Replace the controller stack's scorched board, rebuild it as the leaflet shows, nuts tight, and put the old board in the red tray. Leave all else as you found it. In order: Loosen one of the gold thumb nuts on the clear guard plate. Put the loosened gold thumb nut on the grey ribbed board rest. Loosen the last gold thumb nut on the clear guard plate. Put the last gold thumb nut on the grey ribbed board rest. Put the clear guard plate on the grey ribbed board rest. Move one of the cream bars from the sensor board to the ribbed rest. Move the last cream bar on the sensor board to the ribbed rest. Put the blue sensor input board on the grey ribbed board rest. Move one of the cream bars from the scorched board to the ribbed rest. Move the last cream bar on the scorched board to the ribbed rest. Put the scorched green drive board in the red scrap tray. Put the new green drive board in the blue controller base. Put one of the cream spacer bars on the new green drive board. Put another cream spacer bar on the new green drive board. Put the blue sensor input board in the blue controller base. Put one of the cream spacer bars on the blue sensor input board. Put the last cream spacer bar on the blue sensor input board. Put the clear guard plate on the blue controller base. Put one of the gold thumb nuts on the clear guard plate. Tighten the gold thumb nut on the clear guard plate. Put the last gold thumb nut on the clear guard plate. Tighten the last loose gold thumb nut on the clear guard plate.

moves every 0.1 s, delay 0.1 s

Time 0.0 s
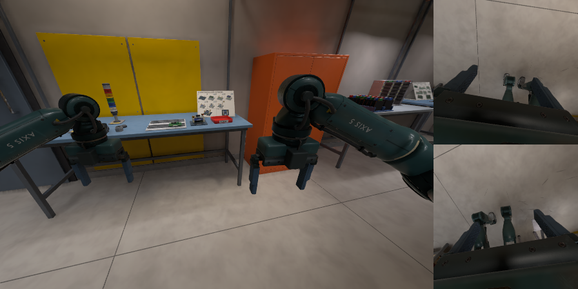C525 R537559314500600500599501513110e603537299 L421569333500600499599500512110e385540273

hold
B501500500
B504500500
B509499500
B514499501
B519499501
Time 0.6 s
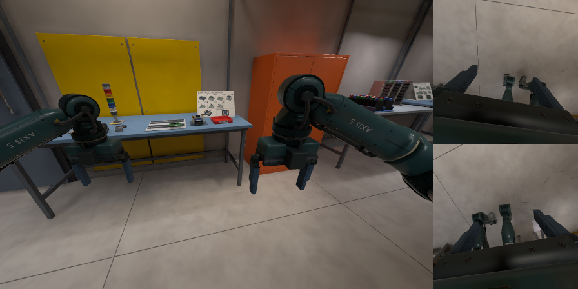C525 R537561318500600500599500513110e603540303 L421572336500600499599500512110e385543276

B524499501
B528498501
B532497502
B536497502
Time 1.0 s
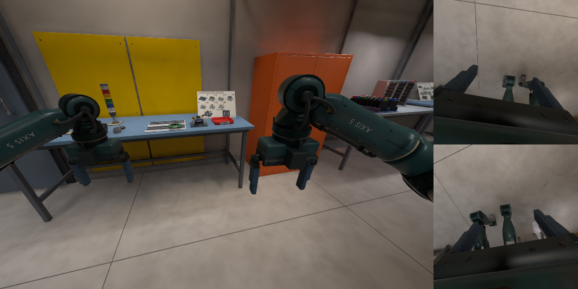C525 R537562318500600500599500512110e603541302 L421573336500600499599500512110e385544277

B540498502
B543498502
B547497502
B551496503
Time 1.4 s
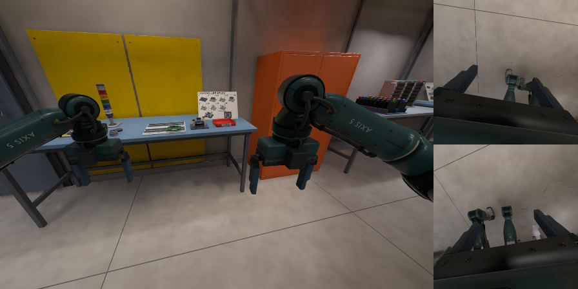C526 R535565321500600500599500513110e601543306 L419575339500600499599500512110e382546279

B555496503
B557496503
B560496503
B563496503
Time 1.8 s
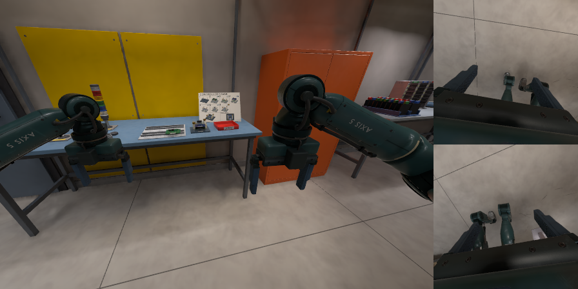C525 R533559325500600500599500513110e599537314 L417569343500600499599500512110e380540287

B566496503
B568495503
B569495503
B571495503
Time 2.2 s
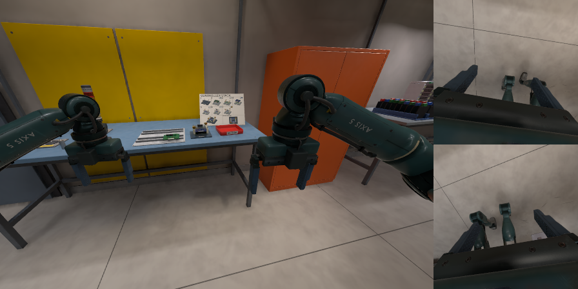C526 R538566327500600500599500513110e603544316 L422576344500600499599500513110e385547288

B573496504
B574496504
B574495504
B575495503
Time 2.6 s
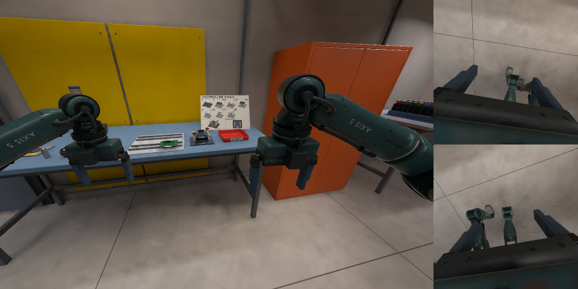C525 R533564326500600500599500512110e599542314 L417575344500600499599500512110e381546288

B575495503
B575495504
B575495504
B574495504
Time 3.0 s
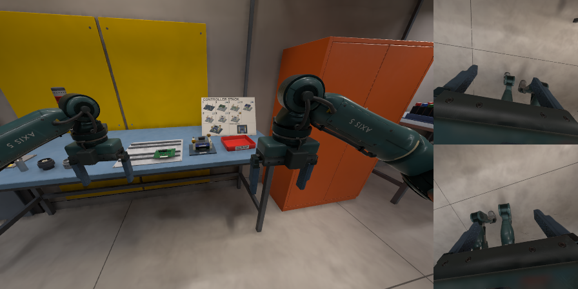C525 R535562327500600500599500513110e600540316 L419572345500600499599500512110e382543289

B573495503
B572495503
B571495503
B568496504
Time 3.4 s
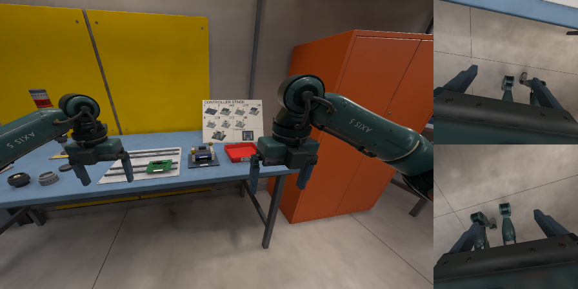C526 R537566323500600500599501513110e602544312 L421576341500600499599500512110e384547285

B567496504
B565496503
B562496503
B559496503
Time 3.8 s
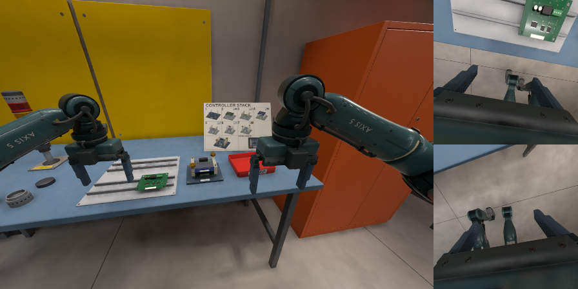C525 R535560320500600499599500514110e601538305 L419570336500600499599500514110e384541276

B556496503
B553496502
B550497502
B546497502
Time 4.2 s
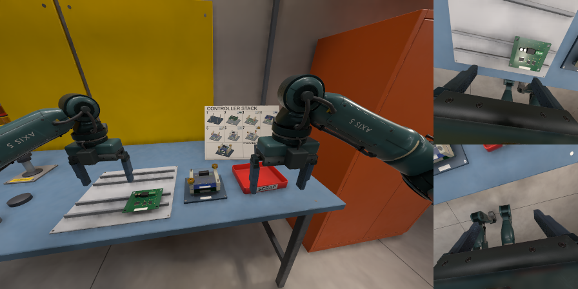C526 R536563317500600499599501512110e602541304 L420573336500600499599500511110e383545280

B542497502
B538497502
B534498502
B530498502
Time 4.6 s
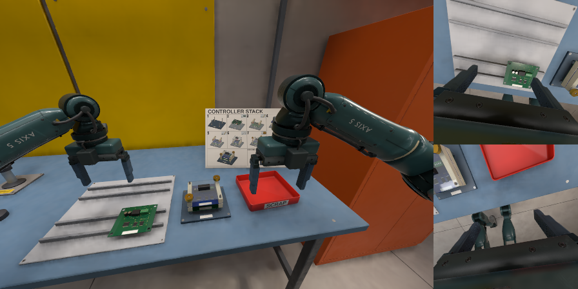C525 R534561322500600499599501512110e600539306 L418571341500600499599500511110e381542282

B526498501
B521499501
B517499501
B512499501
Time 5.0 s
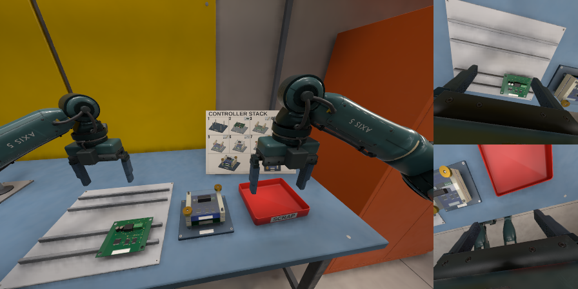C526 R536562319500600499599501513110e601540305 L420572337500600499599500512110e383544278

B507499500
hold
hold
hold
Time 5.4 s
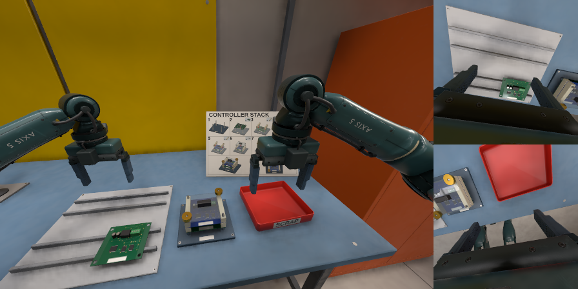C527 R535564318500600499599501513110e601542303 L419574336500600499599500512110e383546276

hold
hold
R510500501e509497493 L510501497500508500460e501494500
R521500503e519492484 L522502494500516500460e502487501
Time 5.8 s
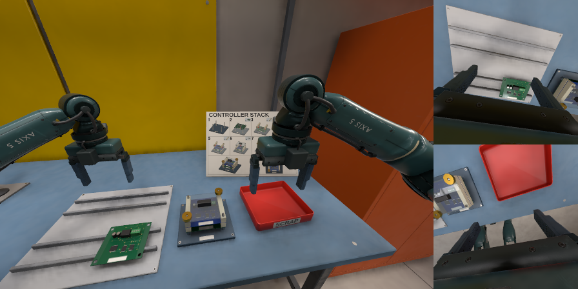C526 R535564318500600500599500513110e601542303 L419575336500600499599500511110e383546276

R532500505e527488475 L534503490500519500460e504482502
R540501506e531487468 L541505487500520500460e508484506
R546501506e531490464 L546506486500520500460e512494512
R548501506e527498466 L550506485500519500465e516499516
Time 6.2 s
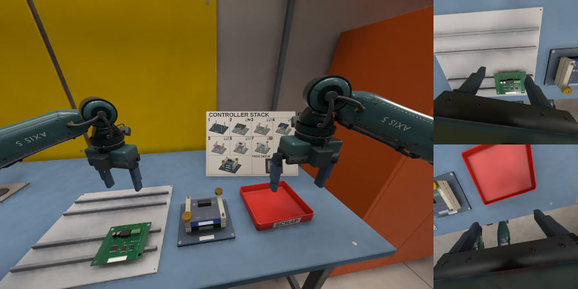C526 R553564321499600499599501513110e615537289 L437576330499600499598501479071e386539279

R546501507 L551507485500519499500e520500519
R542501506 L551506485500519499500
R533501505 L550506485499519500500
R523501503 L550506485499519500500
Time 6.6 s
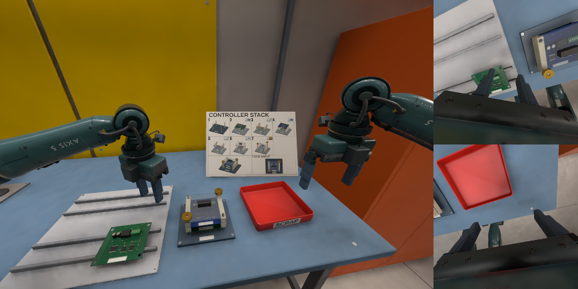C526 R569565323499600500599501513110e622539280 L457579325499600499589500455045e393539285

R512500502 L547506486500519499500
L543505487500519499500
R500500500 L534504489500519499500
L524503493500518500500
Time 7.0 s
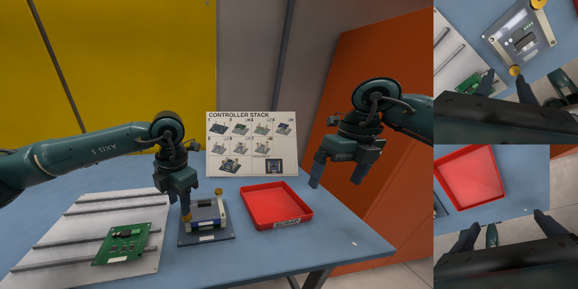C526 R574565324499600500599501513110e624540276 L478582318500600499570500429045e408540295

L513502496500511500500
hold
L500500500500501499500
hold
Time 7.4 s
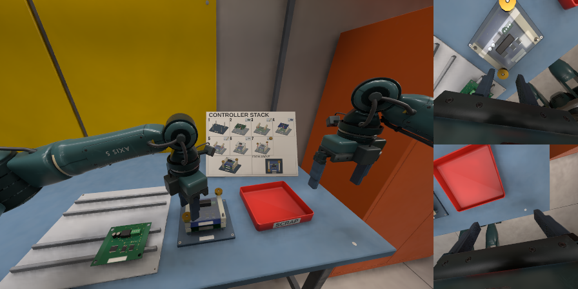C526 R574565324499600500599501513110e624540276 L481582317499600499562500422045e411540297

hold
L496503499
L492507499
L493511499
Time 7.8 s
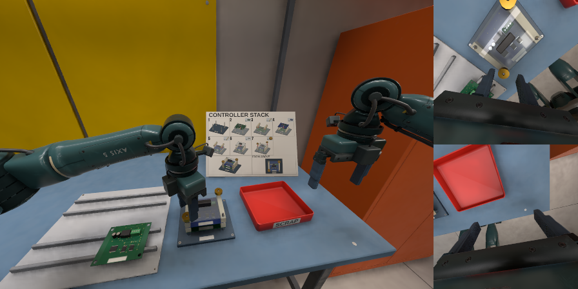C526 R574565324499600500599501513110e624540276 L479584317500600499562499422045e409541296

L498512499
L500511500
L500509500
L500506500
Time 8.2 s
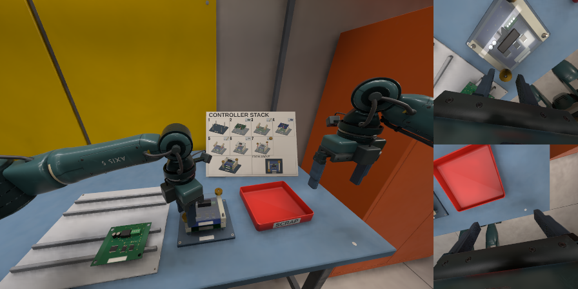C526 R574565324499600500599501513110e624540276 L479588317500600499562499422045e408544296

L500504500
hold
hold
L500500500500500500469
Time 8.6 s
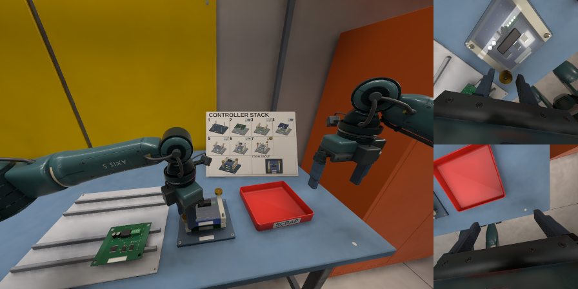C526 R574565324499600500599501513110e624540276 L479589317500600499562499422045e408544296

hold
hold
hold
hold
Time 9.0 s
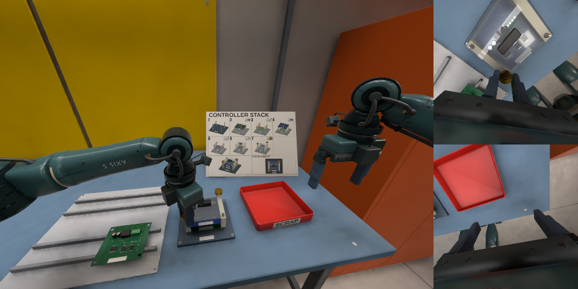C526 R574565324499600500599501513110e624540276 L479589317500600499562499422024e408545296

hold
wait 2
L500500500500476500500e501496500
L500500500500453500500
L500500500500445500500
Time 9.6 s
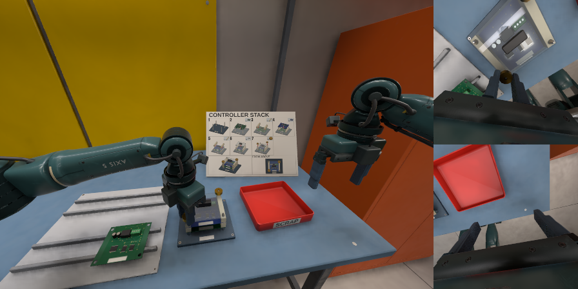C526 R574565324499600500599501513110e624540276 L479589317500600499579499438024e408544295

L500500500500444501500
L500500500499444500500
L499500500500444500500e500492499
L499500500500444500500
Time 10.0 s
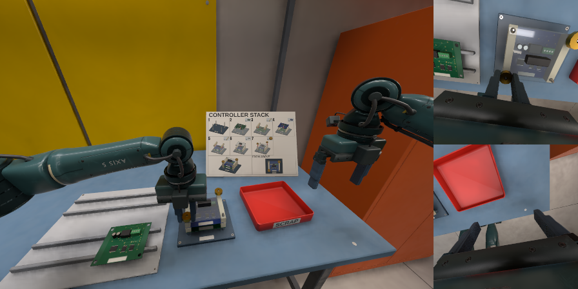C526 R574565324499600500599501513110e624540276 L479589317500600499599500517023e408543295

L499500500500444500500
L499500500499444500500
L499500500499444500500
L499500500500444501500
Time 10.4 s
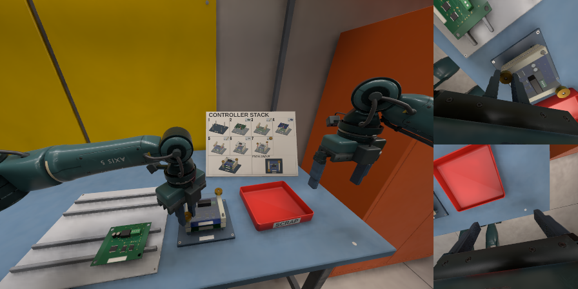C526 R574565324499600500599501513110e624540276 L479589317500600499545501589023e407540295

L499500500499444501500
L499500500499444501500e500492499
L498500500500444500500
L499500499500444500500
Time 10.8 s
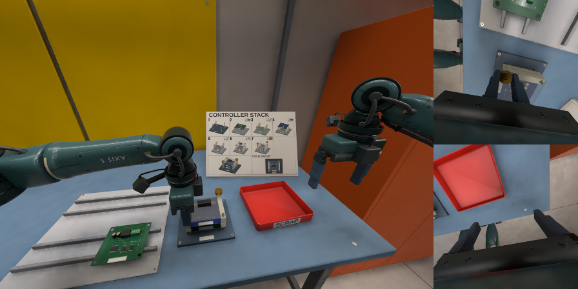C526 R574565324499600500599501513110e624540276 L479589317500600499473501596023e408538295

L499500499499444501500
L499500499499444501500
L499500499499444500500
L499500499499444500500e500491498
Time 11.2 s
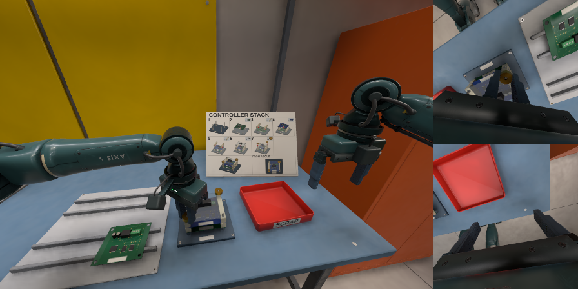C526 R574565324499600500599501513110e624540276 L479589317500600500410500544023e408536294

L499500499499444500500
L499500499499444500500
L499500499499444500500
L500500499499444500500
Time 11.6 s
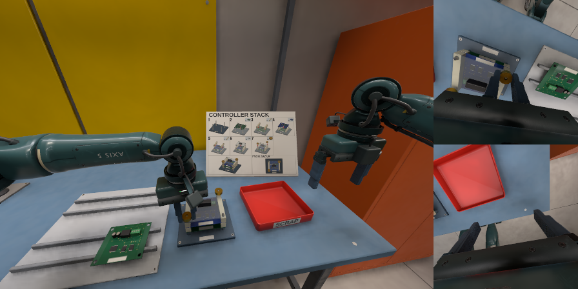C526 R574565324499600500599501513110e624540276 L479589317500600499411500454023e408531293

L500500499499444500500
L500500499499445500500
L500500499499448500514
L500500499499467500509
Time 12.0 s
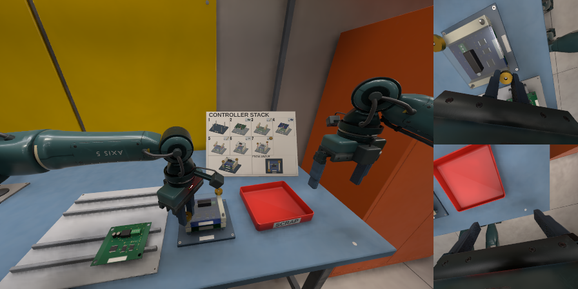C526 R574565324499600500599501513110e624540276 L479589317500600500473500404023e408529293

hold
hold
L500500500500504500500
L500500500500523500500e500500500
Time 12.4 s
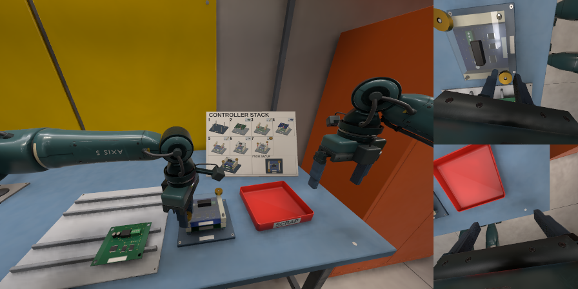C526 R574565324499600500599501513110e624540276 L479589317500600499482499402032e408528293

L500500500500544500500
L500500500500554500500
L500500500500556500500
L500500501501556500500
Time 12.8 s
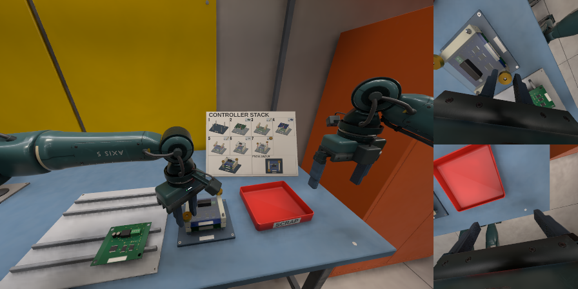C526 R574565324499600500599501513110e624540276 L479589317500600499427499432032e408530293

L500500501501556500500
L500500500500556500500
L500500500500556500500
L500500500500556500500
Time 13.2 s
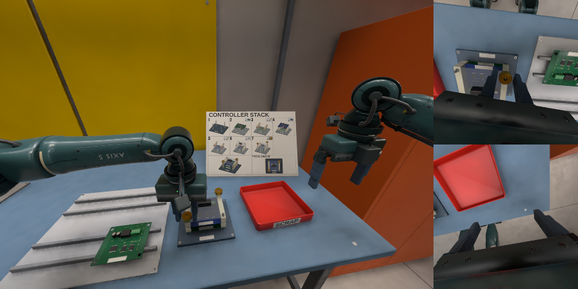C526 R574565324499600500599501513110e624540277 L479589317499600499400500509032e408534294

L500500499500555500500e499502500
L500500500500556499500
L500500500500556499500
L500500500500556500500
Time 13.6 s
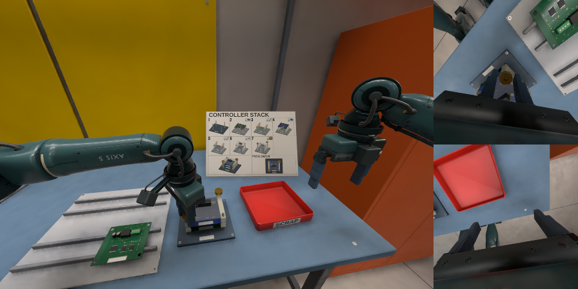C526 R574565324499600500599501513110e624540277 L479589317500600499440501580032e408536294

L500500500500556500500
L500500500500556500500
L500500500500555500500
L500500500500556500500
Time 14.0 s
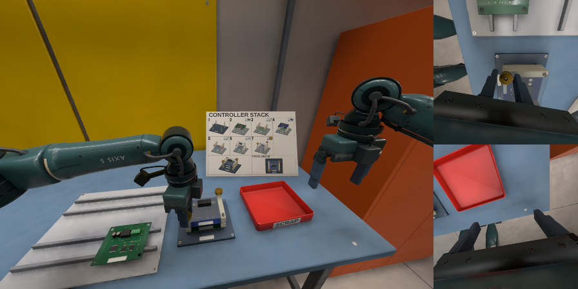C526 R574565324499600500599501513110e624540276 L479589317500600499519501598032e408539295

L500500500500556500500
L500500500500556499500e500501500
L500500500500556499500
L500500500500556500500
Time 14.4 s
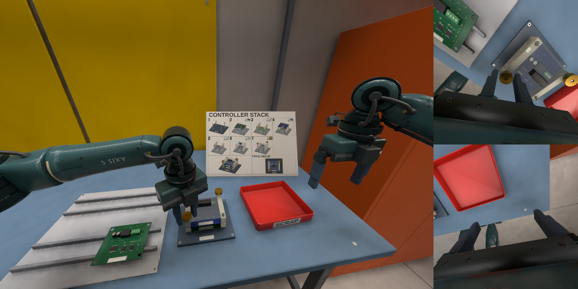C526 R574565324499600500599501513110e624540276 L479589317500600499586501552032e408540295

L500500500500556500500
L500500500500556500500
L500500500501556500500
L500500500501555500500
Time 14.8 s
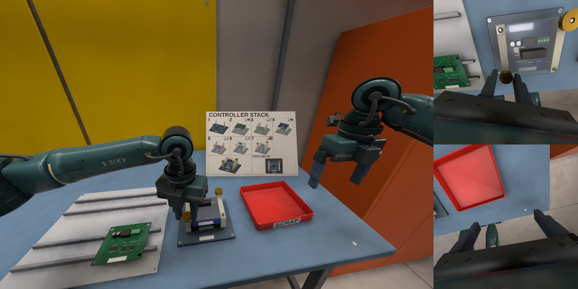C526 R574565324499600500599501513110e624540276 L479589317500600499596500471032e408542295

L500500500500552500500
L500500500500533500500
hold
hold
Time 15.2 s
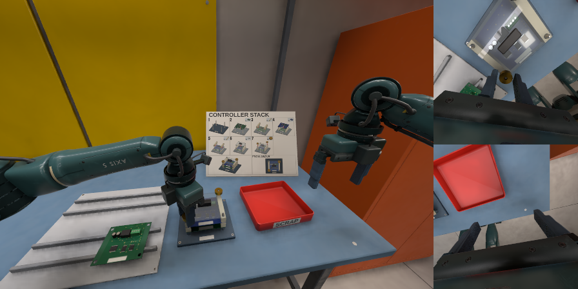C526 R574565324499600500599501513110e624540276 L479589317500600499562500422032e408544296

hold
L500500500500500500481
hold
hold
L500500500
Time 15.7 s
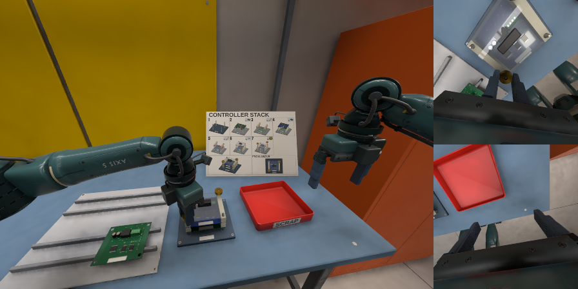C526 R574565324499600500599501513110e624540276 L479589317500600499562500422024e408544296

hold
hold
L500500500500487500500
L500500500499465500500
L500500500499450500500e499493499
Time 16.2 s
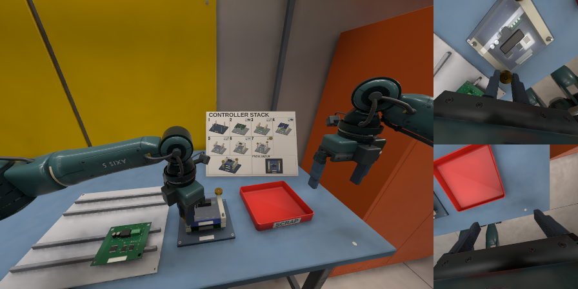C526 R574565324499600500599501513110e624540276 L479589317500600499579500439024e408544296

L500500500500445500500
L500500500500444500500
L499500500500444500500
L499500500500444500500
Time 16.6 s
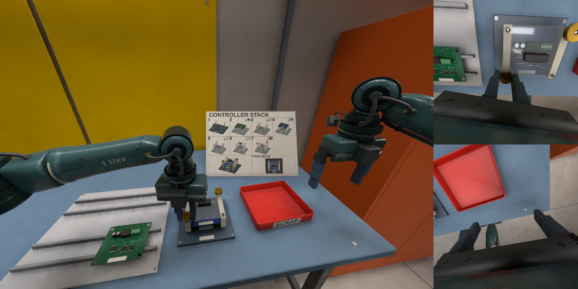C526 R574565324499600500599501513110e624540277 L479589317500600499599500517024e408541295

L499500500500444500500
L499500500500444500500
L499500500499444500500
L499500500499444500500
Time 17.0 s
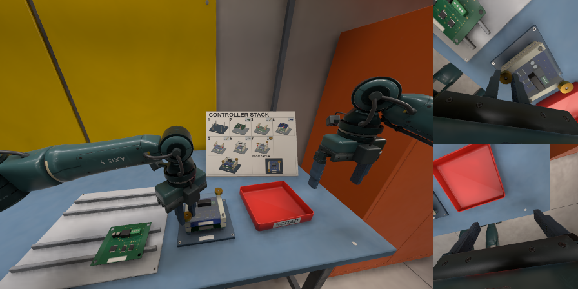C526 R574565324499600500599501513110e624540277 L479589317500600499553501585023e408540295

L499500500499444501500e500492499
L499500500499444501500
L499500500499444501500
L499500499500444500500
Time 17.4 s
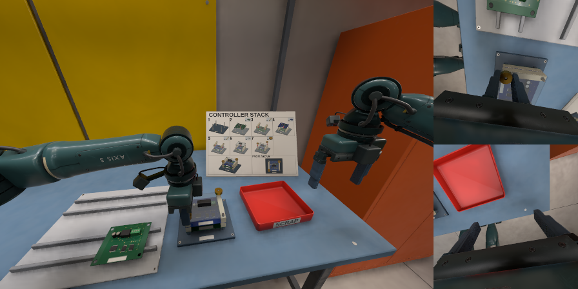C526 R574565324499600500599501513110e624540277 L479589317500600499483501599023e408538295

L499500499500445500500
L499500499499444500500
L499500499499444500500
L499500499499444500500e502491499
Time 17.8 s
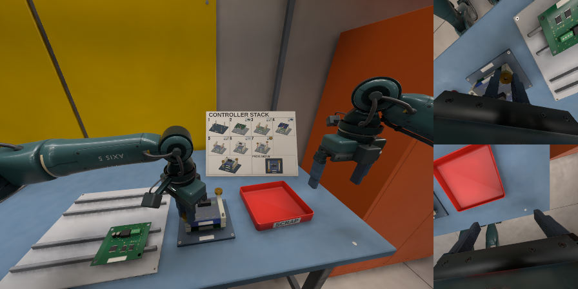C524 R573561324499600500599501511110e622536276 L478585318500600500416500554023e406532297

L499500499499444500500
L499500499499444500500
L499500499499445500500
L500500499499445500500
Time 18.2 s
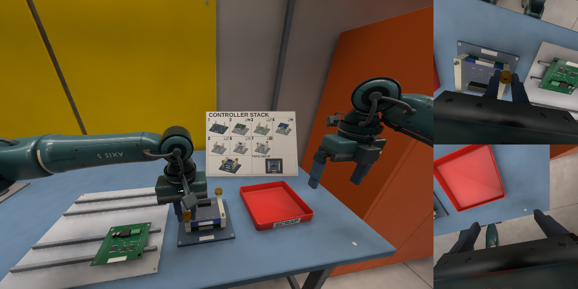C526 R574565324499600500599501513110e624540276 L479589317500600500407500463023e408532294

L500500499499444500500
L500500499499444500500e501490498
L500500499499444500500
L500500499499457500514
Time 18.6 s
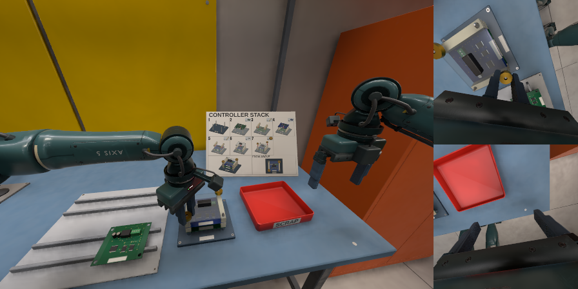C526 R574565324499600500599501513110e624540276 L479589317500600500465500406023e408528293

L500500499499479500509
hold
hold
L500500501500513500500
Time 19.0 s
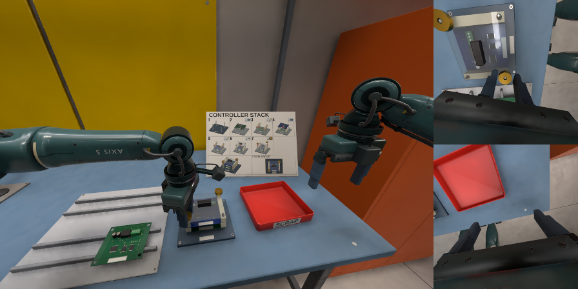C526 R574565324499600500599501513110e624540276 L479589317500600499483499401032e408528293

L500500500500535500500
L500500500500550500500
L500500500500555500500
L500500500500555500500
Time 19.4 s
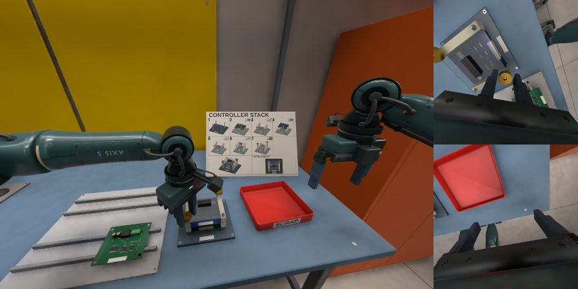C526 R574565324499600500599501513110e624540276 L479589317499600499427499432032e408531294

L500500500500556499500
L500500500500556499500
L500501500501556500500e501504501
L500500500501556500500
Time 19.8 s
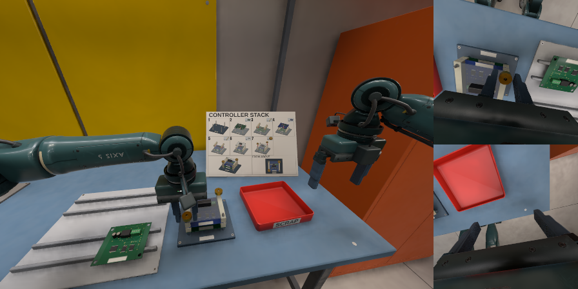C526 R574565324499600500599501513110e624540276 L479589317500600499400500498032e408534294

L500500500500556500500
L500500500500555500500
L500500500500556500500
L500500500500556500500
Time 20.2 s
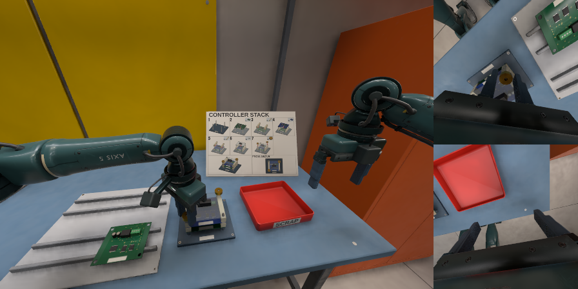C526 R574565324499600500599501513110e624540276 L479589317499600499440500580032e408536295

L500500500500556500500
L500500500500556499500
L500500500500556499500e500501500
L500500500500555500500
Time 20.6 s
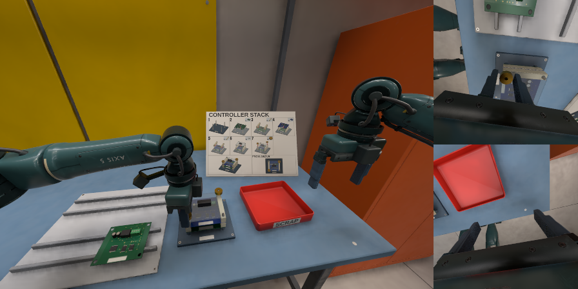C526 R574565324499600500599501513110e624540276 L479589317500600499509501600032e408539295

L500500500500555500500
L500501500500556500500
L499500501500556500500
L500500500500556500500
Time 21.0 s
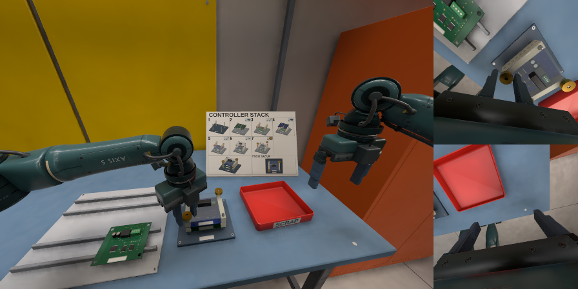C526 R574565324499600500599501513110e624540276 L479589317500600499585501552032e408541295

L500500500500556500500
L500500500500556500500
L500500500500556499500
L500500500500556499500
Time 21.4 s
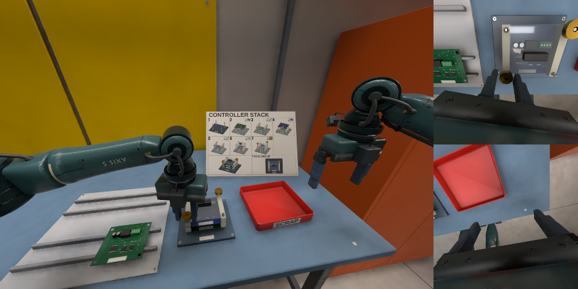C526 R574565324499600500599501513110e624540276 L479589317500600499596500471032e408543295

L500500500501555500500
L500500500501543500500
L500500500500522500500
hold
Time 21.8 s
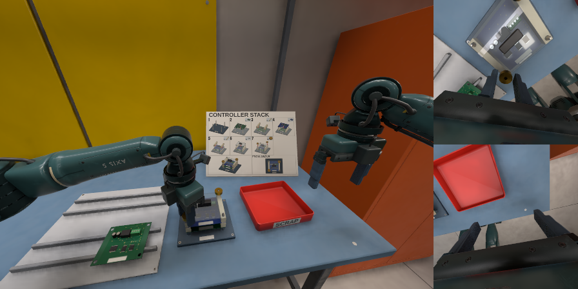C526 R574565324499600500599501513110e624540276 L479589317500600499563499423032e408544296

hold
L500500500500499500481
Le501496500
hold
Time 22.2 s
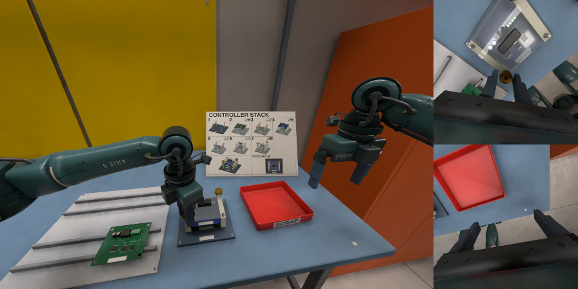C526 R574565324499600500599501513110e624540276 L479589317500600499562499422025e408544296

L500500500
L500500500500496500500
L500500500500477500500
L500500500500456500500
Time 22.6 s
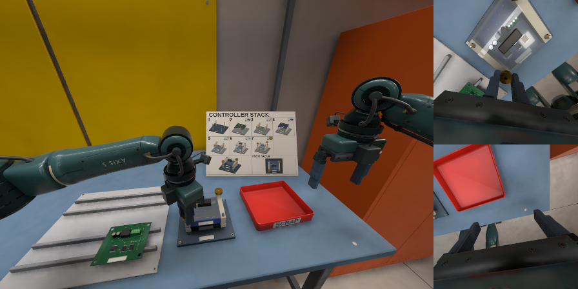C526 R574565324499600500599501513110e624540276 L479589317500600499567499426023e408544296

L500500500500446500500
L500500500500444500500
L500500500500444500500
L500500500499444500500e499493499
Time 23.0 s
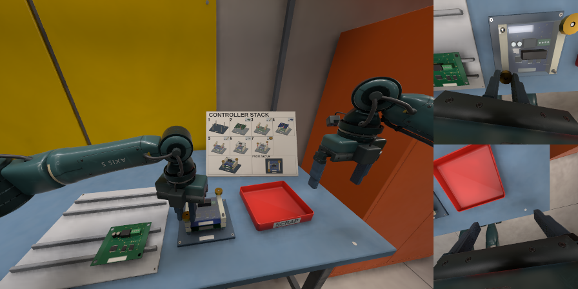C526 R574565324499600500599501513110e624540277 L479589317500600499600500496023e408543295

L500500500499444500500
L499500500499444500500
L499500500500444500500
L499500500500444501500
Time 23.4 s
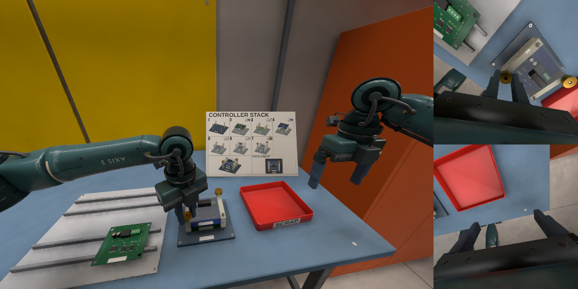C526 R574565324499600500599501513110e624540276 L479589317500600499562500579023e408540295

L499500500499444501500
L499500500499444500500
L499500500499444500500
L499500499499444501500e501491499
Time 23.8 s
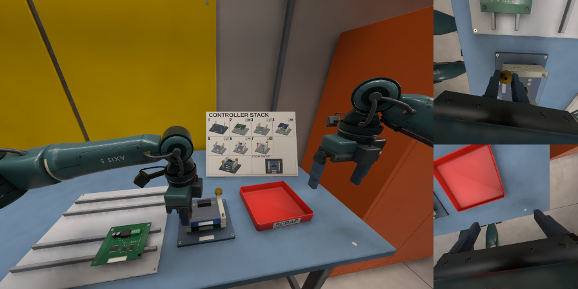C526 R574565324499600500599501513110e624540276 L479589317500600499493501600023e408539295

L499500499499444501500
L499500499499444501500
L499500499499445500500
L499500499499445500500
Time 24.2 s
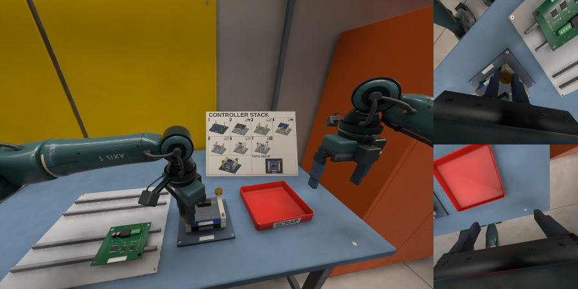C526 R574565324499600500599501513110e624540276 L479589317500600500421500562023e408536294

L499500499499444500500
L499500499499444500500
L500500499499444500500e500491498
L500500499499444500500
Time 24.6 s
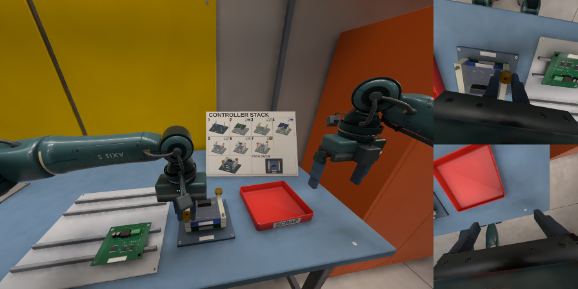C526 R574565324499600500599501513110e624540276 L479589317500600500404500473023e408532294

L500500499499444500500
L500500499499444500500
L500500499499444500500
L500500499499448500514
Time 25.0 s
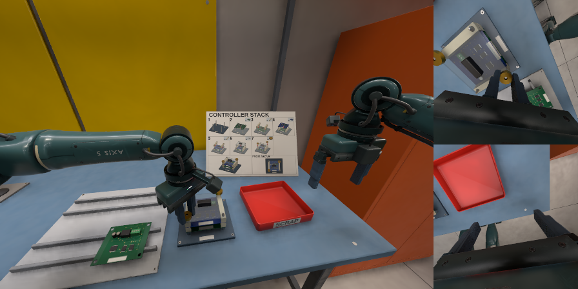C526 R574565324499600500599501513110e624540276 L479588317499600500447499416023e408530293

L500500499499468500509
L500500499500488500500
L500500500500498500500
L500500500500504500500
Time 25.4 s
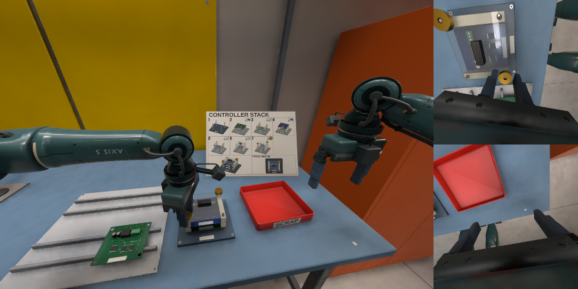C526 R574565324499600500599501513110e624540276 L479588317499600500484499401032e408528293

L500500500500524500500
L500500500500544500500
L500500501500554500500e498506501
L500500501500556500500
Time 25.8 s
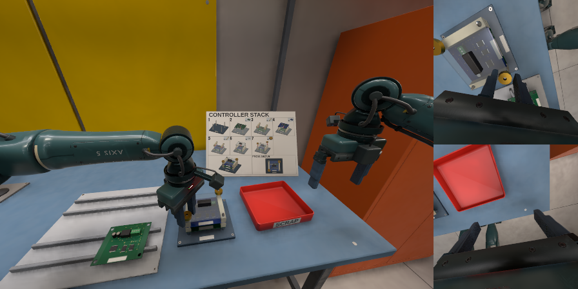C526 R574565324499600500599501513110e624540277 L479588317499600499434499425032e408530293

L500500500500556500500
L500500500500555500500
L500500500500556500500
L500500500500556499500
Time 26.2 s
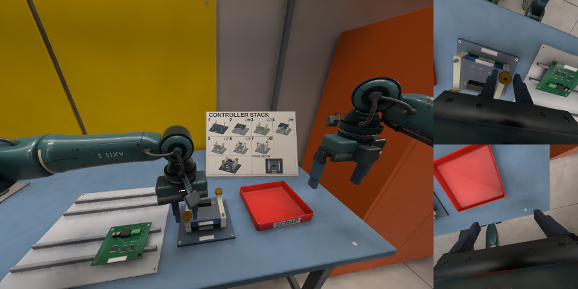C526 R574565324499600500599501513110e624540276 L479589317499600499401499487032e408533294

L500500500500556500500
L500500500500556500500
L501500500500556500500e501503501
L500500500500556500500
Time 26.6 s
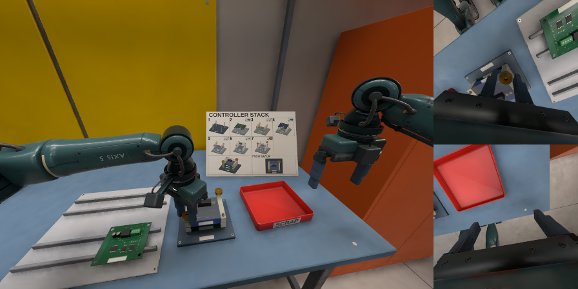C526 R574565324499600500599501513110e624540276 L479588317500600499424500566032e408536295

L500500500500556500500
L500500500500555499500
L500500500500556499500
L500500500500556500500
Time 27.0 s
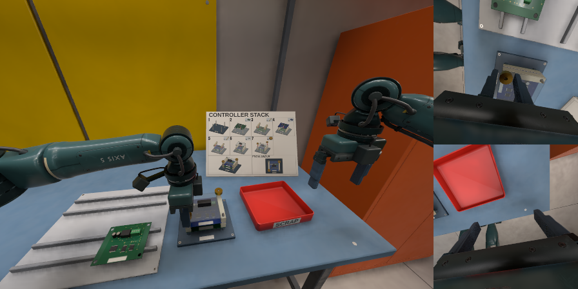C526 R574565324499600500599501513110e624540276 L479588317500600499498501600032e408538295

L500501500500556500500
L500500500500556500500e499502500
L500500500500556500500
L500500500500555500500
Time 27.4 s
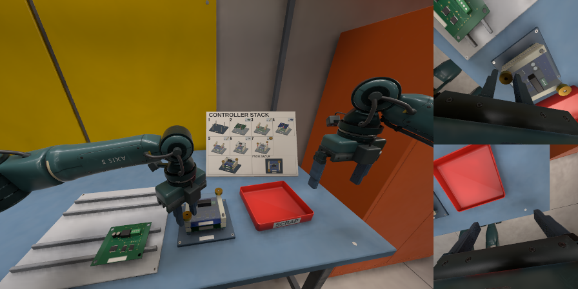C526 R574565324499600500599501513110e624540276 L479588317499600499580501560032e408541295

L500500500500555500500
L500500500500556499500
L500500500500556499500
L500500500501556500500
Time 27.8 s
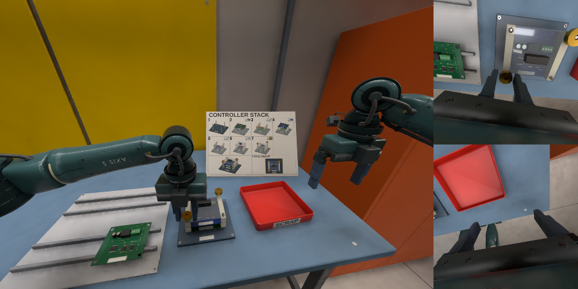C526 R574565324499600500599501513110e624540276 L479588317500600499600500492032e408542295

L500500500501556500500
L500500500500552500500
L500500500500533500500
L500500500
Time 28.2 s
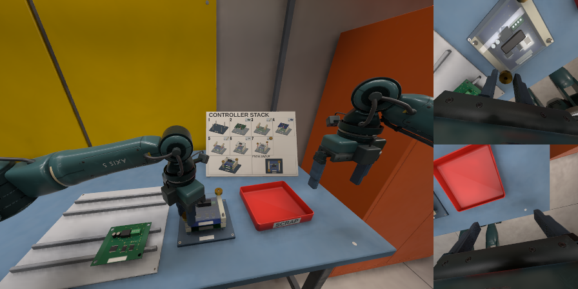C526 R574565324499600500599501513110e624540276 L479589317500600499566499425032e408544296

hold
hold
L500500500500500500481
hold
hold
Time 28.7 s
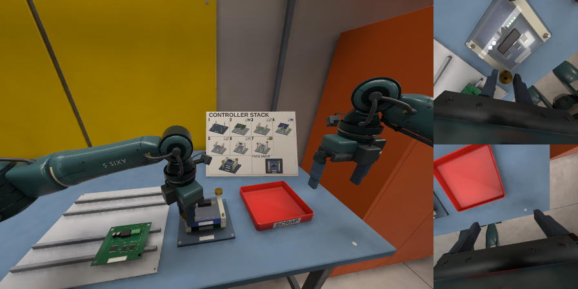C526 R574565324499600500599501513110e624540276 L479588317500600499562499422030e408545296

hold
L500500500500487500500e501496500
L500500500500465500500
L500500500500450500500
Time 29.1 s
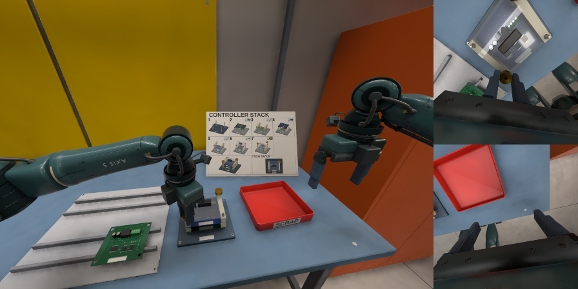C526 R574565324499600500599501513110e624540276 L479588317500600499573500431024e408544295

L500500500499445500500
L500500500499444500500
L500500500500444500500e499494499
L500500500500444501500
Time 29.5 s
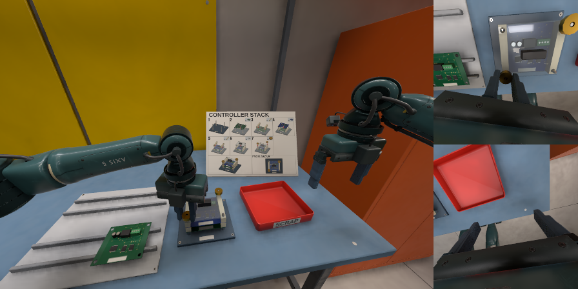C526 R574565324499600500599501513110e624540277 L479588317500600499600500506024e408542295

L500500500500444500500
L500500500500444500500
L499500500500444500500
L499500500500444500500
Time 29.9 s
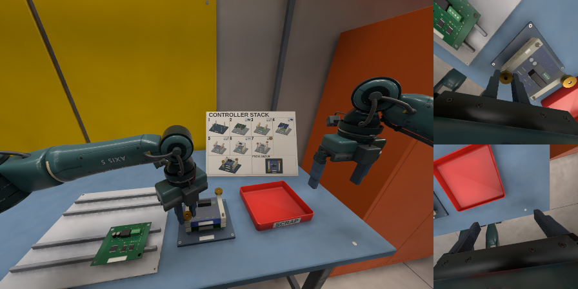C526 R574565324499600500599501513110e624540276 L479588317500600499562501579024e408540295

L499500500499444500500e500493499
L500500500499444500500
L500500500499444500500
L500500500499444500500
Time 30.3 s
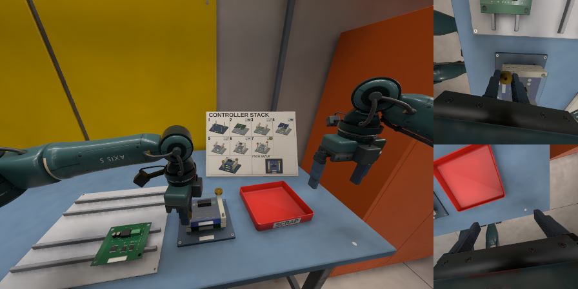C526 R574565324499600500599501513110e624540276 L479588317500600499483501599023e408538295

L500500500499444500500
L500500500499444500500
L500500500499444500500e499491498
L500500500500444500500
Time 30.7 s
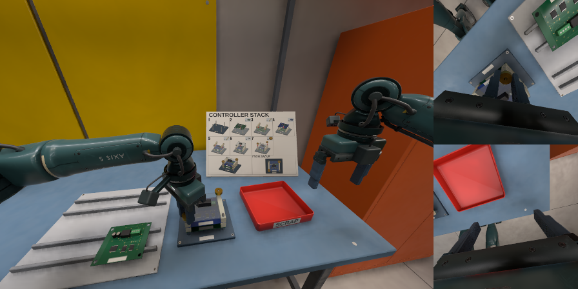C526 R574565324499600500599501513110e624540277 L479588317500600499421500562023e408536295

L500500500500444500500
L500500500499445500500
L500500500499444500500
L500500500500444500500
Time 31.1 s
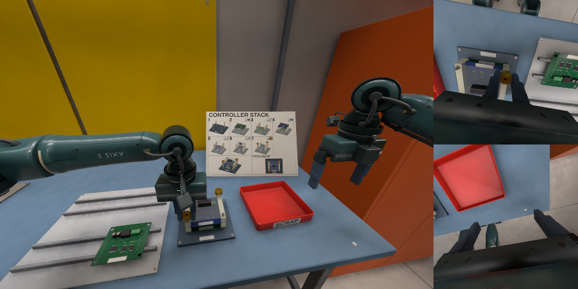C526 R574565324499600500599501513110e624540276 L479588317500600499401500483023e408533294

L500500500500444500500
L500500500499444500500
L500500500499444500500e502489498
L500500500500457500515
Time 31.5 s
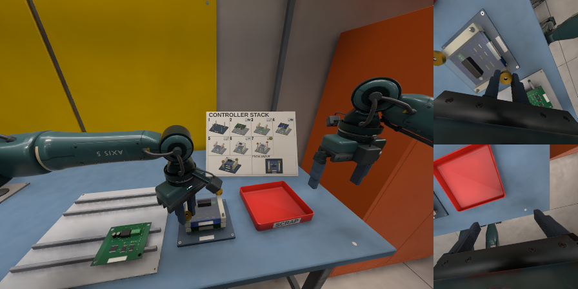C526 R574565324499600500599501513110e624540276 L479588317500600499447499415023e408530293

L500500500500479500509
hold
hold
L500500500499513500500
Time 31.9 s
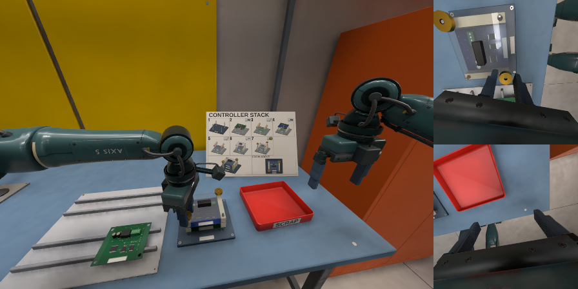C526 R574565324499600500599501513110e624540276 L479588317500600500483500401032e408528293

L500500500500535500500
L500501500500550500500
L500500500500555500500
L500500500500556500500
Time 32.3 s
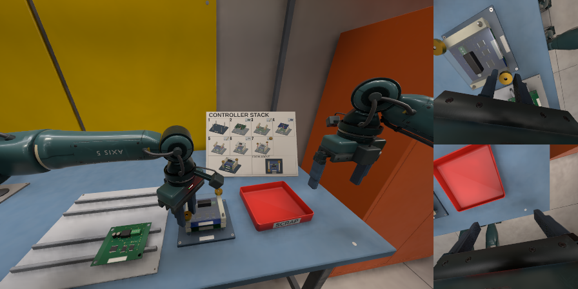C526 R574565324499600500599501513110e624540276 L479589317500600499435499424032e408531294

L500500500501556500500
L500500500501556500500
L500500500500556500500
L500500500500556500500
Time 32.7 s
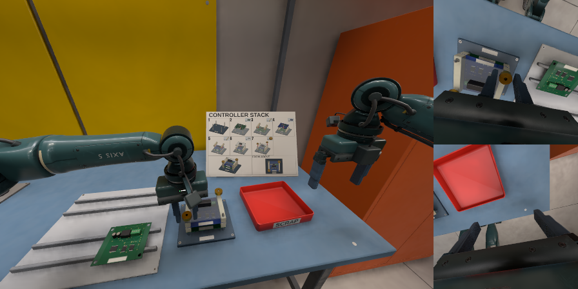C526 R574565324499600500599501513110e624540276 L479588317500600499400500498032e408534294

L500500500500555500500
L500500500500556500500e499503500
L500500500500556499500
L500500500500556499500
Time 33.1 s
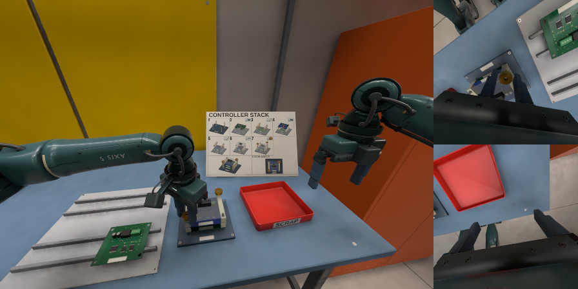C526 R574565324499600500599501513110e624541276 L479589317499600499432500573032e408537295

L500500500500556500500
L500500500500556500500
L500500500500556500500
L500500500500556500500
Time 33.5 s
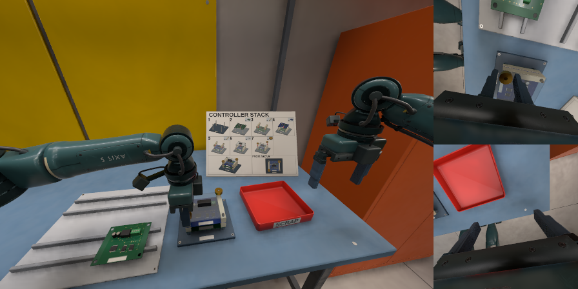C526 R574565324499600500599501513110e624540277 L479588317500600499508501600032e408539295

L500500500500556500500e499502500
L500500500500556499500
L500500500500555499500
L500500500500555500500
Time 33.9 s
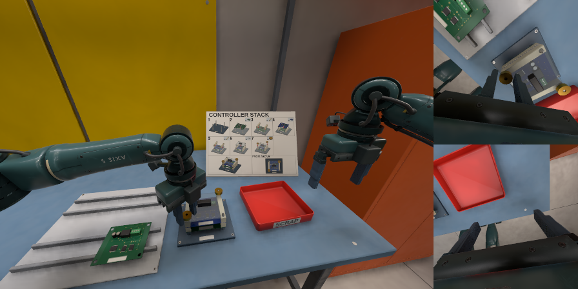C526 R574565324499600500599501513110e624540277 L479588317500600499580501560032e408541295

L500500500501556500500
L500500500501556500500
L499500500500556500500
L500501500500556500500
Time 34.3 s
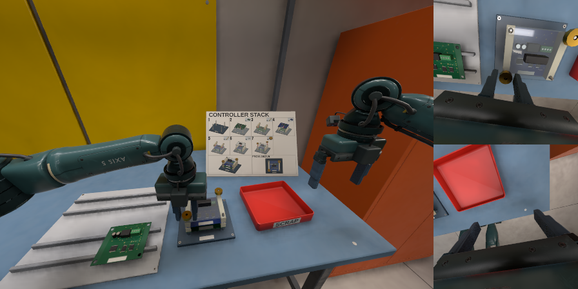C526 R574565324499600500599501513110e624540277 L479588317500600499600500492032e408543295

L500500500500556500500
L500500500500543500500e500499500
L500500500500521500500
hold
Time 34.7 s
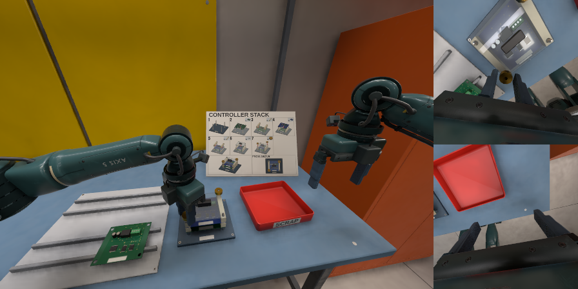C526 R574565324499600500599501513110e624540276 L479588317500600499566499425032e408544296

hold
L500500500500500500481
hold
hold
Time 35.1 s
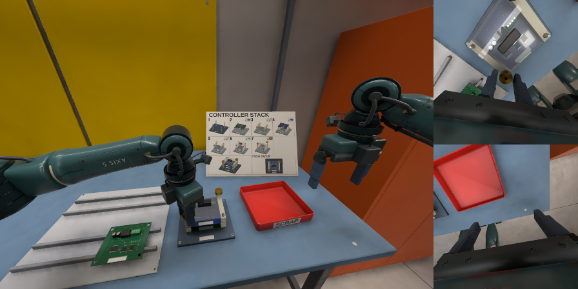C526 R574565324499600500599501513110e624540276 L479588317500600499562499421025e408544296

hold
L500500500500496500500
L500500500500477500500
L500500500500457500500
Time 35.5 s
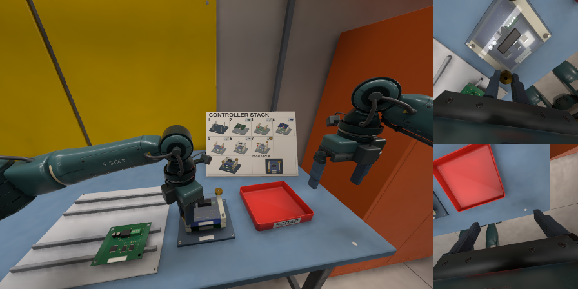C526 R574565324499600500599501513110e624540276 L479588317500600499567499426023e408544296

L500500500500448500500
L500500501500446500500
L500500501500446500500
L500500501500446500500
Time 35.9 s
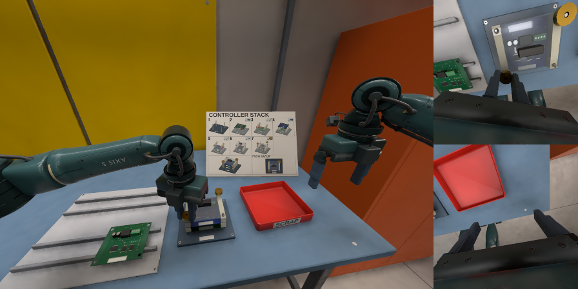C526 R574565324499600500599501513110e624540276 L479588317500600499600500493023e408543295

L500500501500446500500e499494499
L500500501500446500500
L499500500499446500500
L499500500499445500500
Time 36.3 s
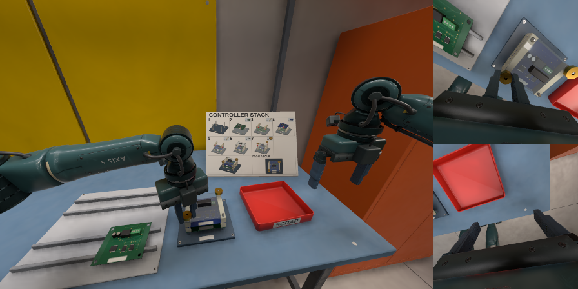C526 R574565324499600500599501513110e624540277 L479588317500600499580500560023e408541295

L499500500500445501500
L499500500500446501500
L499500500499446500500e501491499
L499500500499446500500
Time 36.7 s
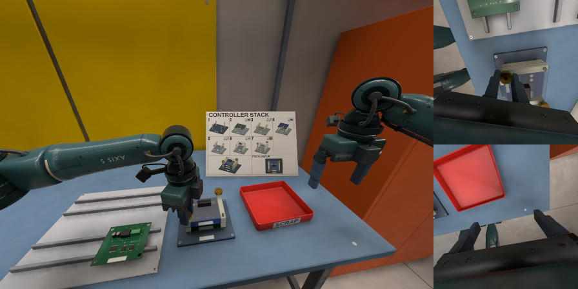C526 R574565324499600500599501513110e624540277 L479588317500600499502501600023e408538295

L499500500499446501500
L499500500499446501500
L499500499499445501500
L500500499500446500500
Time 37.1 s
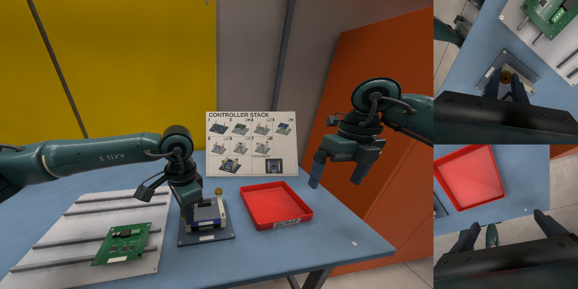C526 R574565324499600500599501513110e624540276 L479588317500600499429501570023e408536294

L500500500500446500500
L500500500500446500500
L500499499499446500500
L500499499499446500500e501490498
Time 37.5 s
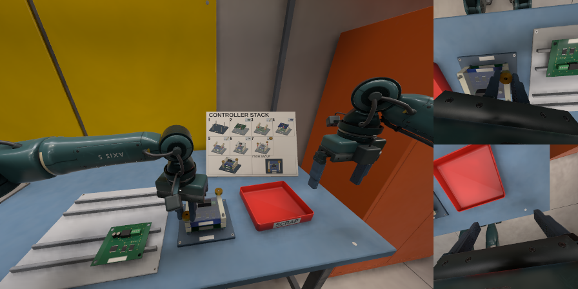C526 R574565324499600500599501513110e624540276 L479588317500600499400500506023e408534294

L500499499499446500500
L500498499500450501500
L500497500500469501500
L501497500500489500500
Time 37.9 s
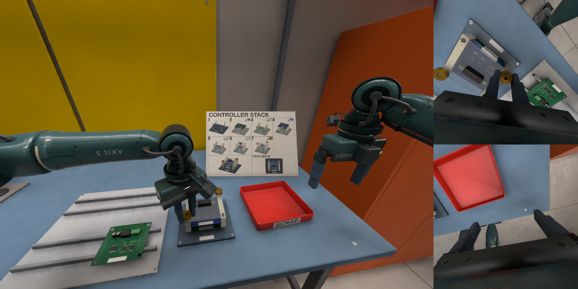C526 R574565324499600500599501513110e624540276 L479588317499600499429499429023e408530293

L500498500
hold
hold
hold
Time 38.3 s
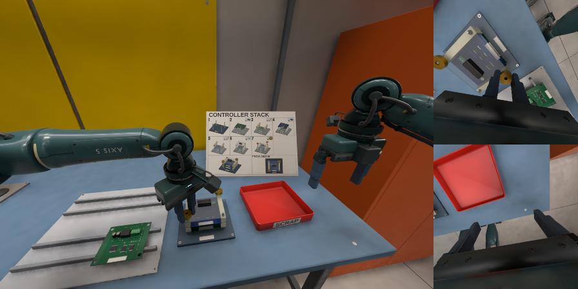C526 R574565324499600500599501513110e624540276 L479587317500600499432499426023e408530293

L500493500
L498487501500501500500
L490486504500508500500
L479490508500516500500
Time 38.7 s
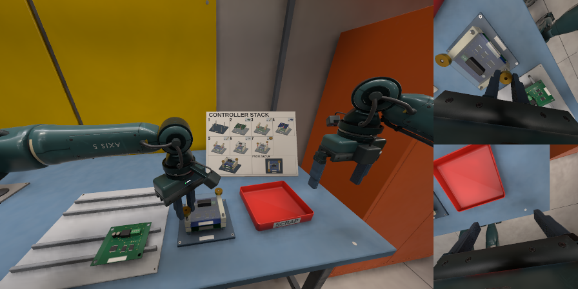C526 R574565324499600500599501513110e624540276 L478583317500600499431499428023e408528293

L466500513500519500500
L458510517500519500500
L455519518500519500500
L456523518500519501500
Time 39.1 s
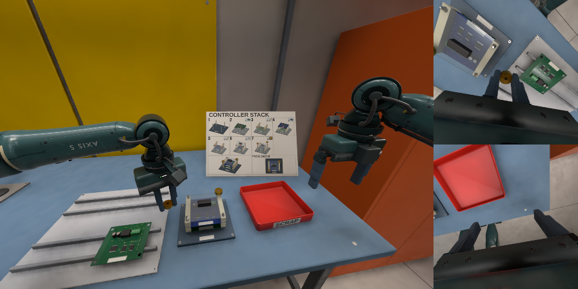C526 R574565324499600500599501513110e624540276 L461586324500600499412500453023e396533287

L460523516500519501500
L464521514500519500500
L471517511501520500500
L479512508501519500500
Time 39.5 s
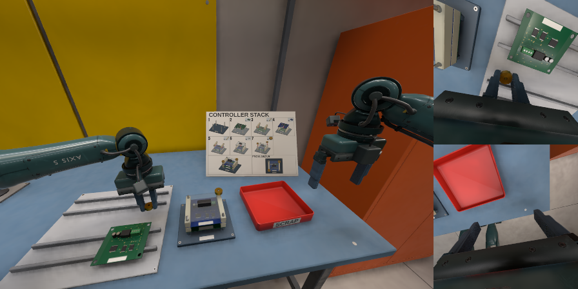C526 R574565324499600500599501513110e624540276 L445595330500600499402500480023e388540281

L489506505500511500500
hold
hold
hold
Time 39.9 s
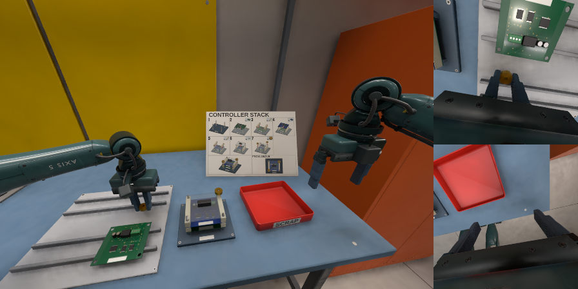C526 R574565324499600500599501513110e624540276 L442597331500600499400500490023e387541281

hold
L501508500
L502517500
L501519500
L500514500e500501500
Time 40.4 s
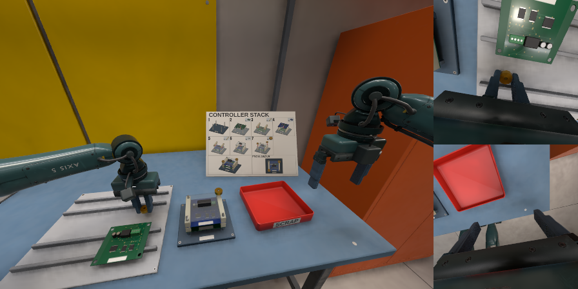C526 R574565324499600500599501513110e624540277 L442600332500600499400500490023e388542281

L500509499
L500504500501501500514
L500502500500500500511
L500501500500500500500
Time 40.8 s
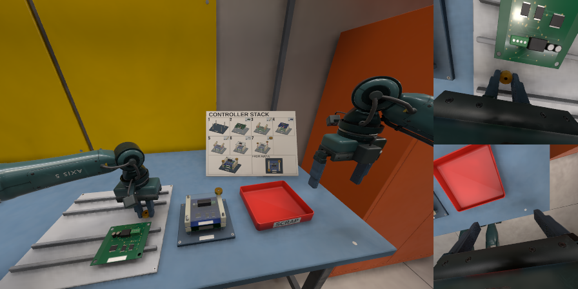C524 R573561324499600500599501511110e622536276 L442600333500600499400500492023e386539284

hold
hold
hold
hold
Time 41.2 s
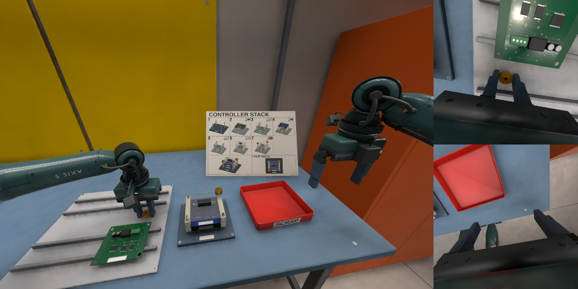C524 R573561324499600500599501511110e622536276 L442601333500600499400500492034e386539284

hold
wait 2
L500490500
L501481500500501500505
L507475501500508500500
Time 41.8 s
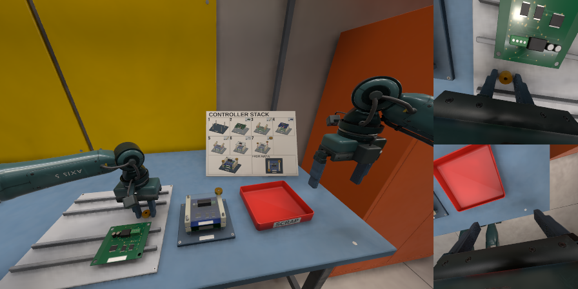C524 R573561324499600500599501511110e622536276 L442599333500600499400500492034e386538284

L515474502500516500500
L526473504500519500497
L536473506500520500500
L543475507500520500500
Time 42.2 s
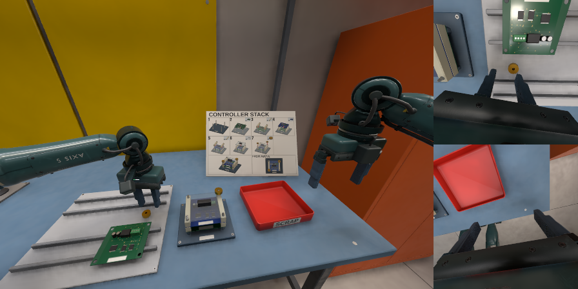C524 R573561324500600500599500511110e622536276 L448588334500600499401500511036e390534287

L545479507500519500500
L547486507500519500500
L549493507500519500500
L551497507500520500500
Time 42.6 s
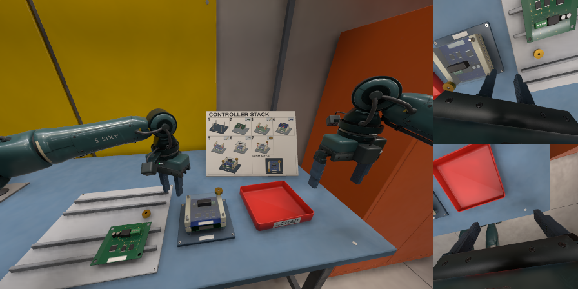C524 R573561324500600500599500511110e622536276 L470579337500600499410500543036e410529298

L550498507500520500500
L547498506500519499500
L542499506500519499500
L533499505501519500500
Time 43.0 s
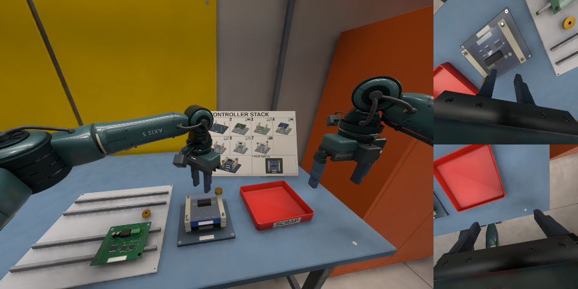C524 R573561324500600500599500511110e622536276 L489578340499600498424501565036e425529302

L524499504501522500500
L512499502500534499500
L503500501500547499500
L500501500501553499500
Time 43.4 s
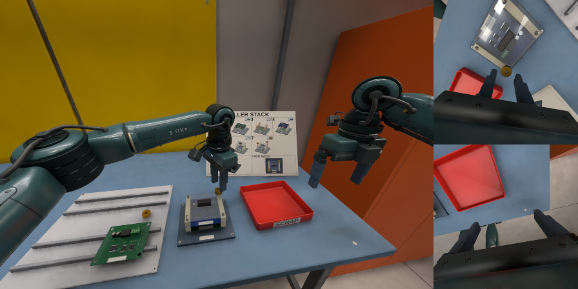C524 R573561324499600500599501511110e622536276 L500577341499600499454501589036e436530304

L500500500501554500500
L500500500500554500500
L500500500500554500500
L500500500500555500500
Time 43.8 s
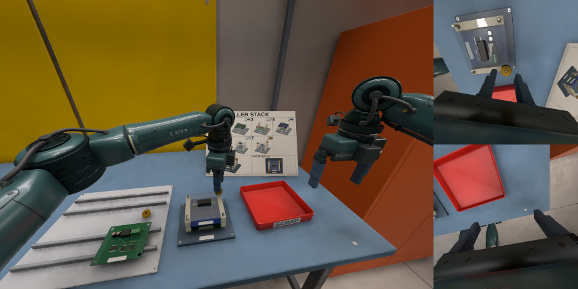C524 R573561324499600500599501511110e622536276 L500577341500600499532501595036e436531304

L500500500500555500500
L500500500500555500500
L500500500500551500500
L500500500500532500500
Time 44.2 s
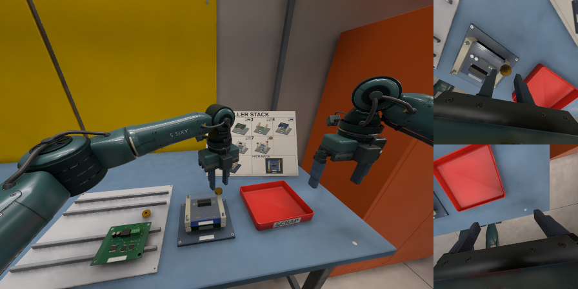C524 R573561324499600500599501511110e622536276 L500577341499600499595501532036e436533304

hold
hold
hold
L500507500
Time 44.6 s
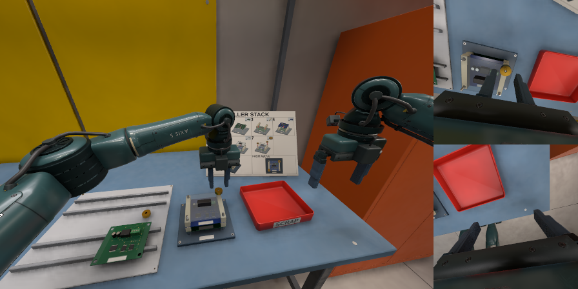C524 R573561324499600500599501511110e622536276 L500577341499600499599501514036e436533305

L499515501
L499516501
L499512500
L500508500
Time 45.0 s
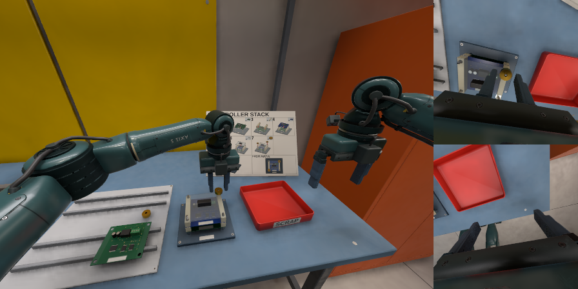C524 R573561324499600500599501511110e622536276 L500583342499600499599501514036e435536305

L500506500
hold
hold
L500500500500500500477
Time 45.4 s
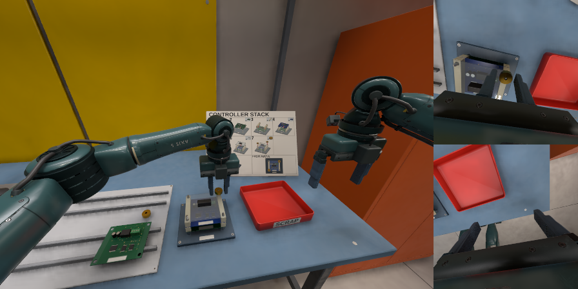C524 R573561324499600500599501511110e622536276 L500585341499600499599501514036e435537305

hold
hold
hold
hold
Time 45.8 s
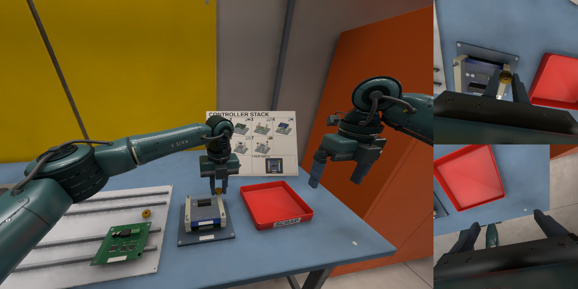C524 R573561324499600500599501511110e622536276 L500585342499600499599501514025e435537305

hold
L500500500500477500500
L500500500500454500500
L500500500500445500500
L500500500500444500500
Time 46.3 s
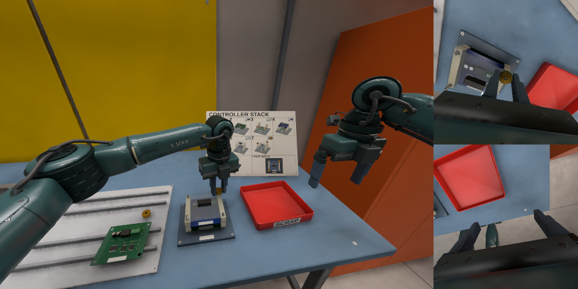C524 R573561324499600500599501511110e622536276 L500585342500600499584501555025e435536305

L500500500500444500500
L500500500500444500500
L500500500500444500500
L500500500499444500500e499495499
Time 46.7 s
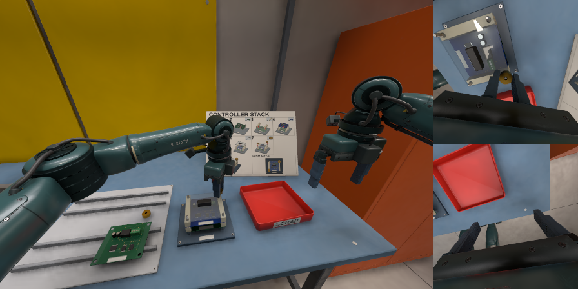C524 R573561324499600500599501511110e622536276 L500585342500600499515501599025e435535305

L500500500499444500500
L500500500499444500500
L500500500499444500500
L500500499499444500500
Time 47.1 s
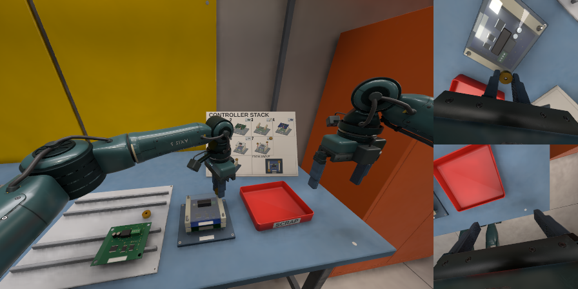C526 R574565324499600500599501513110e624540277 L500589341500600499436500577025e436538303

L500500499499444500500
L500500499499444500500
L500500499499444500500
L500500499499445500500
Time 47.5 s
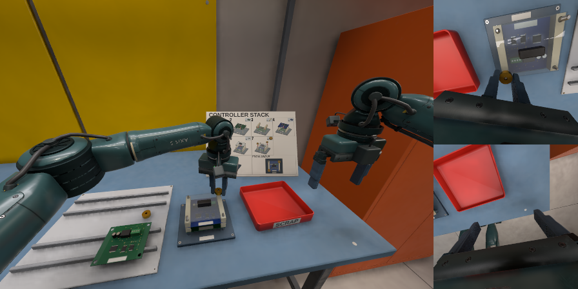C526 R574565324499600500599501513110e624540276 L500589341500600499401500514025e436537302

L500500499499445500500
L500500499500444500500
L500500499500444500500
L500500499499444500500
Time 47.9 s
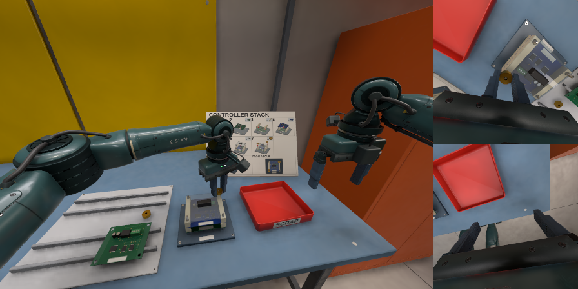C526 R574565324499600500599501513110e624540276 L500589341500600499423499436025e436535302

L500500499499444500500
L500500499499448500514
L500500499499467500507
hold
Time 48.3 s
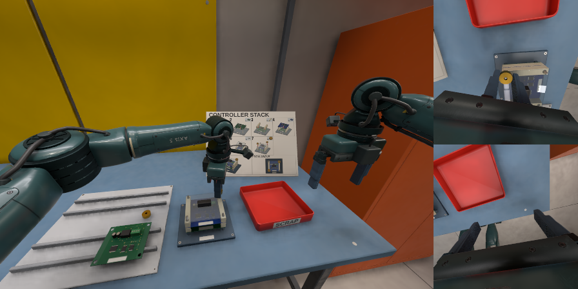C526 R574565324499600500599501513110e624540276 L500589340500600499500499400034e436533302

L500500501
L500500501500504500500
L500500500500523500500
L500500500500544500500
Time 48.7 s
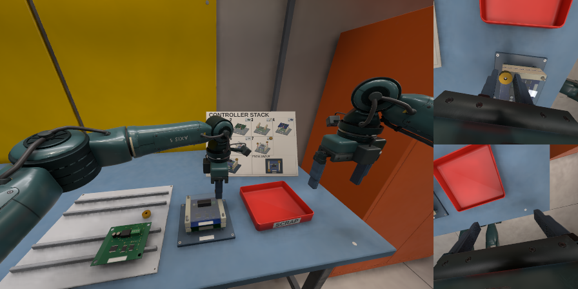C526 R574565324499600500599501513110e624540276 L500589341500600499498499400032e436534302

L500500500500554500500
L500500500501556500500
L500500500501556500500
L500500500500556500500
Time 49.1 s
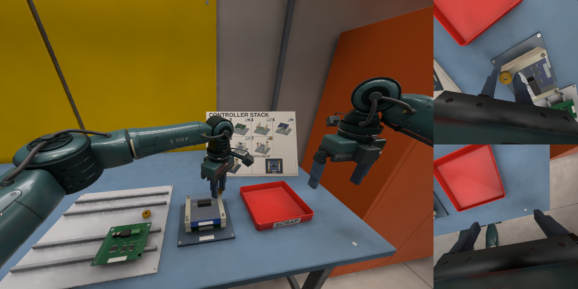C526 R574565324499600500599501513110e624540276 L500589340500600499427499431032e436535302

L500500500500556500500
L500500500500556500500
L500500500500556500500
L500500500500555499500
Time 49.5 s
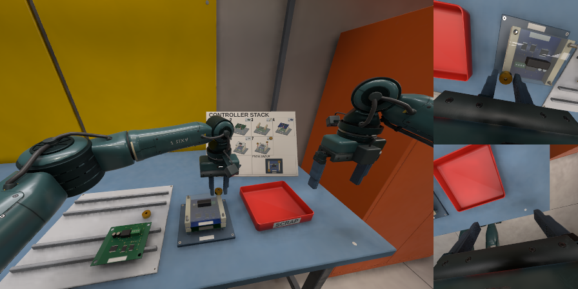C526 R574565324499600500599501513110e624540276 L500589340499600499400499508032e436537303

L500500500500556499500
L500500500500556500500
L500500500500556500500
L500500500500556500500
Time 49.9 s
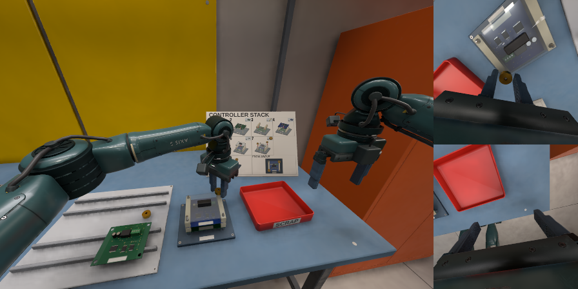C526 R574565324499600500599501513110e624540276 L500589340500600499431500573032e436538303

L499500500500556500500
L500500500500556499500
L500500500500555499500
L500500500500555500500
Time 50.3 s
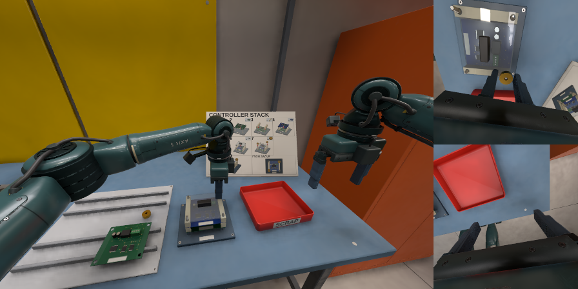C526 R574565324499600500599501513110e624540276 L500589340500600499508501600032e436539303

L500500500500556500500
L500500500500556500500
L500500500500555499500
L500500500500556499500
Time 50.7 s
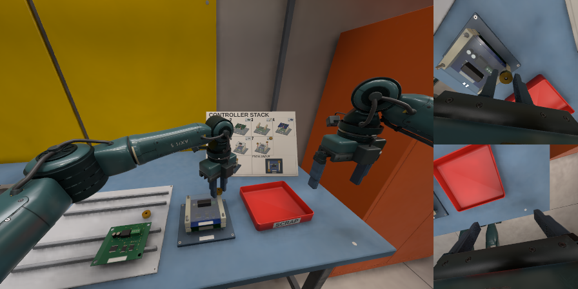C526 R574565324499600500599501513110e624540276 L500589340500600499585501553032e436541303

L500500500501556500500
L500500500501556500500
L500500500500556500500
L500500501500552500500
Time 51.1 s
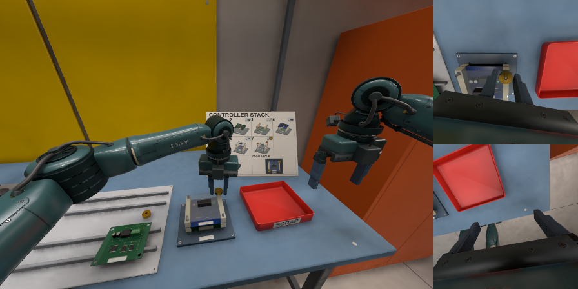C526 R574565324499600500599501513110e624540276 L500589340500600499598500482032e436541303

L500500500500533500500
L500500500
hold
L500500500500500500500
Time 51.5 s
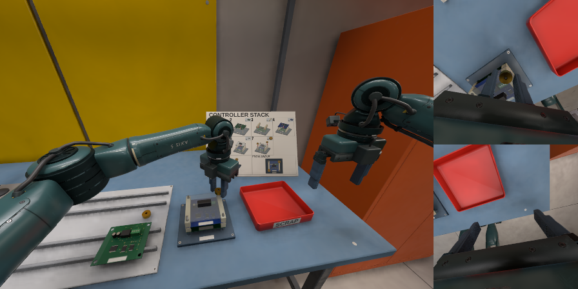C526 R574565324499600500599501513110e624540276 L500589340500600499578500437032e436542303

hold
L500500500500500500481
hold
hold
hold
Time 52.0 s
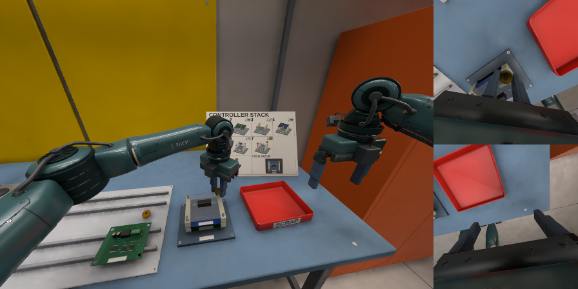C526 R574565324499600500599501513110e624540276 L500589340500600499577500437025e436542303

L500500500500496500500
L500500500500477500500
L500500500500456500500
L500500500500446500500
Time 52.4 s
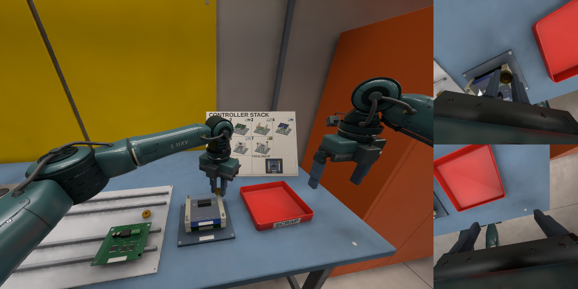C526 R574565324499600500599501513110e624540276 L500589340500600499594500466023e436541303

L500500500500444500500
L500500500500444500500
L500500500500444501500
L500500500499444501500
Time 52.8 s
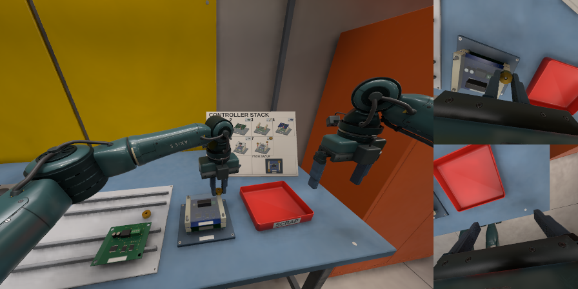C526 R574565324499600500599501513110e624540276 L500589340500600499588500547023e436541303

L500500500499444500500
L499500500500444500500
L499500500500444500500
L499500500500444501500
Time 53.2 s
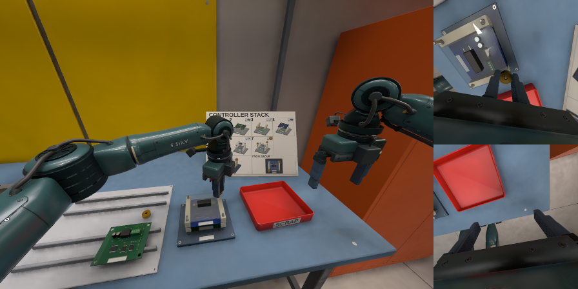C526 R574565324499600500599501513110e624540276 L500589340500600499534501594023e436540303

L499500500500444501500
L499500500500444500500
L499500500499444500500e499495499
L499500499499444500500
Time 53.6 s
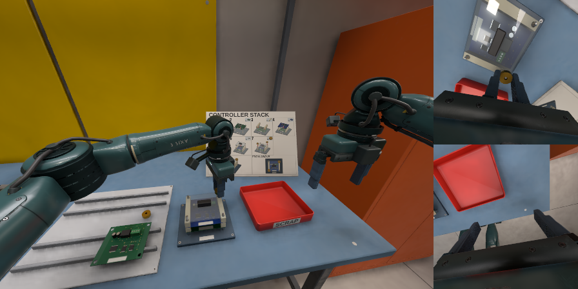C526 R574565324499600500599501513110e624540276 L500589341500600499453500588023e436539303

L499500499499444501500
L500500499499444500500
L500500499499444500500
L500500499499444500500
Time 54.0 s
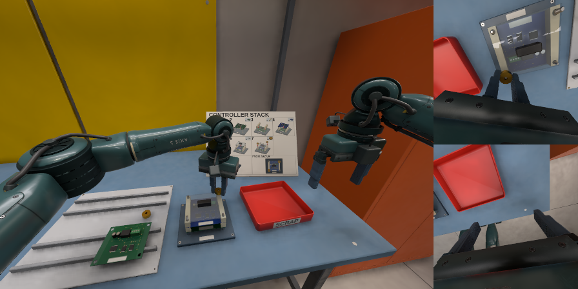C526 R574565324499600500599501513110e624540276 L500589341500600499401500514023e436537302

L500500499499444500500
L500500499499444500500
L500500499499444500500
L500500499499444500500
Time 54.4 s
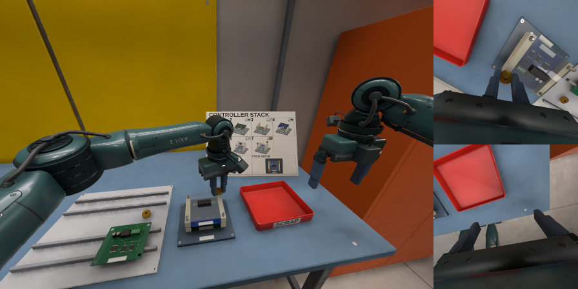C526 R574565324499600500599501513110e624540276 L500589341500600499417500444023e436536302

L500500499499444500500
L500500499499445500500
L500500499499448500515
L500500499499467500509
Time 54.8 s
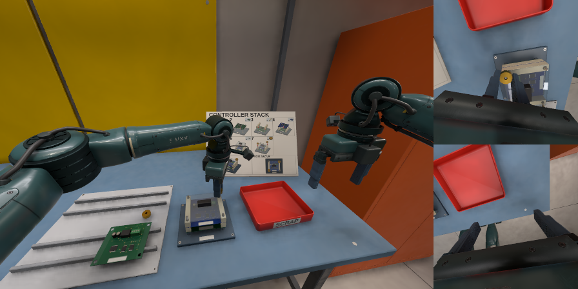C526 R574565324499600500599501513110e624540276 L500589340500600499494499400025e436533302

hold
hold
L500500501500504500500
L500500500500523500500
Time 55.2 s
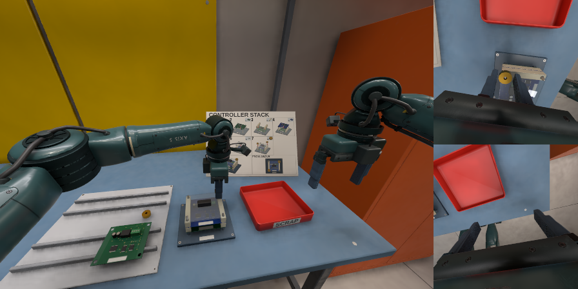C526 R574565324499600500599501513110e624540276 L500589340500600499504499400032e436533302

L500500500500544500500
L500500500500554500500
L500500500500556500500
L500500500501556500500
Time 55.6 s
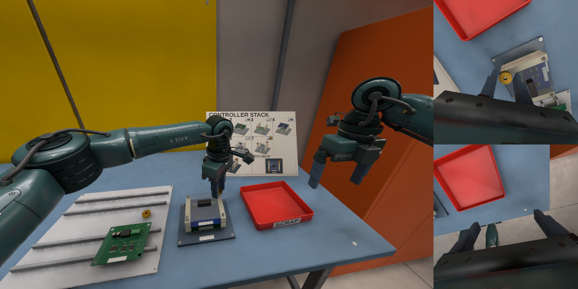C526 R574565324499600500599501513110e624540276 L500589340500600499443499418032e436535302

L500500500501556499500
L500500500500556500500
L500500500500555500500
L501500500500556500500
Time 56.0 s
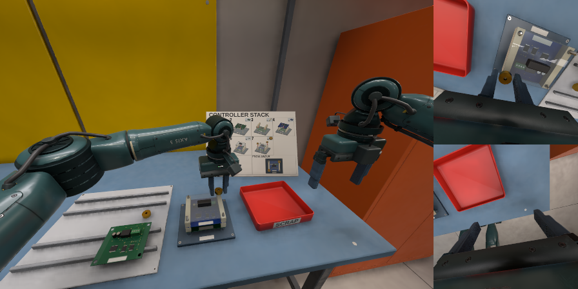C526 R574565324499600500599501513110e624540277 L500589340500600499400500497032e436537302

L500500501500556500500
L500500501500556500500
L500500500500556499500
L500500499500556499500
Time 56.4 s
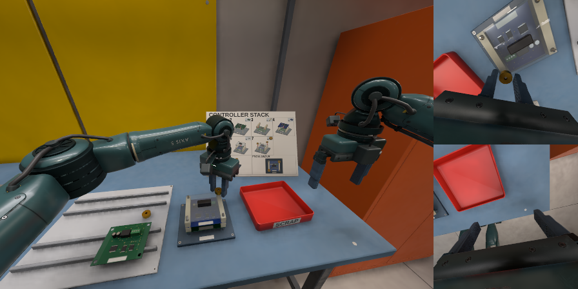C526 R574565324499600500599501513110e624540276 L500589341500600499431501573032e436538303

L500500500500556500500
L500500500500555500500
L500500500500556500500
L499500500501556499500
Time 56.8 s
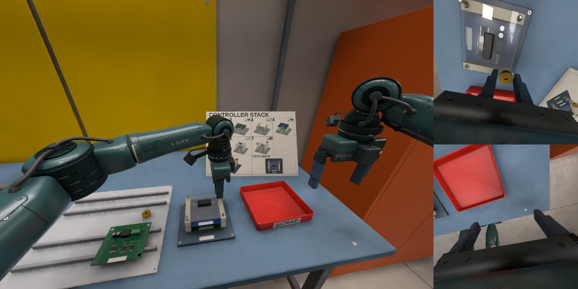C526 R574565324499600500599501513110e624540276 L500589340499600499508501600032e436539303

L500500500500556499500
L500500500500555500500
L501500500500555500500
L500500500500556500500
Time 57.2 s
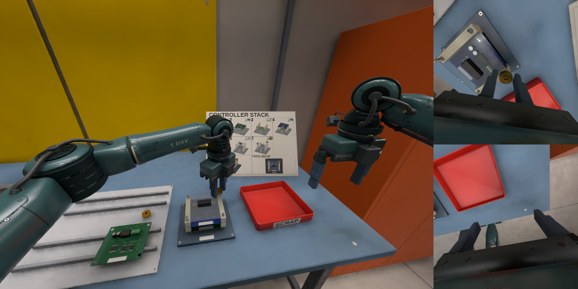C526 R574565324499600500599501513110e624540276 L500589340500600499572501569032e436540303

L499501500500556500500
L500501500500556500500
L500500500500556500500
L500499500500556499500
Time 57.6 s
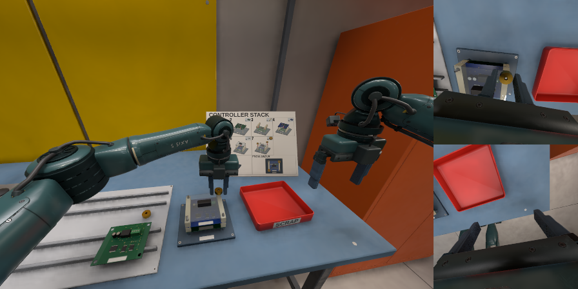C526 R574565324499600500599501513110e624540276 L500589340499600499598500482032e436541303

L500500500500552499500
L500500500500533500500
hold
hold
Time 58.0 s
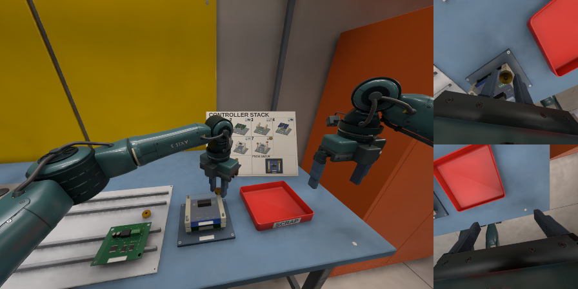C526 R574565324499600500599501513110e624540276 L500589340500600499578499437032e436542303

hold
L500500500500500500481
hold
hold
hold
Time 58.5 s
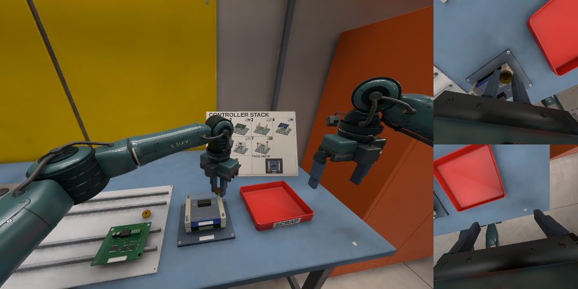C526 R574565324499600500599501513110e624540276 L500589340500600499577499437025e436542303

L500500500500487500500
L500500500500465500500
L500500500500450500500
L500500500500445500500
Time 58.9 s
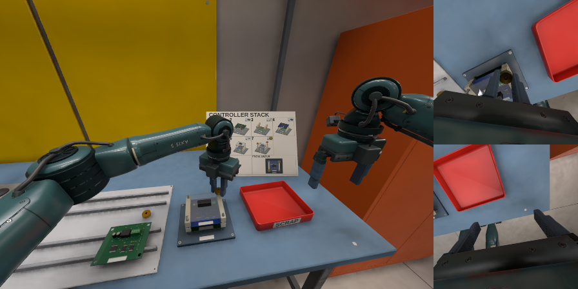C526 R574565324499600500599501513110e624540276 L500589340500600499590500457024e436541303

L500500500500444501500
L500500500500444501500
L500500500500444500500
L500500500500444500500
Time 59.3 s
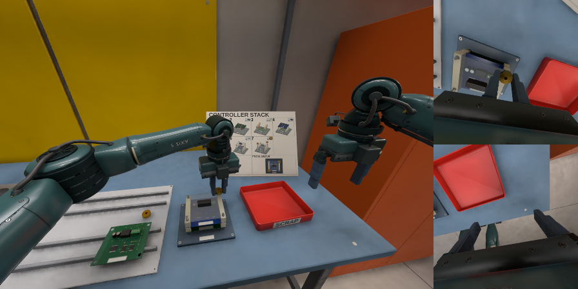C526 R574565324499600500599501513110e624540277 L500589340500600499593501538024e436541303

L500500500500444500500
L499500500500444500500
L499500500499444500500
L499500500499444500500
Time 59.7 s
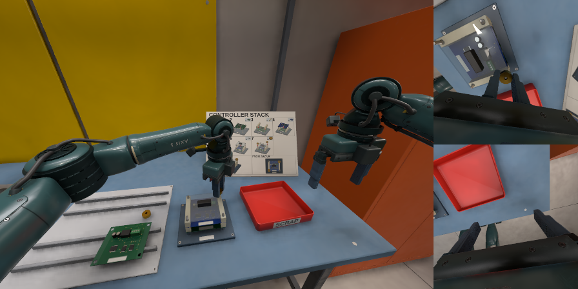C526 R574565324499600500599501513110e624540276 L500589340500600499534501594024e436540303

L500500500500444501500
L500500500500444501500
L500500500500444500500
L500500500500444500500e499494499
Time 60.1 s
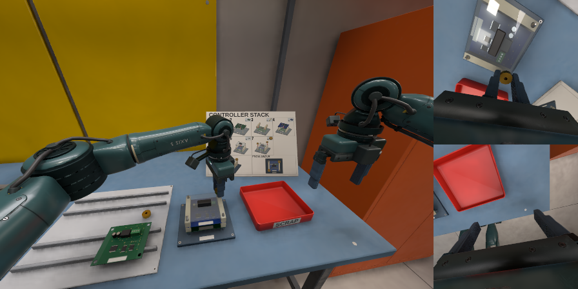C526 R574565324499600500599501513110e624540276 L500588341500600499444501583023e436539303

L500500500500444500500
L500500500500444500500
L500500500499444500500
L500500500499444500500
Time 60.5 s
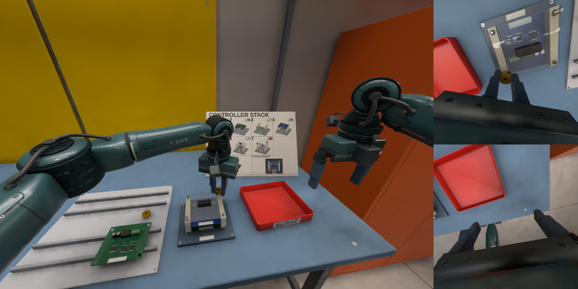C526 R574565324499600500599501513110e624540276 L500589341500600499401500514023e436537302

L500500500500444500500
L500500500500444501500
L500500500500444501500
L500500500499444500500
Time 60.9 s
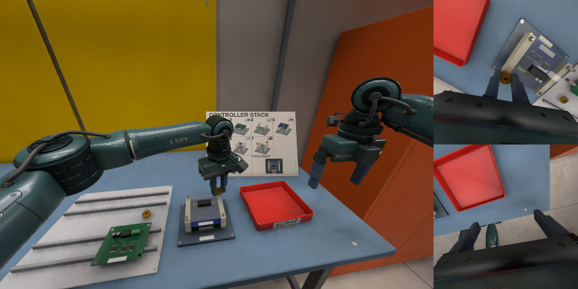C526 R574565324499600500599501513110e624540276 L500589341500600499417500444023e436535302

L500500500499444500500
L500500500499444500500
L500500500499457501515
L500500500499479500509
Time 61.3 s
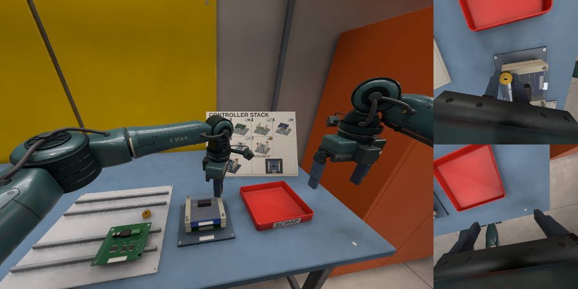C526 R574565324499600500599501513110e624540276 L500589341500600499494499400023e436533302

hold
L500500499500500500500
L500500499500513500500
L500500500500535500500
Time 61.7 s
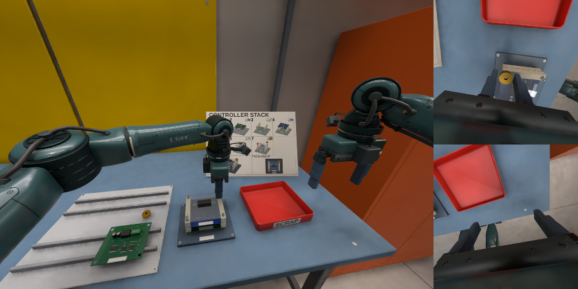C526 R574565324499600500599501513110e624540276 L500589340500600499503499400032e436533302

L500500500500550500500
L500500500500555500500
L500500500501556500500
L500500500501556500500
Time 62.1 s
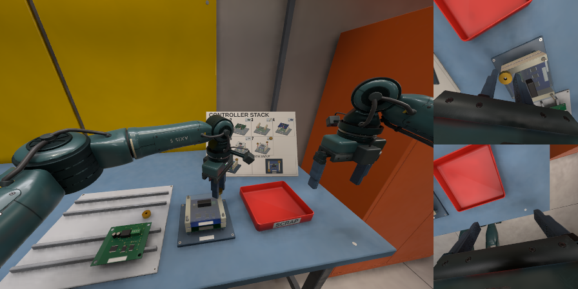C526 R574565324499600500599501513110e624540276 L500589340500600499435499424032e436535302

L500500500500556500500
L500501500500556500500
L500501500500556500500
L500500500500556500500
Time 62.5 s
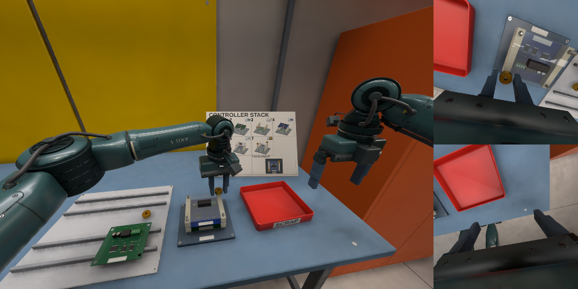C526 R574565324499600500599501513110e624540276 L500589340499600499401499487032e436537302

L500499501500556499500
L500500500500556499500
L499500500500555500500
L500500500500556500500
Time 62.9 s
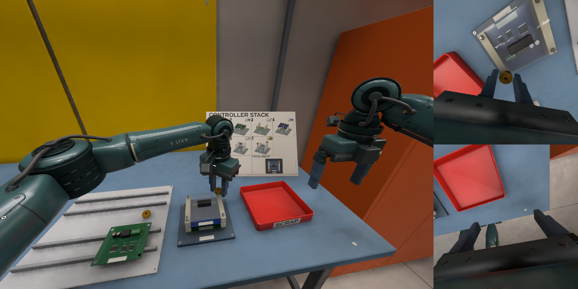C526 R574565324499600500599501513110e624540276 L500589341500600499424501565032e436538303

L500500500500556500500
L500500500500556500500
L500500500500556499500
L500500500500556499500
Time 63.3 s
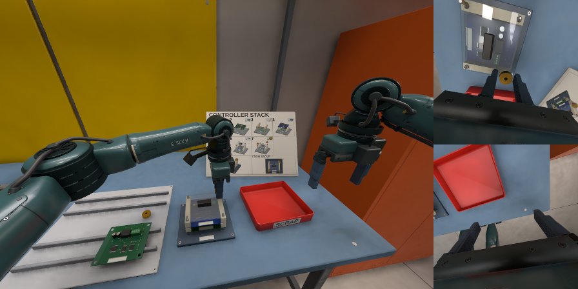C526 R574565324499600500599501513110e624540276 L500589340499600499508501600032e436540303

L500500500501556500500
L500500500501556500500
L500500500500556500500
L500500500500555500500
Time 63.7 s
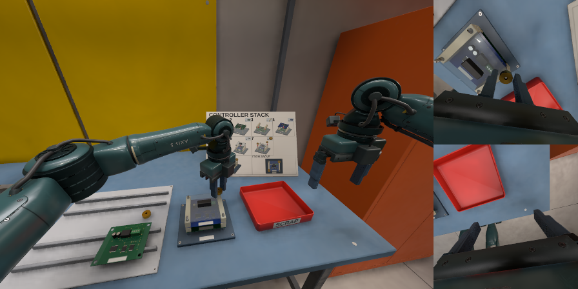C526 R574565324499600500599501513110e624540276 L500588340500600499580501561032e436540303

L500500500500555500500
L500500500500556500500
L500500500500556500500
L500500500500556500500
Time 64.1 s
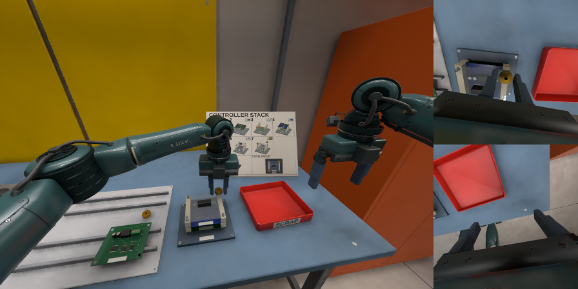C526 R574565324499600500599501513110e624540276 L500589340500600499600500492032e436541303

L500500500500543500500
L500500500500521500500
hold
hold
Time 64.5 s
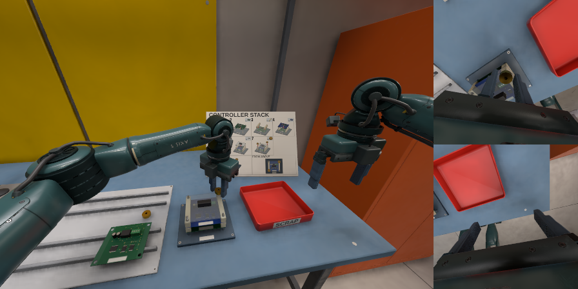C526 R574565324499600500599501513110e624540276 L500589340500600499578500437032e436541303

L500500500500500500481
hold
hold
hold
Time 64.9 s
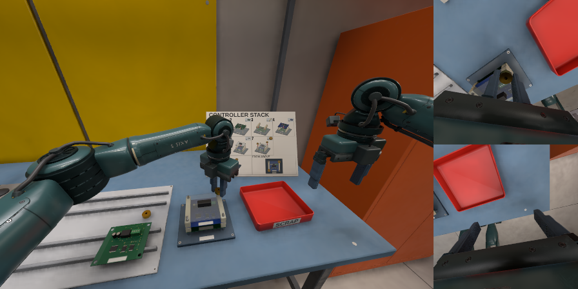C526 R574565324499600500599501513110e624540276 L500589340500600499577500437025e436541303

L500500500500496500500
L500500500500478500500
L500500500500458500500
L500500500500449500500
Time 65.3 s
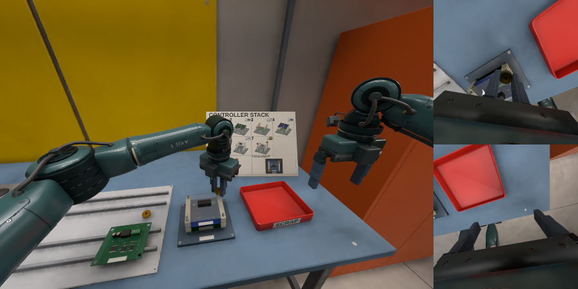C526 R574565324499600500599501513110e624540276 L500589340500600499590500456023e436541303

L500500500500447500500
L500500500500447500500
L500500500500447500500
L500500500499447500500
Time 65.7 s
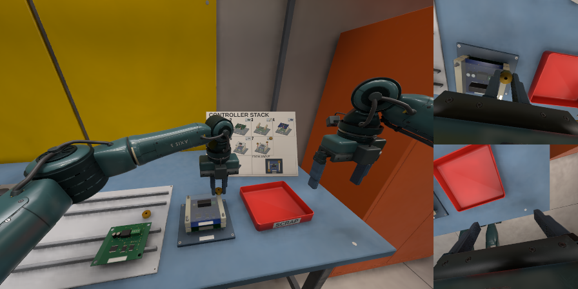C526 R574565324499600500599501513110e624540276 L500589340500600499595500532023e436541303

L500500500499447500500
L499500500500447500500
L499500500500447501500
L499500500499447501500
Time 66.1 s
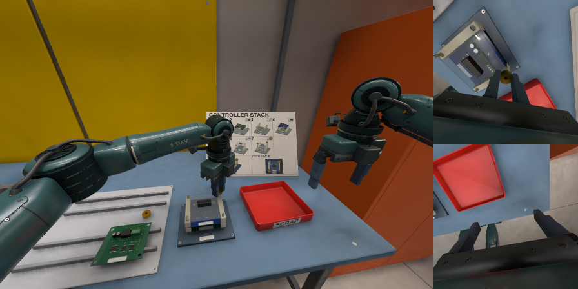C526 R574565324499600500599501513110e624540276 L500588340500600499543501590023e436540303

L499500500499447500500
L499500500499447500500
L499500500499447501500
L499500499499447501500
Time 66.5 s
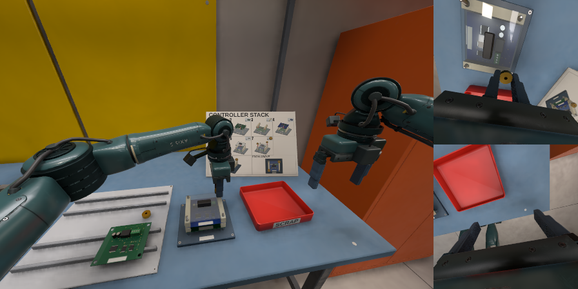C526 R574565324499600500599501513110e624540276 L500588341500600499466500594023e436539303

L499500499499446500500
L499500499499447500500
L499500499499447500500
L500500499499447500500
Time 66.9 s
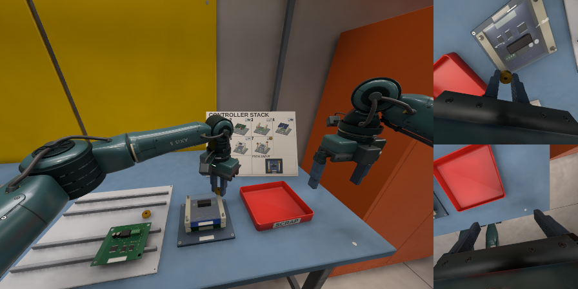C526 R574565324499600500599501513110e624540276 L500588341500600500409500542023e436538303

L500500499499447500500e501493499
L500500499499447500500
L500500499499447500500
L500500499499447500500
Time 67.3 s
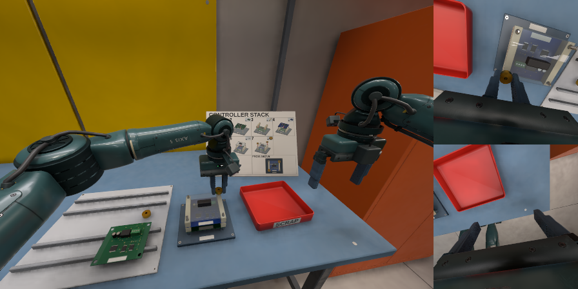C526 R574565324499600500599501513110e624540276 L500588341500600500404500474023e436536302

L500500499499447500500
L500500499499447500500
L500500499499447500500
L500500499499448500500
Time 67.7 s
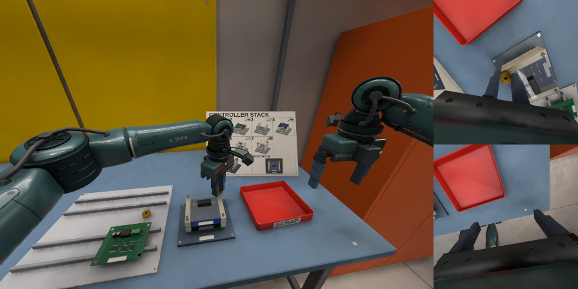C524 R573561324499600500599501511110e622536276 L500584342500600500450500413023e435530304

L501500499499451500515
L501500499499469500509
hold
L499500501500498500500
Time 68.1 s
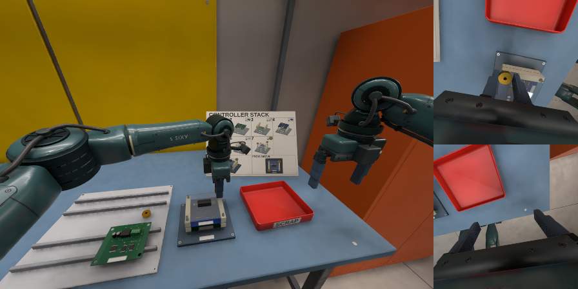C524 R573561324499600500599501511110e622536276 L500584341500600499514499401032e435528304

L499500501500503500500
L500500500500523500500
L500500500500543500500
L500500500500552500500
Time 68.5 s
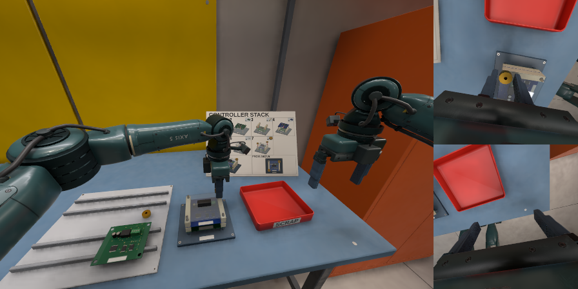C524 R573561324499600500599501511110e622536276 L500584341500600499492499400032e435529304

L500500500500554500500
L500500500500554500500
L500500500500554499500
L500500500500554499500
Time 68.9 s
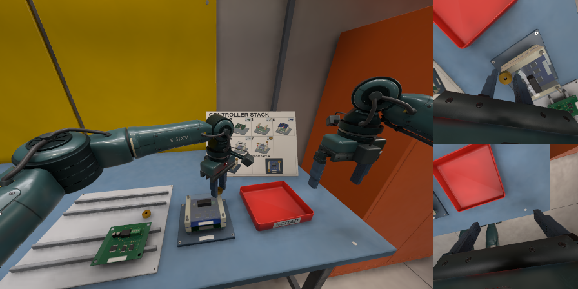C524 R573561324499600500599501511110e622536276 L500584341499600499429499429032e435531304

L500500500501554500500
L500500500501554500500
L500500500500554500500
L500500500500554500500
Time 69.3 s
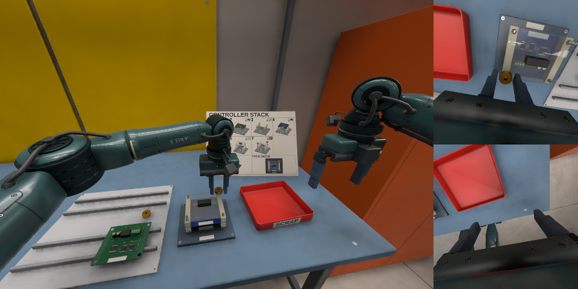C524 R573561324499600500599501511110e622536276 L500584341500600499400500502032e435532304

L500500500500555500500
L500500500500555500500
L500500500500554499500
L500500500500554499500
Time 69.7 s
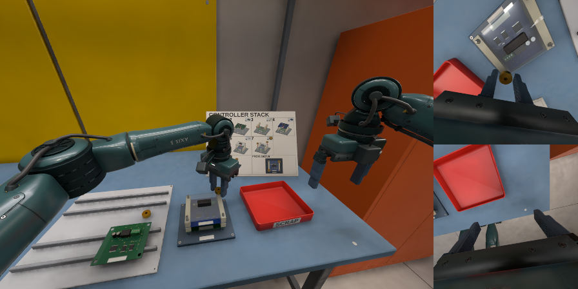C524 R573561324499600500599501511110e622536276 L500584341499600499433500574032e435534305

L500501500500554500500
L500501500500554500500
L500500500500554500500
L500499500500554500500
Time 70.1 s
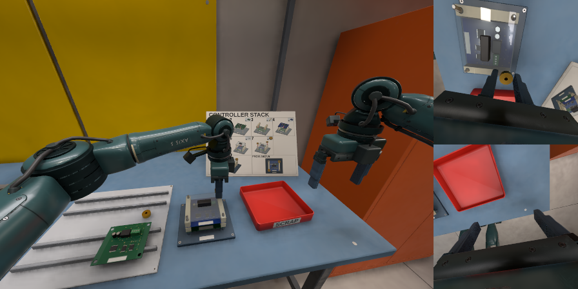C524 R573561324499600500599501511110e622536276 L500584341500600499518501598032e435535305

L500500500500554499500
L500500500500554499500
L500500500501554500500
L500500500501554500500
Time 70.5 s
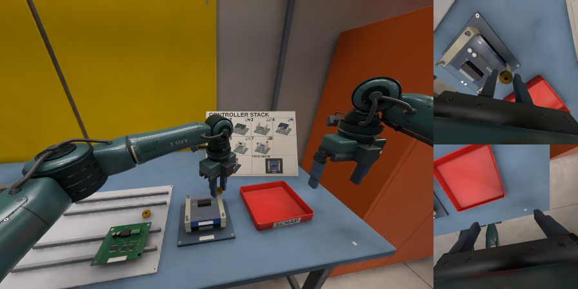C524 R573561324499600500599501511110e622536276 L500584341500600499584501555032e435536305

L500500500500554500500
L500500500500554500500
L500500500500554500500
L500500500500554500500
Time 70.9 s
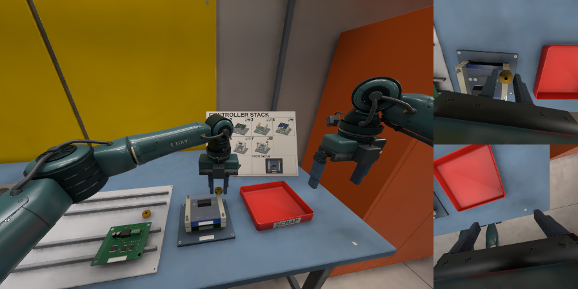C524 R573561324499600500599501511110e622536276 L500584341500600499597500477032e435537305

L500500500500551500500
L500500500500532500500
L500500500500511500500
hold
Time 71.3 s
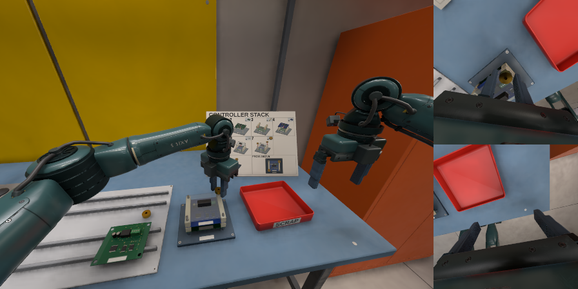C524 R573561324499600500599501511110e622536276 L500584341500600499569499428032e435537305

L500500500500500500500
hold
L500500500500500500481
hold
hold
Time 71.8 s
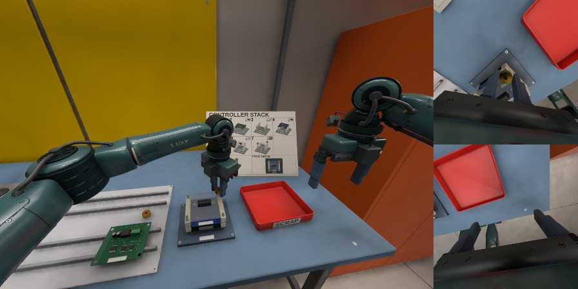C524 R573561324499600500599501511110e622536276 L500584341500600499568499427025e435537305

hold
L500500500500496500500
L500500500500478500500
L500500500500458500500
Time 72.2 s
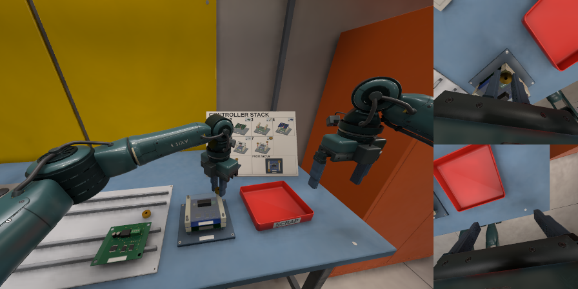C524 R573561324499600500599501511110e622536276 L500584341500600499578500437023e435537305

L500500500500448500500
L500500500500447500500
L500500500500447500500
L500500500499447500500
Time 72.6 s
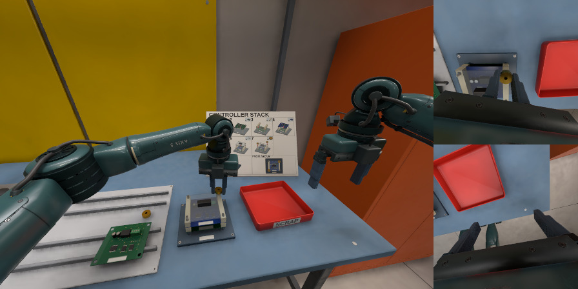C524 R573561324499600500599501511110e622536276 L500584341500600499600500510023e435537305

L500500500499446500500
L500500500500446501500
L500500500500447501500
L499500500499447500500
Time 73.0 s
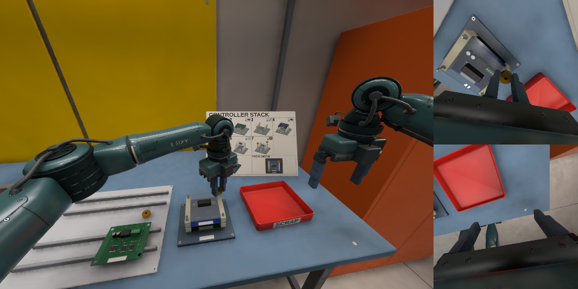C524 R573561324499600500599501511110e622536276 L500584341500600499570501572023e435536305

L499500500499447500500
L499500500499447501500
L499500500499446501500
L499500500500446500500
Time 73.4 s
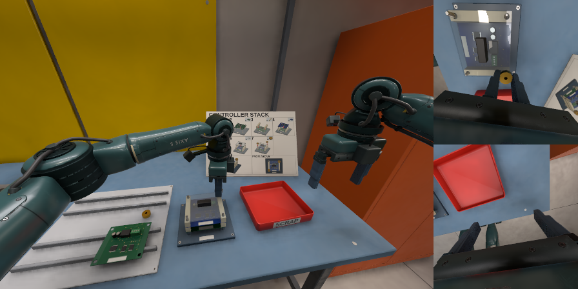C524 R573561324499600500599501511110e622536276 L500584342500600499488501599023e435535305

L499500500500446500500
L499500499499447500500
L499500499499447500500
L499500499499447500500
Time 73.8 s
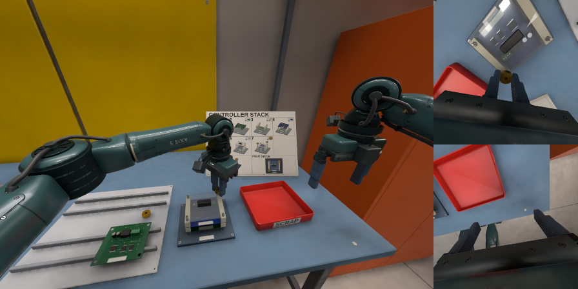C524 R573561324499600500599501511110e622536276 L500584342500600500420500560023e435534305

L500500499499447500500
L500500499499447500500
L500500499499447500500
L500500499499446500500
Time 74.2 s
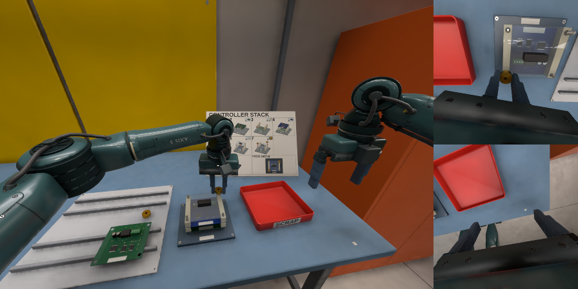C524 R573561324499600500599501511110e622536276 L500584342500600500401500485023e435533304

L500500499499446500500
L500500499499447500500e501493499
L500500499499447500500
L500499499499447500500
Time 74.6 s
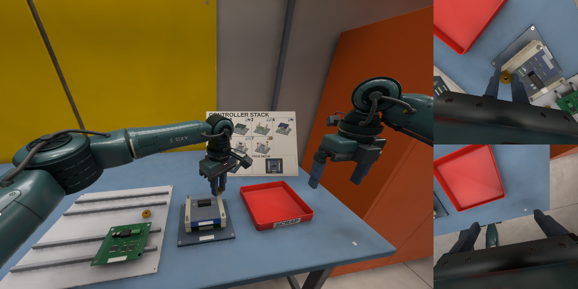C526 R574565324499600500599501513110e624540276 L500588341499600499443499418023e436534302

L500499500500447500500
L500499500500451500500
L500497500500469500500
L500496500500488500500
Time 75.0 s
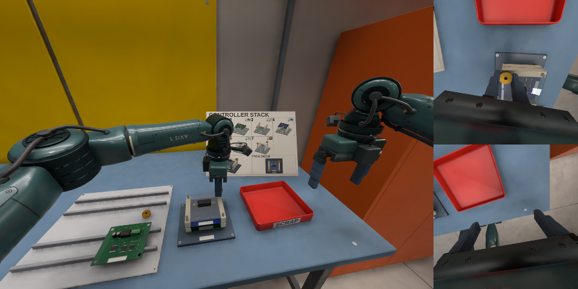C526 R574565324499600500599501513110e624540277 L500588341500600499503499400023e436533302

L500497500500498500500
hold
hold
L500494500
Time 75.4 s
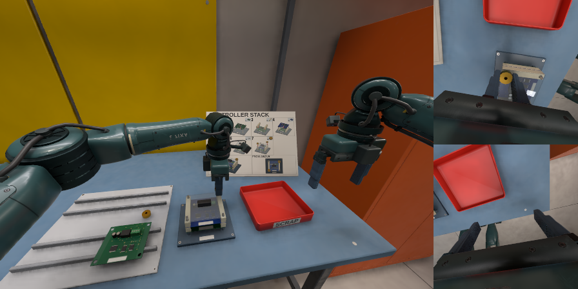C526 R574565324499600500599501513110e624540276 L500587341500600499507499400023e436532302

L499487500500502500500
L490485498500508500500
L478487497500515500500
L464493495500519500500
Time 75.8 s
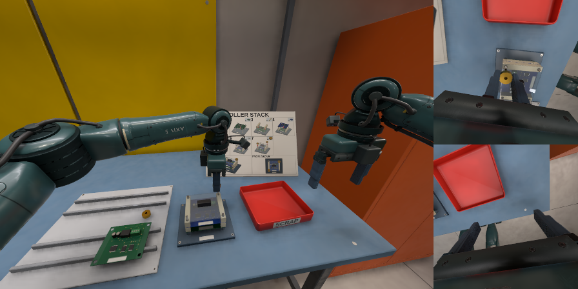C526 R574565324499600500599501513110e624540277 L497582340500600499499499400023e435530301

L454500493500519500500
L450503492500519500500
L449504493500519500500
L451509493499520500500
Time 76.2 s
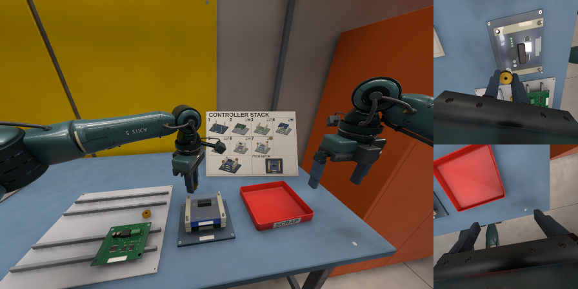C526 R574565324499600500599501513110e624540276 L478582337500600500470500405023e417530297

L454516493499519501500
L461524494500519501500
L469528495500519500500
L477526497500519500500
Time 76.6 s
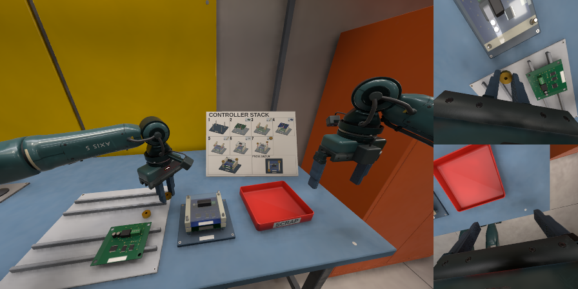C526 R574565324499600500599501513110e624540276 L458591334500600499441499419023e398537289

L485519498500518500500
L493510498500511501500
hold
L500500500
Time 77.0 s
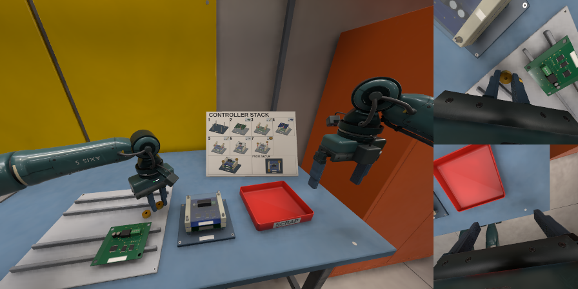C526 R574565324499600500599501513110e624540276 L454597333499600499428499431023e395540287

hold
L500501501
L499508501
L499516501
L499518501
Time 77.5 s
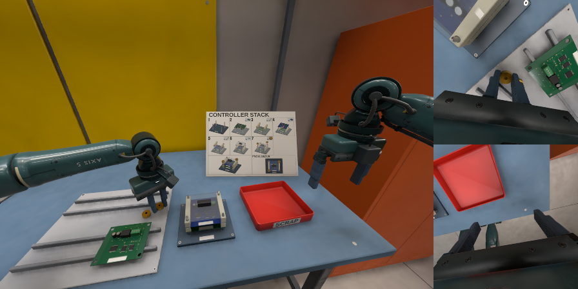C526 R574565324499600500599501513110e624540277 L453600333499600499428499430023e395542287

L500514501
L500509500
L500505500500501500515
L500502500500501500511
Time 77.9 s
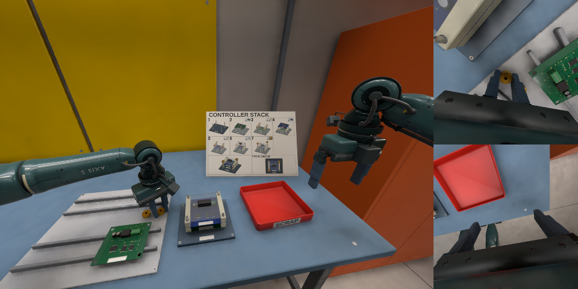C526 R574565324499600500599501513110e624540276 L453605333499600499428499431028e395544287

hold
hold
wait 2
L500491500
L501481500500501500500
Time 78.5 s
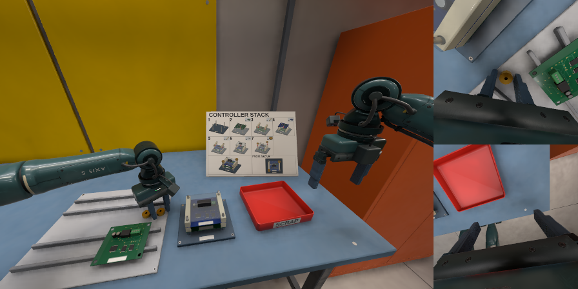C526 R574565324499600500599501513110e624540276 L453603334499600499428499431034e395543287

L505473499500508500500
L511470498500515500500
L521466497500519499500
L531465496500520500500
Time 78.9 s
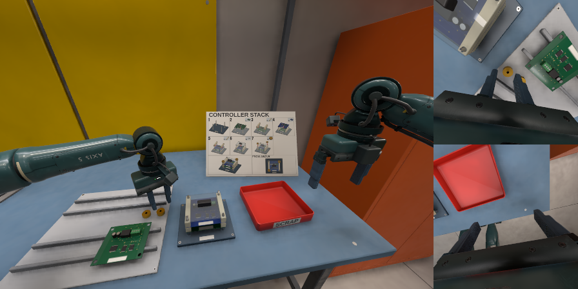C526 R574565324500600500599501513110e624540277 L458590333500600499416499446034e398538289

L542475495500520500500e529484515
L549488493500519500500
L549496493500519500500
L546498494500520500500
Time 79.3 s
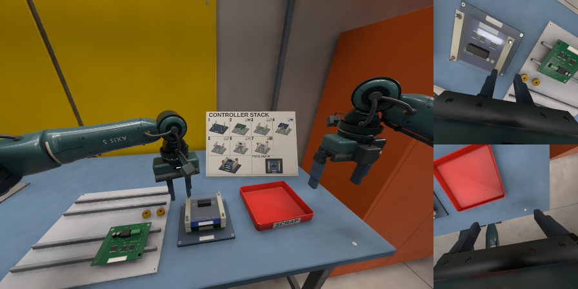C526 R574565324500600500599500513110e624540277 L475583331499600499405499469034e408533294

L536500495500519500500
L526500496500521499500
L513500498500531499500
L504500500500542499500
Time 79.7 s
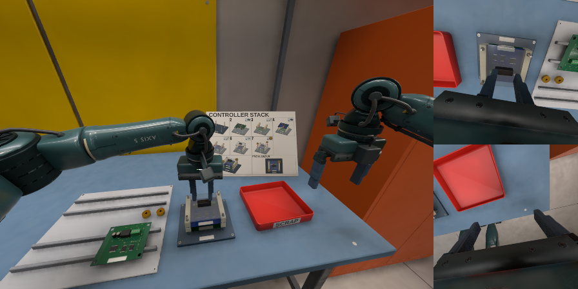C526 R574565324500600500599500513110e624540277 L489583329500600499400500502034e420533299

L500501500500547500500
L500500500500548500500
L500500500500548500500
L499500501500548500500
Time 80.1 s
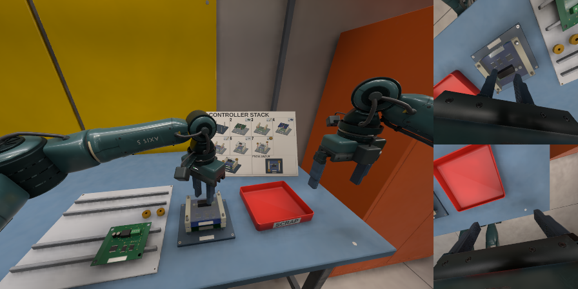C526 R574565324499600500599501513110e624540276 L490583329499600499431500572034e421536300

L500500500500548499500
L500500500500545499500
L500500500500528500500
L500500500500510500500
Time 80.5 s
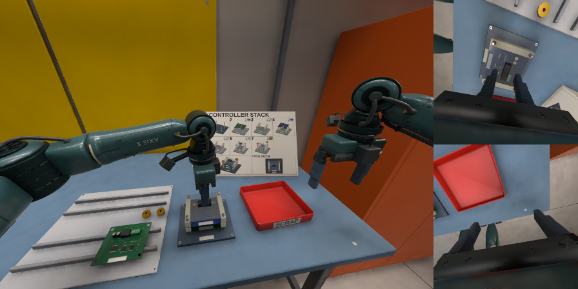C526 R574565324499600500599501513110e624540276 L490583329500600499482501598034e421537300

L500500500
hold
L500502500
L500510500
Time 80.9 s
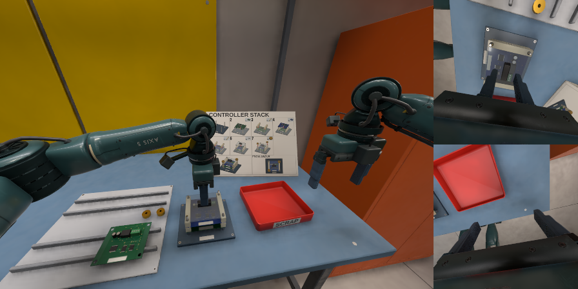C526 R574565324499600500599501513110e624540276 L490583329500600499485501599034e421538300

L499517499
L499515499
L500508500
hold
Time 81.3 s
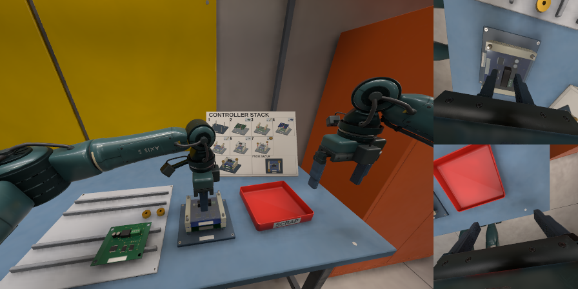C526 R574565324499600500599501513110e624540276 L489589329500600499485501599034e421541300

hold
L500500500500500500472
hold
hold
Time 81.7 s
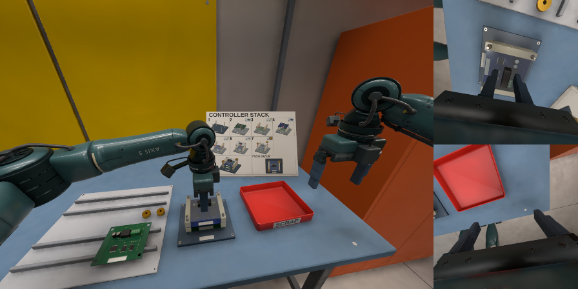C526 R574565324499600500599501513110e624540276 L489589329500600499485501599024e421541300

hold
hold
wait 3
L500495500
L500490500
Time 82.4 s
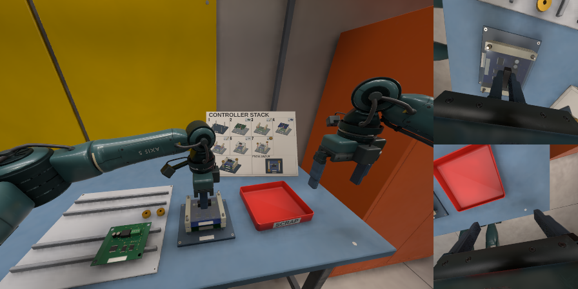C526 R574565324499600500599501513110e624540276 L489589329500600499485501599013e421540300

L500485500
L499482500
L490483497
L478486494
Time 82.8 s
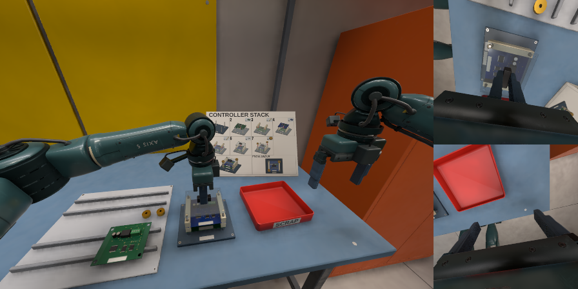C526 R574565324499600500599501513110e624540276 L489583329500600499485501599013e421538300

L464493491
L455500488
L451504486
L450504485e456504474
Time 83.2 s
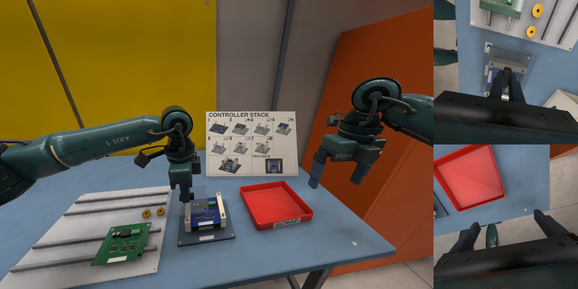C526 R574565324499600500599501513110e624540276 L475580325500600499485501599013e407537295

L450506485500500501500e458503471
L450507486
L450509487
L451510486
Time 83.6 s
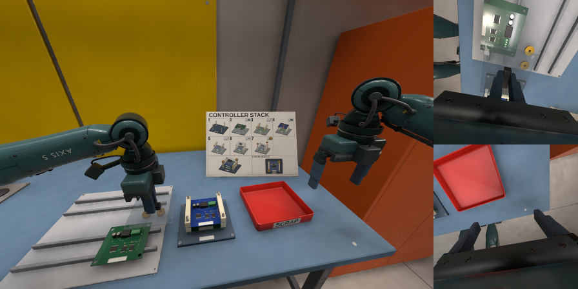C526 R574565324499600500599501513110e624540276 L451583318500600500485500599013e385541278

L451510486
L451510486
L451510487
L451509487
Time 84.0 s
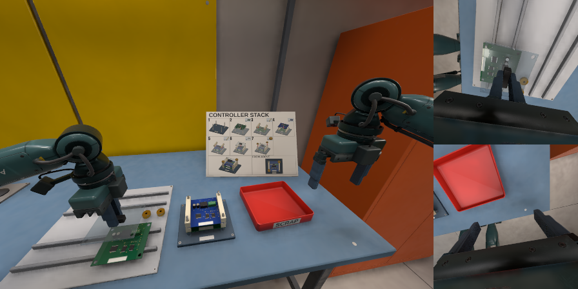C526 R574565324499600500599501513110e624540276 L432587312500600499485501599013e375544265

L454509487
L458508488
L467507491
L476505494
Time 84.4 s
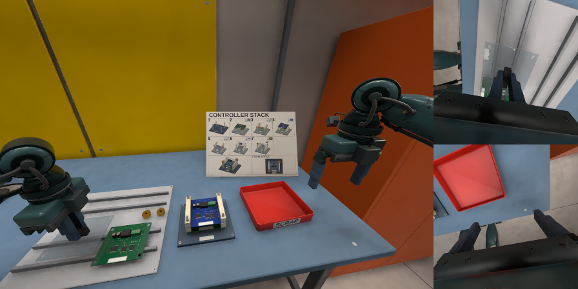C526 R574565324499600500599501513110e624540276 L412591307500600499485501599013e368547248

L488502497
L496500499
hold
hold
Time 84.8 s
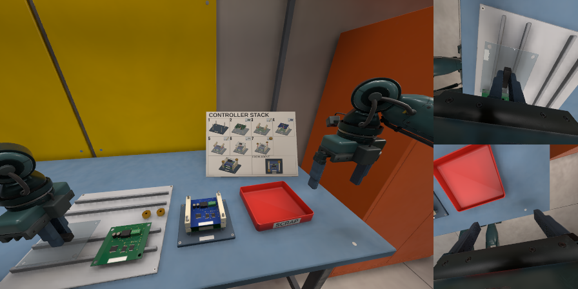C526 R574565324499600500599501513110e624540276 L406592305500600499485501599013e366548242

L500508500
L500517500
L500518499
L500513499
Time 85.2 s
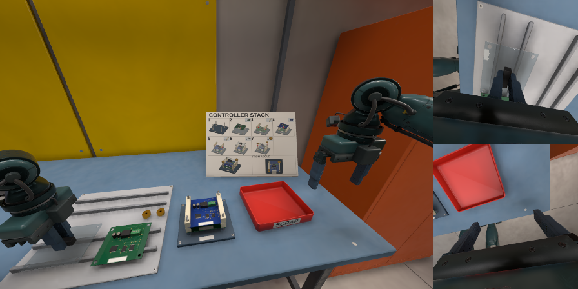C526 R574565324499600500599501513110e624540276 L406597305500600499485501599013e366548242

L500509500
L500505500500500500521
L500502500
hold
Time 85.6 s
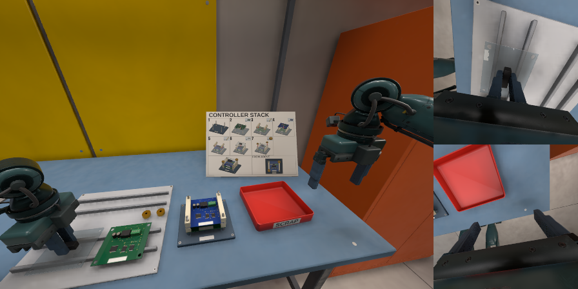C526 R574565324499600500599501513110e624540276 L406600305500600499485501599024e366549242

hold
hold
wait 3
L500490500
L502480501500500500540
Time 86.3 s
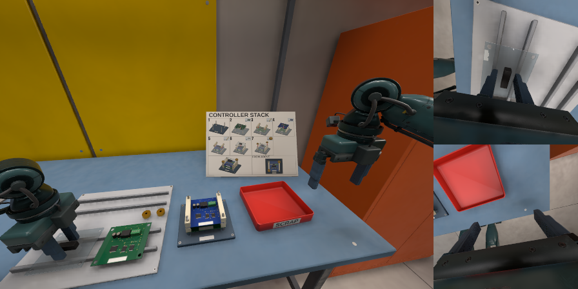C526 R574565324499600500599501513110e624540276 L406600305500600499485501599034e366549242

Re500501500 L511478503500500500540e502492510
L521481505500500500540e505490518
L534486509500500500540e509494530
L544491512500500500540e513495538
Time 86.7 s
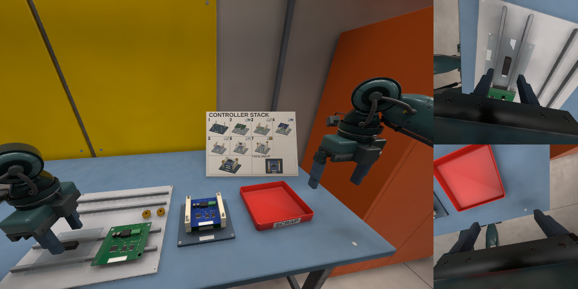C526 R574565324499600500599501513110e624540277 L410592306500600499485501599053e367546246

L550494513500500500540
L551494513500500500539
L550494513
L550493513
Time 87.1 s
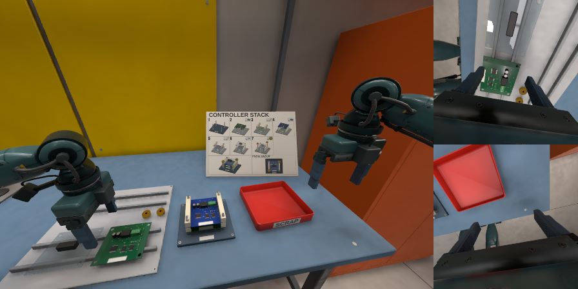C526 R574565324500600500599500513110e624540277 L433588312499600499485501599093e377544269

L551493514
L551494513
L550494513e536490533
L550494513
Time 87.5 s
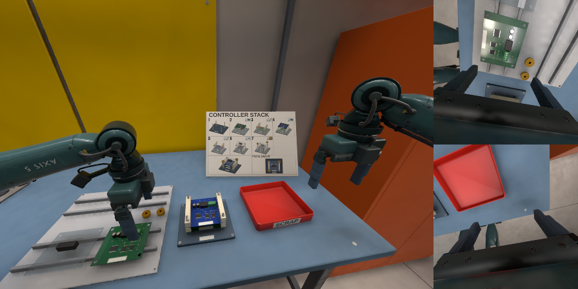C526 R574565324500600500599500513110e624540277 L455585318499600499485501599110e392541285

L550495513
L551497513500500499500
L551499514
L550500514
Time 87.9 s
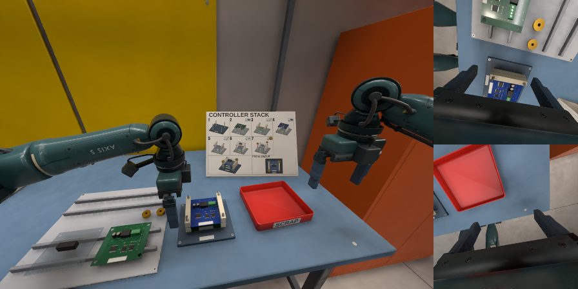C526 R574565324500600500599500513110e624540277 L477583324499600498485501599110e412538297

L547500513
L543500511
L534500509
L524500507
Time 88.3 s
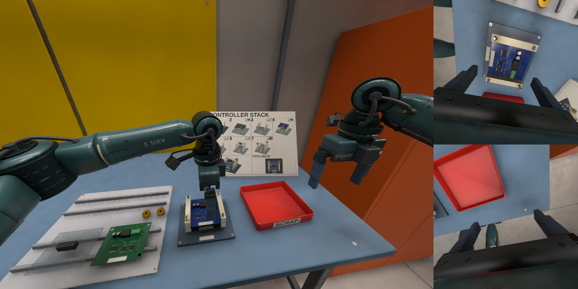C526 R574565324500600500599500513110e624540277 L495583329499600498485501599110e426538301

L512500504
L504500501
L500500500
hold
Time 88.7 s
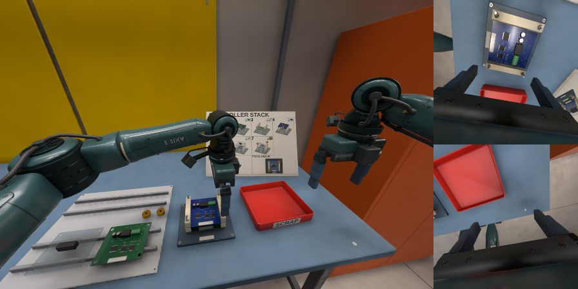C526 R573565324500600500599501513110e624540277 L502583330500600499485501599110e433537302

L499502500
L500511500
L500521501
L500522501
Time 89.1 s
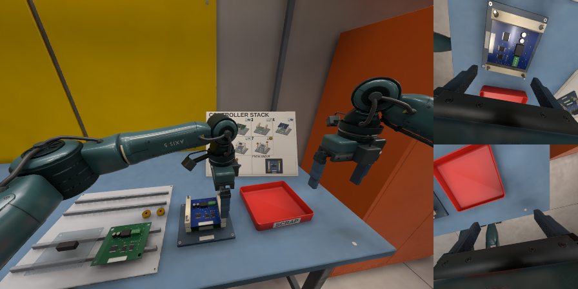C526 R574565324499600500599501513110e624540277 L502587331500600499485501599110e433538302

L499518500
L500512499
L500507500
hold
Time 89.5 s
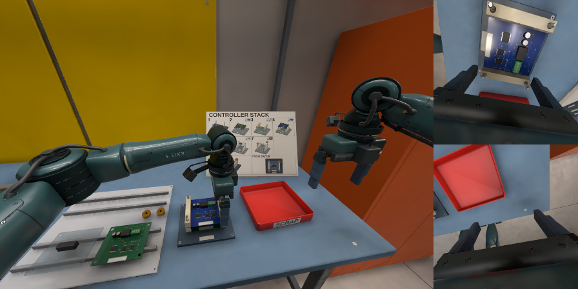C526 R574565324499600500599501513110e624540276 L502593331500600499485501599110e432542303

hold
L500500500500500500475
hold
hold
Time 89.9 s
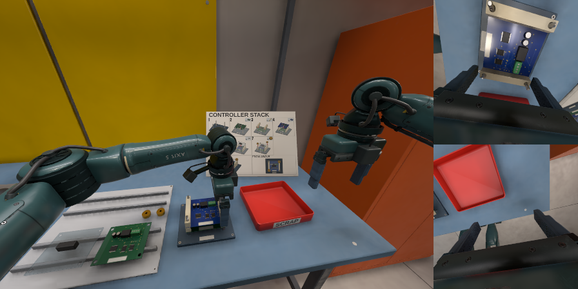C526 R574565324499600500599501513110e624540277 L501594331500600499485501599104e432543303

hold
hold
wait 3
L500492500
L500483500
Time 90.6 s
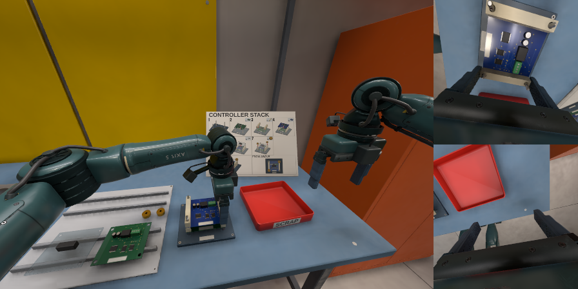C526 R574565324499600500599501513110e624540277 L501594331500600499485501599095e432543303

L500474500
L498471501
L489476504
L476484509
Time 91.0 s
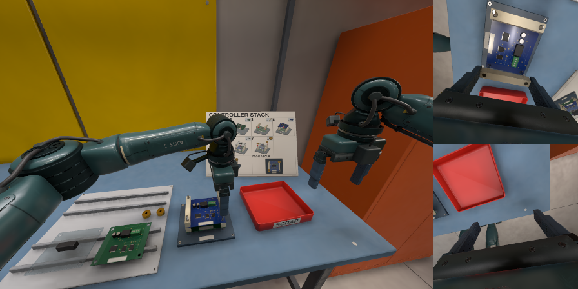C526 R574565324499600500599501513110e624540277 L501583331500600499485501599095e432537302

L462494514
L453500517
L449504518
L448505519
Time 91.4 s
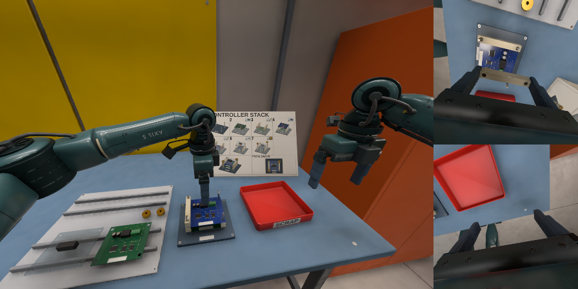C526 R574565324499600500599501513110e624540277 L484581337500600499485501599095e418537299

L448509519
L449513518
L454519517
L460522515
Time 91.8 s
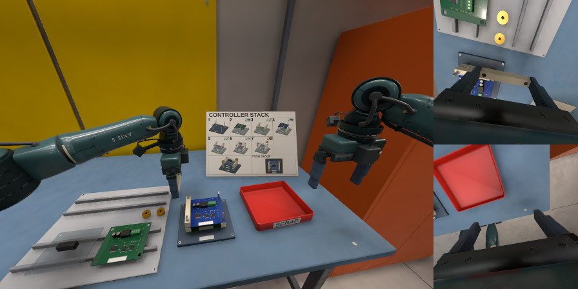C526 R574565324499600500599501513110e624540276 L464584344500600499485501599095e408540295

L469521511
L478515507
L489508504
hold
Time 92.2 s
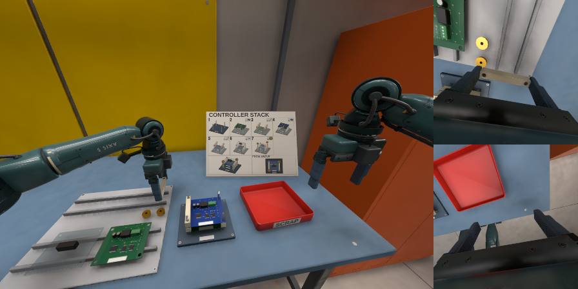C526 R574565324499600500599501513110e624540276 L449593349500600499485501599095e402545292

hold
L500499500
L500501500
L500508500
L500515500
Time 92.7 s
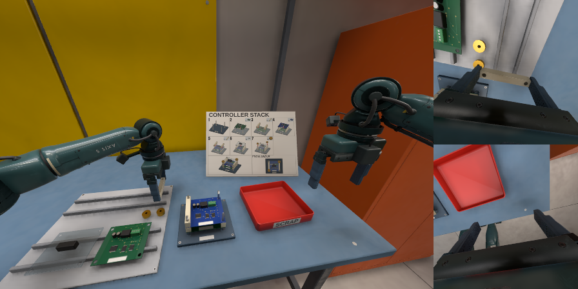C526 R574565324499600500599501513110e624540277 L449594349500600499485501599095e402545292

L500516500
L500513500
L500508500
L500504500500500500515
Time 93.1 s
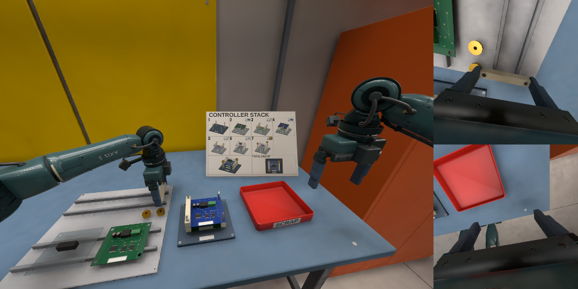C526 R574565324499600500599501513110e624540276 L449600349500600499485501599095e401548292

L500502500
hold
hold
hold
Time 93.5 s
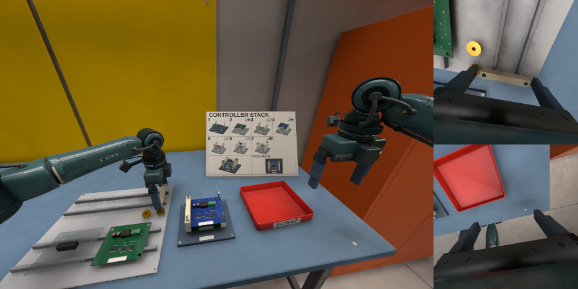C526 R574565324499600500599501513110e624540277 L449601349500600499485501599110e401548292

hold
L500491500
L501482499
L506477495
L512478490
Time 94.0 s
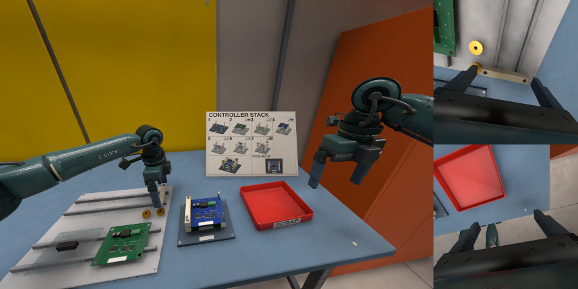C526 R574565324499600500599501513110e624540276 L450596349500600499485501599110e402545292

L522480483
L530481477
L535483473e508487503
L535485472e510488504
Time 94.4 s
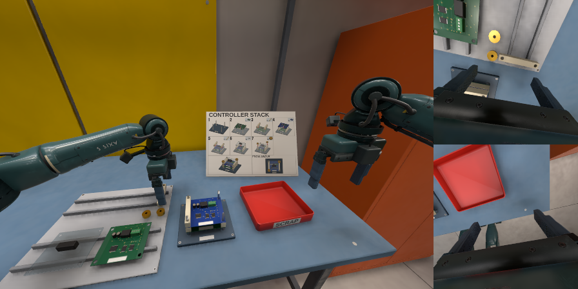C526 R574565324499600500599501513110e624540276 L458588342500600499485501599110e403542293

L533490473
L530494475
L524498480
L518500486
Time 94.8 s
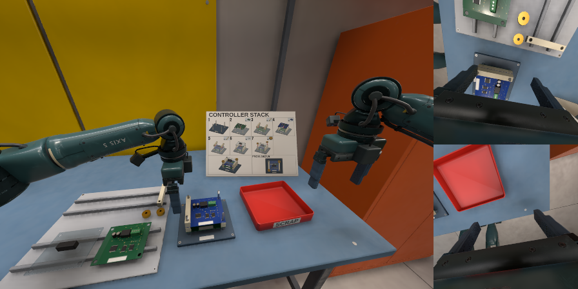C526 R574565324499600500599501513110e624540277 L472583331499600499485501599110e408538295

L510500493
hold
hold
hold
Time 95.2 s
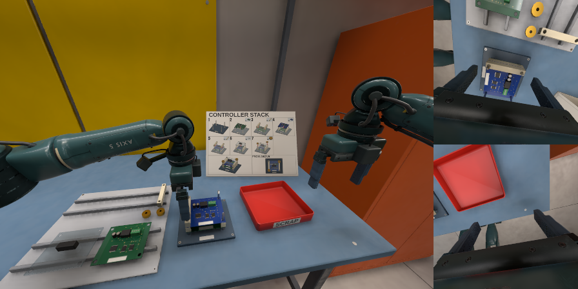C526 R574565324499600500599501513110e624540277 L477583327499600499485501599110e410538296

L499512500
L499523500
L500524500
L500518500
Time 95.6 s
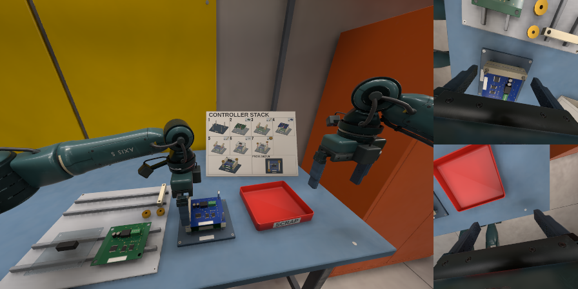C526 R574565324499600500599501513110e624540277 L477590327500600499485501599110e410542296

L500512500
L500507500
hold
hold
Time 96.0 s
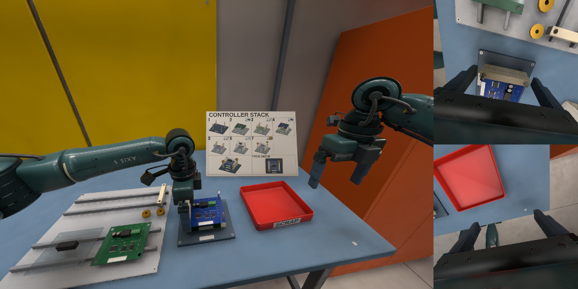C526 R574565324499600500599501513110e624540277 L477594327500600499485501599110e409543296

L500500500500500500474
hold
hold
hold
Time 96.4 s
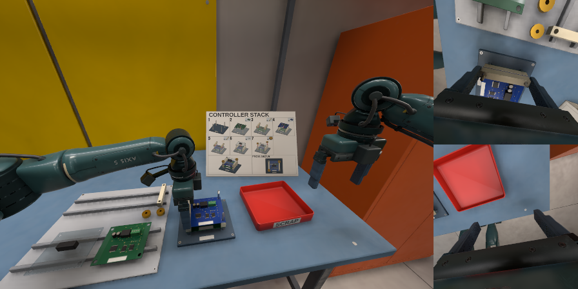C526 R574565324499600500599501513110e624540277 L477594327500600499485501599096e409543296

hold
hold
L500492500
L500483500
L500474500
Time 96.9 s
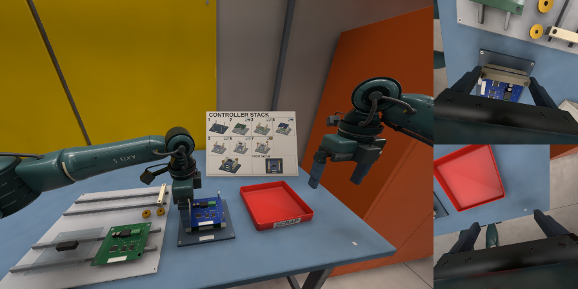C524 R573561324499600500599501511110e622536276 L477586328500600499486501599095e408538298

L499471501
L491477506
L481488512
L469501519
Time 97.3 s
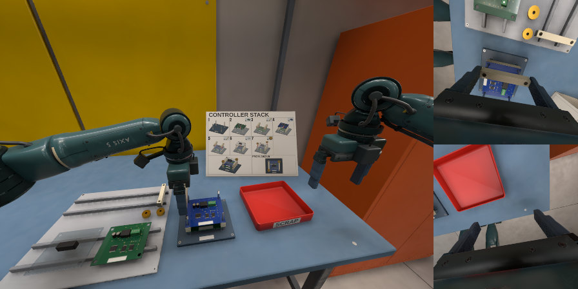C526 R574565324499600500599501513110e624540277 L475581329500600499485501599095e409538296

L462511524
L458517526
L458518526
L461517525
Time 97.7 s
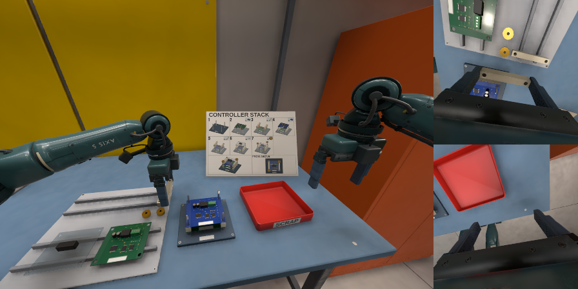C526 R574565324499600500599501513110e624540277 L458586339500600498485502599095e402540292

L465516522
L472512517
L480509512
L489504507
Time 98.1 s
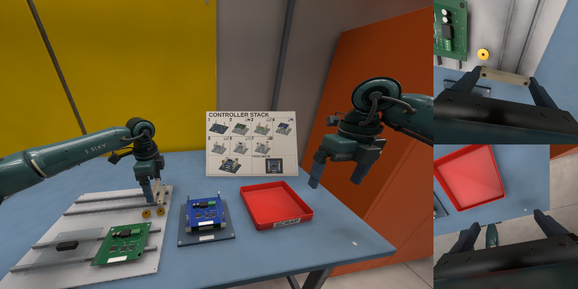C526 R574565324499600500599501513110e624540277 L444592347500600498485502599095e398544290

hold
hold
hold
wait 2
L501508500
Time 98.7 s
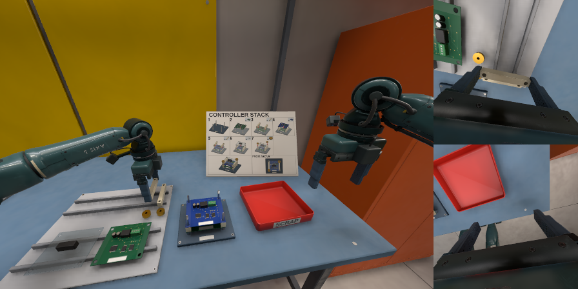C526 R574565324499600500599501513110e624540277 L443593348500600499485501599095e398545289

L501516500
L500517500
L500513500
L500509500
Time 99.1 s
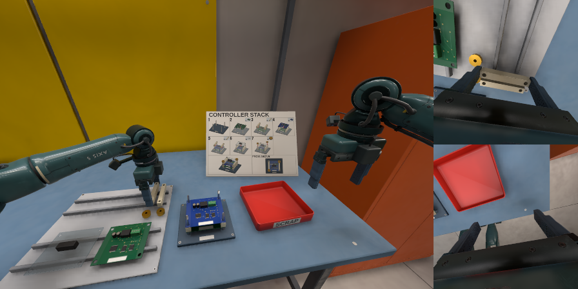C526 R574565324499600500599501513110e624540276 L443598348500600499485501599095e397547289

L500505500500500500515
L500502500
hold
hold
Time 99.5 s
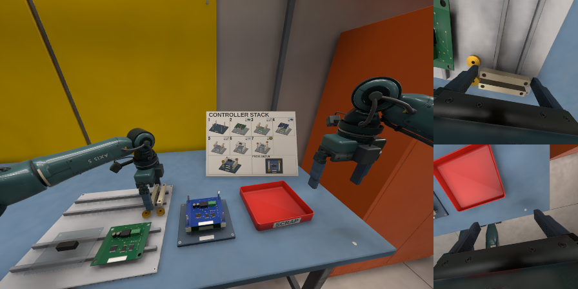C526 R574565324499600500599501513110e624540277 L443600348500600499485501599110e397548289

hold
hold
L500491500
L501482499
L508478496
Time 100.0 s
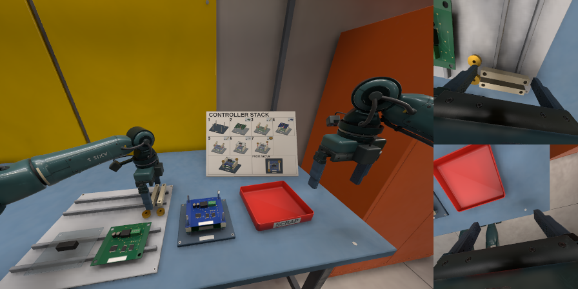C524 R573561324499600500599501511110e622536276 L443594350500600499486501599110e396544292

L517478493
L529480488
L540482484e513488507
L544484482
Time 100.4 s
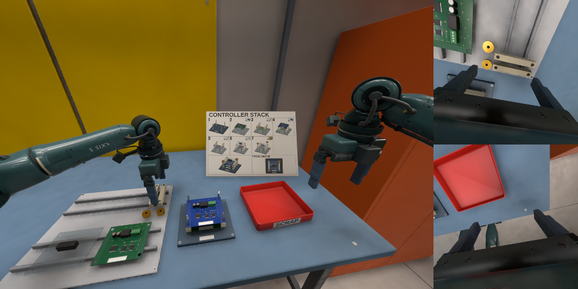C526 R574565324500600500599501513110e624540276 L455588343500600499485501599110e402542292

L545486481
L546490480
L546494480
L544497481
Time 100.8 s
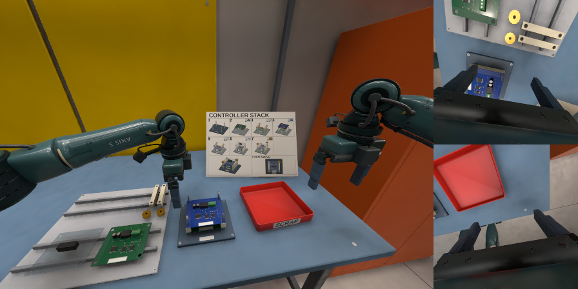C526 R574566324500600500599500513110e624541276 L475584335499600499485501599110e412539297

L540499483
L532500487
L523500491
L512500495
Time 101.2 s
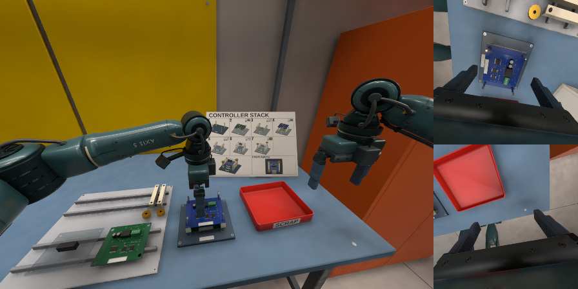C526 R574566324499600500599501513110e624541276 L489584329499600499485501599110e421538300

hold
hold
hold
L499515501
L499530501
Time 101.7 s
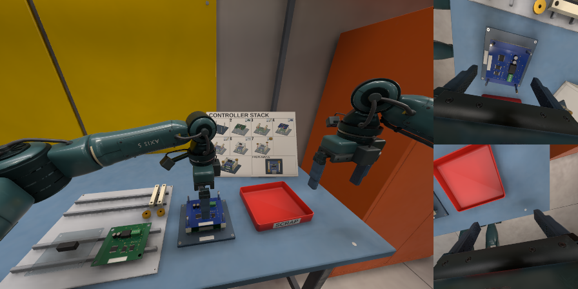C526 R574566324499600500599501513110e624541276 L490584329499600499485501599110e421538300

L499532500
L500525500
L500516500
L500508500
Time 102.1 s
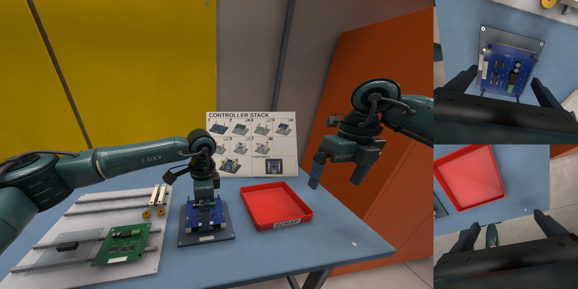C526 R574566324499600500599501513110e624541276 L489596329499600499485501599110e421545300

hold
hold
L500500500500500500474
hold
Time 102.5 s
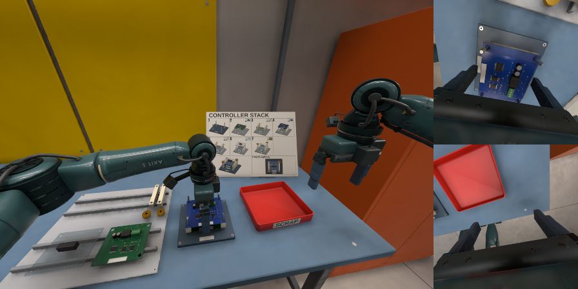C526 R574566324499600500599501513110e624541276 L489598329499600499485501599110e420546300

hold
hold
hold
hold
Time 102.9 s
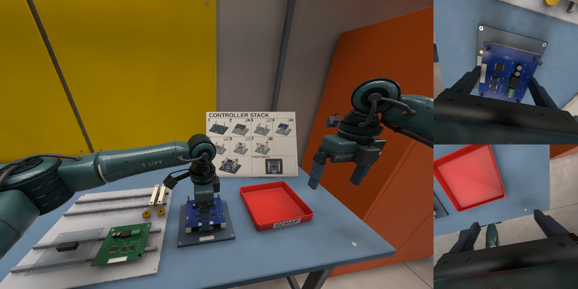C526 R574566324499600500599501513110e624541276 L489598329499600499485501599095e420546300

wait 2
L500494500
L500488500
L500481500
L500478500
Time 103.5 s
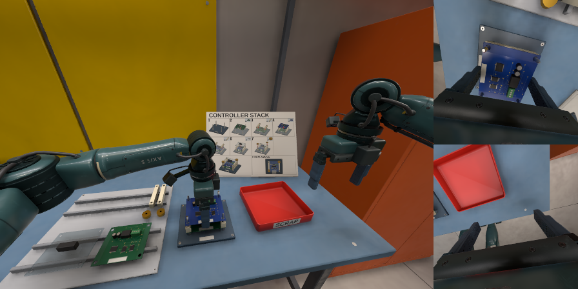C526 R574566324499600500599501513110e624541276 L489594329499600499485501599095e420544300

L500477500
L498477500
L488480502
L475486505
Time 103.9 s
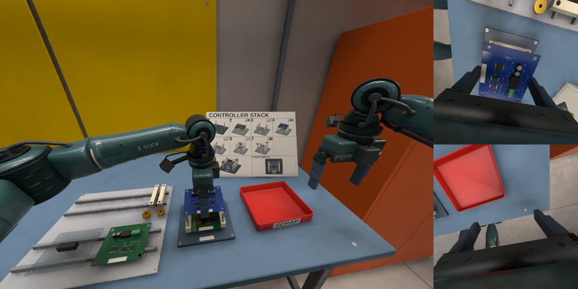C526 R574566324499600500599501513110e624541276 L489584329499600499485501599095e421540300

L462494508
L452501509
L446504510
L445505510
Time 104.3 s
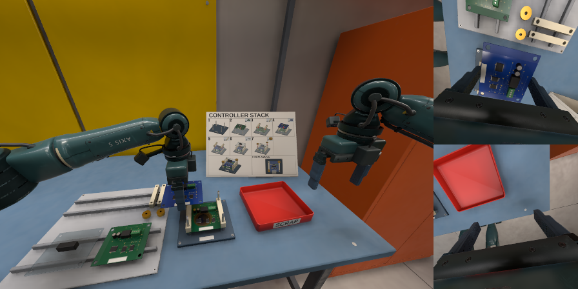C526 R574566324499600500599501513110e624541276 L471583332500600499485501599095e409539296

L446507510
L447510510
L447513510
L447514510
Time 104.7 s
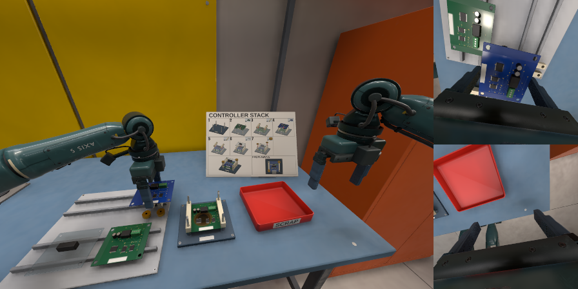C526 R574566324499600500599501513110e624541276 L445587337500600499485501599095e392543285

L448514510e479505481
L449514510e482502482
L450512510e485503484
L454511509
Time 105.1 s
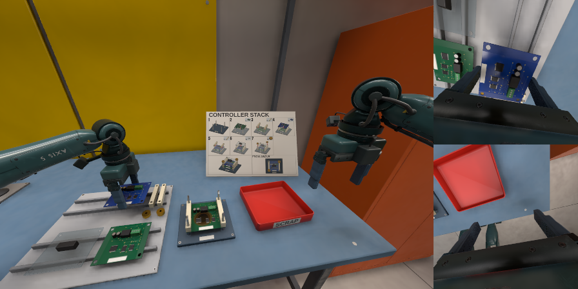C526 R574565324499600500599501513110e624540276 L425592341500600498485502599095e386544279

L464510507
L474507505
L486503502
hold
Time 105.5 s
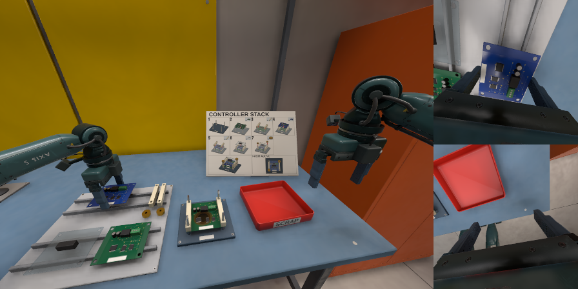C524 R573561324499600500599501511110e622536276 L410591346500600498486502599095e380542278

L500500500
hold
L501501500
L501508500
L501515500
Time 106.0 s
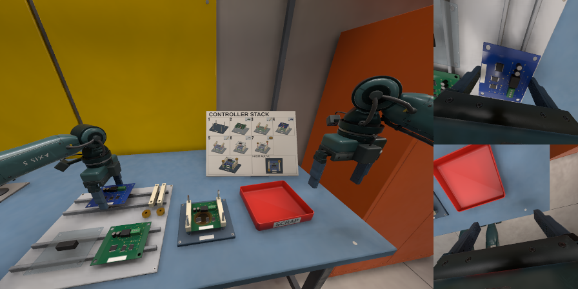C524 R573561324499600500599501511110e622536276 L410592346500600499486501599095e380542278

L500516500
L500513500
L500508500
L500505500501500500515
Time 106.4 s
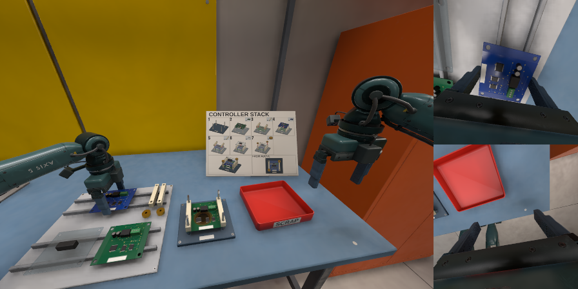C524 R573561324499600500599501511110e622536276 L410598346500600499486501599095e380545278

hold
L500501500500500500500
L500500500
hold
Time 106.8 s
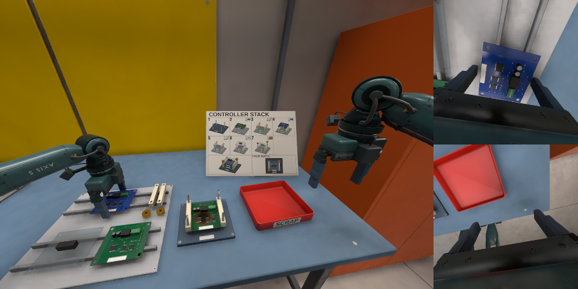C524 R573561324499600500599501511110e622536276 L410599346500600499487501599110e380545277

hold
L500495500
L500490500
L500486500
L502483500
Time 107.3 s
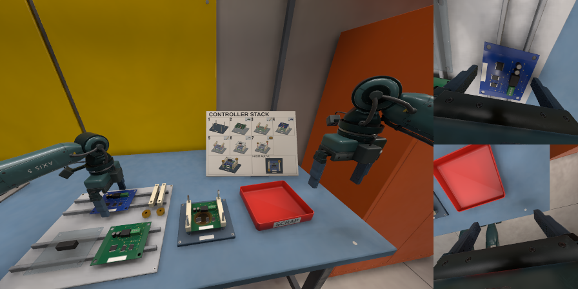C524 R573561324499600500599501511110e622536276 L410597346500600499487501599110e380544277

L511481499
L522481497
L537484495
L548488493
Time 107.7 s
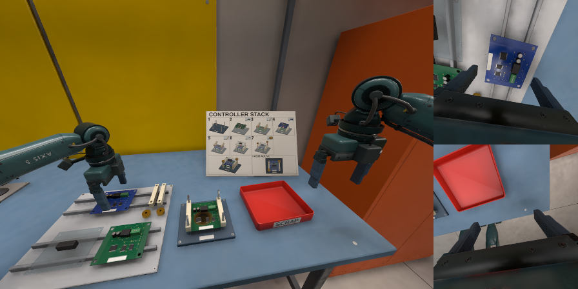C524 R573561324499600500599501511110e622536276 L417588345500600499486501599110e382541280

L553490492
L554491492
L554491492
L554491493
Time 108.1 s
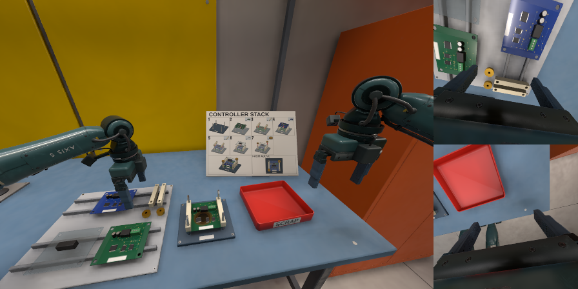C524 R573561324500600500599500511110e622536276 L437584342499600499486501599110e388539286

L554491492e529491521
L553491492e530489519
L553493492
L554495493
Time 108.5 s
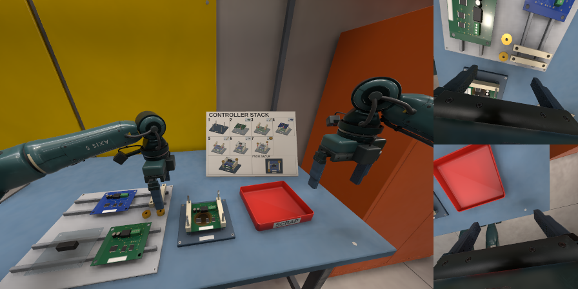C526 R574565324500600500599500513110e624541277 L463584336499600499485501599110e405539294

L555497493
L554499492
L551500492
L547500493
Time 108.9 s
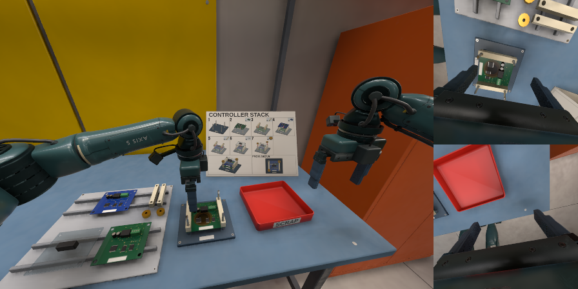C524 R573561324500600500599500511110e622536276 L486579334499600499486501599110e422534303

L538500495
L527500496
L513500498
L504500499
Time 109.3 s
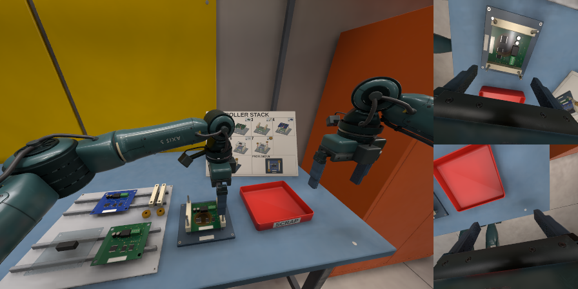C524 R573561324500600500599500511110e622536276 L500579332499600499486501599110e431533304

hold
hold
L499511501
L499521500
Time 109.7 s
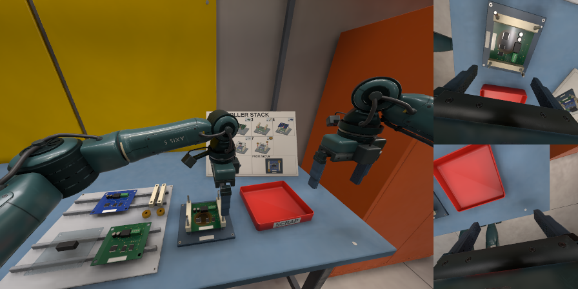C524 R573561324499600500599501511110e622536276 L501579332499600500486500599110e432533304

L500526500
L500524500
L500521500
L500517500
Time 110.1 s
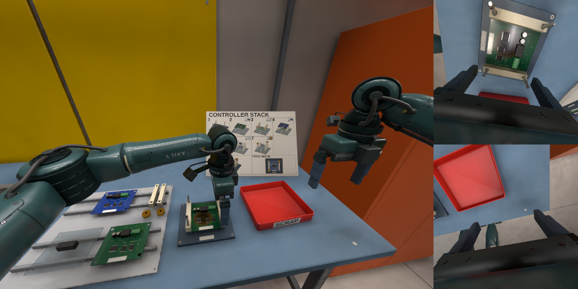C524 R573561324499600500599501511110e622536276 L501591332499600499486500599110e431539305

L500512500
L500507500
hold
hold
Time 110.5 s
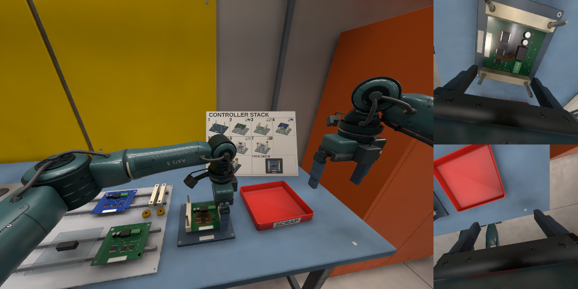C524 R573561324499600500599501511110e622536276 L501595332499600500486500599110e431541305

L500500500499500500475
hold
hold
hold
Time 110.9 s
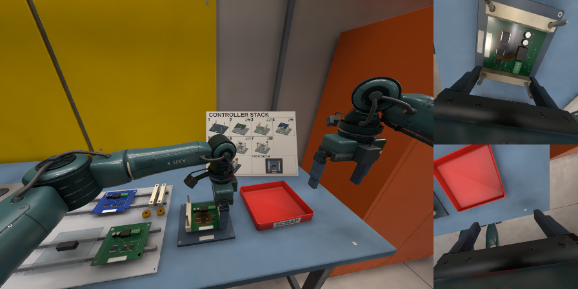C524 R573561324499600500599501511110e622536276 L501595332499600499486501599096e431541305

hold
hold
L500492500
L500484500
L500478500
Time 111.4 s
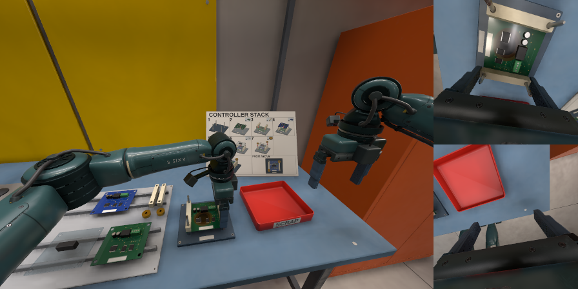C524 R573561324499600500599501511110e622536276 L501592332499600499486501599095e431541305

L500474500
L500471500
L498472501
L489478503
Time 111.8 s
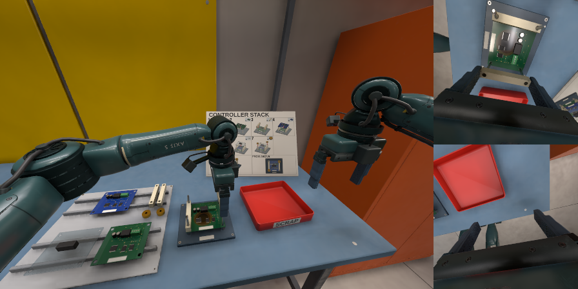C524 R573561324499600500599501511110e622536276 L501580332499600499486501599095e432534304

L476485506
L462494510
L453500513
L448504514500500500500
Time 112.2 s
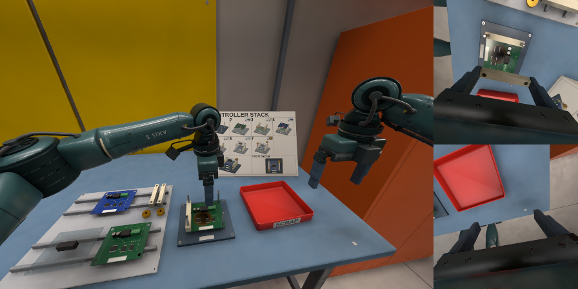C524 R573561324499600500599501511110e622536276 L489576335500600499486501599095e425532303

L447505514
L447507513
L448510513
L449514513
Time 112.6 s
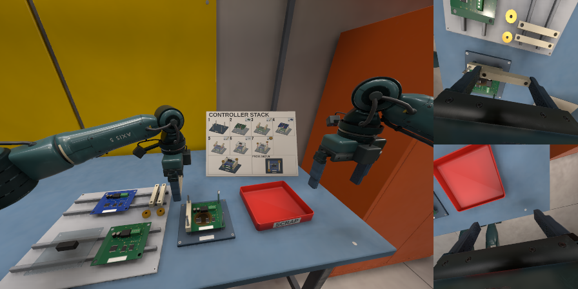C524 R573561324499600500599501511110e622536276 L466579341500600499487501599095e408535298

L450517513
L452517513
L457516512
L466512509
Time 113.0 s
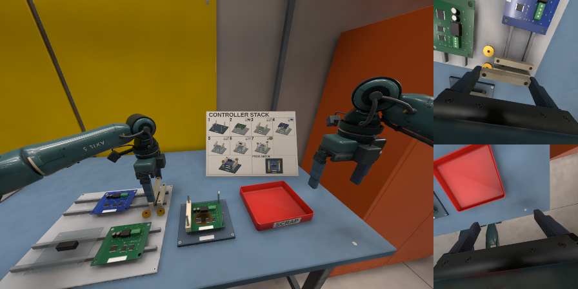C524 R573561324499600500599501511110e622536276 L445586347500600498487502599095e397539292

L476509506
L487504503
hold
hold
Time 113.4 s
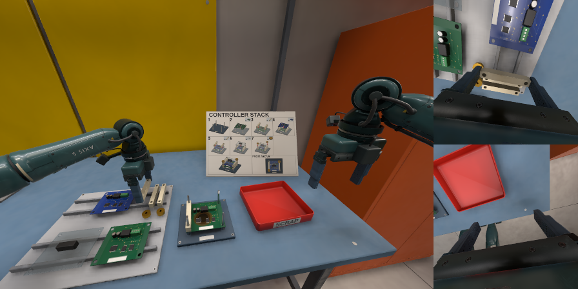C524 R573561324499600500599501511110e622536276 L436589349500600498487501599095e393541289

hold
hold
L500508500
L500516500
L500517500
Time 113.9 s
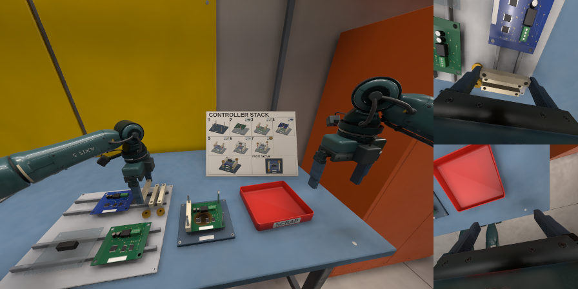C526 R574565324499600500599501513110e624540277 L436595347500600499485501599095e394546287

L500513500
L500509500501500500500
L500506500500500500515
L500502500500500500500
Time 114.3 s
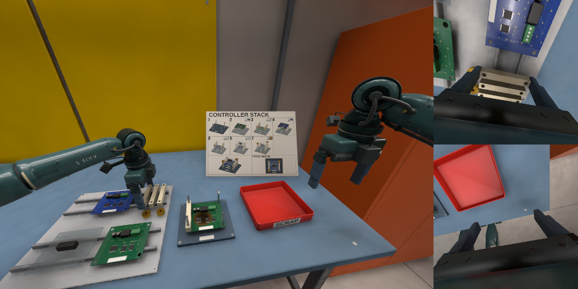C524 R573561324499600500599501511110e622536276 L436596349500600499487501599095e392544289

hold
hold
hold
hold
L500491500
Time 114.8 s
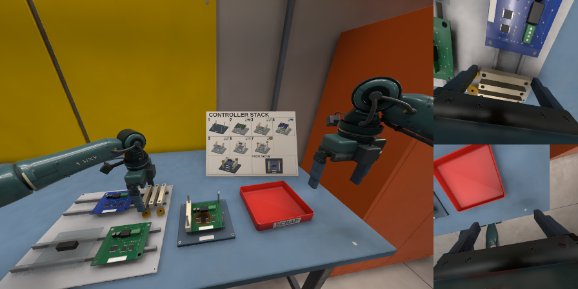C524 R573561324499600500599501511110e622536276 L436597349500600499487501599110e392545289

L502482499
L510477495
L521478490
L534481484
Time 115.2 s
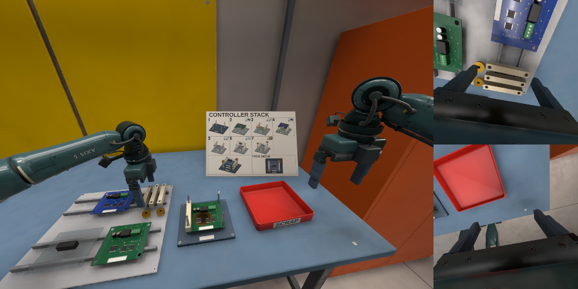C524 R573561324499600500599501511110e622536276 L439589348500600499487501599110e393542289

L544484478e512490508
L548485475e516488510
L549486475
L547489477
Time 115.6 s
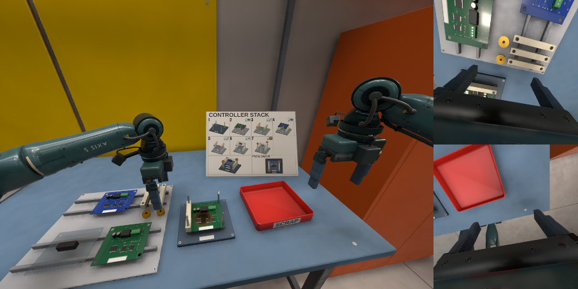C526 R574565324500600500599501513110e624540277 L458586336499600499485500599110e399541290

L544493478
L535496482
L525498487
L513499493
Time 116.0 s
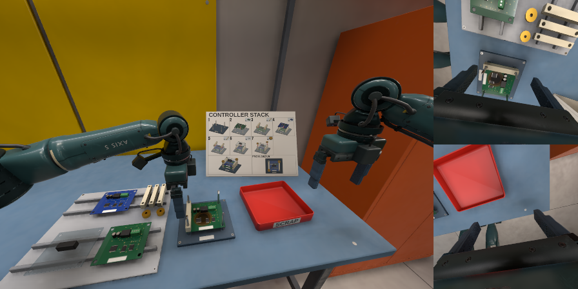C526 R574565324499600500599501513110e624540277 L475583328499600499485500599110e408539295

L505500498
hold
hold
L499511500
L499522500
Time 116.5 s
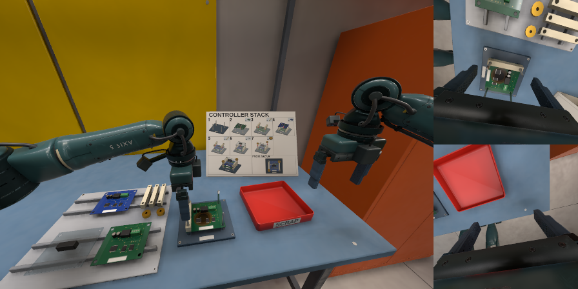C526 R574565324499600500599501513110e624540277 L478583327500600499485501599110e410539296

L499526500
L500525500
L500521500
L500517500
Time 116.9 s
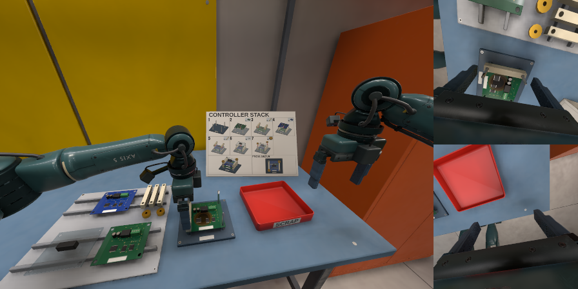C526 R574565324499600500599501513110e624540277 L477593327499600499485501599110e409544296

L500512500
L500507499
hold
L500500500
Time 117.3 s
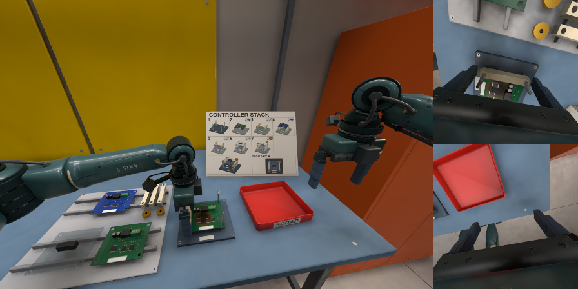C526 R574565324499600500599501513110e624540277 L477599327499600499485501599110e409547296

L500500501500500500474
hold
hold
hold
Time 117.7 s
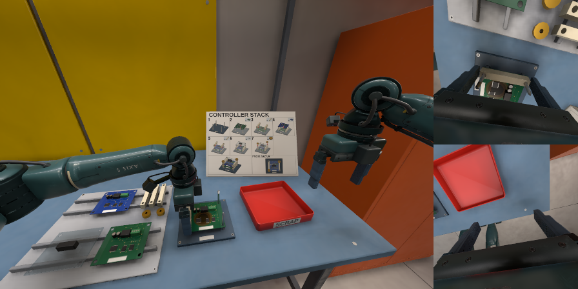C526 R574565324499600500599501513110e624540277 L477599327499600499485501599096e409547296

hold
hold
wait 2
R492501501500508500500 L500493500
R484503501500516500500 L500485500
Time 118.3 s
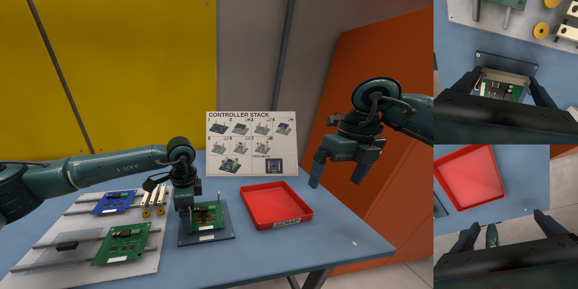C526 R573565324499600500599501511110e624540277 L477598327499600499485501599095e409547296

R476505501500518500500 L500477500
R470506502500518500500 L500473500
R464507502500518500500 L500471500
R459508503500519500500e482493524 L498473501
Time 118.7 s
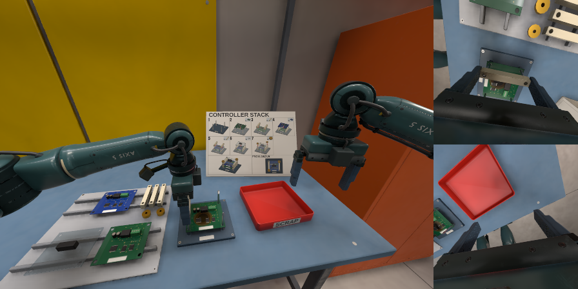C526 R562567324500600500599500484110e620539283 L477588327500600499485501599095e410542296

R458509503500519500500e478490525 L490480504
R458508503500518500500 L479489508
R458508503500518501500 L467501513
R458508503501519501500 L459509517
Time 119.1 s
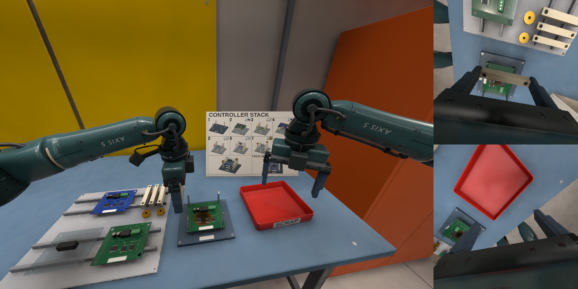C526 R544571325500600499591499458110e611536294 L471581329500600499485501599095e407538295

R458508503501519500500 L455513519
R458508502500518500500 L454513519
R459508502500518501500 L454514519
R458509502500518501500 L455513519
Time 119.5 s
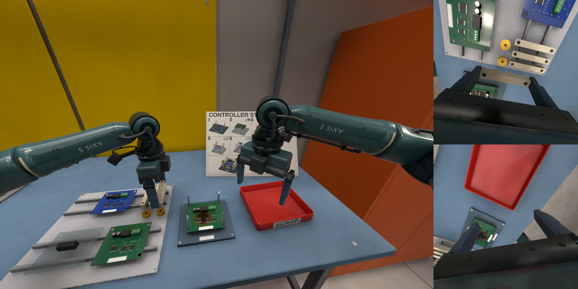C526 R526575326500600499575499434110e598535304 L452586337500600499485501599095e397542289

R459509503500518500500e466494516 L458512518
R458508503501519500500 L462512516
R459507503501519501500 L469509512
R460508502501518501500 L478506508
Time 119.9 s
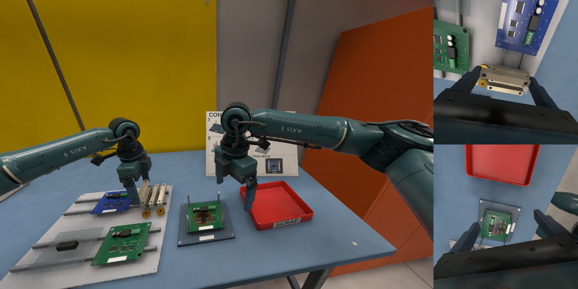C524 R507574328500600499552499415110e582528311 L434588346500600499487501599095e390541287

R463507502500518501500 L489503505
R468506502500518500500
R476505502500518500500 L500500500
R482504501501517501500
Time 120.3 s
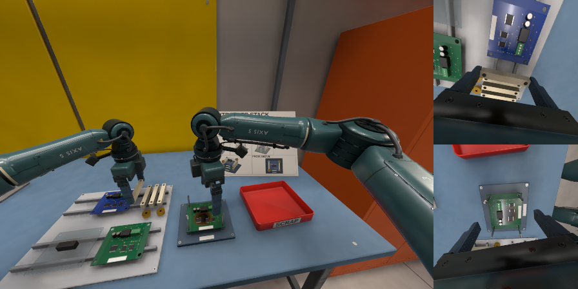C524 R492577329500600499527499404110e567528315 L429589348500600499487501599095e389542286

R490502500501511501500
hold
hold
hold
R502512499
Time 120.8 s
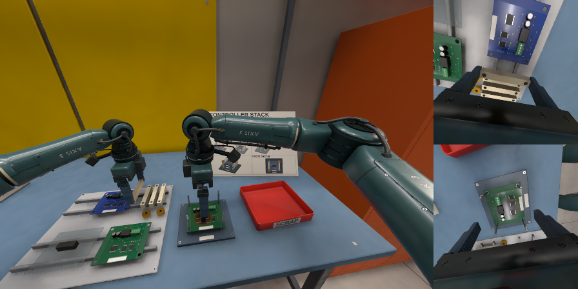C524 R488578329500600500514500401110e562528316 L429589348500600499487501599095e389542286

R503526498 L500501500
R502532498 L500508500
R501530499 L500515500
R500526500 L500516500e499503499
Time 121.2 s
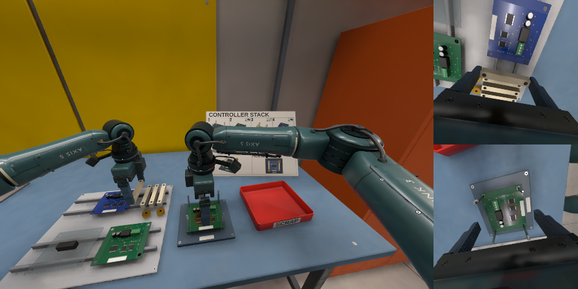C524 R489588329499600500514500401110e563534317 L429591348500600499487501599095e389543286

R500521500 L500513500
R500513500 L500508500
R500507500 L500505500
hold
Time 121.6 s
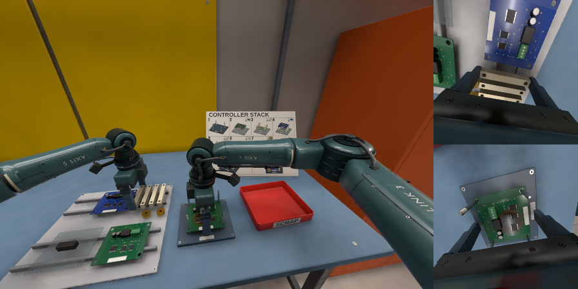C524 R489596329499600500514500401110e563537317 L429596348500600499487501599095e388544286

hold
R500500500500500500474 L500501500500500500515
hold
hold
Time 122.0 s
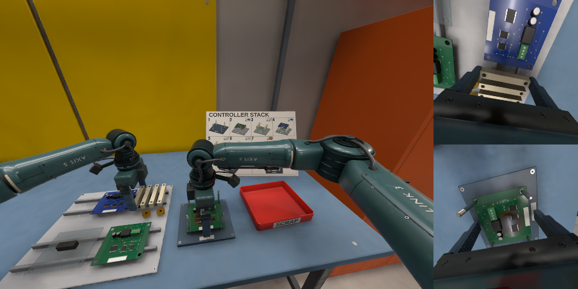C524 R489596329499600500514500401107e563538317 L429596348500600499487501599099e388544286

hold
hold
hold
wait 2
R500492499
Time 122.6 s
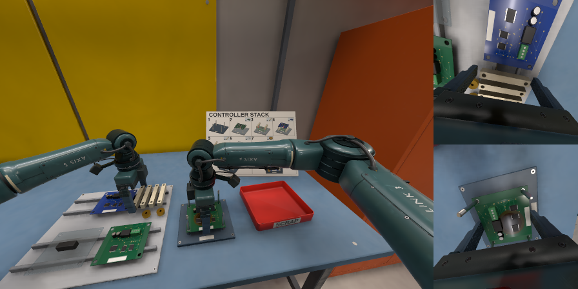C524 R489596329499600500514500401094e563538317 L429596348500600499487501599110e388544286

R500483499 L500498500
R500475499 L500490500
R500471500 L501483498
R500469500e500481497 L502482490
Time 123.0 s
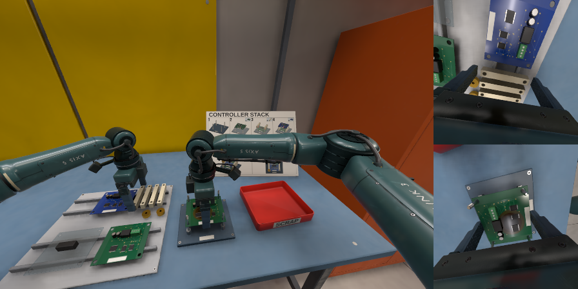C524 R489587329499600500514500401094e564533316 L430593348500600499487501599110e388543286

R502470500 L504485481
R510476502 L507491469
R521484506 L509497460
R533494510500499500500 L510499455
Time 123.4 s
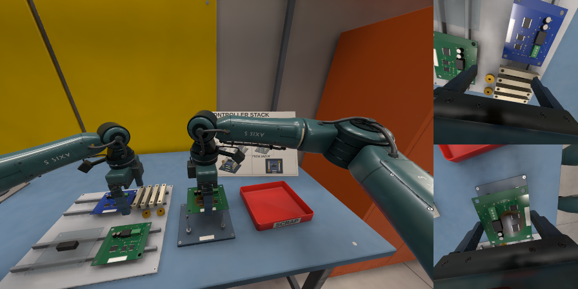C526 R493582328499600500516500401094e566532315 L432593336500600499485501599110e386545280

R543501512 L510500455
R548504513499499500500 L510501457
R548505513 L509501461
R548507513500499499500 L507501470
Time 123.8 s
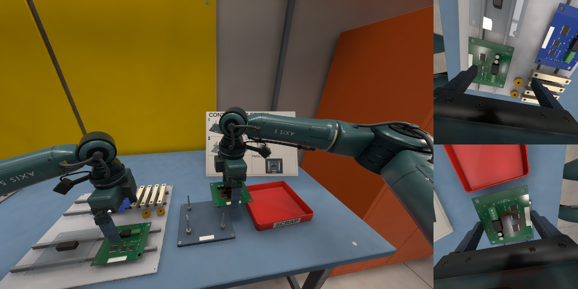C526 R513582334499600499517499402094e585534311 L437592315499600500485500599110e378546270

R548509513 L505501479
R548512513500499499500 L503501489
R547514513
R543514512500499500500
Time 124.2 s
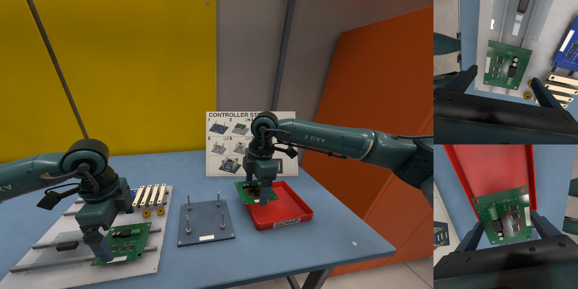C526 R532586339500600500519500402094e596538306 L438593310500600499485501599110e377546268

R539512510500499500500 L500500500
R530510508e515502488
R522507506500499500500
R511503503 L500500500
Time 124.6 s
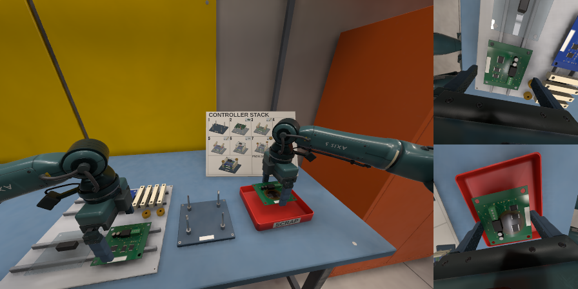C526 R546591344499600499520500402094e606541299 L438593309500600499485501599110e377546268

R504501501
R500499501500500499500
hold
hold
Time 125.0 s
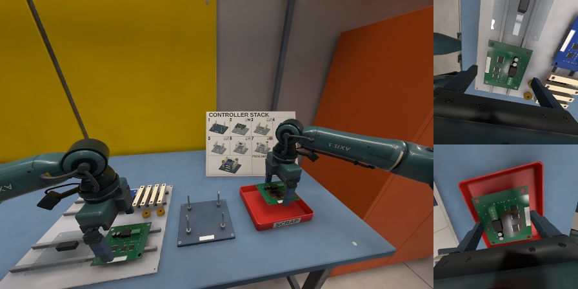C526 R549592344500600499521500402094e607541298 L438593309500600499485501599110e377546268

R496504497
R492509494 L500502500
R494519495 L500511499
R498526498 L500520499
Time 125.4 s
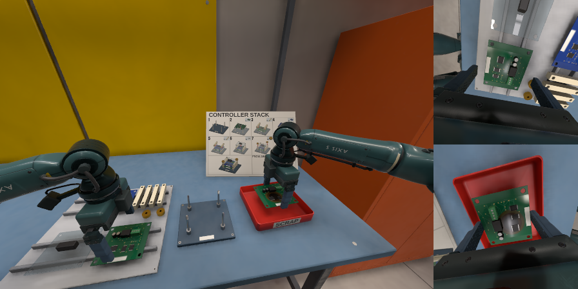C526 R546596343500600500521500402094e607542298 L438595309500600499485501599110e377547268

R500526500 L500521500e499506499
R500521500 L500518500e499502500
R500513500 L500512500e499501499
R500506500 L500506500e500503498
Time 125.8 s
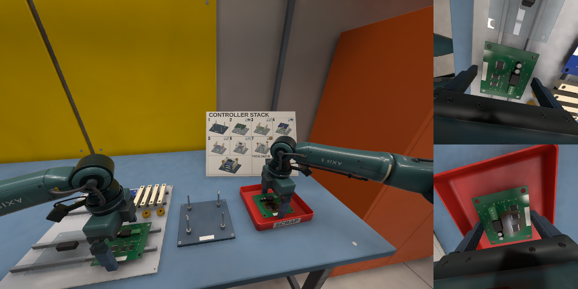C526 R546605343500600499521499402094e607545298 L438602309500600499485501599110e377549268

R500503500 L500502500
L500501500
hold
L500500500500500500474
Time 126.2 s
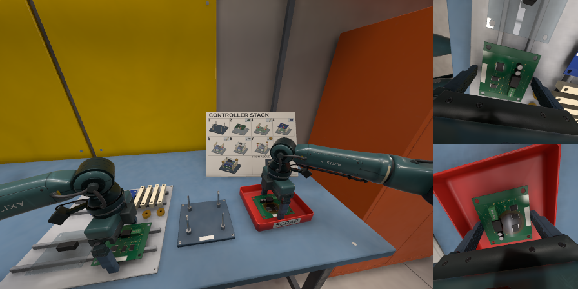C526 R546605343500600500521500402094e607546299 L438603309500600499485501599110e376550268

hold
hold
hold
hold
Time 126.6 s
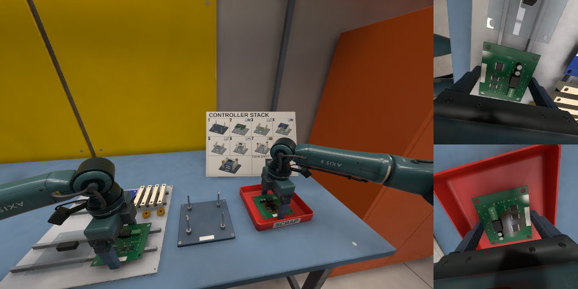C526 R546605343500600500521500402094e607546299 L438603309500600499485501599095e376550268

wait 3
R500501500 L500495500
R500500500500500500514 L501490501
R500500500500500500513 L506483503
L514478505
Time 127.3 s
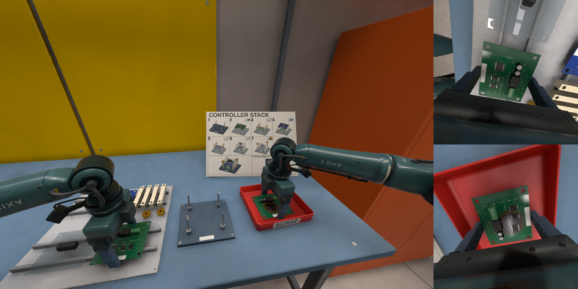C526 R546605343500600500521500402098e607546298 L438601309500600499485501599095e376549268

L524475509
R500499500 L533475513
R500493500 L538476514
R500486500 L541478515
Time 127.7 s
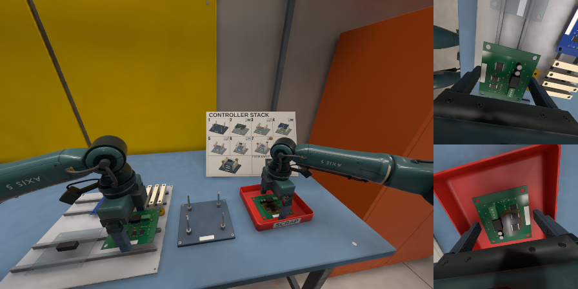C526 R546605343500600499521500402107e607546298 L450590314499600499485501599095e387543280

R500479500 L543485516
R501475500 L544493517e537491527
R507474497 L545498517e538492524
R515474493 L545499516
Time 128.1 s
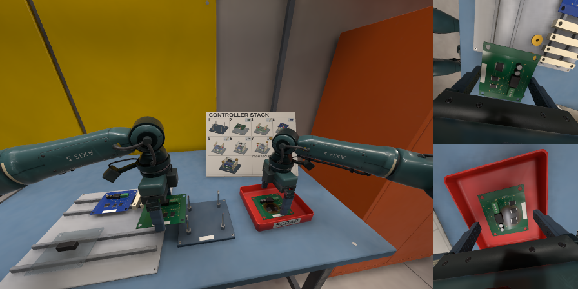C526 R546597343500600500521500402107e607543298 L466584320499600499485501599095e399540290

R526474488 L542500515
R534474483 L537501514
R539474480 L528503511
R539475480 L519504507
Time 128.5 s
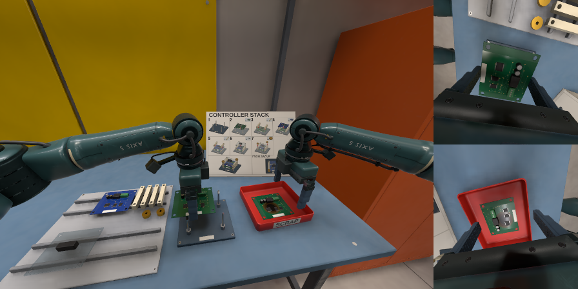C526 R557585338500600500521500402107e614540290 L484584327499600499485501599095e416538298

R537476482499500500500 L509503504
R534478483
R527483487 L500500500
R519488491
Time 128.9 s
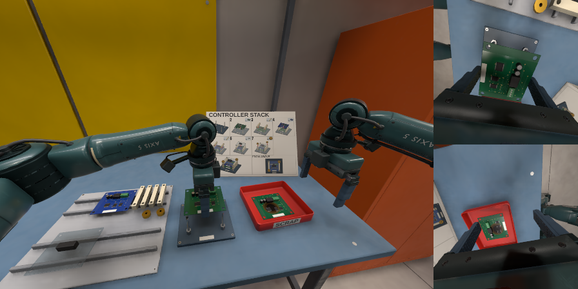C526 R573575330499600500521500402107e623540278 L489585329499600499485501599095e421539300

R510494495
hold
R500500500
hold
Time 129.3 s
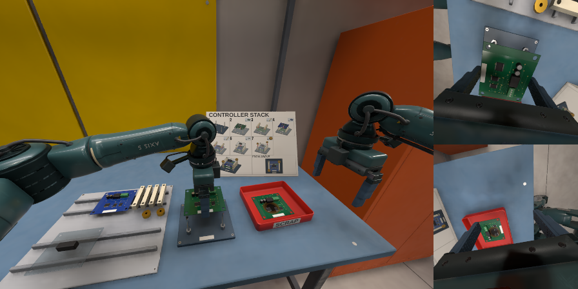C526 R578572328500600499521500402107e625541274 L489585329499600499485501599095e421539300

L500501500
L500504500
L499508500
L499510500
L500509500
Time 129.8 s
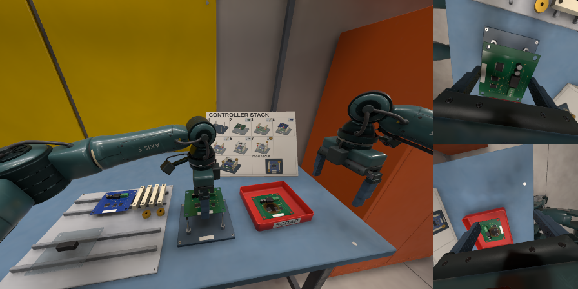C526 R578572328500600499521500402107e625541274 L489588329499600499485501599095e421540300

L500506500
hold
hold
hold
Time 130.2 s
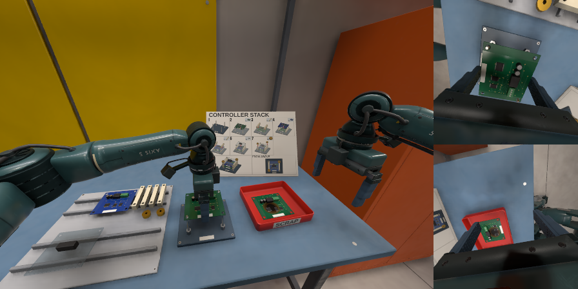C526 R578572328500600499521500402107e625541274 L489590329499600499485501599095e421541300

L500512500
L500524500
L500528500
L500524499
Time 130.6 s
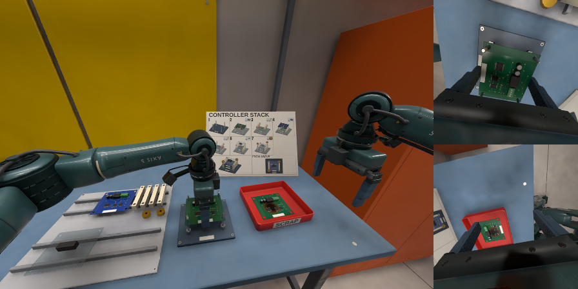C526 R578572328500600499521499402107e625541274 L489596329499600499485501599095e420544300

L500516500
L500508500500500500515
hold
L500501500
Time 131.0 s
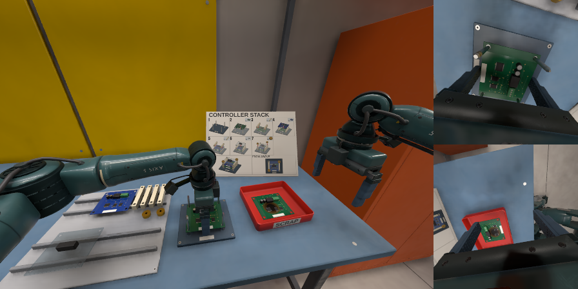C526 R578572328500600499521500402107e625541274 L489602329499600499485501599103e420547300

hold
hold
hold
L500492500
L500483500
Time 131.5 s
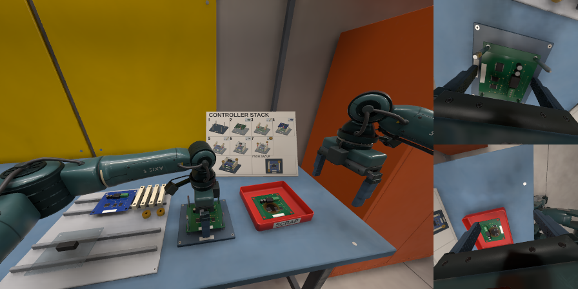C526 R578572328500600499521499402107e625541274 L489601329499600499485501599110e420547300

L500475500
L500470500
L500468500
L499469500
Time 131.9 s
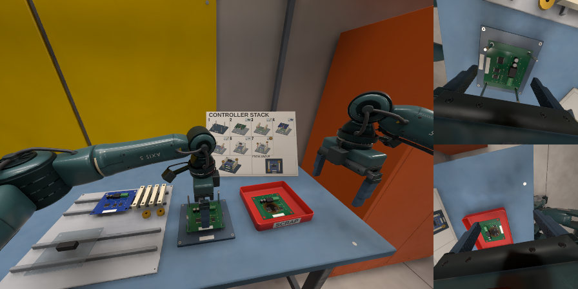C526 R578572328500600499521500402107e625541274 L489591329499600499485501599110e420543300

L490476503
L479485507
L466495511
L458502513
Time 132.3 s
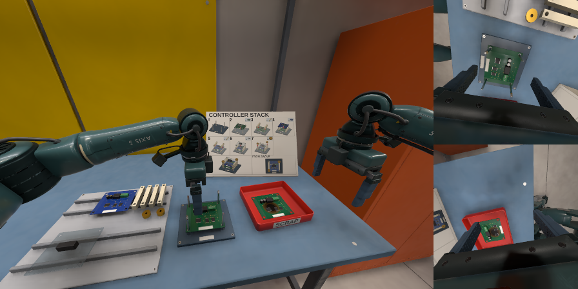C526 R578572328500600499521500402107e625541274 L481582332499600499485501599110e415538298

L453507514
L452509514
L452510514
L452511514
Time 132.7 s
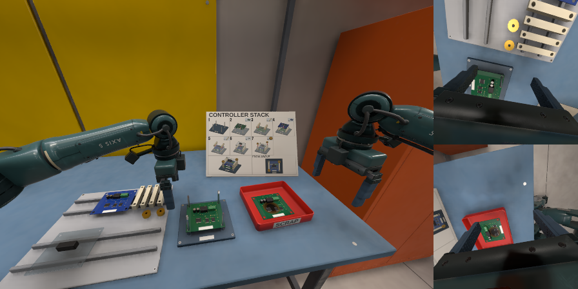C526 R578572328500600499521500402107e625541274 L463585337500600499485501599110e405540294

L453512514
L454512514
L456511513
L460510512
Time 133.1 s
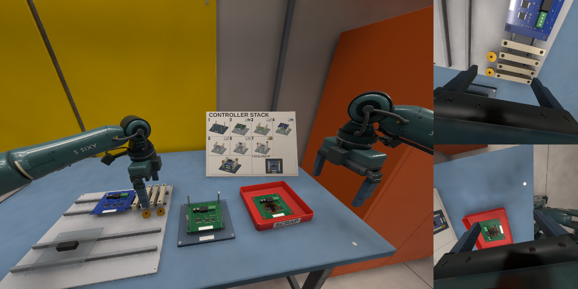C526 R578572328500600499521500402107e625541274 L440590343500600499485501599110e393544286

L469508509
L478505506
L488503504
hold
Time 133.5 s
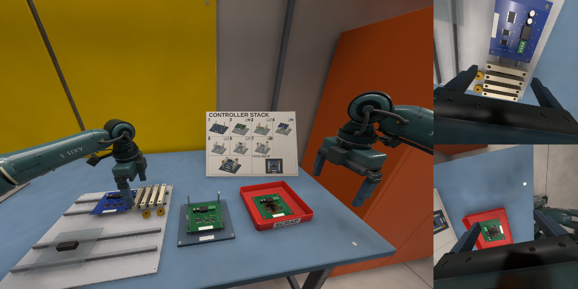C526 R578572328500600499521500402107e625541274 L430593346500600499485501599110e390545284

hold
hold
L501507499
L501514499
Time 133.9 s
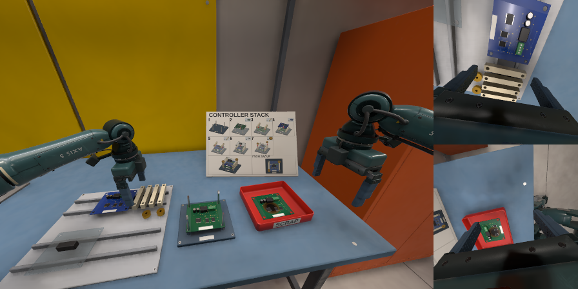C526 R578572328500600499521500402107e625541274 L430593346500600499485501599110e390545284

L500516500
L500512500
L500509500
L500506500
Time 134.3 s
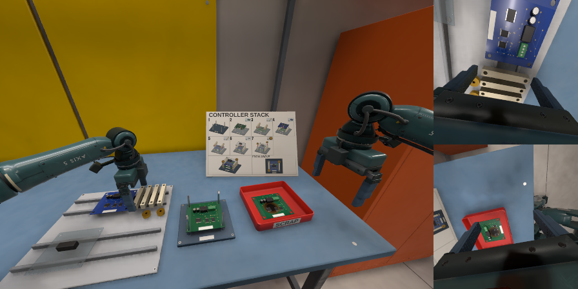C526 R578572328500600499521500402107e625541274 L430600346500600499485501599110e390548283

hold
hold
L500500500500501500475
hold
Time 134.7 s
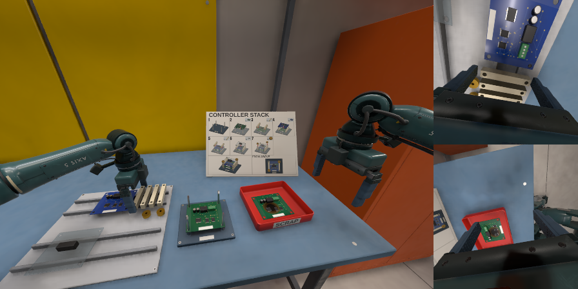C526 R578572328500600499521500402107e625541274 L430600346500600499485501599110e390549284

L500500500500500500500
hold
hold
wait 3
L500497500
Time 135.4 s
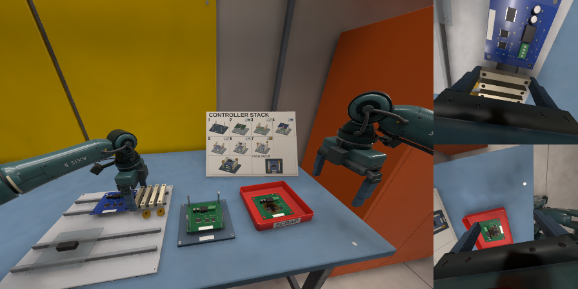C526 R578572328500600499521500402107e625541274 L430600346500600499486501599095e390549284

L501494499
L506486497
L514480494
L528479489e506487504
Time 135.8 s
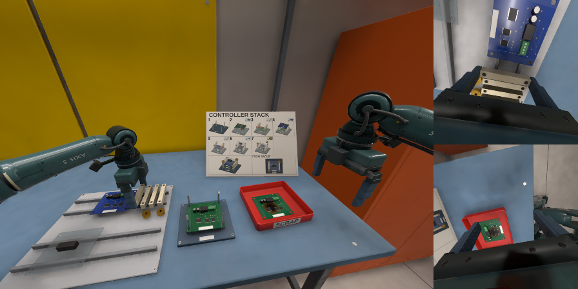C526 R578572328500600499521499402107e625541274 L432596345500600499486501599095e390547284

Re500497499 L540482484
L546484481
L548484481
L548485481
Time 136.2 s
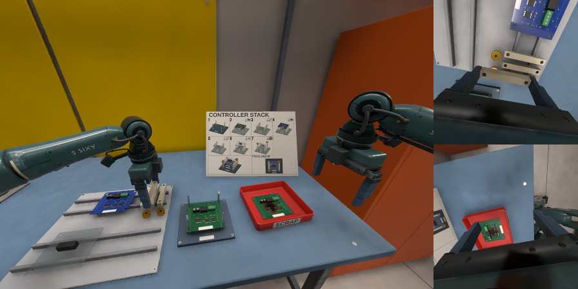C526 R578571328500600500521500402107e625540274 L449588338499600499486501599095e394542287

L547486481
L544489481
L541493483
L533497486
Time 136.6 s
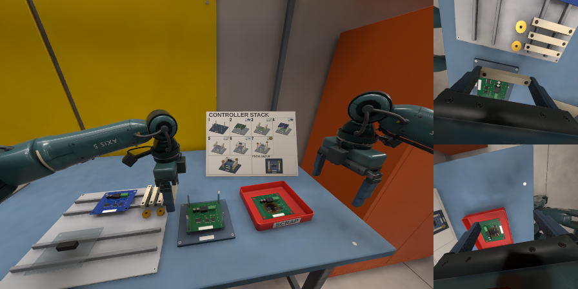C526 R578571328500600499521499402107e625540274 L469583330499600499486501599095e404539293

L524499490
L513500495
hold
hold
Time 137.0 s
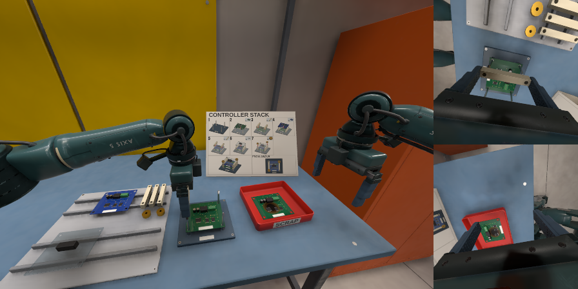C526 R578572328500600499521499402107e625540274 L478582327499600499486501599095e411538296

hold
L499504500
L499508500
L499510500
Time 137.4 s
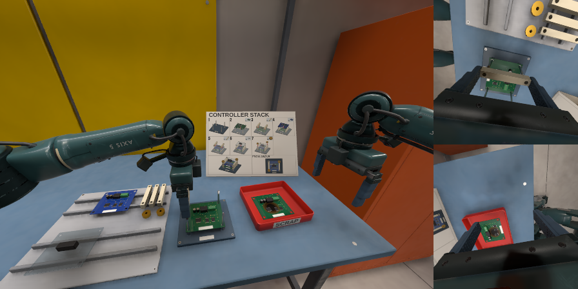C526 R578571328500600499521500402107e625540274 L478583327499600499486501599095e410538296

L500510500
L500506500
hold
hold
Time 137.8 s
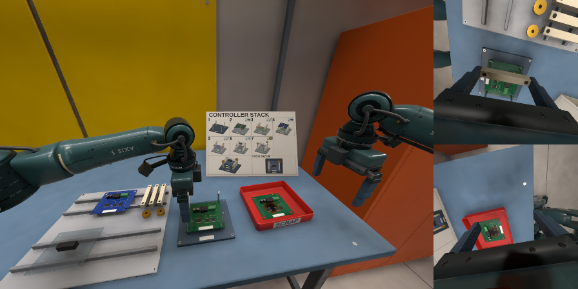C526 R578571328500600499521500402107e625540274 L477587327499600499486501599095e410540296

L500512500
L500524500
L500527500
L500522500
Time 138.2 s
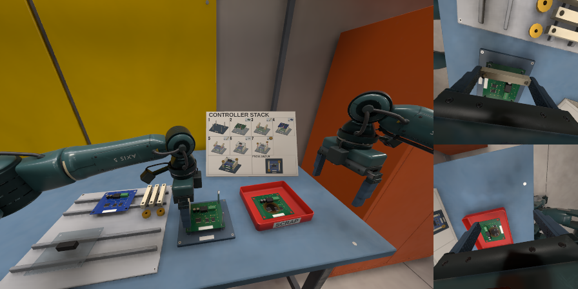C526 R578571328500600499521499402107e625540274 L477595327499600499486501599095e410544296

L500515500
L500508500500500500515
L500503500
hold
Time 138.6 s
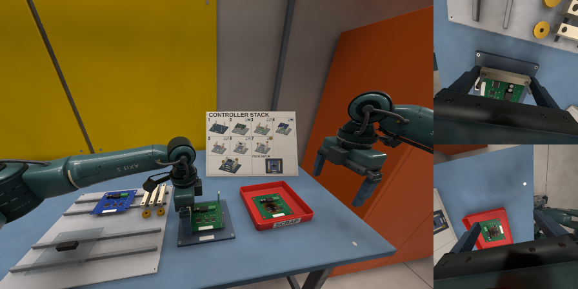C526 R578571328500600499521500402107e625540274 L477599327499600499486501599109e409546296

L500500500
hold
hold
L500493500
L500486500
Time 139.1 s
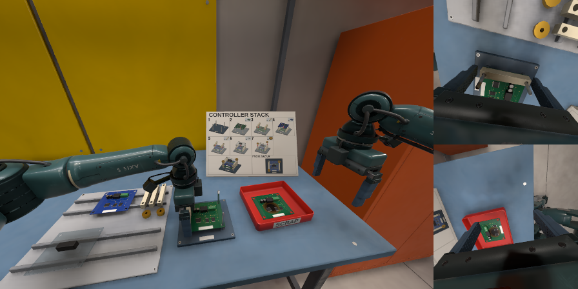C526 R578572328500600499521499402107e625540274 L477598327499600499486501599110e409546296

L500479500
L500476500
L500473500
L498475501
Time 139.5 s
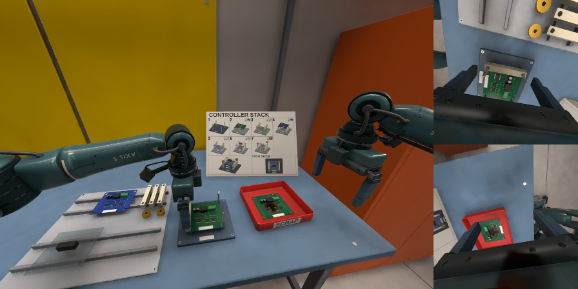C526 R578571328500600499521500402107e625540274 L477589327499600499486501599110e410542296

L489481506
L477490512
L465501518
L456510522
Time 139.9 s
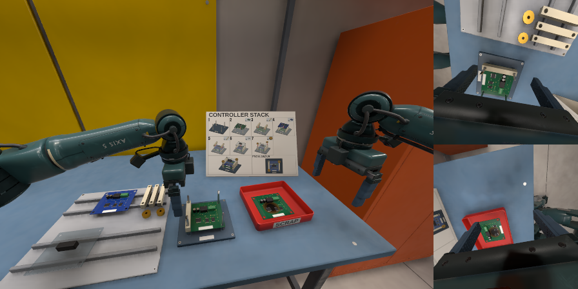C526 R578571328500600499521500402107e625540274 L468583332499600499486501599110e405539294

L451515524
L451515524
L454514523
L457513522
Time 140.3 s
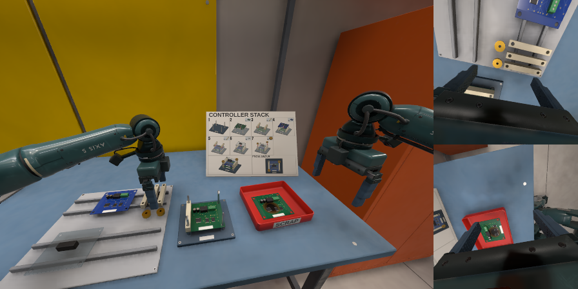C526 R578571328500600499521500402107e625540274 L450589340500600499486501599110e398542290

L466511517
L476508512
L488503506
L496501502
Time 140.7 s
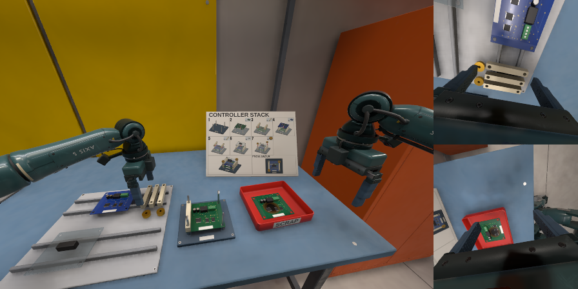C526 R578571328500600499521500402107e625540274 L437593347500600498486501599110e394545287

hold
L500500500
L500501500
L500507500
L500514500
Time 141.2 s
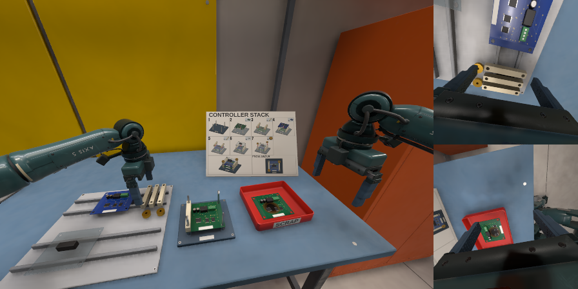C526 R578571328500600499521500402107e625540274 L436593347500600499486501599110e394545287

L500516500
L500513500
L500509500
L500506500
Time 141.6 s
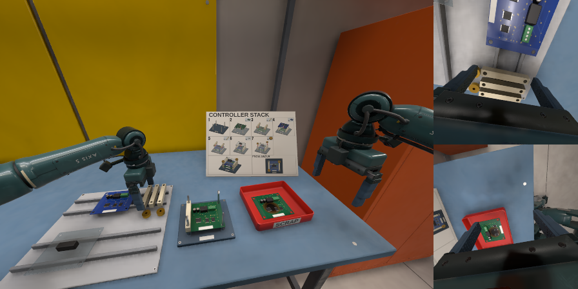C526 R578571328500600499521500402107e625540274 L436599347500600499486501599110e394548287

hold
hold
L500500500500500500474
hold
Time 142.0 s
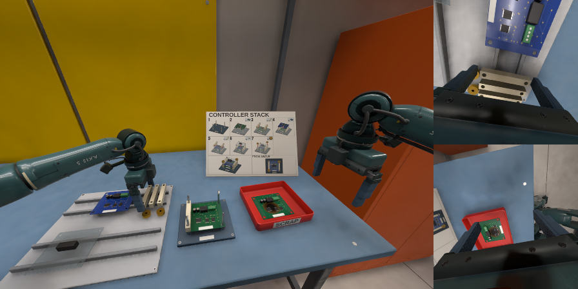C526 R578571328500600499521500402107e625540274 L436600347499600499486501599104e393548287

hold
hold
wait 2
L500497500
L501494499
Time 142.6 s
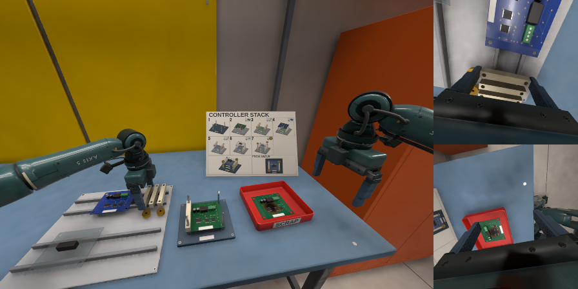C526 R578571328500600499521500402107e625540274 L436600347499600499486501599095e393548287

L508485498
L517478496
L532476492
L544478489e519485512
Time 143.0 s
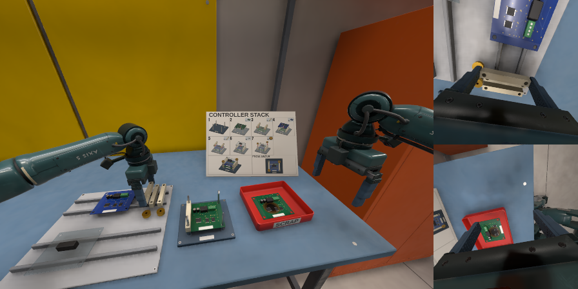C526 R578571328500600499521499402107e625540274 L440595346500600499486501599095e395546287

L550479487e523486514
L551480487e524489513
L552484486
L553490486
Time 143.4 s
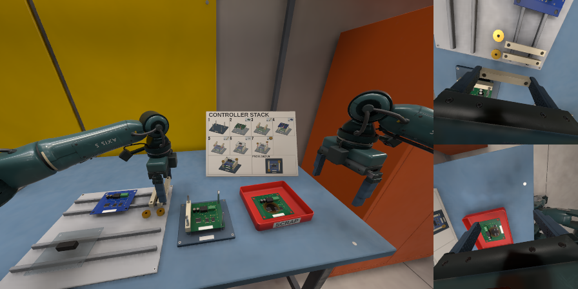C526 R578571327500600499521500402107e625540274 L463584340499600499486501599095e407539295

L554495486
L553499486
L552500487500500499500
L548500488
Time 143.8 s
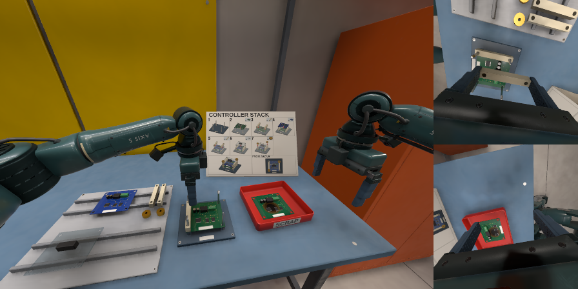C526 R578571328500600499521499402107e625540274 L483582335499600499486501599095e419538299

L538500490
L527501493
L514501496
hold
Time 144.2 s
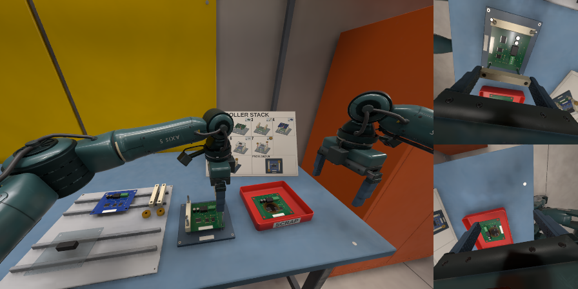C526 R578571328500600499521499402107e625540274 L500583331500600499486501599095e432537302

L500500500
hold
hold
L500503500
L500507500
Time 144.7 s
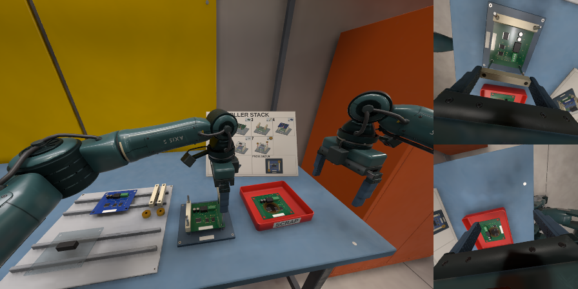C526 R578571328500600499521500402107e625540274 L502583331500600499486501599095e433537302

L499510500
L499510500
L500506500
hold
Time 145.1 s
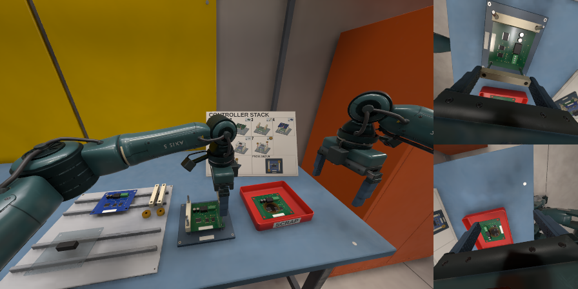C526 R578571328500600499521500402107e625540274 L501586331500600499486501599095e433539302

L500500500
hold
L500502500
L500512500
L500522500
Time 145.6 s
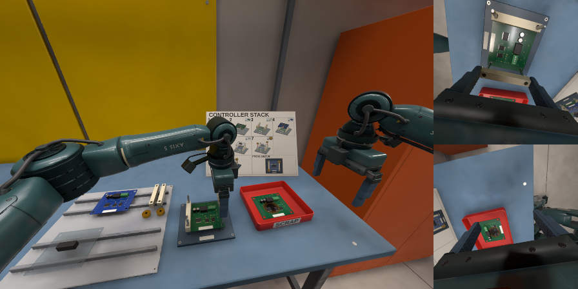C526 R578571328500600499521500402107e625540274 L501589331500600499486501599095e432540303

L500526500
L500523500
L500515500
L500508500500500500515
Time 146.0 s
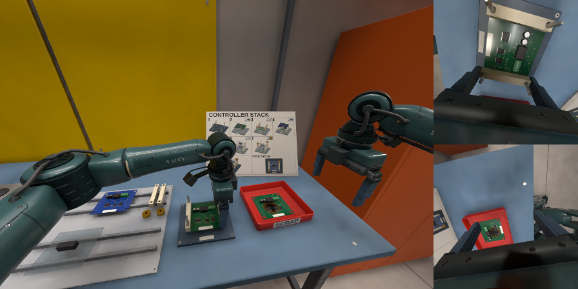C526 R578571328500600499521500402107e625540274 L501598331500600499486501599095e432545303

L500503500
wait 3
L500500500
hold
hold
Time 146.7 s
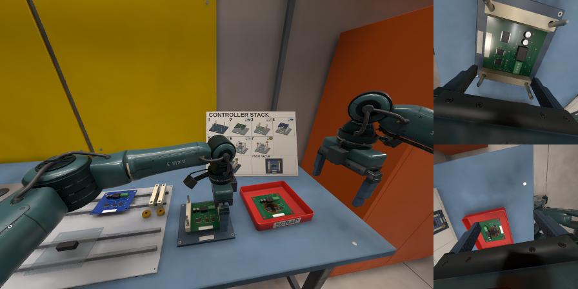C526 R578571328500600499521500402107e625540274 L501599331500600499486501599110e432546303

L500493500
L500486500
L500479500
L500475500
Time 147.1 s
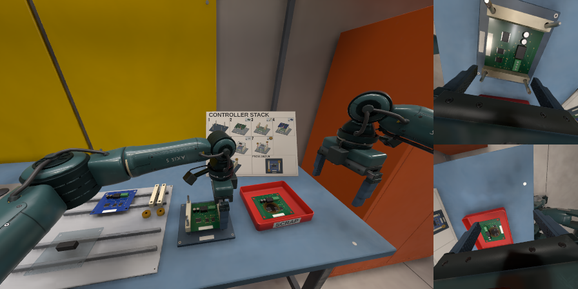C526 R578571328500600499521500402107e625540274 L501595331500600499486501599110e432544303

L500473500
L498474501
L489479502
L476485504
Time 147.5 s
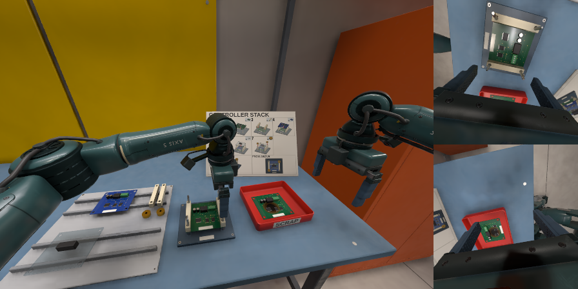C526 R578571328500600499521500402107e625540274 L501584331500600499486501599110e432539302

L461494505
L452501507
L447504508
L446505508
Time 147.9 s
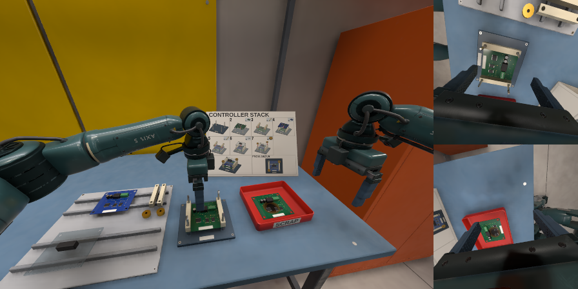C526 R578571328500600499521500402107e625540274 L480582334500600499486501599110e415538298

L447506507
L447507508
L446508508
L446509507
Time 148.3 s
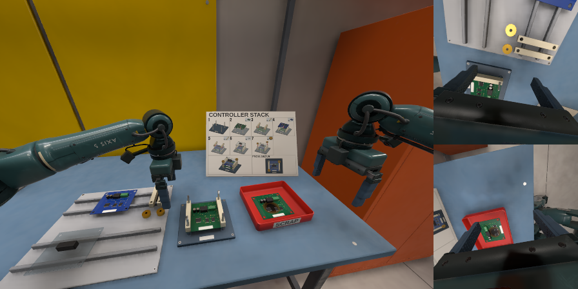C526 R578571328500600499521500402107e625540274 L460585337500600499486501599110e403540293

L447509507
L447508508
L447509508
L447509508501499501500e480503481
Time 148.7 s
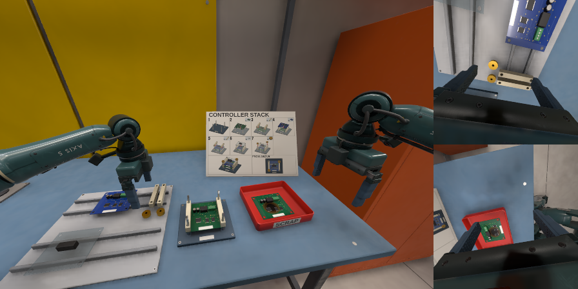C526 R578571328500600499521500402107e625540274 L437588340500600499486502599110e391543284

L450508508e483500482
R500500500 L454507507
L464506505
L474505503
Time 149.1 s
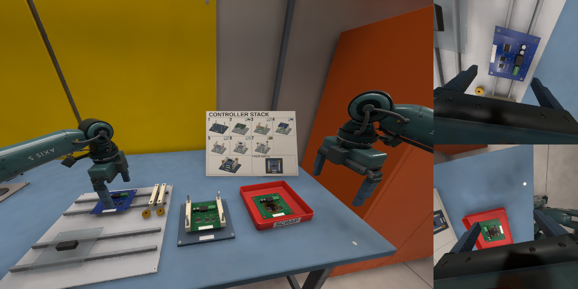C524 R578567327500600499520500402107e624536273 L414588345500600499486501599110e381541278

L486502502
hold
hold
hold
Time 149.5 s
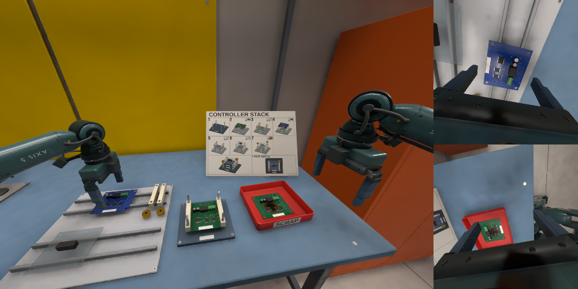C524 R578567327500600499520500402107e624536273 L410589346500600499486501599110e380541278

hold
L500511500
L500522500
L500524499
L500518499
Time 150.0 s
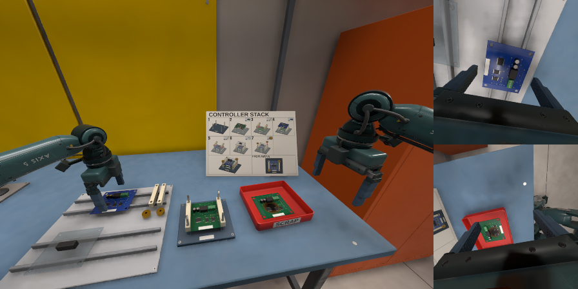C524 R577567328500600499520499402107e624536273 L410595346499600499487501599110e380544277

L500511500
L500507500
hold
hold
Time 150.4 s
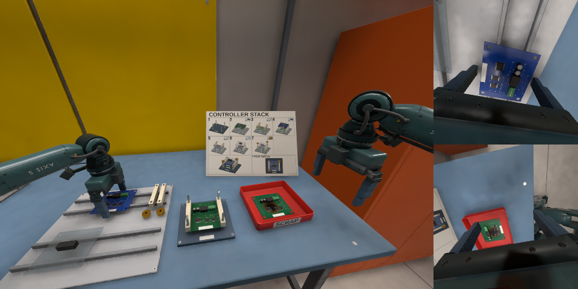C524 R578567327500600499520500402107e624536273 L410599345499600499487501599110e380545277

L500500500500500500474
hold
hold
hold
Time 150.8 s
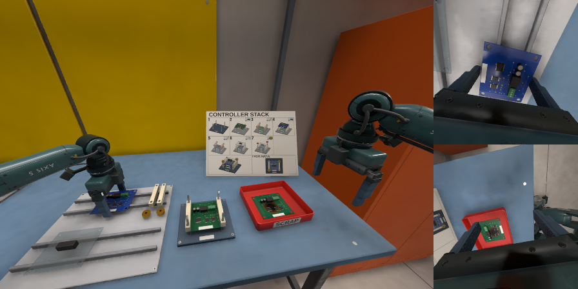C524 R578567327500600499520500402107e624536273 L410599345499600499486501599096e380545277

hold
hold
L500495500
L501489500
L510482499
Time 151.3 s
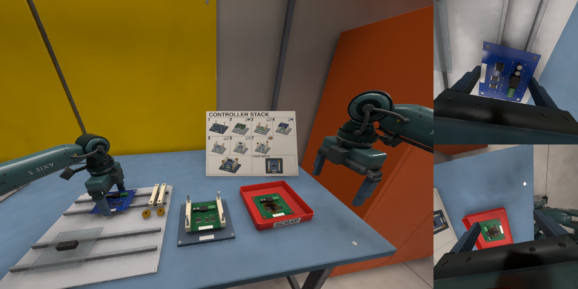C524 R578567327500600499520499402107e624536273 L410597345499600499486501599095e380544277

L522479496
L537480493
L548483491
L552484490
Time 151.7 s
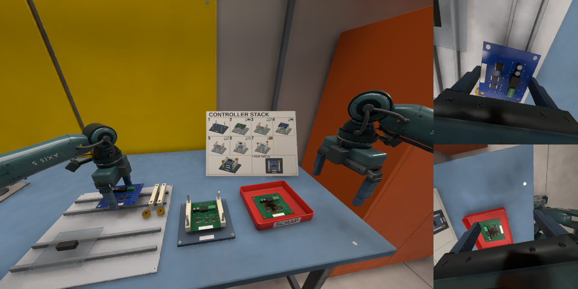C524 R578567327500600499520499402107e624536273 L422589343499600500486500599095e382542279

L553484491
L553485490499500499500
L553486490e524488519
L554488490e526489519
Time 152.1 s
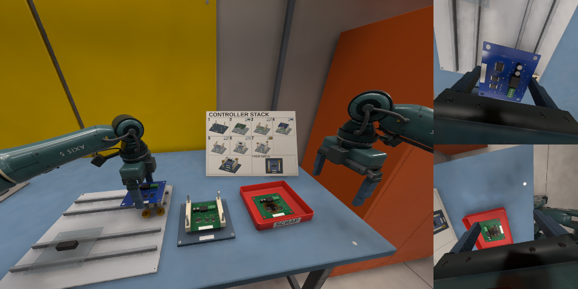C524 R578567327500600499520499402107e624536273 L445583339499600499486501599095e390539287

L555491490
L555496490
L554499490
L552500490
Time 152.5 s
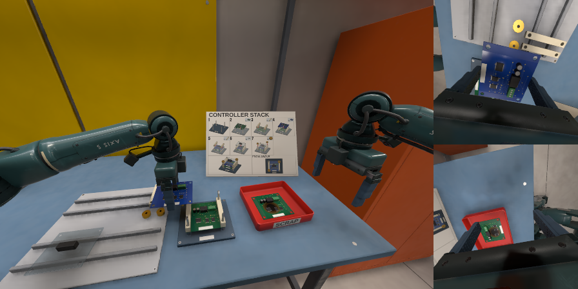C526 R578572328500600499521499402107e625540274 L472584332499600499485501599095e408540295

L548500491
L537502493
L524505495
L512504498
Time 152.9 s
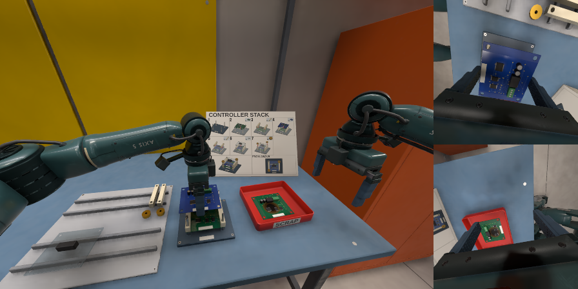C526 R578572328500600499521499402107e625540274 L488585329499600499485501599095e419539299

hold
L500500500
hold
L499501500
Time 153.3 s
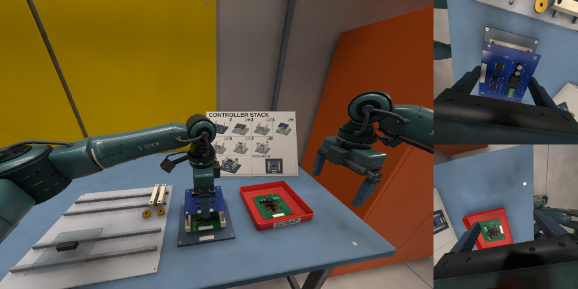C526 R578571328500600499521500402107e625540274 L490585329500600499485501599095e421539300

L499504500
L500508500
L500510500
L500510499
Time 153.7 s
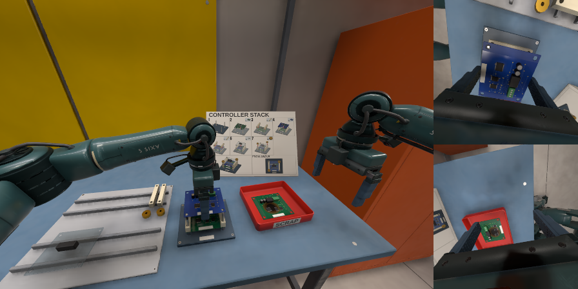C526 R578571328500600499521500402107e625540274 L489588329500600499485501599095e421540300

L500506499
hold
hold
L500507500
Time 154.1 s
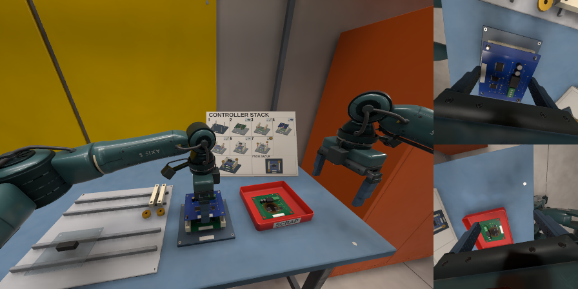C526 R578571328500600499521500402107e625540274 L489590329500600499485501599095e421542300

L500514500
L500516500
L500513500
L500509500
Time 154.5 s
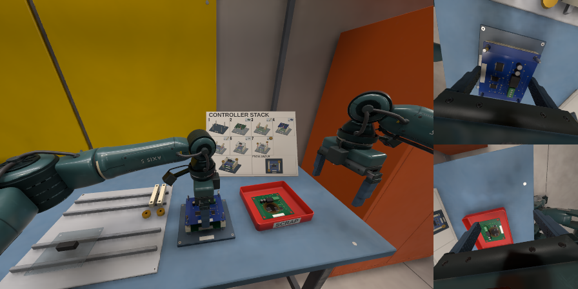C526 R578571328500600499521499402107e625540274 L489595329500600499485501599095e420544300

L500506500500500500515
L500503500
L500502500
hold
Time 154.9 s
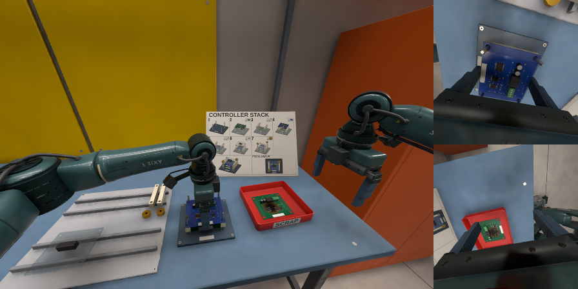C526 R578571328500600499521500402107e625540274 L489597329499600499485501599096e420545301

hold
hold
hold
hold
L500494500
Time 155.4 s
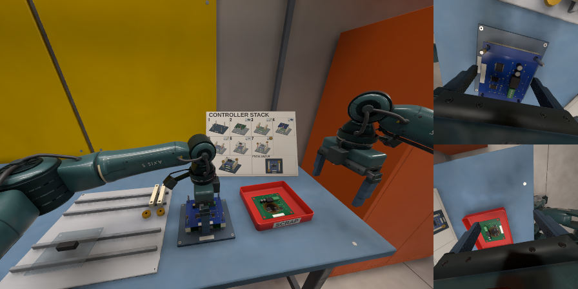C526 R578571328500600499521499402107e625540274 L489598329499600499485501599110e420546300

L500487500
L500481500
L500478500
L500476500
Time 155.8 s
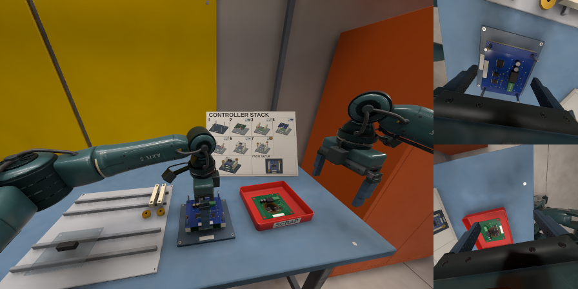C526 R578571328500600499521500402107e625540274 L489592329500600499485501599110e420543300

L499477501
L491481504
L480487509
L467494514
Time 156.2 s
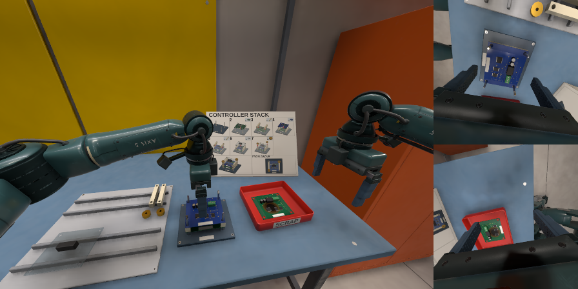C526 R578572328500600499521500402107e625540274 L487583330499600499485501599110e420539300

L459502518
L455507519
L454509519
L454512519
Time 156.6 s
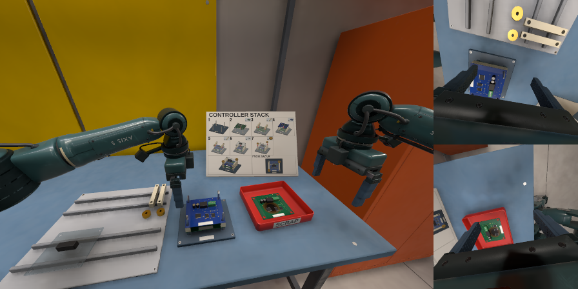C526 R578571328500600499521500402107e625540274 L469584337500600499485501599110e410540296

L456515519
L459516518
L463515516
L471512512
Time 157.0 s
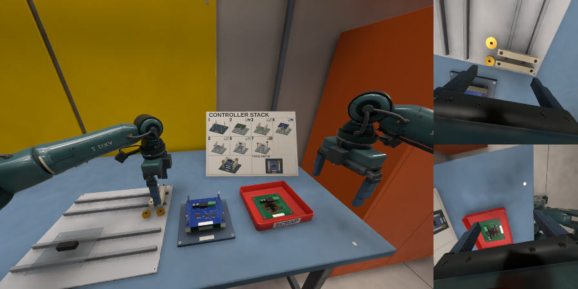C526 R578571328500600499521500402107e625540274 L449591346500600498485502599110e399544291

L479508508
L490504504501501500500
L497502502
hold
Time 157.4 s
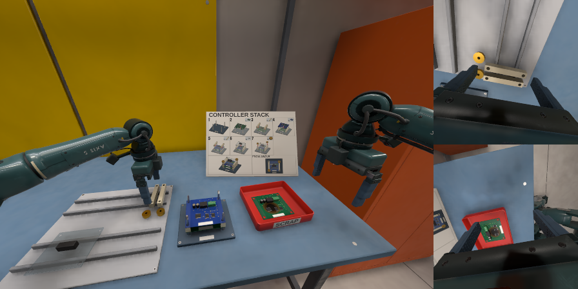C526 R578571328500600499521500402107e625540274 L443593348500600499486501599110e397545289

hold
L500507500
L500514500
L500516499
L500512499
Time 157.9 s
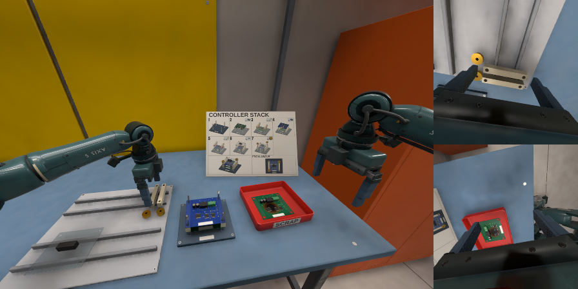C526 R578571328500600499521500402107e625540274 L443596348500600499486501599110e397547289

L500509500
L500506500
hold
hold
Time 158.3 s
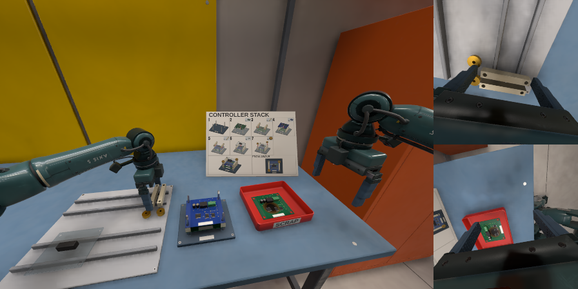C526 R578571328500600499521500402107e625540274 L443600348500600499486501599110e397549289

L500500500500499500475
hold
hold
hold
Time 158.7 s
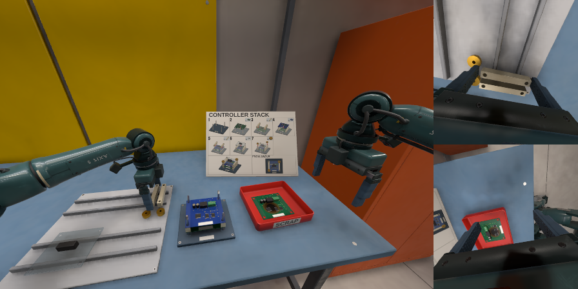C526 R578571328500600499521500402107e625540274 L443600348500600499485501599096e397549289

hold
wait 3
L500497500
L501493500
L506485497
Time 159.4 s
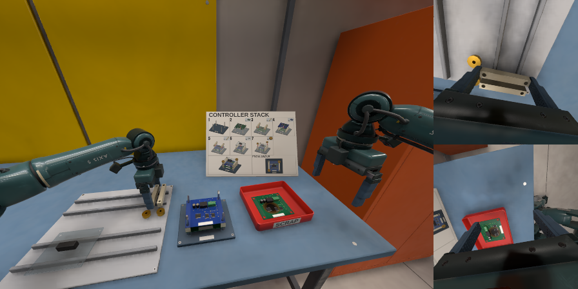C526 R578571328500600499521499402107e625540274 L443600348500600499485501599095e397548289

L513478492
L526476484e506485503
L537477477
L542479474
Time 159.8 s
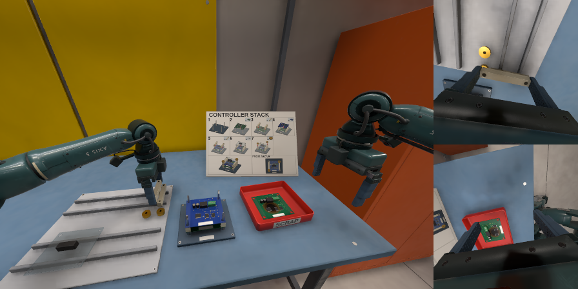C526 R578571328500600499521499402107e625540274 L449592344500600499485501599095e398544290

L542479473
L541484474
L539490476
L531496480
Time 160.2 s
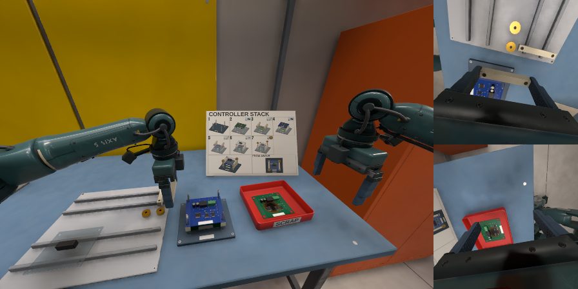C524 R578567327500600499520500402107e624536273 L469578333500600500486500599095e406534297

L522499486
L511500493
hold
L500500500
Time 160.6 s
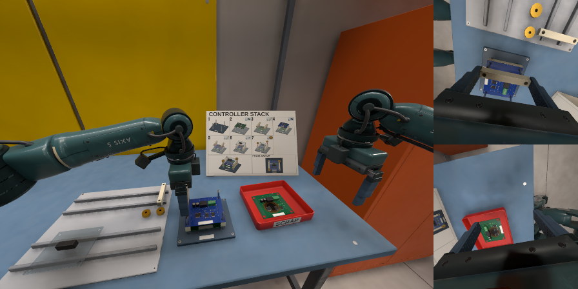C524 R578567327500600499520499402107e624536273 L476577328500600499486501599095e409533298

hold
L500501500
L500505500
L500509500
L500510500
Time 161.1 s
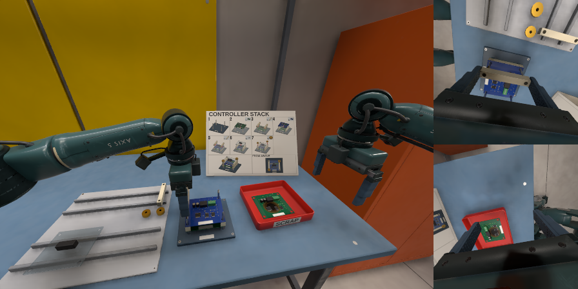C524 R578567327500600499520500402107e624536273 L477578328500600499487501599095e409534298

L500510500
L500506500
hold
L500500500
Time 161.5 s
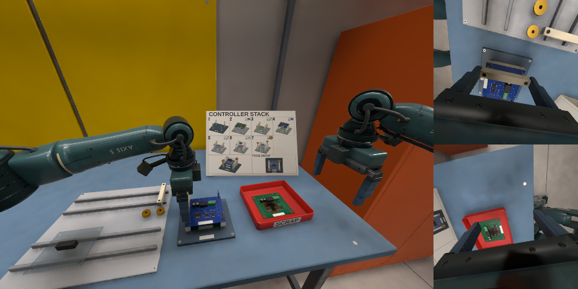C524 R578567327500600499520499402107e624536273 L477582328500600499487501599095e409536298

hold
L500502500
L500512500
L500521500
L500518500
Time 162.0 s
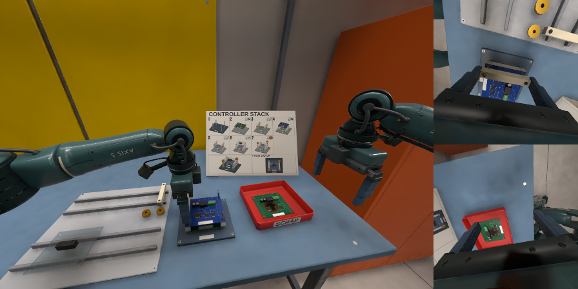C524 R578567327500600499520500402107e624536273 L477586328500600499486501599095e408537298

L500509500500500500515
L500503500
L500501500
hold
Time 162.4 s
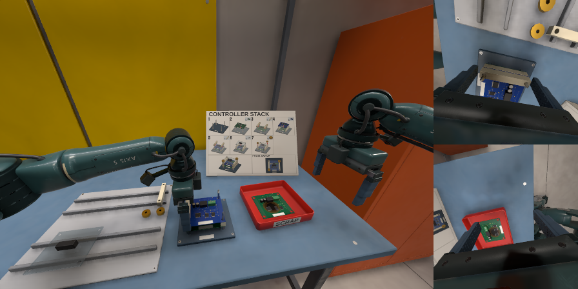C524 R578567327500600499520500402107e624536273 L477589328500600499486501599110e408540299

hold
hold
L500493500
L500484500
L500477500
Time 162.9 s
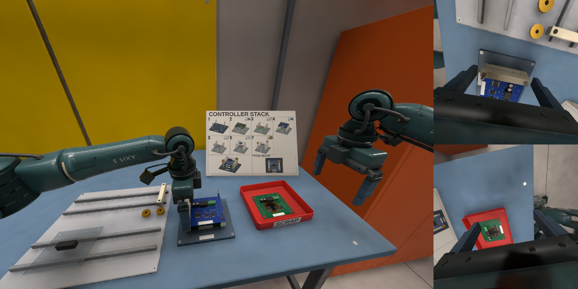C524 R578567327500600499520499402107e624536273 L477586328500600499486501599110e408538298

L499474501
L493479506
L485487513
L475498520
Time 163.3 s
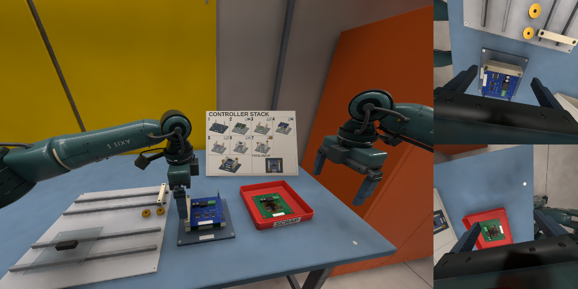C524 R578567327500600499520500402107e624536273 L474578330500600499487501599110e408534298

L469508525
L465515527
L466517528
L468516526
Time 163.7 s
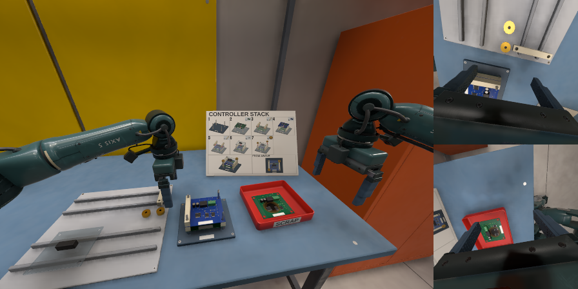C524 R578567327500600499520500402107e624536273 L461582341500600499486501599110e403536296

L472515522
L478512517
L485508513
L492504507
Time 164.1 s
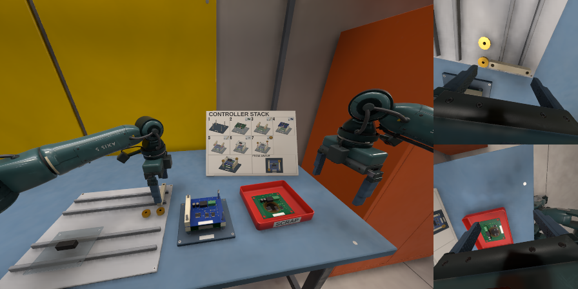C524 R578567327500600499520500402107e624536273 L450588350500600499487501599110e401540295

hold
hold
hold
L500507500
L500515500
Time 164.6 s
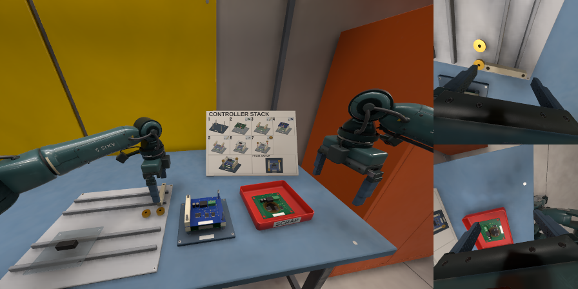C524 R578567327500600499520500402107e624536273 L449588351500600499487501599110e400541295

L500516500
L500513500
L500509500
L500505500
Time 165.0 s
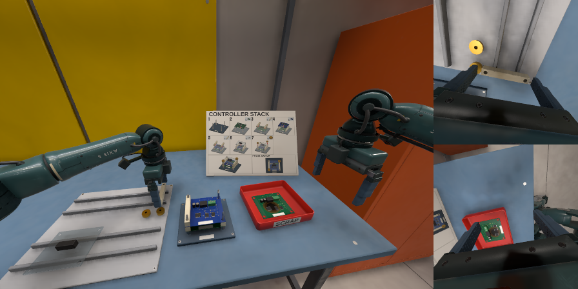C524 R578567327500600499520500402107e624536273 L449595351500600499486501599110e400543295

L500502500
hold
L500500500500500500474
hold
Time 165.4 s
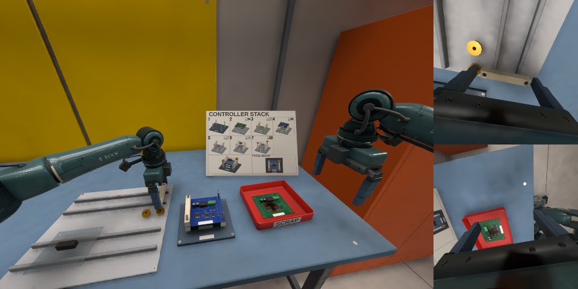C524 R578567327500600499520500402107e624536273 L449596351500600499486501599110e400544295

hold
hold
hold
hold
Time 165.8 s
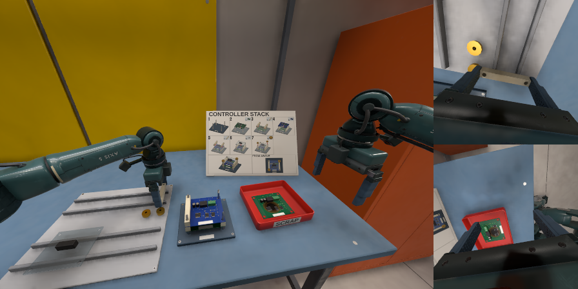C524 R578567327500600499520500402107e624536273 L449596351500600499486501599095e400544295

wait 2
L500498500
L501494499
L506485498
L513477496
L523473492
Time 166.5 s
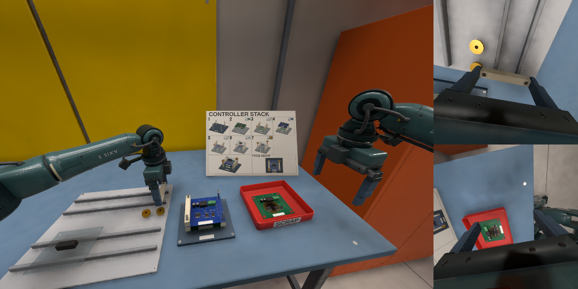C524 R578567327500600499520499402107e624536273 L451591350500600499486501599095e401541295

L531472488
L537474487
L541479486
L544488484
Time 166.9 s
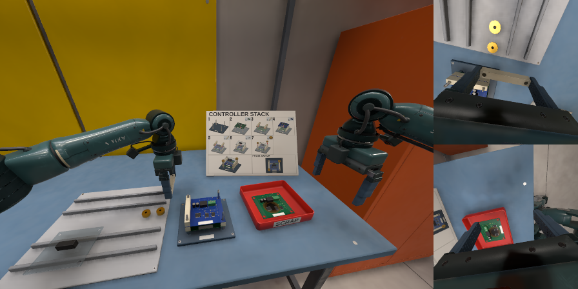C524 R578567327500600499520499402107e624536273 L465580345500600499486501599095e409536299

L545495483e525491509
L546499483e529494510
L546500484e530497509
L543501485
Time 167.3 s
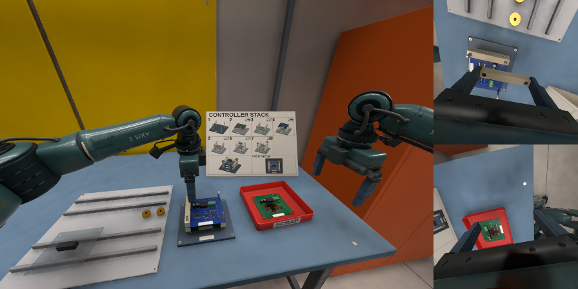C526 R578571327500600499521499402107e625539274 L485582336499600499485501599095e423538300

L538500487
L529501489
L521501492
L511500496
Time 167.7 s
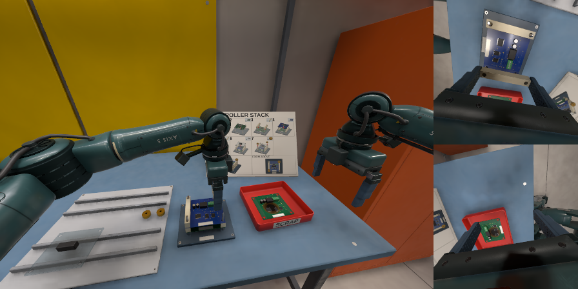C526 R578572328500600499521499402107e625540274 L500583331499600499485501599095e432537302

hold
hold
hold
L500504500
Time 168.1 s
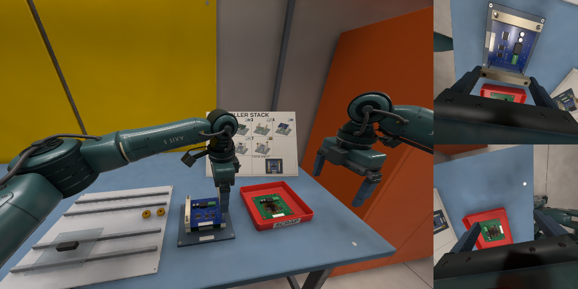C526 R578572328500600499521499402107e625540274 L502583331500600499485501599095e433537302

L500508500
L500510500
L500510500
L500507500
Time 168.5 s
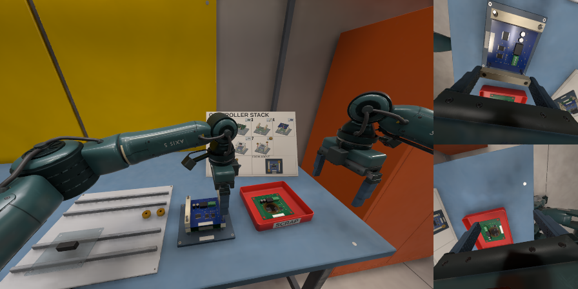C526 R578572328500600499521500402107e625540274 L502586331500600499485501599095e433539303

hold
hold
hold
L500511500
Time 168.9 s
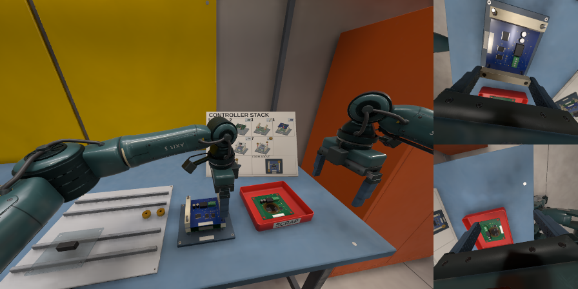C526 R578572328500600499521500402107e625540274 L502587331500600499485501599095e433540303

L500522500
L500519500
L500509500500500500515
L500503500
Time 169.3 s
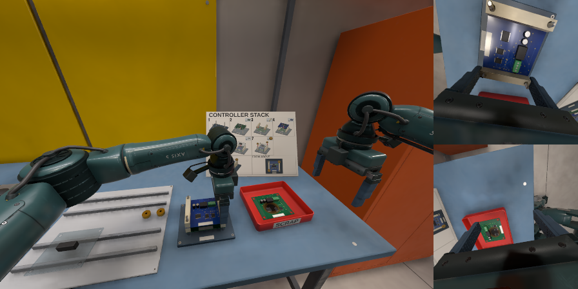C527 R578572327500600499521500402107e625540274 L502594331500600499485501599097e432543303

hold
hold
hold
hold
L500493500
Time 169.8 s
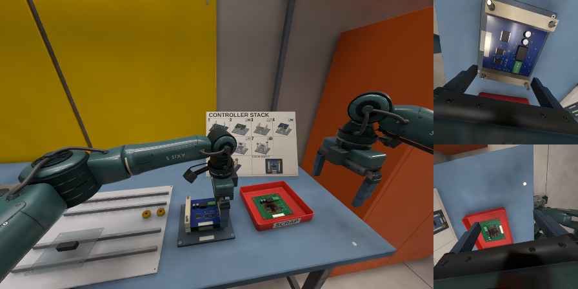C526 R578572328500600499521500402107e625540274 L502594331500600499485501599110e432543303

L500484500
L500477500
L498475500500500500460
L489478497500500500460
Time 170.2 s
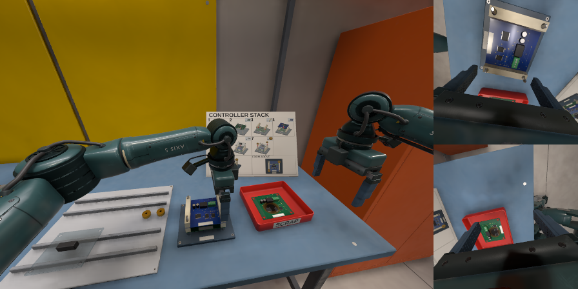C526 R578572328500600499521500402107e625540274 L501587331500600499485501599110e433540303

L478484494500500500460
L464493491500500500460
L455501488500500500460
L451504487499500500460
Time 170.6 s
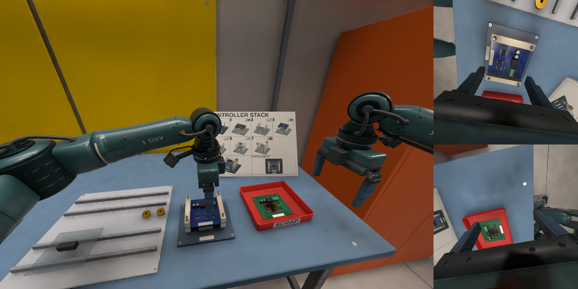C526 R578572328500600499521500402107e625540274 L490582328500600500485500599078e424537301

L450504487499500500461
L449505487
L449506486
L450507486
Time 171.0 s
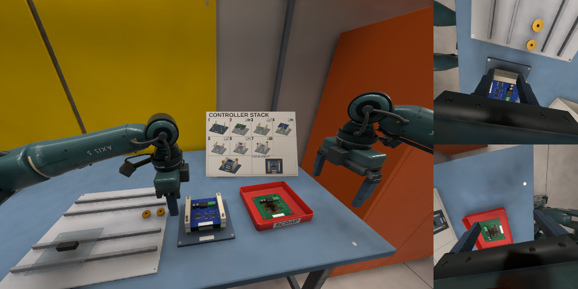C526 R578572328500600499521500402107e625540274 L465584321500600499485501599037e398541290

L450507487
L450507487
L449507487500500501500
L450507487
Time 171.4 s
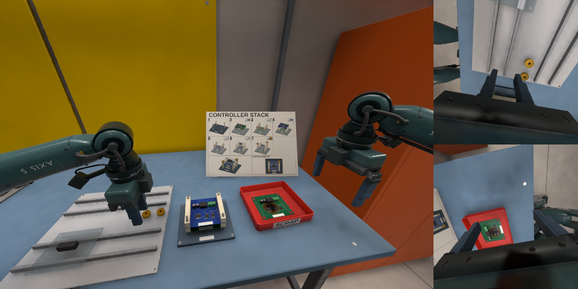C526 R578572328500600499521500402107e625540274 L443587315500600499485501599034e382544275

L450507487
L450507487e475501457
L450507487
L453506487
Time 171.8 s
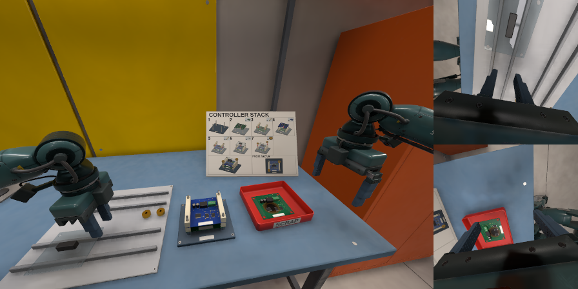C524 R578568327500600499520500402107e624536273 L421586311500600499487501599034e369542259

L458506488
L466505491
L476503494
L487501497
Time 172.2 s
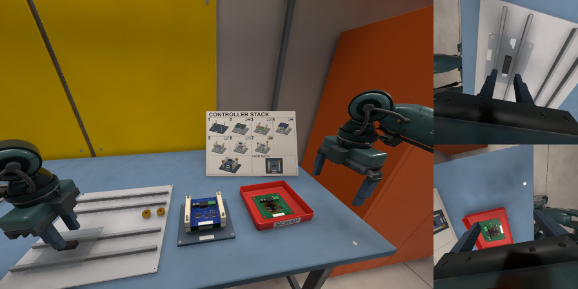C524 R578567327500600499520500402107e624536273 L406587307500600499487501599034e365543246

hold
L500500500
hold
L501502500
L501508500
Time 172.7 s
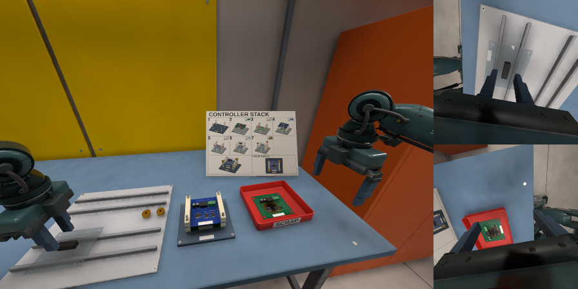C524 R578567327500600499520500402107e624536273 L405588307500600499487501599034e364543245

L500515500
L500516500
L500513500
L500509500
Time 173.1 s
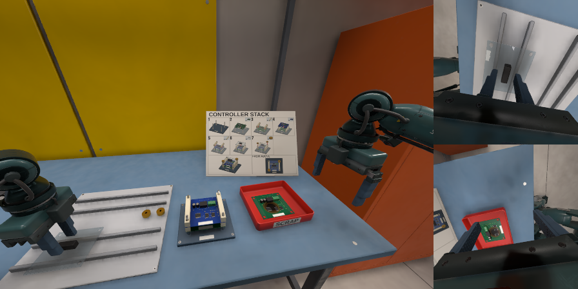C524 R578567327500600499520499402107e624536273 L405593307500600499487501599034e364545245

L500506500
hold
hold
L500500500500500500472
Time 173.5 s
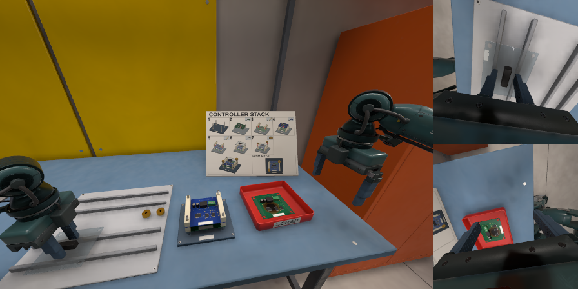C524 R578567327500600499520500402107e624536273 L405595307500600499487501599034e364545245

hold
hold
hold
hold
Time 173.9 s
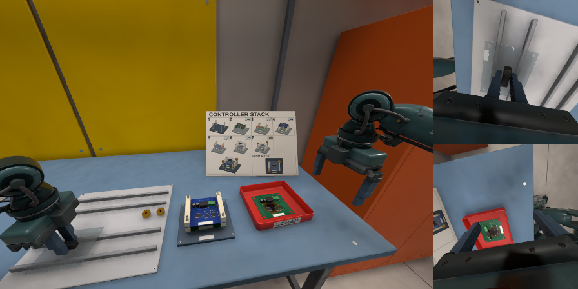C524 R578567327500600499520500402107e624536273 L405595307500600499487501599014e364545245

hold
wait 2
L500497500
L501494500
L509487503
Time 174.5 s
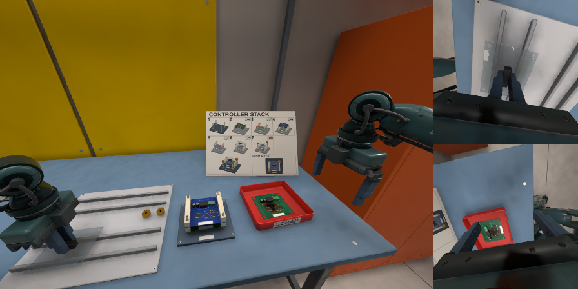C524 R578567327500600499520499402107e624536273 L405595307500600499487501599013e364545245

L520482506
L534483509
L544486512e513492538
L549487514
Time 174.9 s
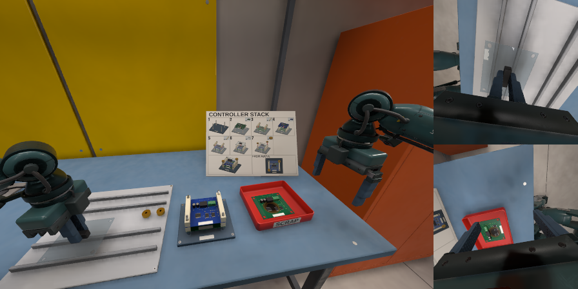C524 R578567327500600499520500402107e624536273 L419587311499600499487501599013e368542257

L549488514
L549488514
L549487514
L550488514
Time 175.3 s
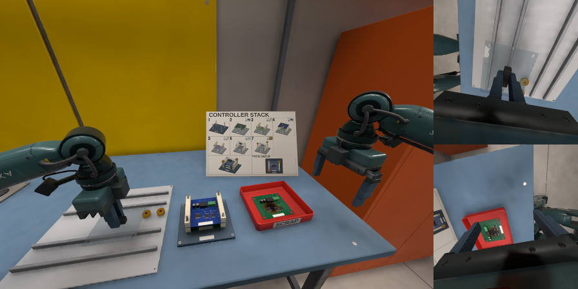C526 R578571328500600499521499402107e625540274 L438587314499600499485501599013e377545268

L550489514
L550491514e537490534
L550493514e538489530
L550496514
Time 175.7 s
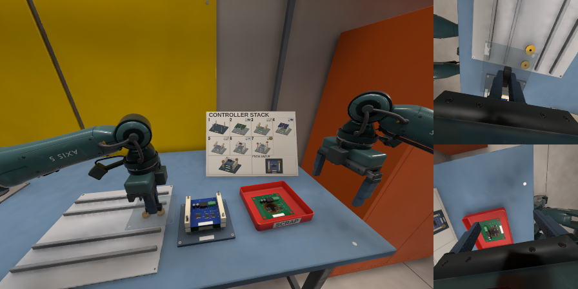C526 R578571328500600499521500402107e625540274 L463582321499600499485501599013e397540288

L550499514
L548500514
L543500513
L534501510
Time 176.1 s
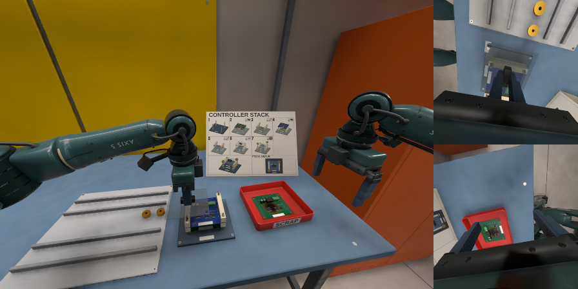C526 R578571328500600499521499402107e625540274 L481582326499600499485501599013e411538296

L524501507
L512500503500500499500
L504500501
hold
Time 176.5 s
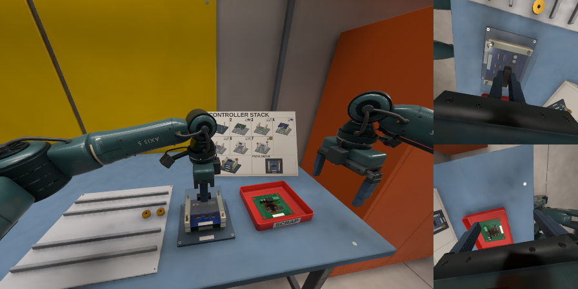C526 R578571328500600499521500402107e625540274 L490582329499600499485501599013e422538300

hold
L500503500
L499507499
L499508499
L500508500
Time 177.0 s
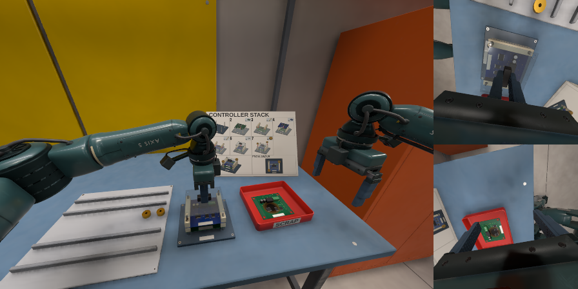C526 R578571328500600499521500402107e625540274 L490584329500600499485501599013e421539300

L500511501
L500513500
L500509500
hold
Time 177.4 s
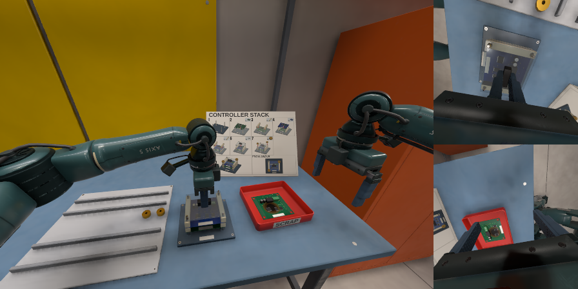C526 R578571328500600499521499402107e625540274 L490589329500600499485501599013e421541300

hold
L500502500500500500521
hold
hold
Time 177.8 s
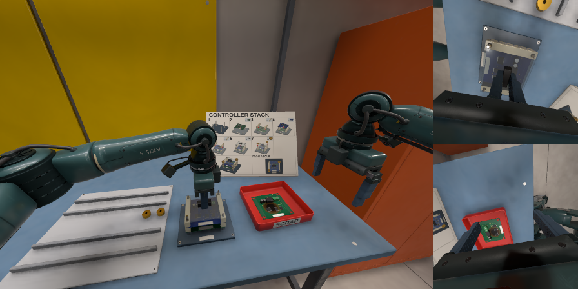C526 R578572328500600499521500402107e625540274 L490589329499600499485501599018e421541300

hold
L500499500
hold
L500498500
L500490500
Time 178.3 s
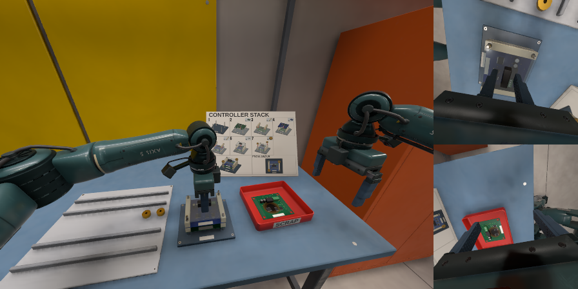C526 R578571328500600499521499402107e625540274 L490589329500600499485501599034e421541300

L498482500500499500500
L489481501500492500505
L477486503500484500500
L465494505500481500500
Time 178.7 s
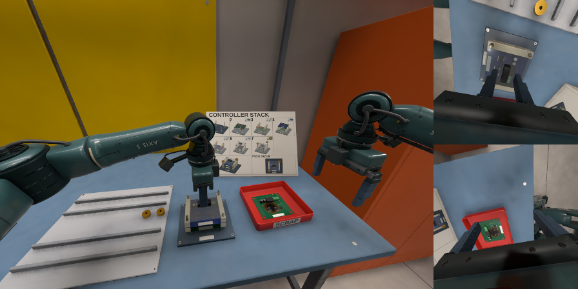C526 R578571328500600499521500402107e625540274 L486583329500600499477501597038e417538299

L456502506500481500497
L451510506500481500500
L452516506500481500500
L460523505499481500500
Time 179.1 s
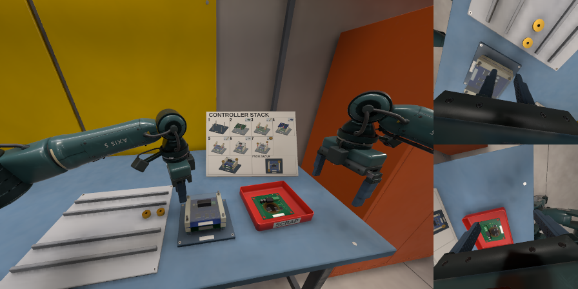C526 R578571328500600499521500402107e625540274 L470584331500600500453500588036e406539294

L468527504499481500500
L477525503500481501500
L484518502500482501500
L492509501500489500500
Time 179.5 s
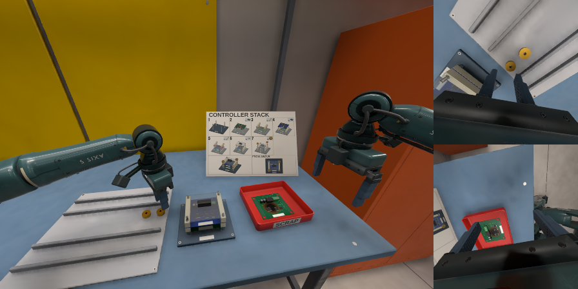C526 R578571328500600499521500402107e625540274 L455594333500600499430501571036e396545288

L497504501500496500500
hold
hold
L500509500
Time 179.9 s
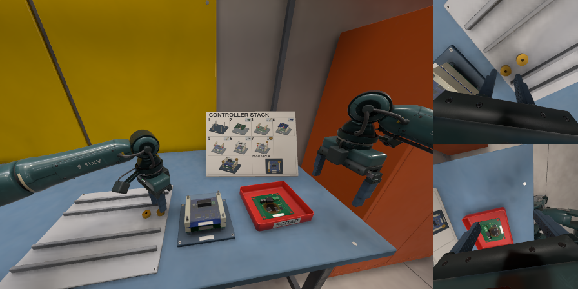C526 R578571328500600499521500402107e625540274 L453597333500600499423501564036e395546287

L500518500
L499520500
L500516500
L500511499
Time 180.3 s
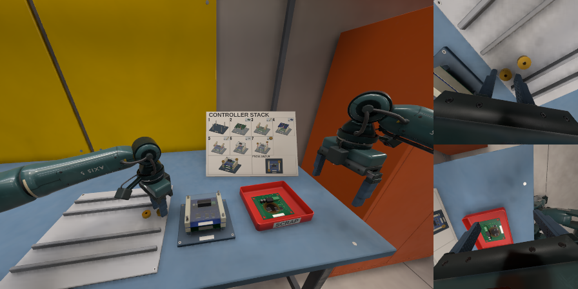C526 R578571328500600499521499402107e625540274 L453603333500600499423501564036e394550287

L500507500
hold
hold
L500502500500500500477
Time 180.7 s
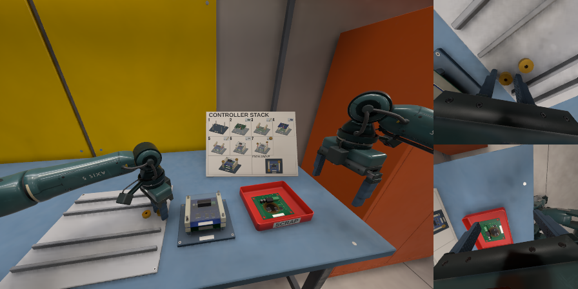C525 R579569327500600500521500402107e626537274 L454603332500600499423500564036e395548286

hold
hold
hold
hold
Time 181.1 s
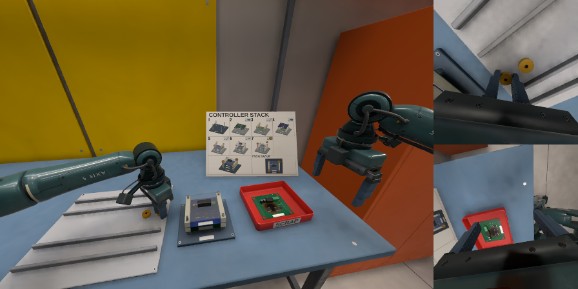C526 R578571328500600499521500402107e625540274 L453605333500600499423500564024e394550287

hold
L500493500
Re500499500 L501482500500498500500e501488500
L505473501500492500500
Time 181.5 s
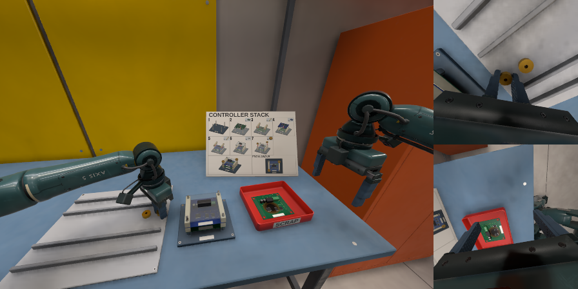C526 R578572328500600499521499402107e625540274 L453604333500600499423500564023e394550287

L512469502500485500500
L522466504500481500500
L532466505500480500500
L541475506500481500500
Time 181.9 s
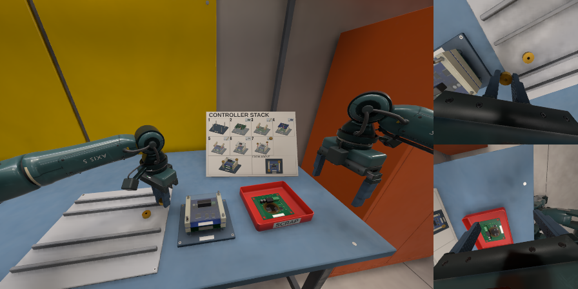C526 R578572328500600499521500402107e625540274 L460590334500600499410500544023e402541292

L548486507500481500500
L551494507500480500500
L552498507500480500500
L549500507500481500500
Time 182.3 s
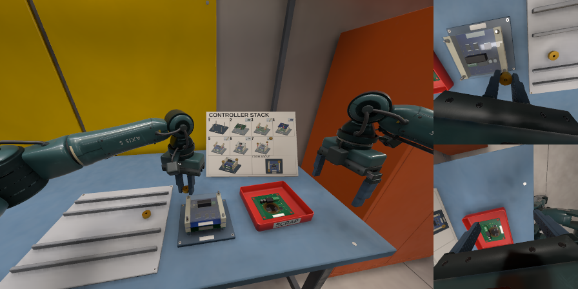C526 R578572328500600499521499402107e625540274 L481584337499600499401500516023e421538300

L545501507500481500500
L535501506501480500500
L525501504501478500500
L513500502501468499500
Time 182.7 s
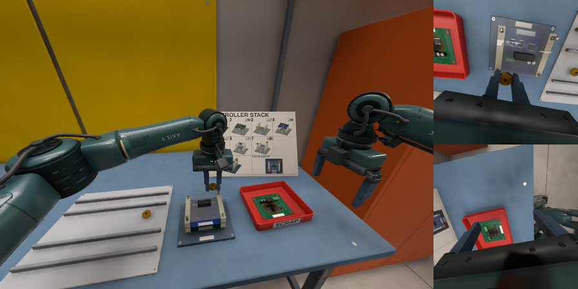C526 R578572328500600499521499402107e625540274 L497584340499600499400499490023e434537302

L504500501500456499500
L500500500500450500500
L500500500500449500500
L500500499500449500500
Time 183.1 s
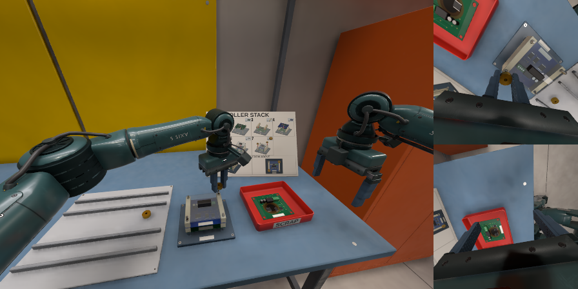C526 R578572328500600499521499402107e625540274 L500584341500600499423499436023e437536302

L499500500499449500500
L500500500499449500500
L500500500500452500500
L500500500500470500500
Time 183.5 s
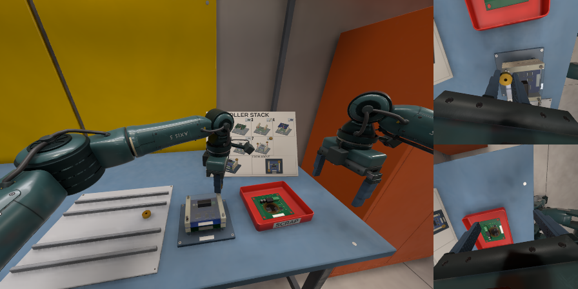C526 R578572328500600499521499402107e625540274 L501585341500600499498499400023e436535302

L500499500500489500500
L500500500
hold
hold
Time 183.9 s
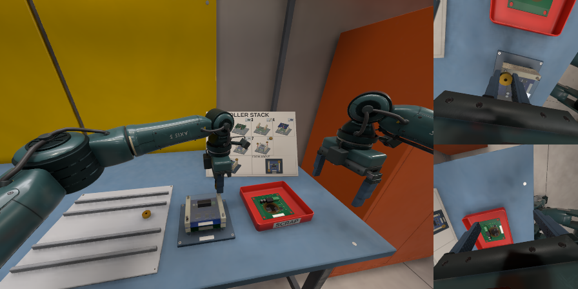C526 R578572328500600499521500402107e625540274 L501584341500600499516499401023e436535302

L500503500
L500507500
L499509500
L499508500
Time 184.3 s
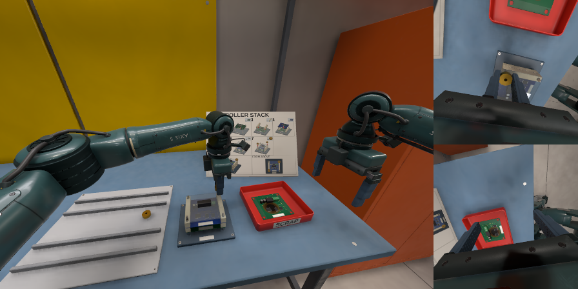C526 R578572328500600499521500402107e625540274 L500587341500600499516499401023e436536302

L500508500
L500507500
L500504500
hold
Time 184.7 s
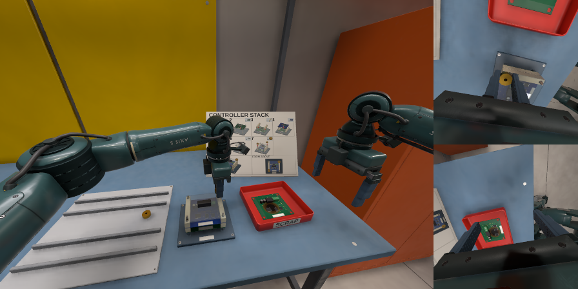C526 R578572328500600500521500402107e625540274 L500589341500600499516499401023e436537303

hold
L500503500500523500500
L500503500500546500500
L500503500500555500500
L500503500500556500500
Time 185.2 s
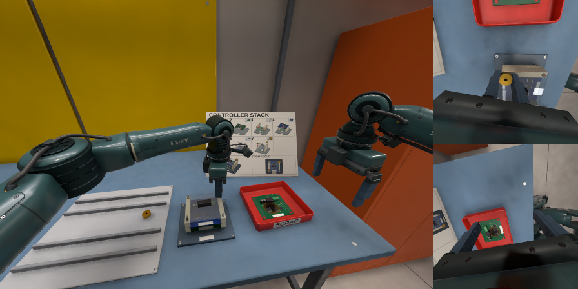C526 R578572328500600499521500402107e625540274 L501589341500600499483499401023e436537303

L500503500500557500500
L500503500500557500500
L500503500500557500500
L500503501501557500500
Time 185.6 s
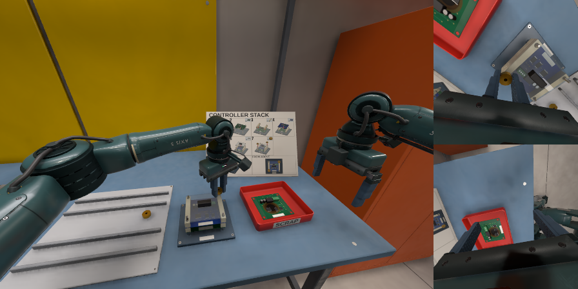C526 R578572328500600499521500402107e625540274 L500589340500600499416499446023e436539303

L500503501501557500500
L500503501500556499500
L501503501500556499500
L501503501500557500500
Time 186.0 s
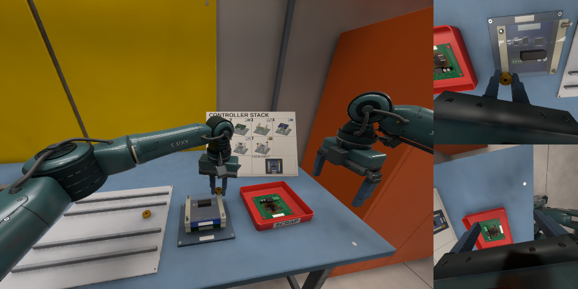C525 R579569327500600500521500402107e626537274 L501586340500600499403500526023e437537302

L501503501500557500500
L501503500500556499500
L501503500500557499500
L501503500500557499500
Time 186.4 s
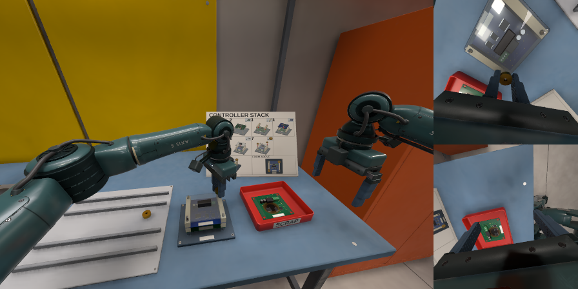C526 R578572328500600499521500402107e625540274 L500589341499600499464501593023e436541303

L501503500500557499500
L502503500500557500500
L501503500500557500500
L501503499500557499500
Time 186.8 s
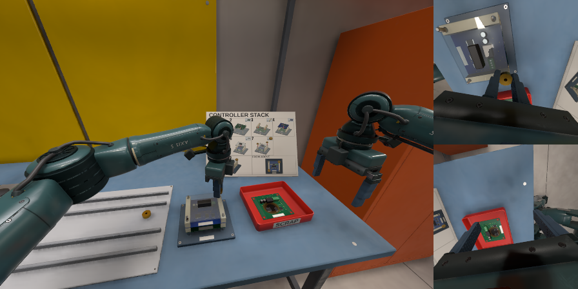C526 R578572328500600499521500402107e625540274 L500589341499600499536501593023e436541303

L501503499500557500500
L501503499500557500500
L501503499499556500500
L501503499499556500500
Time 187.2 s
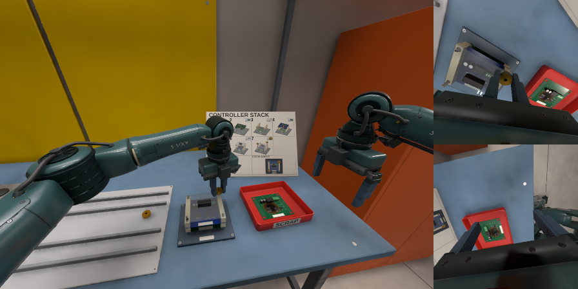C526 R578572328500600499521500402107e625540274 L500589341500600500594501535023e436542303

L501503499500557500500
L501503499500554500515
L500503499499534500509
L500501499500512500500
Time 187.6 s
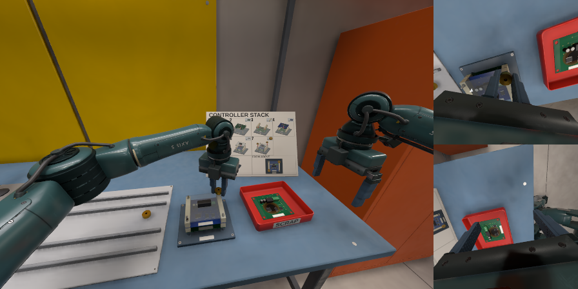C526 R578572328500600499521500402107e625540274 L500590341500600499587500450032e436543303

L500500500
L500500500500496500500
L500500500500477500500
L500499500500456500500
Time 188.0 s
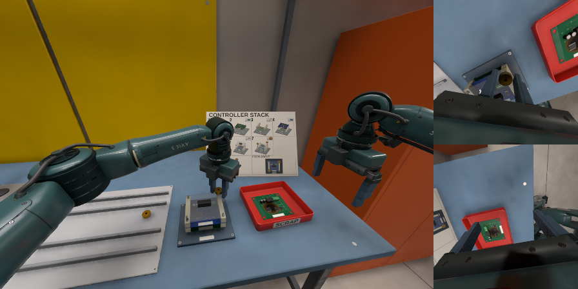C526 R578572328500600499521500402107e625540274 L500590340499600499586500448032e436543303

L500498500500446500500
L500498501500444500500
L500499500500444500500
L500499500500444500500
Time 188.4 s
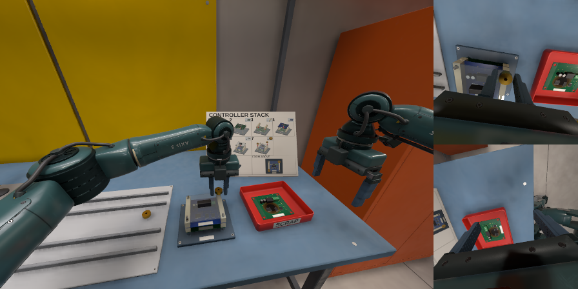C526 R578572328500600499521500402107e625540274 L500589340499600499598501519032e436542303

L499498500500444500500
L499498500500445500500
L500499500500444500500
L500500500500444500500
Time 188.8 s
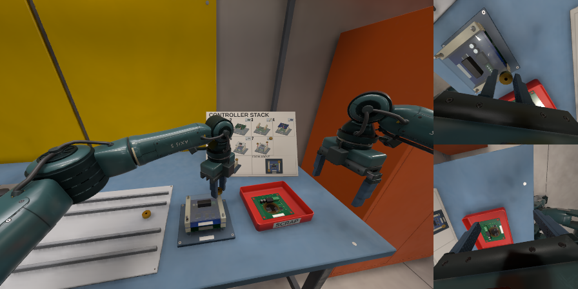C526 R578572328500600499521500402107e625540274 L500589340499600499552501586032e436541303

L500500500500444500500
L500500500500444500500
L500500500500444500500
L500500500500444500500
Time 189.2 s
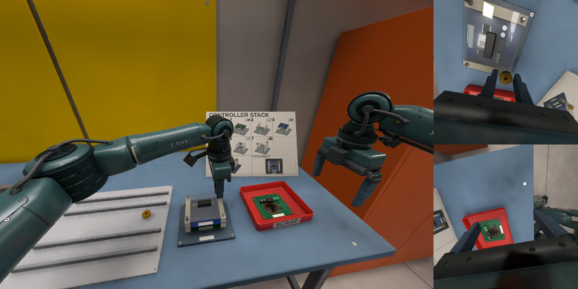C526 R578572328500600499521500402107e625540274 L500589340500600499471501596032e436540303

L500500500500444500500
L500500500500444500500
L500500500500445500500
L500500500500445500500
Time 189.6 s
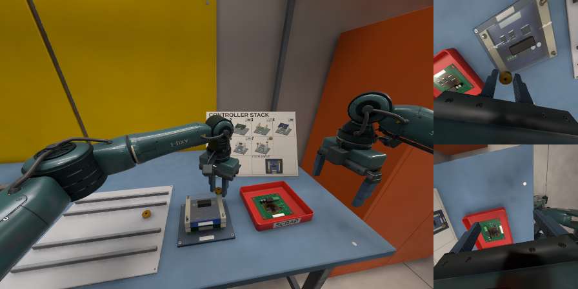C526 R578572328500600499521500402107e625540274 L500589340500600499409500542032e436539303

L500500500499444500500
L500500500499444500500
L500500500500444500500
L500500500500444501500
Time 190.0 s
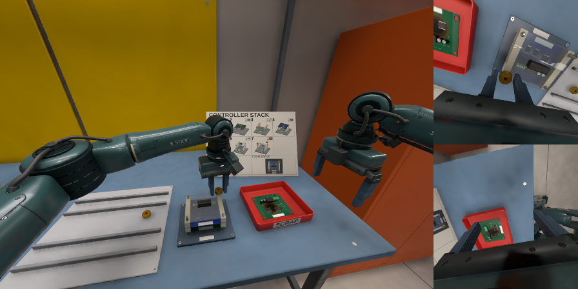C526 R578572328500600499521499402107e625540274 L500589341500600499412499452032e436538303

L500500500500444500500
L500500500500444500500
L500500500500444500500
L500500500500448500500
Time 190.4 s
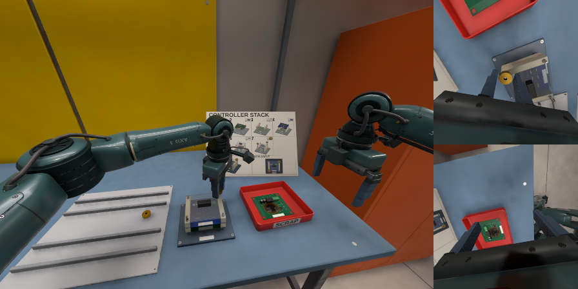C526 R578572328500600499521500402107e625540274 L500589341500600499477499403032e436537302

L500500500499468500500
L500500500499488500500
hold
hold
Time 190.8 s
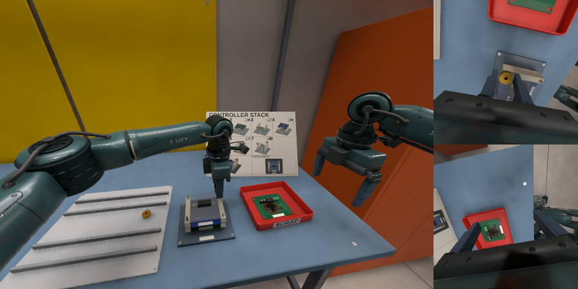C526 R578572328500600499521500402107e625540274 L500589341500600499517499401032e436536302

L500500500500501500481
hold
hold
hold
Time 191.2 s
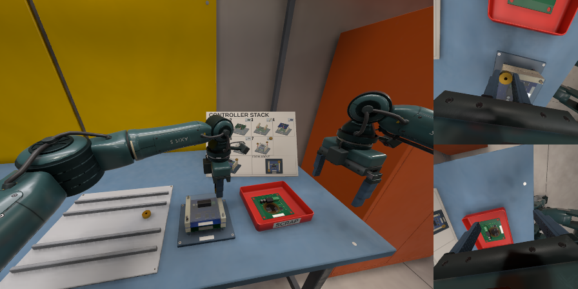C526 R578572328500600499521500402107e625540274 L500589341500600499516499401025e436536302

L500500500500503500500
L500500500500523500500
L500500500500544500500
L500500500500554500500
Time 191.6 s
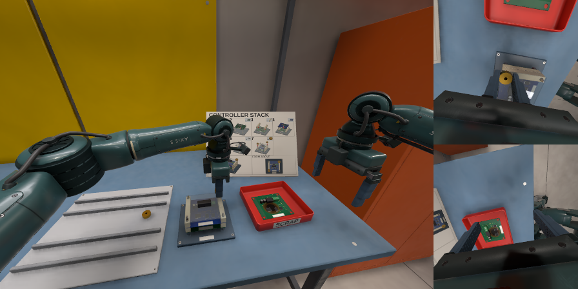C526 R578572328500600499521500402107e625540274 L500589341500600499493499400025e436537302

L500500500500556500500
L500500500500556499500
L500500500500556499500
L500500500501556499500
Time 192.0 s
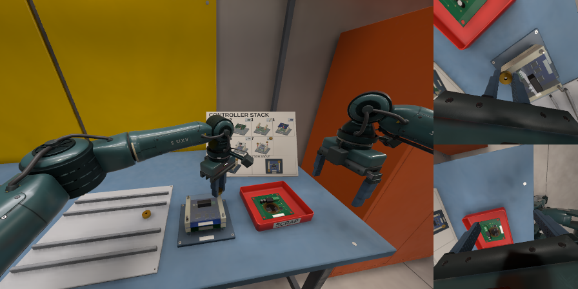C526 R578572328500600499521500402107e625540274 L500589341499600499428499430025e436538303

L500500500501556499500
L500500500500556499500
L500500500500556499500
L500500500500555499500
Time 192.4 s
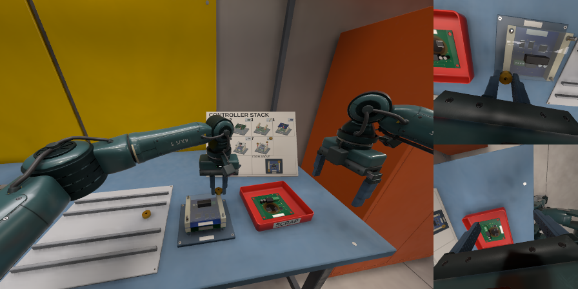C526 R578572328500600499521500402107e625540274 L500589341499600499401499517025e436539303

L500500500500556499500
L500500500500556499500
L500500500500556499500
L500500500500556500500
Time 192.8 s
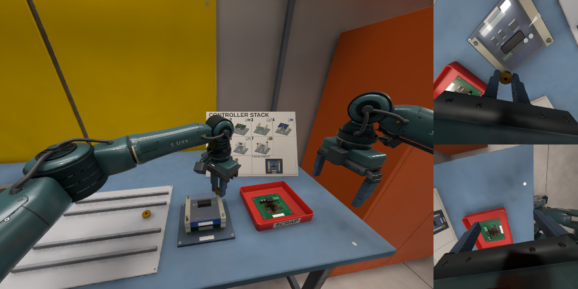C526 R578572328500600499521500402107e625540274 L500589341500600499447500585025e436540303

L500500500500556500500
L500500500500556500500
L500500500500556500500
L500500500500556500500
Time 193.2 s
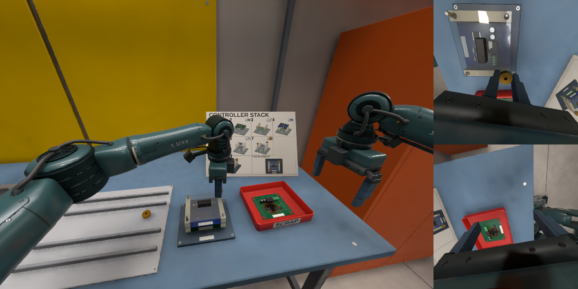C526 R578572328500600499521500402107e625540274 L500589341499600499527501596025e436541303

L500500500500556500500
L500500500500556499500
L500500500500556499500
L500500500500555500500
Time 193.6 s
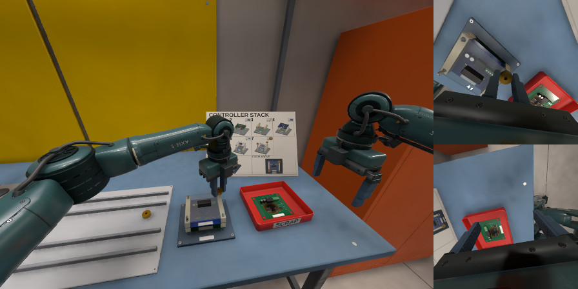C526 R578572328500600499521499402107e625540274 L500589341500600499590501544025e436542303

L500500500500555500500
L500500500500556499500
L500500500500552499515
L500500500500533500508
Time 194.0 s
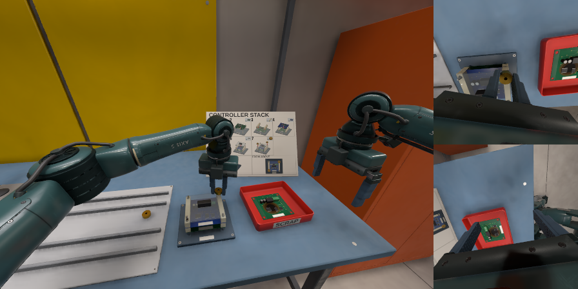C526 R578572328500600499521500402107e625540274 L500589341499600499596500473025e436542303

L500500500500512500500
hold
L500500500500496500500
L500500500500477500500
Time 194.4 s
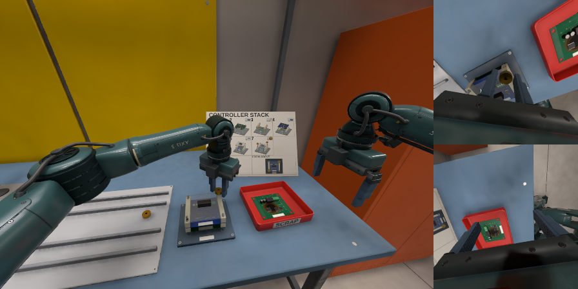C526 R578572328500600499521500402107e625540274 L500589341499600499585500447033e436542303

L500500500500456500500
L500500500500446500500
L500500500500444500500
L500500500500444500500
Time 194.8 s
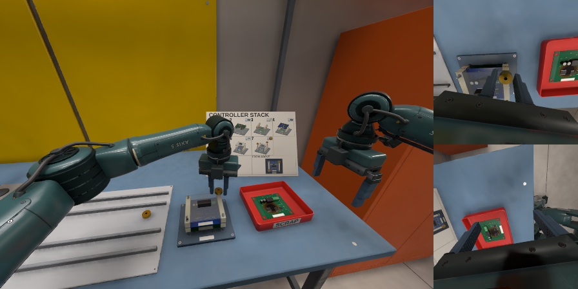C526 R578572328500600499521500402107e625540274 L500589341499600499600501508033e436542303

L500500500500444500500
L500500500500444500500
L500500500500444500500
L500500500500444500500
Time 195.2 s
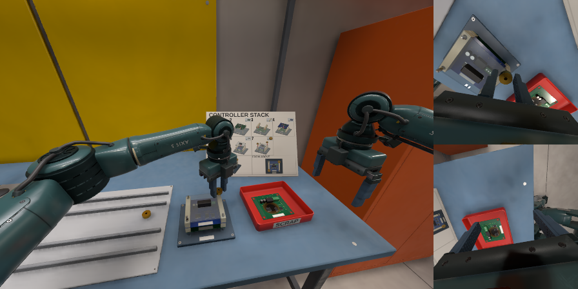C526 R578572328500600499521500402107e625540274 L500589341499600499568501573033e436541303

L500500500500444500500
L500500500500444500500
L500500500500444500500
L499500500500445500500
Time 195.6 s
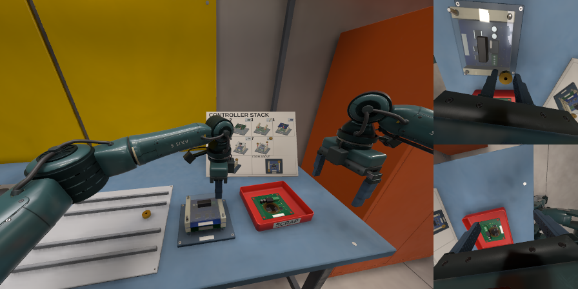C526 R578572328500600499521500402107e625540274 L500589341500600499481501598033e436540303

L499500500500445500500
L500500500500444500500
L501500500500444500500
L501500500499444500500
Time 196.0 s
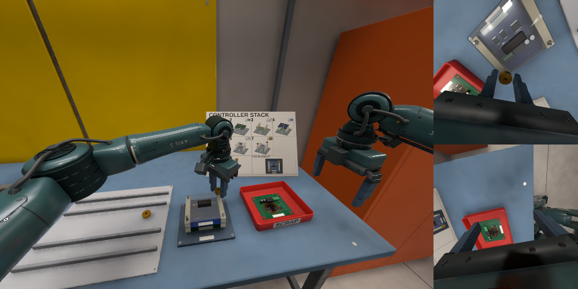C526 R578572328500600499521500402107e625540274 L500589341500600499420500561033e436540303

L500500500499444500500
L500500500500444500500
L500500500500444501500
L499500500500444501500
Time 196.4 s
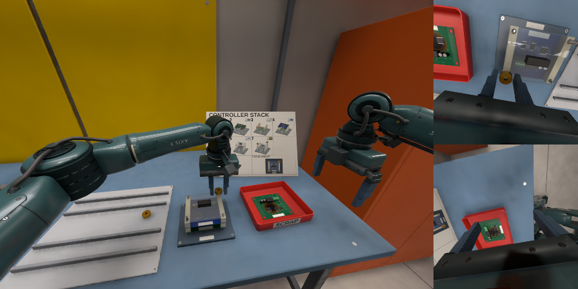C526 R578572328500600499521500402107e625540274 L500589341500600499404500471033e436538303

L500500500500444500500
L500500499500445500500
L500500500500445500500
L500500500500444500500
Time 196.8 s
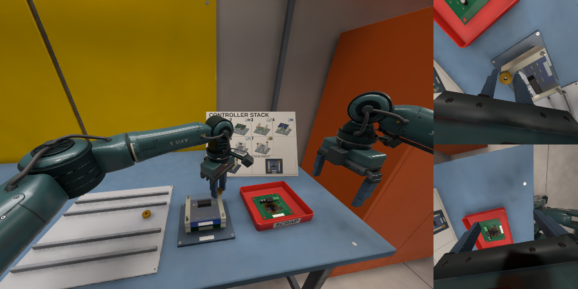C526 R578572328500600499521500402107e625540274 L500589340500600499457499410033e436537303

L500500500499447500500
L500500500499467500500
hold
hold
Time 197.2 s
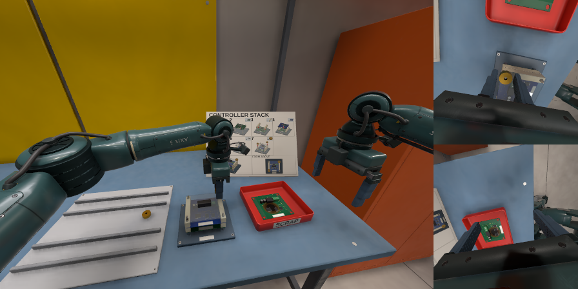C526 R578572328500600499521500402107e625540274 L500589341500600499515499401033e436536302

L500500500500500500500
hold
hold
L500500500500500500481
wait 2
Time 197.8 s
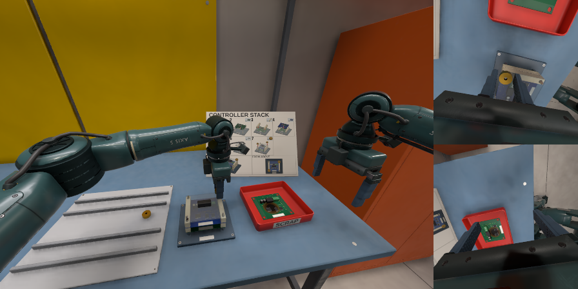C526 R578572328500600499521500402107e625540274 L500589341500600499517499401028e436536302

hold
L500500500500504500500
L500500500500524500500
L500500500500544500500
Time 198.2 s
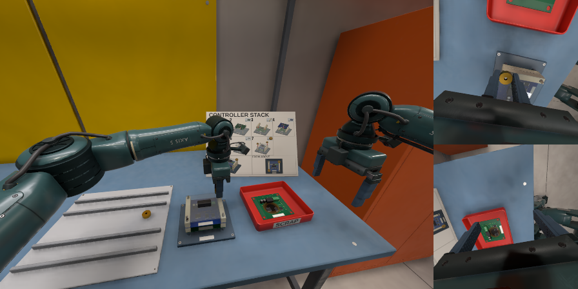C526 R578572328500600499521500402107e625540274 L500589341500600499510499401025e436536302

L500500500500554500500
L500500500500556500500
L500500500500556499500
L500500500500556499500
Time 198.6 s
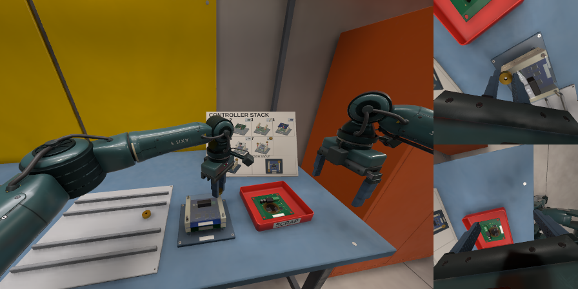C526 R578572328500600499521500402107e625540274 L500589341499600499436499423025e436538303

L500500500500556499500
L500500500501555499500
L500500500501556499500
L500500500500556499500
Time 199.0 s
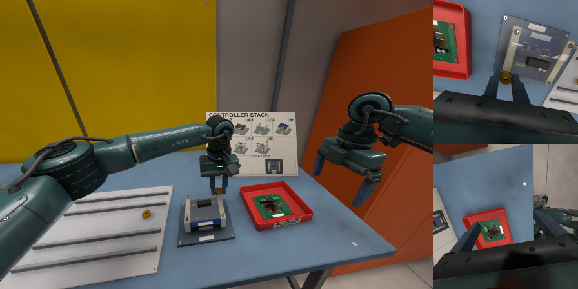C526 R578572328500600499521500402107e625540274 L500589341499600499400499507025e436539303

L500500500500556499500
L500500500500556499500
L500500500500556499500
L500500500500556499500
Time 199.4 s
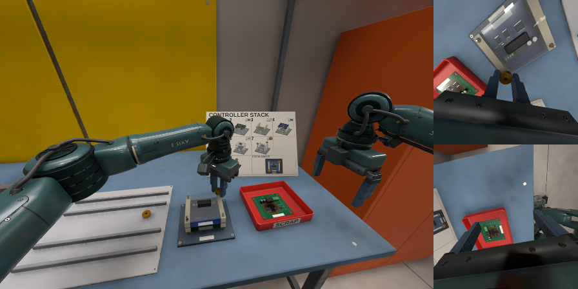C526 R578572328500600499521500402107e625540274 L500589341499600499438500578025e436540303

L500500500500556499500
L500500500500556499500
L500500500500556500500
L500500500500556500500
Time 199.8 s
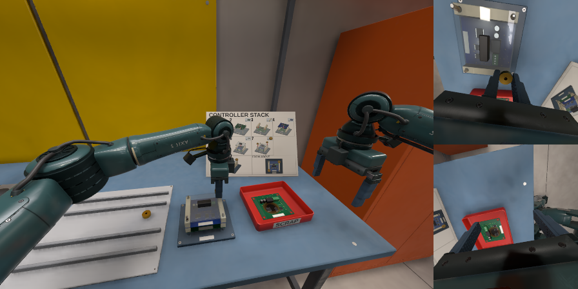C526 R578572328500600499521500402107e625540274 L500589341500600499507501600025e436541303

L500500500500556500500
L500500500500556500500
L500500500500555500500
L500500500500556500500
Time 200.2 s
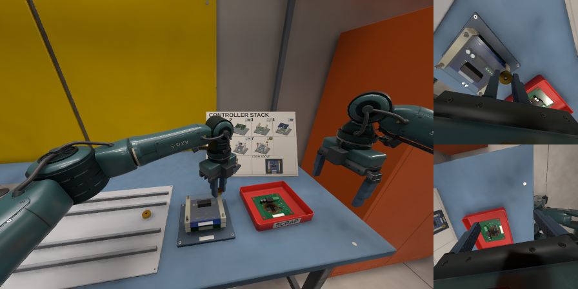C526 R578572328500600499521500402107e625540274 L500589341500600499578501562025e436541303

L500500500500556500500
L500500500500556500500
L500500500500556500500
L500500500500552500515
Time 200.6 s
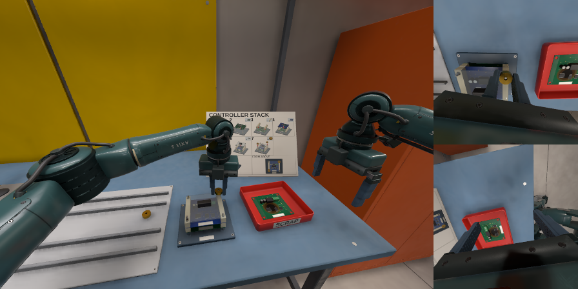C526 R578572328500600499521500402107e625540274 L500589341499600499596500473025e436542303

L500500500500533500507
hold
hold
L500500500500496500500
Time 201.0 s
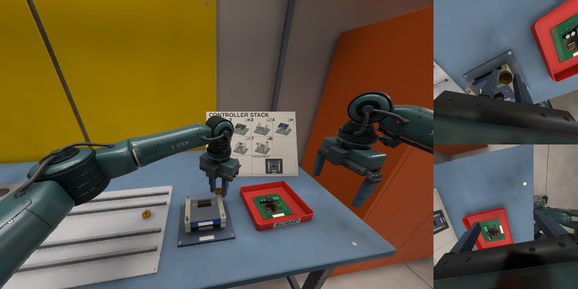C526 R578572328500600499521500402107e625540274 L500589341499600499584500446032e436542303

L500500500500477500500
L500500500500456500500
L500500500500446500500
L500500500500444500500
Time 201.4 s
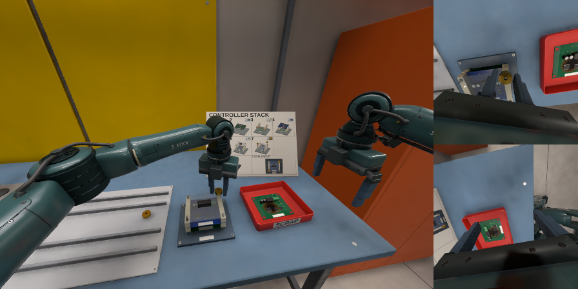C526 R578572328500600499521500402107e625540274 L500589340499600499600501498032e436542303

L500500500500444500500
L500500500500444500500
L500499500500444500500
L500499500500444500500
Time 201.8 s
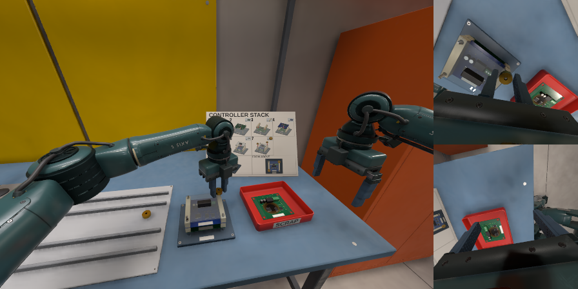C526 R578572328500600499521500402107e625540274 L500589340499600499569501573032e436541303

L500500500500444500500
L499500500500444500500
L499500500500444500500
L500500500500444500500
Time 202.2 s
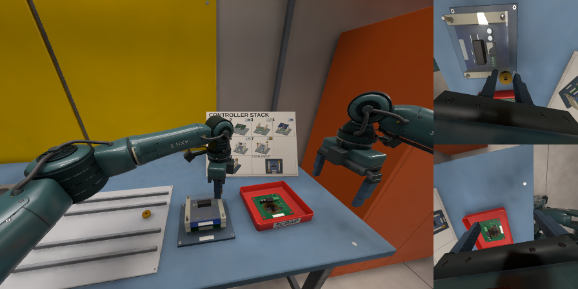C526 R578572328500600499521500402107e625540274 L500589341500600499502501600032e436541303

L500500500500444500500
L500500500500444500500
L500500500500444500500
L500500500500445500500
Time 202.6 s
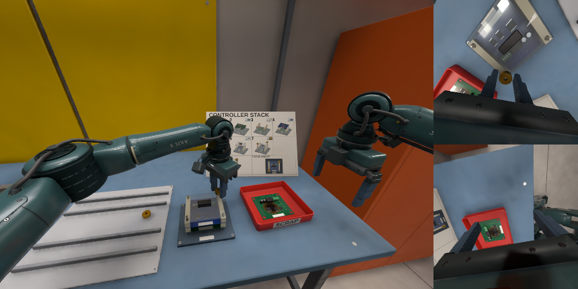C526 R578572328500600499521500402107e625540274 L500589340500600499420500560032e436540303

L500500500499444500500
L500500500499444500500
L501500500500444500500
L500500500500445501500
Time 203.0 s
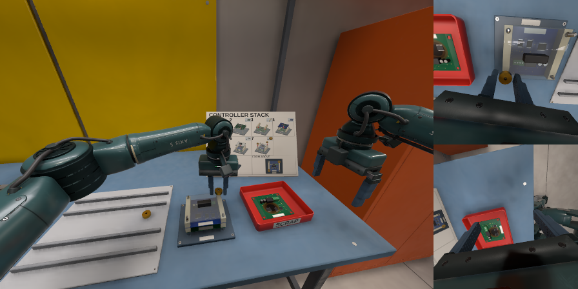C526 R578572328500600499521499402107e625540274 L500589341500600499402500481032e436539303

L500500500500444501500
L500500500500444500500
L500500499500444500500
L500500500500444500500
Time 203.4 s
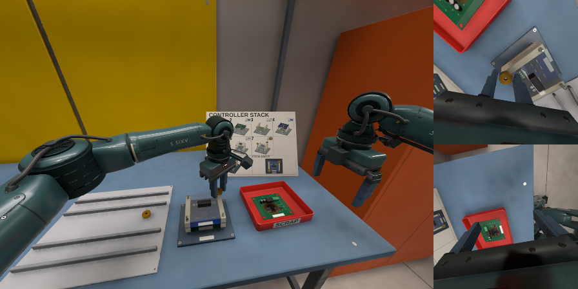C526 R578572328500600499521500402107e625540274 L500589340500600499448499415032e436538303

L500500500500444500500
L500500500499448500500
L500500500499467500500
hold
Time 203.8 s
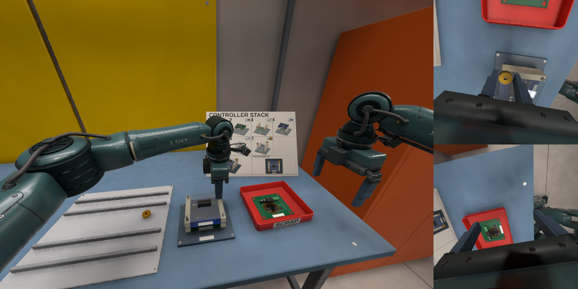C526 R578572328500600499521500402107e625540274 L500589340500600499512499401032e436537302

L500500500
L500500500500500500500
hold
hold
L500500500500500500481
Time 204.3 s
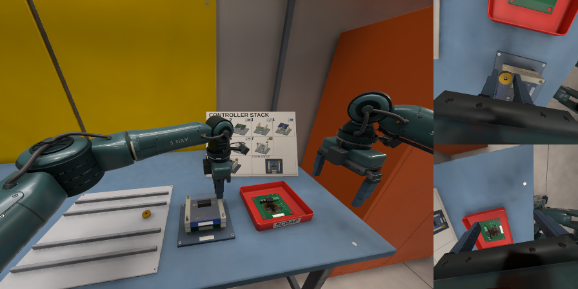C526 R578572328500600499521500402107e625540274 L500589340500600499517499401032e436536302

hold
hold
hold
L500500500500504500500
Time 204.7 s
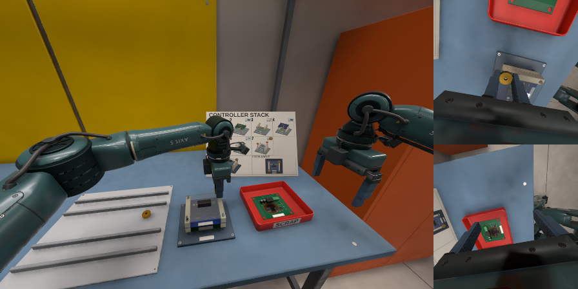C526 R578572328500600499521499402107e625540274 L500589341500600499517499401024e436536302

L500500500500524500500
L500500500500544500500
L500500500500554500500
L500500500500556500500
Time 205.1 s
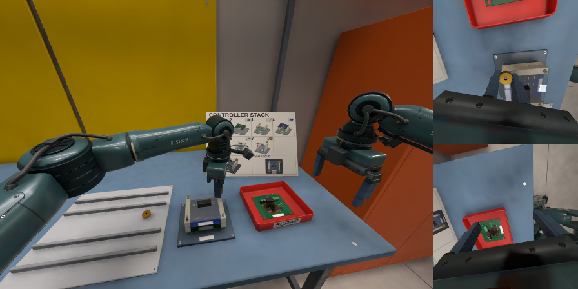C526 R578572328500600499521500402107e625540274 L500589341499600499463499407023e436537303

L500500500500556499500
L500500500500555499500
L500500500500556499500
L500500500500556499500
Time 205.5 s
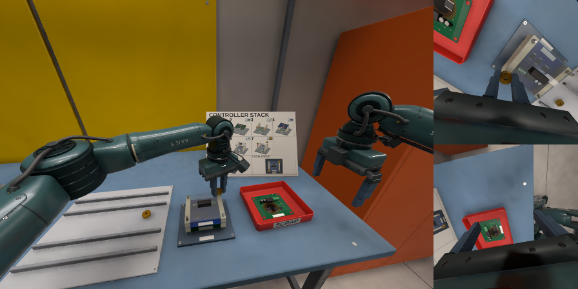C526 R578572328500600499521500402107e625540274 L500589341499600499406499465023e436539303

L500500500500556499500
L500500500501556499500
L500500500500556499500
L500500500500556499500
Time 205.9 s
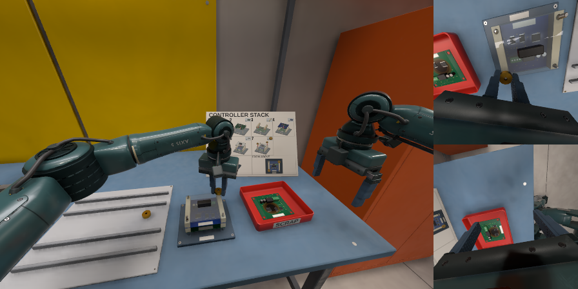C526 R578572328500600499521500402107e625540274 L500589341499600499411500547023e436540303

L500500500500556499500
L500500500500556499500
L500500500500556499500
L500500500500556499500
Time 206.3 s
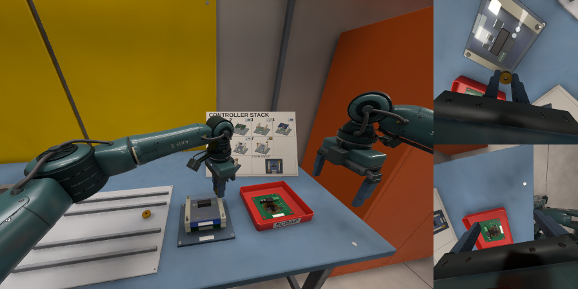C526 R578572328500600499521500402107e625540274 L500589341499600499466501594023e436540303

L500500500500556499500
L500500500500556500500
L500500500500556500500
L500500500500556500500
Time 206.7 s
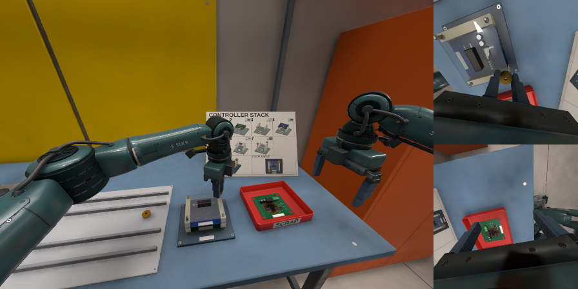C526 R578572328500600499521500402107e625540274 L500589341499600499547501588023e436541303

L500500500500556500500
L500500500500556500500
L500500500500556499500
L500500500500556499500
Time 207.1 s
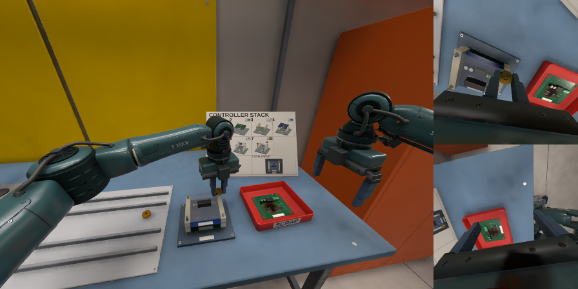C526 R578572328500600499521500402107e625540274 L500589341499600499597501524023e436542303

L500500500500556500500
L500500500500552500515
L500500500500532500509
L500500500500512500500
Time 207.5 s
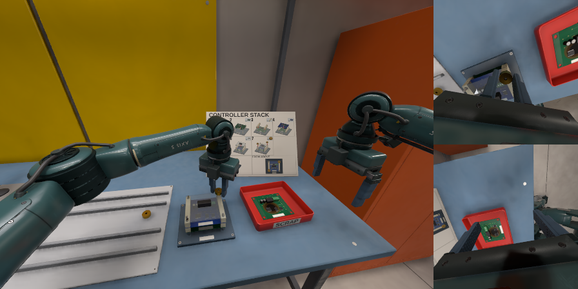C526 R578572328500600499521500402107e625540274 L500589341499600499585500448034e436542303

hold
L500500500500496500500
L500500500500476500500
L500500500500455500500
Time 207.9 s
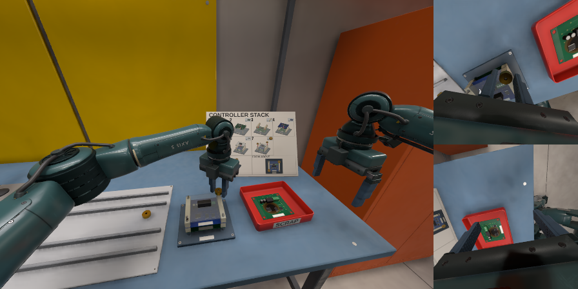C526 R578572328500600499521500402107e625540274 L500589341499600499591500459032e436542303

L500500500500446500500
L500500500500445500500
L500500500500444500500
L500500500500444500500
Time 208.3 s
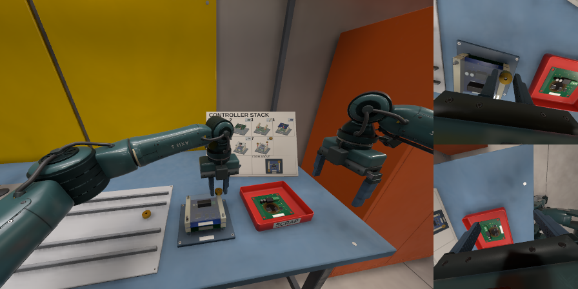C526 R578572328500600499521500402107e625540274 L500589341499600499596501529032e436542303

L500500500500444500500
L500500500500444500500
L500500500500444500500
L500500500500444500500
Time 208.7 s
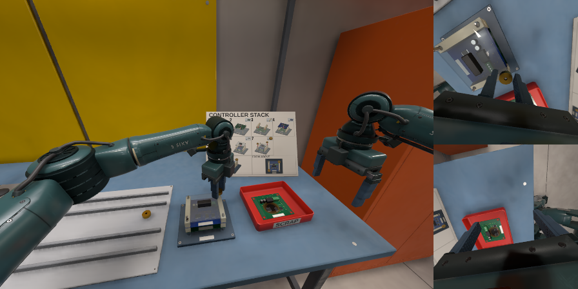C526 R578572328500600499521500402107e625540274 L500589341500600499533501594032e436541303

L499500500500444500500
L499500500500445500500
L500500500500445500500
L500500500500444500500
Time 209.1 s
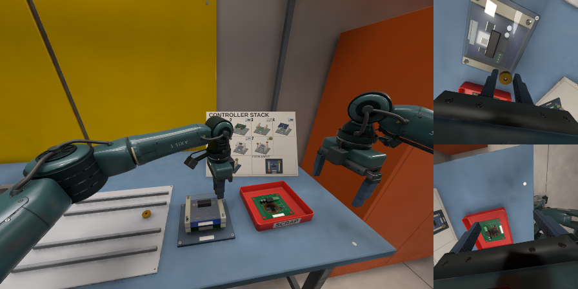C526 R578572328500600499521500402107e625540274 L500589341500600499462500592032e436541303

L500500500500444500500
L500500500500444500500
L501500500499444500500
L500500500499444500500
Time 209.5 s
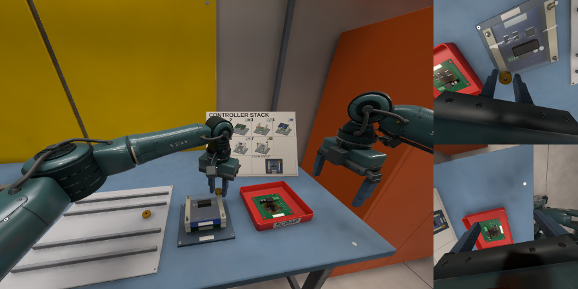C526 R578572328500600499521500402107e625540274 L500589341500600499406500533032e436540303

L500500500500444500500
L500500500500444501500
L500500500500444501500
L500500500500445500500
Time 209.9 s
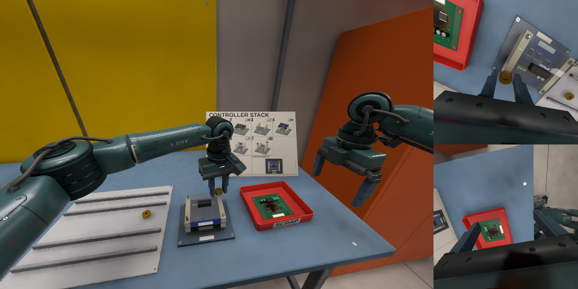C526 R578572328500600499521500402107e625540274 L500589341499600499418499443032e436538303

L500500499500445500500
L500500500500444500500
L500500500500444500500
L500500500499448500500
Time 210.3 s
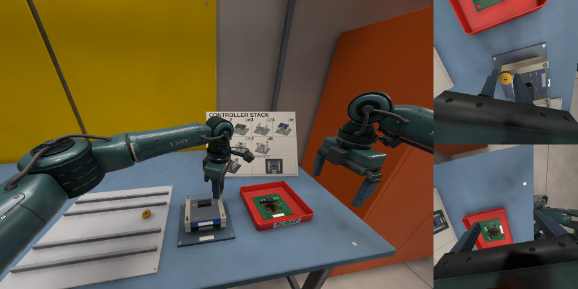C526 R578572328500600499521500402107e625540274 L500589340500600499487499401032e436537303

L500500500499467500500
L500500500500488500500
hold
hold
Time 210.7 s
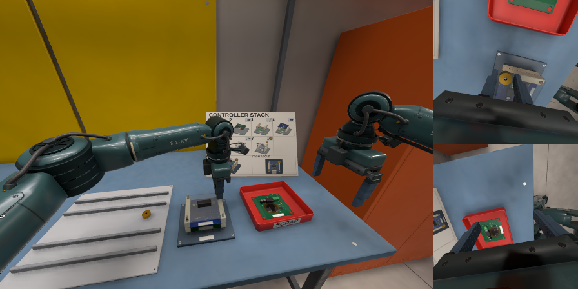C526 R578572328500600499521500402107e625540274 L500589340500600499517499401032e436537302

L500500500500501500481
hold
L500500500500500500500
hold
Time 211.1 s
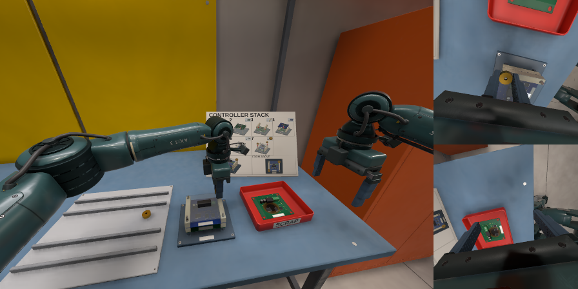C526 R578572328500600499521499402107e625540274 L500589341500600499516499401025e436537302

L500500500500504500500
L500500500500522500500
L500500500500542500500
L500500500500552500500
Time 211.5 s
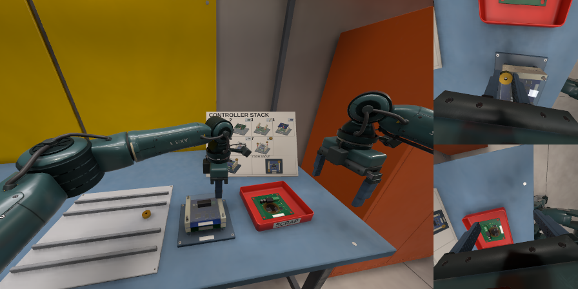C526 R578572328500600499521500402107e625540274 L500589341500600499494499400025e436537302

L500500500500554500500
L500500499500554500500
L500500499500554500500
L500500499500554500500
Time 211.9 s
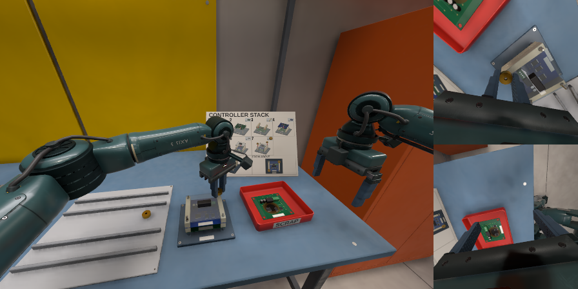C526 R578572328500600499521499402107e625540274 L500589341499600499418499443025e436538303

L500500499500554499500
L500500499500554499500
L500500499500554499500
L500500499500554499500
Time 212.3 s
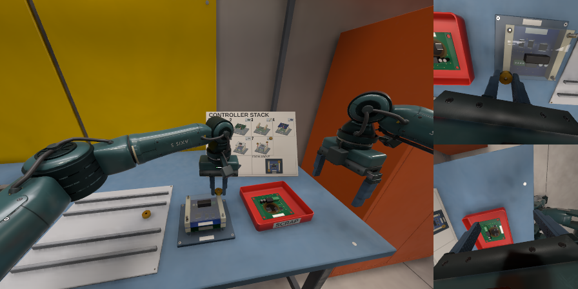C526 R578572328500600499521499402107e625540274 L500589341499600499401499510025e436539303

L500500499500554499500
L500500499500554500500
L499500499500554500500
L499500499500554500500
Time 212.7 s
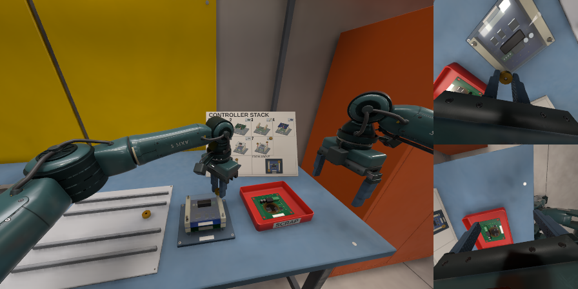C526 R578572328500600499521499402107e625540274 L500589341499600499439500579025e436540303

L499500499500554500500
L499500499500554500500
L499500500500554500500
L499500500500554500500
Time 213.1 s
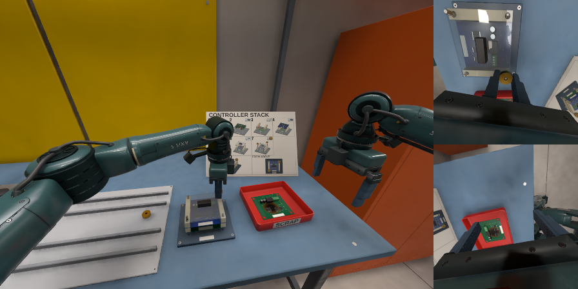C526 R578572328500600499521499402107e625540274 L500589340500600499525501597025e436541303

L499500500500554500500
L499500500500554500500
L499500500500554500500
L499500500500554500500
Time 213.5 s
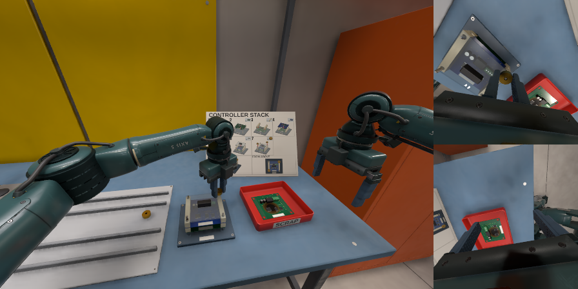C526 R578572328500600499521500402107e625540274 L500590340499600499582501558025e436542303

L499500500500551499500
L500500500500532499500
L500500500500512500500
hold
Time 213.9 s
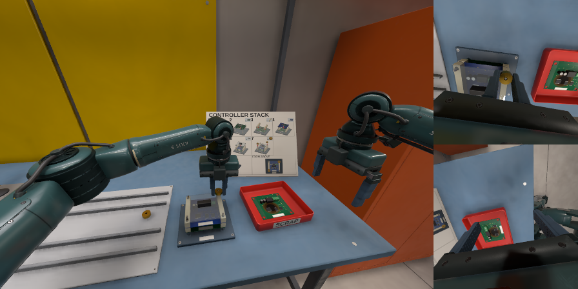C526 R578572328500600499521500402107e625540274 L500590340500600499600501504025e436542303

hold
L500500500500517500500
L500500500500530500500
L500500500500523500500
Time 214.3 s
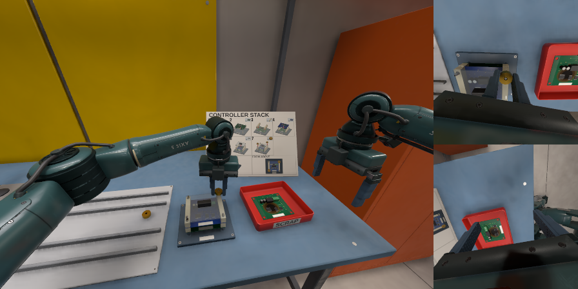C526 R578572328500600499521500402107e625540274 L500590341500600499598500483025e436542303

hold
hold
hold
L500500500500516500500
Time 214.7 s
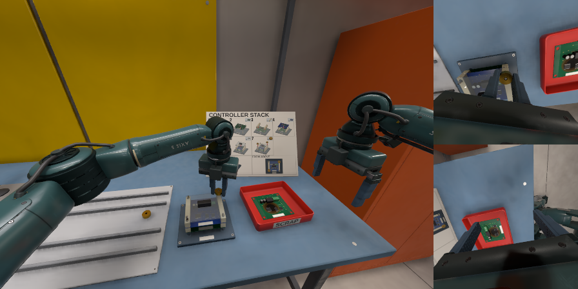C526 R578572328500600499521500402107e625540274 L500590340499600499597500476025e436542303

L500500500500529500500
L500500500500522500500
L500500500500508500500
hold
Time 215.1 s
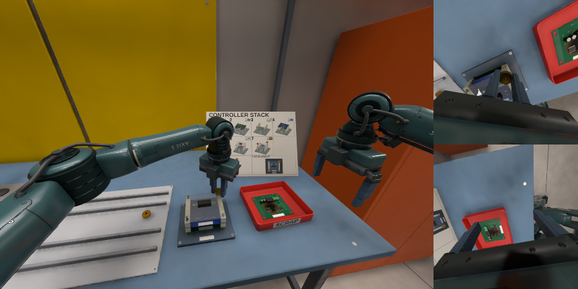C526 R578572328500600499521500402107e625540274 L500590340499600499586500449024e436542303

hold
L500500500500500500515
L500500500500500500513
hold
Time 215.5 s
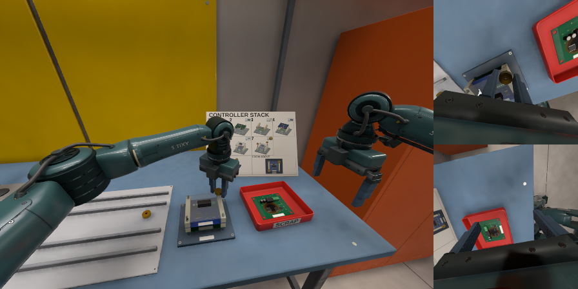C526 R578572328500600499521500402107e625540274 L500590340499600499586500449037e436542303

hold
L500494500
L500485500
L494480499500495500500
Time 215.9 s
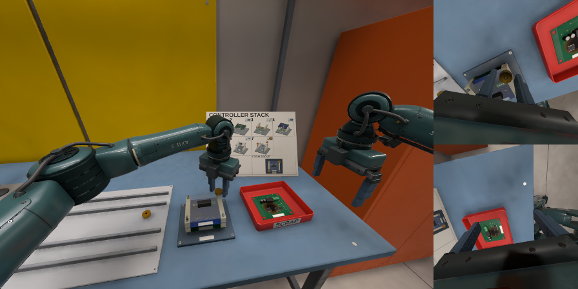C526 R578572328500600499521499402107e625540274 L500587340499600499586500449037e436541303

L485482498500488500500
L473489496500482500500
L461497494500481500500
L453502493500481500500
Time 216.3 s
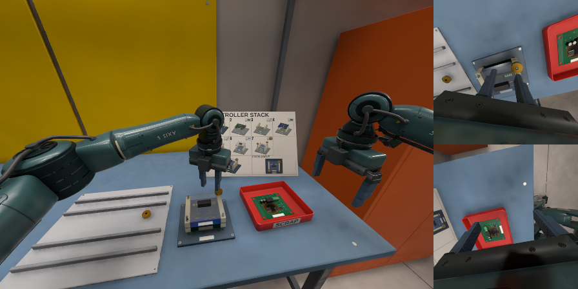C526 R578572328500600499521500402107e625540274 L492582339499600499594500467037e430538302

L451504492500481500500
L451504492499480500500
L451505493499481500500
L453510493499481500500
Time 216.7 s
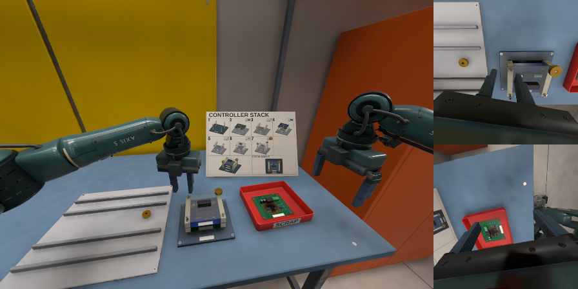C526 R578572328500600499521500402107e625540274 L470583336500600499600500496037e411540297

L455517493500481500500
L458522493500481501500
L462523494500481501500
L469519495500481500500
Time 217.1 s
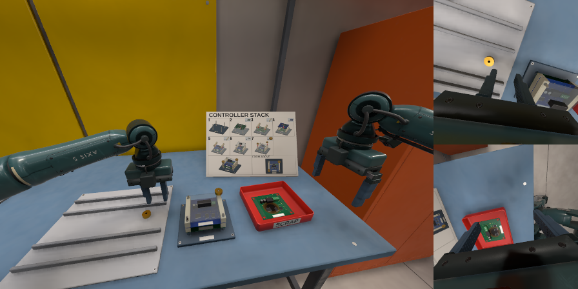C526 R578572328500600499521500402107e625540274 L450592332500600499596500528037e392546285

L476514496500481500500
L485509498499485500500
L494504499499493500500
hold
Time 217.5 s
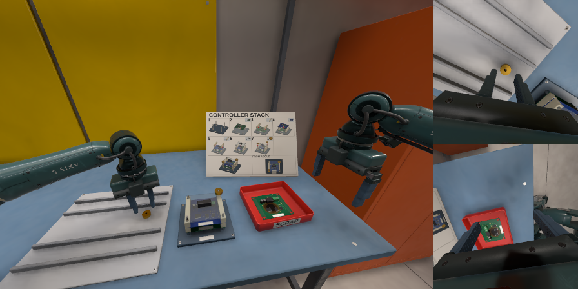C526 R578572328500600499521500402107e625540274 L443596331500600499588501547037e387548281

L500500500
hold
L500506500
L501515500
L501520501
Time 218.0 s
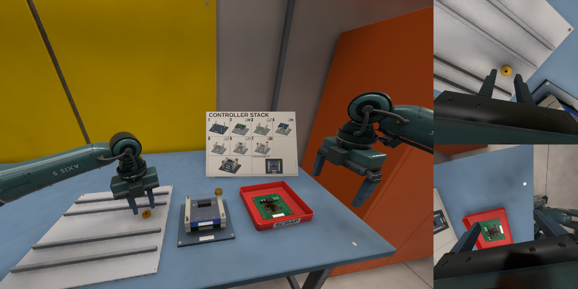C526 R578572328500600499521500402107e625540274 L442599331500600499588501547037e387549281

L500519501
L500514500
L500508500
L500504500
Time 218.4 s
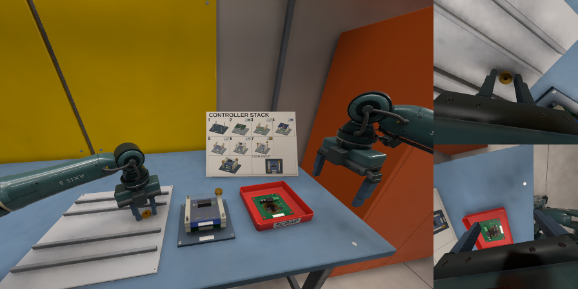C526 R578572328500600499521500402107e625540274 L443605331500600499588501547037e387552281

hold
L500502500500500500477
hold
hold
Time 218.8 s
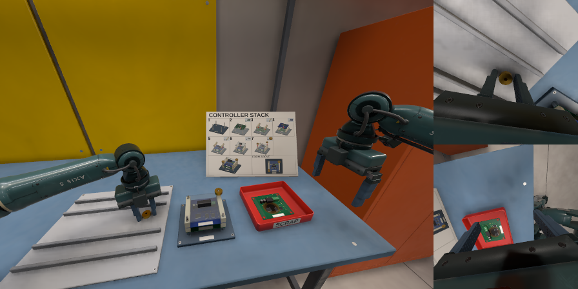C526 R578572328500600499521500402107e625540274 L443605331500600499588501547030e387552281

hold
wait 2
L500492500
L501482499500498500500
L508475497500492500500
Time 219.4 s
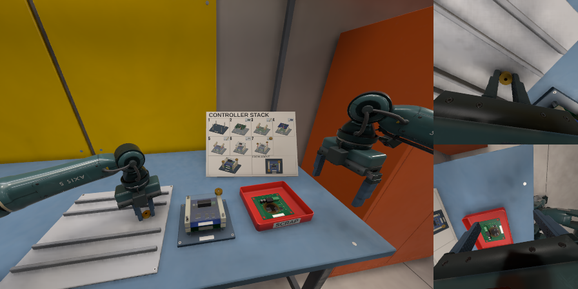C526 R578572328500600499521499402107e625540274 L443603331500600499588501547025e387550281

L517474494500485500500
L528474489500481500500
L538475485500480500500e517483514
L543476483500480500500e522484517
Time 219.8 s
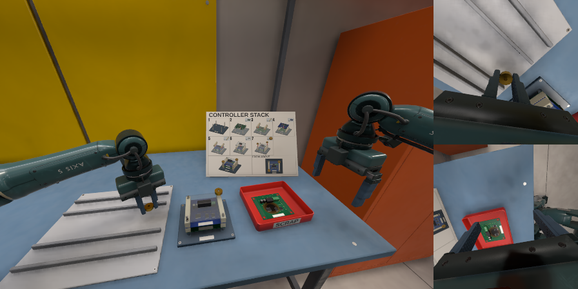C526 R578572328500600499521499402107e625540274 L452592328500600499575501566025e393545286

L544478483499480500500e526486518
L543485483499481500500
L541493484500481500500
L533498486500480499500
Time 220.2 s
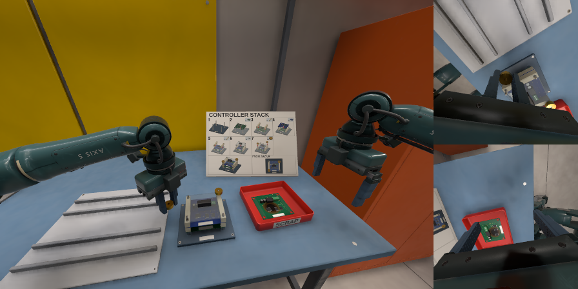C526 R578572328500600499521499402107e625540274 L468584321499600499556502583025e401540291

L524500490500478499500
L513501495500467500500
L504500499500456500500
L500500500500451500500
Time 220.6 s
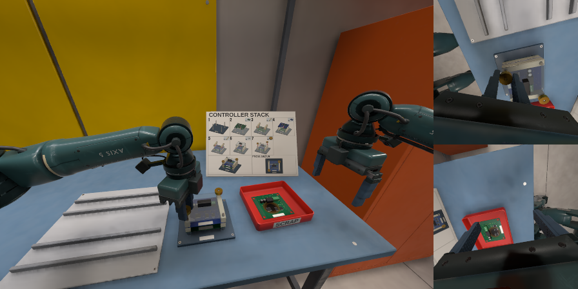C526 R578571328500600499521500402107e625540274 L479584317499600499521501598025e409538295

L499500500500450500500
L500500500500450500500
L500500500500449500500e499492498
L500500500500449500500
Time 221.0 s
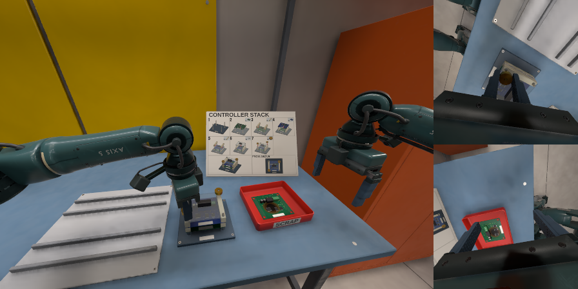C526 R578571328500600499521500402107e625540274 L479584317500600499450501587025e408537295

L500499500500449500500
L500500500500449500500
L500500500500450500500
L500500500500450500500
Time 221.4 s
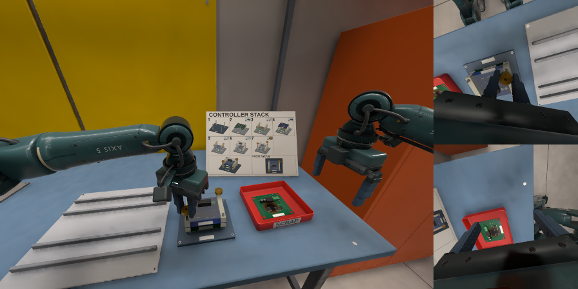C524 R578567327500600499520500402107e624536273 L478580318500600499402500520025e407529296

L500500500500450500500
L500500500499449500500e501490498
L500500500499449500500
L500499500500450500500
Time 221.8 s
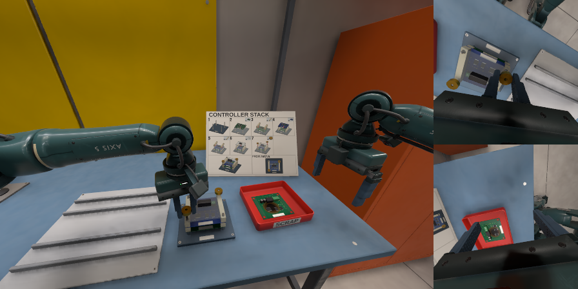C524 R578567327500600499520500402107e624536273 L478580318500600499410499456025e407527296

L500500500500450501500
L500500500500449501500
L500500500500453500500
L500499500500471500500
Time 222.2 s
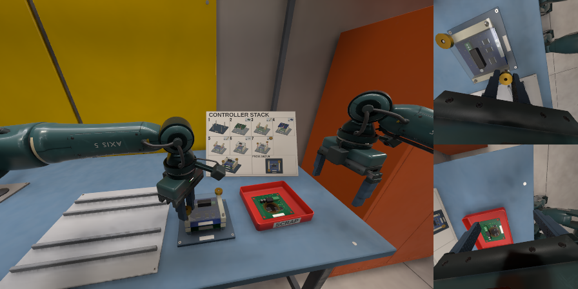C526 R578571328500600499521499402107e625540274 L479584317499600499467499406025e409527293

L500500500500489500500
hold
L500500500
L500500500
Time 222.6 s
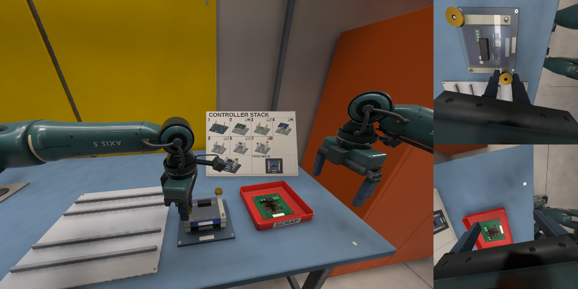C526 R578571328500600499521499402107e625540274 L479584317499600499493499400025e409526292

L499504500
L499508500
L500509500
L500508500
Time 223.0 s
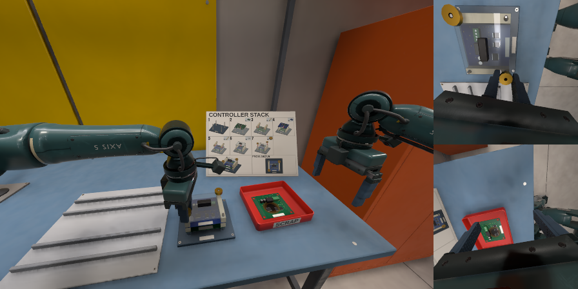C526 R578571328500600499521500402107e625540274 L479587317499600499493499400025e409527293

L500507500
L500506500
L500504500
hold
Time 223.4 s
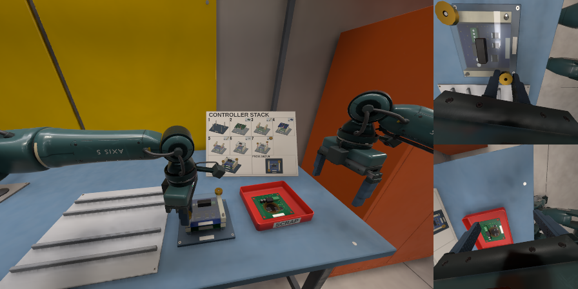C526 R578571328500600499521500402107e625540274 L479589317499600499493499400025e409528293

hold
L500503500500523500500
L500503500500546500500
L500503500500555500500
L500503500500557500500
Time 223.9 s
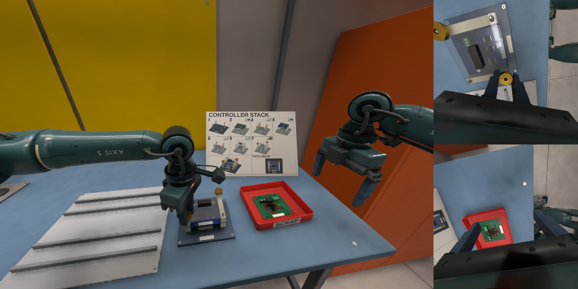C526 R578571328500600499521500402107e625540274 L479589317499600499452499412025e408531294

L500503500500557500500
L500503500500556500500
L500503500500556500500e499506501
L500503500500557500500
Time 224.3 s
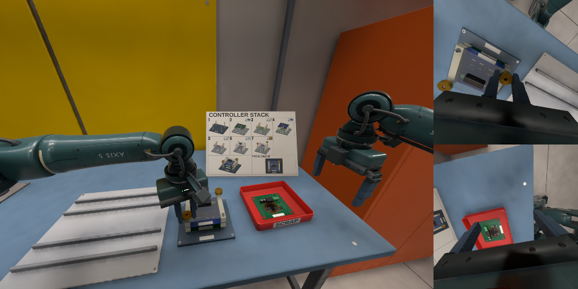C526 R578571328500600499521500402107e625540274 L479589317499600499406499467025e408533294

L500503500500557500500
L500503500500557500500
L500503500500557500500
L500503500500556500500
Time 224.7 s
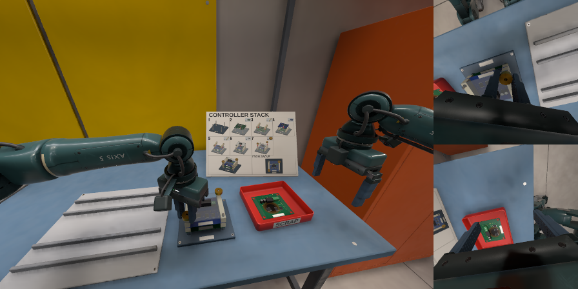C526 R578572328500600499521500402107e625540274 L479589317499600500413500548025e408536295

L500503500500556500500
L500503500500557500500
L500503500500557500500e499503500
L500502500500556500500
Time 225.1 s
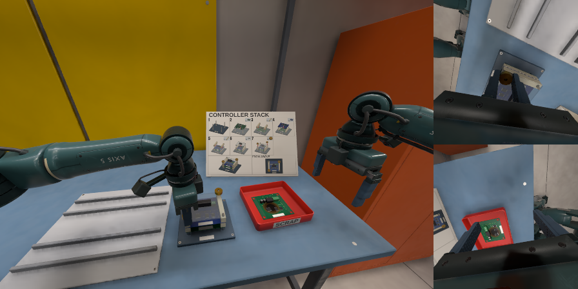C526 R578572328500600499521500402107e625540274 L479589317500600499487500599025e408539295

L500503500500557500500
L500503500500557500500
L500503500500556500500
L500503500500556500500
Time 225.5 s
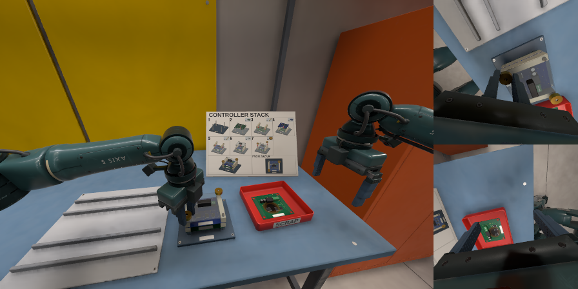C526 R578571328500600499521500402107e625540274 L479589317500600499565501576025e408541295

L500503500500557500500
L500502500500557500500
L500502500500557500500
L500503500500557500500
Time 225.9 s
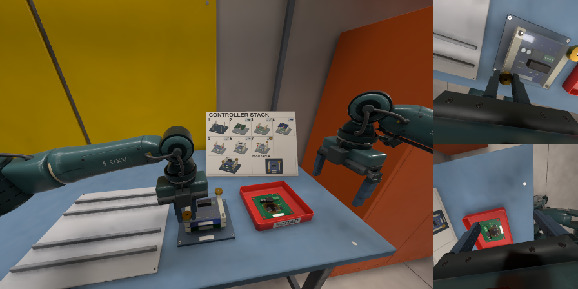C526 R578571328500600499521500402107e625540274 L479589317499600499600501502025e408543296

L500503500500556500500
L500503500500553500515e500500500
L500503500500533500507
L500503500500512500500
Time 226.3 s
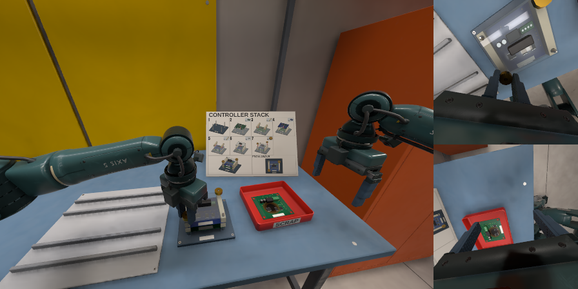C526 R578571328500600499521500402107e625540274 L479589317499600499573500432025e408543296

hold
hold
hold
L500501500
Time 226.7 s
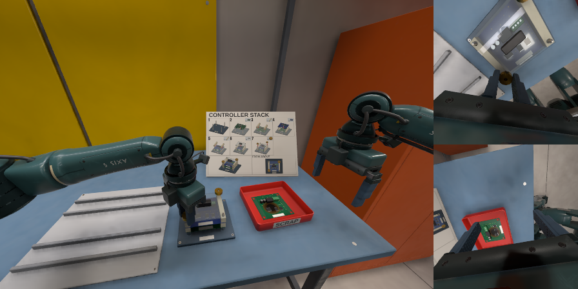C526 R578572328500600499521499402107e625540274 L479590317499600499570500429032e408544296

hold
L500500500500497500500
L500499500500477500500
L500499500500456500500
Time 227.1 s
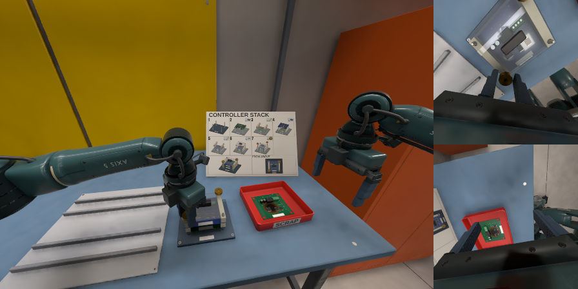C526 R578572328500600499521499402107e625540274 L479590317499600499571500430032e408544296

L500499500500446500500
L500499500500445500500
L500498500500444500500
L500498500500444500500
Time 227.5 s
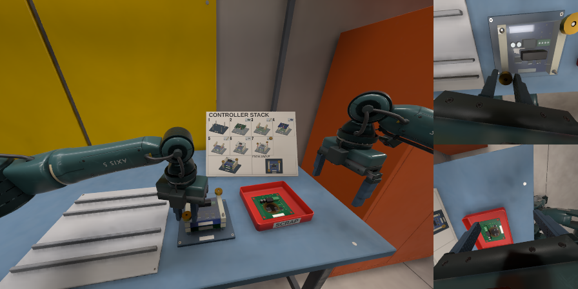C526 R578572328500600499521500402107e625540274 L479589317499600499600501495032e408542296

L500498500500444500500
L500499500500444500500
L500499500500444500500e497493498
L500500500500444500500
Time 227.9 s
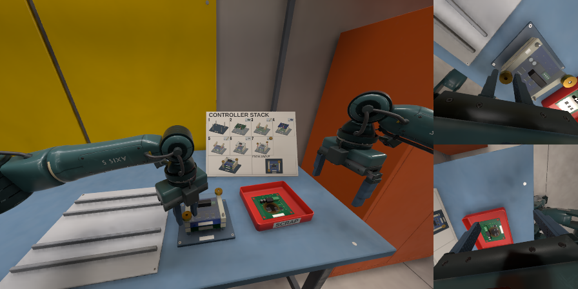C526 R578572328500600499521500402107e625540274 L479588317499600499570501571032e408541295

L500500500500444500500
L500500500500444500500
L500500500500444500500
L500500500500445500500
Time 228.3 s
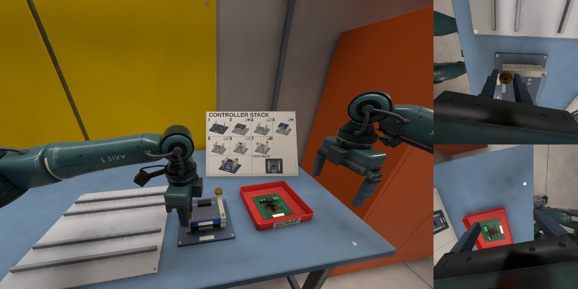C526 R578571328500600499521500402107e625540274 L479588317499600499483501599032e408538295

L500500500500444500500e499491498
L500500500500444500500
L500500500500444500500
L500500500500444500500
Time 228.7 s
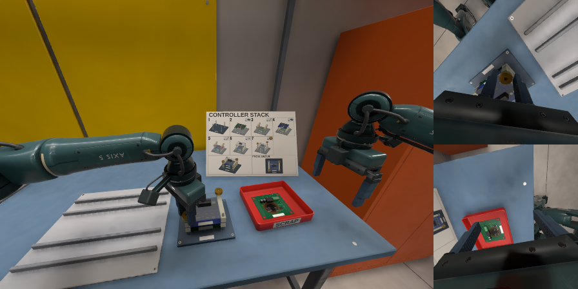C526 R578571328500600499521500402107e625540274 L479588317500600499416500554032e408535294

L500500500500444500500
L500500500500444500500
L500500500500445500500
L500500500500445500500e501490498
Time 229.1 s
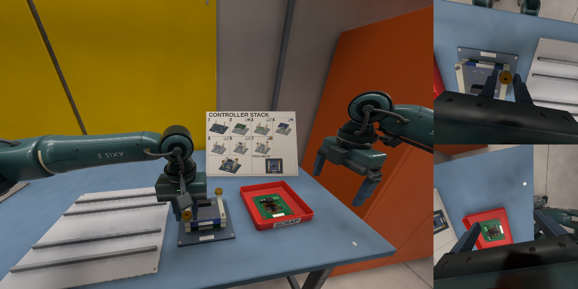C526 R578571328500600499521500402107e625540274 L479588317500600499404500473032e408532294

L500500500499444500500
L500500500499444500500
L500500500500444500500
L500500500500448501500
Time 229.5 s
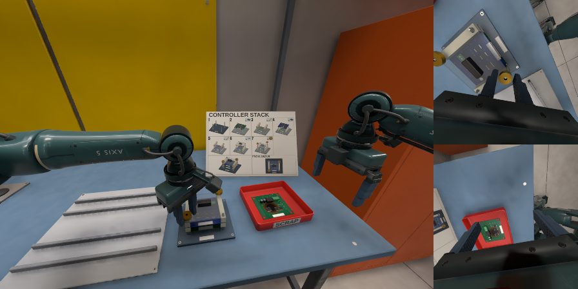C526 R578571328500600499521500402107e625540274 L479588317500600499455499411032e408529293

L500500500500467500500
L500500500
hold
hold
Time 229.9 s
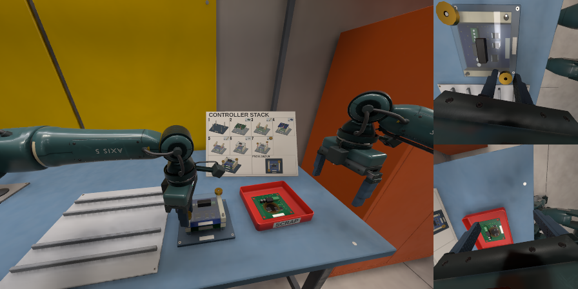C526 R578571328500600499521500402107e625540274 L479588317500600499493499400032e408527293

L500500500500500500481
hold
hold
hold
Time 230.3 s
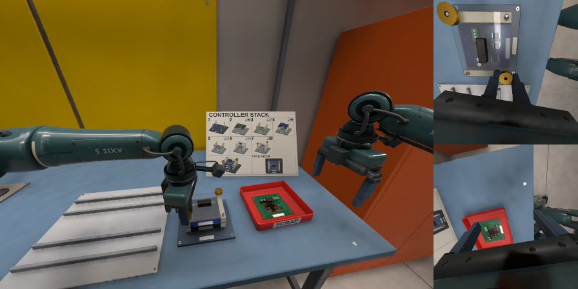C526 R578571328500600499521500402107e625540274 L479588317500600500493500400025e408527293

L500500500499504500500
L500500500500524500500
L500500500500544500500
L500500500500553500500
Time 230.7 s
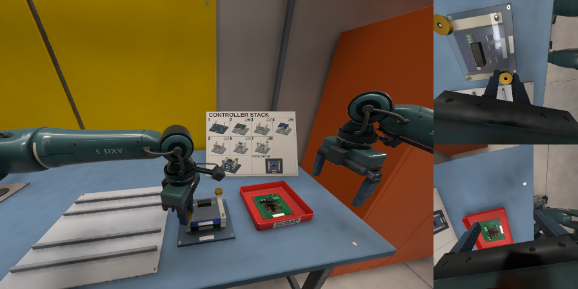C526 R578571328500600499521499402107e625540274 L479588317500600499460499408025e408529293

L500500500500555500500
L500500500500556500500e499505501
L500500500500556500500
L500500500500556500500
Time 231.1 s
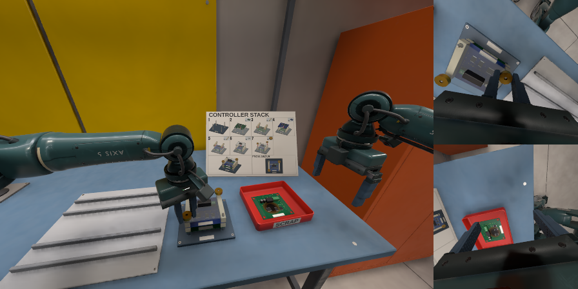C526 R578571328500600499521500402107e625540274 L479588317500600499405499467025e408532294

L500500500500556500500
L500500500500556500500
L500500500500556499500
L500500500500556499500
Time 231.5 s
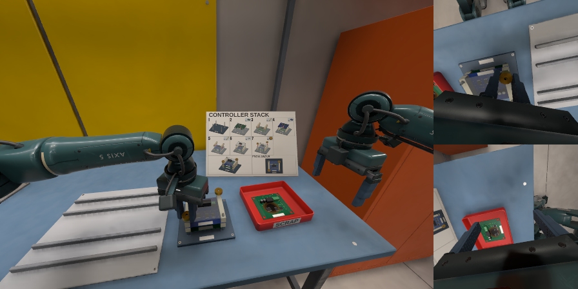C526 R578571328500600499521500402107e625540274 L479588317499600499408500539025e408535294

L500500500500556499500
L500500500500556499500e499503500
L500500500500556499500
L500500500500556499500
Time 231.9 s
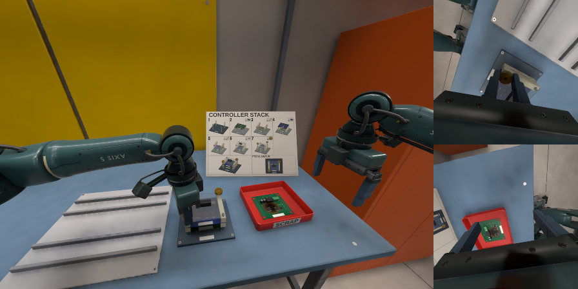C526 R578571328500600499521500402107e625540274 L479588317499600499468501595025e408537295

L500500500500556500500
L500500500500556500500
L500500500500556500500
L500500500500556500500
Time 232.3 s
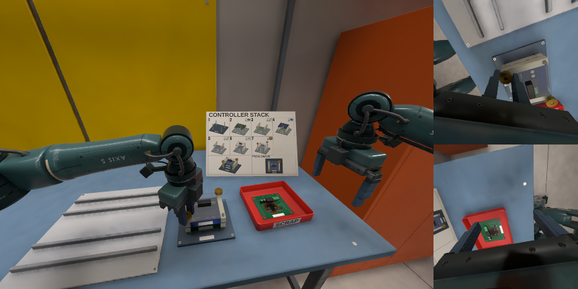C526 R578571328500600499521500402107e625540274 L479588317499600499557501582025e408540295

L500500500500556500500
L500500500500556500500
L500500500500556500500
L500500500500556500500e500500500
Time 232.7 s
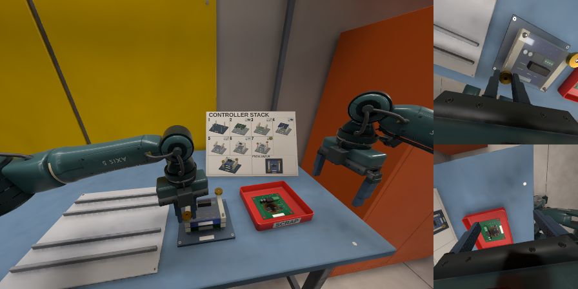C526 R578571328500600499521500402107e625540274 L479588317499600499598501522025e408542295

L500500500500556499500
L500500500500556499500
L500500500500552500515
L500500500500533500507
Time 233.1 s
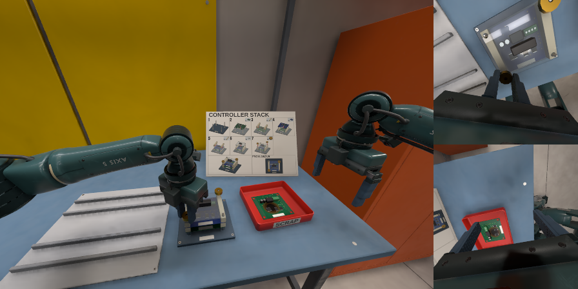C526 R578571328500600499521499402107e625540274 L479588317499600499582500443025e408543296

hold
hold
L500500500500496500500
L500500500500477500500
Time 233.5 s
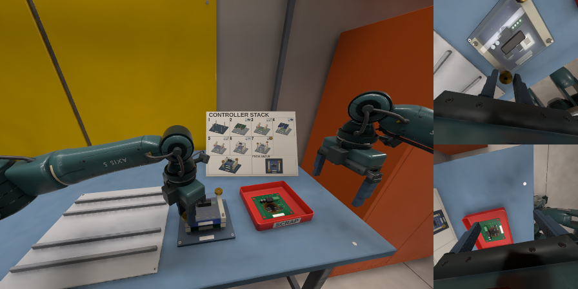C526 R578571328500600499521500402107e625540274 L479588317499600499571500430032e408544296

L500500500500456500500
L500500500500446500500
L500500500500444500500
L500500500500444500500e499494499
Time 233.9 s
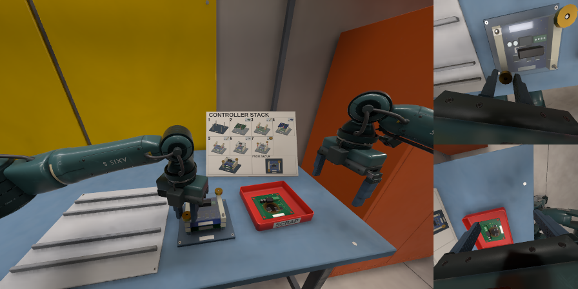C526 R578571328500600499521500402107e625540274 L479588317499600499600501495032e408543296

L500500500500444500500
L500500500500444500500
L500500500500444500500
L500500500500444500500
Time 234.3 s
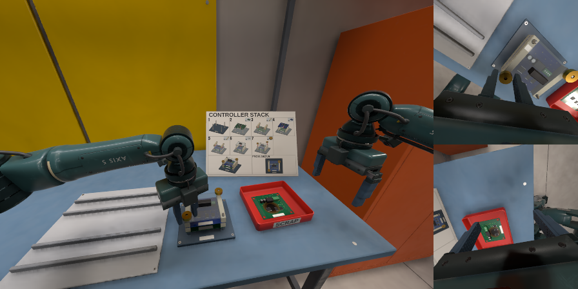C526 R578571328500600499521499402107e625540274 L479588317499600499577501564032e408541295

L500500500500445500500
L499500500500445500500e497494498
L500499500500444500500
L500499500500444500500
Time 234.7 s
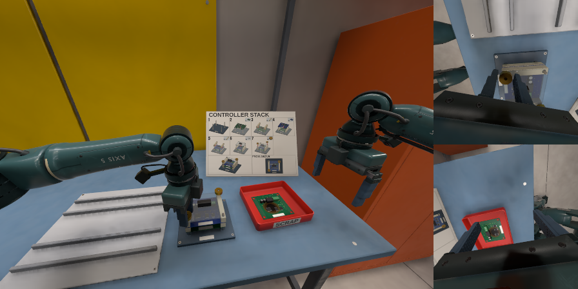C526 R578571328500600499521500402107e625540274 L479588317499600499505501600032e408539295

L500500500500444500500
L500500500500444500500
L500500500500444500500e499491498
L500500500500444500500
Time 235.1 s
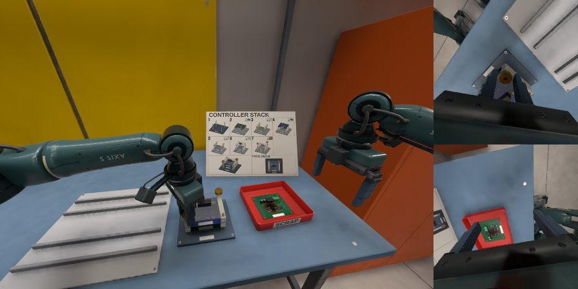C526 R578571328500600499521500402107e625540274 L479588317500600499429500570032e408537295

L500500500500445500500
L500500500500444500500
L500500500500444500500
L500500499500444500500
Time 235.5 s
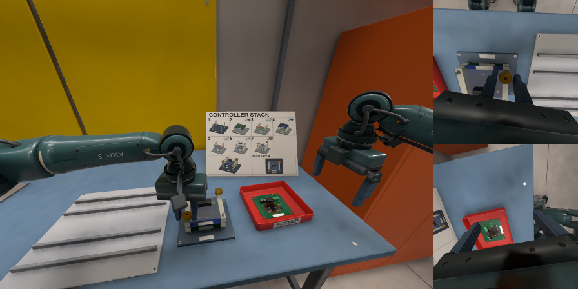C526 R578571328500600499521499402107e625540274 L479588317500600499400500494032e408534294

L500500500500444500500
L500500500499445500500e501490498
L500500500499445500500
L501500500500444500500
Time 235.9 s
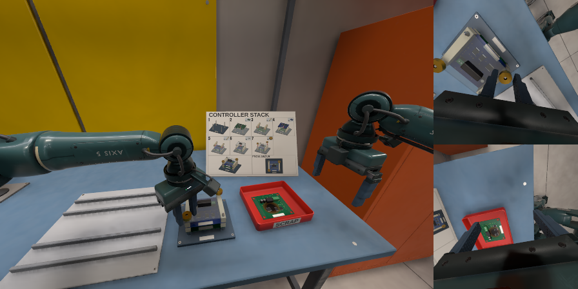C526 R578571328500600499521500402107e625540274 L479588317500600499446499416032e408529293

L500500500500448501500
L500500500500467500500
L500500500
hold
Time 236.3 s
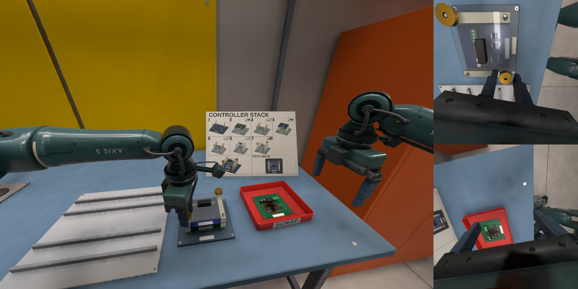C526 R578571328500600499521500402107e625540274 L479588317500600499493499400032e408528293

hold
L500500500500500500481
hold
hold
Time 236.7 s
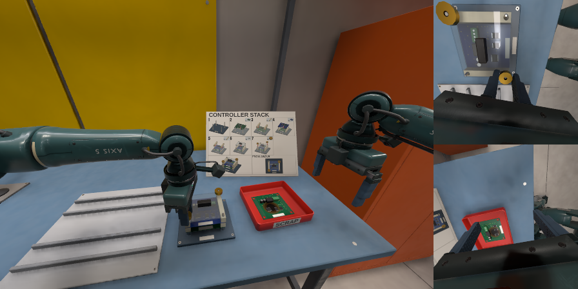C526 R578571328500600499521500402107e625540274 L479588317500600499493499400025e408528293

hold
L500500500500504500500
L500500500500523500500
L500500500500544500500
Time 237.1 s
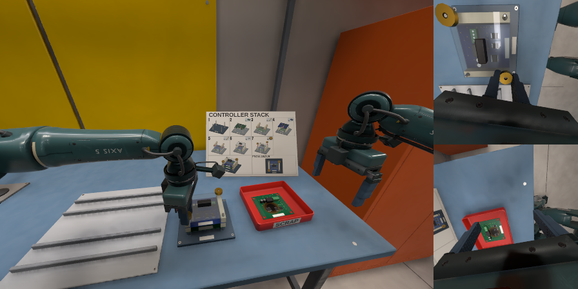C526 R578571328500600499521500402107e625540274 L479588317500600499479499402023e408528293

L500500500500554500500
L500500500500556500500
L500500500500556500500
L500500500500555500500
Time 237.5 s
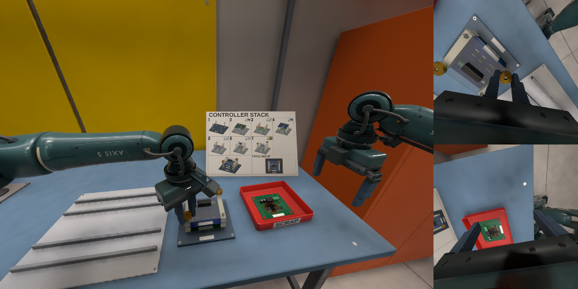C526 R578571328500600499521500402107e625540274 L479588317500600499420499440023e408531294

L500500500500555500500
L500500500500556500500e500504501
L500500500500556500500
L500500500500556500500
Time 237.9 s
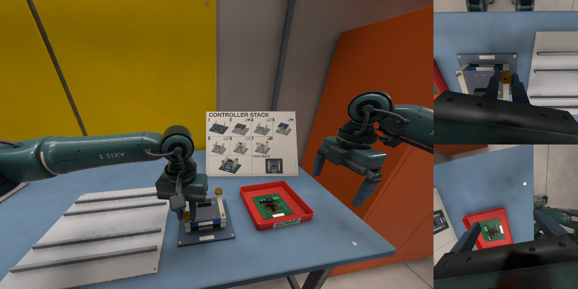C526 R578571328500600499521500402107e625540274 L479588317499600499402500519023e408534294

L500500500500556499500
L500500500500556499500
L500500500500556499500
L500500500500556499500
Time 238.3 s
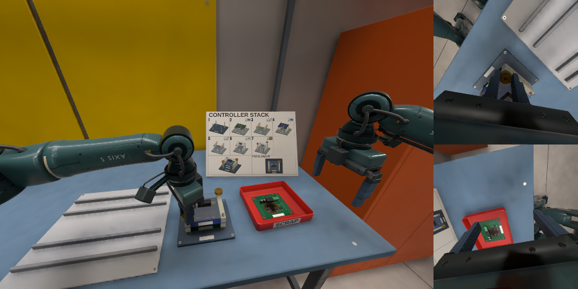C526 R578572328500600499521500402107e625540274 L479589317499600499458501591023e408538295

L500500500500556500500
L500500500500556500500e499502500
L500500500500556500500
L500500500500556500500
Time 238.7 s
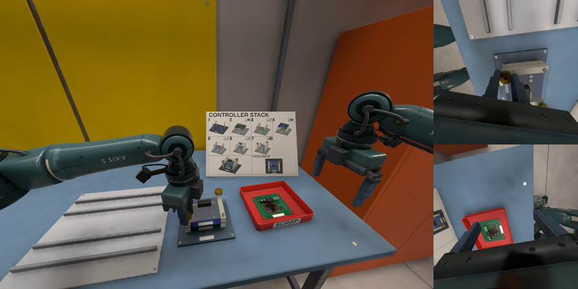C526 R578572328500600499521500402107e625540274 L479589317499600499529501596023e408539295

L500500500500556499500
L500500500500556499500
L500500500500556500500
L500500500500556500500
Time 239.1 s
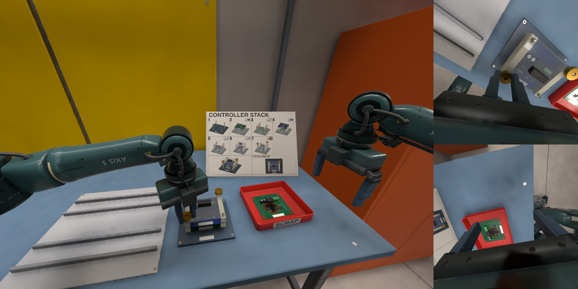C526 R578572328500600499521499402107e625540274 L479589317500600499595501532023e408542295

L500500500500556500500
L500500500500556500500
L500500500500556499500e500502500
L500500500500552499514
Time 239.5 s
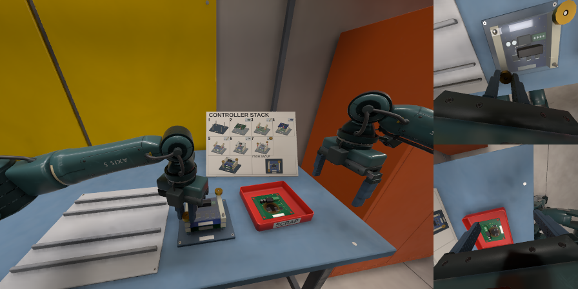C526 R578572328500600499521500402107e625540274 L479589317499600499587500451023e408544296

L500500500500532499509
L500500500500512500500
L500500500
L500500500500496500500
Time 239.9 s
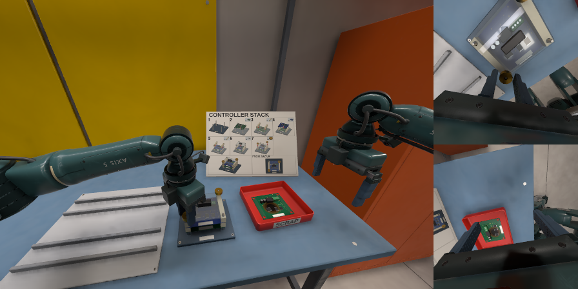C526 R578571328500600499521500402107e625540274 L479589317499600499569500428032e408544296

L500500500500476500500
L500500500500456500500
L500500500500446500500
L500500500500444500500
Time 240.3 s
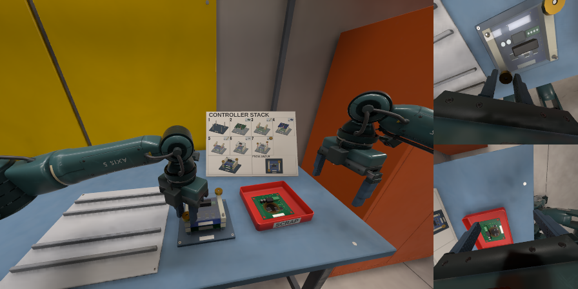C526 R578571328500600499521500402107e625540274 L479589317500600499597500475032e408543296

L500500500500444500500e499494499
L500500500500444500500
L500500500500444500500
L500500500500444500500
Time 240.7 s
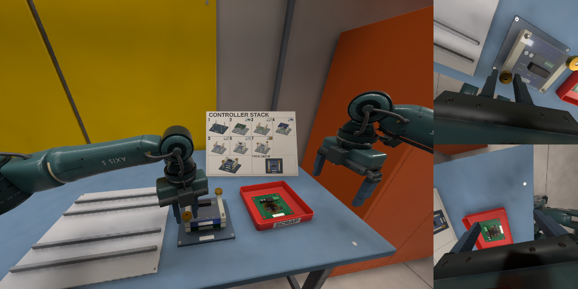C526 R578571328500600499521499402107e625540274 L479588317500600499583501555032e408541295

L500500500500444500500
L500500500500445500500e500492499
L500500500499445500500
L500500500500444500500
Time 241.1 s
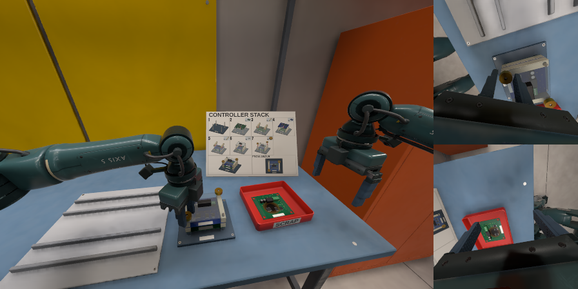C526 R578571328500600499521500402107e625540274 L479588317500600499515501599032e408539295

L499500500500444500500
L500500500500444500500
L500500500500444500500
L500500500500444500500
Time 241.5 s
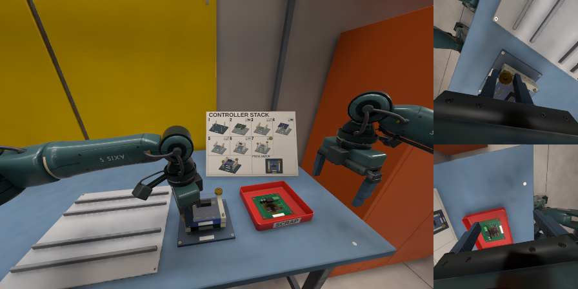C526 R578571328500600499521499402107e625540274 L479589317500600499437500577032e408537295

L500500500500444500500
L500500500500444500500e502491499
L500500500500444500500
L500500500500445500500
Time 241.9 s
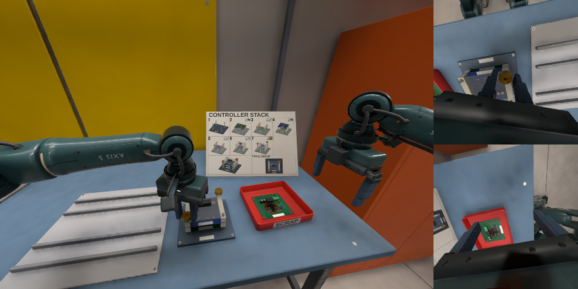C526 R578571328500600499521499402107e625540274 L479589317500600500400500504032e408534294

L500500500499444500500
L500500500499444500500
L500500500500444500500
L500500500500444501500
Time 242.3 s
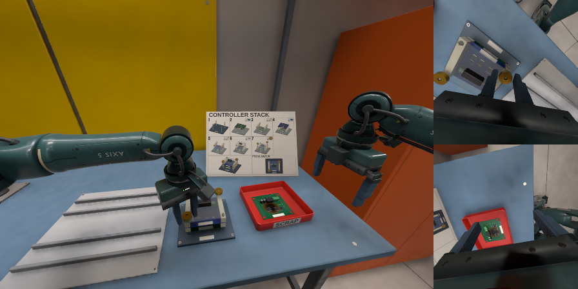C526 R578571328500600499521499402107e625540274 L479589317500600499423499436032e408532294

L500500500500445501500e502489498
L501500500500448500500
L500500499500467500500
hold
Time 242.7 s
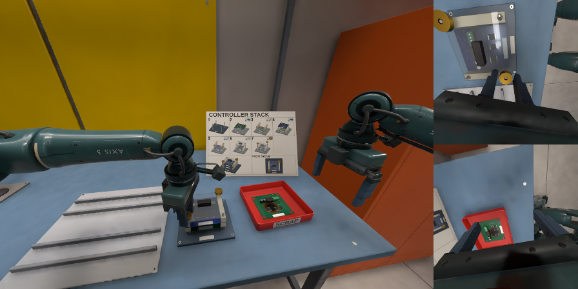C524 R578567327500600499520500402107e624536273 L478585318499600499488499401032e407524295

L500500500
hold
L500500500500500500481
hold
hold
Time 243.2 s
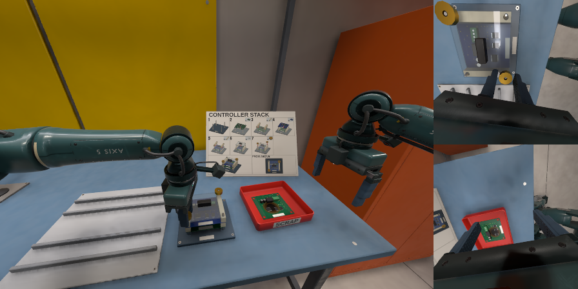C524 R578567327500600499520500402107e624536273 L478585318499600499492499400032e407524295

hold
L500500500500504500500
L500500500500523500500
L500500500500544500500
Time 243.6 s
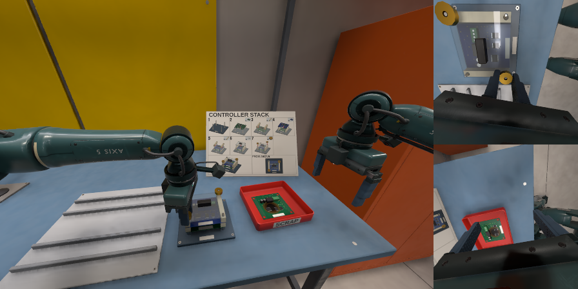C524 R578567327500600499520500402107e624536273 L478585318499600499485499401025e407525295

L500500500500554500500
L500500500500556500500
L500500500500556500500
L500500500500556500500
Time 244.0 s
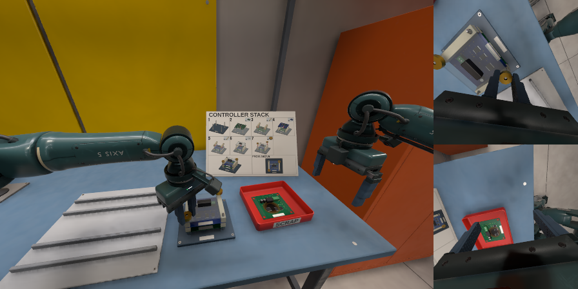C524 R578567327500600499520500402107e624536273 L478585318499600499426499433025e407528296

L500500500500556500500
L500500500500555500500e500504501
L500500500500556500500
L500500500500556500500
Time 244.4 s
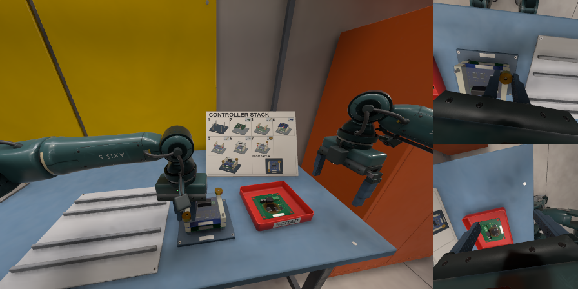C526 R578571328500600499521500402107e625539274 L479589317499600499402500519025e408535294

L500500500500556500500
L500500500500556500500
L500500500500556500500
L500500500500556500500
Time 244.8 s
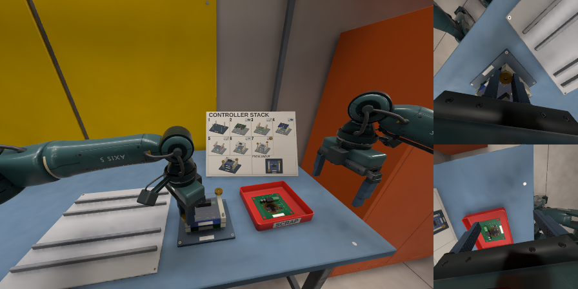C526 R578572328500600499521499402107e625540274 L479589317499600499449500586025e408538295

L500500500500556500500
L500500500500556500500e499503500
L500500500500556500500
L500500500500556500500
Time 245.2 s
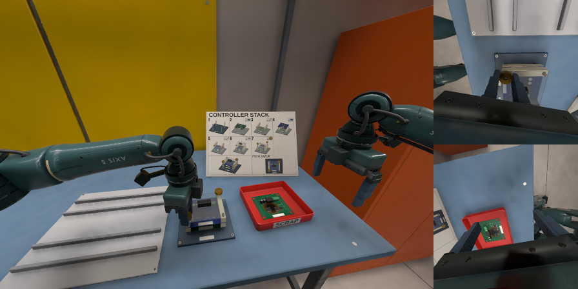C526 R578572328500600499521499402107e625540274 L479589317499600499530501596025e408540295

L500500500500556500500
L500500500500556500500
L500500500500556500500
L500500500500556500500
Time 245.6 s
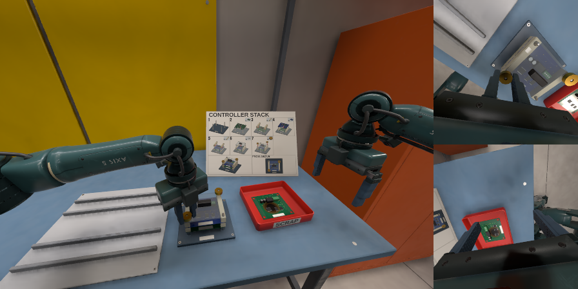C526 R578571328500600499521500402107e625540274 L479589317499600499586501551025e408542295

L500500500500556500500
L500500500500555500500e500500500
L500500500500556500500
L500500500500552500514
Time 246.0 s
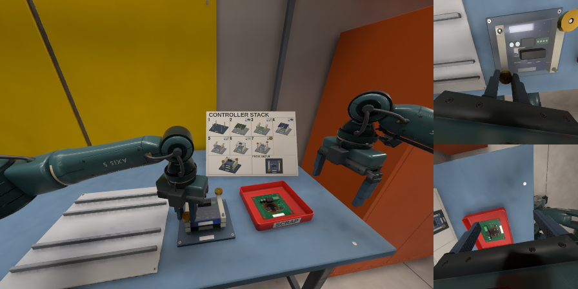C526 R578571328500600499521500402107e625539274 L479589317499600499592500461025e408543296

L500500500500533500508
hold
L500500500500502500500
L500500500500496500500
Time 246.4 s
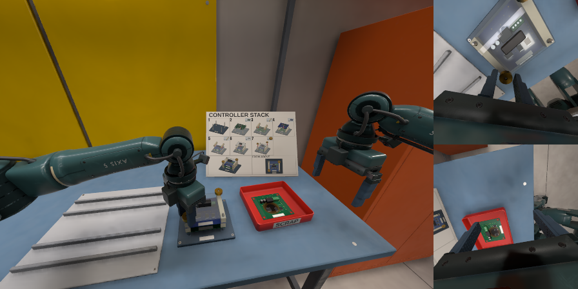C526 R578572328500600499521499402107e625540274 L479589317499600499570500428033e408544296

L500500500500477500500
L500500500500456500500
L500500500500446500500
L500500500500444500500
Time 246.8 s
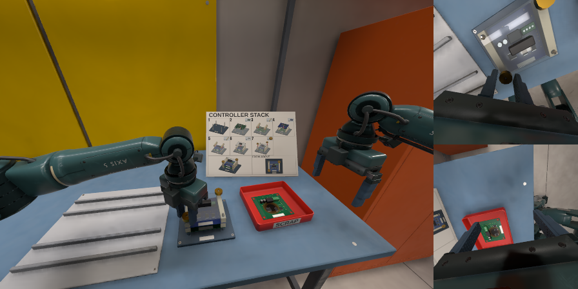C526 R578572328500600499521499402107e625540274 L479589317499600499589500455033e408544296

L500500500500444500500
L500500500500444500500e499494499
L500500500500444500500
L500500500500444500500
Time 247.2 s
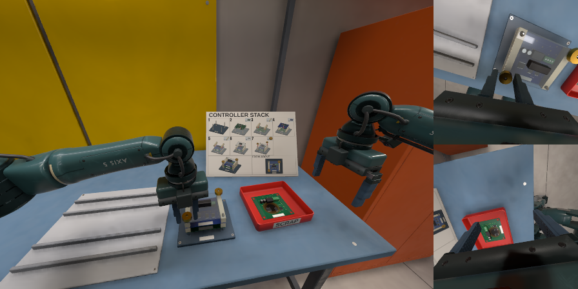C526 R578572328500600499521499402107e625540274 L479589317499600499593501536033e408542295

L500500500500444500500
L500500500500444500500
L500500500500444500500
L500500500500444500500e497493498
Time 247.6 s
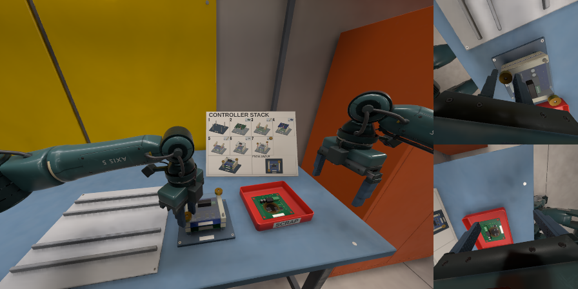C526 R578571328500600499521500402107e625540274 L479589317499600499525501597033e408540295

L500500500500444500500
L500500500500444500500
L500500500500444500500
L500500500500445500500
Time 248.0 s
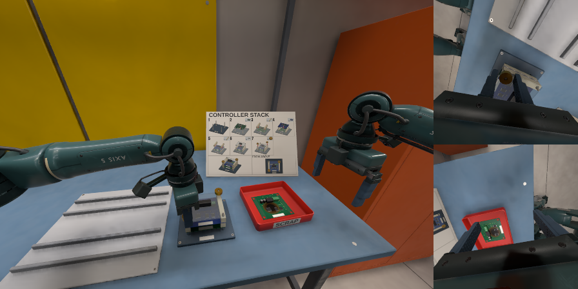C526 R578572328500600499521500402107e625540274 L479589317499600499454501589033e408538295

L500500500500445500500
L500500500500444500500e500490498
L500500500500444500500
L500499500500444500500
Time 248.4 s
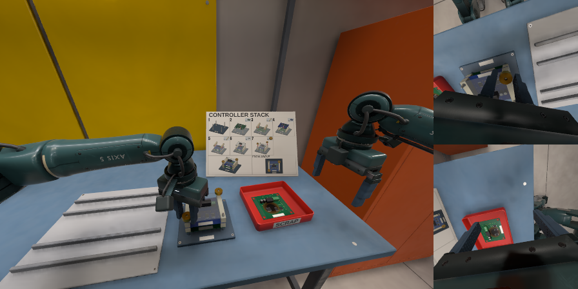C526 R578572328500600499521499402107e625540274 L479589317500600499403500525033e408535294

L500500500500444500500
L500500500500444500500
L500500500500444500500
L500500500499444500500
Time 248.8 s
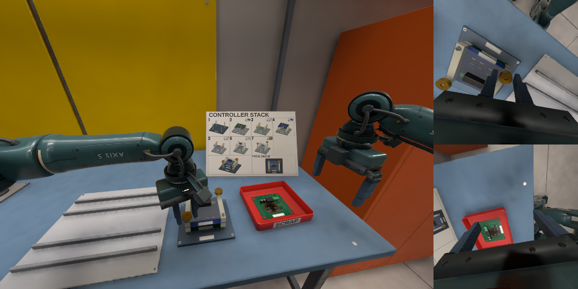C526 R578571328500600499521500402107e625540274 L479589317500600499417500445033e408532294

L500500500499444500500
L500500500500448500500
L500500500500468501500
L500500500500489500500
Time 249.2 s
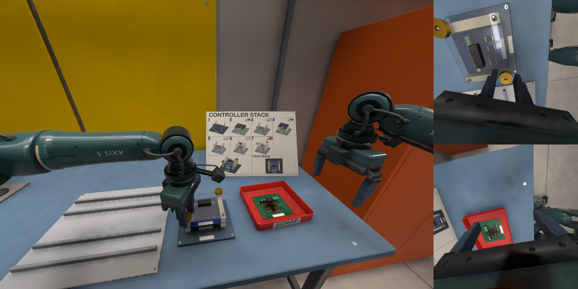C526 R578571328500600499521500402107e625540274 L479589317500600499483499401033e408530293

L500500500500498500500
hold
hold
L500500500500500500481
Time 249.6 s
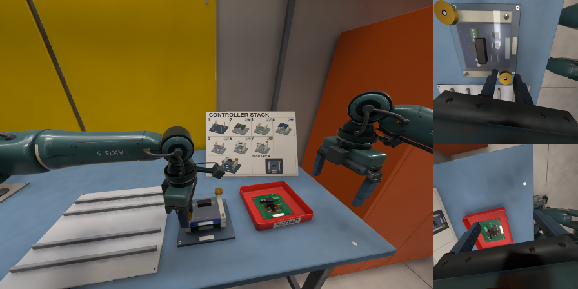C526 R578571328500600499521500402107e625540274 L479589317499600499493499400033e408529293

hold
hold
hold
L500500500500504500500
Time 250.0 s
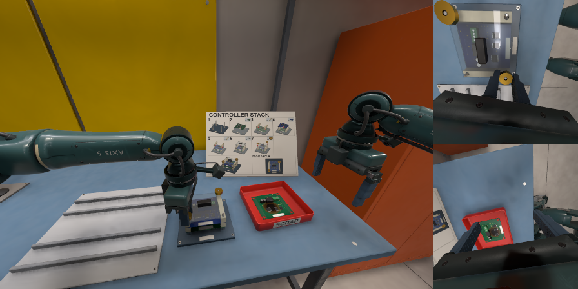C526 R578571328500600499521499402107e625540274 L479589317500600499493499400025e408529293

L500500500500523500500
L500500500500543500500
L500500500500552500500e499505501
L500500500500553500500
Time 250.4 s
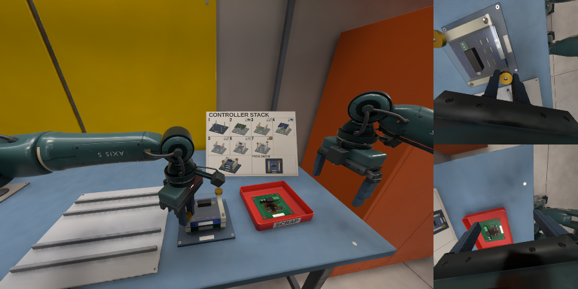C526 R578571328500600499521499402107e625540274 L479589317499600499452499412025e408531293

L500500500500554500500
L500500500500554500500
L500500500500554500500
L500500500500554500500
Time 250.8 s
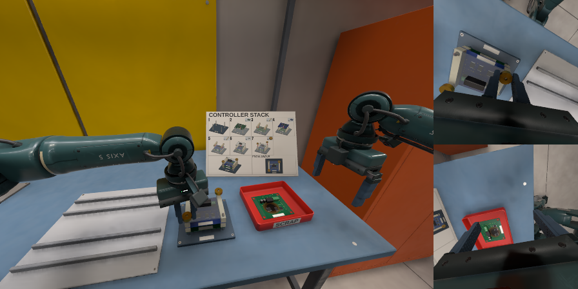C526 R578572328500600499521499402107e625540274 L479589317499600499401499483025e408534294

L500500500500554500500
L500500500500554500500
L500500500500554500500
L500500500500554500500e499502500
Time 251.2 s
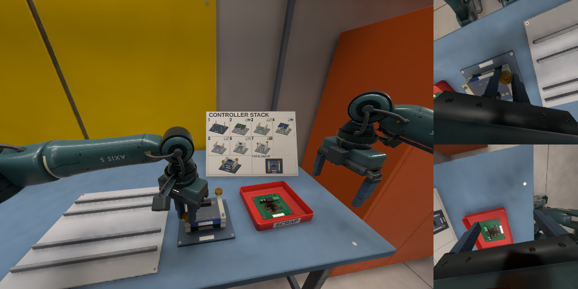C526 R578572328500600499521500402107e625540274 L479589317499600499420500560025e408537295

L500500500500554500500
L500500500500554500500
L500500500500554500500
L500500500500554500500
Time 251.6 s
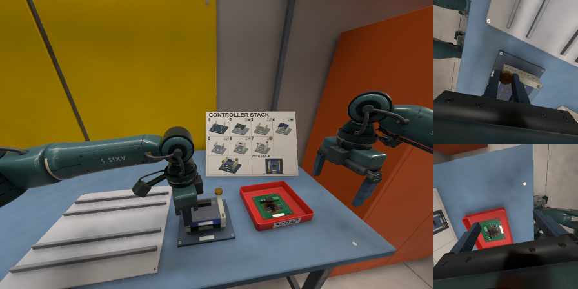C526 R578572328500600499521500402107e625540274 L479589317499600499488501599025e408539295

L500500500500554500500
L500500500500554500500
L500500500500554500500
L500500500500554500500
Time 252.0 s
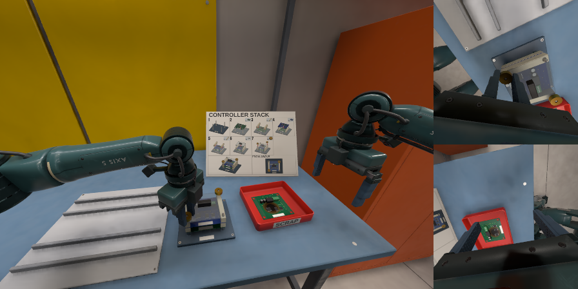C526 R578572328500600499521500402107e625540274 L479589317499600499555501583025e408541295

L500500500500554500500
L500500500500554500500
L500500500500554500500
L500500500500551500500e500500500
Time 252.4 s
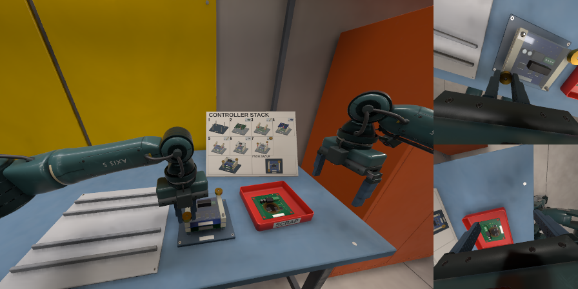C526 R578572328500600499521500402107e625540274 L479589317499600499598501518023e408543296

L500500500500532500500
hold
hold
L500500500499501500500
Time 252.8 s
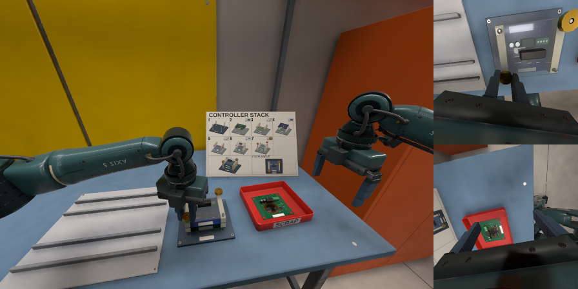C526 R578572328500600499521500402107e625540274 L479589317500600500598500481023e408543296

hold
L500500500500501500500
hold
L500500500500503500500
L500500500500516500500
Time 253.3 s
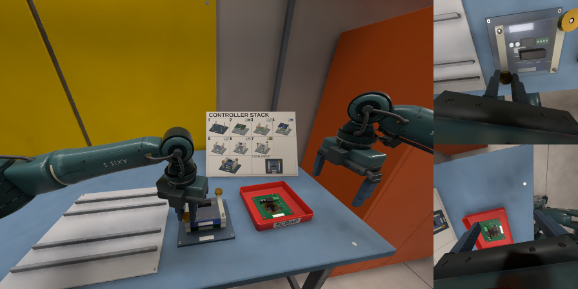C526 R578572328500600499521500402107e625540274 L479589317499600499598500479023e408543296

L500500500500528500500
L500500500500522500500
L500500500500510500500
hold
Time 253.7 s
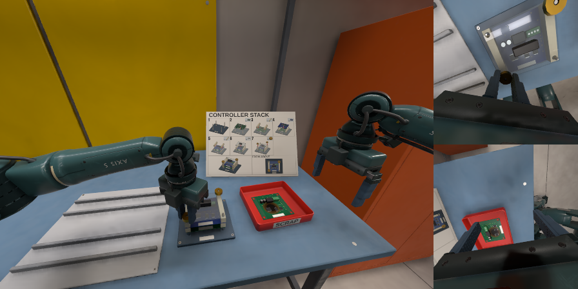C526 R578572328500600499521500402107e625540274 L479589317499600499589500455023e408544296

hold
L500500499500517500500
L499500499500530500500
L499500499500523500500
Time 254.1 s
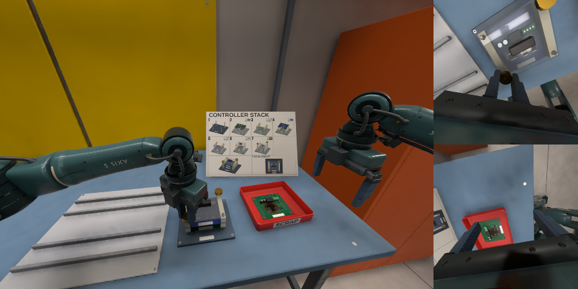C526 R578572328500600499521499402107e625540274 L479589317500600499578500437024e408544296

L500500500500510500500
L500500500
hold
L500500500500502500515
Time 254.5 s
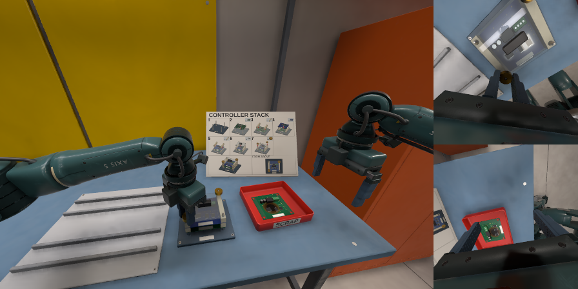C526 R578572328500600499521500402107e625540274 L479589317499600499573500432024e408544296

L500500500500502500512
hold
hold
L500498500
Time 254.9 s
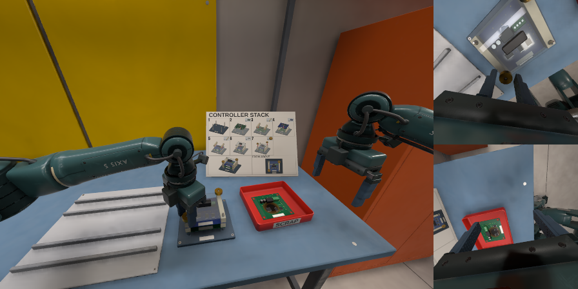C526 R578572328500600499521500402107e625540274 L479589317499600499572500431036e408544296

L500490500
L499481500500499500540
L494478496500493500540
L487479492500487500540
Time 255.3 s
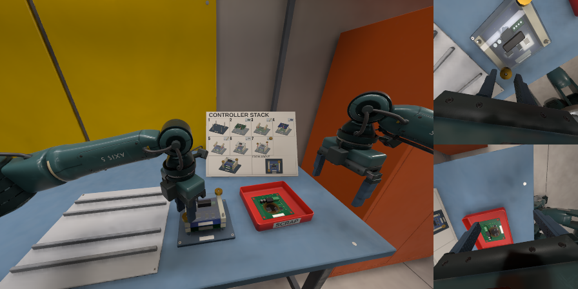C526 R578572328500600499521500402107e625540274 L479584317499600499573500432041e408542296

L477479487500485500540e478485486
L469481482500484500540e470478478
L465482479500484500540e467482474
L465482478499484500538e468489473
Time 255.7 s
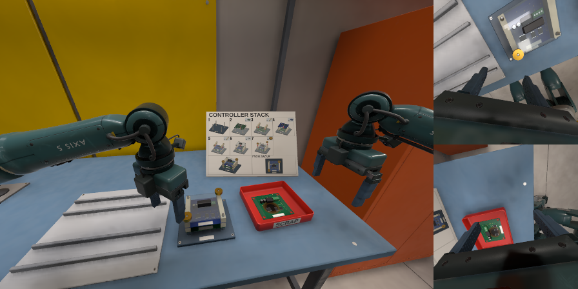C526 R578572328500600499521499402107e625540274 L468575310500600500587500451077e400535290

L467483480499484500500e472493474
L470485482500484500500e476494475
L476489486500485501500
L483492490499486501500
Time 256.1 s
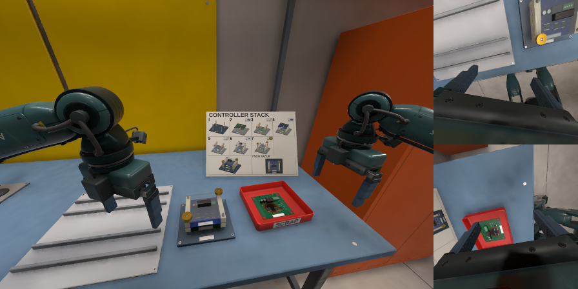C526 R578571328500600499521500402107e625540274 L454568302500600500596500473110e387531278

L492496495499491500500
hold
L500500500
hold
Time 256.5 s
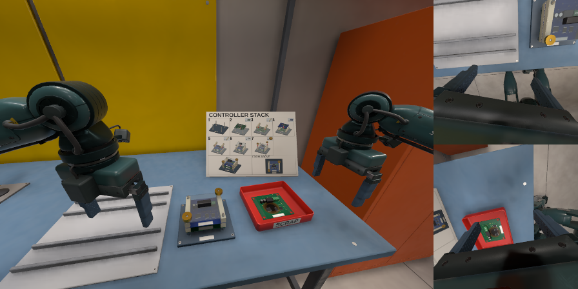C526 R578572328500600499521499402107e625540274 L451567300500600499599500483110e384531274

hold
hold
hold
hold
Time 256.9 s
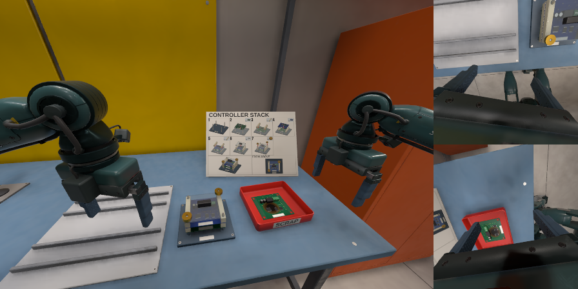C526 R578572328500600499521499402107e625540274 L451567300500600499599500483110e384531274

hold
hold
hold
hold
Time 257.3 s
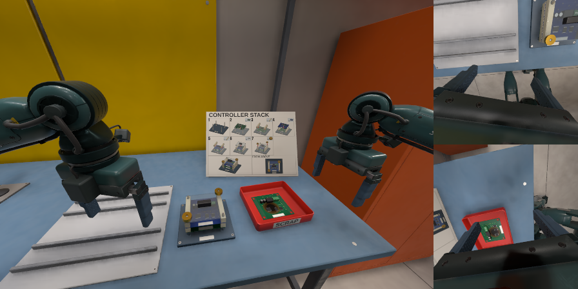C526 R578572328500600499521500402107e625540274 L451567300500600499599500483110e384531274

done
